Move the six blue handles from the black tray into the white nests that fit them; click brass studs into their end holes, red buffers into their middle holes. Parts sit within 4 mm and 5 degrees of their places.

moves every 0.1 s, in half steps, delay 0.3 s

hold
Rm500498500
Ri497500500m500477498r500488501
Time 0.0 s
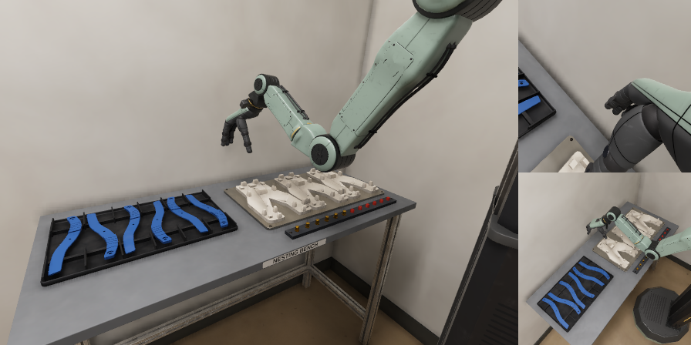C520 R480566504500600500425500566115t519487648i527625649m505626650r484626645e551548426

Ri495500500m501448482r500451492
Ri493500499m502436455r502430465
Rm502455450r503442438
Rm502482466r503474446
hold
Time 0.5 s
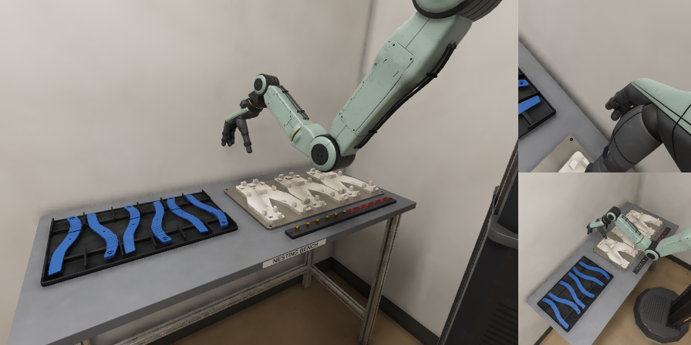C520 R480566504500600500425500566105t519487648i524625649m505597645r484605646e551548426

Rm500499493r500500492
Rm500499494
B499500503
B498500512
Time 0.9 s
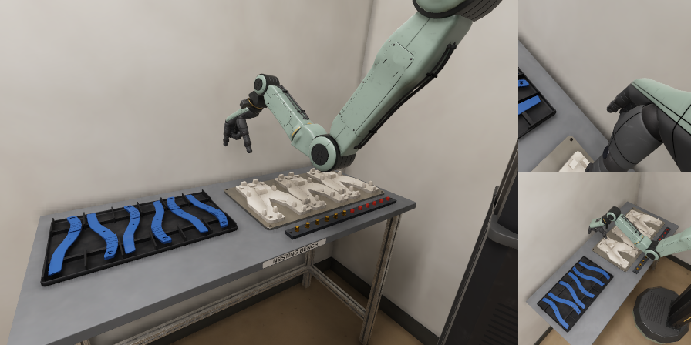C520 R480566504500600500425500566081t520487647i520621650m508553595r486548582e551548426

B497500524
R498498498 B495500535
R496500496 B493500544
B492500551
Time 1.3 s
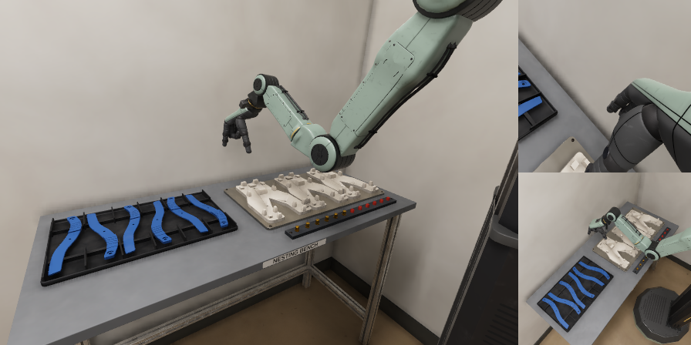C520 R479566504500600500425500566080t520487647i520621650m508552590r486548580e550548425

B491500556
B491499560
B491499561
B491499558
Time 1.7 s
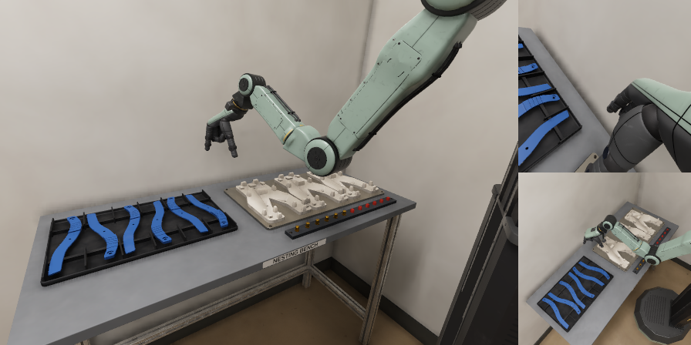C520 R464566484500600500417500555080t520487647i520621650m508552590r486548580e546548417

B491500554
B492500548
B494500540
B496500530
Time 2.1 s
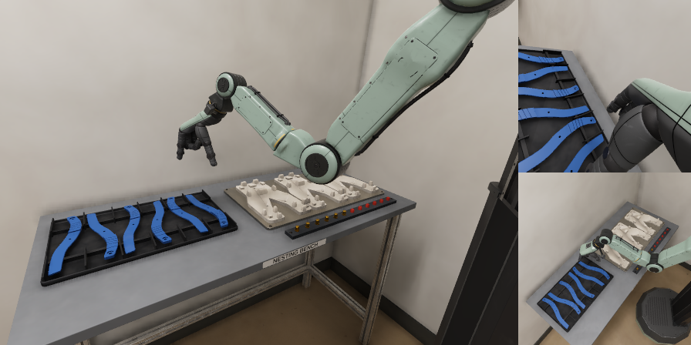C520 R448566455500600500408500539080t520487647i520621650m508552590r486548580e541548404

R500500502 B497500519
B499500508
R502500504 B506500506
B516500513
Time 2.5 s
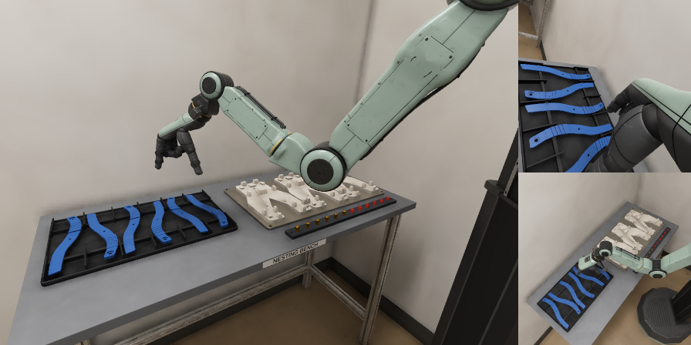C520 R442566435500600500404500528080t520487647i520621650m508552590r486548580e539548395

B527500523
R490506497 B537501531
B546501539
B552502544
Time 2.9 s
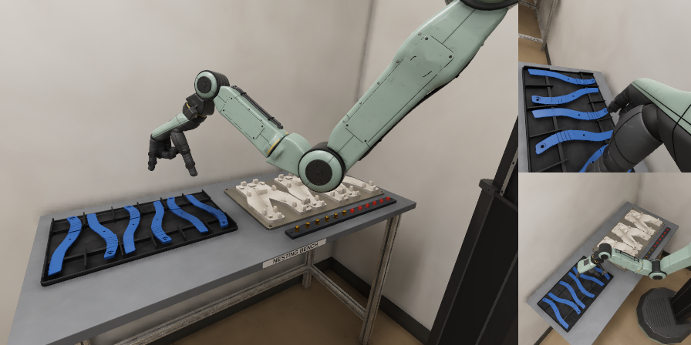C520 R437565430499600500403499524080t520487647i520621650m508552590r486548580e536548394

B555502548
B556502548
R500500498 B554502546
B550502543
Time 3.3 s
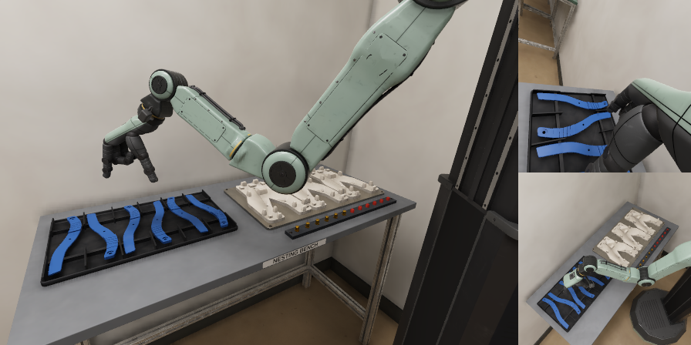C520 R411566413500600500401500513080t520487647i520621650m508552590r486548580e514548389

B544502538
B535501530
B525501521
R506494504 B514501512
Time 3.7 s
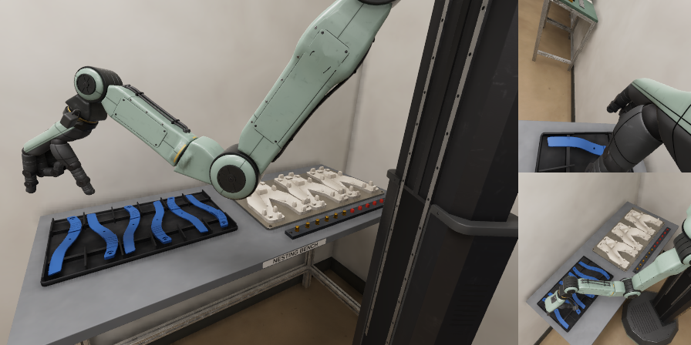C520 R382567390500600500400500498080t520487647i520621650m508552590r486548580e488548380

hold
hold
hold
hold
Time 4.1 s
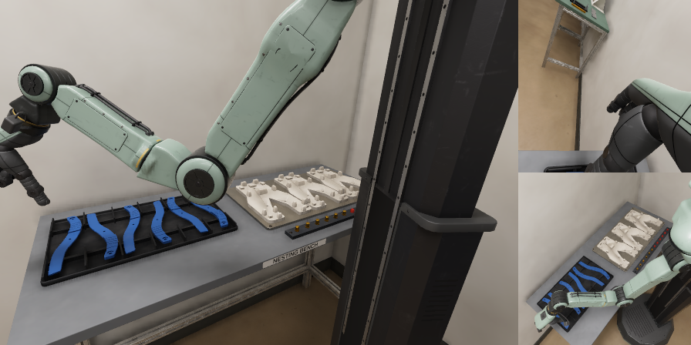C520 R369567376500600500400500491080t520487647i520621650m508552590r486548580e476548375

hold
R498502500
hold
hold
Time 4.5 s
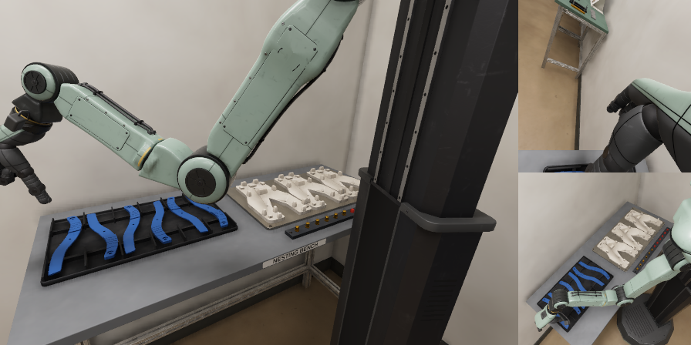C520 R370566377500600500400500491080t520487647i520621650m508552590r486548580e476548375

hold
hold
R497520518500496500500t500503501i500498500 B500500500
R495542544500490500500t500506501i500494500
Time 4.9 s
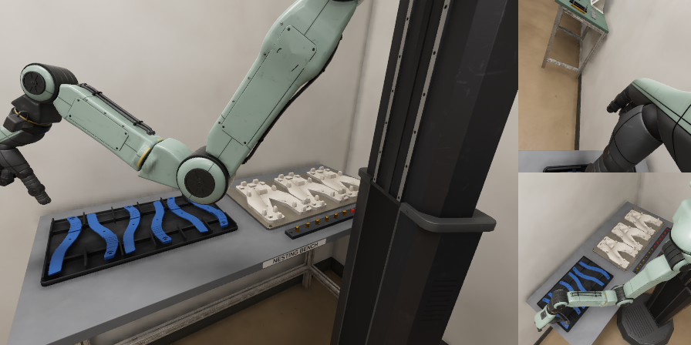C520 R370566377500600500400500491080t520487647i520621650m508552590r486548580e476548375

R496570576500484500500t500509501i500492500
R492590602500478500500t500510500i500493499
R492592606500476500500t500510500i500493499
R492584600500478502500t500510500i500492500
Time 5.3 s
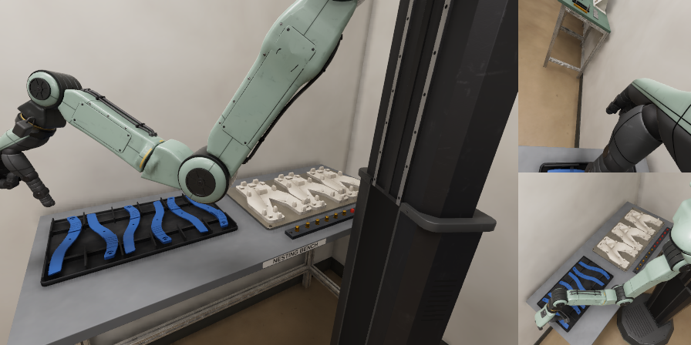C520 R370571381500600500401500488075t520490648i520616651m508552590r486548580e477548377

R495578590500480502500t500511500i500490495
R496570574500484502500t500510497i500489490
R496566562500488502500t500510490i501490485
R497562554502488500500t501511483i502492485
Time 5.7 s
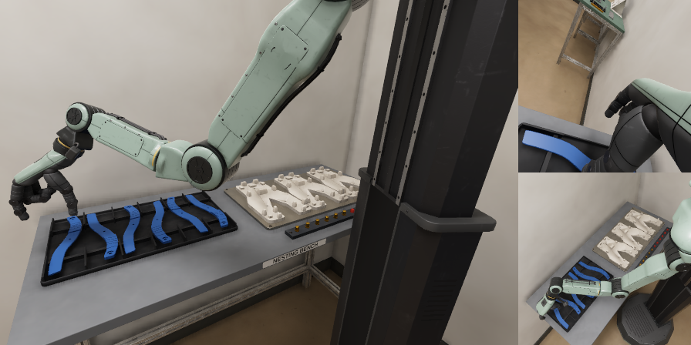C520 R368588401501600500404501473059t520502649i520607650m508552590r487548580e475545388

R498554538502492500500t502508484i502492491
R497540520502496502500t502508490i501497497
R500522508i501496500
Ri500496500
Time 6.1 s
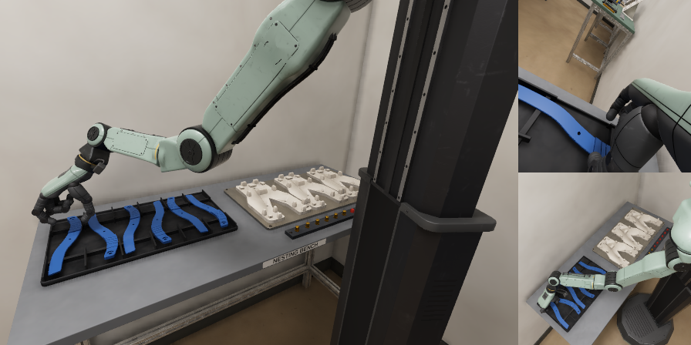C520 R368604416501600499408500461037t520516642i521592637m508552590r487548580e470539397

hold
hold
Rt500502500
Rt500503499i500497499m500500499r500500499
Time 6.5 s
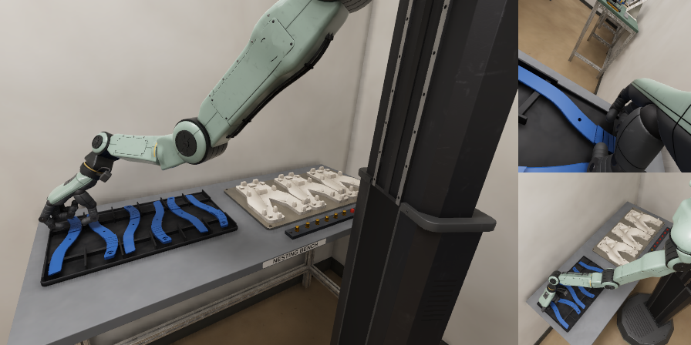C520 R367611421500600500409500458024t522526629i523585631m508552590r487548580e468536400

Rt500501500i500501500m500501500
Rt500501500i500501500
Rm500500501
hold
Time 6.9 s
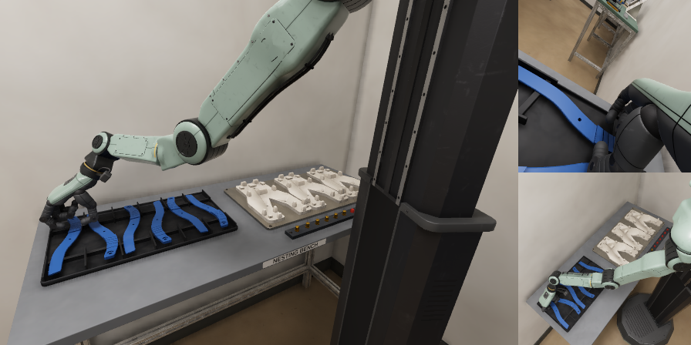C520 R367611421500600500409500458020t522528629i523582630m508552589r486548580e468537399

hold
R500514498
R498526498
R498526500
R498518500
hold
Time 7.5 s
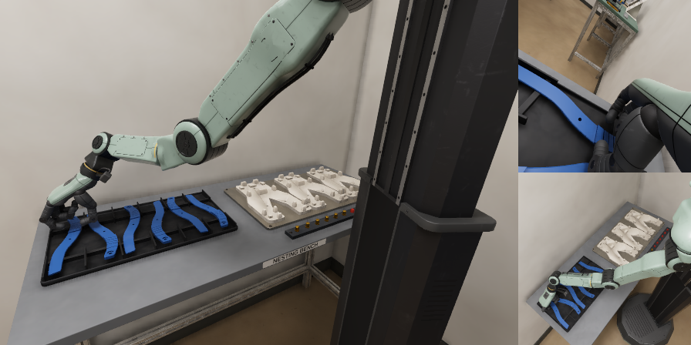C520 R367611421500600500409500458020t522529629i523583630m508552590r487548579e468536399

hold
R502502500
hold
hold
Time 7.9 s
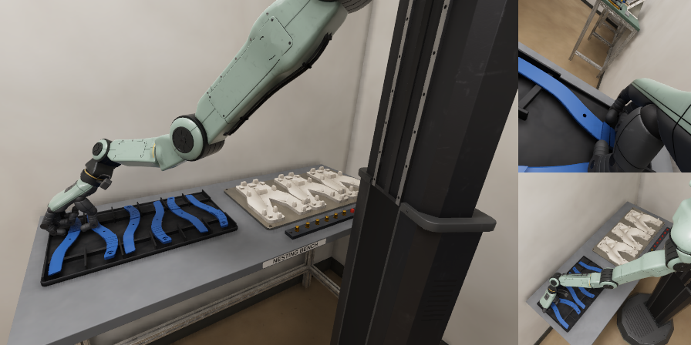C520 R367616420500600500409500458020t522529629i523583630m508552590r487548579e466535400

hold
Rt500504500i500497500
Rt500505500i501495500
hold
Ri501495500
Rt500500499i500497499m500500499
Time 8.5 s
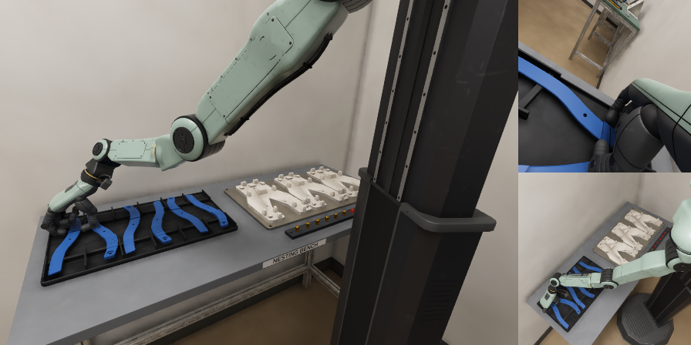C520 R367616420500600501409500458017t522531629i523582630m508552590r487548579e466535400

Rt501506497i501493496m500500496r500501497
Rt501512495i502488494r500500496
Rt501513495m500500496
Rt501514495i502486494m500500496r500500497
R500498500m500500496r500500497
R500488500m500500496r500500497
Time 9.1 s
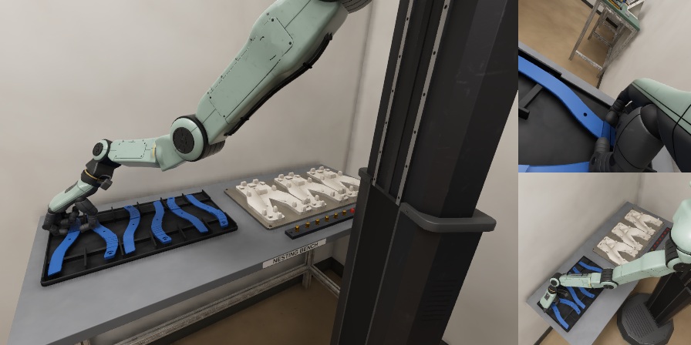C520 R367616420500600500409500458013t523533628i523578630m508552587r486549577e466535400

R500474500m500500496r500501497
R500454500m500500496r500501497
R500440500
R500446500i503485493m500501497r500501497
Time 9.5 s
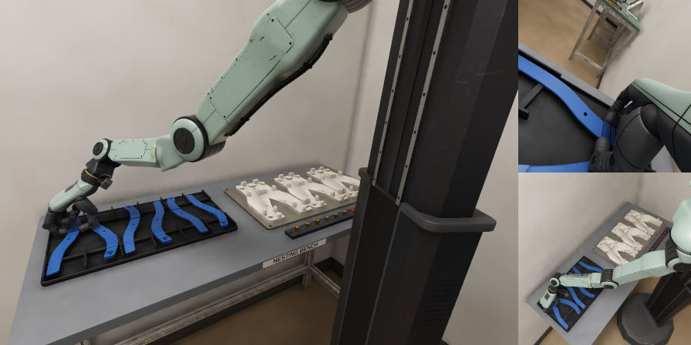C520 R367615420500600500409500458013t523534628i523579630m508552582r487548573e467535400

R500462498
R498480500
Rm500501499r500502499
R500498500
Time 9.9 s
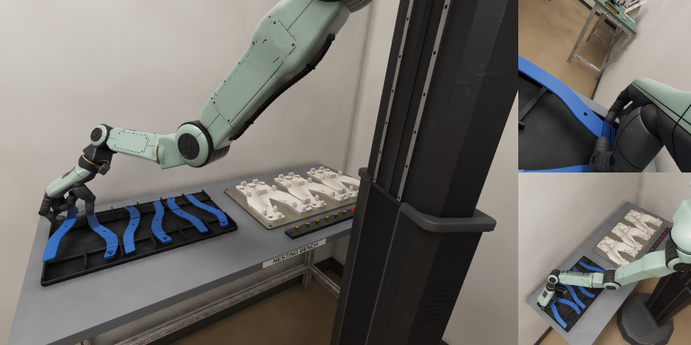C520 R367604420500600501409500458013t523534628i523579630m508553577r486550570e469538399

hold
R504500500
R518500507498508500500
R533500514498518500500
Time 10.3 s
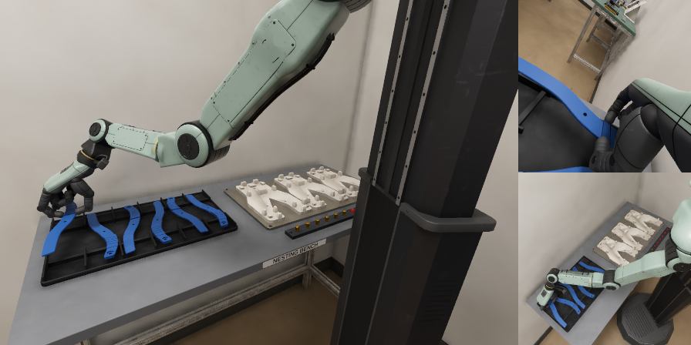C520 R367602420500600500409500458014t523534628i524578631m508554576r486552567e469538399

R555500523500528500500
R572498530500536500500
R586500537500542500500
R596502542500548498500
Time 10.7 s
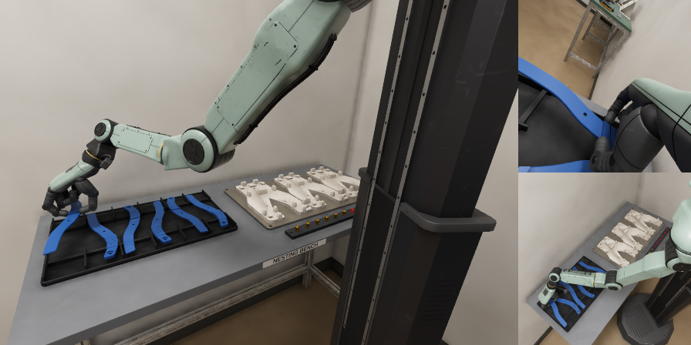C520 R371602422500600500406500465014t523534628i524578631m508554576r486552567e474541398

R605502546500552498500
R613500549500558498500
R621500553500562498500
R623500553502562498500
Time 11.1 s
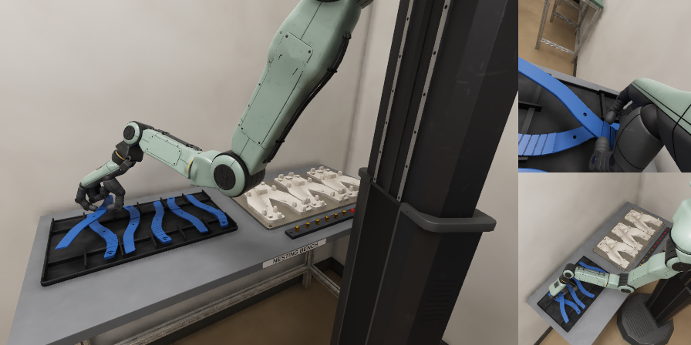C520 R389602430500600500400500496014t523534628i524578631m508554576r486552567e492553391

R623502553502562498500
R623502553500562498500
R621502555500562496500
R621502555500562496500
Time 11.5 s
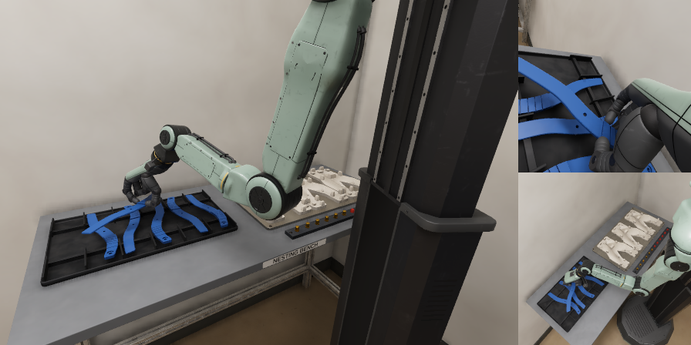C520 R415601441499600500409499540014t523534628i524578631m508554576r486552567e512561381

R623502553502562496500
R623500553502562496500
R623500555500562498500
R623500555500562498500
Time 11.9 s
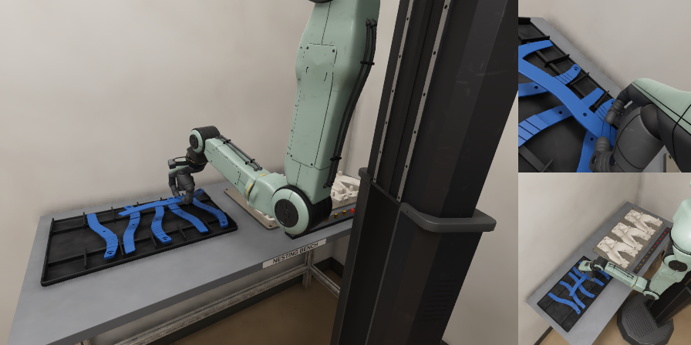C520 R443601452499600499437500578014t523534628i524578631m508554576r486552567e525563372

R623502555502562496500
R621500555502562496500
R621500553500562496500
R623500553500562496500
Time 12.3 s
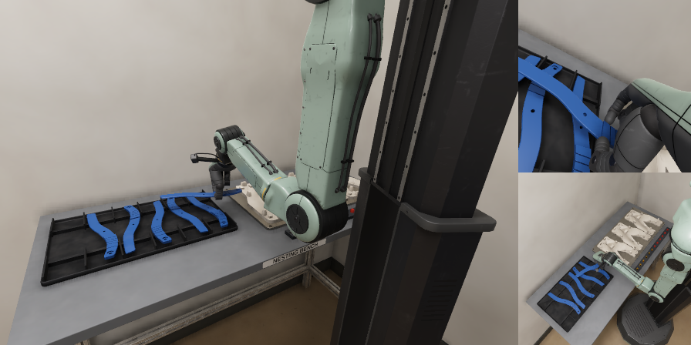C520 R467601462498600499474501596014t523534628i524578631m508554576r486552567e530563367

R623500555500562496500
R623500555500564496500
R623500557500564496500
R623500555500562496500
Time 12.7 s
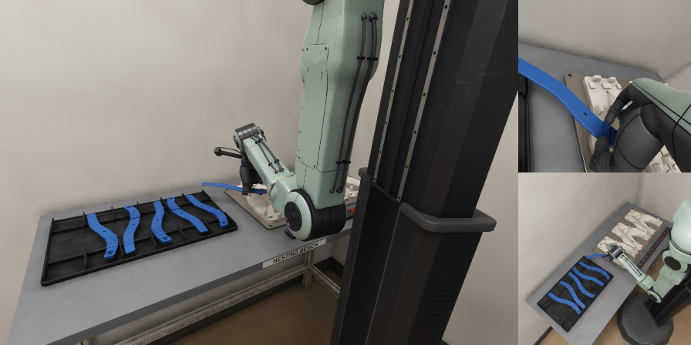C520 R497601475499600499526501597014t523534628i524578631m508554576r486552567e529563368

R619504553500560496500
R609516548500556496500
R594524542500548496500
R568526532500534496500
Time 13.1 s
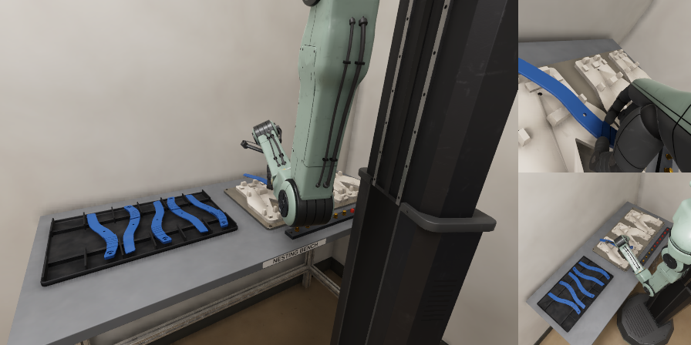C520 R524601486499600499568501574014t523534628i524578631m508554576r486552567e526562379

R543520521502522498500
R519510509502510498500
hold
R500500500500500498500
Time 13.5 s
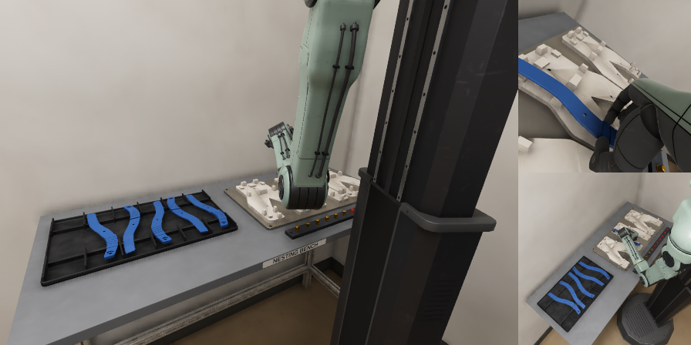C520 R545606495499600499589501545014t523534628i524578631m508554576r486552567e527560392

hold
hold
R500508502
R502516504
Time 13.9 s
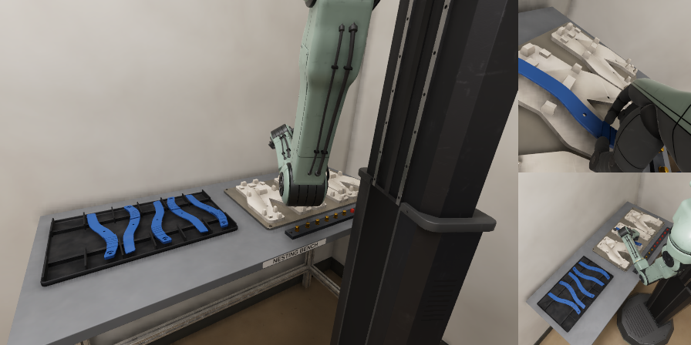C520 R547607496500600500591500541014t523534628i524578631m508554576r486552567e527559394

R502520502
R500520500
R500518500
R500514500
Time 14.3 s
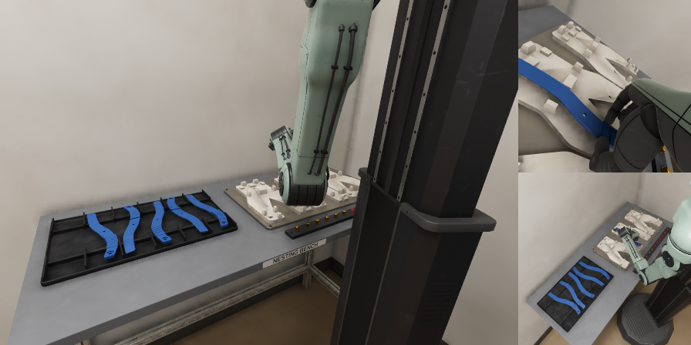C520 R548609497500600500591500541014t523534628i524578631m508554576r486552567e527559394

R500510500
R500508500
hold
hold
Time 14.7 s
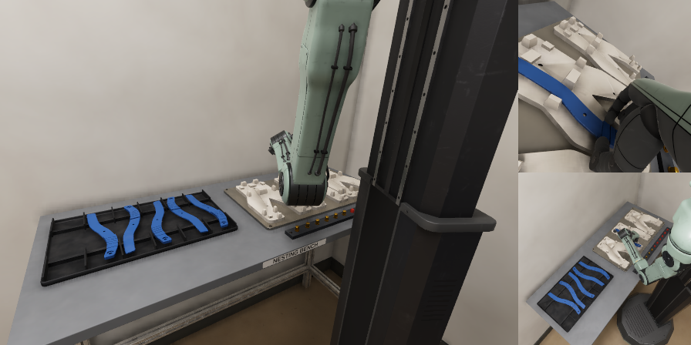C520 R548613497500600500591500541014t523534628i524578631m508554576r486552567e527559394

R500504500500498500500t501507498i501492497
Rt500499500i500499500
Ri500501500
hold
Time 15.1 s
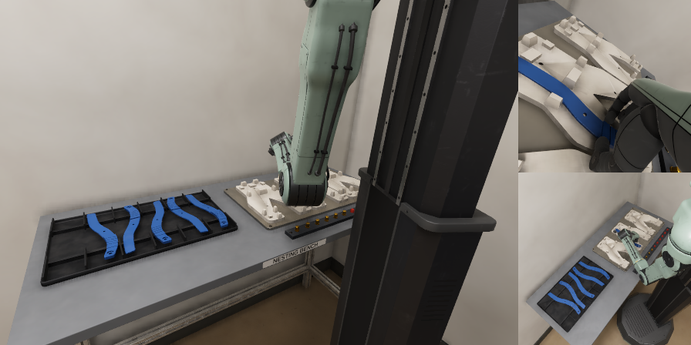C520 R548614497500600500591500541014t523534628i524578630m508554576r486552567e527559394

Rt500499499i500502500
R500498498
R502484498t500496500i500504501
R498468500i500504500
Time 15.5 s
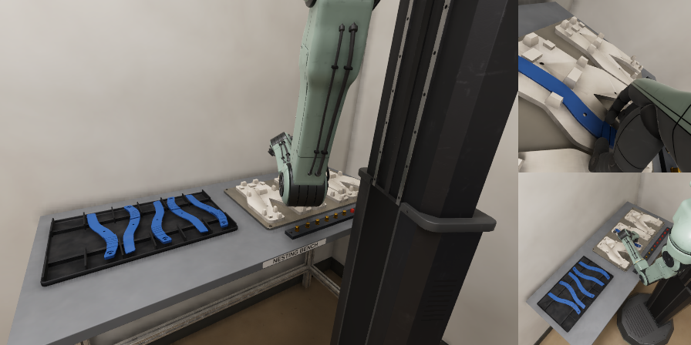C520 R548614497500600501591499542015t523532629i524579630m508554576r486552567e527559394

R482454497t499498500i499503500m500499505r500498504
R460452492i499501500m500499507r500499506
R423470483498496500500m500500507r500499506
R389490477498492500500m500500507r500499506
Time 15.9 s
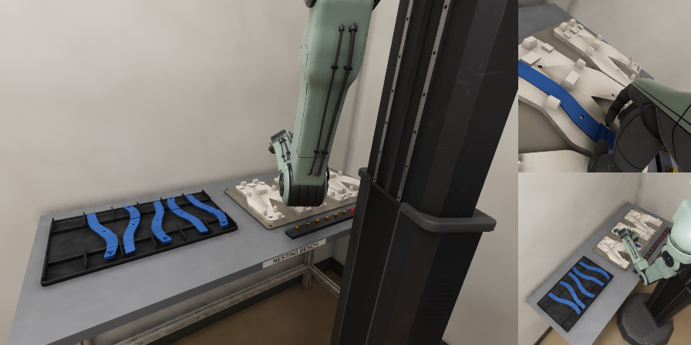C520 R548611497500600500591500542021t523529628i524583630m508554576r486552567e527559394

R371500472500492500500t500501501m500499506r500498505
R366502468500492500500m500499505r500498505
R366502466498492502500
R368500464498490502500
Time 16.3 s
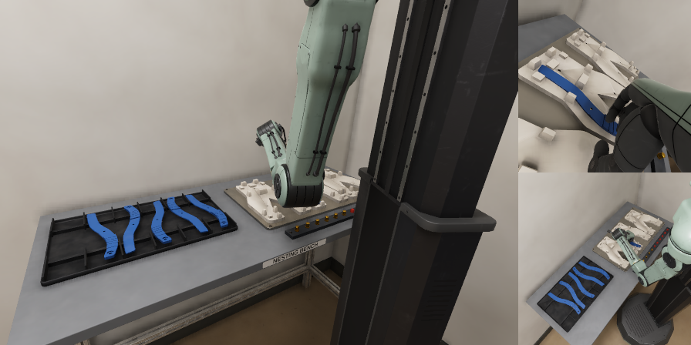C520 R532604494500600500589499545021t522528628i523584630m508553584r487550575e524560393

R370500462498490502500m500500501
R372502458498492502500
R376500457498492502500
R381500453498490502500
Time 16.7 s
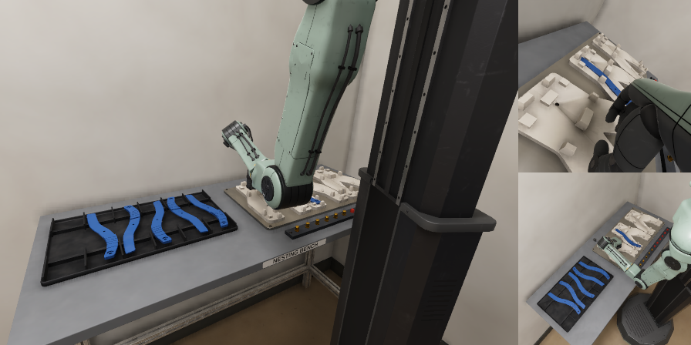C520 R502604487501600501586499550020t522529629i523584630m508552589r487548580e517559392

R383500447500490502500
R385500443500492502500
R389500439498492502500
R394500436498492502500
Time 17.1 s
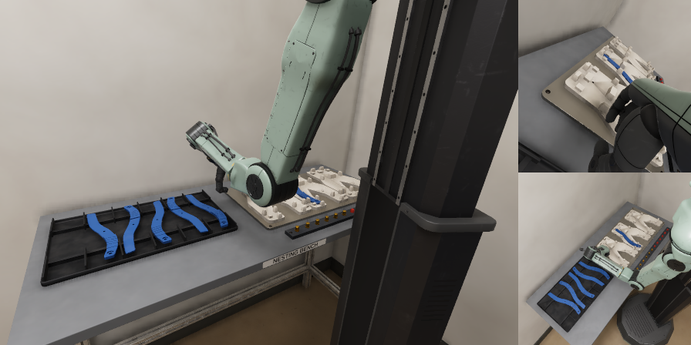C520 R478604479501600500584499555019t522530629i523584630m508552590r487548580e508558392

R398500432498490502500
R402500428498490502500
R406500424498492502500
R408500421498492502500
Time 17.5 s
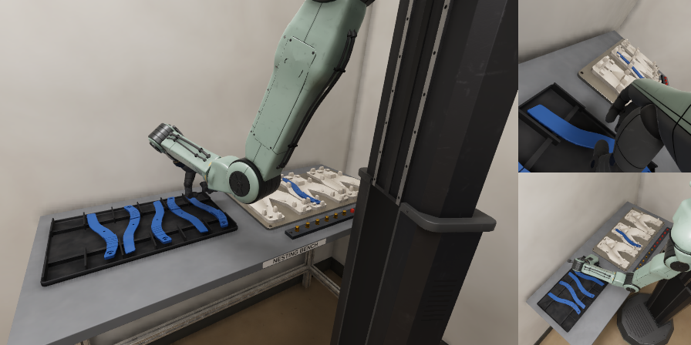C520 R451604465501600501579499561019t522530629i523584630m508552590r487548580e497555391

R411500417498492502500
R413500413498490502500
R417502411498490502500
R419506409498492502500
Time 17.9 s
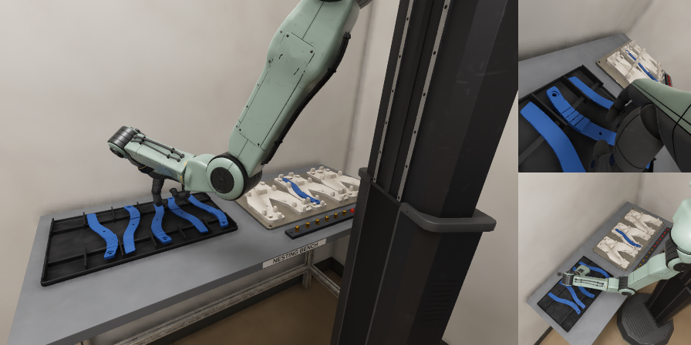C520 R432604450501600501576499565019t522530629i523584630m508552590r487548580e487552388

R425522411500492500500
R431538418500492500500
R444530433498494502500
R461512454498496502500
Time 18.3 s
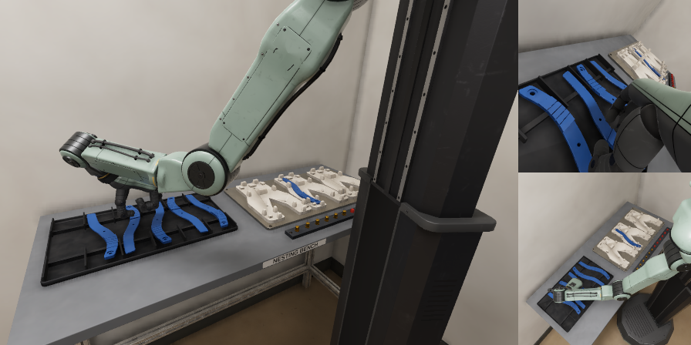C520 R413605431500600500571499570019t522530629i523584630m508552590r487548580e475546382

R481504477
R494500494
hold
hold
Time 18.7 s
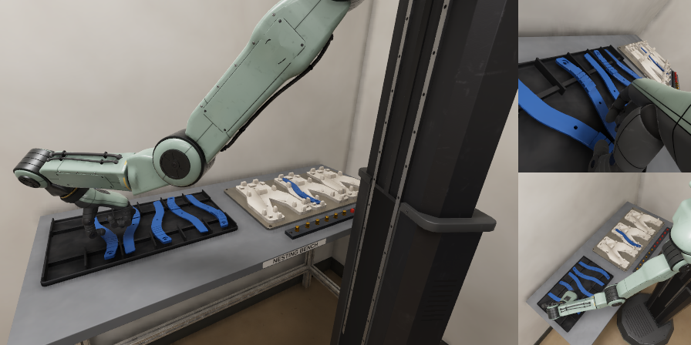C520 R398611414501600501568499574019t522530629i523584630m508552590r487548580e464539377

hold
R500514498
R500526498
R500526498
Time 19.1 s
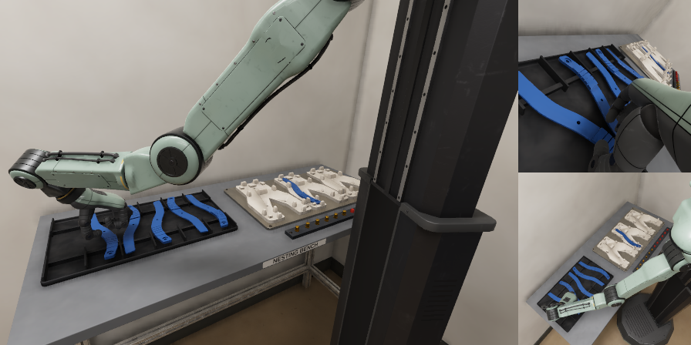C520 R397611413500600500567500574019t522530629i523584630m508552590r487548580e464539376

R498518500
hold
R500502500
hold
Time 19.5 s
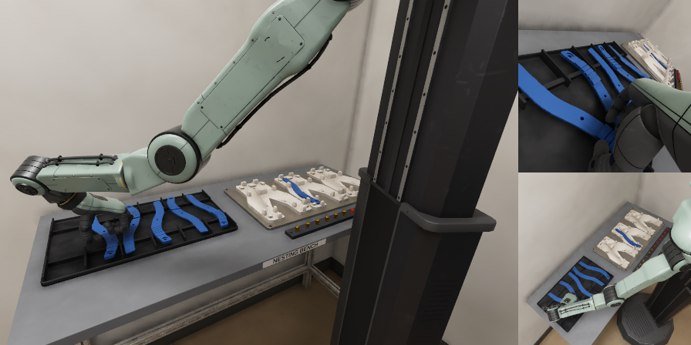C520 R397614413501600500567499574019t522530629i523584630m508552590r487548580e463538377

hold
Rt500501500i500498500
R500500500500498500500t500505500i500495500
hold
Ri500495500
Rt500500499i500498499
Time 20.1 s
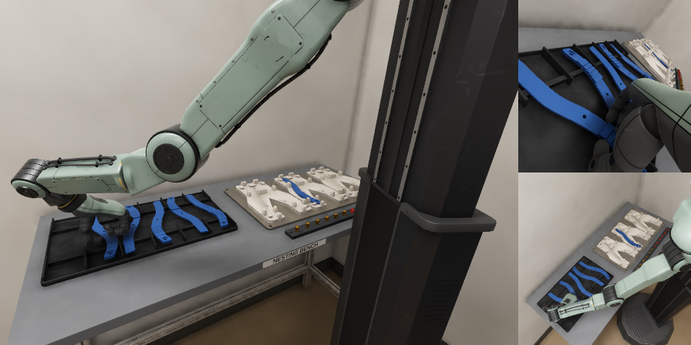C520 R397616413500600500567500574019t522530629i523583630m508552590r487548580e462538377

Rt501505497i502492497m500500497r500501497
Rt501511495i502488494m500499496r500500496
Rt501513495i502487495m500500496
Rt501515494i502487495m500500496r500500497
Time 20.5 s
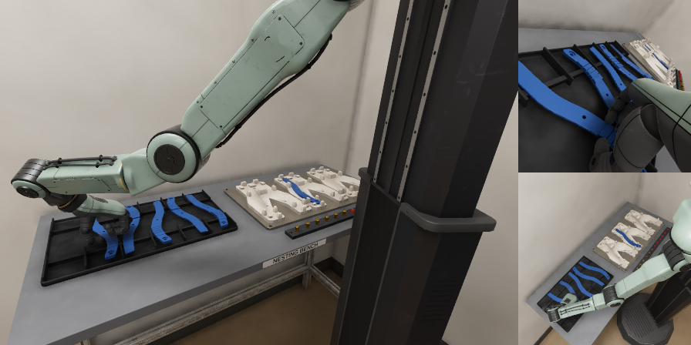C520 R397616413501600500567499575015t522532629i523580631m508552590r487548579e462538376

R500498500t501514495m500500496r500500497
R500490500m500500496r500500497
R502476500i502486494m500500496r500501497
R500454500m500500496r500501497
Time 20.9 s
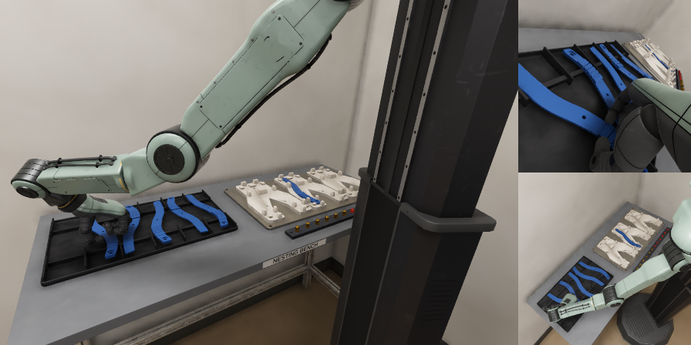C520 R397616413500600500567499575012t522534628i523578630m508552584r487549575e462538376

R500440500
R500446500m500501497r500501497
R500462500
R500480500500502500500
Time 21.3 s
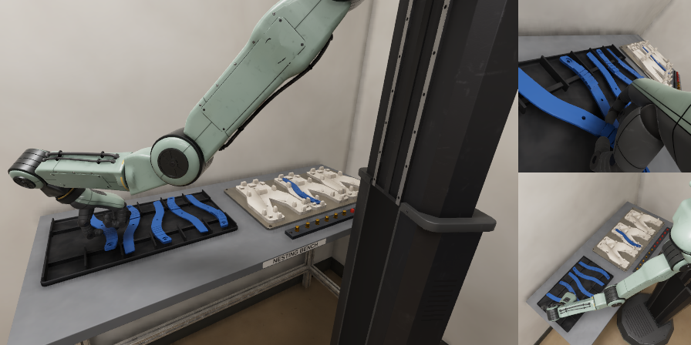C520 R397609413500600500567500575012t522534628i523579630m508552579r487549571e464539376

R500494500m500501499r500502499
hold
hold
R511498517
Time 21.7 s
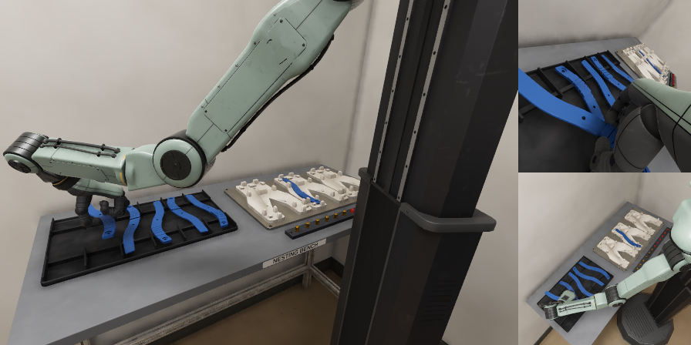C520 R397602413500600500567500574013t522534628i523579630m508553576r486550568e465540376

R526498536
R547500559
R562502578
R569500586500502500500
R571500586
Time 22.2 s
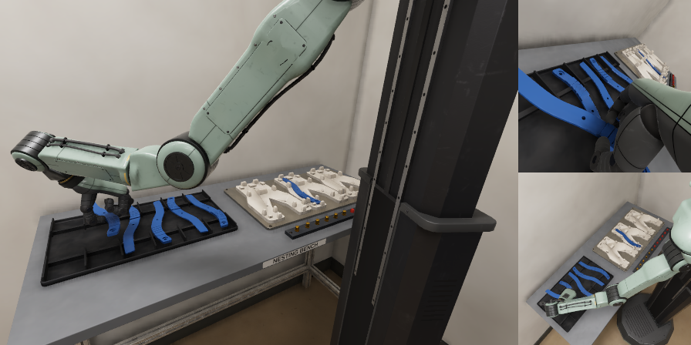C520 R400601417500600500567500574013t522534628i523579630m508554576r486552568e468542378

R575500585
R577500583
R582500579502502500500
R586500575
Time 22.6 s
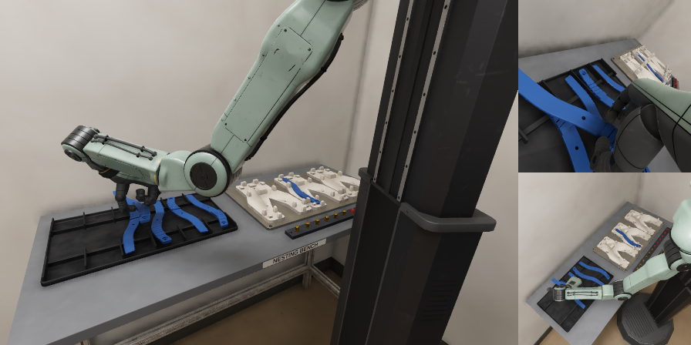C520 R415602435500600499568501574013t522534628i523579630m508554576r486552568e479549384

R590500571502502498500
R592500567
R597500562
R601500558502502500500
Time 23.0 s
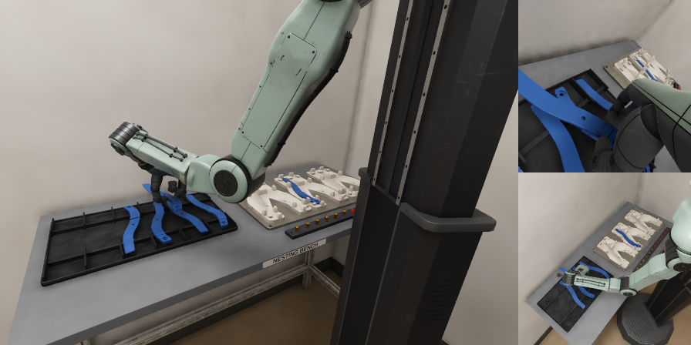C520 R431602450499600499568501573013t522534628i523579630m508554576r486552568e491554388

R607500554
R611500551502502498500
R616500545
R620502541500502498500
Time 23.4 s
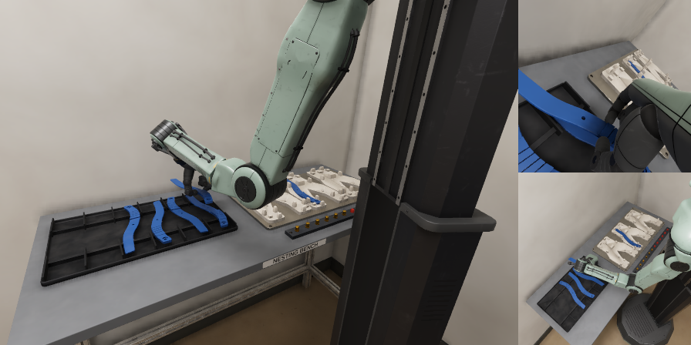C520 R455602466499600499569501572013t522534628i523579630m508554576r486552568e504558388

R624502537
R628500536502502498500
R630500534
R632502530502502498500
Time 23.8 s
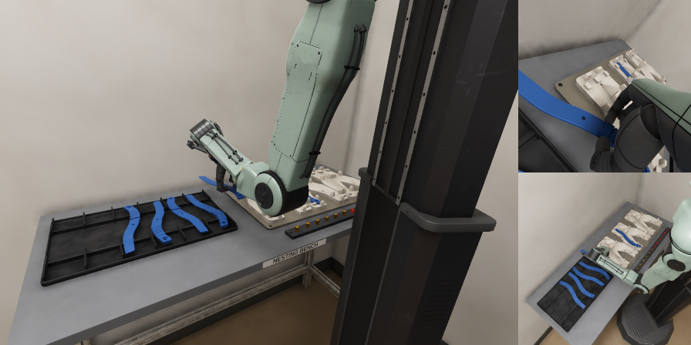C520 R481602476500600499570501572013t522534628i523579630m508554576r486552568e515560386

R633516526
R625530525502502498500
R597528520
R565516512502502498500
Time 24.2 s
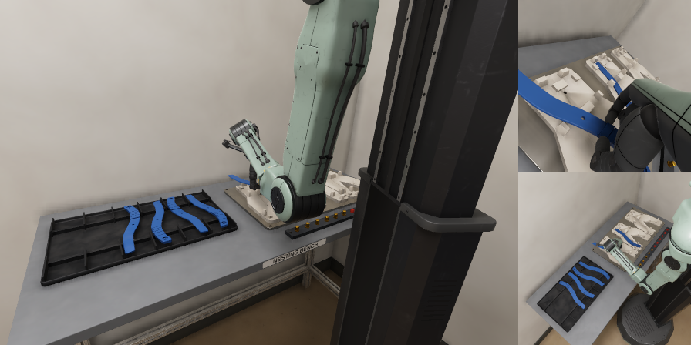C520 R510602483500600499571501571013t522534628i523579630m508554576r486552568e523562381

R532506506
R508502502
hold
hold
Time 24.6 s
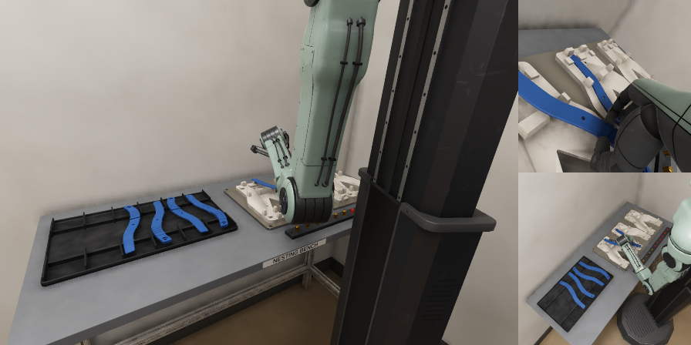C520 R532607487499600499571501570013t522534628i523579630m508554576r486552568e527562379

hold
R500508500500502500500
R500518500500504500500
R500522500
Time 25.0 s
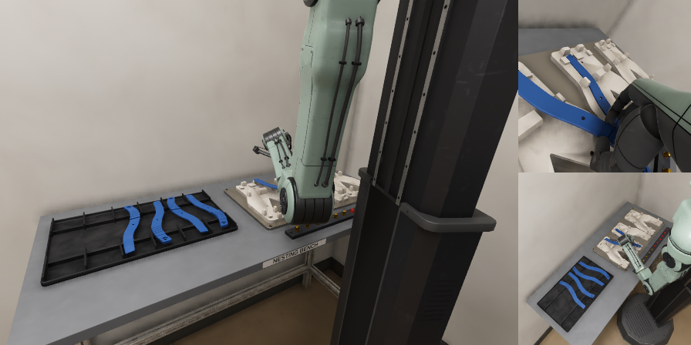C520 R533607488500600500571500570013t522534628i523579630m508554576r486552568e527562379

R500522500
R500520500
R500516498
R500510498
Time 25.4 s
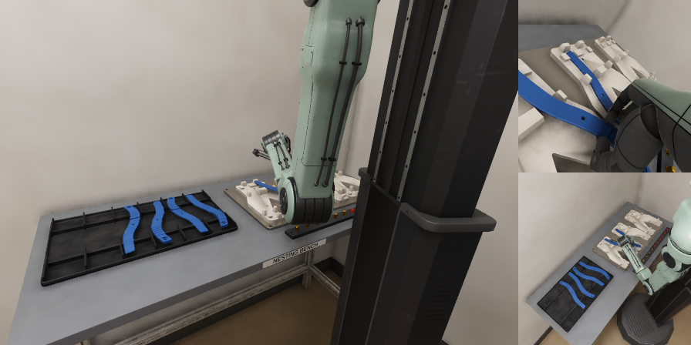C520 R533610488500600500573500569013t522534628i523579630m508554576r486552568e527562379

R500506500
R500504500
hold
hold
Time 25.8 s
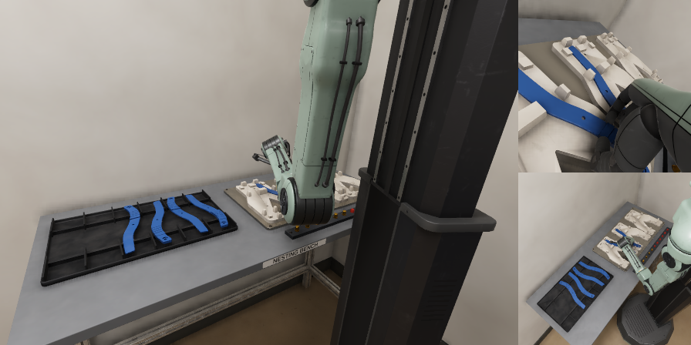C520 R533614487500600500573500569013t522534628i523579630m508554576r486552568e527562379

Rt501507498i501493498
Rt500501500i500499500
Rt500499500i500501500
hold
Rt500499499i500501500
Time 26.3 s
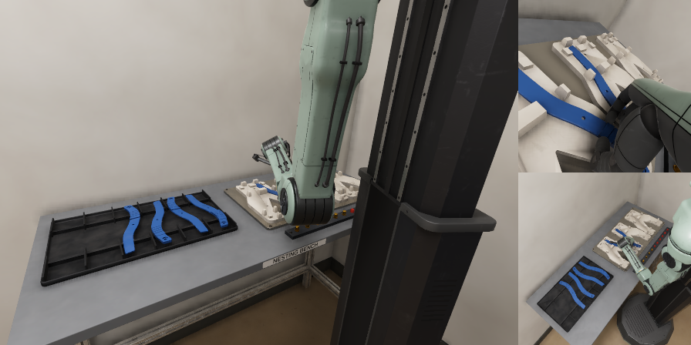C520 R533614488500600500573500569013t522534628i523579630m508554576r486552568e527562378

R500500500i500501500
R500488500t500494501i499505500m500500501r500500501
R498470500t500494501i499506500m500499506r500498505
R490456495t500496500i499504500m500498509r500499506
R477450489i500501501m500498509r500499506
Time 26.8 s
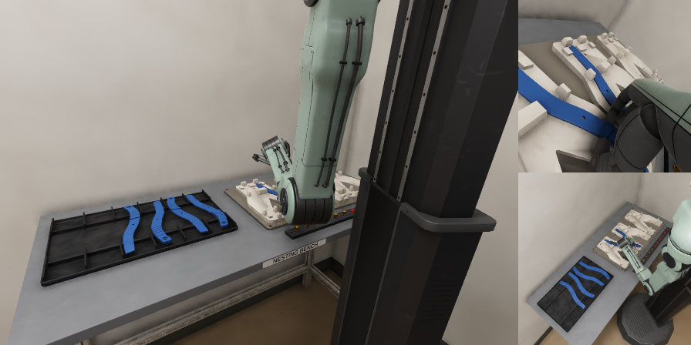C520 R533614488500600500573500569016t522532628i523580630m508554576r486552568e527562378

R449466475m500500507r500499506
R422488461500498500500r500498505
R401500452500496500500m500501503r500498504
R389502445
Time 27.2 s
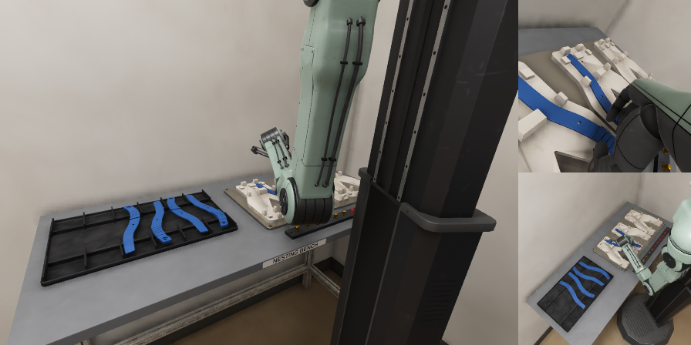C520 R531606486500600500573500569023t522527629i522586630m508552585r486551574e527562378

R385500443498496502500m500500501
R385502443
R385506445498496502500
R387512445498496502500
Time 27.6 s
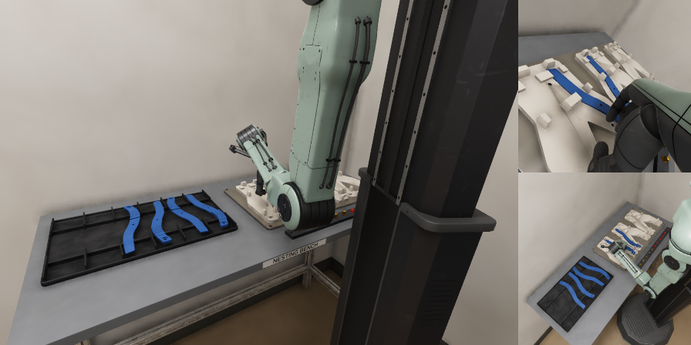C520 R510604477501600501572499570023t522527628i523585631m508553589r487548579e526563375

R391526448498496502500
R399538452
R424528462498498502500
R451512475
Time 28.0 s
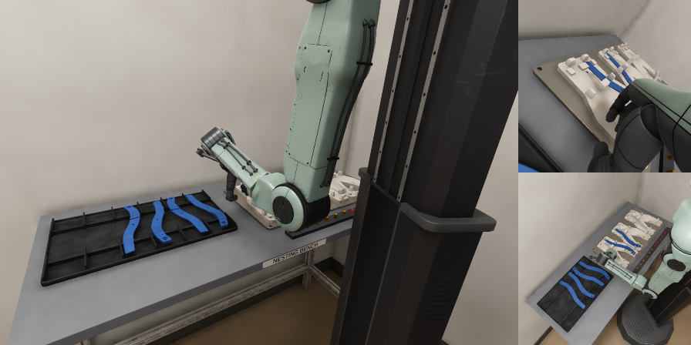C520 R485605465501600501570499572023t522527628i523585631m508553590r487548580e522562375

R477502489498498502500
R492500498
hold
hold
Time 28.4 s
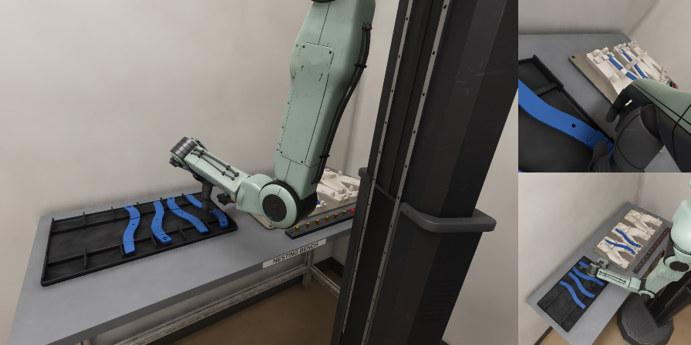C520 R468611457501600501569499573023t522527628i523585631m508553590r487548580e517562378

R500520500t500502500i500498500
R500536500t500505500i500495500
R500528500i500495500
R500512500i500495500
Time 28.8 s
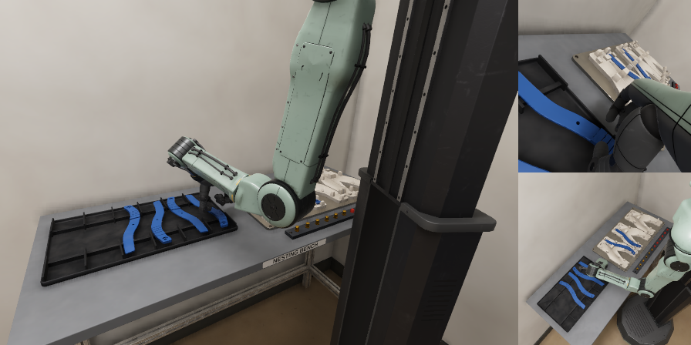C520 R467611456500600500568500573023t522527628i523585631m508553590r487548580e516562378

Rt500502500i500495500
Rt500497500i500499500
Rt501503499i501495498m500500498r500500499
Rt501509497i502490495m500499496r500500496
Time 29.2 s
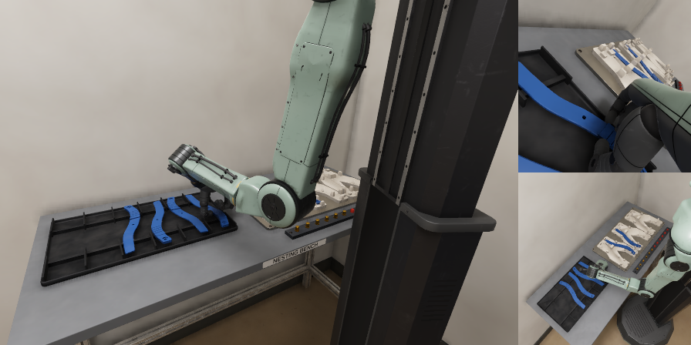C520 R467616456500600500568500573017t522531629i523581631m508553590r487548580e517562378

Rt501514495i502487494
Rm500500496r500500496
Rt501514495i502486495m500500496r500500497
R500498500m500500496r500500497
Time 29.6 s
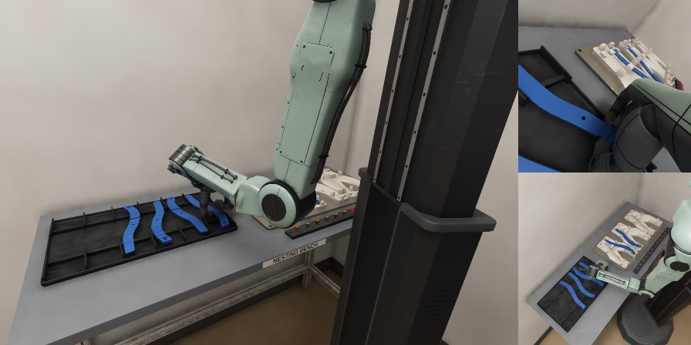C520 R467616456500600500568500573015t522531628i523578630m508553588r487548579e517562378

R500488500m500500496r500501497
R500474500i503485493m500500496r500501497
R500454500
R500440500m500501497r500501497
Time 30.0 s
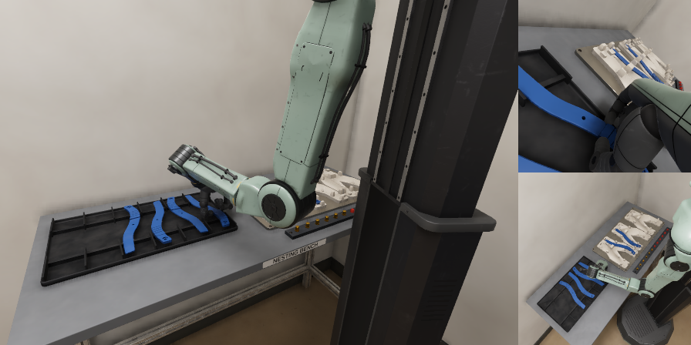C520 R467616456500600500568500573012t523533628i523578631m508552582r487548573e517562378

R500446500
R500462500
R500480500m500501499r500502499
hold
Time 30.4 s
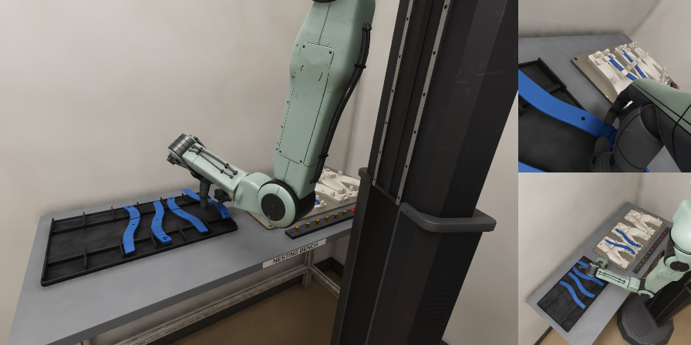C520 R467609456500600500568500573012t522534628i524578631m508552579r487549570e516562378

hold
hold
R518500509
R539500522
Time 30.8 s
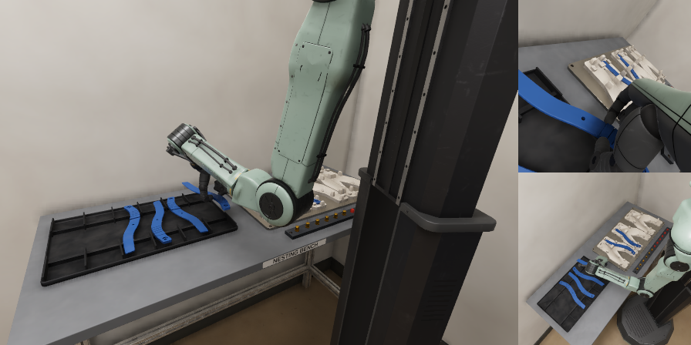C520 R467602456500600500568500573013t522534628i524578631m508554576r487552568e515561379

R568500538500502500500
R593498552
R607498558500502500500
R613500561
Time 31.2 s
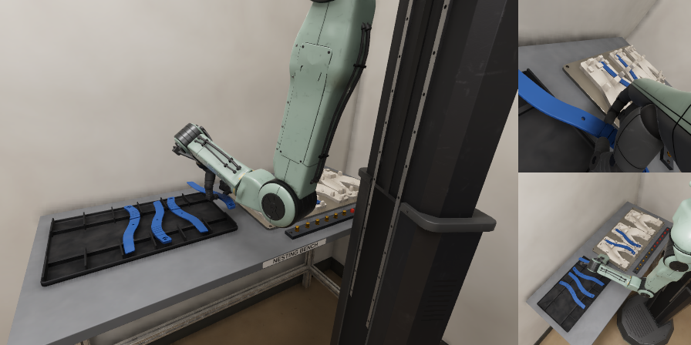C520 R473602460500600500568500573013t522534628i524578631m508554576r487552568e517562378

R615500563502502500500
R615500563
R615500563502504498500
R615500563
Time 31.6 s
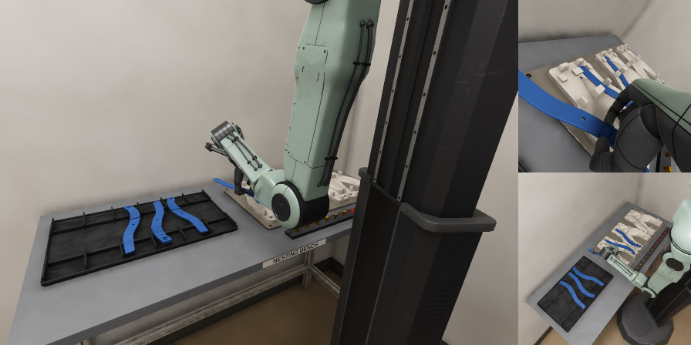C520 R497602472500600499569501572013t522534628i524578631m508554576r487552568e523562377

R615498563
R615498563504502498500
R615498563504504498500
R614498565
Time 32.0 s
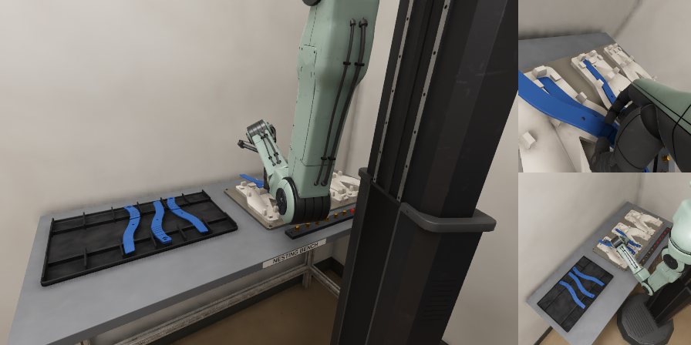C520 R522602486499600498570502571013t522534628i524578631m508554576r487552568e525562380

R614500565502502498500
R615502563
R609518560502502498500
R601532556502504498500
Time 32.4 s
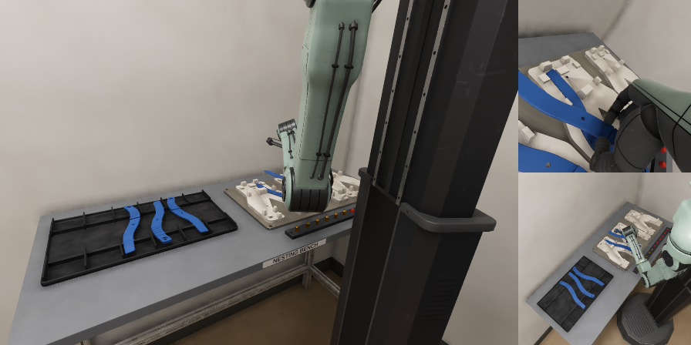C520 R548602500499600499572501570013t522534628i524578631m508554576r487552568e528561389

R576528542
R548514529
R523504513
hold
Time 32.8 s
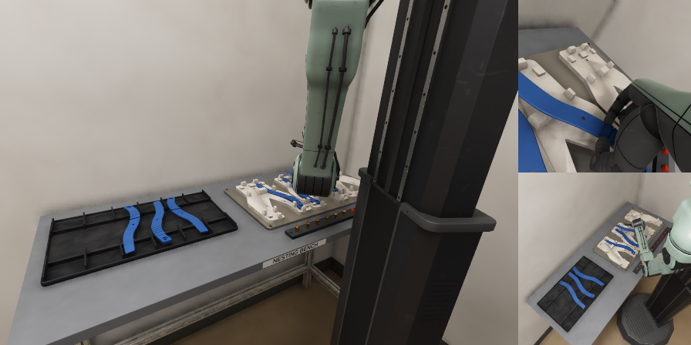C520 R571607512499600499573502568013t522534628i524578631m508554576r487552568e535557403

hold
hold
hold
R500508502
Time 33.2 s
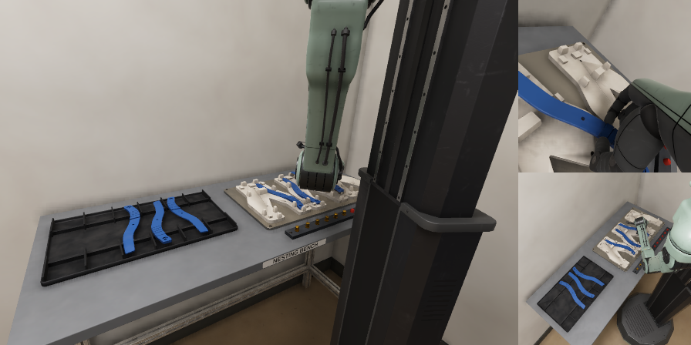C520 R576608514500600500573501568013t522534628i524578631m508554576r487552568e538555407

R500516500500502500500
R500520500
R500520500
R500518500
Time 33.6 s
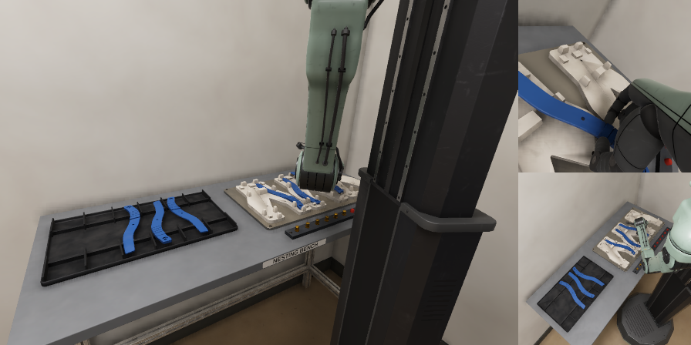C520 R576609515500600500573500568013t522534628i524578631m508554576r487552568e538555407

R500514500
R500510500
R500506500
hold
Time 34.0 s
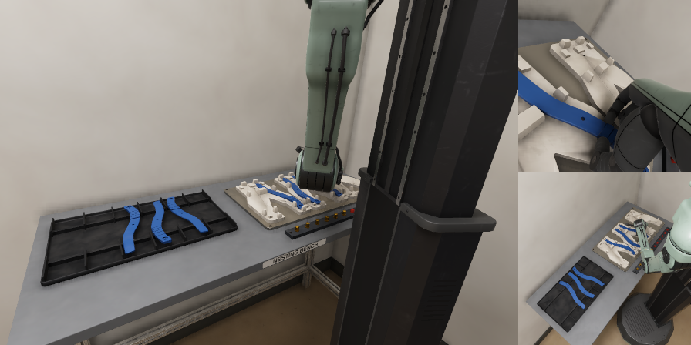C520 R576613515500600500574500568013t522534628i524578631m508554576r487552568e538555407

hold
Rt501507498i501492497
Rt500501500i500499500
Rt500499500i500501500
hold
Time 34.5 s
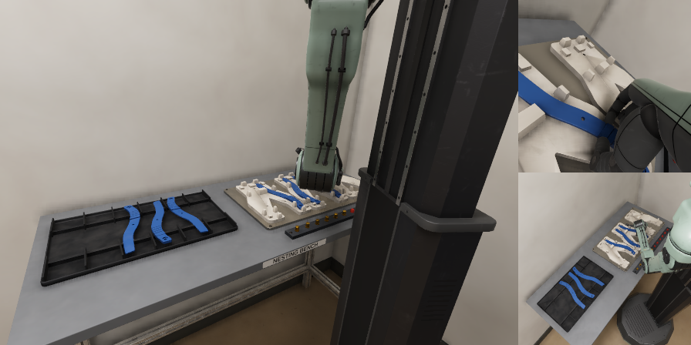C520 R576614515500600500574500568013t522534628i524578630m508554576r487552568e538555407

R500504498t500499499i500501500
R500500498t500499499
R500486500t500495500i499505501m500500501r500500501
R498468500t500493500i499508500m500499506r500498505
R486454493500494500500t500496500i499506500m500500507r500497508
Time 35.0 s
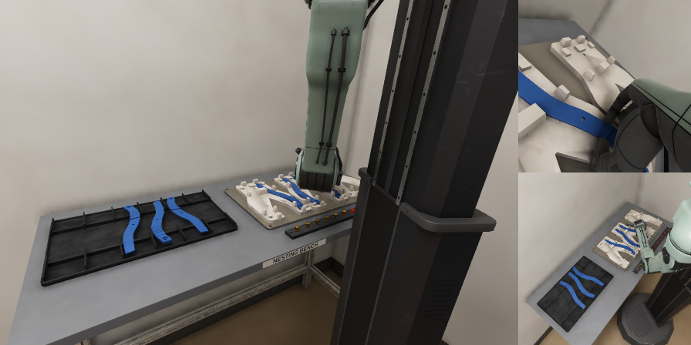C520 R575614515500600500574500568016t522532629i524579630m508554576r487552568e537555407

R469452486500484500500t500499500i499502500m500500507r500497508
R440470472500470500500t500502500i500499500m500500507r500499506
R410490461498458500500m500499506
R387500451498448500500r500500502
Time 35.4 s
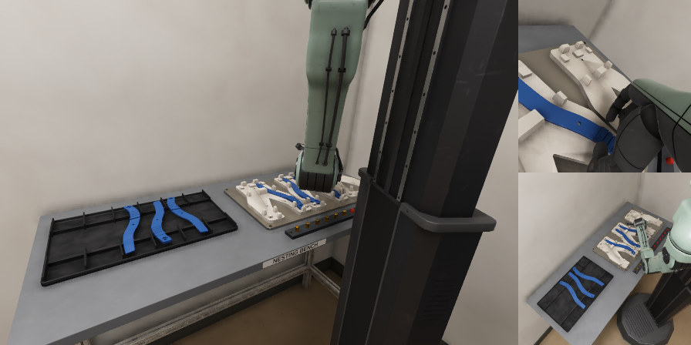C520 R574608514500600500572500569025t522526629i523586630m508553581r487550573e537555406

R377502447500442502500
R373502445500440502500
R373502445500440502500
R371502444498440502500
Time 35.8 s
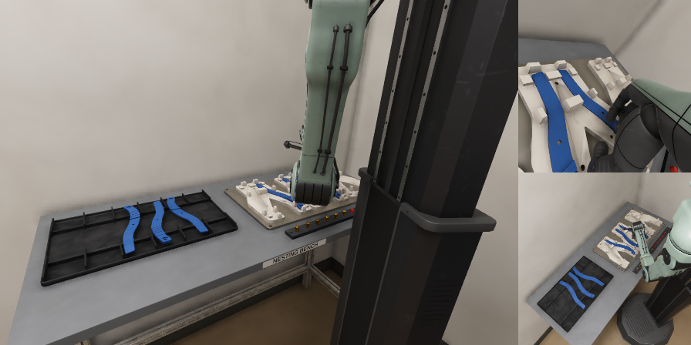C520 R559604508501600500553500585023t522527629i523585630m508553589r487549578e533560394

R371502444498438504500
R371502444498438504500
R373502445500440502500
R371500446500440502500
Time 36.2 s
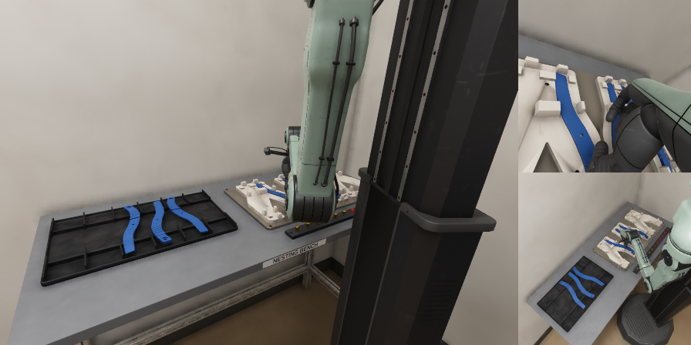C520 R528604495502600500505500600022t522528629i523585630m508553589r487548579e529562379

R371502444498440504500
R373500445498438504500
R373500445498438504500
R371500446498440504500
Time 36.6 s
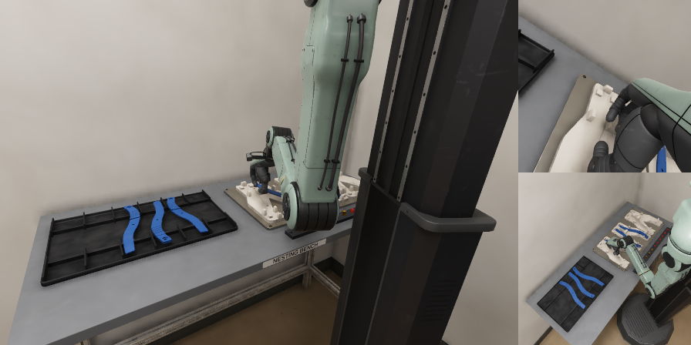C520 R499604483502600501460500592022t522528629i523585630m508553589r487548579e528563373

R371502444498440502500
R371500444498440502500
R371500444498438504500
R371500446498438504500
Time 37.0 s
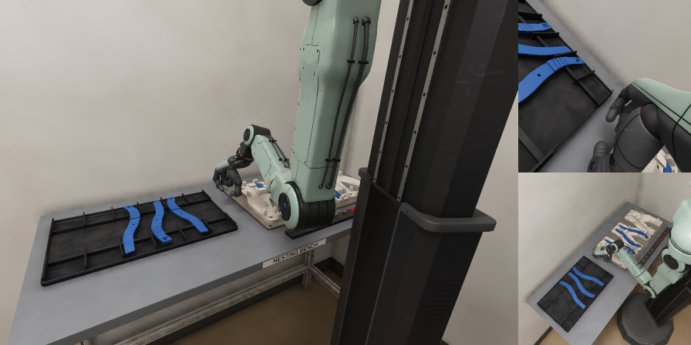C520 R471604471501600501423500564022t522528629i523585630m508553589r487548579e526562376

R371502446498440502500
R371502444498440502500
R375504445498440502500
R387518451498448504500
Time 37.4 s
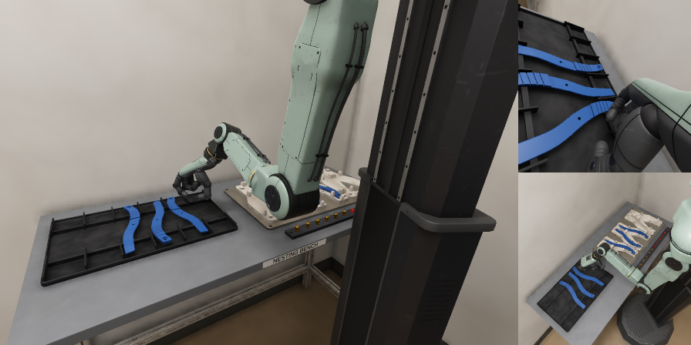C520 R446604461501600501404501528022t522528629i523585630m508553589r487549579e518561385

R400534458498454504500
R420532465498462502500
R441516475500474502500
R467506484500484502500
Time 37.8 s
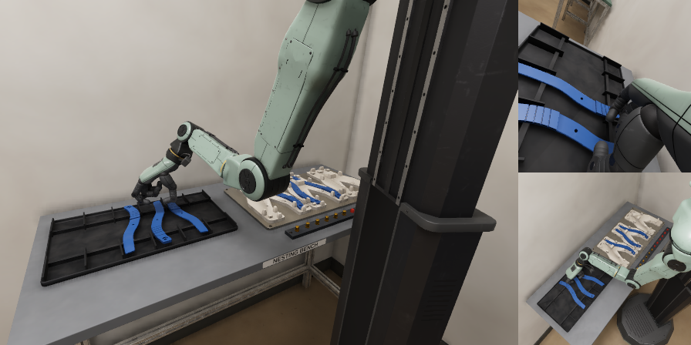C520 R419605449501600501401501484022t522528628i523585630m508553589r487549579e502555397

R486502493
hold
R500498500
hold
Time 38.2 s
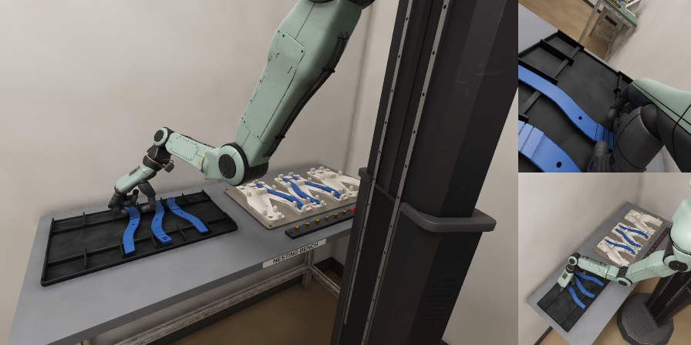C520 R403611443501600500409501459022t522528628i523585630m508553589r487549579e491549402

hold
R500504500
R502520498t500503500i500496500
R502532498t500504500i500495500
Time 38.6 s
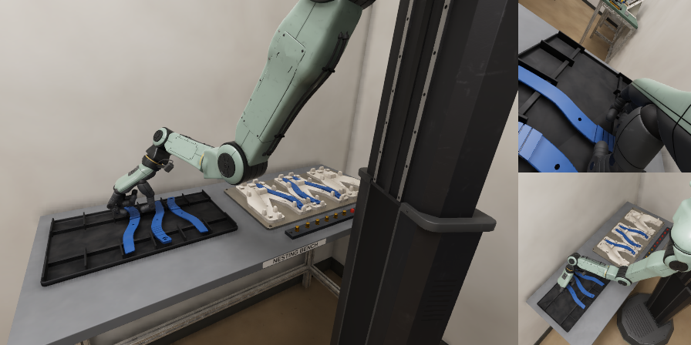C520 R402611443500600500409500458022t522528628i523585630m508553589r487549579e491549402

R500526500t500504500i500495500
R498512500t500503500i501495500
R500504500i501495500
Rt500498500i500499500
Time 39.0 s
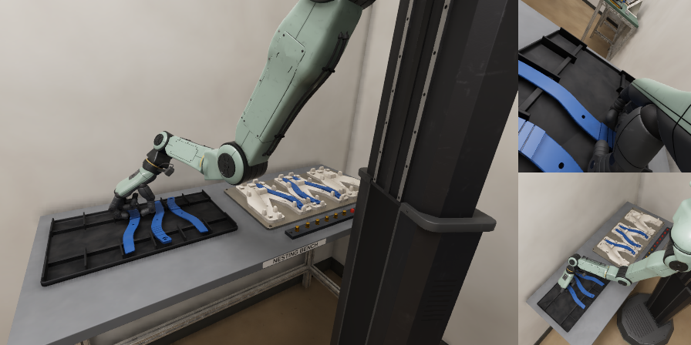C520 R402615442501600500409500458018t522530629i523582630m508553589r487549579e491549402

Rt500503499i500495498m500500499r500500499
Rt501509496i502491495m500500496r500500496
Rt501514495i502487494
Ri502488494m500500496r500500496
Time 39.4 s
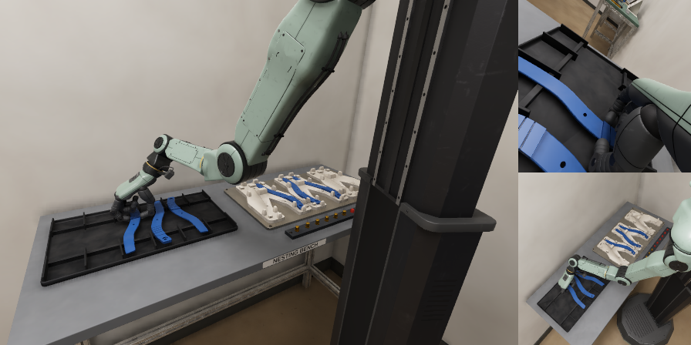C520 R402616442500600500409500458015t522532629i523578631m508553589r487549579e491549403

Rt501514495i502486494m500500496r500500497
R500498500m500500496r500500497
R500488500m500500496r500501497
R500474500m500500496r500501497
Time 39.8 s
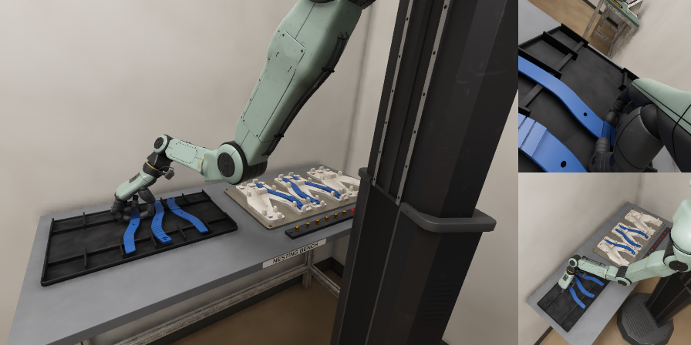C520 R402616442500600500409500458013t522533628i523577630m508553585r487549576e491549403

R500454498
R500440500m500500497r500501497
R500446500
R500462500m500501498r500501498
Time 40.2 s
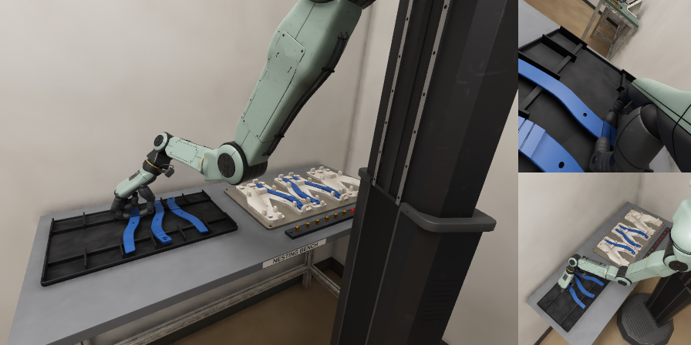C520 R402615443500600500409500458012t522534628i523577630m508553580r487549571e491549402

R500480500
hold
hold
R518498507500510500500
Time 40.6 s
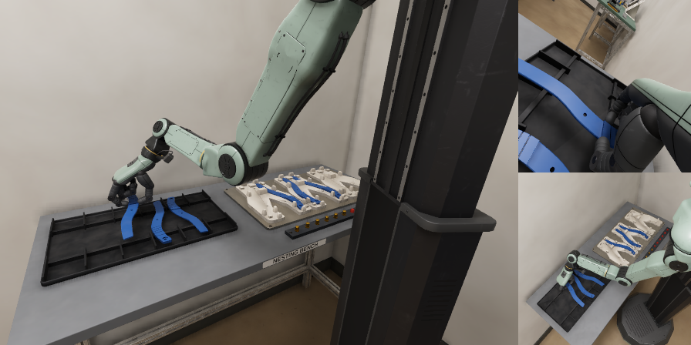C520 R402602442500600500409500459012t522534628i523577630m508553577r487551568e492550402

R541498518500520500500
R572500532500534500500
R596498544500546500500
R613500549500554500500
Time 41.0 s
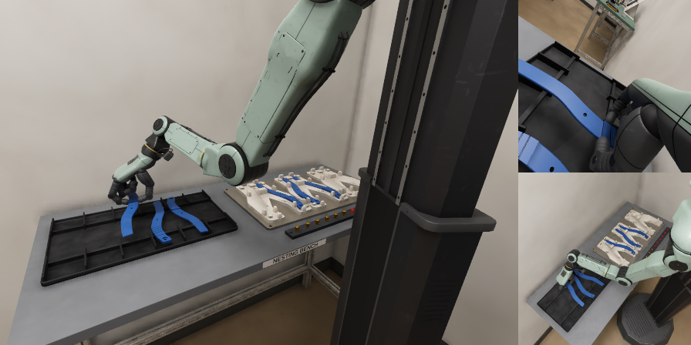C520 R404602443500600500408500461013t522534628i523577630m508554576r487551568e493550401

R623502553500558500500
R627502555500560500500
R627500555500562498500
R627502557500562498500
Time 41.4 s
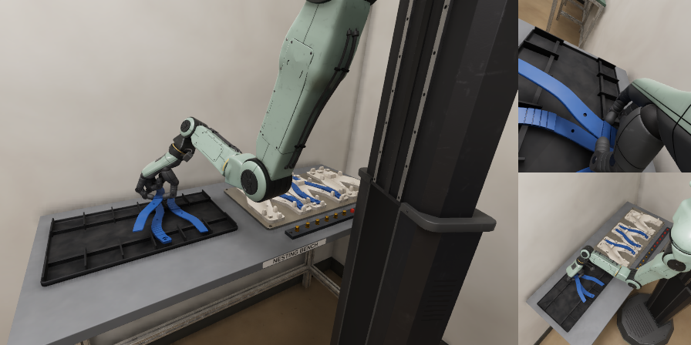C520 R423601452500600500400500493013t522534628i523577630m508554576r487551568e508557394

R625502557500562498500
R625502557500562496500
R627500557500562496500
R627500555502560496500
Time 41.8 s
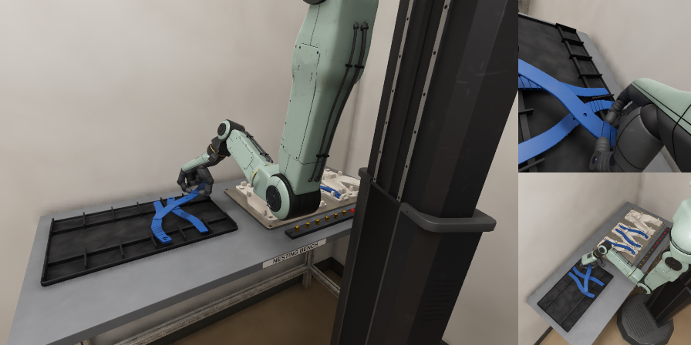C520 R448601462499600499406499533013t522534628i523577630m508554576r487551568e521562382

R627500555502560496500
R625500557500562498500
R627502559500562498500
R627502557500562496500
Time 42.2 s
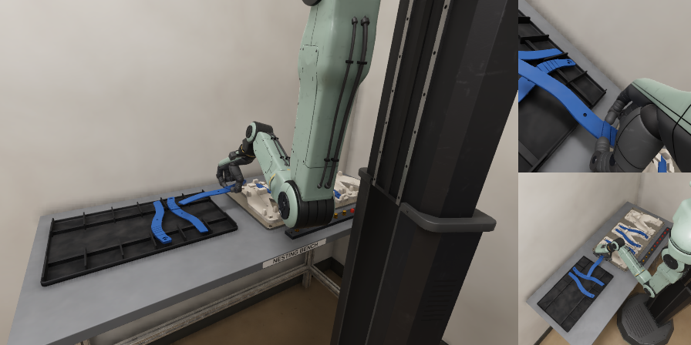C520 R476601474499600499431500573013t522534628i523577630m508554576r487551568e527562375

R625500557500562496500
R627500557502562496500
R627500557502562496500
R627500559500562496500
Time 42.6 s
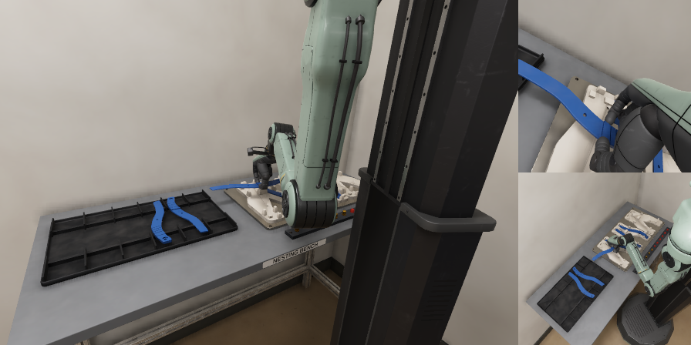C520 R508602488498600499477501597012t522534628i523577630m508554576r487551568e528562376

R627500559500562496500
R627500557500562496500
R627498557500560496500
R627498557500560496500
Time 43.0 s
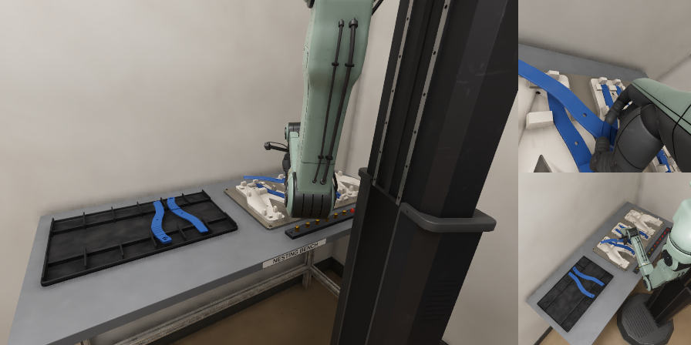C520 R532602498498600500518501598012t522534628i523577630m508554576r487551568e530561386

R625500557500562496500
R617504553500558496500
R603508548500550496500
R578516537502538498500
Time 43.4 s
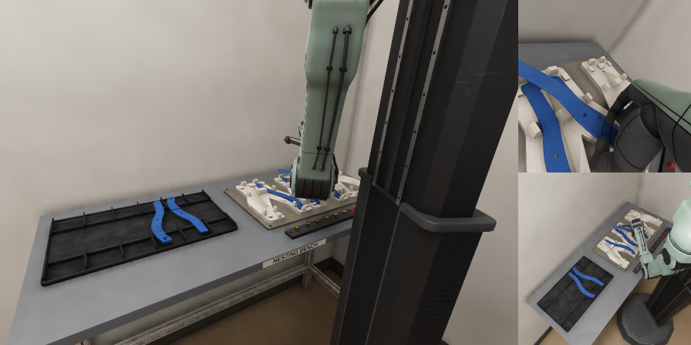C520 R564602512499600499565501576012t522534628i523577630m508554576r487551568e534557402

R553518523502526498500
R525514510500514496500
R508504502
hold
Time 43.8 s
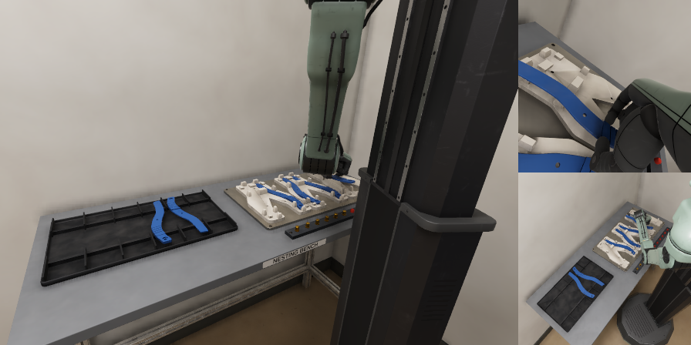C520 R586604522499600500588501547012t522534628i523577630m508554576r487551568e542548420

hold
hold
R502510502
R502520502
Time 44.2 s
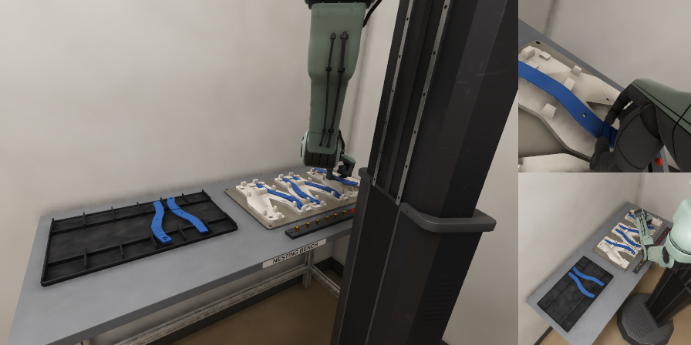C520 R590606523500600500591500541012t522534628i523577630m508554576r487551568e543545423

R502524500
R500526498
R500524498t502513494i502486495r500501500
R500518500
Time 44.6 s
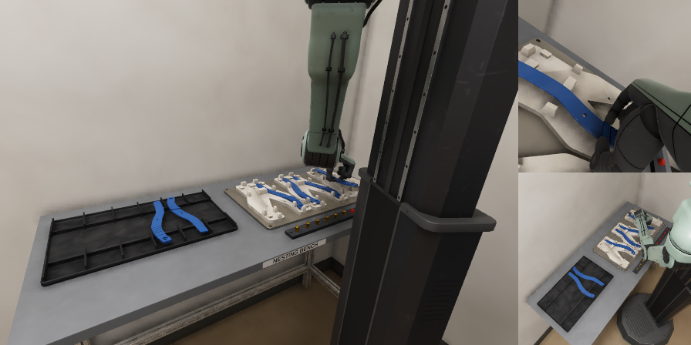C520 R590608524500600500591500541012t522534628i523577630m508554576r487551568e543545424

R500512500
R500508500
R500504500
hold
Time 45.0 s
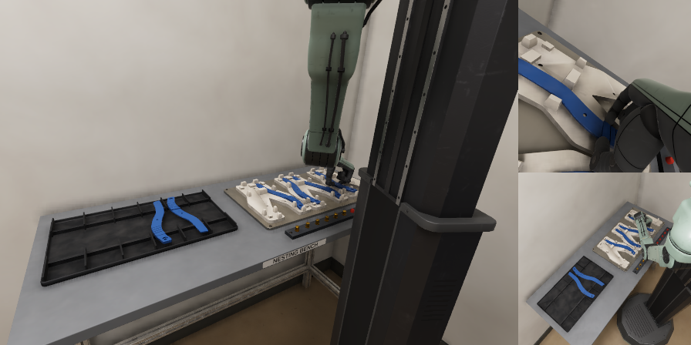C520 R590613524500600500591500541012t522534628i523577630m508554576r487552568e543545424

hold
R500504500500500500500t501507497i501493497
Rt500501500i500499500
Rt500499500i500501500
hold
Rt500499499i500501500
R500502500t500498500
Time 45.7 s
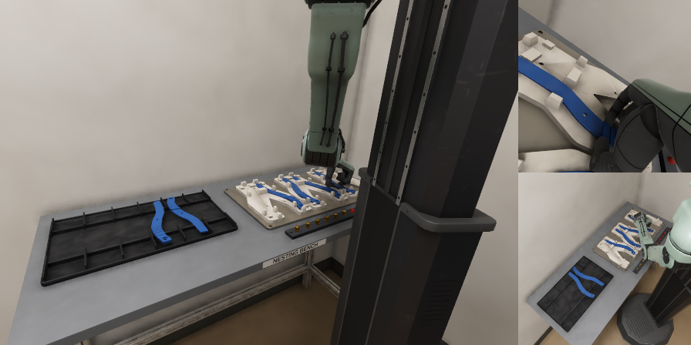C520 R590614524500600500591500542013t522533629i523578631m508554576r487552568e543545424

R500488498t500494502i499505500m500500501r500500501
R498472498t500492500i499507499m500499506r500498505
R488456493500494500500t500495499m500500507r500497508
R477452487500486500500t500500499i500502500m500500507r500497508
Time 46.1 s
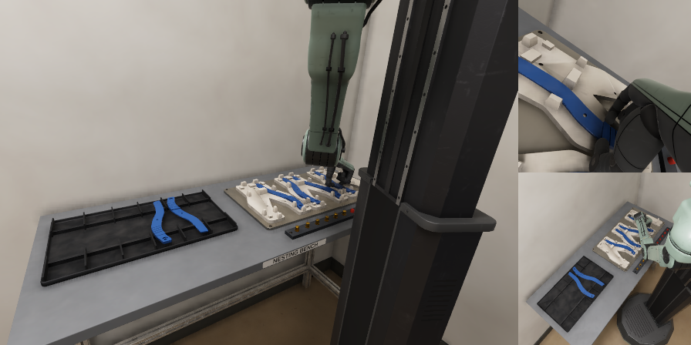C520 R590614524500600500591500541016t522531629i523580631m508554576r487552568e543545425

R453468473500474500500m500500507r500499506
R430490460500462500500m500499506r500500504
R409500447500452500500
R395500440500444500500m500500502
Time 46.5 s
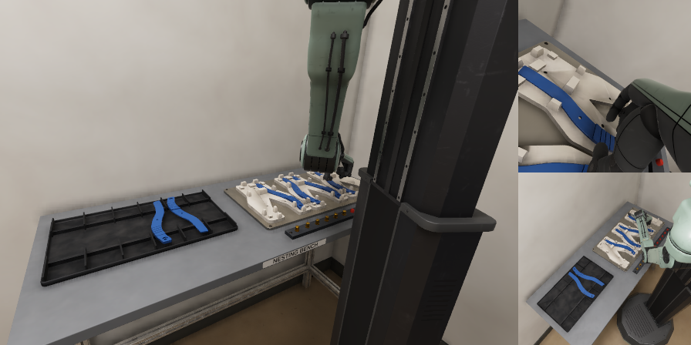C520 R586605522500600500588500548024t522526629i522586630m508553584r487548576e542547421

R388500435498438502500
R386502433498436502500
R384502435500436502500
R384502435500436502500
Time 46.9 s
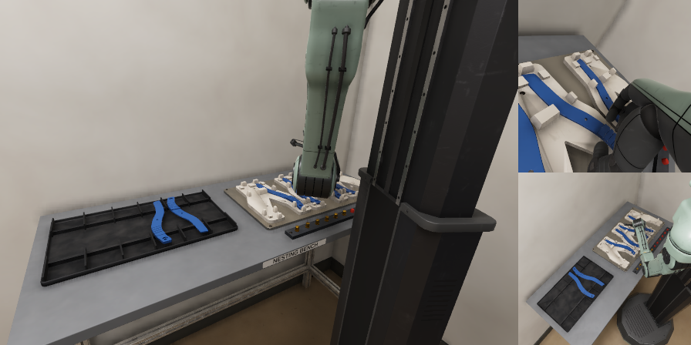C520 R569604512501600501568499574023t522527629i523586630m508552589r487549579e535557402

R384502433498436502500
R384502433498436504500
R384502433498436504500
R384500433498436504500
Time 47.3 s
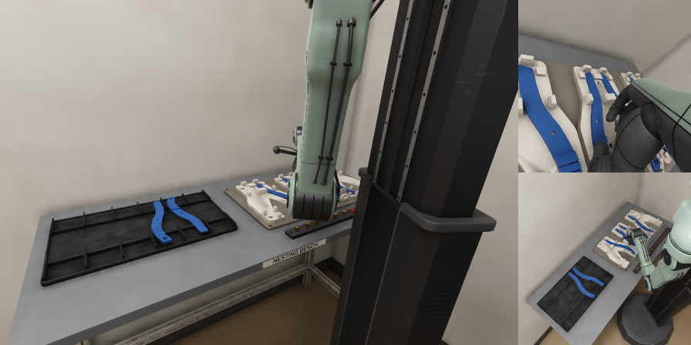C520 R540604496502600501520499598023t522527629i523586630m508553590r487549579e530562383

R384500435498436504500
R384502435498436502500
R384502433498436502500
R384502433498436504500
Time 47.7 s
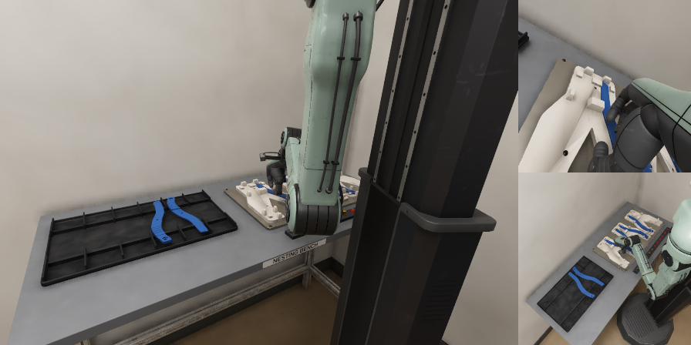C520 R517604483501600500478500597023t522527629i523586630m508553590r487549579e529563370

R384500433498436504500
R384500433498436504500
R384500435498436504500
R384500435498436504500
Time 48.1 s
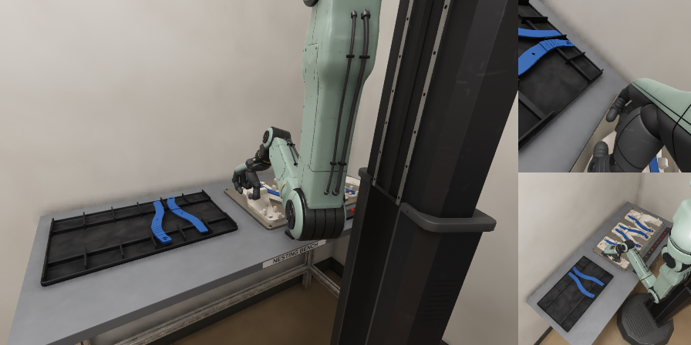C520 R492604469502600501435501576023t522527629i523586630m508553590r487549579e529563366

R382500433498436502500
R382500433498436502500
R384504433498436504500
R386508435498438504500
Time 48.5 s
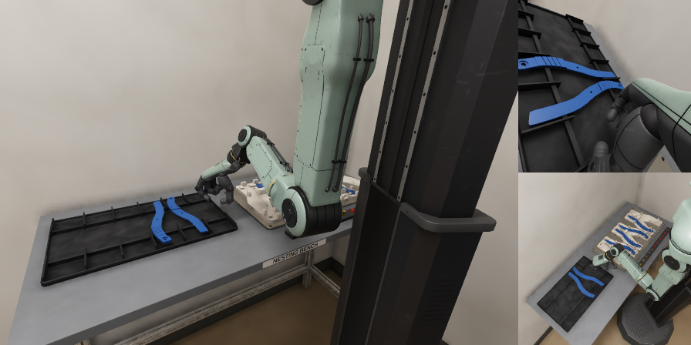C520 R463604453501600501405501531023t522527629i523586630m508553590r487549579e528563370

R393524440498442502500
R405538446496448502500
R430530460498462502500
R453512473498476504500
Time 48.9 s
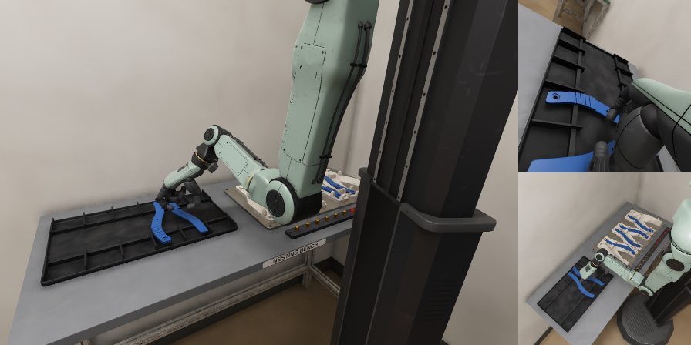C520 R438606439501600501401501484023t522527629i523586630m508553590r487549579e520562380

R477502485498488504500
hold
hold
R500498500500500500500
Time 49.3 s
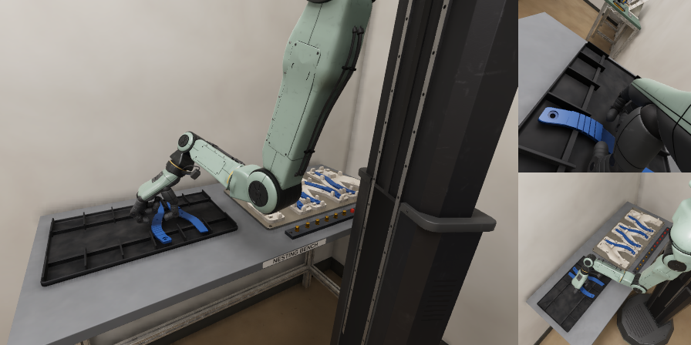C520 R424611432501600500409501460023t522527629i523586630m508553590r487549579e510559387

R498500500
hold
R500502500t500501500i500499500
R500516500t500505500i500495500
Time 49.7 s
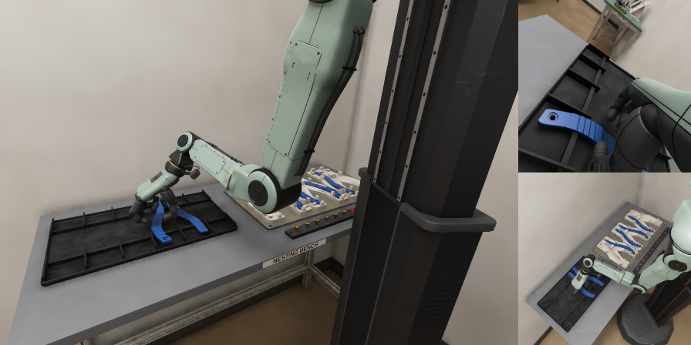C520 R424611431500600500409500459023t522527629i523586630m508553590r487549579e510559387

R498532500
R498528500i500495500
R498514500t500502500i500495500
R500504500t500496500i501495500
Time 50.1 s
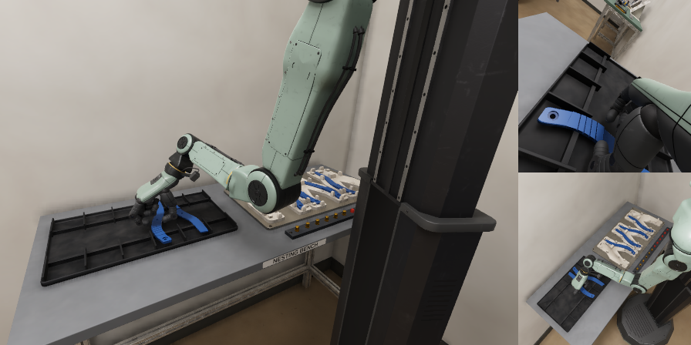C520 R424613431500600500409500459019t522530629i523583630m508553590r487549579e510559387

Rt500499499i500498499
Rt501506497i501495497m500500497r500500498
Rt502514495i502491495m500499496r500500496
Rt501514495i502489495
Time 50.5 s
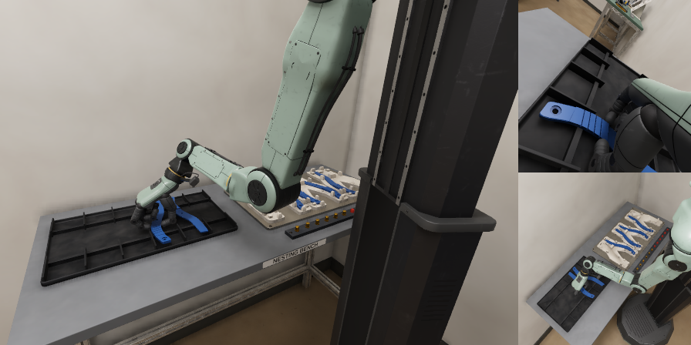C520 R423616431500600500409500459016t522531629i523578631m508553590r487549579e510559388

Rt501513496i502486495m500500496r500500497
Rt501514496m500500496r500500497
Rm500500496r500500497
R500490500i503486493m500500496r500501497
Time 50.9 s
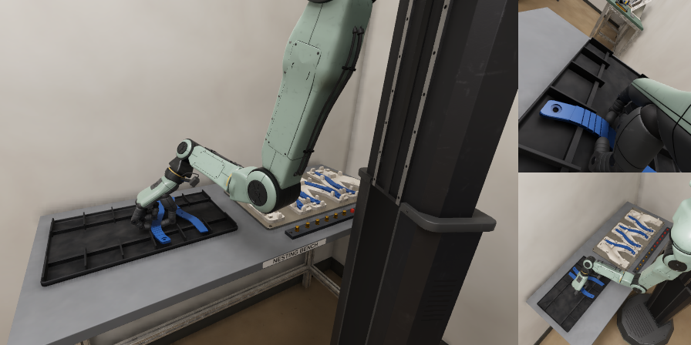C520 R423616431500600500409500459012t523533628i524578630m508552586r487549576e510559388

R500478500m500500496r500501497
R500458500
R500440500m500501497r500501497
R500444500
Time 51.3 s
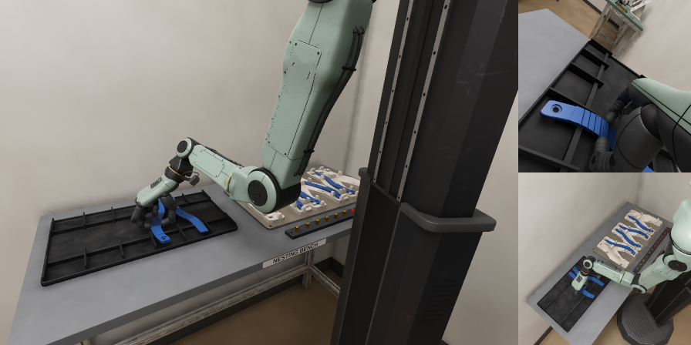C520 R423615431500600500409500459012t523533629i524577631m508552580r487549572e510559388

R500458500
R500478500m500501499r500501499
hold
hold
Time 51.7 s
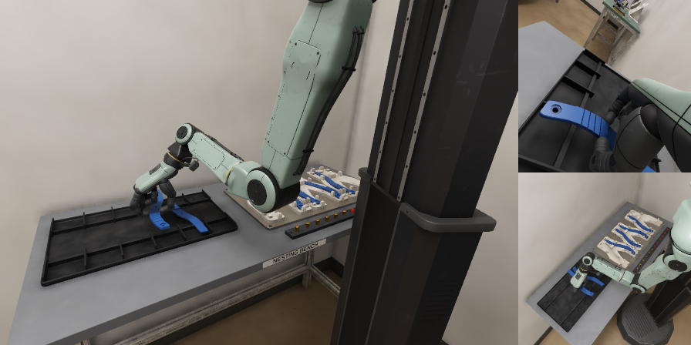C520 R423603431500600500409500459013t523534629i524578631m508553577r487550568e509559388

hold
B493500493
B479500481
B466501469
R512494503 B460501462
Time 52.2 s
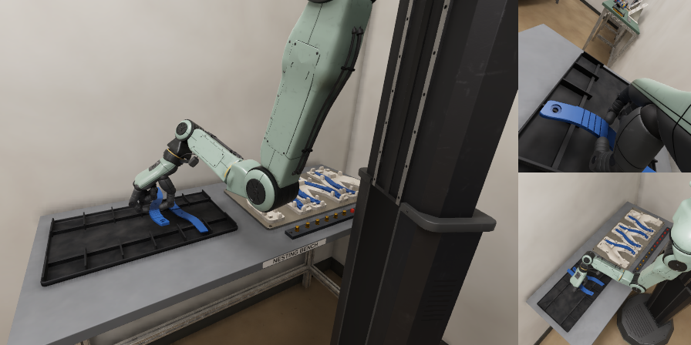C520 R423602431500600500409500459013t523534629i524578631m508554576r487551568e509559388

B461501464
B469501471
B483500484
R488504497
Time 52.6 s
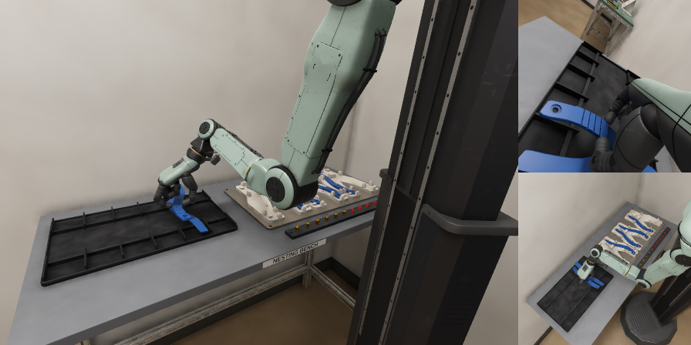C520 R442602442500600500406500467013t523534629i524578631m508554576r487551568e523559392

R490504497
hold
hold
R508496500
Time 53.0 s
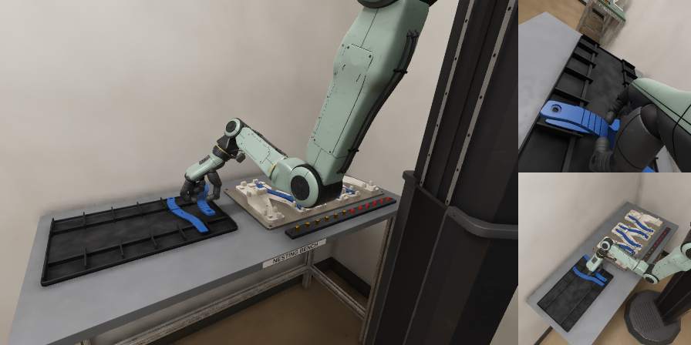C520 R456601449499600500404499472013t523534629i524578631m508554576r487551568e533559394

R521498509500498500500
R541498520500496500500
R574498538500494500500
R605500550500492500500
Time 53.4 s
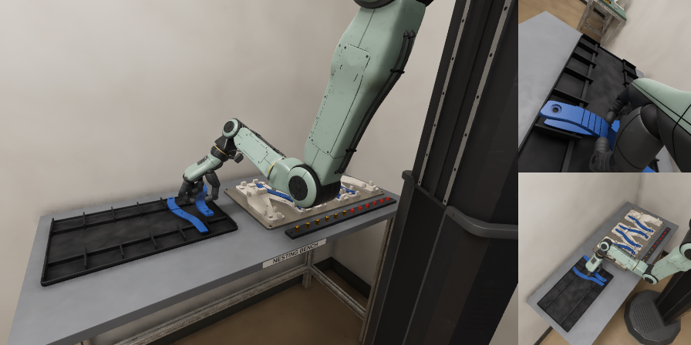C520 R455602448500600500404500472013t523534629i524578631m508554576r487551568e533559394

R621500557500490500500
R625502561500488498500
R621514559500488498500
R611528555500490498500
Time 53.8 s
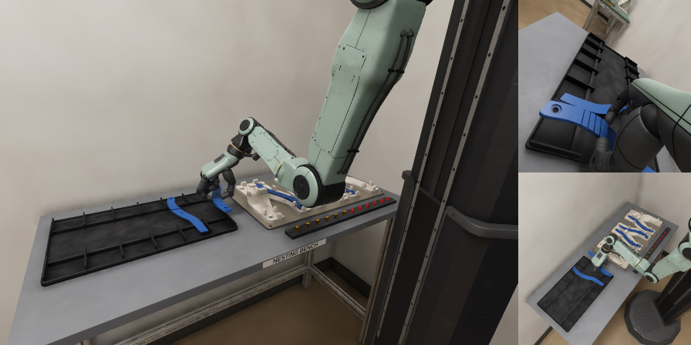C520 R470601456499600500405499468013t523534629i524578631m508554576r487551568e538559396

R586526543500494496500
R558518529500496496500
R529510514
hold
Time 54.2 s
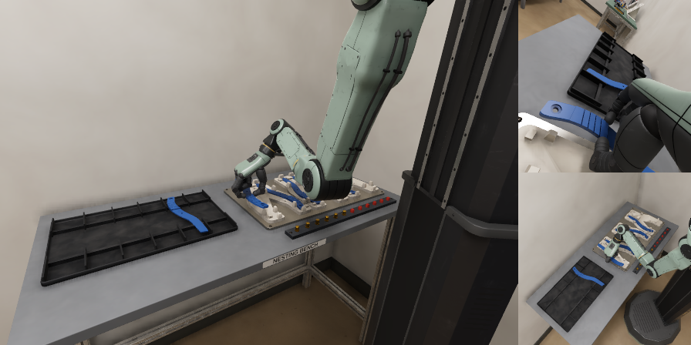C520 R494604467498600500408499461013t523534629i524578631m508554576r487551568e543558402

hold
hold
hold
R500508500500498500500
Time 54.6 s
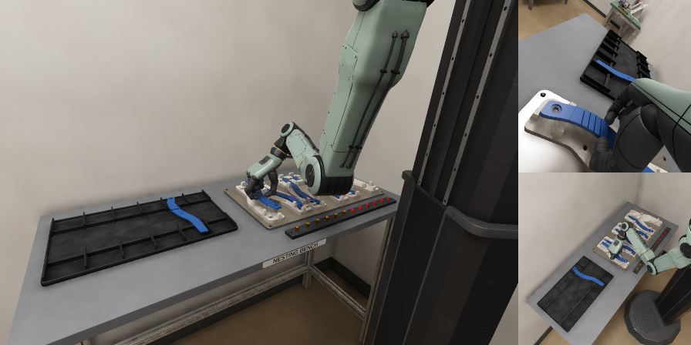C520 R505607472499600500409499458013t523534629i524578631m508554576r487551568e545557405

R496518500
R496522500
R498522500
R500520500
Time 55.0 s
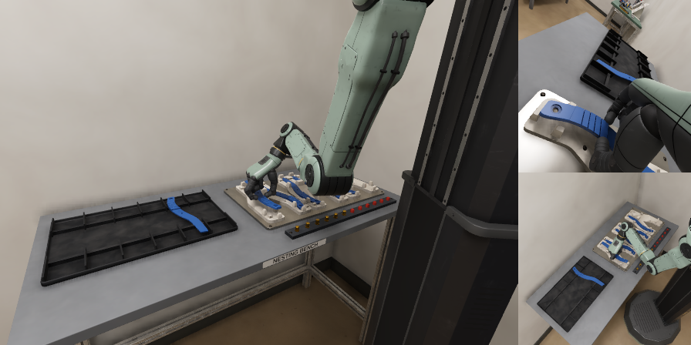C520 R505607472500600500409500458013t523534629i524578631m508554576r487551568e545557405

R502516500
R502512500
R500508500
hold
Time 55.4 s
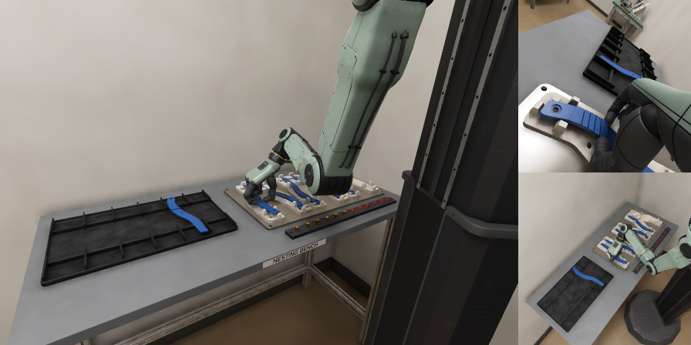C520 R504613472500600500410500457013t523534629i524578631m508554576r487551568e544557405

hold
R500502500500498500500t501507498i501492497
Rt500499500i500499500
Ri500501500
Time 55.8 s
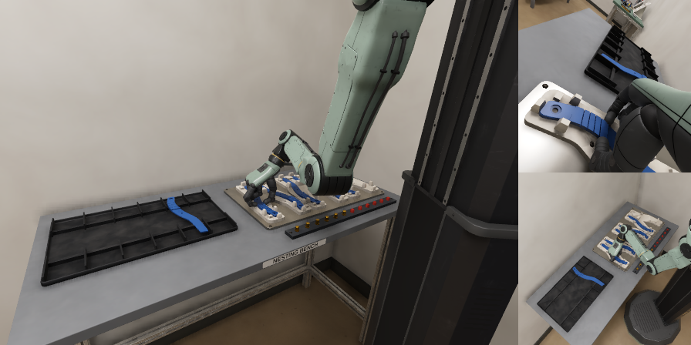C520 R504614472500600500409500457013t523534629i524578631m508554576r487551568e544557405

hold
Rt500499500i500501500
R500500500i500501500
R500488500t500495500i500506500m500500501r500500501
R498470500t499493501i498508500m500499506r500498505
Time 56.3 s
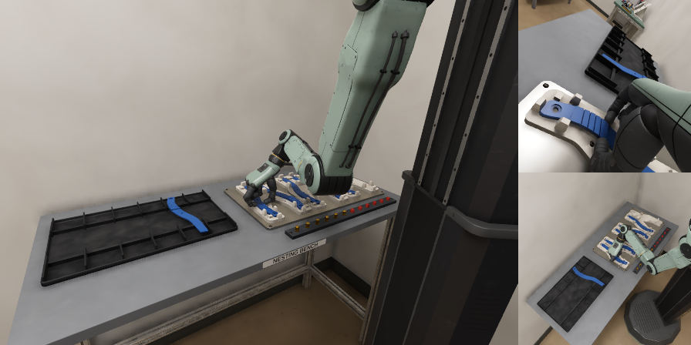C520 R504614472500600500410500457015t523532629i524579630m508554576r487551568e544557405

R488454497t499496500i498505500m500498509r500499506
R472452494500496500500i499501500m500498509r500499507
R441468489500492500500t500501499m500500507r500499506
R409488485498488500500r500499505
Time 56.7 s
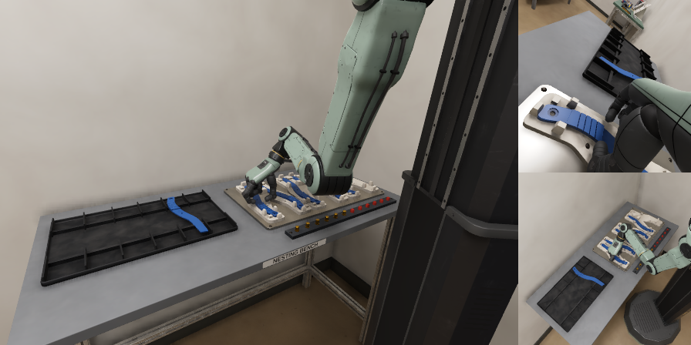C520 R504611472500600500410500457022t523527629i524584630m508553578r487551569e544557405

R387498481498484500500t500501500r500499503
R375500479500482500500t500501500m500500501
R371500476500482502500m500500501
R373500475500482502500
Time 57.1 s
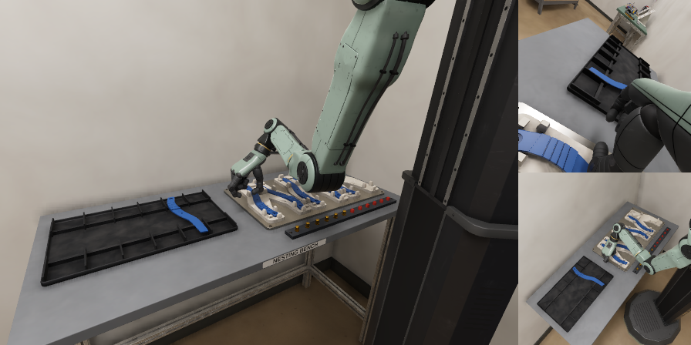C520 R489604469500600500413500450023t522527629i523585630m508552588r487549578e540556407

R373502477500482502500
R375506479500482502500
R393516482500484504500r500500501
R413528485502488504500
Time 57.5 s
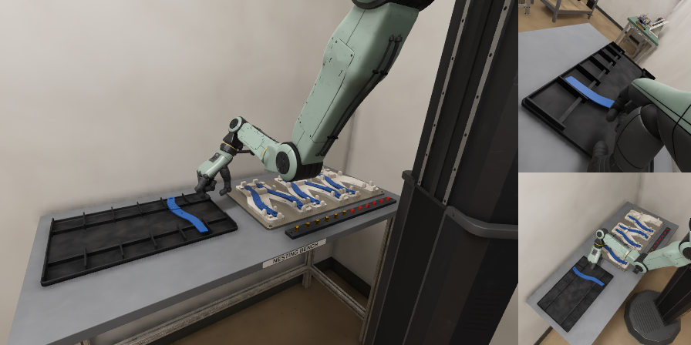C520 R460604464501600500421501438023t522527629i523585630m508552589r487548579e527551413

R425530486502490502500
R439518488502492502500
R454506493500494504500
R476502497500496502500
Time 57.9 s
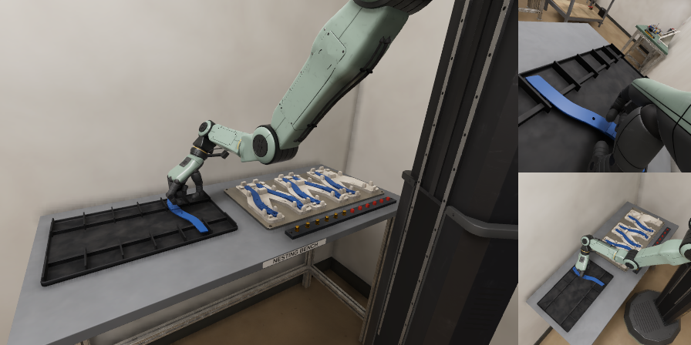C520 R438609461501600500429500430022t522528629i523585630m508552589r487548580e511542420

hold
hold
hold
hold
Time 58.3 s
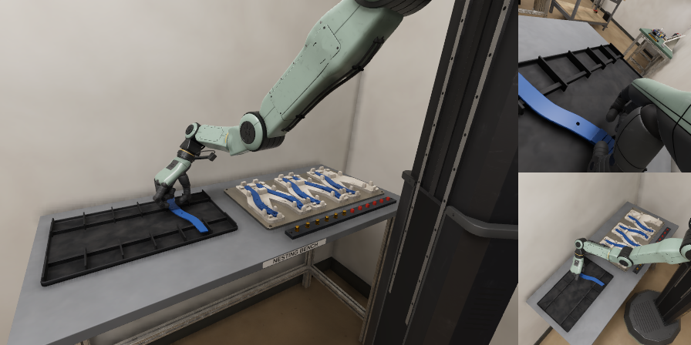C520 R429611459501600499432500427022t522528629i523585630m508552589r487548580e503535424

R500504500
R498520502t500504500i500496500
R498534504t500505500i500495500
R500526502i501495500
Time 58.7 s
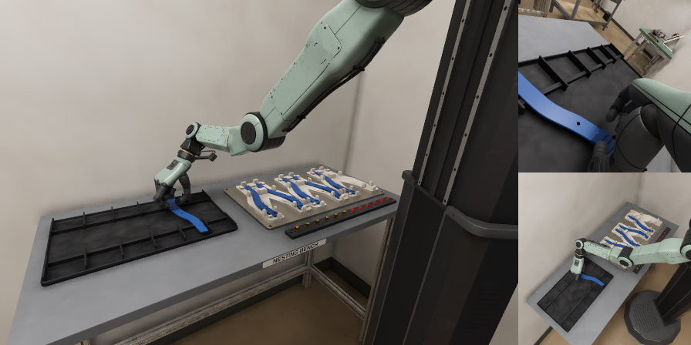C520 R430611459500600500432500427022t522528629i523585630m508552589r487548580e503535423

R500512500i501495500
R500504500t500499500i500498500
Rt500502498i500496498m500500499r500500498
Rt501508497i502491496m500500496r500500496
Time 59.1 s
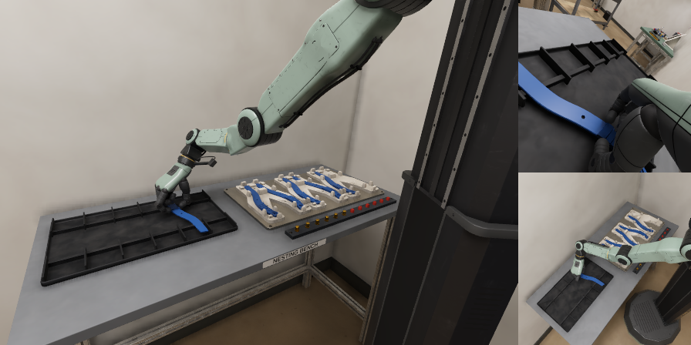C520 R429616460500600499432500427016t522532629i523581631m508552589r487548580e501532425

Rt501513495i502487494
Ri502488495m500500496r500500496
Rt501514495i502486495m500500496r500500497
Rm500500496r500500497
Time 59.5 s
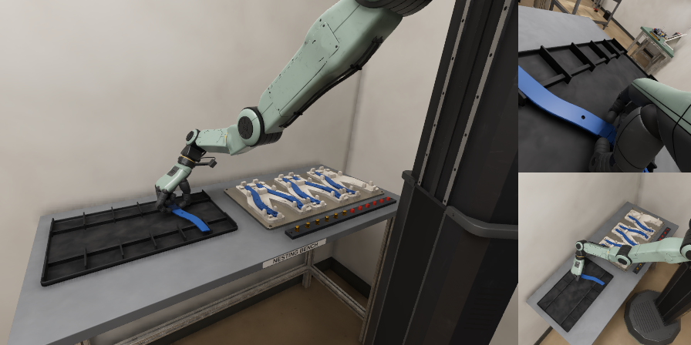C520 R429616460500600500432500427014t523532628i524578630m508553587r487548577e501532426

R500498500m500500496r500501497
R500488500m500500496r500501497
R500474500
R500456498m500500497r500501497
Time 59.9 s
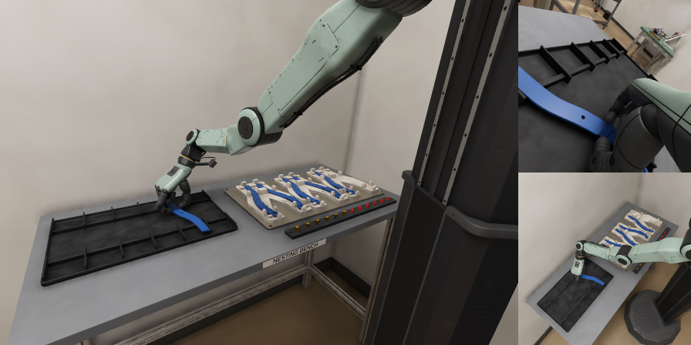C520 R429616460500600500432500427013t523534628i523578630m508553582r487549573e501532426

R502442498500500500500
R500444500m500501498r500501498
R500462500r500501498
R500480500
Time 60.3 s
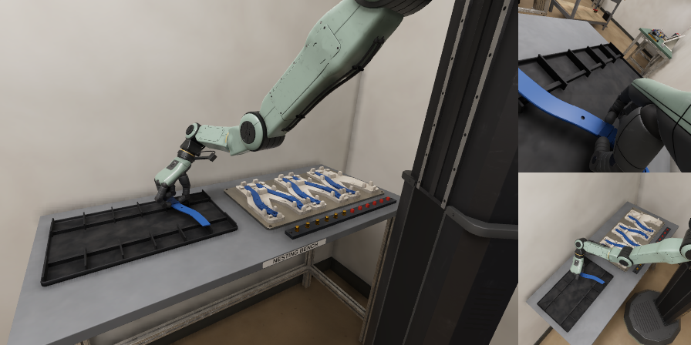C520 R429609460500600500432500427012t522534628i523578630m508553578r487550569e503535424

hold
hold
B499500501
B494500506
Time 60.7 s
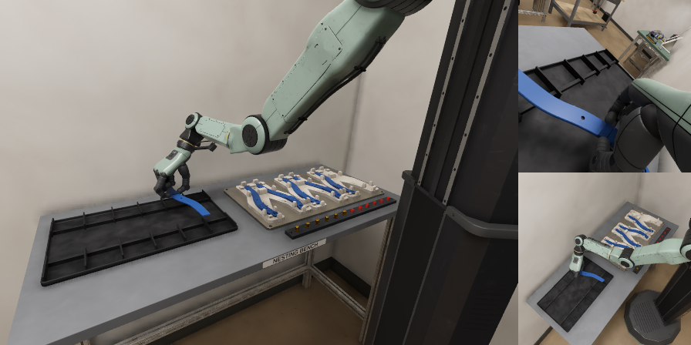C520 R429602460500600500432500427013t522534628i523578630m508554576r487551567e504536422

B485500515
B474499525
R504496496 B464499533
B455499539
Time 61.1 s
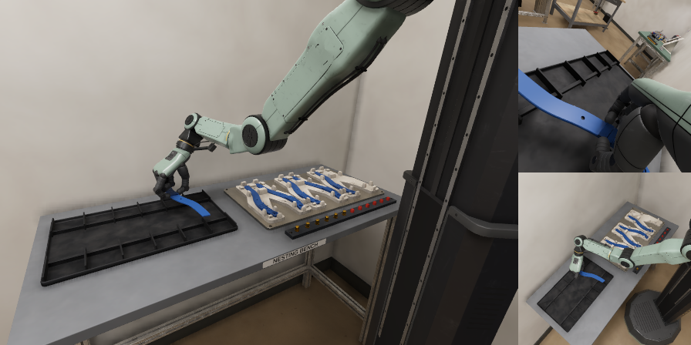C520 R429602457500600500433500426013t522534628i523578630m508554576r487551567e505536422

B449498546
R502498500 B445498552
B444498554
B444498555
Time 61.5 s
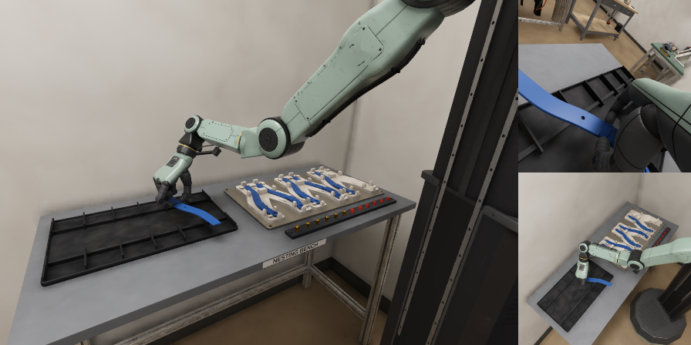C520 R436602443500600500440500420013t522534628i523578630m508554576r487551567e515536415

B447498553
B452498548
B459498541
B468499531
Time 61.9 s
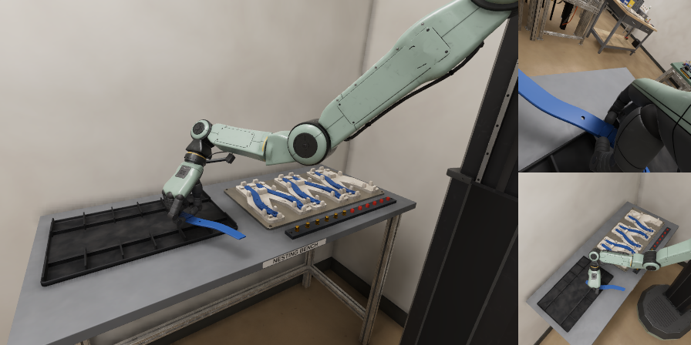C520 R453602418500600500456500410013t522534628i523578630m508554576r487551567e533536406

R496502502 B478499520
B489500511
R496502502
hold
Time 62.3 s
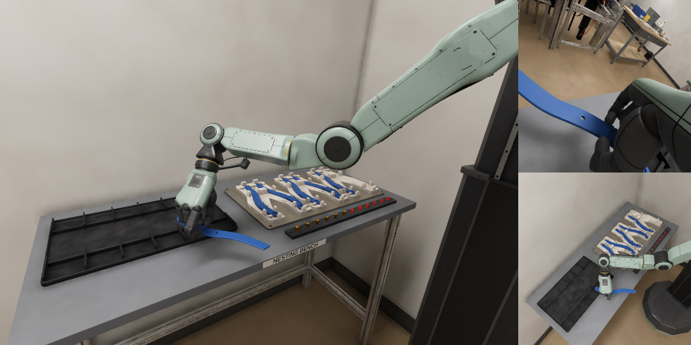C520 R465601405500600500467500406013t522534628i523578630m508554576r487551567e547536401

hold
hold
hold
hold
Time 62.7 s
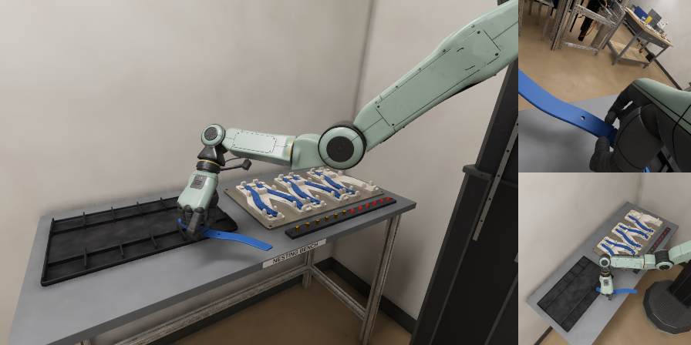C520 R466602404500600500468500405013t522534628i523578630m508554576r487551567e549536401

hold
R500500502500502500500
R511500511500508500500
R527498524500518500500
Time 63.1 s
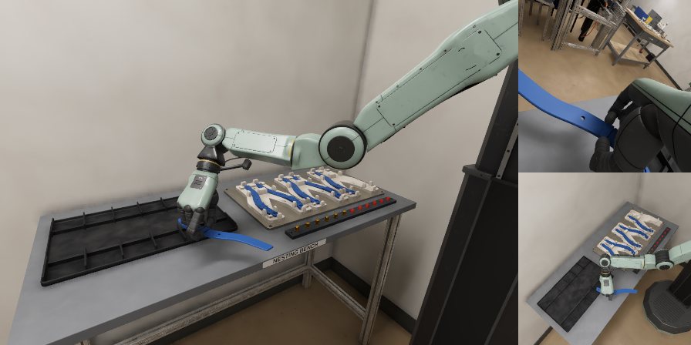C520 R466602404500600500468500405013t522534628i523578630m508554576r487551567e549536400

R548500541500530500500
R561500556500540500500
R574502566500550500500
R582500575500558500500
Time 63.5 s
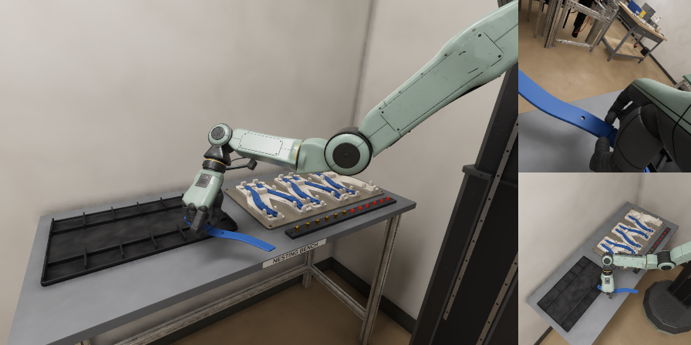C520 R470601407500600500459500409013t522534628i523578630m508554576r487551567e554539400

R589502581500562498500
R593502586500564498500
R595502588500566500500
R597500590500566498500
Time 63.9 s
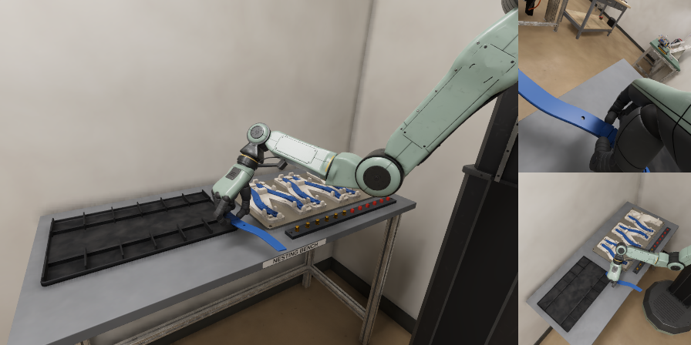C520 R487601423500600500426500433013t522534628i523578630m508554576r487551567e574552399

R597500590500566498500
R597502590502566498500
R597502588502566498500
R595500588502568498500
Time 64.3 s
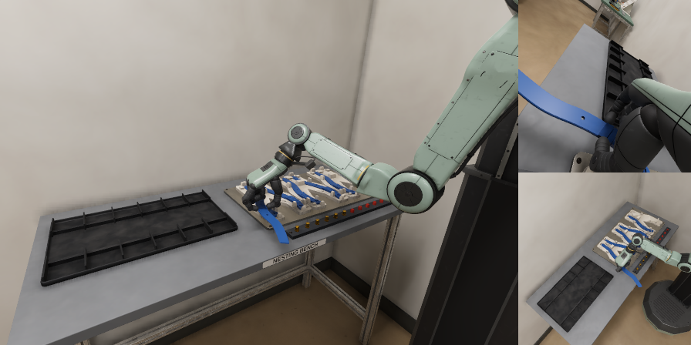C520 R508601442499600499403499477013t522534628i523578630m508554576r487551567e593559393

R595502590502568496500
R595502592502566496500
R595500590502566498500
R597500590502568498500
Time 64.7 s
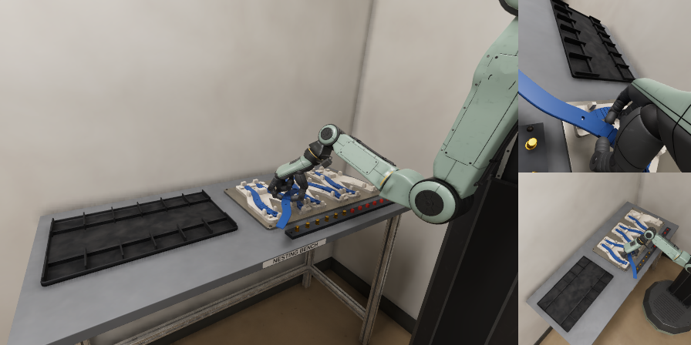C520 R527601459499600499402499521013t522534628i523578630m508554576r487551567e604561387

R597502590502568498500
R597500590502566498500
R597500592502566496500
R595500592500568496500
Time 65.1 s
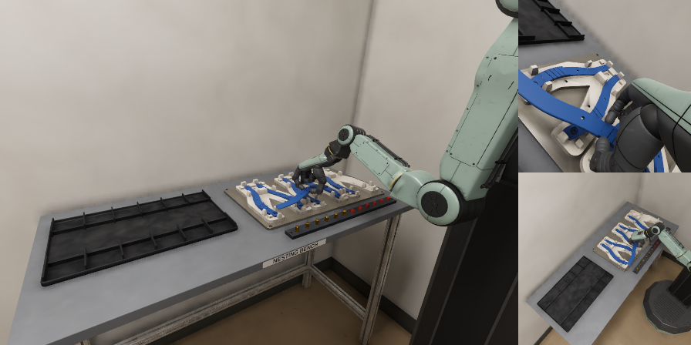C520 R551602481499600499430500571013t522534628i523578630m508554576r487551567e608562385

R595500592500568498500
R597500590502568496500
R597500590502568496500
R595500590502568496500t502513495i503485493r500501500
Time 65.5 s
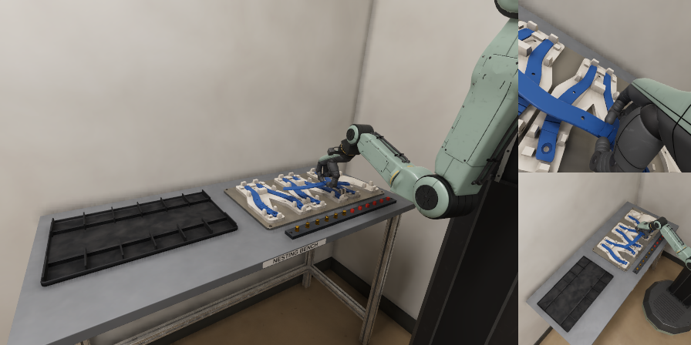C520 R573602500499600499474501596013t522534628i523578630m508554576r487551567e608561390

R595500592502566496500
R597498592502566496500
R589504583500562498500
R578516573500554498500
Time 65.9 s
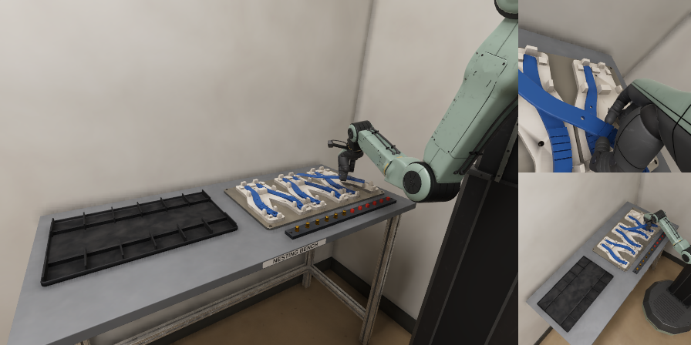C520 R591602517499600499518501598013t522534628i523578630m508554576r487551567e607558403

R563522558502544496500
R542522540502530496500
R523516523502518498500
R510506509
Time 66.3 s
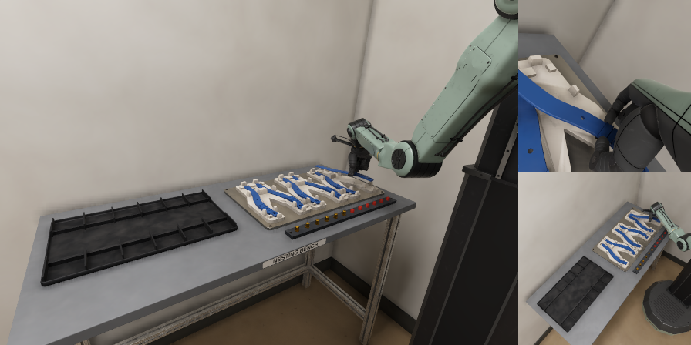C520 R613604536499600499563501577013t523534628i524578630m508554576r487552567e607550423

hold
hold
hold
hold
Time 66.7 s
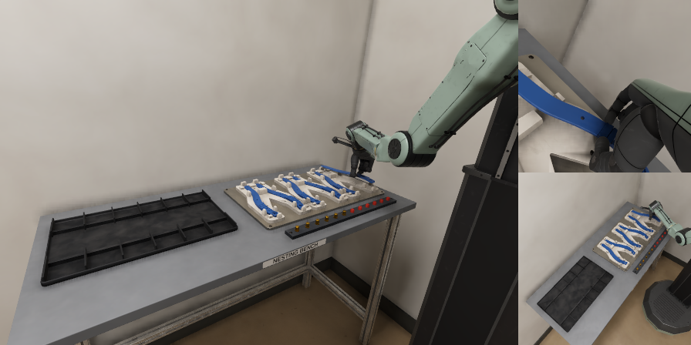C520 R618607541500600500572500569013t523534628i524578630m508554576r487552567e607545431

R502508500500502500500
R504518500500504500500
R502522500
R500522500
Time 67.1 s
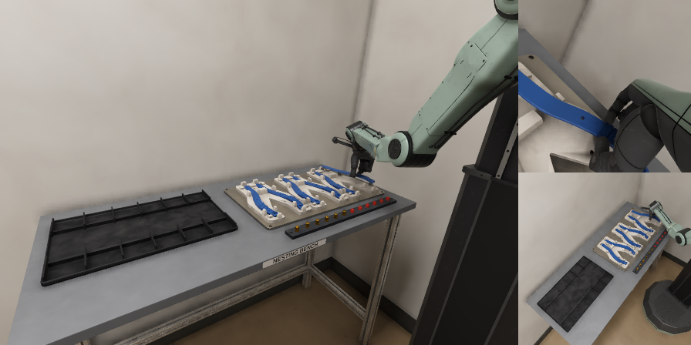C520 R617607541500600500572500570013t523534628i524578630m508554576r487552567e607545431

R500518500
R500516500
R500512500
R500506500
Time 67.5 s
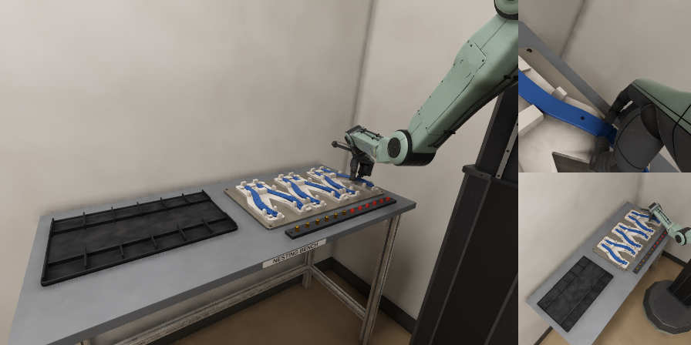C520 R618612541500600500573500568013t523534628i524578630m508554576r487552567e607544431

hold
hold
R500504500t501506498i501492497
Rt499500500i500499500
Rt500499500i500501500
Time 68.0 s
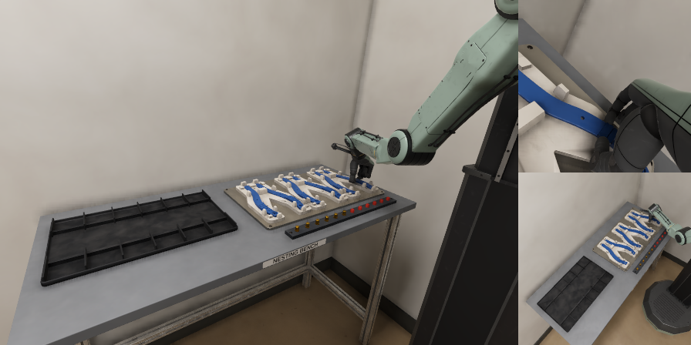C520 R618614541500600500573500568013t523534628i524578630m508554576r487552567e607544432

hold
Rt500499499i500501500
R500500500t500499500
R500486498t500496501i499504501
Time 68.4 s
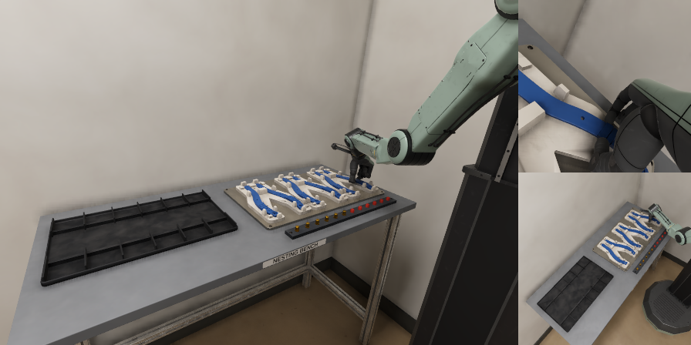C520 R618614541500600501573500568014t523533629i524579630m508554576r487552567e607544432

R500470498t500496500
R492462492t500498499i499503500m500500501r500499501
R483464477498498500500i500501500m500499506r500498506
R463478450498496500500t500501500m500498509r500497508
R444494427500494500500m500499509r500497508
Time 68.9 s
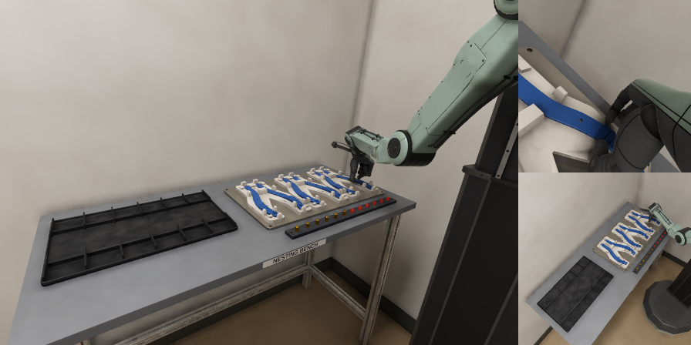C520 R618611541500600500573500568020t523529629i523582631m508554576r487552567e607544431

R429502408500492500500m500500507r500499506
R424502399498492500500r500500504
R420502395498492500500
R420502395498492500500m500500501
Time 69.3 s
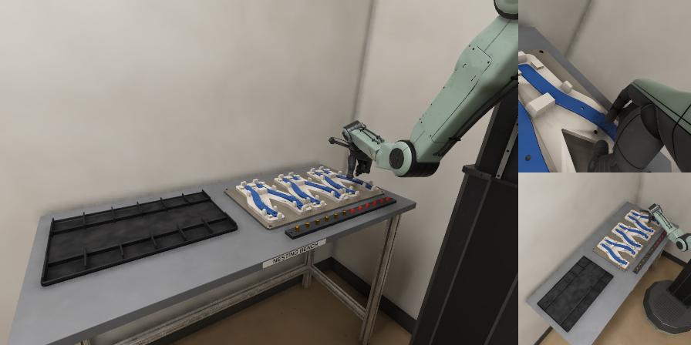C520 R612606533500600500572500570020t523529628i523583631m508552584r487549574e605551421

R420502395498492500500r500500501
R420502395498492502500
R420502395498490502500
R420502397498490500500
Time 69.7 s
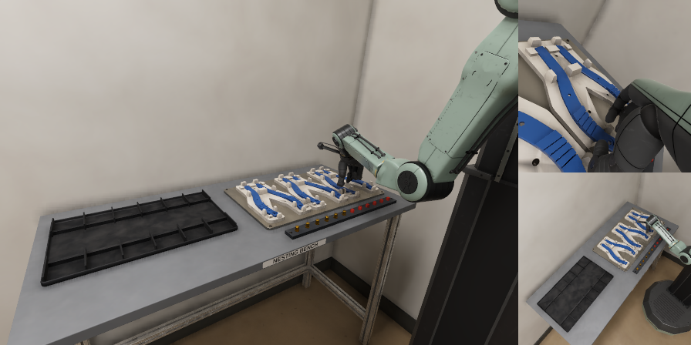C520 R593606508501600501567499575020t523529628i523583631m508552589r487549579e603558401

R420502395498492500500
R420502395496492502500
R420502397496492502500
R420502397498492502500
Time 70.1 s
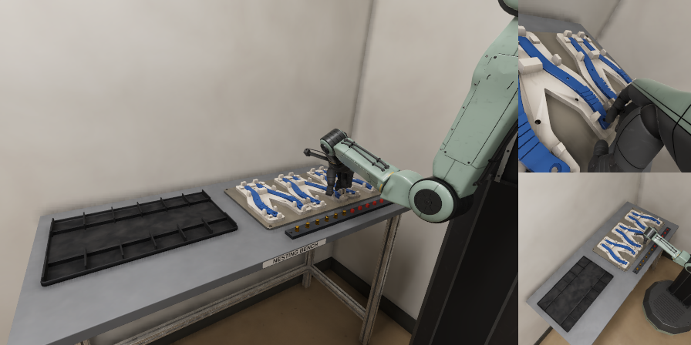C520 R575606486501600501561499579020t523529628i523583631m508552589r487549580e604562386

R420504395498490502500
R420506397496490502500
R424518401496492500500
R429528410498492500500
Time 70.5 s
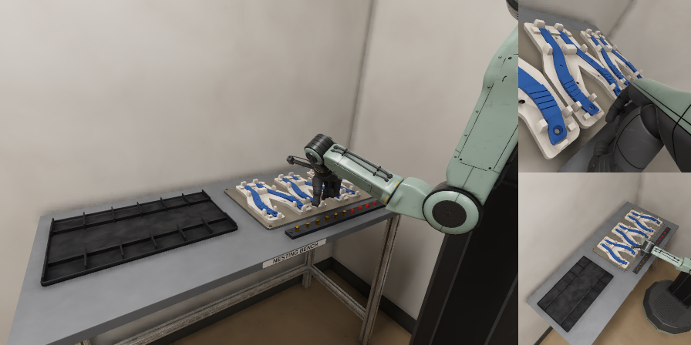C520 R559606466501600501557499582020t523529628i523583631m508552589r487549580e607562378

R444522431498494502500
R465508454496496502500
R483502477
R494500494
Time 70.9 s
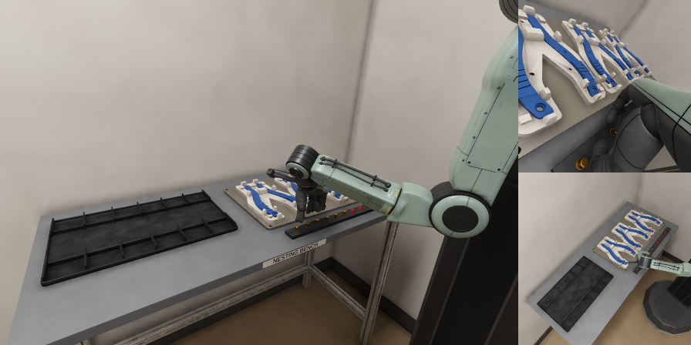C520 R540610441501600502551498586020t523529628i523583631m508552589r487549580e605562376

hold
hold
hold
R500508500t500503500i500496500
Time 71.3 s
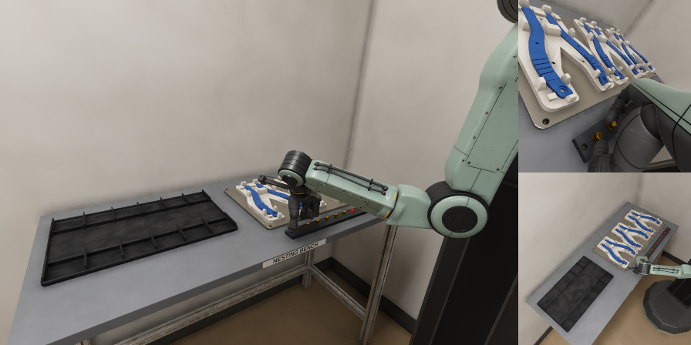C520 R535611435501600500550499587020t523529628i523583631m508552589r487549580e604562376

R502516500t500505500i500495500
R502518500i501495500
R502514500i501495500
R500506500t500502500i501495500
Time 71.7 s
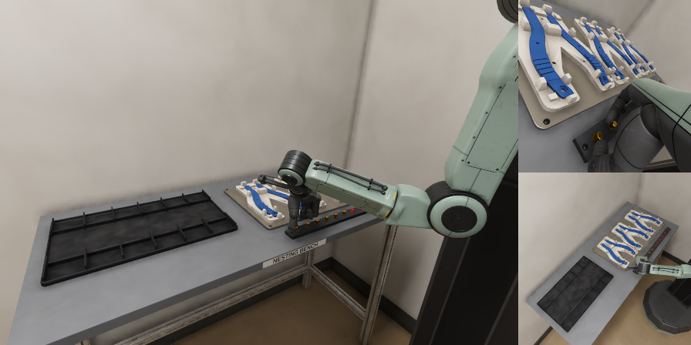C520 R535611435500600500550500587019t523529628i523583631m508552589r487549580e604562376

Ri500495500
R500500500t499503500i500495500
Rt499503500i500495500
Rt500504500i501495500
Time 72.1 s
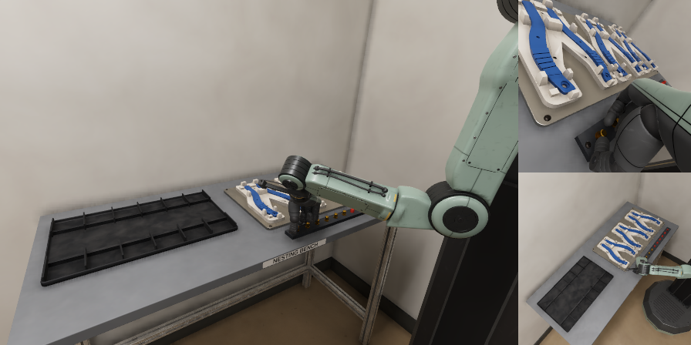C520 R535614435500600500550500587010t523534629i524576631m508552589r487549580e604562376

Rt500504500i500495500
Ri500495500
Rt500504500i501495500
Rt500501500i500499500
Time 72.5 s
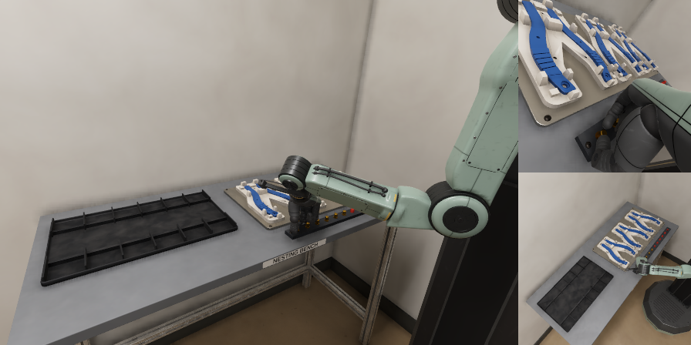C520 R535614435500600500550500587004t522538629i524569631m508552589r487549580e604562376

Rt501502499i501498498r500500499
Rt501503498i501496497m500500497r500500497
Rm500500496r500500496
Rt500504498i500495498
R500498500t500505498m500500496r500500497
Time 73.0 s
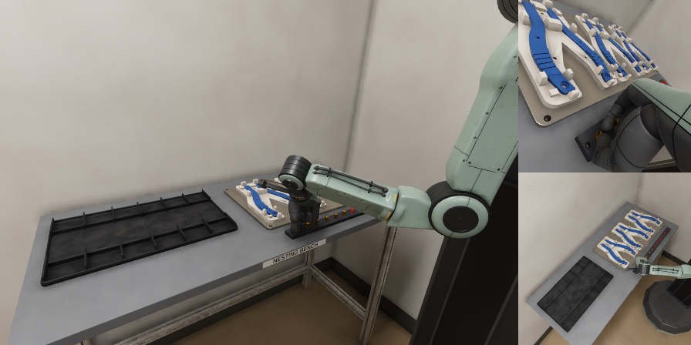C520 R535614435500600500550500587000t522540629i525566631m508552589r487549580e604562376

R500484500i501495498m500500496r500500497
R496468502500502500500t501507497i501494497m500500496r500500497
R483452517500508500500i501493497m500500496r500501497
R468448536500518500500m500500496r500501497
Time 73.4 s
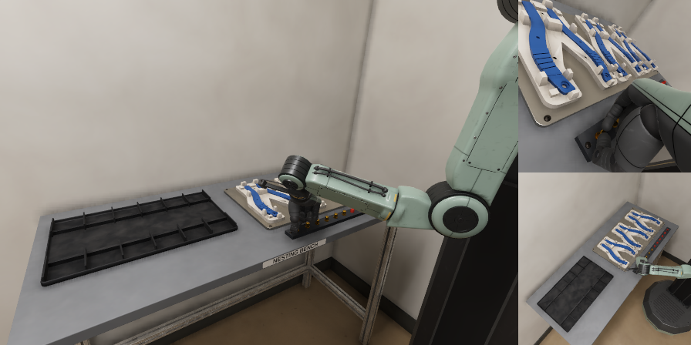C520 R535614435500600500550500587000t522541629i525565631m508552585r487549575e604562376

R447466557500528500500t501508497r500501497
R434488572500534500500i502493496m500501497r500501497
R440498567500530498500
R455498549500522500500m500501498r500501498
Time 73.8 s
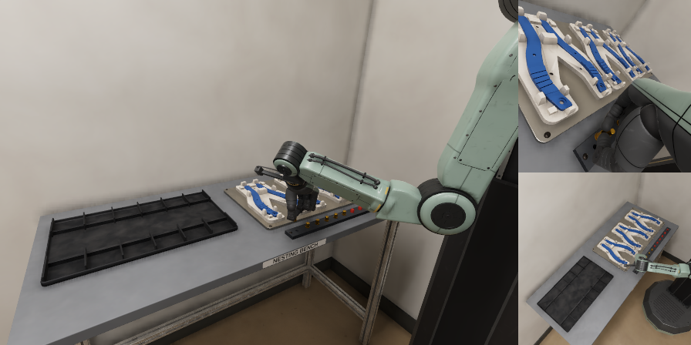C520 R532605439500600500556500583000t522541629i525565632m508552579r487550571e597561379

R476498527502514500500
hold
R500498500
R500498500500498502500
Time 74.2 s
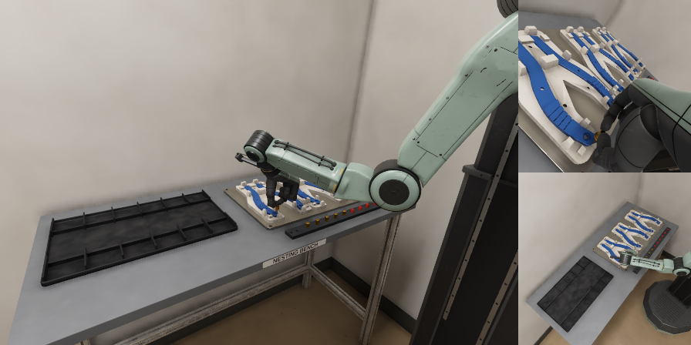C520 R519603453500600499573500569000t522541629i526565632m508553576r487551568e577555391

hold
hold
hold
R500514498
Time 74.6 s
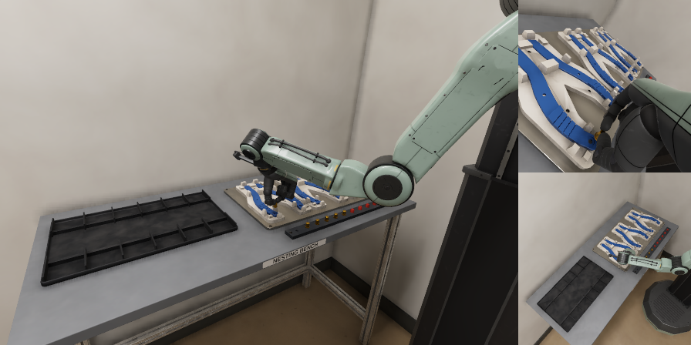C520 R519603454500600500574500567000t522541629i526565632m508554576r487551567e575554392

R498526498
R498526498
R500520500
R502516500
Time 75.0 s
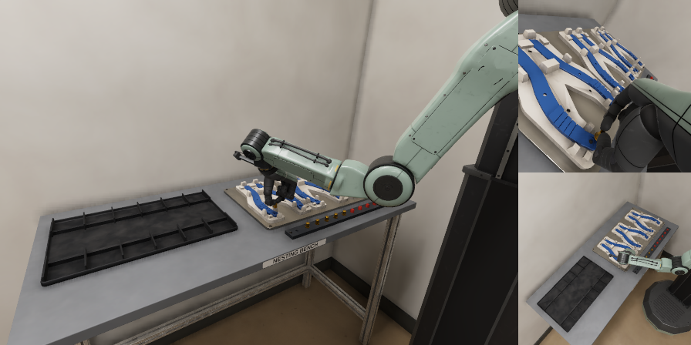C520 R519604454500600500574500567000t522541629i526565632m508554576r487551567e575554392

R502512500
R500512498
R500514498
R498514500
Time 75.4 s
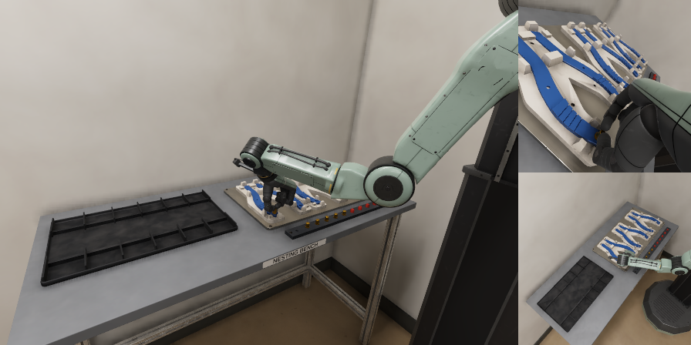C520 R518609454500600500574500567000t522541629i526565632m508554576r487551567e576554391

hold
hold
hold
Rt502506498i500494497
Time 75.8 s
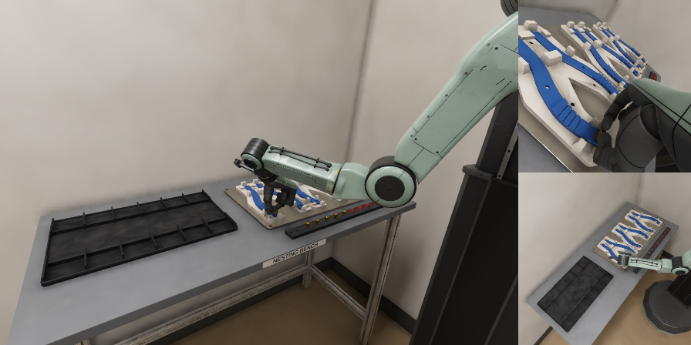C520 R519609454500600500574500567000t522542628i526566632m508554576r487551567e576554391

Rt501502499i500498499
Rt500499500i500501500
hold
Rt500499500
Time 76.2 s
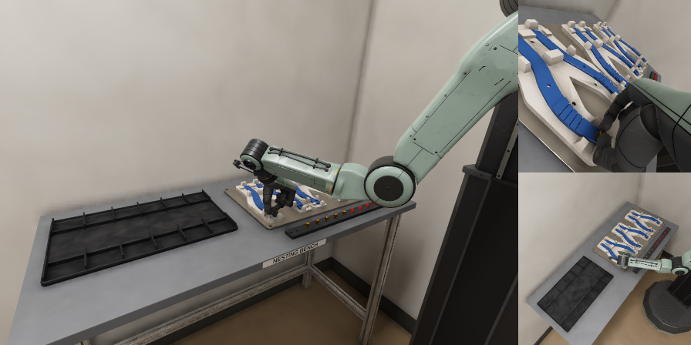C520 R518610454500600500574500567000t522541629i526565631m508554576r487551567e575554391

R502502498t500498500i500502500
R504488498t500496500i500504500
R508474496500498500500t500492502i499510500m500499504r500499503
R531476486500490500500t500494501i498510500m500498508r500498507
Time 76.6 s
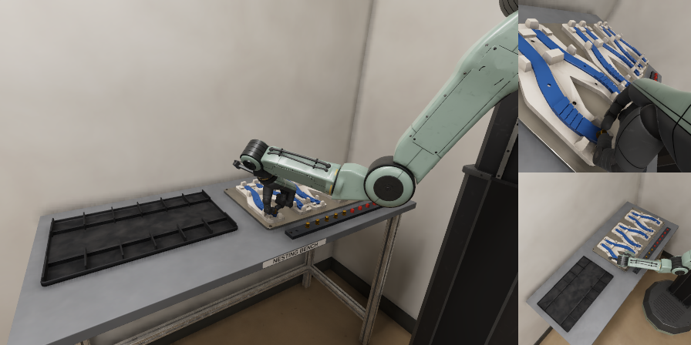C520 R518611454500600500574500567001t521540628i526566631m508554576r487551567e575554391

R560488471500480500500t501498500m500498509r500497508
R578506463500474500500t501501499i499502500m500500508r500499507
R585520459500472500500t500502500m500501506r500500505
R580524461500474500500
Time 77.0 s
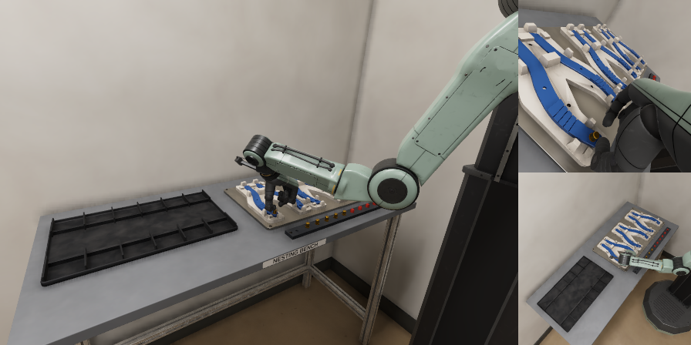C520 R521607453500600500572500570012t521533629i525575631m508552580r487550571e579556389

R566516468500478500500t500501500r500500502
R545506479500484498500
R521502489
hold
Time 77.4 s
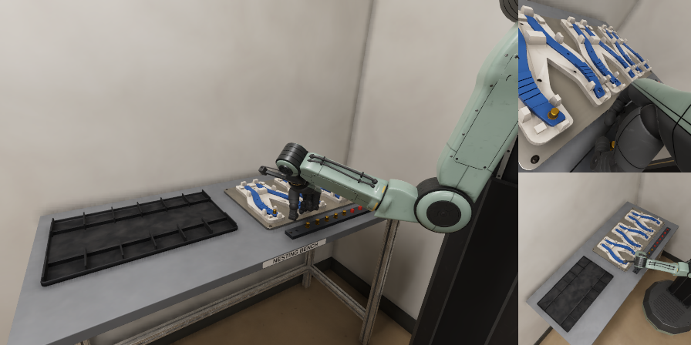C520 R539610444499600500556500583011t522535629i524578631m508552589r487549578e602562378

R500502500500500500500
hold
hold
R500508500i499499500
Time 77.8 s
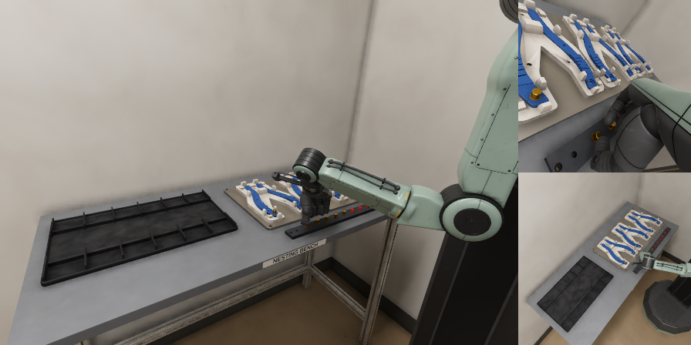C520 R545610441500600500550500587011t522535629i524578631m508552589r487548579e610563374

R500516502t500504500i500496500
R500516502i500495500
R500512500t500504500i501495500
R500508500i501495500
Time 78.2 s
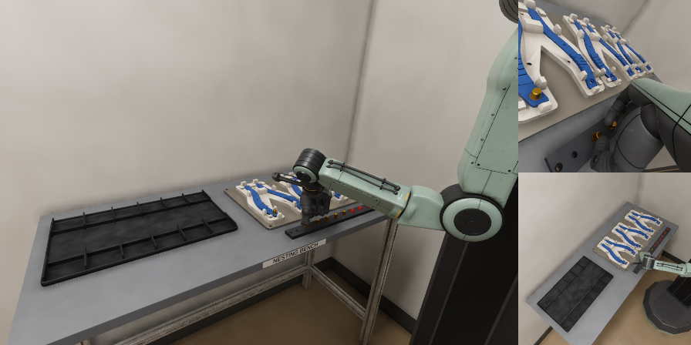C520 R545611441500600500550500587011t522535629i524578631m508552589r487548579e610563374

Ri501495500
Rt500502500i500495500
Rt500503500i500495500
Rt500504500i500495500
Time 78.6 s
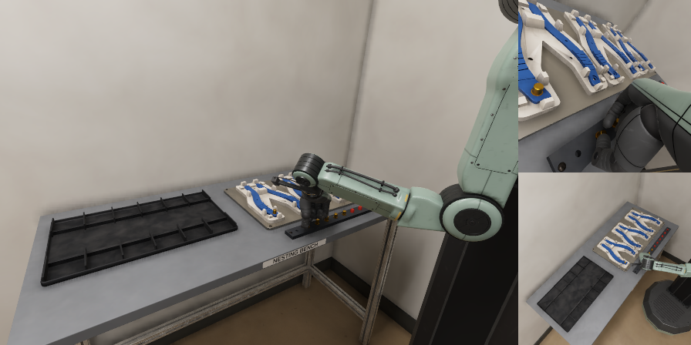C520 R545614441500600500550500587003t522539629i524571631m508552589r487548579e610563374

Rt500501499i500499499
Rt501503498i501497498m500500499r500500499
Ri501497497m500500496r500500497
Rt501504498i501496498r500500496
R500496500m500500496
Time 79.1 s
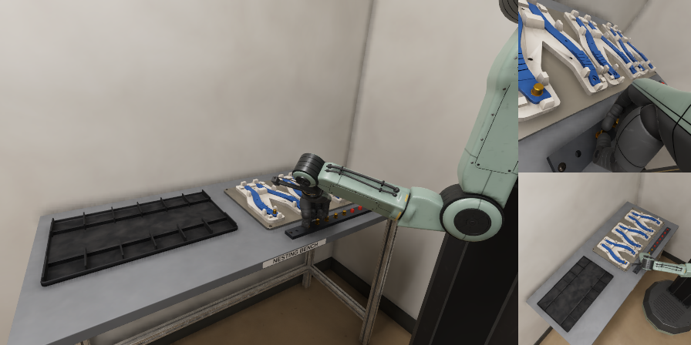C520 R545614441500600500550500587000t522541630i525566632m508552589r487548579e610563374

R500482500t501505498i501495498m500500496r500500497
R500464506500502500500i501494497m500500496r500500497
R498452528500512500500t501506498m500500496r500500497
R497450558500522500500t501507497i501493496m500500496r500501497
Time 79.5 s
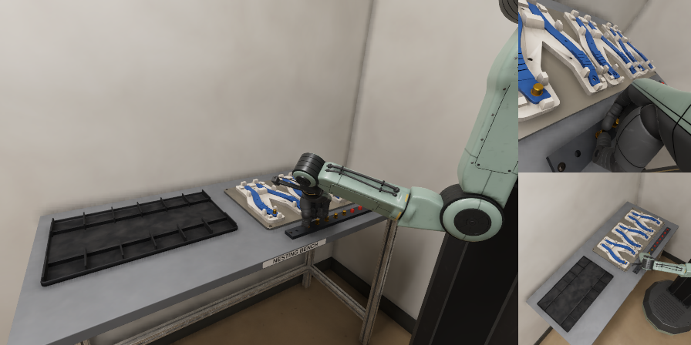C520 R545613441500600500550500587000t522541628i525566631m508552584r487549575e610563374

R493468592500534500500
R493490614500542498500m500501497r500501497
R494498602500538498500
R496498572500528498500
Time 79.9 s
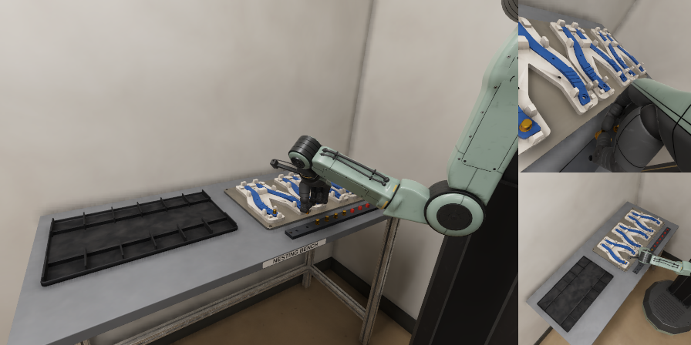C520 R544603450499600500560500580000t523541629i525566631m508553579r487549571e604562378

R500498536502514500500m500501499r500501498
R501498510502504500500
R500500498
R498500498502500500500
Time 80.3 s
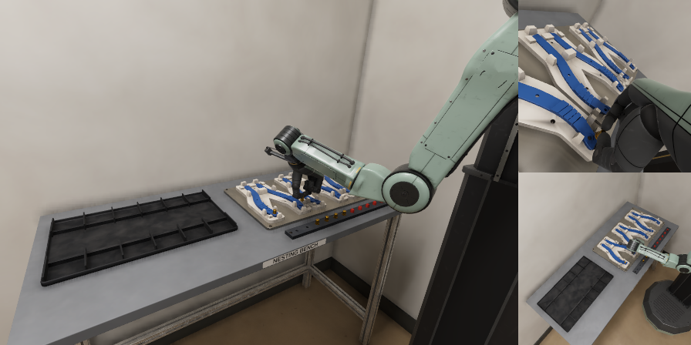C520 R543603470500600499578501563000t523541629i525566631m508554577r487550569e589558392

hold
hold
hold
hold
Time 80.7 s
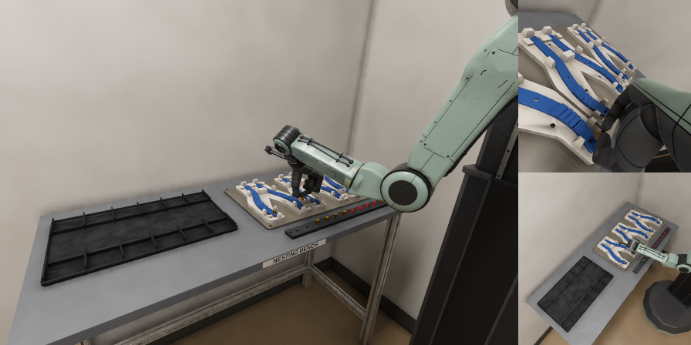C520 R544603470500600500578500562000t523541629i525566631m508554576r487551567e588558393

R500514498
R498528498
R498528500
R500520500
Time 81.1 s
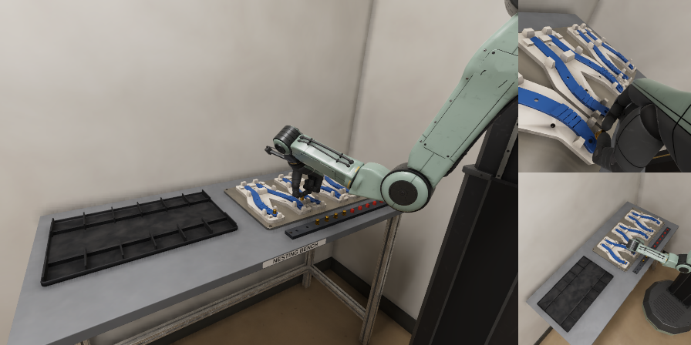C520 R544603470500600500578500562000t523541629i525566631m508554576r487551567e588558393

R502516500
R500512500
R500510500
R500508500
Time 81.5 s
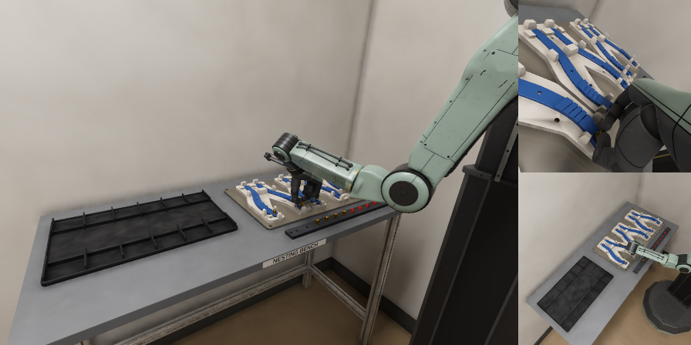C520 R543609470500600500578500562000t523541629i525566631m508554576r487551567e588558393

R500508498
hold
hold
Rt500504499i500496499
Rt500500501i500499500
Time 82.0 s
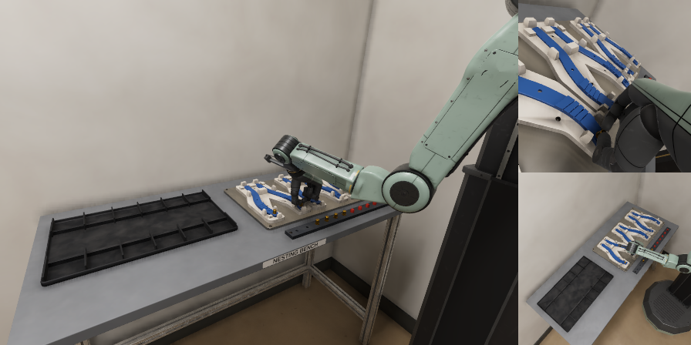C520 R543610470500600501578500562000t522541628i525566631m508554576r487551567e588558393

Rt500499500i500501500
hold
Rt500498500i500502500
R500502500t500498500
R500486498t500494501i499506500m500500501r500500501
R504472494500496500500t500492501i498511500m500499506r500498506
R514476473500486500500t500495500i499509500m500500507r500497507
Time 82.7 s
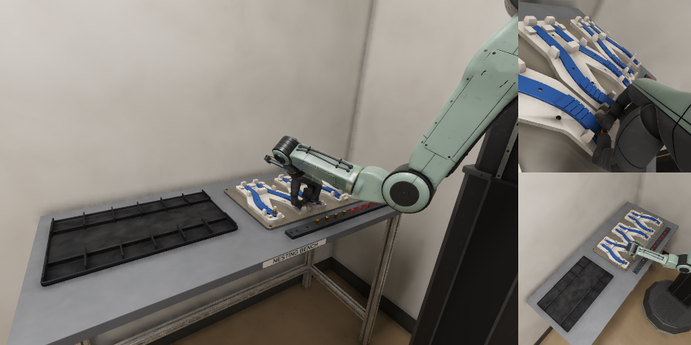C520 R543611470500600500578500562002t522540628i525568630m508554576r487551567e588558392

R525490449500476500500t500499500i500504500m500500507r500498508
R536510430500468500500t500502500m499500506r500500506
R541524416500462500500m499499505r500500504
R536522426500464500500m500499504r500500503
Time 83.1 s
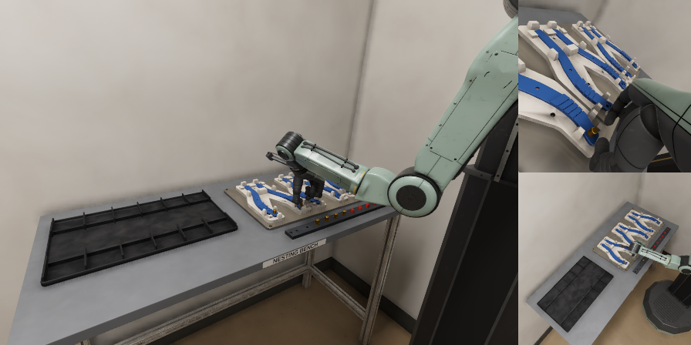C520 R544607467500600500575500566013t522533629i523578630m508554581r487549573e591559390

R527510445500472500500
R514504469498484500500m500500502
Rm500500501
R500502500
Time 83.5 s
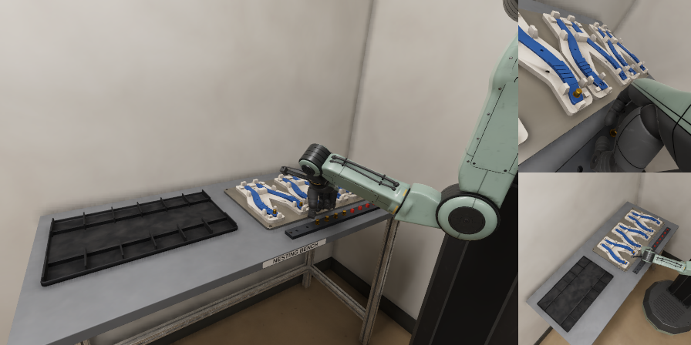C520 R553610449500600501553499585011t522535629i524578631m508553588r487548579e610563375

hold
hold
R502508498
R500516500t500504500i500496500
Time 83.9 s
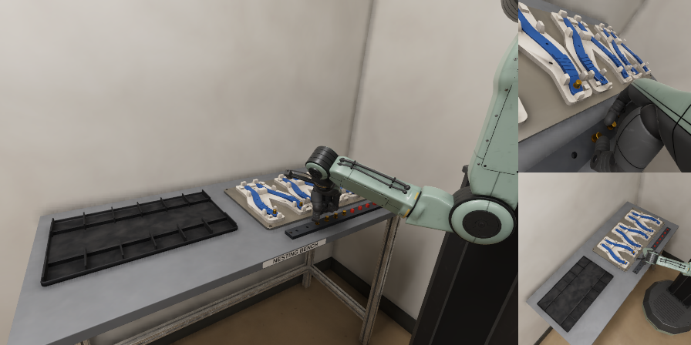C520 R554611447500600500549500587011t522535629i524578630m508553589r487548580e614563372

R500516500i500495500
R500512500t500504500i500495500
R500506500i501495500
R500502500i501495500
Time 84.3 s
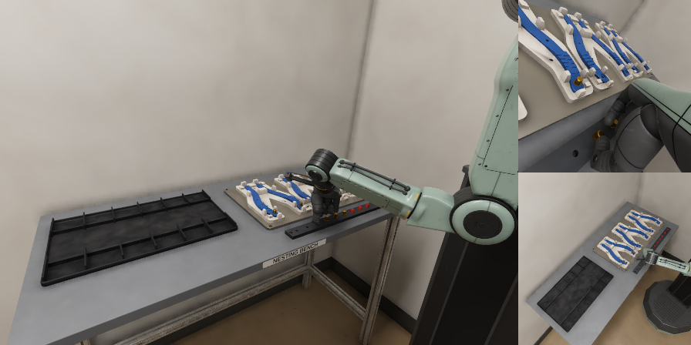C520 R554613447500600500550500587008t522537629i524576631m508553589r487548580e615563371

Rt500501500i501495500
Rt500503500i500495500
Rt500504500i500495500
Rt500505500i500495500
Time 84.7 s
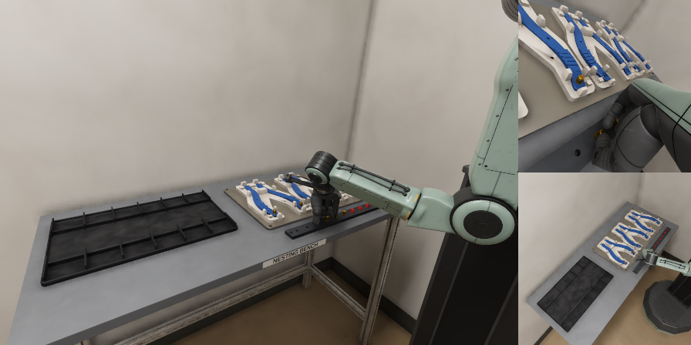C520 R554614447500600500550500587002t522540629i525569631m508553589r487548580e615563371

Rt500502498i500498498r500500499
Rt501503497i501497497m500500497r500501497
Rm500499496r500500496
R500498500t501505498i501495498r500500496
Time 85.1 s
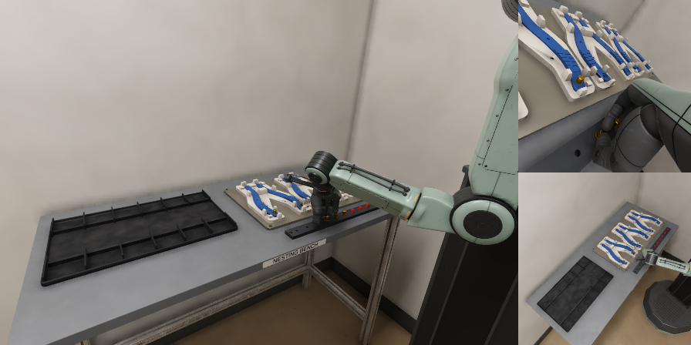C520 R554614447500600500550500587000t522542630i524566632m508553589r487548580e615563371

R500486500t501506498i501494498m500500496r500500497
R500472502t501507498m500500496r500500497
R503456516500506500500i501493497m500500496r500500497
R506448536500512500500t500508496i501493496m500500496r500501497
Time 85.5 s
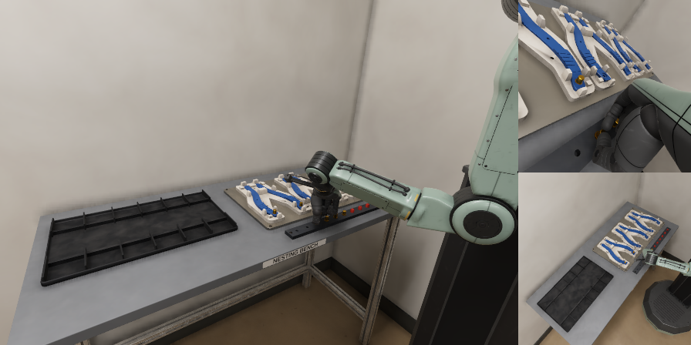C520 R554613447500600500550500587000t522541629i525566631m508552586r487548575e615563371

R510462571500522500500m500500496r500501497
R514486597500532498500
R518496609500536498500t501508496m500501497r500501497
R518498607502534500500
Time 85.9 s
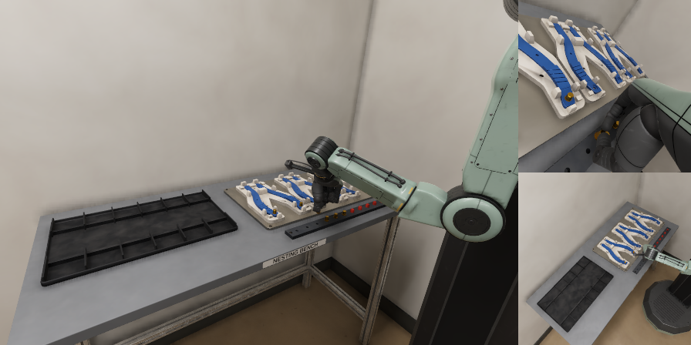C520 R555604453500600500555500583000t522541629i525566631m508552580r487549571e611563374

R515500581502528500500
R509500551502518498500m500501499r500502499
R505498524502508498500
hold
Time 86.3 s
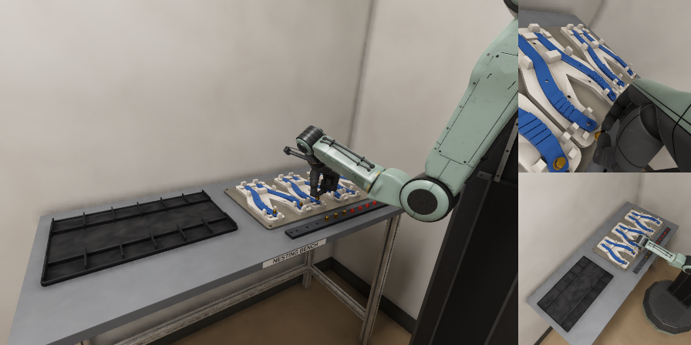C520 R559603476499600499575501567000t522542629i525566631m508553577r487550568e598561388

hold
hold
hold
R500514502
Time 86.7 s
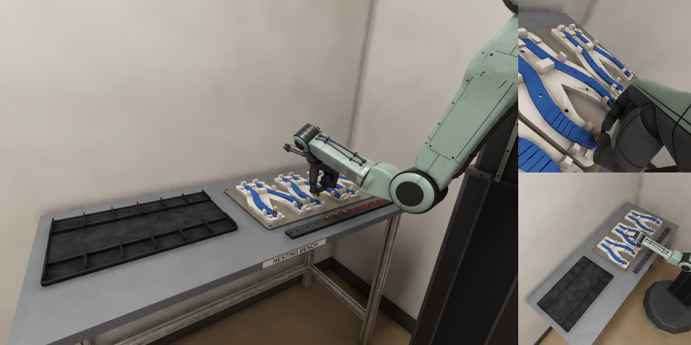C520 R560603480500600500578500562000t522542629i525566631m508554576r487552567e595559394

R500528504
R500528502
R500520500
R500514498
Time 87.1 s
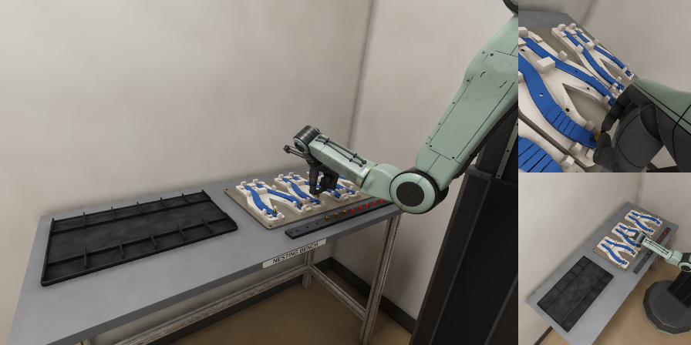C520 R560605481500600500578500562000t522542629i525566631m508554576r487552567e595559393

R500510500
R500510500
R500510500
hold
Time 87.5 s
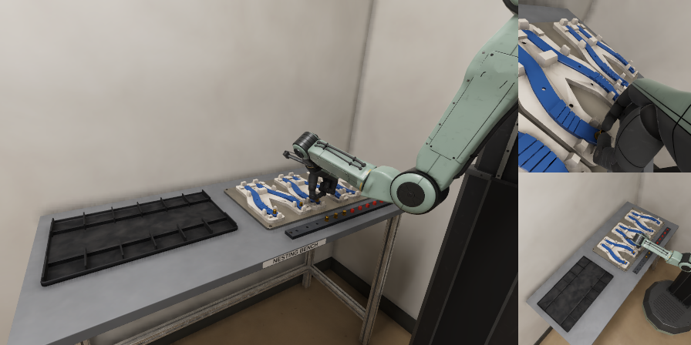C520 R560609481500600500578500562000t522542629i525566631m508554576r487552567e595559393

hold
R500502500
R500496500
R500492500
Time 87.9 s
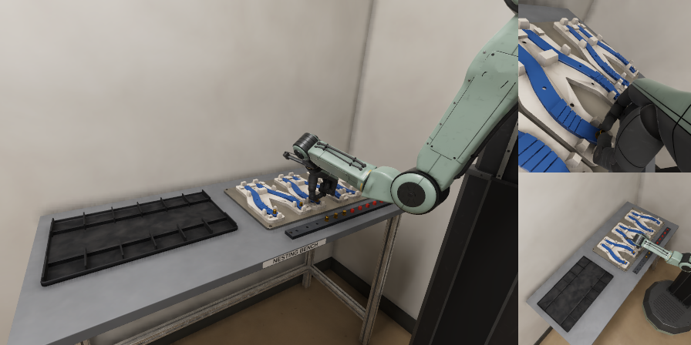C520 R560610481500600501578500562000t522541629i525566631m508554576r487552567e595559393

R500490498
R500492498
hold
hold
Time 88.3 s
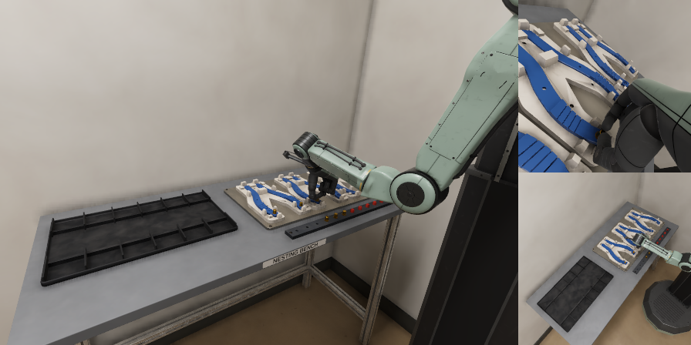C520 R560609481500600500578500562000t522541629i525566631m508554576r487552567e595559393

hold
R500506500
R500512500
R500512500
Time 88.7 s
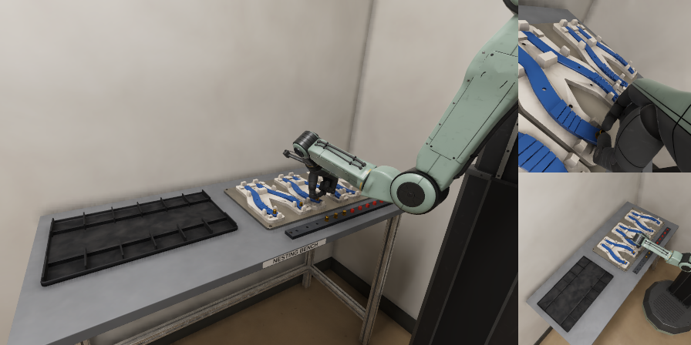C520 R560608481500600500578500562000t522541629i525566631m508554576r487552567e595559393

R500508500
R500508500
hold
hold
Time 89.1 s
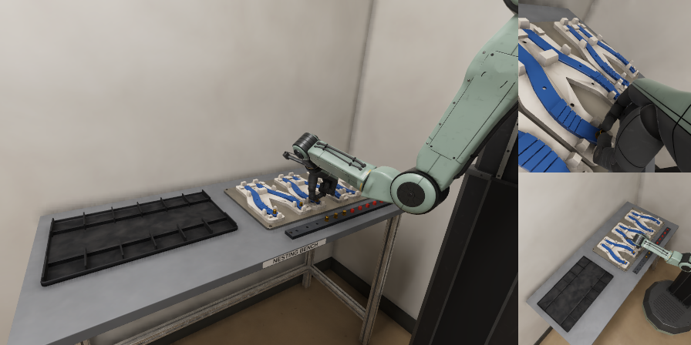C520 R560610481500600500578500562000t522541629i525566631m508554576r487552567e595559393

Rt501504498i501496498
Rt500501500i500499500
Rt500499500i500501500
hold
Rt500498500i500502500
R500502498
R500488496t500494501i499506500m500500501r500500501
R502474492500498500500t500491501i498512500m500499506r500498505
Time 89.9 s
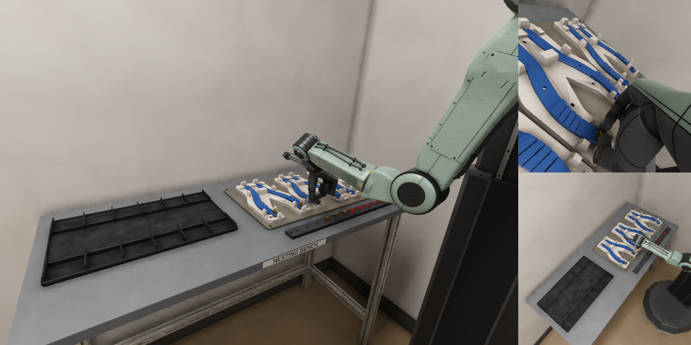C520 R560610481500600500578500562000t522541628i525566630m508554576r487552567e595559393

R506476466500488500500t501495500i499509500m500498509r500499506
R508490438500476500500t501499500m500498509r500499506
R511510412500466500500t500502500m500500507r500499506
R514524397500460500500t500502500r500498505
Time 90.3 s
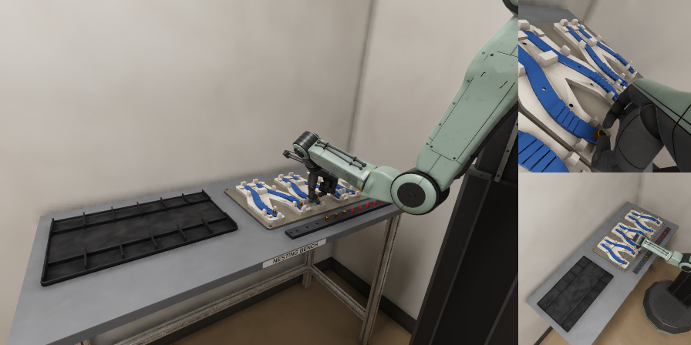C520 R560608480500600500578500563010t522535629i524573630m508554578r487551569e595559393

R513522409500464500500m500501503r500498504
R510512432498474500500
R504506462498484502500
hold
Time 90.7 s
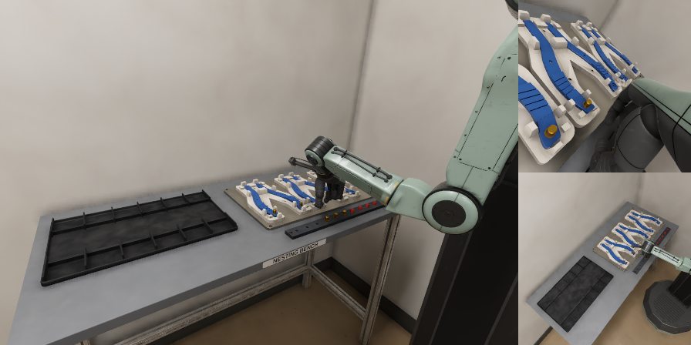C520 R562609462500600501561499579012t522534629i524578630m508552588r487549577e609563376

hold
R500500500
hold
hold
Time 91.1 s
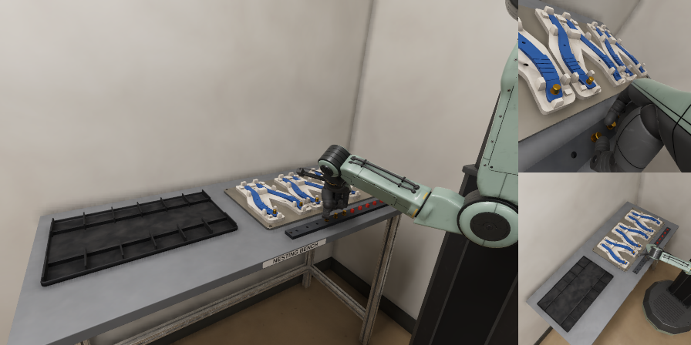C520 R563610453500600500550500587011t522535629i524578630m508553590r487548579e618563369

R500508500i500499500
R500516502t500503500i500496500
R502518500t500504500i500495500
R502514500t500504500i501495500
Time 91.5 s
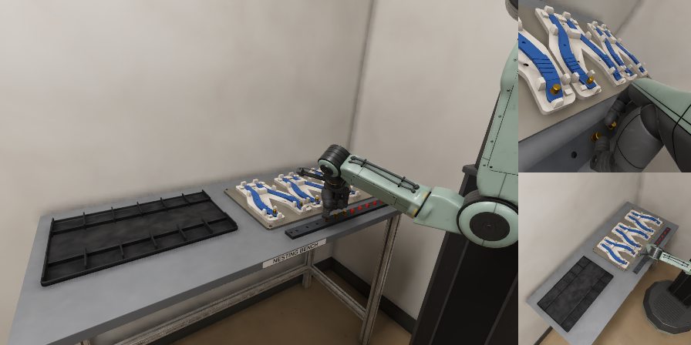C520 R563610453500600500550500587011t522535629i524578630m508553590r487548579e617563369

R500506500i501495500
Rt500502500i501495500
Ri500495500
R500500500t500503500i500495500
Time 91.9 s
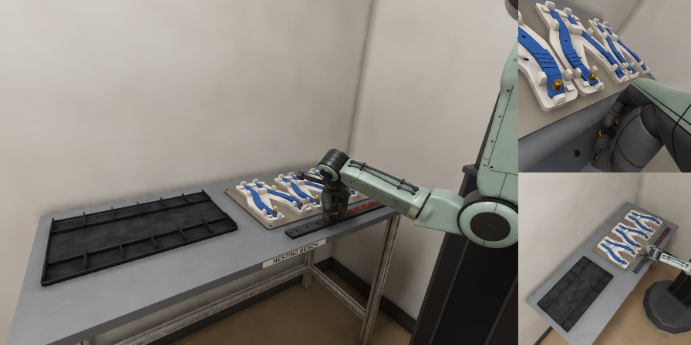C520 R564614453500600500550500587005t522538629i524573631m508553590r487548579e618563368

Rt500504500i501495500
Rt500501500i501495500
Rt500502498i500498498m500500499
Rt500504497i500497497m500500497r500501497
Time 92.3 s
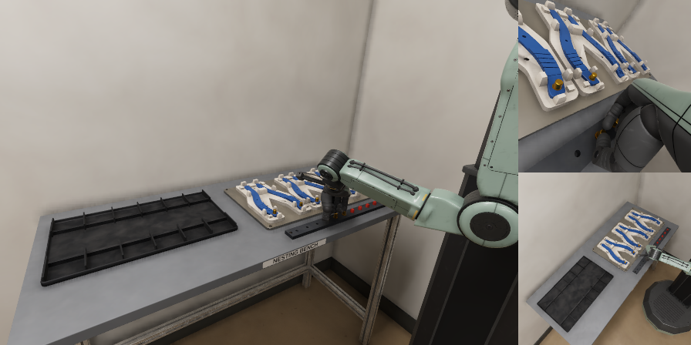C520 R564614453500600500550500587000t522541629i525567631m508553590r487548579e618563368

Rm500499496r500500496
R500498500t501506498i501495498m500500496
R500486500m500500496r500500497
R502472502t501507498i501494498m500500496r500500497
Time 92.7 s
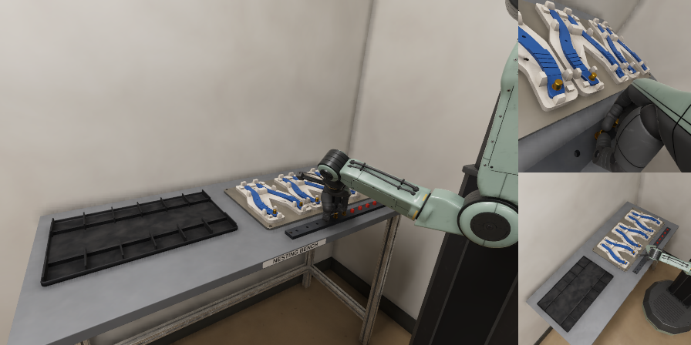C520 R564614453500600500550500587000t522541629i525566631m508553588r487548578e618563368

R507456516500504500500
R516448535500508498500t501508496i501493496m500500496r500501497
R530462564500516498500
R543484591500524500500m500500496r500501497
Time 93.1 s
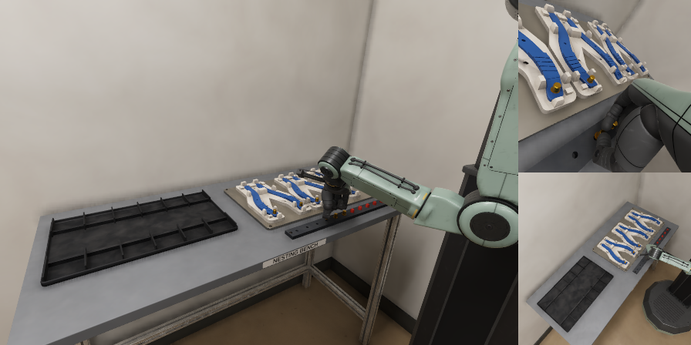C520 R564611453500600500550500587000t522541629i525566631m508553583r487549574e618563368

R552496605500528500500
R556500611500528498500m500501497r500501498
R554500609500526498500
R548500601502526498500r500501498
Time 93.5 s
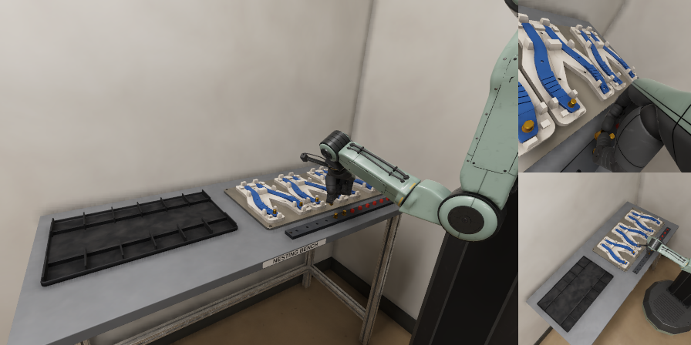C520 R570603466500600500560500580000t522542629i525566631m508553579r487550570e611563375

R538498576502520498500
R525498550502512498500
R513500523
R504500506
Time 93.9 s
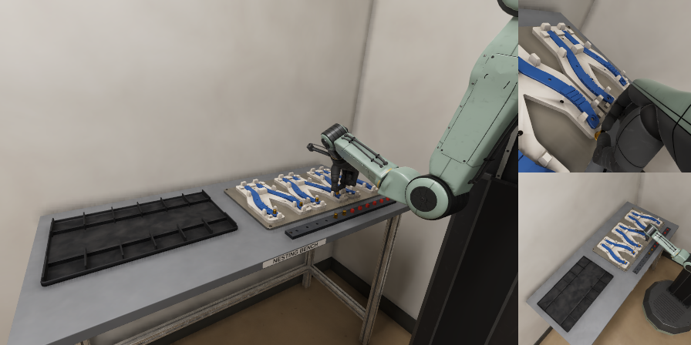C520 R581603487499600499573501568000t522542629i525566631m508554576r487551569e602560392

R500500500502502500500
R498500500
hold
hold
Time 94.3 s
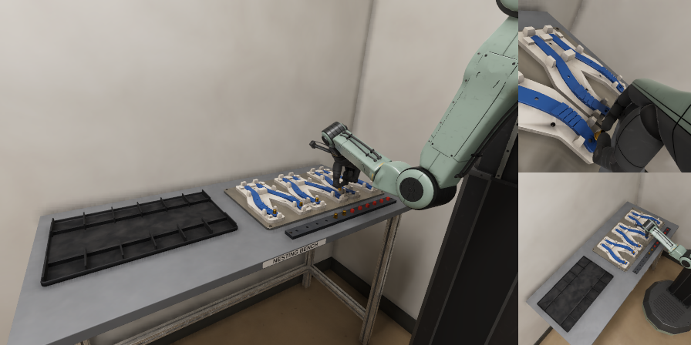C520 R586603496500600499578500562000t522542629i525566631m508554576r487551567e601559397

hold
R500512498
R500526498
R502528500
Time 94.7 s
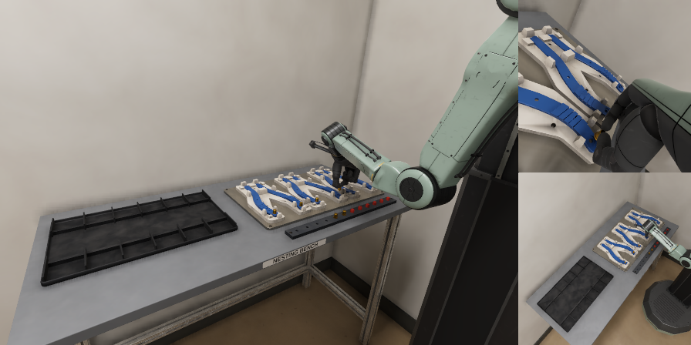C520 R586603497500600500579500562000t522542629i525566631m508554576r487551567e601559397

R500520502
R500514500
R500512498
R500510498
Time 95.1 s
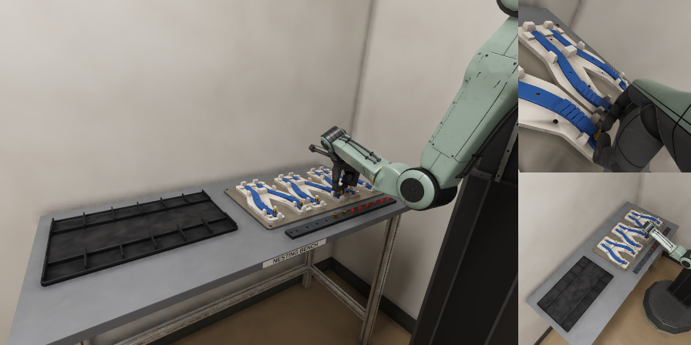C520 R586607496500600500579500562000t522542629i525566631m508554576r487551567e601559397

R500510500
hold
hold
R500502500
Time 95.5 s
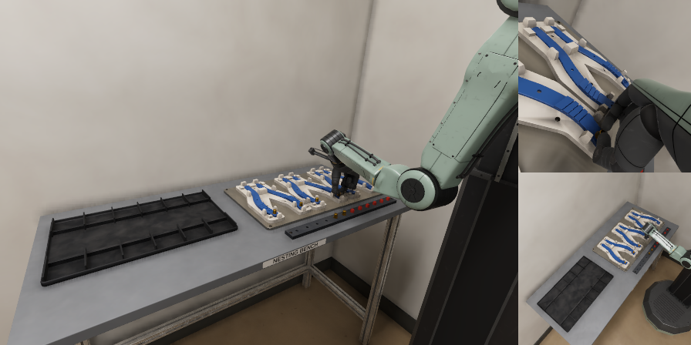C520 R586610496500600500579500562000t522541629i525566631m508554576r487551567e601559397

R500496500
R500492500
R500488500
hold
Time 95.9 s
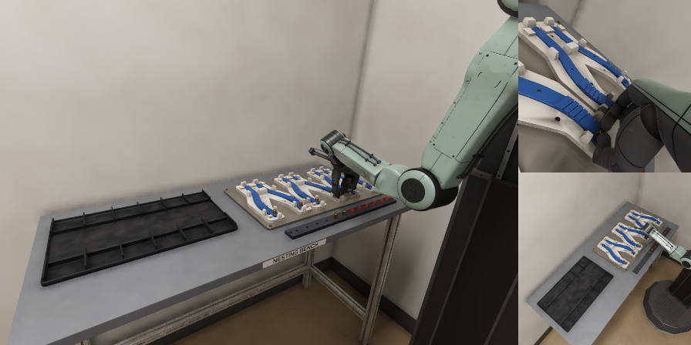C520 R586610497500600500579500562000t522541629i525566631m508554576r487551567e601559397

hold
hold
R500506500
R500512500
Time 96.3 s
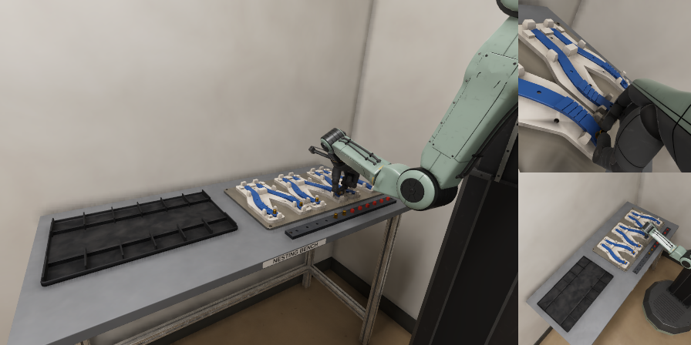C520 R586608497500600500579500562000t522541629i525566631m508554576r487551567e601559397

R500512498
R500508498
R500508498
hold
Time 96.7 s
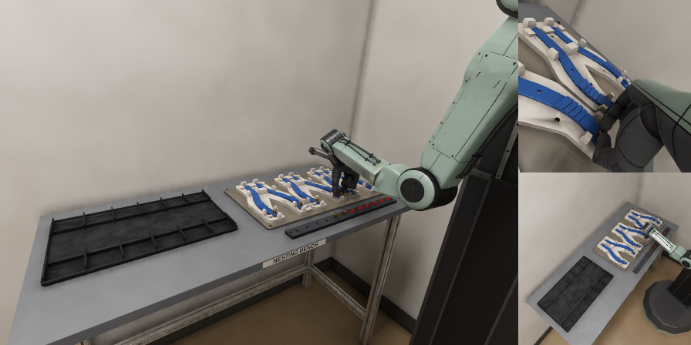C520 R586610497500600500579500562000t522541629i525566631m508554576r487551567e601559397

hold
Rt501504498i501496498
Rt500500501i500499500
Rt500499500i500501500
Rt500499500
Rt500498500i500502500
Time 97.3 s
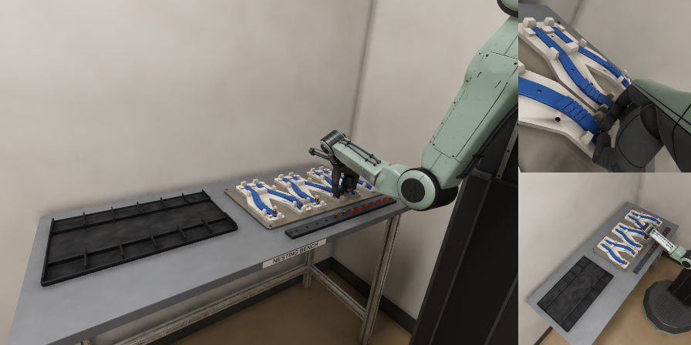C520 R586610497500600500579500562000t522541629i525566631m508554576r487551567e601559397

R500502498i500502500
R500488498t500494500i499506500m500500501r500500501
R498476494500498500500t500492501i498511500m500499506r500498506
R492476473500492500500t500495500i499509500m500500507r500497508
R483486447500484500500t500499500m500500507r500498508
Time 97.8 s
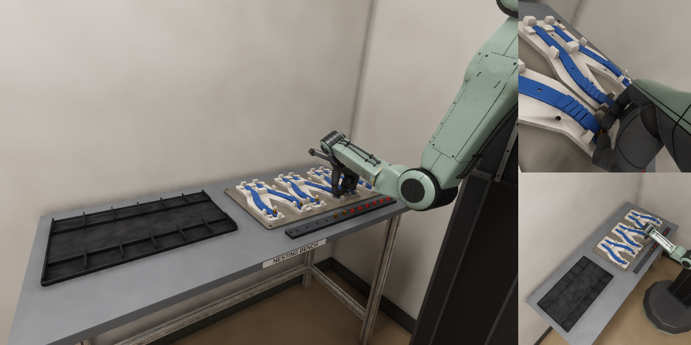C520 R586610496500600500579500562003t522539629i525568630m508554576r487551567e601559397

R473494414500476500500t500502499i500501500m499500507r500500506
R464502390500468500500t500502500m499499506r500500504
R463518382500466500500
R464530388500468500500m500500502r500500501
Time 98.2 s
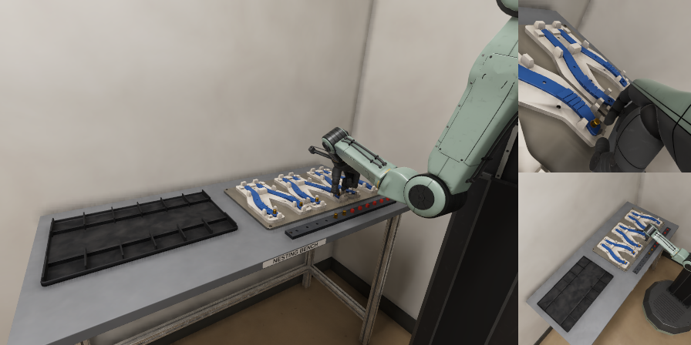C520 R583606488500600500573500568013t522534629i524578630m508553584r487548576e603561391

R473522416498474500500
R481510447498484502500
R490504473498492502500
hold
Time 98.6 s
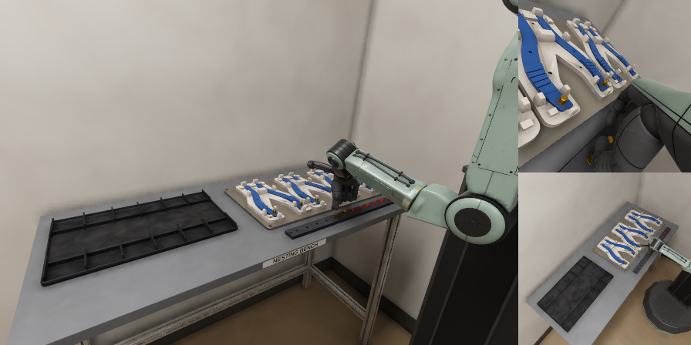C520 R575609466501600501556499583011t522535629i523578630m508552589r487548579e614563371

hold
hold
R500508500t500503500i500497500
R500516500t500504500i500495500
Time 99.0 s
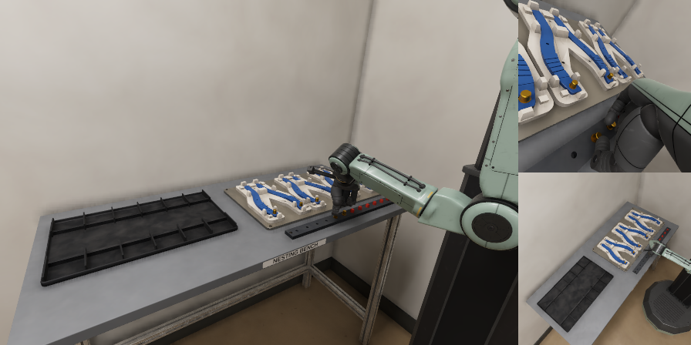C520 R573610459500600500549499587011t522535629i523578630m508552589r487548579e619562366

R500516500
R500512500t500502500i501495500
R500508500i501495500
Rt500501500i501495500
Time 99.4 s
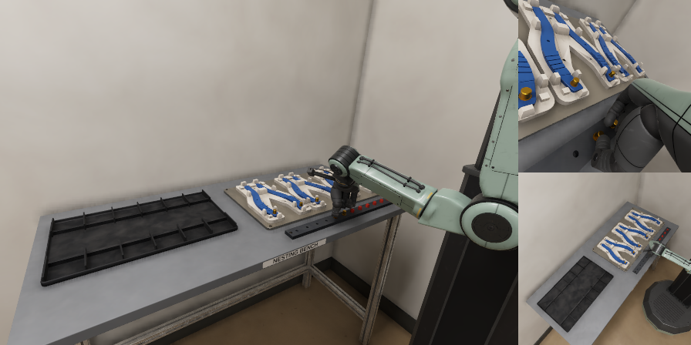C520 R573613459500600500550500587006t522538629i524575631m508552589r487548579e619562366

Rt500502500i500495500
Rt500504500i500495500
Rt500504500i500495500
Rt500501499i500499499
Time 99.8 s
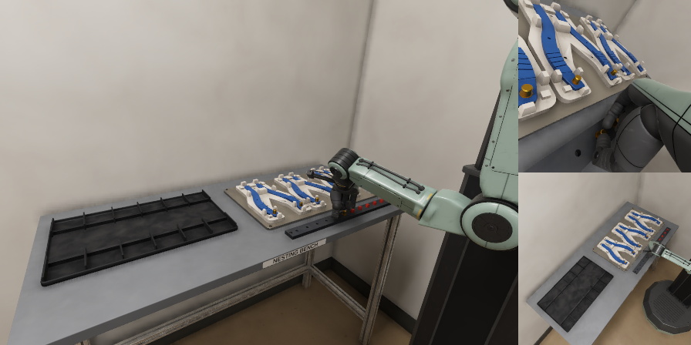C520 R573614459500600500550500587002t522540629i525569631m508552589r487548579e619562366

R500500500t501503498i501497498m500500499r500500499
Rt501503497i501497497m500500496r500500497
Rt501504498i501496498r500500496
R500498500t500505498i500495498m500500496
R500484500m500500496r500500497
R502466504t501506497i501494497m500500496r500500497
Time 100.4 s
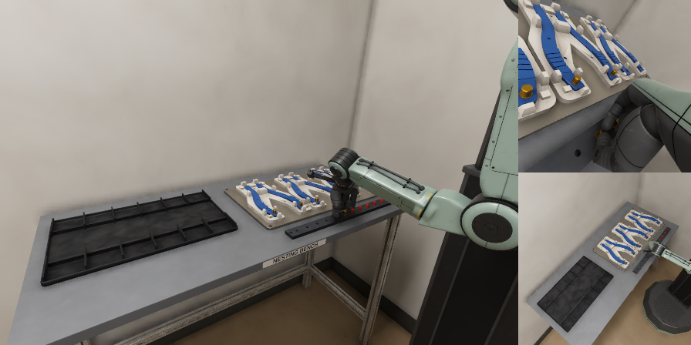C520 R573614459500600500550500587000t522542629i525566631m508553588r487548578e619562366

R513452521500504500500t501507497i501493497m500500496r500500497
R526448544500510500500t501508497i501493496m500500496r500501497
R544466577500518500500
R560488604500524500500m500501497r500501497
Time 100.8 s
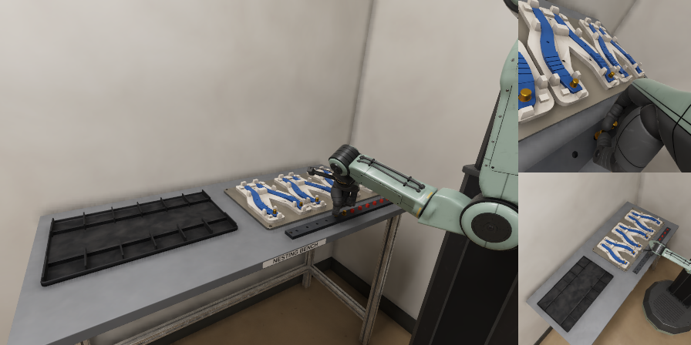C520 R573612459500600500550500587000t522542629i525566631m508553583r487548574e618562366

R567498616500526500500
R571500620500526498500
R571500616502526498500m500501499r500501498
R566500608502526498500
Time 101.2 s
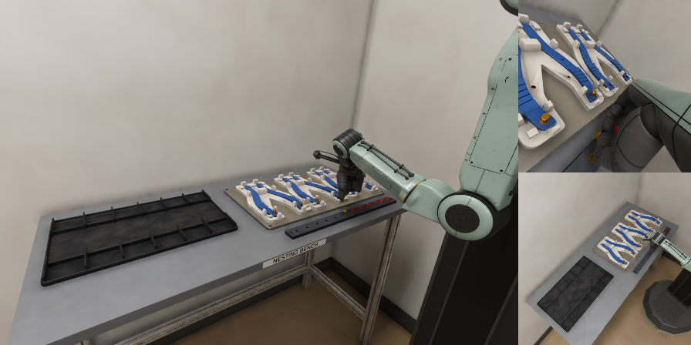C520 R582603475499600500560501580000t522542629i525566631m508553578r487549570e611563375

R549498583502520498500
R533498556502512498500
R516500527502506498500
hold
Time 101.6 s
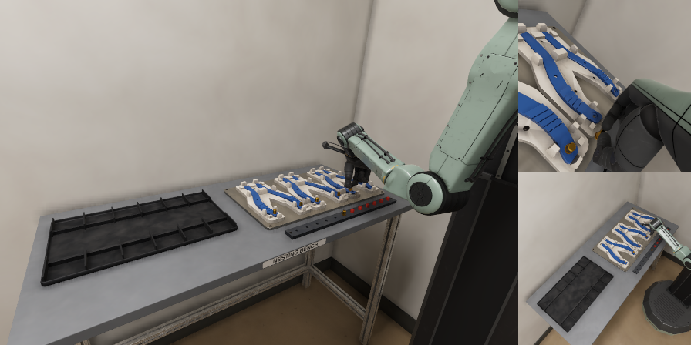C520 R598603500499600499575502567000t522542629i525566631m508554576r487551568e605560396

hold
R500500498502500498500
R500500500
hold
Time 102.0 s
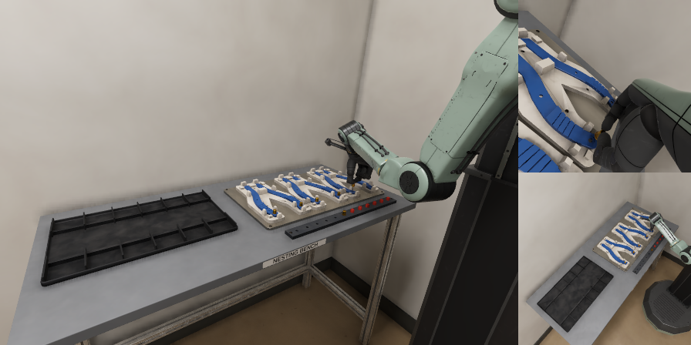C520 R603603507500600499578501562000t522542629i525566631m508555576r487551567e604558403

hold
hold
R498514500
R498526502
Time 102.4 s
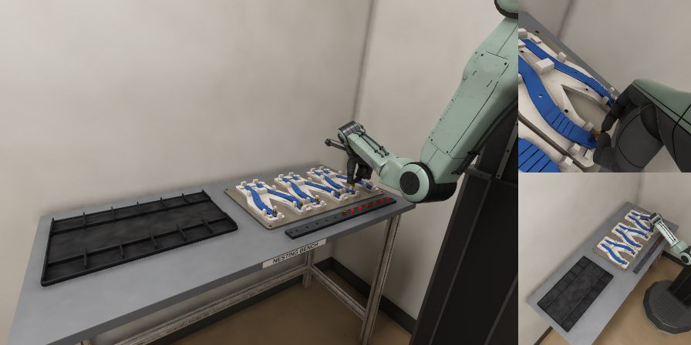C520 R603603507500600500578500562000t522542629i525566631m508555576r487551567e604558403

R500526502
R500520500
R500516500
R500512500
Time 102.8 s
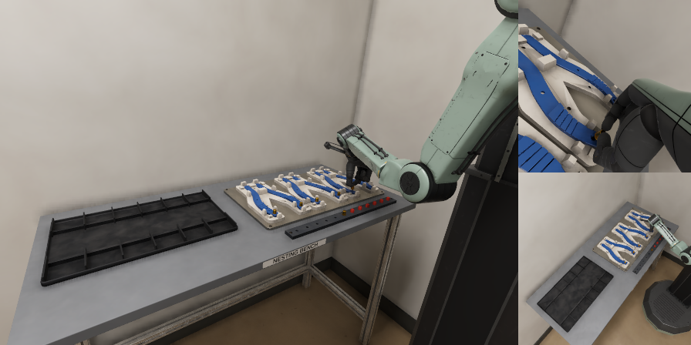C520 R603606507500600500578500562000t522542629i525566631m508555576r487551567e604558403

R500510500
R500510500
hold
hold
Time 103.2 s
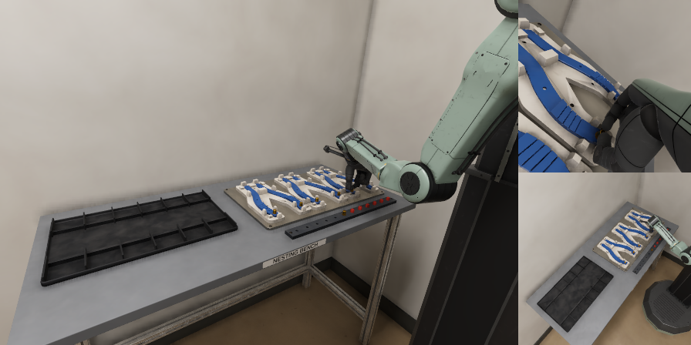C520 R603610508500600500578500562000t522542629i525566631m508555576r487551567e604558402

Rt501504498i501496498
Rt500500501i500499500
Rt500499500i500501500
hold
Rt500498500i500502500
R500504498
R500490498t500494501i499506500m500500501r500500501
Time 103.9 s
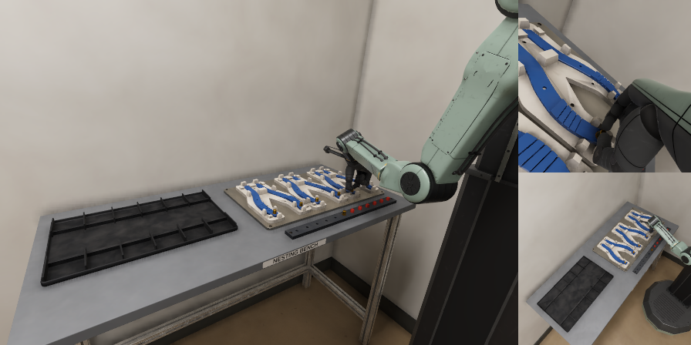C520 R603610508500600500578500562000t522541629i525566631m508555576r487551567e604558402

R498476496t500491501i498512500m500499506r500498506
R491476481500496500500t501494500i499509500m500500507r500499506
R482484459500490500500t501499500m500500507r500499507
R468492432500482500500t500502500m500499506r500499506
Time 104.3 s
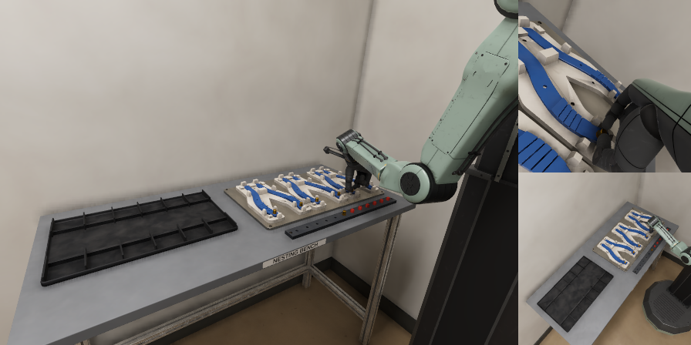C520 R603611507500600500578500562003t522539629i525568631m508555576r487551567e604558402

R459498409500476500500t500502500i500499500m500499505r500499505
R452504395500474500500m500499504r500500503
R450508391498472502500r500500502
R452518395498472502500
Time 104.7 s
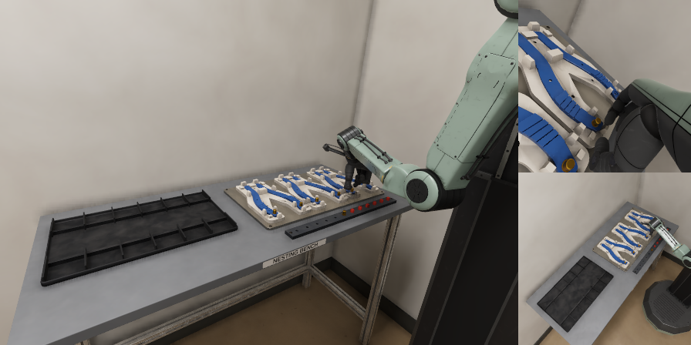C520 R598606499500600500573500568013t522534629i523578631m508554585r487549576e606560394

R457528405498476500500
R468522428498482500500
R479508455498488502500
R489502479
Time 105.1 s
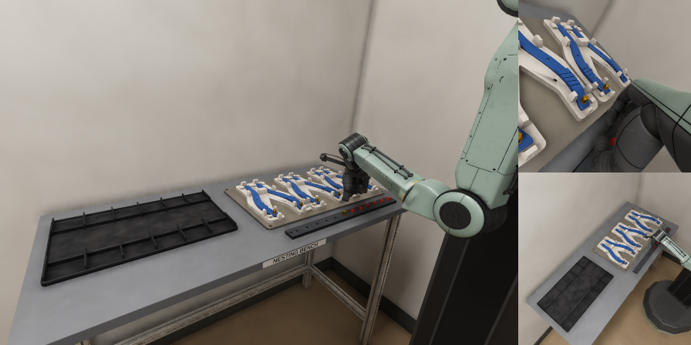C520 R587608476500600501558499582011t522535629i523577631m508553589r487548580e613563373

hold
hold
R500500500
hold
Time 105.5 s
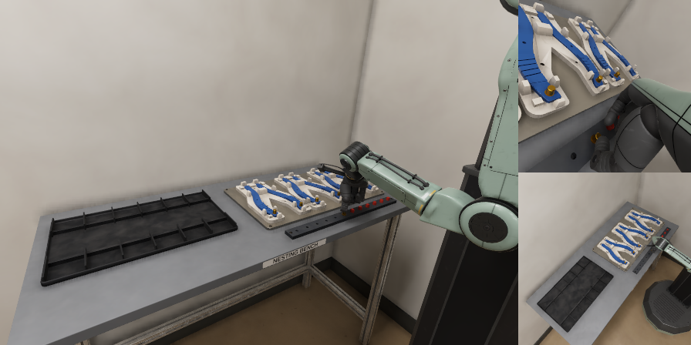C520 R582610465501600500550499587011t522535629i523577631m508552589r487548580e618562365

hold
R500508500t500503500i500496500
R500516500t500504500i501495500
R500516500i501495500
R500514498t500503500i501495500
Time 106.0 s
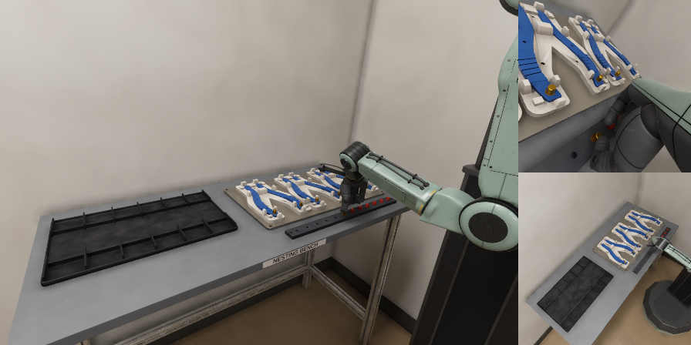C520 R582610465500600500550500587011t522535629i523577631m508552589r487548580e618562365

Ri500495500
R500502500t500502500i500495500
Rt500503500i501495500
Rt500504500i501495500
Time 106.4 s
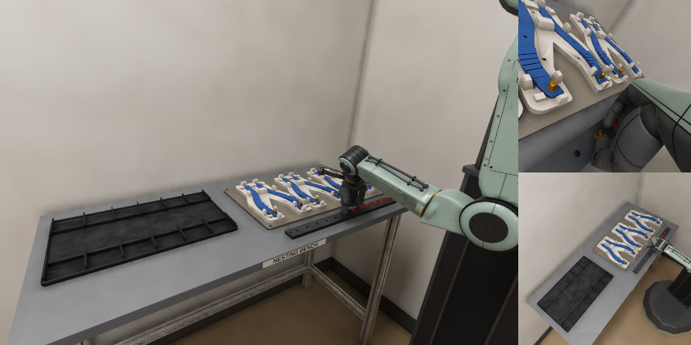C520 R582614465500600500550500587004t523539629i524572631m508553589r487548580e618562364

Rt500500499i500499499
Rt500502498i500498498m500500499r500500499
Rt500504497i500497497m500500497r500500497
Ri500496498m500500496r500500496
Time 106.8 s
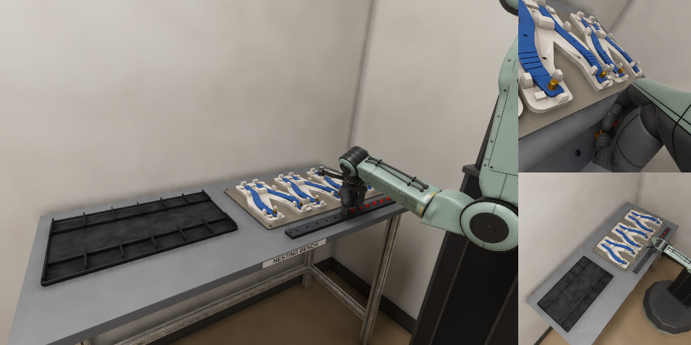C520 R582614465500600500550500587000t522541630i525566631m508553589r487548580e618562364

Rt501505498m500500496r500500496
R500496500i501495498m500500496r500500496
R502482500t501506498m500500496r500500497
R504466504t501507497i501494497m500500496r500501497
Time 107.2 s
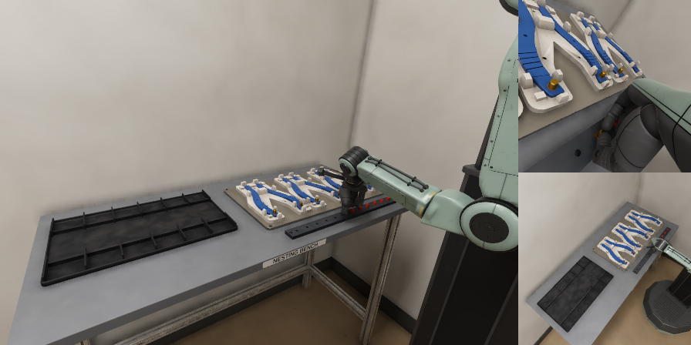C520 R582614465500600500550500587000t522541628i525566630m508553586r487548577e618562364

R515454521500502500500
R531450544500508500500i501493497m500500496r500501497
R554466573500514500500
R572488598500518500500t501508497m500501497r500501497
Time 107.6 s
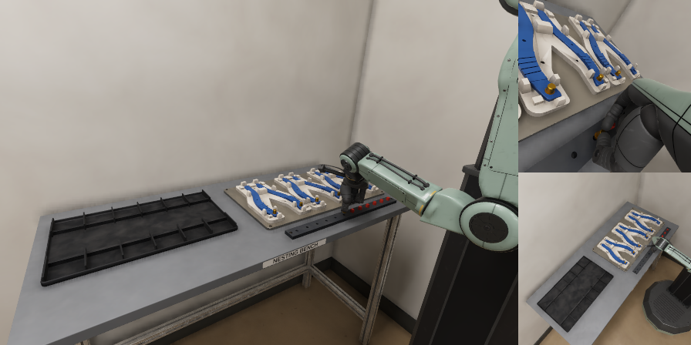C520 R582610465500600500550500587000t522541629i525566631m508553581r487549573e618562365

R584498609500520498500
R586500613502522498500
R586500613502522498500r500502499
R588498613502522498500
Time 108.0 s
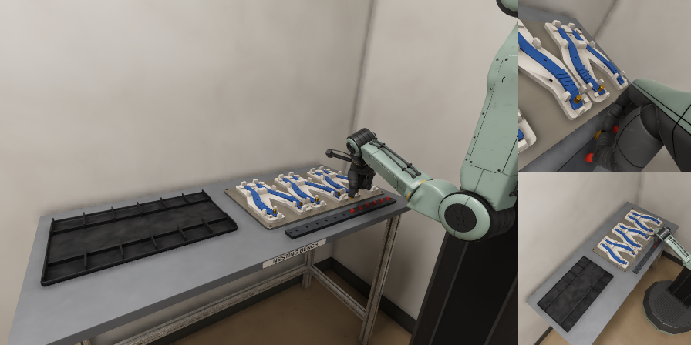C520 R594603480499600499558501582000t522541629i525566631m508553577r487550569e612563374

R584498611502522498500
R578500603502520498500
R559500580502514498500
R539498552502510498500
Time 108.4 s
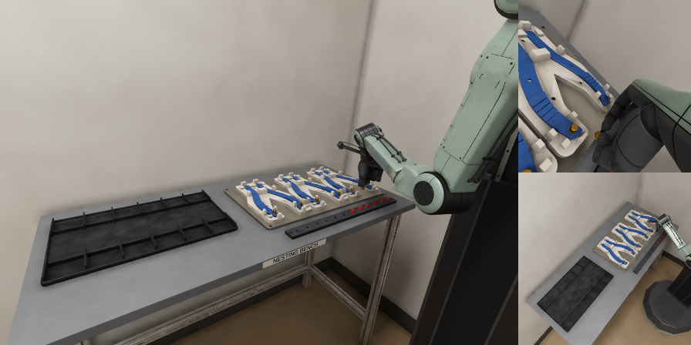C520 R613603504499600499570501571000t522542629i525566631m508554576r487552568e609560396

R519498523
R504500504502502498500
R500500500
hold
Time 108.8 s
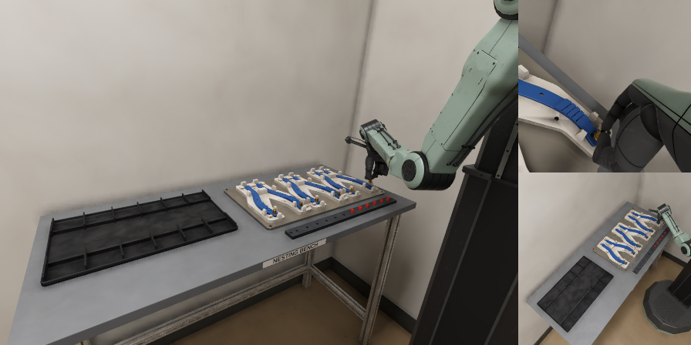C520 R626603521499600499577501563000t522542629i525566631m508554576r487552567e611554414

hold
hold
R500514500
R502526498
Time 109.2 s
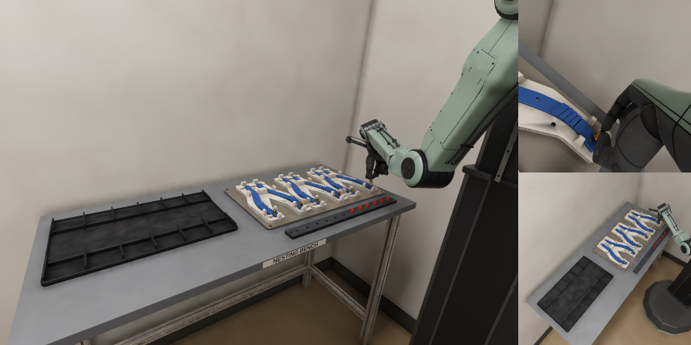C520 R628603523500600500579500562000t522542629i525566631m508554576r487552567e611554415

R502526498
R500520500
R500516500
R500512500
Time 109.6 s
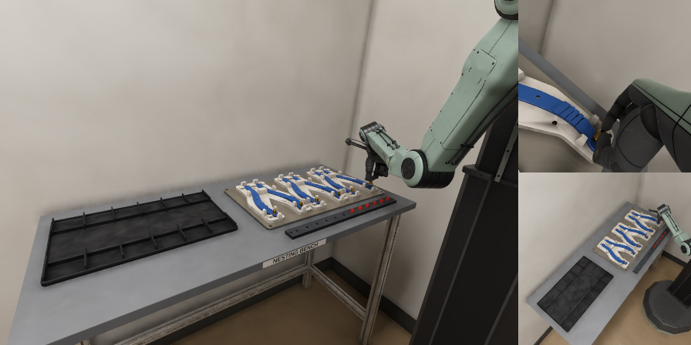C520 R628606523500600500579500562000t522542629i525566631m508554576r487552567e611554415

R500510500
R500510498
hold
hold
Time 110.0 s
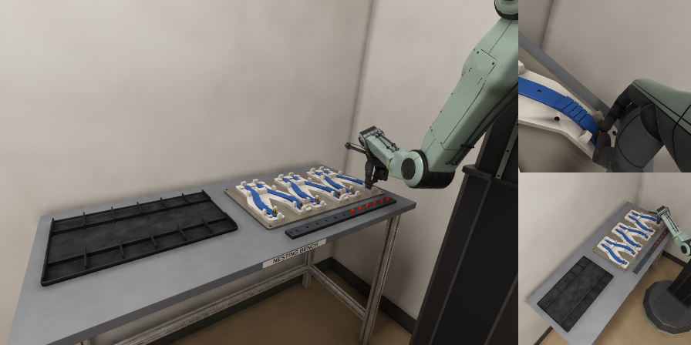C520 R628609523500600500579500562000t522542629i525566631m508554576r487552567e611554415

Rt501504498i501496498
Rt500501500i500499500
Rt500499500i500501500
hold
Rt500498500i500502500
R500504498i500502500
R500490498t500494500i499506500m500500501r500500501
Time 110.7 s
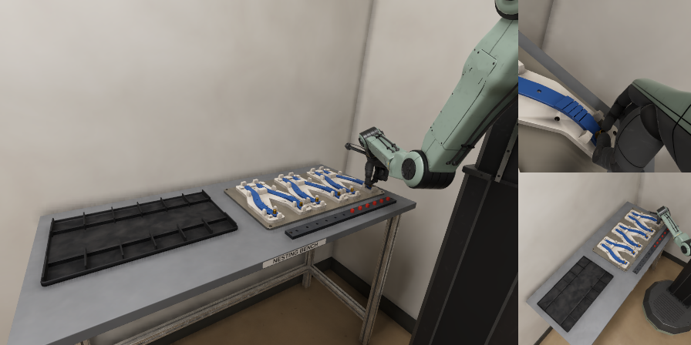C520 R628610523500600501579500562000t523541629i525566631m508554576r487552567e611554415

R502474492500496500500t500491501i498512500m500499506r500498505
R512474473500486500500t500494500i499510500m500500507r500499506
R523490447500476500500t500499500i500505500m500500507r500499506
R532514424500464500500t500502500m500500507r500499506
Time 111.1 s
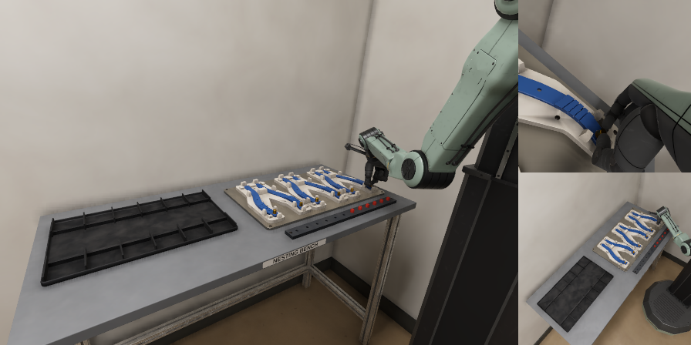C520 R628610523500600500579500562004t522538629i525569631m508554577r487552568e611554414

R539532412500458500500t500502500i500499500r500498505
R534530424500464500500m500499504r500498504
R523516447500476500500
R510508475500486500500
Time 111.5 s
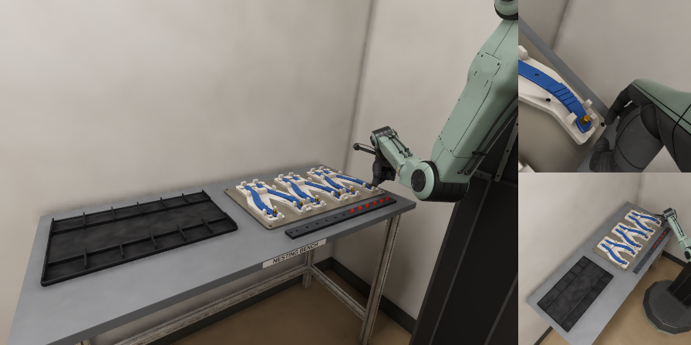C520 R632608512500600500566500575013t522534629i524579631m508553586r487550575e613559401

R502504492
hold
hold
hold
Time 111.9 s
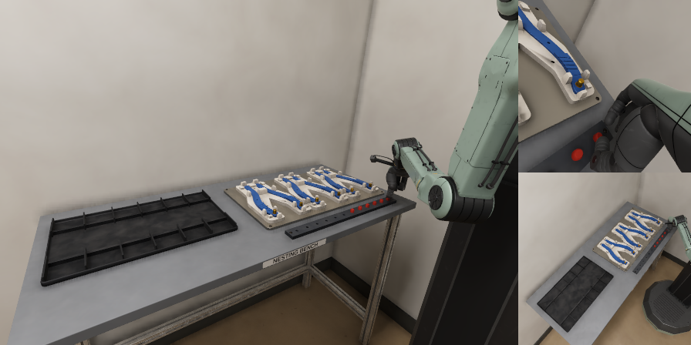C520 R638612500500600500549500587011t522535629i524578631m508552590r487548579e614562386

hold
R500508500t500502500i500497500
R502516500t500504500i500495500
R502518500i501495500
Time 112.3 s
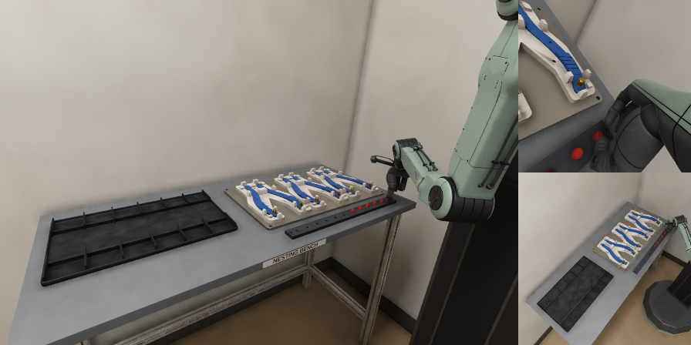C520 R638612500500600500549500587011t522535629i524578631m508552590r487548579e614562386

R500514500t500503500i501495500
R500506500i501495500
Rt500502500i500495500
Rt500502500i500495500
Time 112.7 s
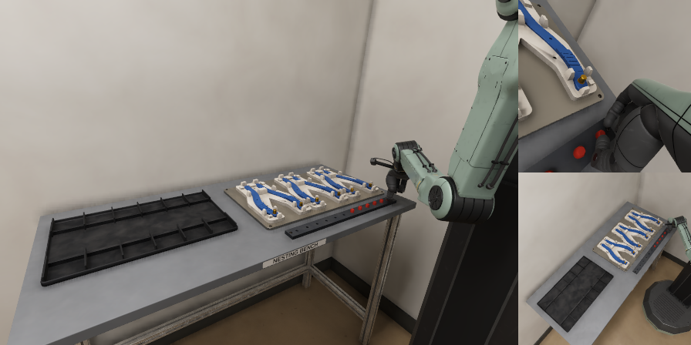C520 R638615500500600500549500587006t522538629i524573631m508552590r487548579e614562386

Rt500504500i501495500
Rt500501499i500499499
Rt500503497i500497497m500500498r500500499
Ri500497497m500500496r500500497
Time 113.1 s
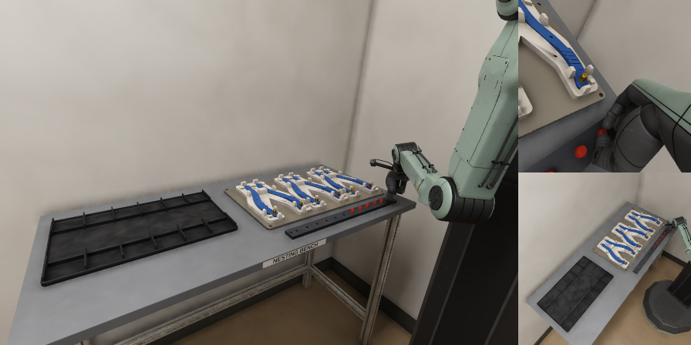C520 R638615500500600500549500587001t522540629i524568631m508552590r487548579e614562386

R500498500t501505498i501495498r500500496
R500484500m500500496r500500496
R498468504t501506498m500500496r500500497
R489452519500504500500t500507497i501494497m500500496r500500497
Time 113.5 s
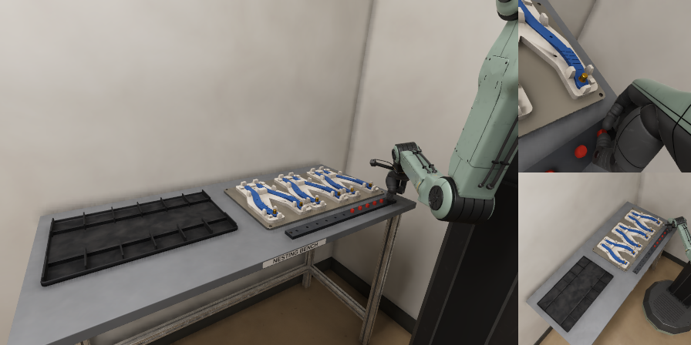C520 R638616500500600500549500587000t522540628i525567630m508552588r487548578e614562386

R475446543500508500500i501493497m500500496r500501497
R458462576500512500500
R442488601498516500500t501508497m500500496r500501497
R438498609498518500500
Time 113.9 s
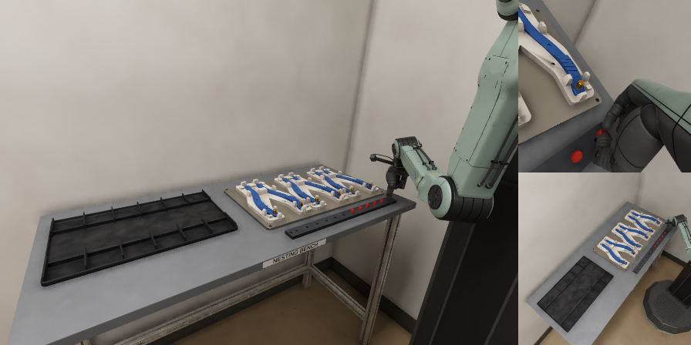C520 R637609502500600500550500586000t522540629i525567631m508552582r487548573e614562388

R440498605500516500500i501493496m500501497r500501497
R446498593502514500500
R453498581502514500500
R456498576502514500500m500501499r499502499
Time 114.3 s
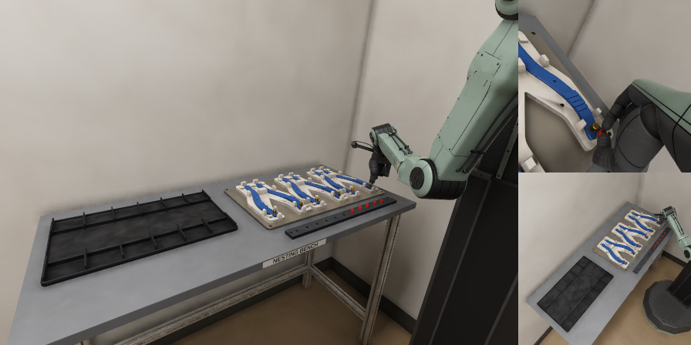C520 R626605522500600499560500580000t522541629i524567632m508552578r487550570e612556409

R462498566502510500500
R469500554502508500500
R482500531
R493498510
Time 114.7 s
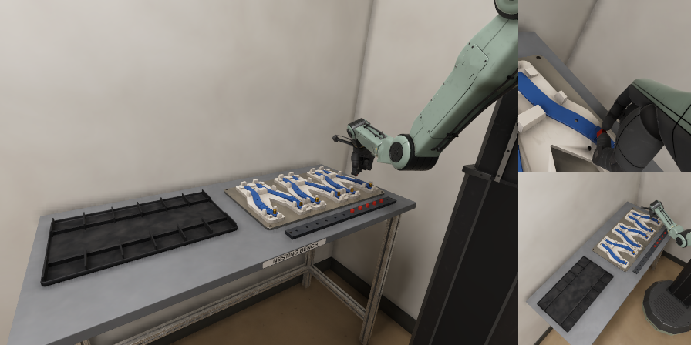C520 R615604541500600499569500573000t522541629i524567631m508554576r486551568e606545431

Rt501507497
R502500498t501505498i501495497
Rt501504498i501496497m500500501r501499501
Rm500499502r501499502
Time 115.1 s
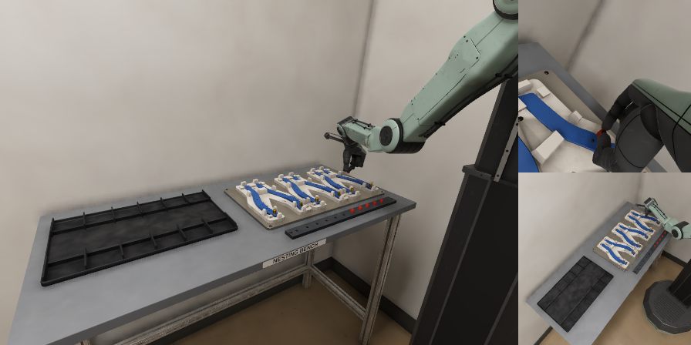C520 R611604549500600500571500570001t522541629i524567631m508554576r486552567e603538440

Ri501496498m500499503r500499502
Rr500499502
hold
hold
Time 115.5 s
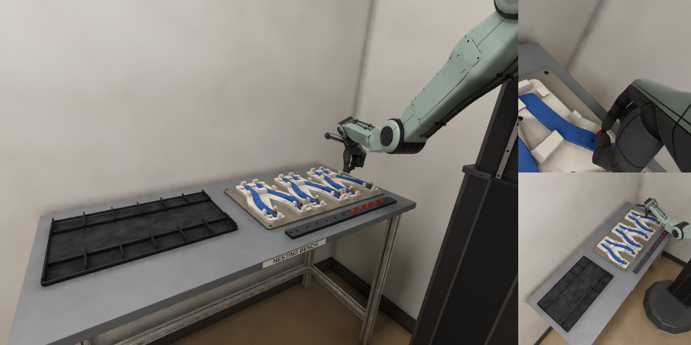C520 R611604549500600500571500570001t522540629i525567631m508554576r486551568e604538439

R500514498
R500526498
R500526498
R500520500
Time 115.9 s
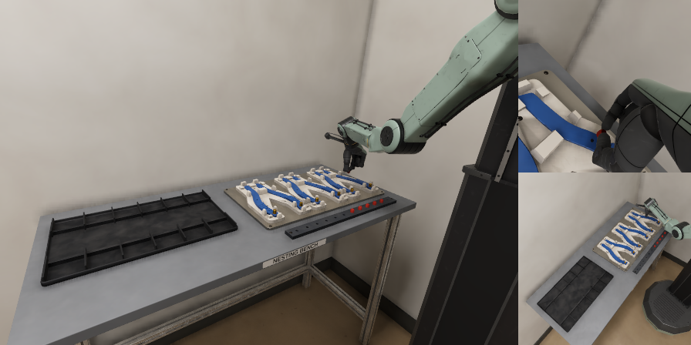C520 R611604549500600500571500570000t522541629i525567631m508553579r486550570e604538439

R500516500
R500512500
R500510498
R500508498
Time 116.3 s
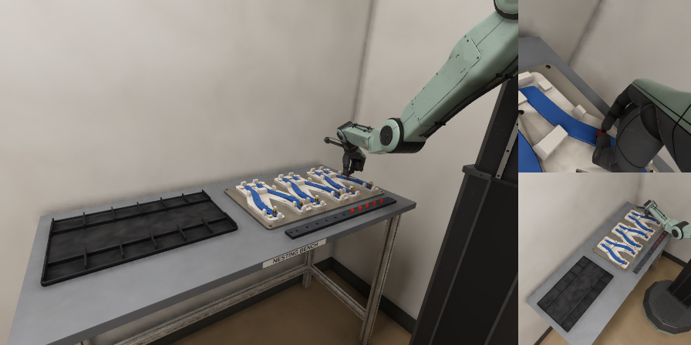C520 R611610549500600500571500570000t522541629i525567631m508553579r487550570e603537440

R500508498m500500501
Rt501505498i501495497m500500499r500501499
Rt501506498i501494497
Rt501507498m500501498r500501498
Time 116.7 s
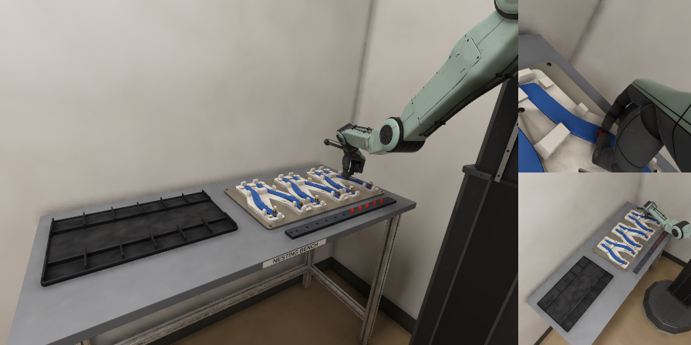C520 R611611549500600501571499570001t522540629i525567631m508553579r487550570e603537440

Rt501506498i501495498
Rt500502499i500498499m500500501r500499500
Rt500499500i500501500r500499501
Rr500500501
Rt500498500i500501500
Ri500502500
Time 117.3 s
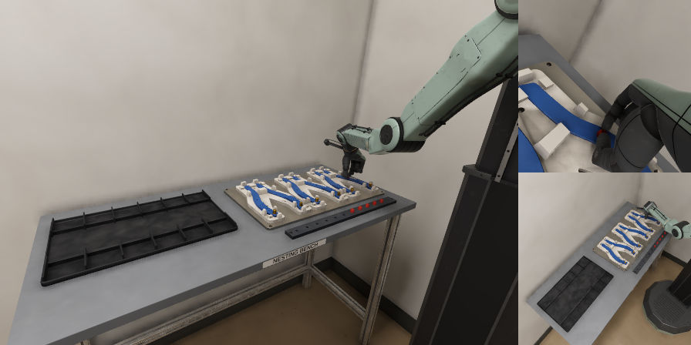C520 R611611549500600501571499570001t523540629i525567631m508554577r487551568e603537440

R500500498t500496500i499504500
R500484500t500493501i499510500m500499503r500499503
R502468496t500495500i499509500m500499506r500499506
R507470476500498500500t500499500i499505500m500500507r500499506
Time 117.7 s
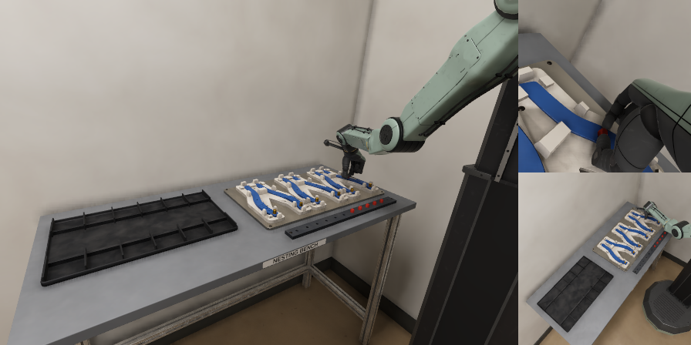C520 R611612548500600500571500570003t522538629i525568630m508553578r486551569e603537440

R517480453500494500500t500502500m500500507r500499506
R522490435500490500500t500502500r500499504
R527498423498488500500m500500503r500499503
R527502419498488500500
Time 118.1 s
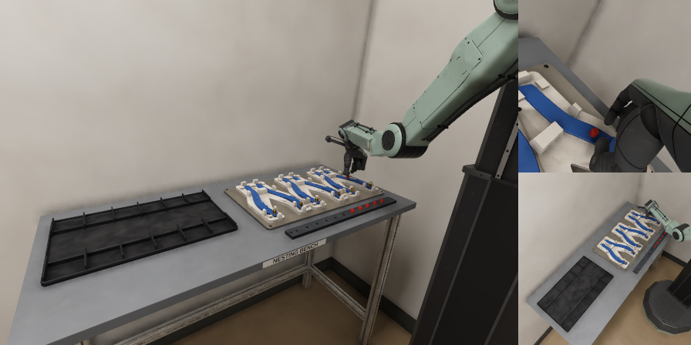C520 R612607545500600500570500571013t522534629i523578630m508553585r487550575e604540437

R531502412500488500500
R534502400500486500500
R536508390498484500500
R541524386498482500500
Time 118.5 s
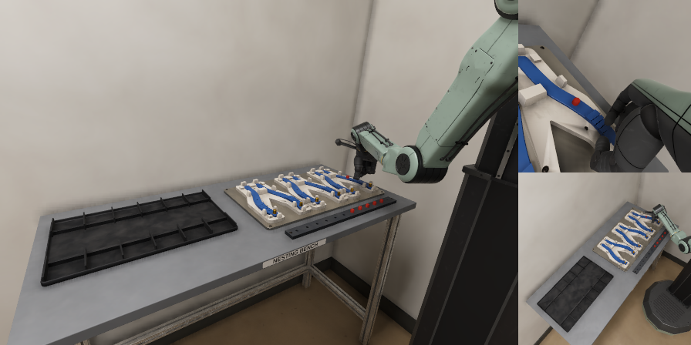C520 R617606528500600501564499577011t522535629i523578630m508552589r487549579e608552419

R538534392498484500500
R529526416498488500500
R517514447500492500500
R507508476
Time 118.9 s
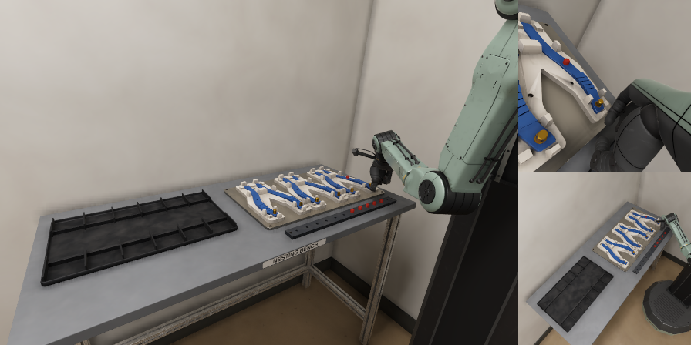C520 R625609504500600500554499584011t522535629i523578630m508553589r487549579e612561393

hold
R500500500498500500500
hold
hold
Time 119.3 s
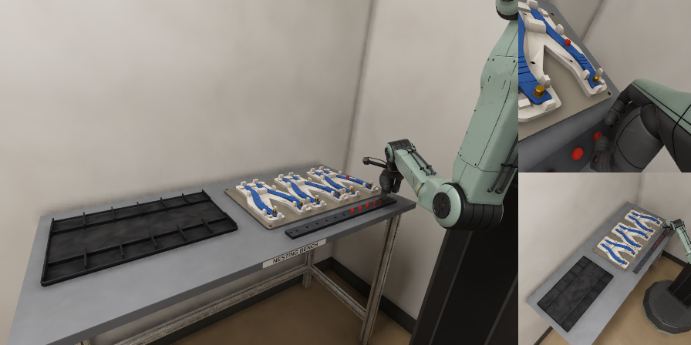C520 R628612494500600501549499587011t522535629i523578630m508553589r487549579e613563379

R502508498
R502516500t500503500i500496500
R500518500t500504500i501495500
R500514500t500504500i501495500
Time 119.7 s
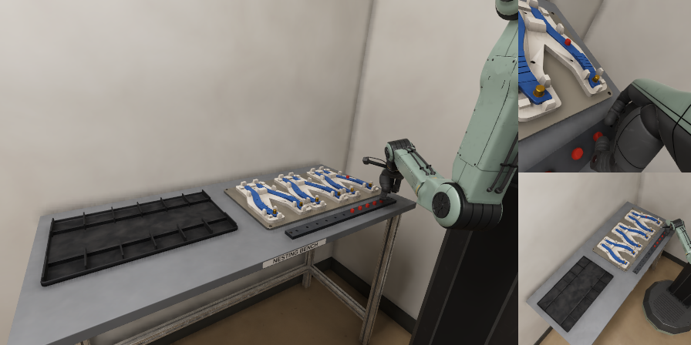C520 R628612494500600500549500587011t522535629i523578630m508553589r487549579e613563380

Ri501495500
Rt500502500i500495500
Ri500495500
Rt500503500i501495500
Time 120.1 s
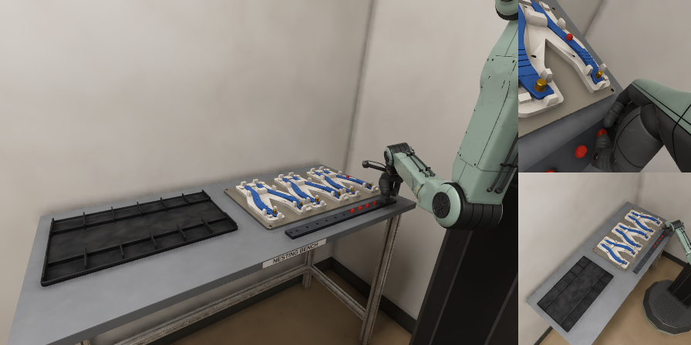C520 R629616494500600500549500587005t522539629i524573630m508553589r487549579e613563380

Rt500504500i501495500
Rt500500499i500499499
Rt500503498i500497498m500500499r500500499
R498500500t500504497i500496497m500500496r500500496
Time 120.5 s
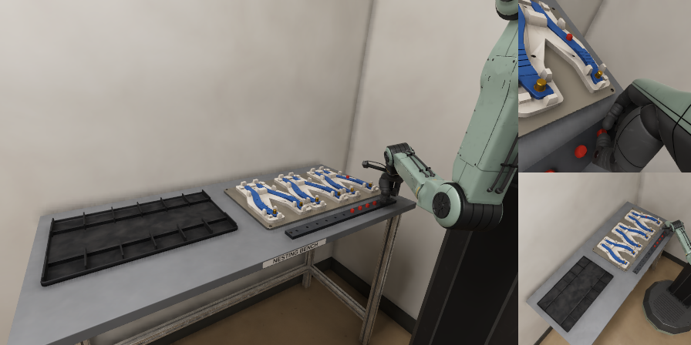C520 R629615494500600500549500587000t522541629i525567631m508553589r487549579e613563379

R500484500t501506498i501495498
R498466502t501507497m500500496r500500496
R483452517500504500500i501494497m500500496r500500497
R462448536500508500500t501508496i501493496m500500496r500500497
R434464562500512500500m500500496r500501497
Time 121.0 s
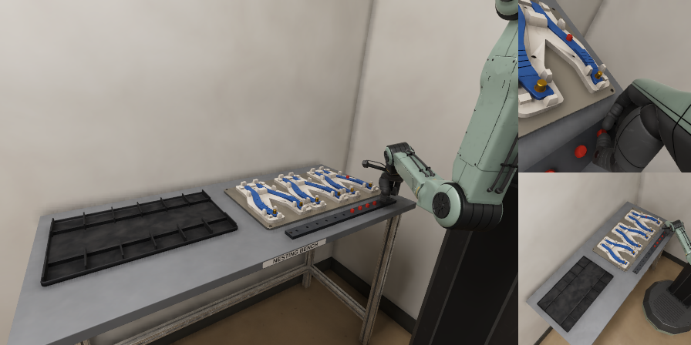C520 R629614494500600500549500587000t522540629i525567631m508553586r487549576e613563379

R413488585498516500500
R400498596498518500500m500500496r500501497
R398498596500518500500
R409498587500518500500m500501497r500501497
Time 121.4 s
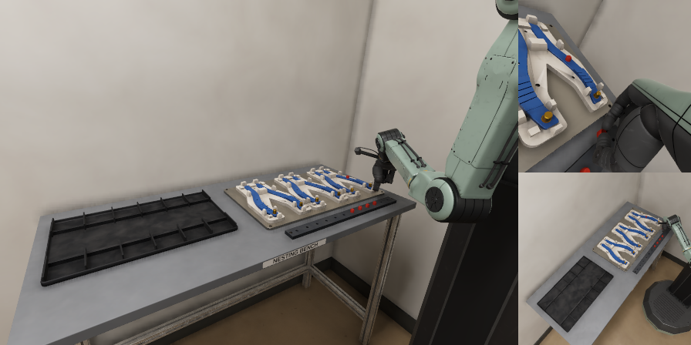C520 R623605499500600501553499585000t522541629i525567631m508553582r487549573e612562389

R417498577502516502500
R432498562502512502500
R451498547502510500500
R470498528
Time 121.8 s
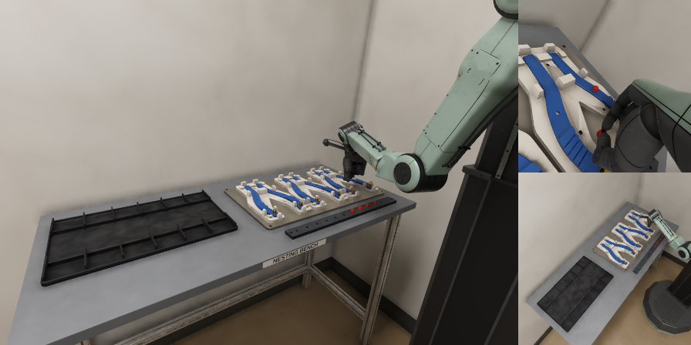C520 R602605521501600499565500576000t522541629i525567631m508553577r487550569e602554414

hold
R500498500500500502500
R502500498t501507497i501493497r500501500
Rt501505498i501495498
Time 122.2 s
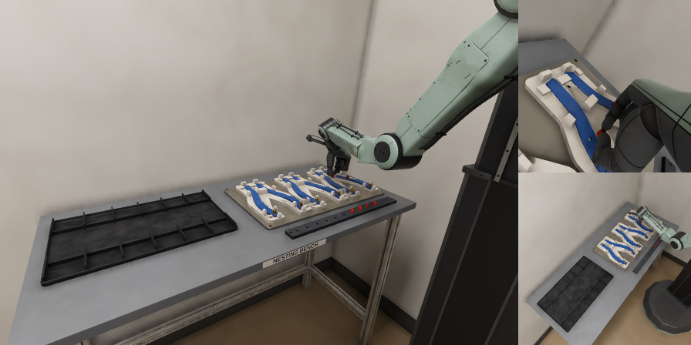C520 R588604534501600500572500570001t522541629i525567631m508554576r487551568e595545427

Rt501504498i501496498m500500501r500500501
Rm500500502r500499502
Rm500499503r500499502
Rr500500502
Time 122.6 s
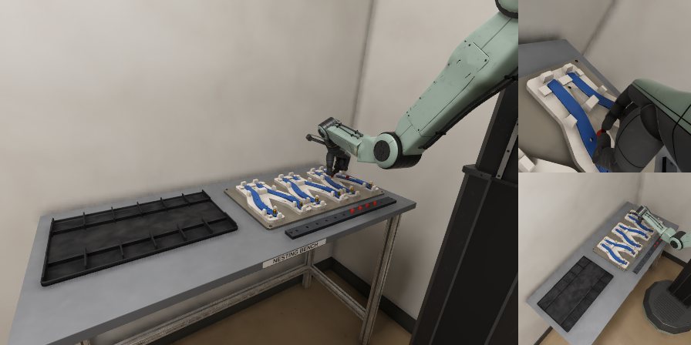C520 R588604534500600500572500570001t522541629i524567631m508554576r487551568e595545428

hold
hold
hold
R502500500
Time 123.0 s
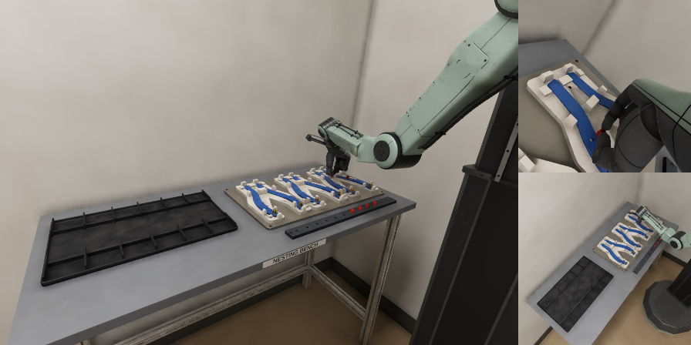C520 R588604534500600500572500570000t523541629i525567631m508553579r487550570e595545428

hold
hold
R500502500
R498514500
R498524500
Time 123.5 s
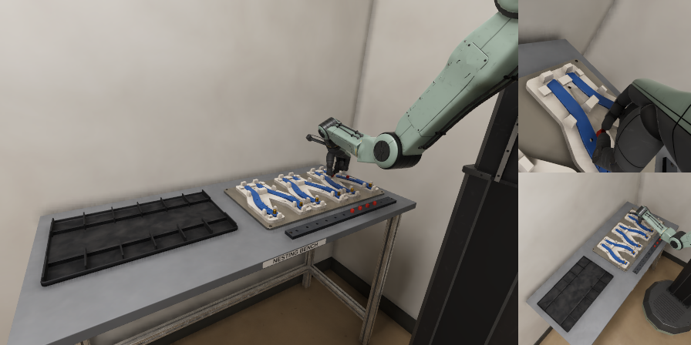C520 R588604534500600500572500570000t523541629i525567631m508553579r487551570e595545428

R500526500
R500520500
R500516498
R500512498
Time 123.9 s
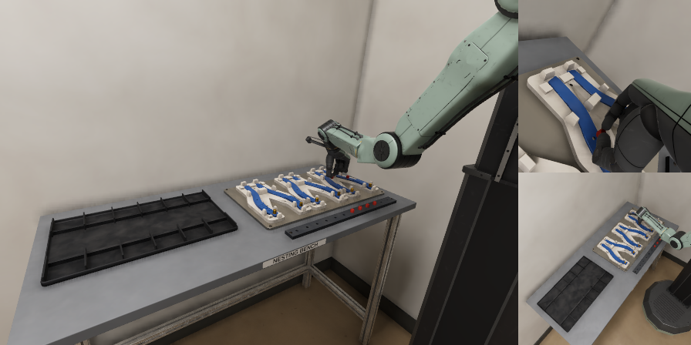C520 R588607534500600500572500570000t523541629i525567631m508553579r487551570e595545428

R500510500
R500508500
R500508500
Rt500506498i500495498m500501499r500500499
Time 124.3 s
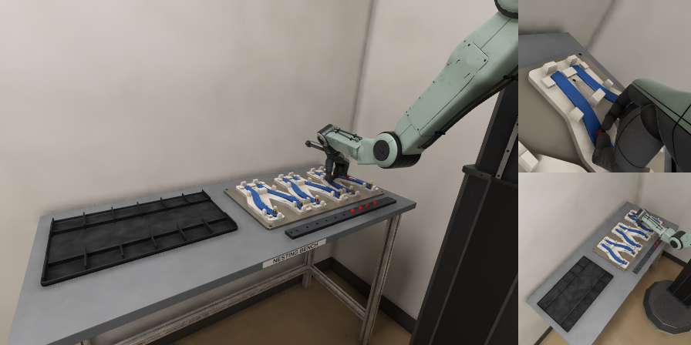C520 R588611534500600500572500570000t523541629i525567631m508553579r487551570e595545428

Ri501495498m500501498r500500498
Rt501508497i501494497m500501498
Rt501506498i501495498
Rt500502499i500498499m500500501r500500501
Rt500499500i500501500
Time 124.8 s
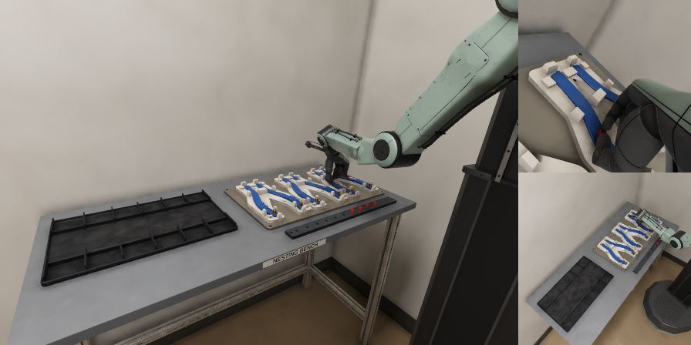C520 R588611534500600500572500570001t522540629i525567631m508554578r487551569e595545428

hold
Rt500499500
Rt500498500i500502500
R500500498t500496500i499504500
R500484498t500492501i498510500m500499503r500499503
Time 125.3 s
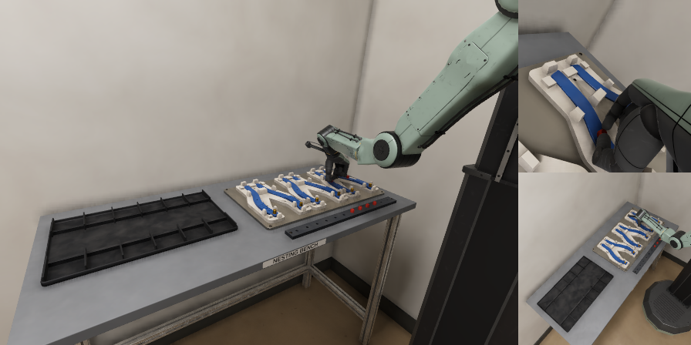C520 R588612534500600500572500570002t522539628i525567630m508554578r487551570e595545428

R502468496t500495500i499509500m500499506r500498506
R515470481500496500500t500499500i499505500m500500507r500498507
R528482462500492500500t500502500i500501500m499500507r500499506
R544490440500490500500t500502500
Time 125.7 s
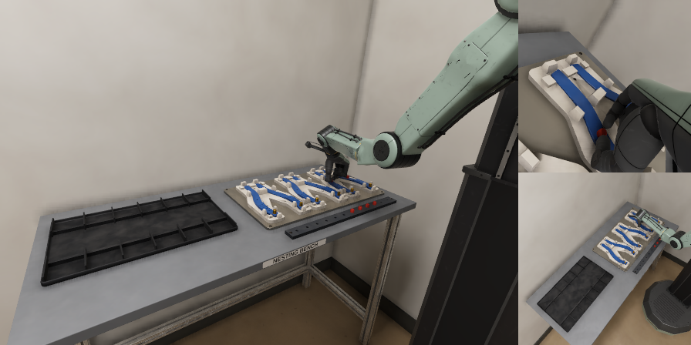C520 R588612534500600500572500570007t522536628i524571630m508554578r487551570e595545428

R554496425500488500500m500499503r500500502
R561502413500486500500t500501500m500500502
R568502404500484500500r500500501
R574508398498482500500
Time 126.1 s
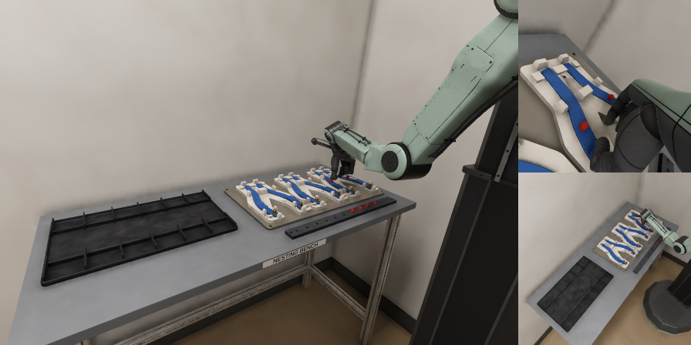C520 R593606526500600500568500573012t522534629i523578630m508553588r487549578e600552418

R576524396498480500500
R570534404500482500500
R552528425500488498500
R533514454500494498500
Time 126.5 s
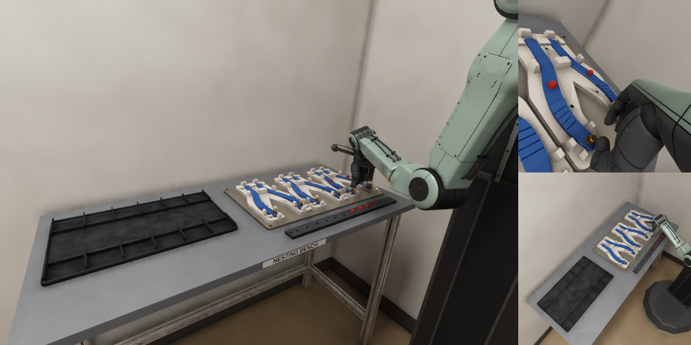C520 R607607505500600500558500581011t522535629i523578630m508553589r487549580e609561394

R513506481
R502502496498498500500
hold
hold
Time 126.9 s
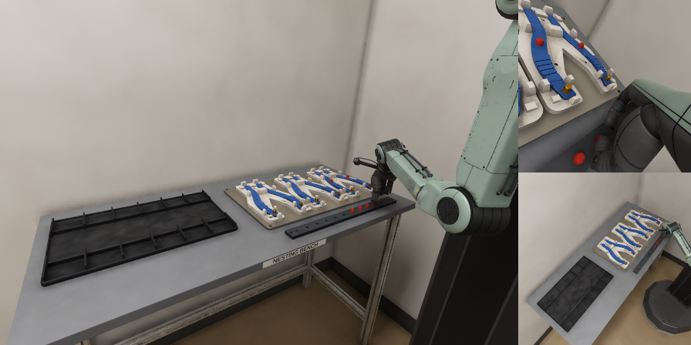C520 R619612489500600501550499587011t522535629i523578630m508553590r487549580e612563374

R500508500
R500516500t500504500i500496500
R500518500i500495500
R500514500t500504500
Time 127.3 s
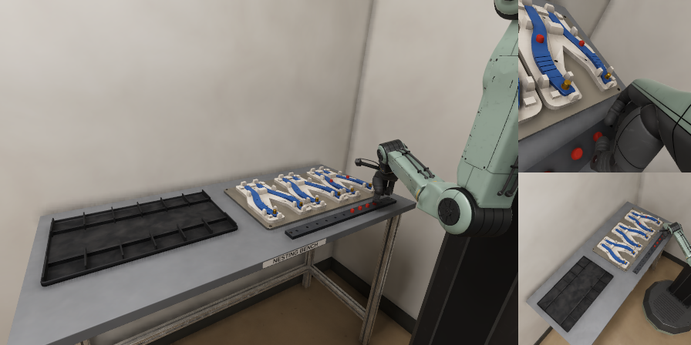C520 R619612488500600500549500587011t522535629i523578630m508553590r487549580e612563374

Ri500495500
R500502500i500495500
Rt500502500i501495500
Rt500503500i501495500
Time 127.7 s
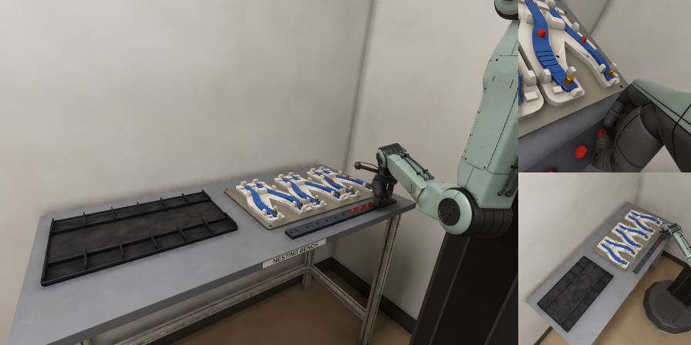C520 R619615488500600500549500587005t522539629i524574630m508553590r487549580e612563374

Rt500498500i501495500
Rt500500499i500499499
Rt500504498i500498498m500500498r500500498
R500498498t501505498m500500496r500500496
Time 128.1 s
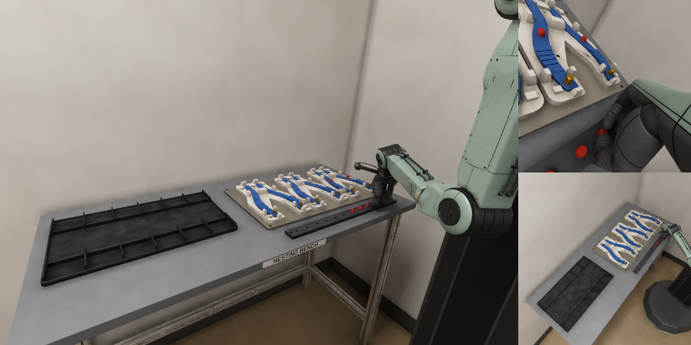C520 R619616488500600500549500587001t522540629i525568631m508553590r487549580e612563374

R500486498t501505499i501497499
R498472502m500500496r500500496
R487456509500502500500t501505498i501495498m500500496r500500497
R471448520500506500500t500506497i500494497m500500496r500500497
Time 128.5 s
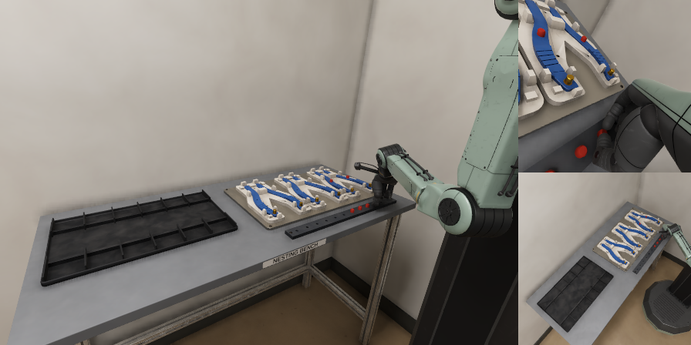C520 R619615488500600500549500587000t522540628i525567630m508553588r487549578e612563374

R444460537500510500500t501507497m500500496r500501497
R421482551498512500500i501493497m500500496r500501497
R404496563498514500500
R396498568500516500500i501493496m500501497r500501497
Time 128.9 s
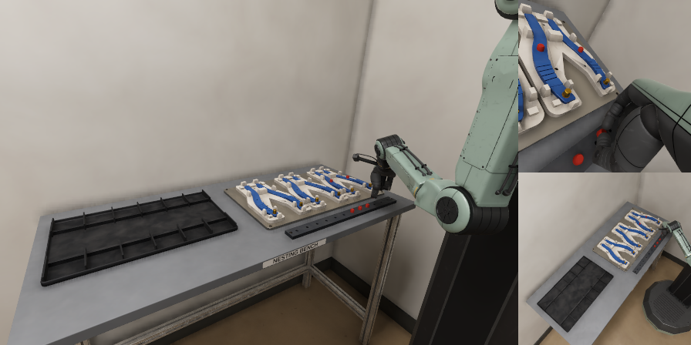C520 R617608489500600500550500586000t522541629i525567631m508553583r487549574e612563377

R394498568500516500500
R396498566500516500500
R400498564500516502500t501508497m500500499r500501499
R408498559500514502500
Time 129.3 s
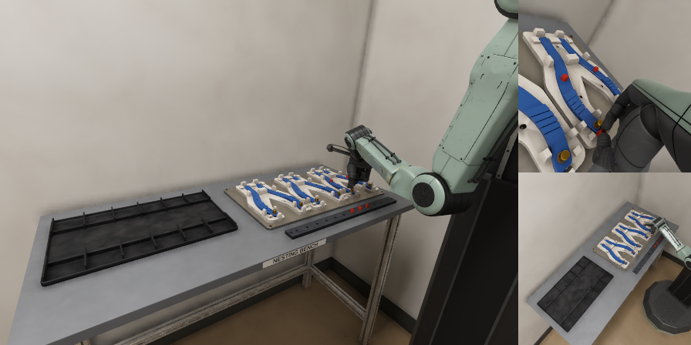C520 R599605502500600500559500581000t522541629i524567631m508553578r487550570e606560395

R433498544500510500500
R458500528
R481498511502502502500
hold
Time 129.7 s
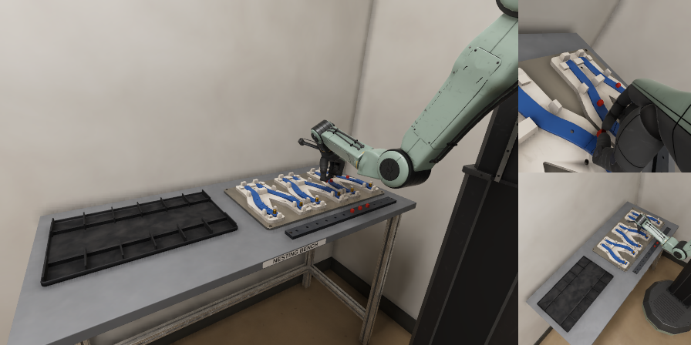C520 R577604516500600500569500573000t522541629i524567631m508554576r487551568e593551415

R500498498
hold
hold
R498516502
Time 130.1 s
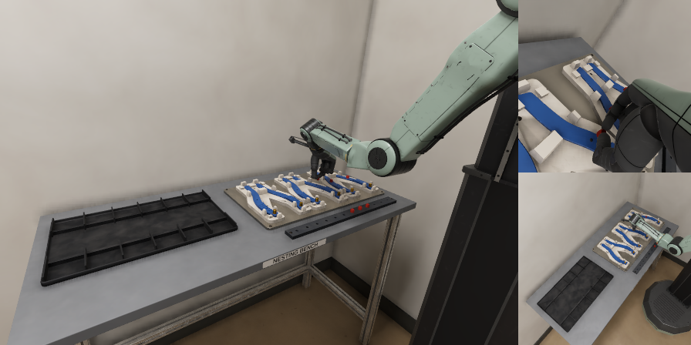C520 R569604522500600500572500570000t522541629i524567631m508554576r487551568e589548420

R498528500
R498526500
R500520500
R500516500
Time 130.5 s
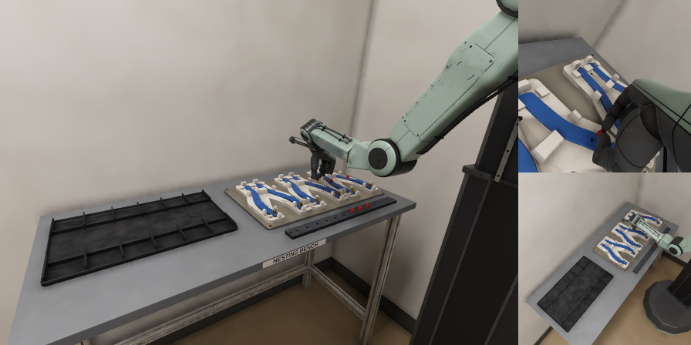C520 R568606522500600500572500570000t522541629i524567631m508554576r487551568e589548420

R500512500
R500508500t501507497i501494497
R500510500t501504498i501496498
Rt501505498i501495498
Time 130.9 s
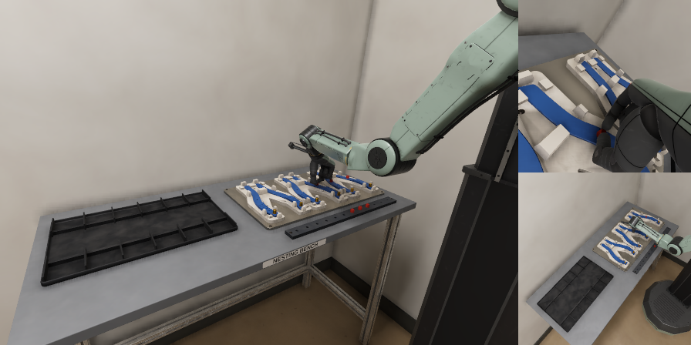C520 R568611522500600500572500570000t522541629i524567631m508554576r487551568e588548421

Rt501506497
Rt501507497i501494497
R500508498t501508497
Rt501506498i501495498
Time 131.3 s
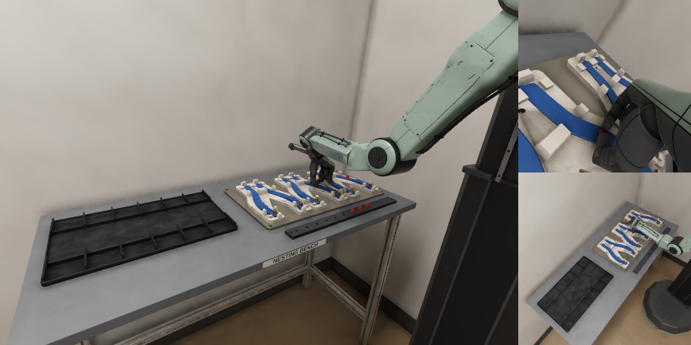C520 R568611522500600500571500570001t522541629i525567631m508554576r487551568e588547421

Rt500502499i500498499
Rt500499500i500501500
hold
Rt500498500
Ri500502500
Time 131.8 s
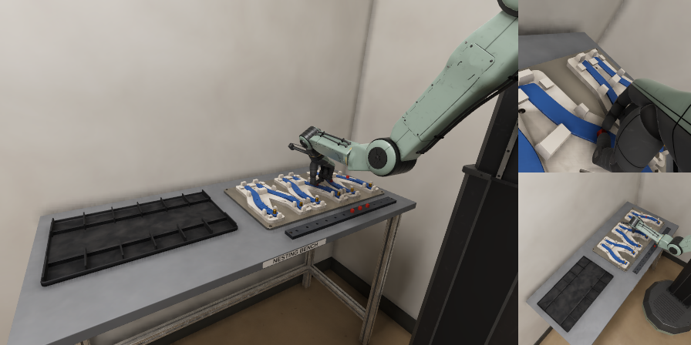C520 R568611522500600501571500570001t522541629i525567631m508554576r487551568e588548421

R502500500t500496500i499504500
R500484500t500493501i498510500m500499504r500499503
R502468496t500494500i499509500m500499508r500498507
R519470481500496500500t500498500i499505500m500498509r500497508
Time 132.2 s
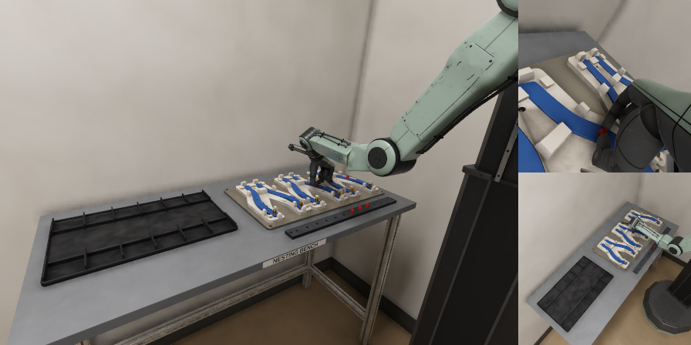C520 R568612522500600500571500570004t522539629i525569630m508554576r487551568e588548421

R538480464500492500500t500501500m500500507r500499507
R557492447500490500500t500502500i500499500m500500505r500499505
R574498434500488500500t500502500r500500503
R585502423498484500500m500500502
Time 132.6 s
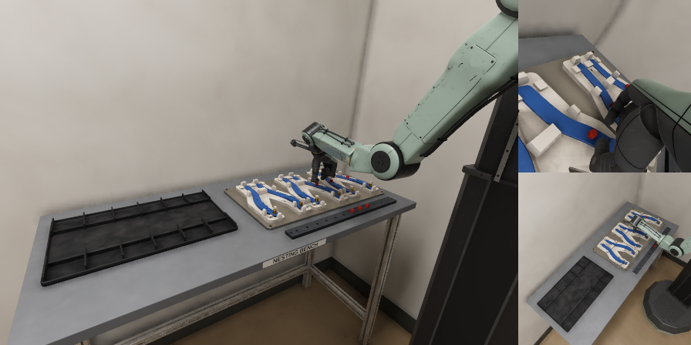C520 R571607519500600500570500571013t522533629i523578630m508552585r487549575e590549418

R591502417498482500500r500500501
R593510411500482498500
R595526409500482498500
R589534417500484500500
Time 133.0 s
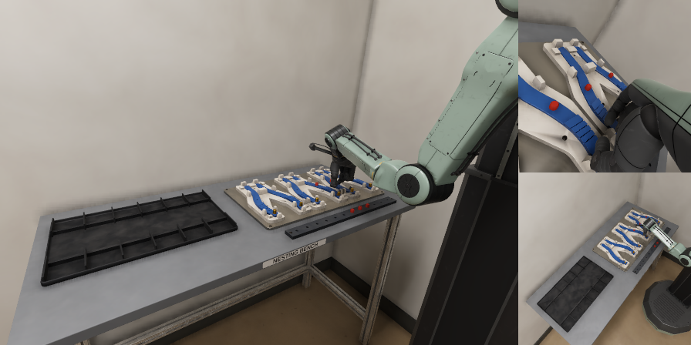C520 R585606506500600500563500577011t522535629i523578630m508552589r487548579e601558401

R568526440500488500500
R540514462
R517506485500498498500
hold
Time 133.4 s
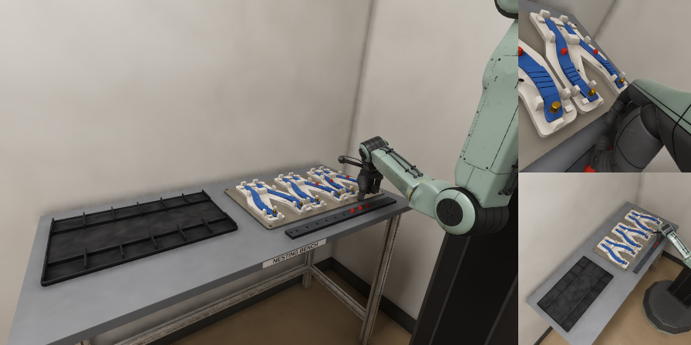C520 R607611486499600500551500586010t522535629i523578630m508552589r487548580e612563375

hold
hold
hold
R500508498t500502500i500497500
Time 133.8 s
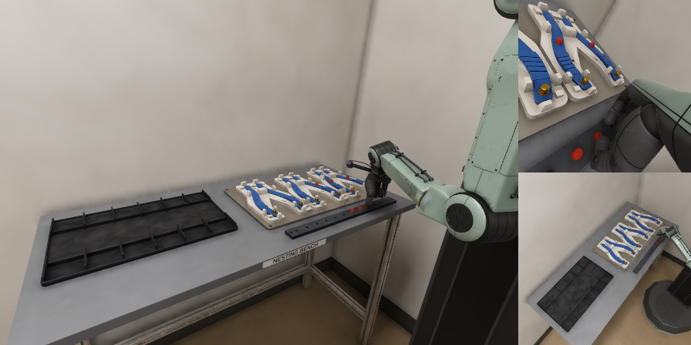C520 R610612483500600501549499587010t522535629i523578630m508552589r487548580e613563369

R500516498t500504500i500495500
R500518498
R500512500t500503500i501495500
R500506500i501495500
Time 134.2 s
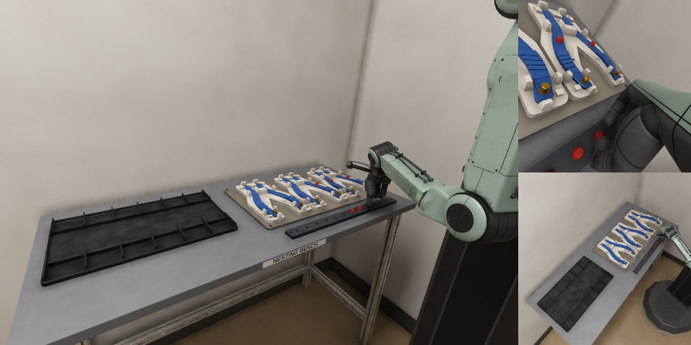C520 R610613482500600500550500587009t522536629i523576631m508552589r487548580e613563369

R500502500i501495500
Rt500502500i500495500
Rt500504500i500495500
Rt500501499i500499499
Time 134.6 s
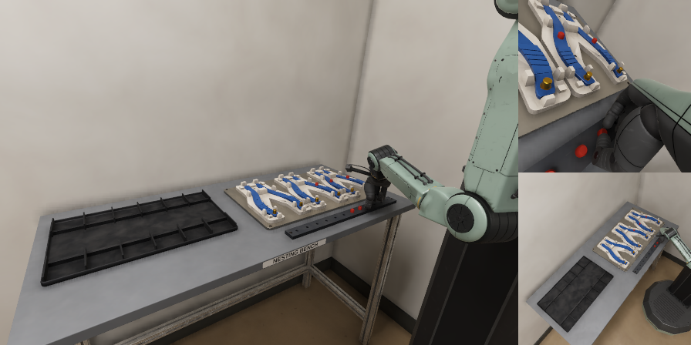C520 R610616482500600500550500587002t522540629i525570631m508552589r487548580e613563369

Rt501503498i501497498m500500498r500500498
Rm500500497r500500496
R500498500t501504498i501496498m500500496
R500486500t500505498i500495498m500500496r500500496
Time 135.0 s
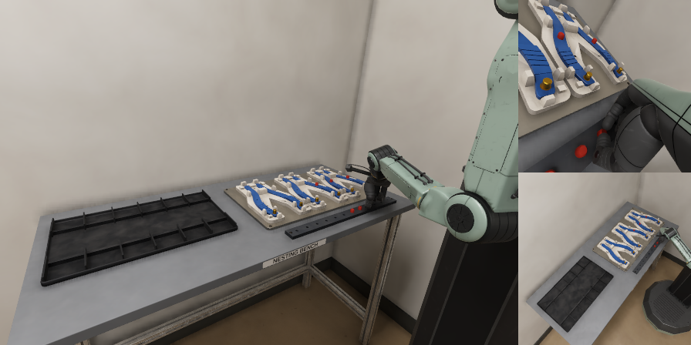C520 R610616482500600501550499587000t522541629i524568631m508552589r487548580e613563369

R496468502t500506498m500500496r500500497
R480452507498502500500t500506497i501494497m500500496r500500497
R457446518498506500500t501507497i501493497m500500496r500501497
R422464530500510500500
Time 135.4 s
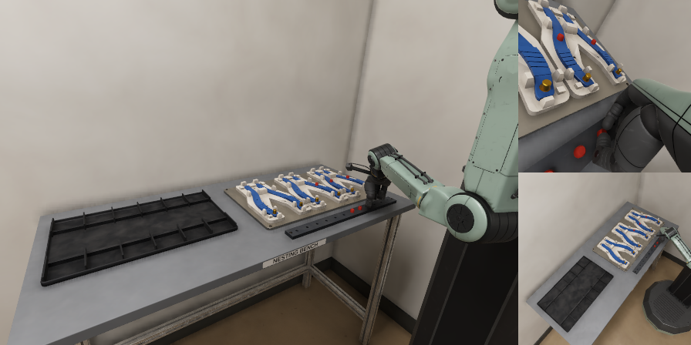C520 R610613482500600500550500587000t522541629i525567631m508552584r487548575e613563369

R393486540500512500500t501508496m500500497r500501497
R377498547498514500500
R371500549498516502500m500501497r500501497
R371500549500516502500
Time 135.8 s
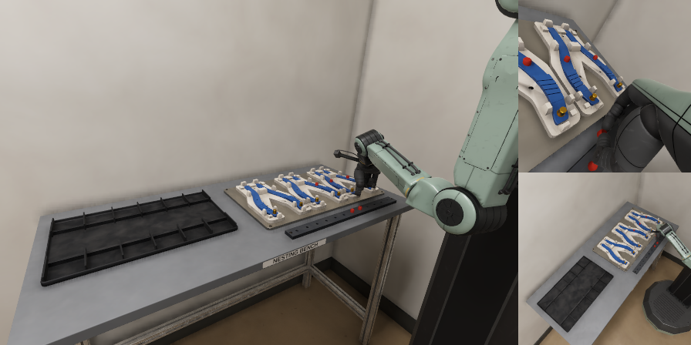C520 R597605487500600501554499584000t522541629i524567631m508552580r487549571e611563376

R375498547500514500500
R379498545500514502500m500501499r500502499
R387498542500512502500
R414498531500510502500
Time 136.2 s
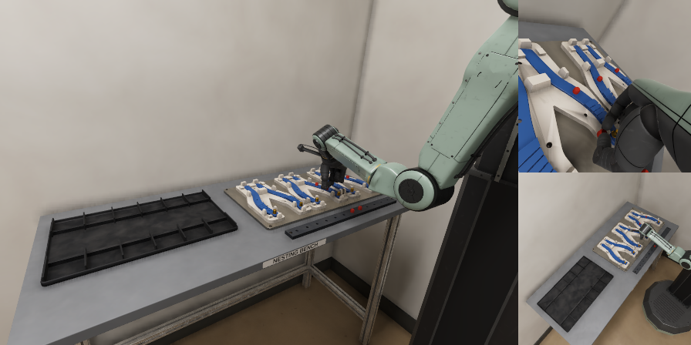C520 R569605498501600500564499577000t522541629i524567631m508553576r487550568e599559396

R443498521500506502500
R473498510
hold
R500498500
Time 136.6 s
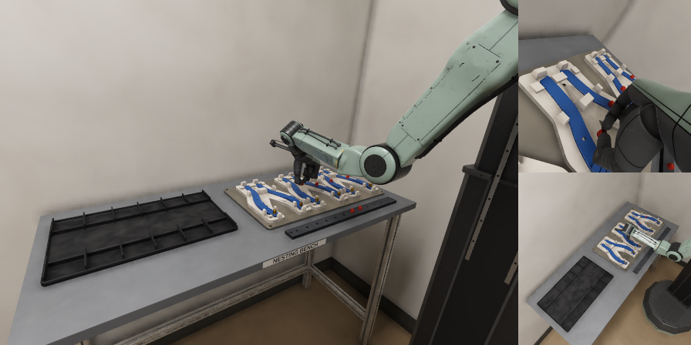C520 R547605506501600500571500570001t522541629i524567631m508554576r487552567e582550413

R500500500
R500500500
R500500500500502500500
Rt501508497i501492496
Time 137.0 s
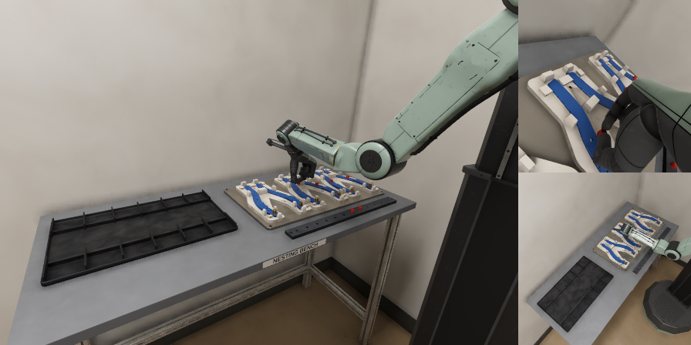C520 R545604507500600500571500570001t522541629i524567631m508554576r487552567e579548415

hold
hold
R500512500
R500526500
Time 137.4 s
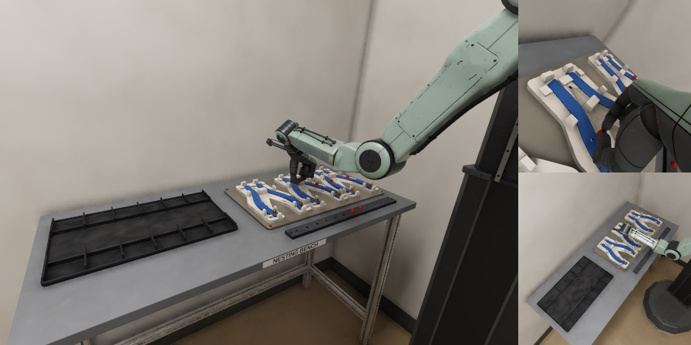C520 R545604507500600500572500570001t522541629i524567631m508554576r487552567e579548415

R500528500
R500520500
R500514500
R500512500
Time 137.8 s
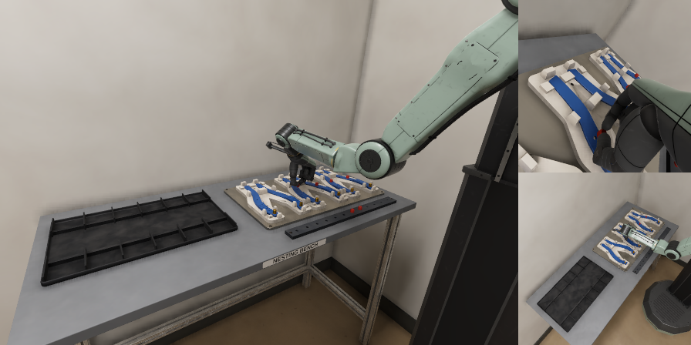C520 R545608507500600500572500570000t522541629i524567632m508554576r487552567e579547415

R500510500
R500510498
hold
hold
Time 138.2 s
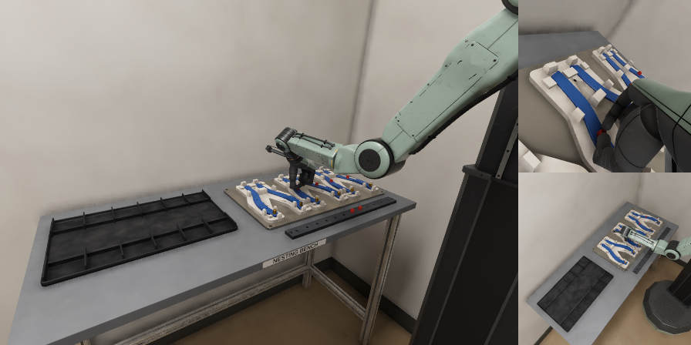C520 R545611507500600500572500570001t522541629i524567631m508554576r487552567e579547416

Rt501504498i501496498
Rt500501500i500499500
Rt500499500i500501500
hold
Rt500498500i500502500
R500502500
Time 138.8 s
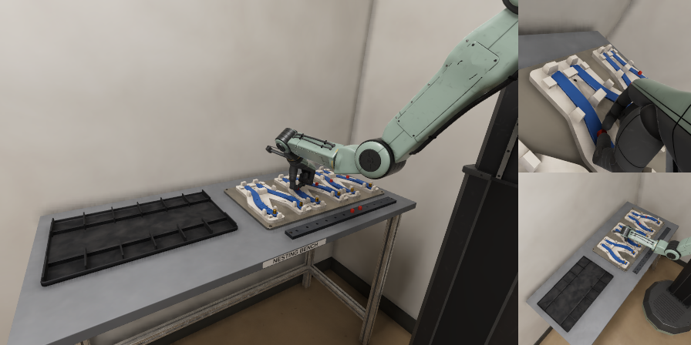C520 R545611507500600500572500570001t522541629i525567631m508554576r487552567e579547415

R500488500t500495500i499505500
R504472498t500491501i498511499m500499506r500498505
R517470491500498500500t501494500i499508500m500499507r500496508
R535478480500494500500t501499500m500500507r500497508
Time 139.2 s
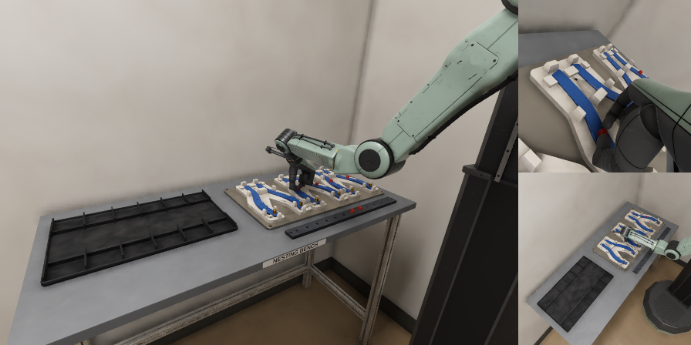C520 R545612507500600500572500570004t522539629i524569631m508554576r487552567e579547415

R562490466500490500500t500503499m500500507r500499507
R585498453500488500500i500499500m500500506
R603500444500486500500m500499505r500500503
R612500440500484500500t500501500
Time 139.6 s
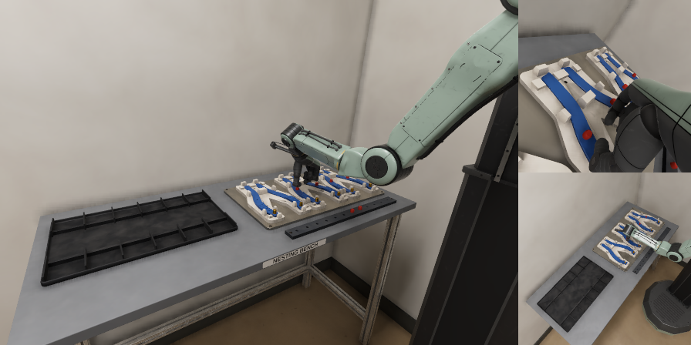C520 R550606504500600500569500572014t523533629i523578631m508553583r487548575e583550412

R616502439500484498500
R614506437500484498500
R610522440500484498500
R601536444500486500500
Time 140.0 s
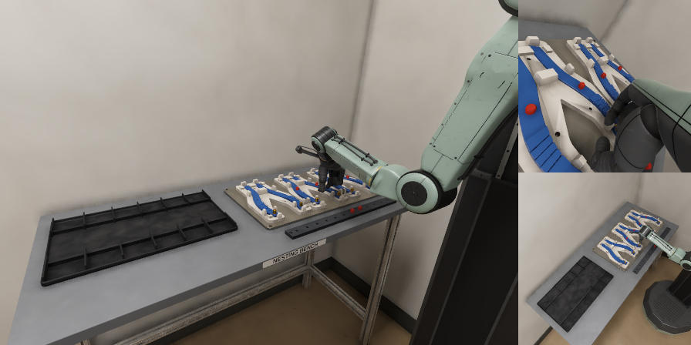C520 R573606492499600500561500579011t522535629i523577631m508552589r487548579e599560394

R577530456500490500500
R550514471500494498500
R525506487
hold
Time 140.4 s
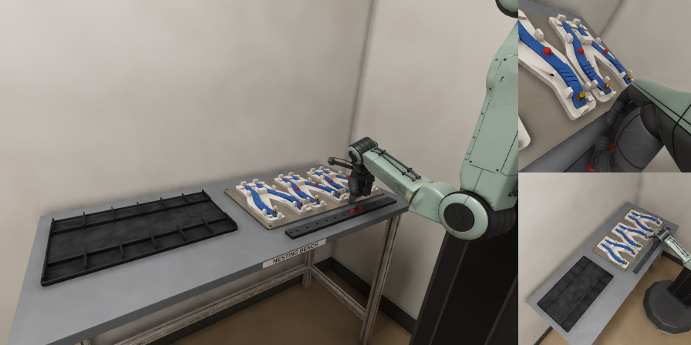C520 R596611479499600500551501586011t522535629i523577631m508552589r487548579e613563372

hold
R500500500
hold
hold
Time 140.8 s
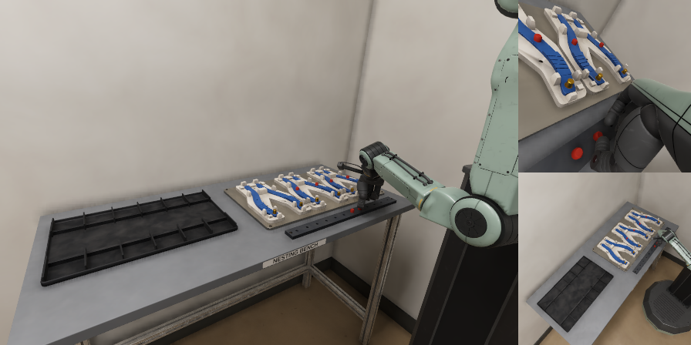C520 R601612476500600500550500587011t522535629i523577631m508552589r487548579e615562366

R500508500i500498500
R500516500t500504500i501495500
R500516500i501495500
R500512500t500504500i501495500
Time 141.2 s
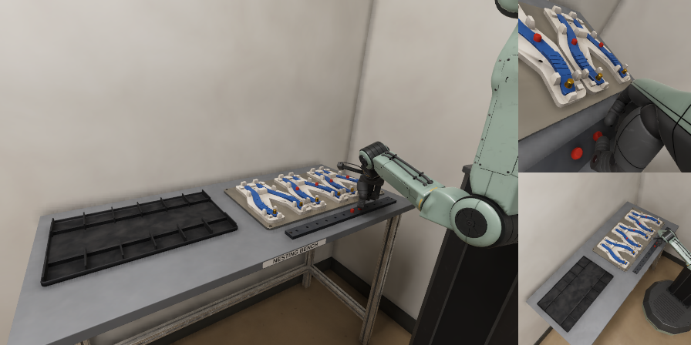C520 R601612476500600500550500587011t522535629i523577631m508552589r487548579e615562366

Ri500495500
R500502500500498500500t500502500i500495500
Rt500502500i500495500
Rt500504500i501494500
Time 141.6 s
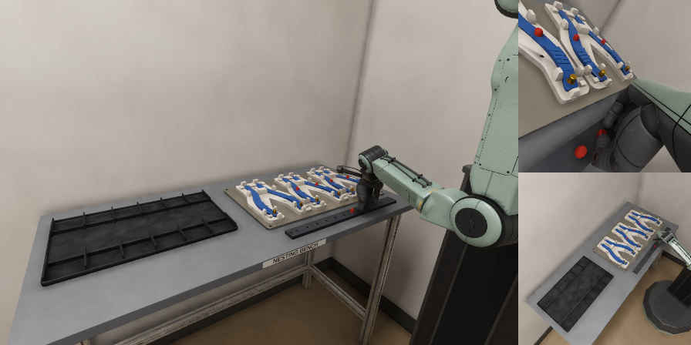C520 R601616476500600500550500587003t522539629i524571631m508552589r487548579e615562366

Rt500501498i500498498
Rt501503498i501497497m500500497r500500498
Rm500500496r500500496
R500498500t501505498i501495498
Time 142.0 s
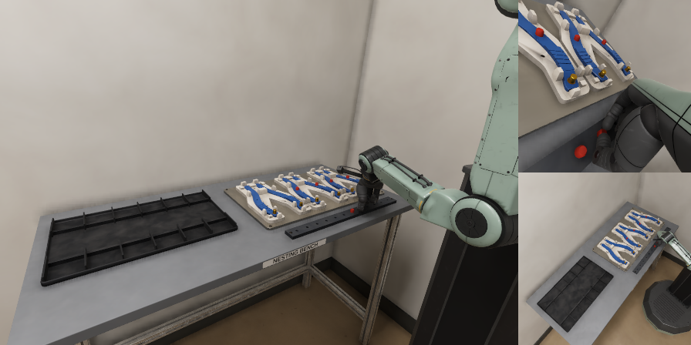C520 R601615477500600500549500587000t522541630i524567632m508552589r487548579e615562365

R500486500t501506498m500500496r500500496
R496472500i501494498m500500496r500500497
R484454505500502500500t501507497m500500496r500500497
R463446510500504500500t500508497i501493497m500500496r500501497
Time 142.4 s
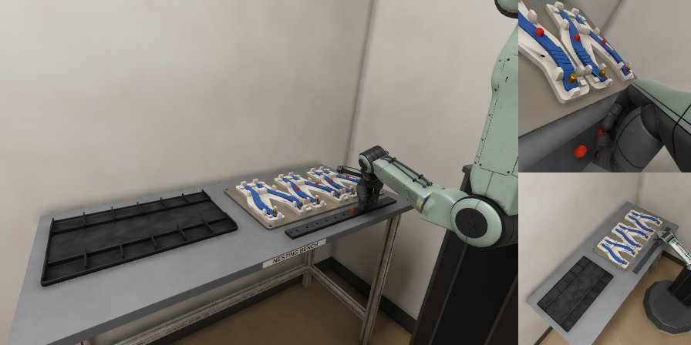C520 R601615476500600500549500587000t522540629i525567631m508552585r487548576e615562365

R431462516500508500500
R405484522498510500500t501508497i501492496m500500497r500501497
R386496529498512500500
R378498531500514500500m500501497r500501498
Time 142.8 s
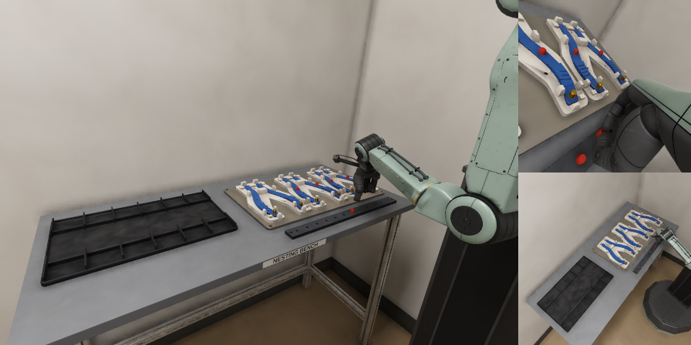C520 R595605478500600501551499586000t522541629i525567632m508552580r487549571e614563369

R374500529500512500500
R374500529498512502500t501508496m500501498r500502499
R376498531498512502500
R378498531500512502500
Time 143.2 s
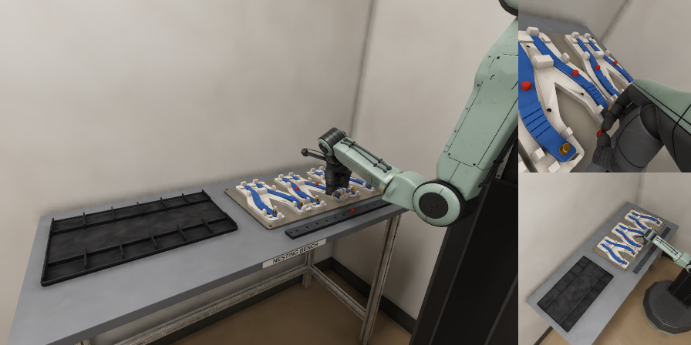C520 R570604484501600501560499580000t522541629i524567632m508553577r487550569e605562385

R384498527500512502500
R394498524500510502500
R421498517500508502500
R447498511500506502500
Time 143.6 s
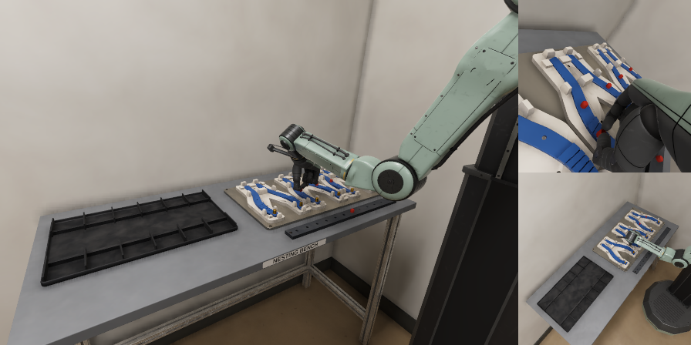C520 R542605491501600500567499574000t522541629i524567632m508554575r487552568e586555401

R474498504
R494498502
R502500500
hold
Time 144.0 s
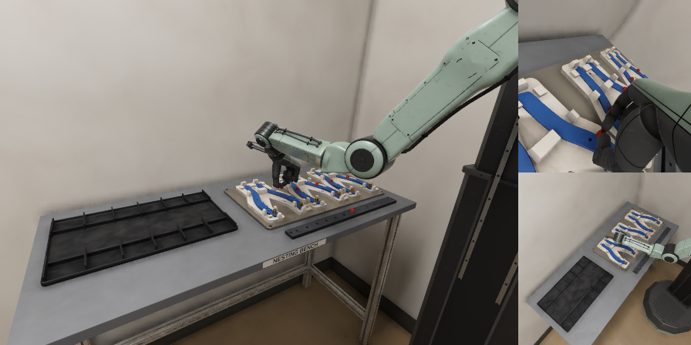C520 R526604495501600500572500570000t522541629i524567632m508554575r487552568e571546411

hold
R500514500
R500528500
R500528500
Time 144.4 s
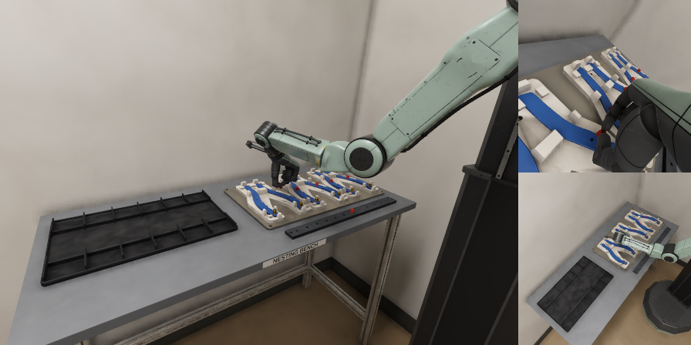C520 R526604495500600500571500570000t522541629i524567632m508554575r487552568e570545412

R500520500
R500514500
R502510500
R502510500
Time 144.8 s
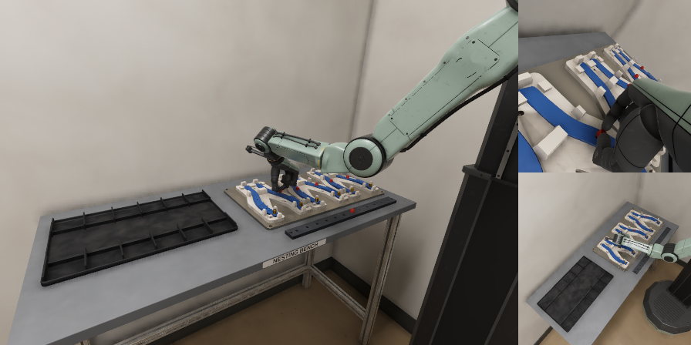C520 R526609495500600500571500570000t522541629i524567632m508554575r487552568e570545412

R500510500
hold
hold
Rt501506497i501495497
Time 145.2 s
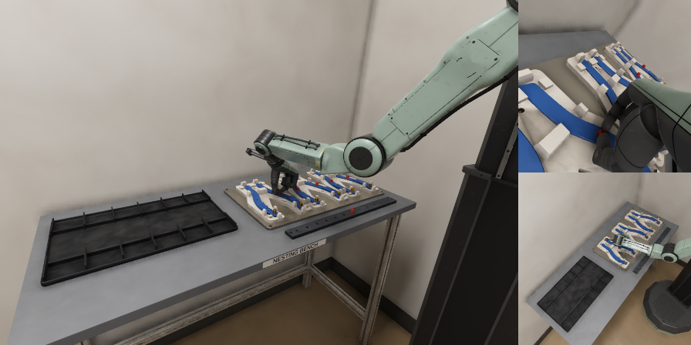C520 R526611495500600500571500570001t522540629i525567631m508554575r487552568e570545412

Rt500502499i500498499
Rt500499500i500501500
hold
Rt500499500
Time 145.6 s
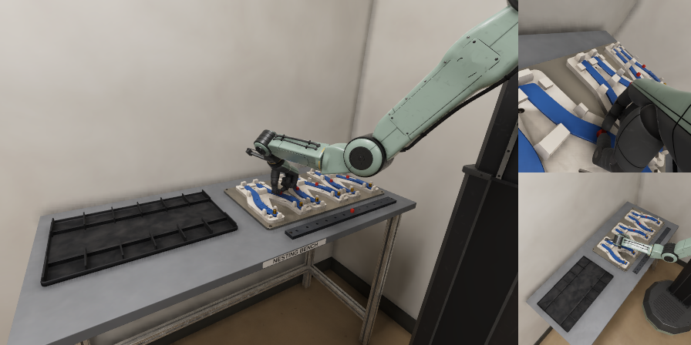C520 R526611495500600500571500570001t522540629i525567631m508554575r487552568e570545412

R500502498t500498500i500502500
R502486498t500496500i499504500
R504472498t501492502i499510500m500499504r500499503
R520470493500498500500t501495500i499509500m500499507r500499506
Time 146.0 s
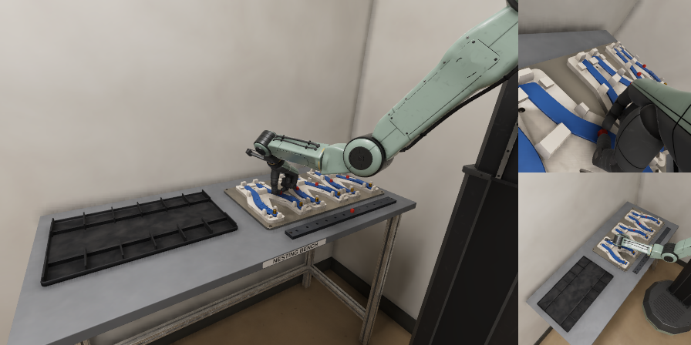C520 R526612495500600500571500570002t522539629i525568631m508554575r487552568e570545412

R543480482500496500500t500499500i499505500m500501508r500499506
R570490474500492500500t500502499m500500507r500499506
R590496467500488500500m500500507r500498505
R604500462500486500500t500501500r500498504
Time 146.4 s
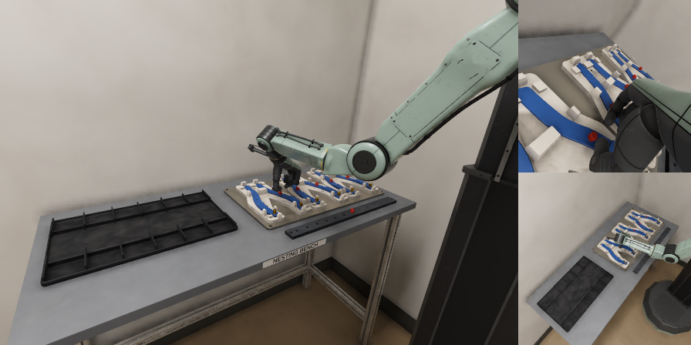C520 R528607494500600500571500570013t522533630i524576631m508552579r487551571e572547411

R613502458500486498500r500499503
R619502457500486498500
R627502455500486498500
R627510453500486500500
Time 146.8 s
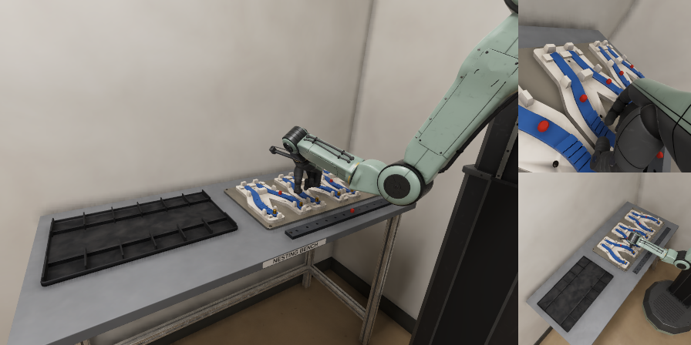C520 R546606487499600500565500576012t522535629i523578631m508553588r487549578e589557398

R625528455500486500500
R607534460500486498500
R574524470500490498500
R543512484
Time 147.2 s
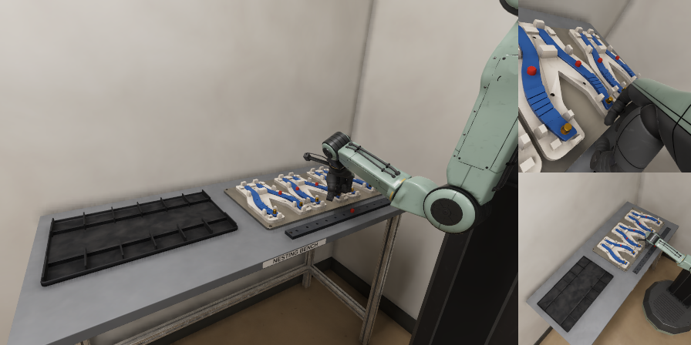C520 R577608476499600500555501584011t522535629i523578631m508553589r487549580e608562379

R518504495
hold
hold
hold
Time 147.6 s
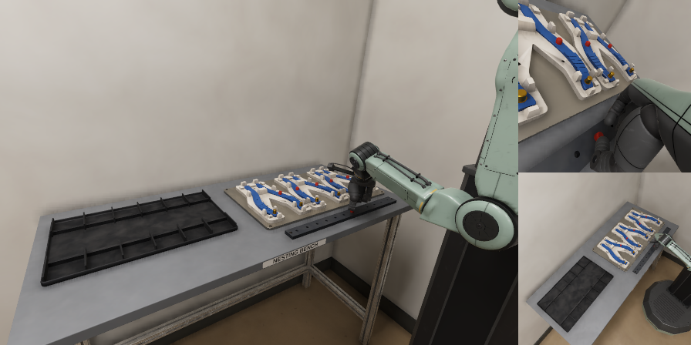C520 R591612470499600500550501587011t522535629i523578631m508553589r487549580e616562365

R500510500t500503500i500497500
R500518500t500505500i501495500
R500516500i501495500
R500512500i501495500
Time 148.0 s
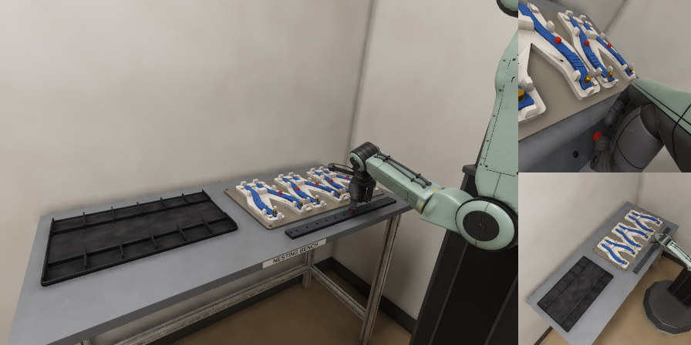C520 R591612471500600500550500587011t522535629i523578631m508553589r487549580e616562364

R500508500i500495500
Rt500501500i500495500
Rt500499500i501495500
Rt500498500i500497500
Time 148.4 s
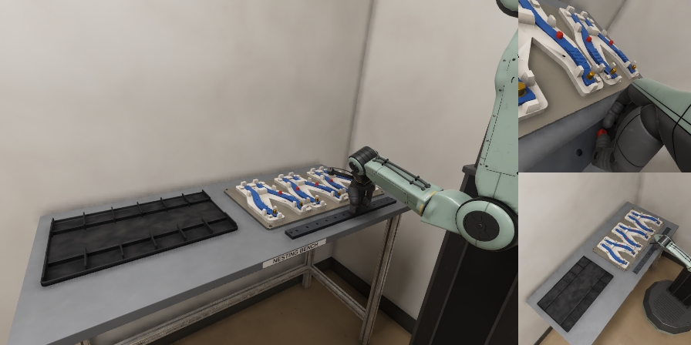C520 R591616471500600500550500587003t522540629i524571631m508553589r487549580e616562364

Rt500502498i500498498r500500499
Rt500505498i500498498m500500497r500500497
Rm500500496r500500496
R500498500t501505499i501497499
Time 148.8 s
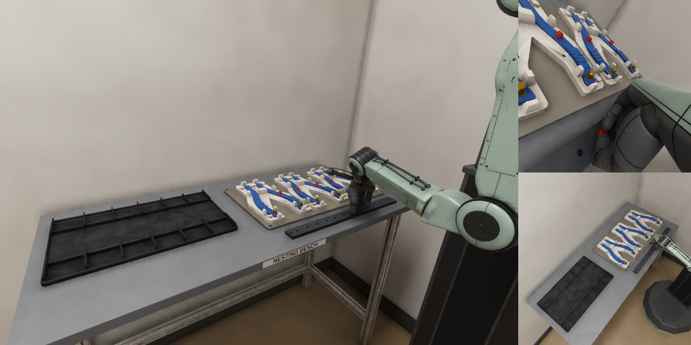C520 R591616471500600500550500587002t522538629i525567631m508553589r487549580e616562364

R500484500t501505498i501496498m500500496r500500497
R496466500t501506498i501495498m500500496r500500497
R476452503i501494497m500500496r500500497
R450448505500504500500t501507497m500500496r500501497
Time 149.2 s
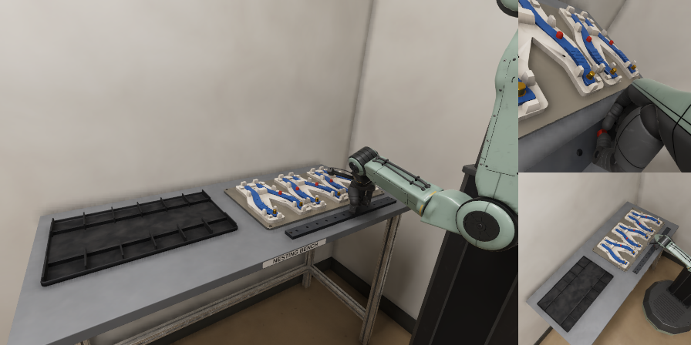C520 R591615471500600500550500587000t522540629i525567631m508553585r487549576e616562364

R411464509500508500500t501508497i501493497m500500496r500501497
R379488513498510500500
R363500516498512500500m500501497r500501497
R357500516498514500500
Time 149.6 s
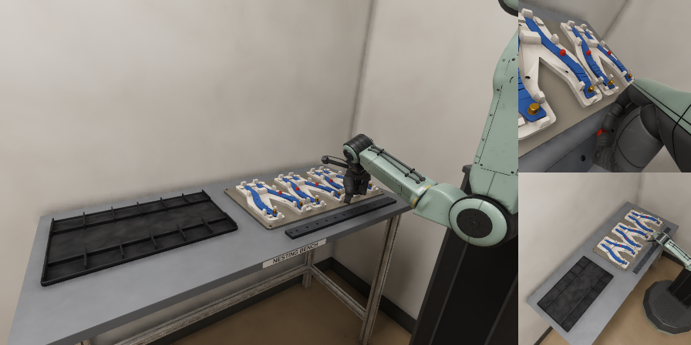C520 R584605471500600501552500586000t522541629i525567631m508553580r487549572e615563368

R357498514500512500500
R361498514500512502500r500501499
R369500512498512502500
R377498511498510502500
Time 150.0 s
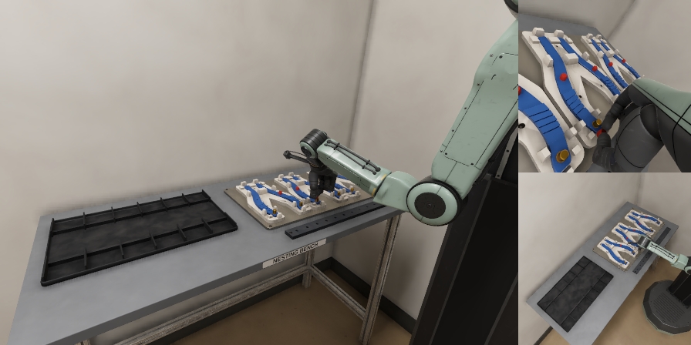C520 R553605475501600500560499580000t522541629i525567631m508554576r487550568e601561385

R389498510500508502500
R401498510500508502500
R411498509500508502500
R423498508500506502500
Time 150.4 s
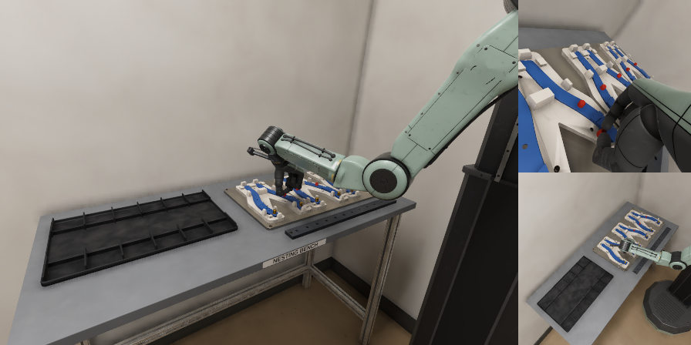C520 R525605478501600500567499575000t522541629i525567631m508554576r487551568e579553399

R438500504500504502500
R462498504500504502500
hold
R500498500
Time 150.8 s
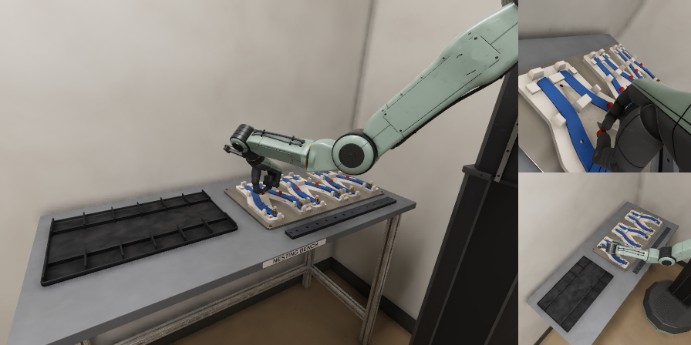C520 R508605480501600500570499571000t522541629i525567631m508554576r487551568e561542407

hold
R500500500
hold
hold
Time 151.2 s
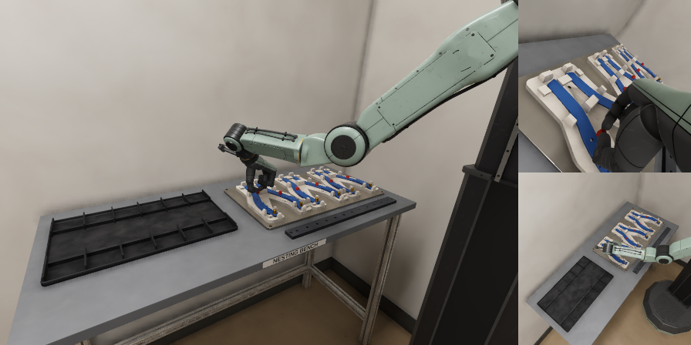C520 R503604480500600500572500570000t522541629i525567631m508554576r487551568e556537409

hold
R500512500
R500526498
R500528498
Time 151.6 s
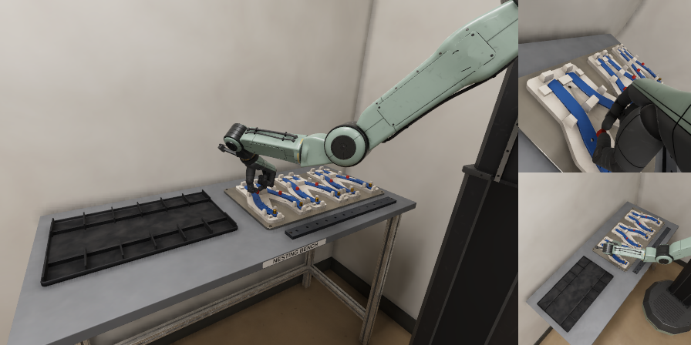C520 R503604480500600500572500570000t522541629i525567631m508554576r487551568e556538409

R500520500
R500514500
R500512500
R500510500
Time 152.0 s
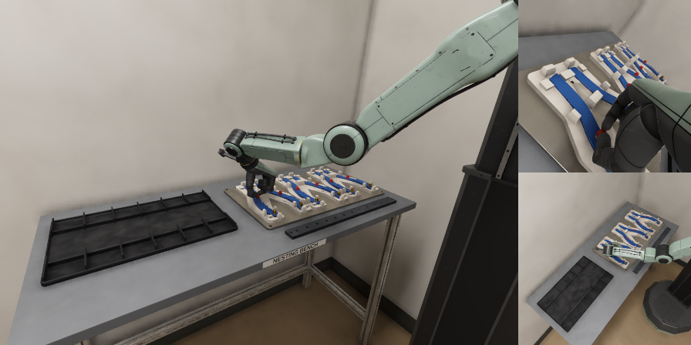C520 R503609480500600500572500570000t522541629i525567631m508554576r487551568e555537410

R500508500
hold
hold
Rt501504498i501496498
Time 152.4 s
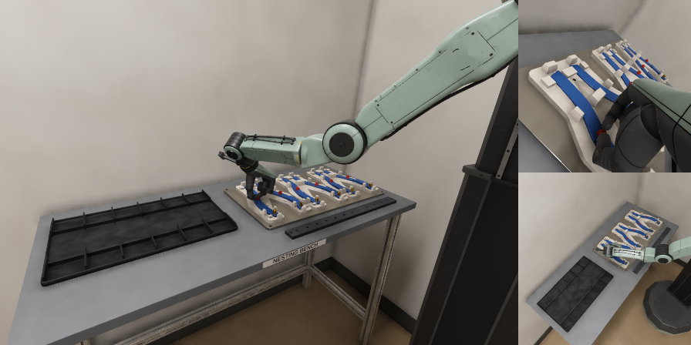C520 R503611480500600500572500570001t522541629i525567631m508554576r487551568e555536410

Rt500501500i500499500
Rt500499500i500501500
hold
Rt500498500i500502500
R500502498i500502500
R500486498t500494500i499506500m500500501r500500501
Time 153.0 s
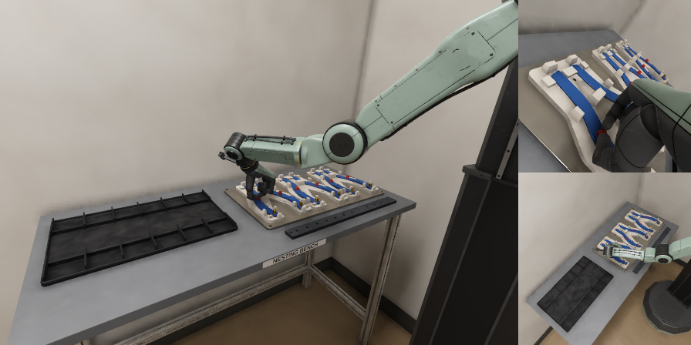C520 R503611480500600500572500570001t522540629i525567631m508554576r487551568e555536410

R502466498t500492501i498511500m500499506r500498505
R510446493t500495500i499508500m500498509r500499506
R521432485t500500499i500503500m500498509r500499507
R521422485m499500507r500499506
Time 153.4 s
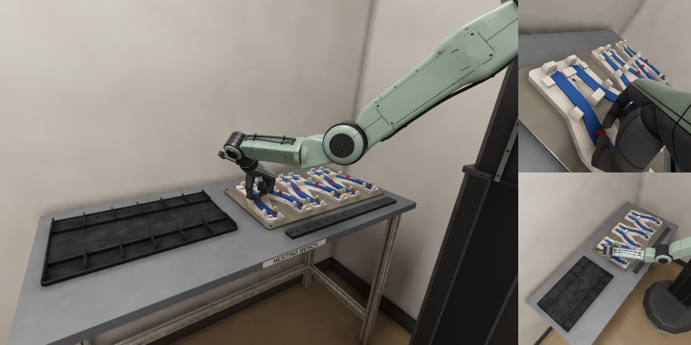C520 R503610480500600500572500570008t522536629i524572631m508554577r487551568e555537410

R515414491t500502500r500499505
R506416496r500499503
R500432498m500500501
R500456500
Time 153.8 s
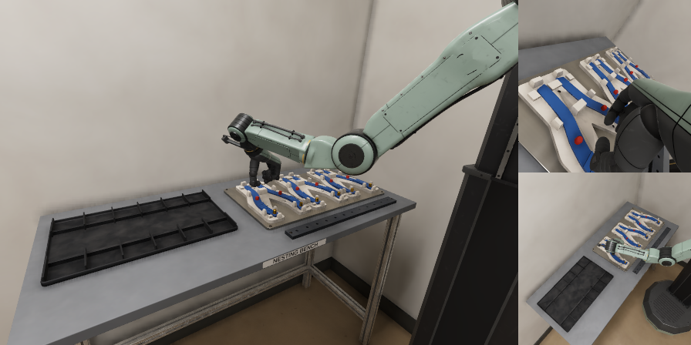C520 R507594477499600500572500570012t522534628i524578631m508552588r487549577e560542407

R500482500m500500501r500500501
R500496500
hold
hold
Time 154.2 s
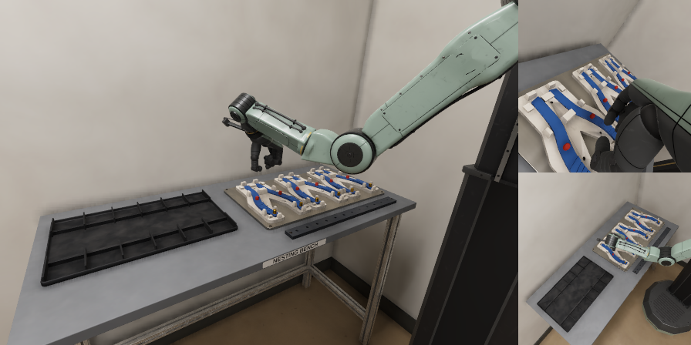C520 R507581477500600500572500570011t522535629i524578631m508552589r487548579e559541407

hold
hold
hold
hold
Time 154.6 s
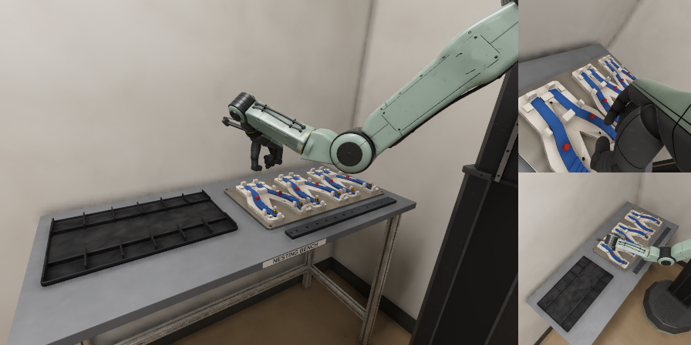C520 R507581477500600500572500570011t522535629i524578631m508552589r487548580e559541407

hold
hold
hold
hold
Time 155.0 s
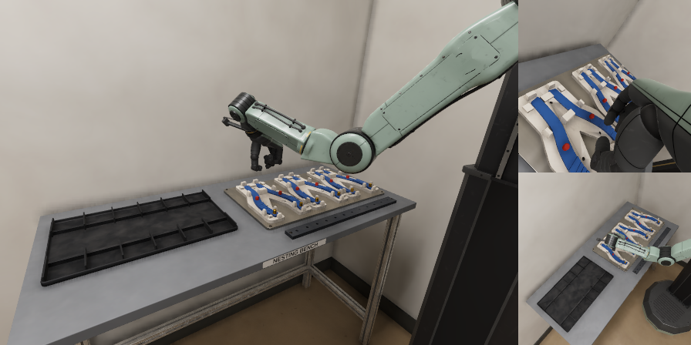C520 R507581477500600500572500570011t522535629i524578631m508552589r487548580e559541407

done
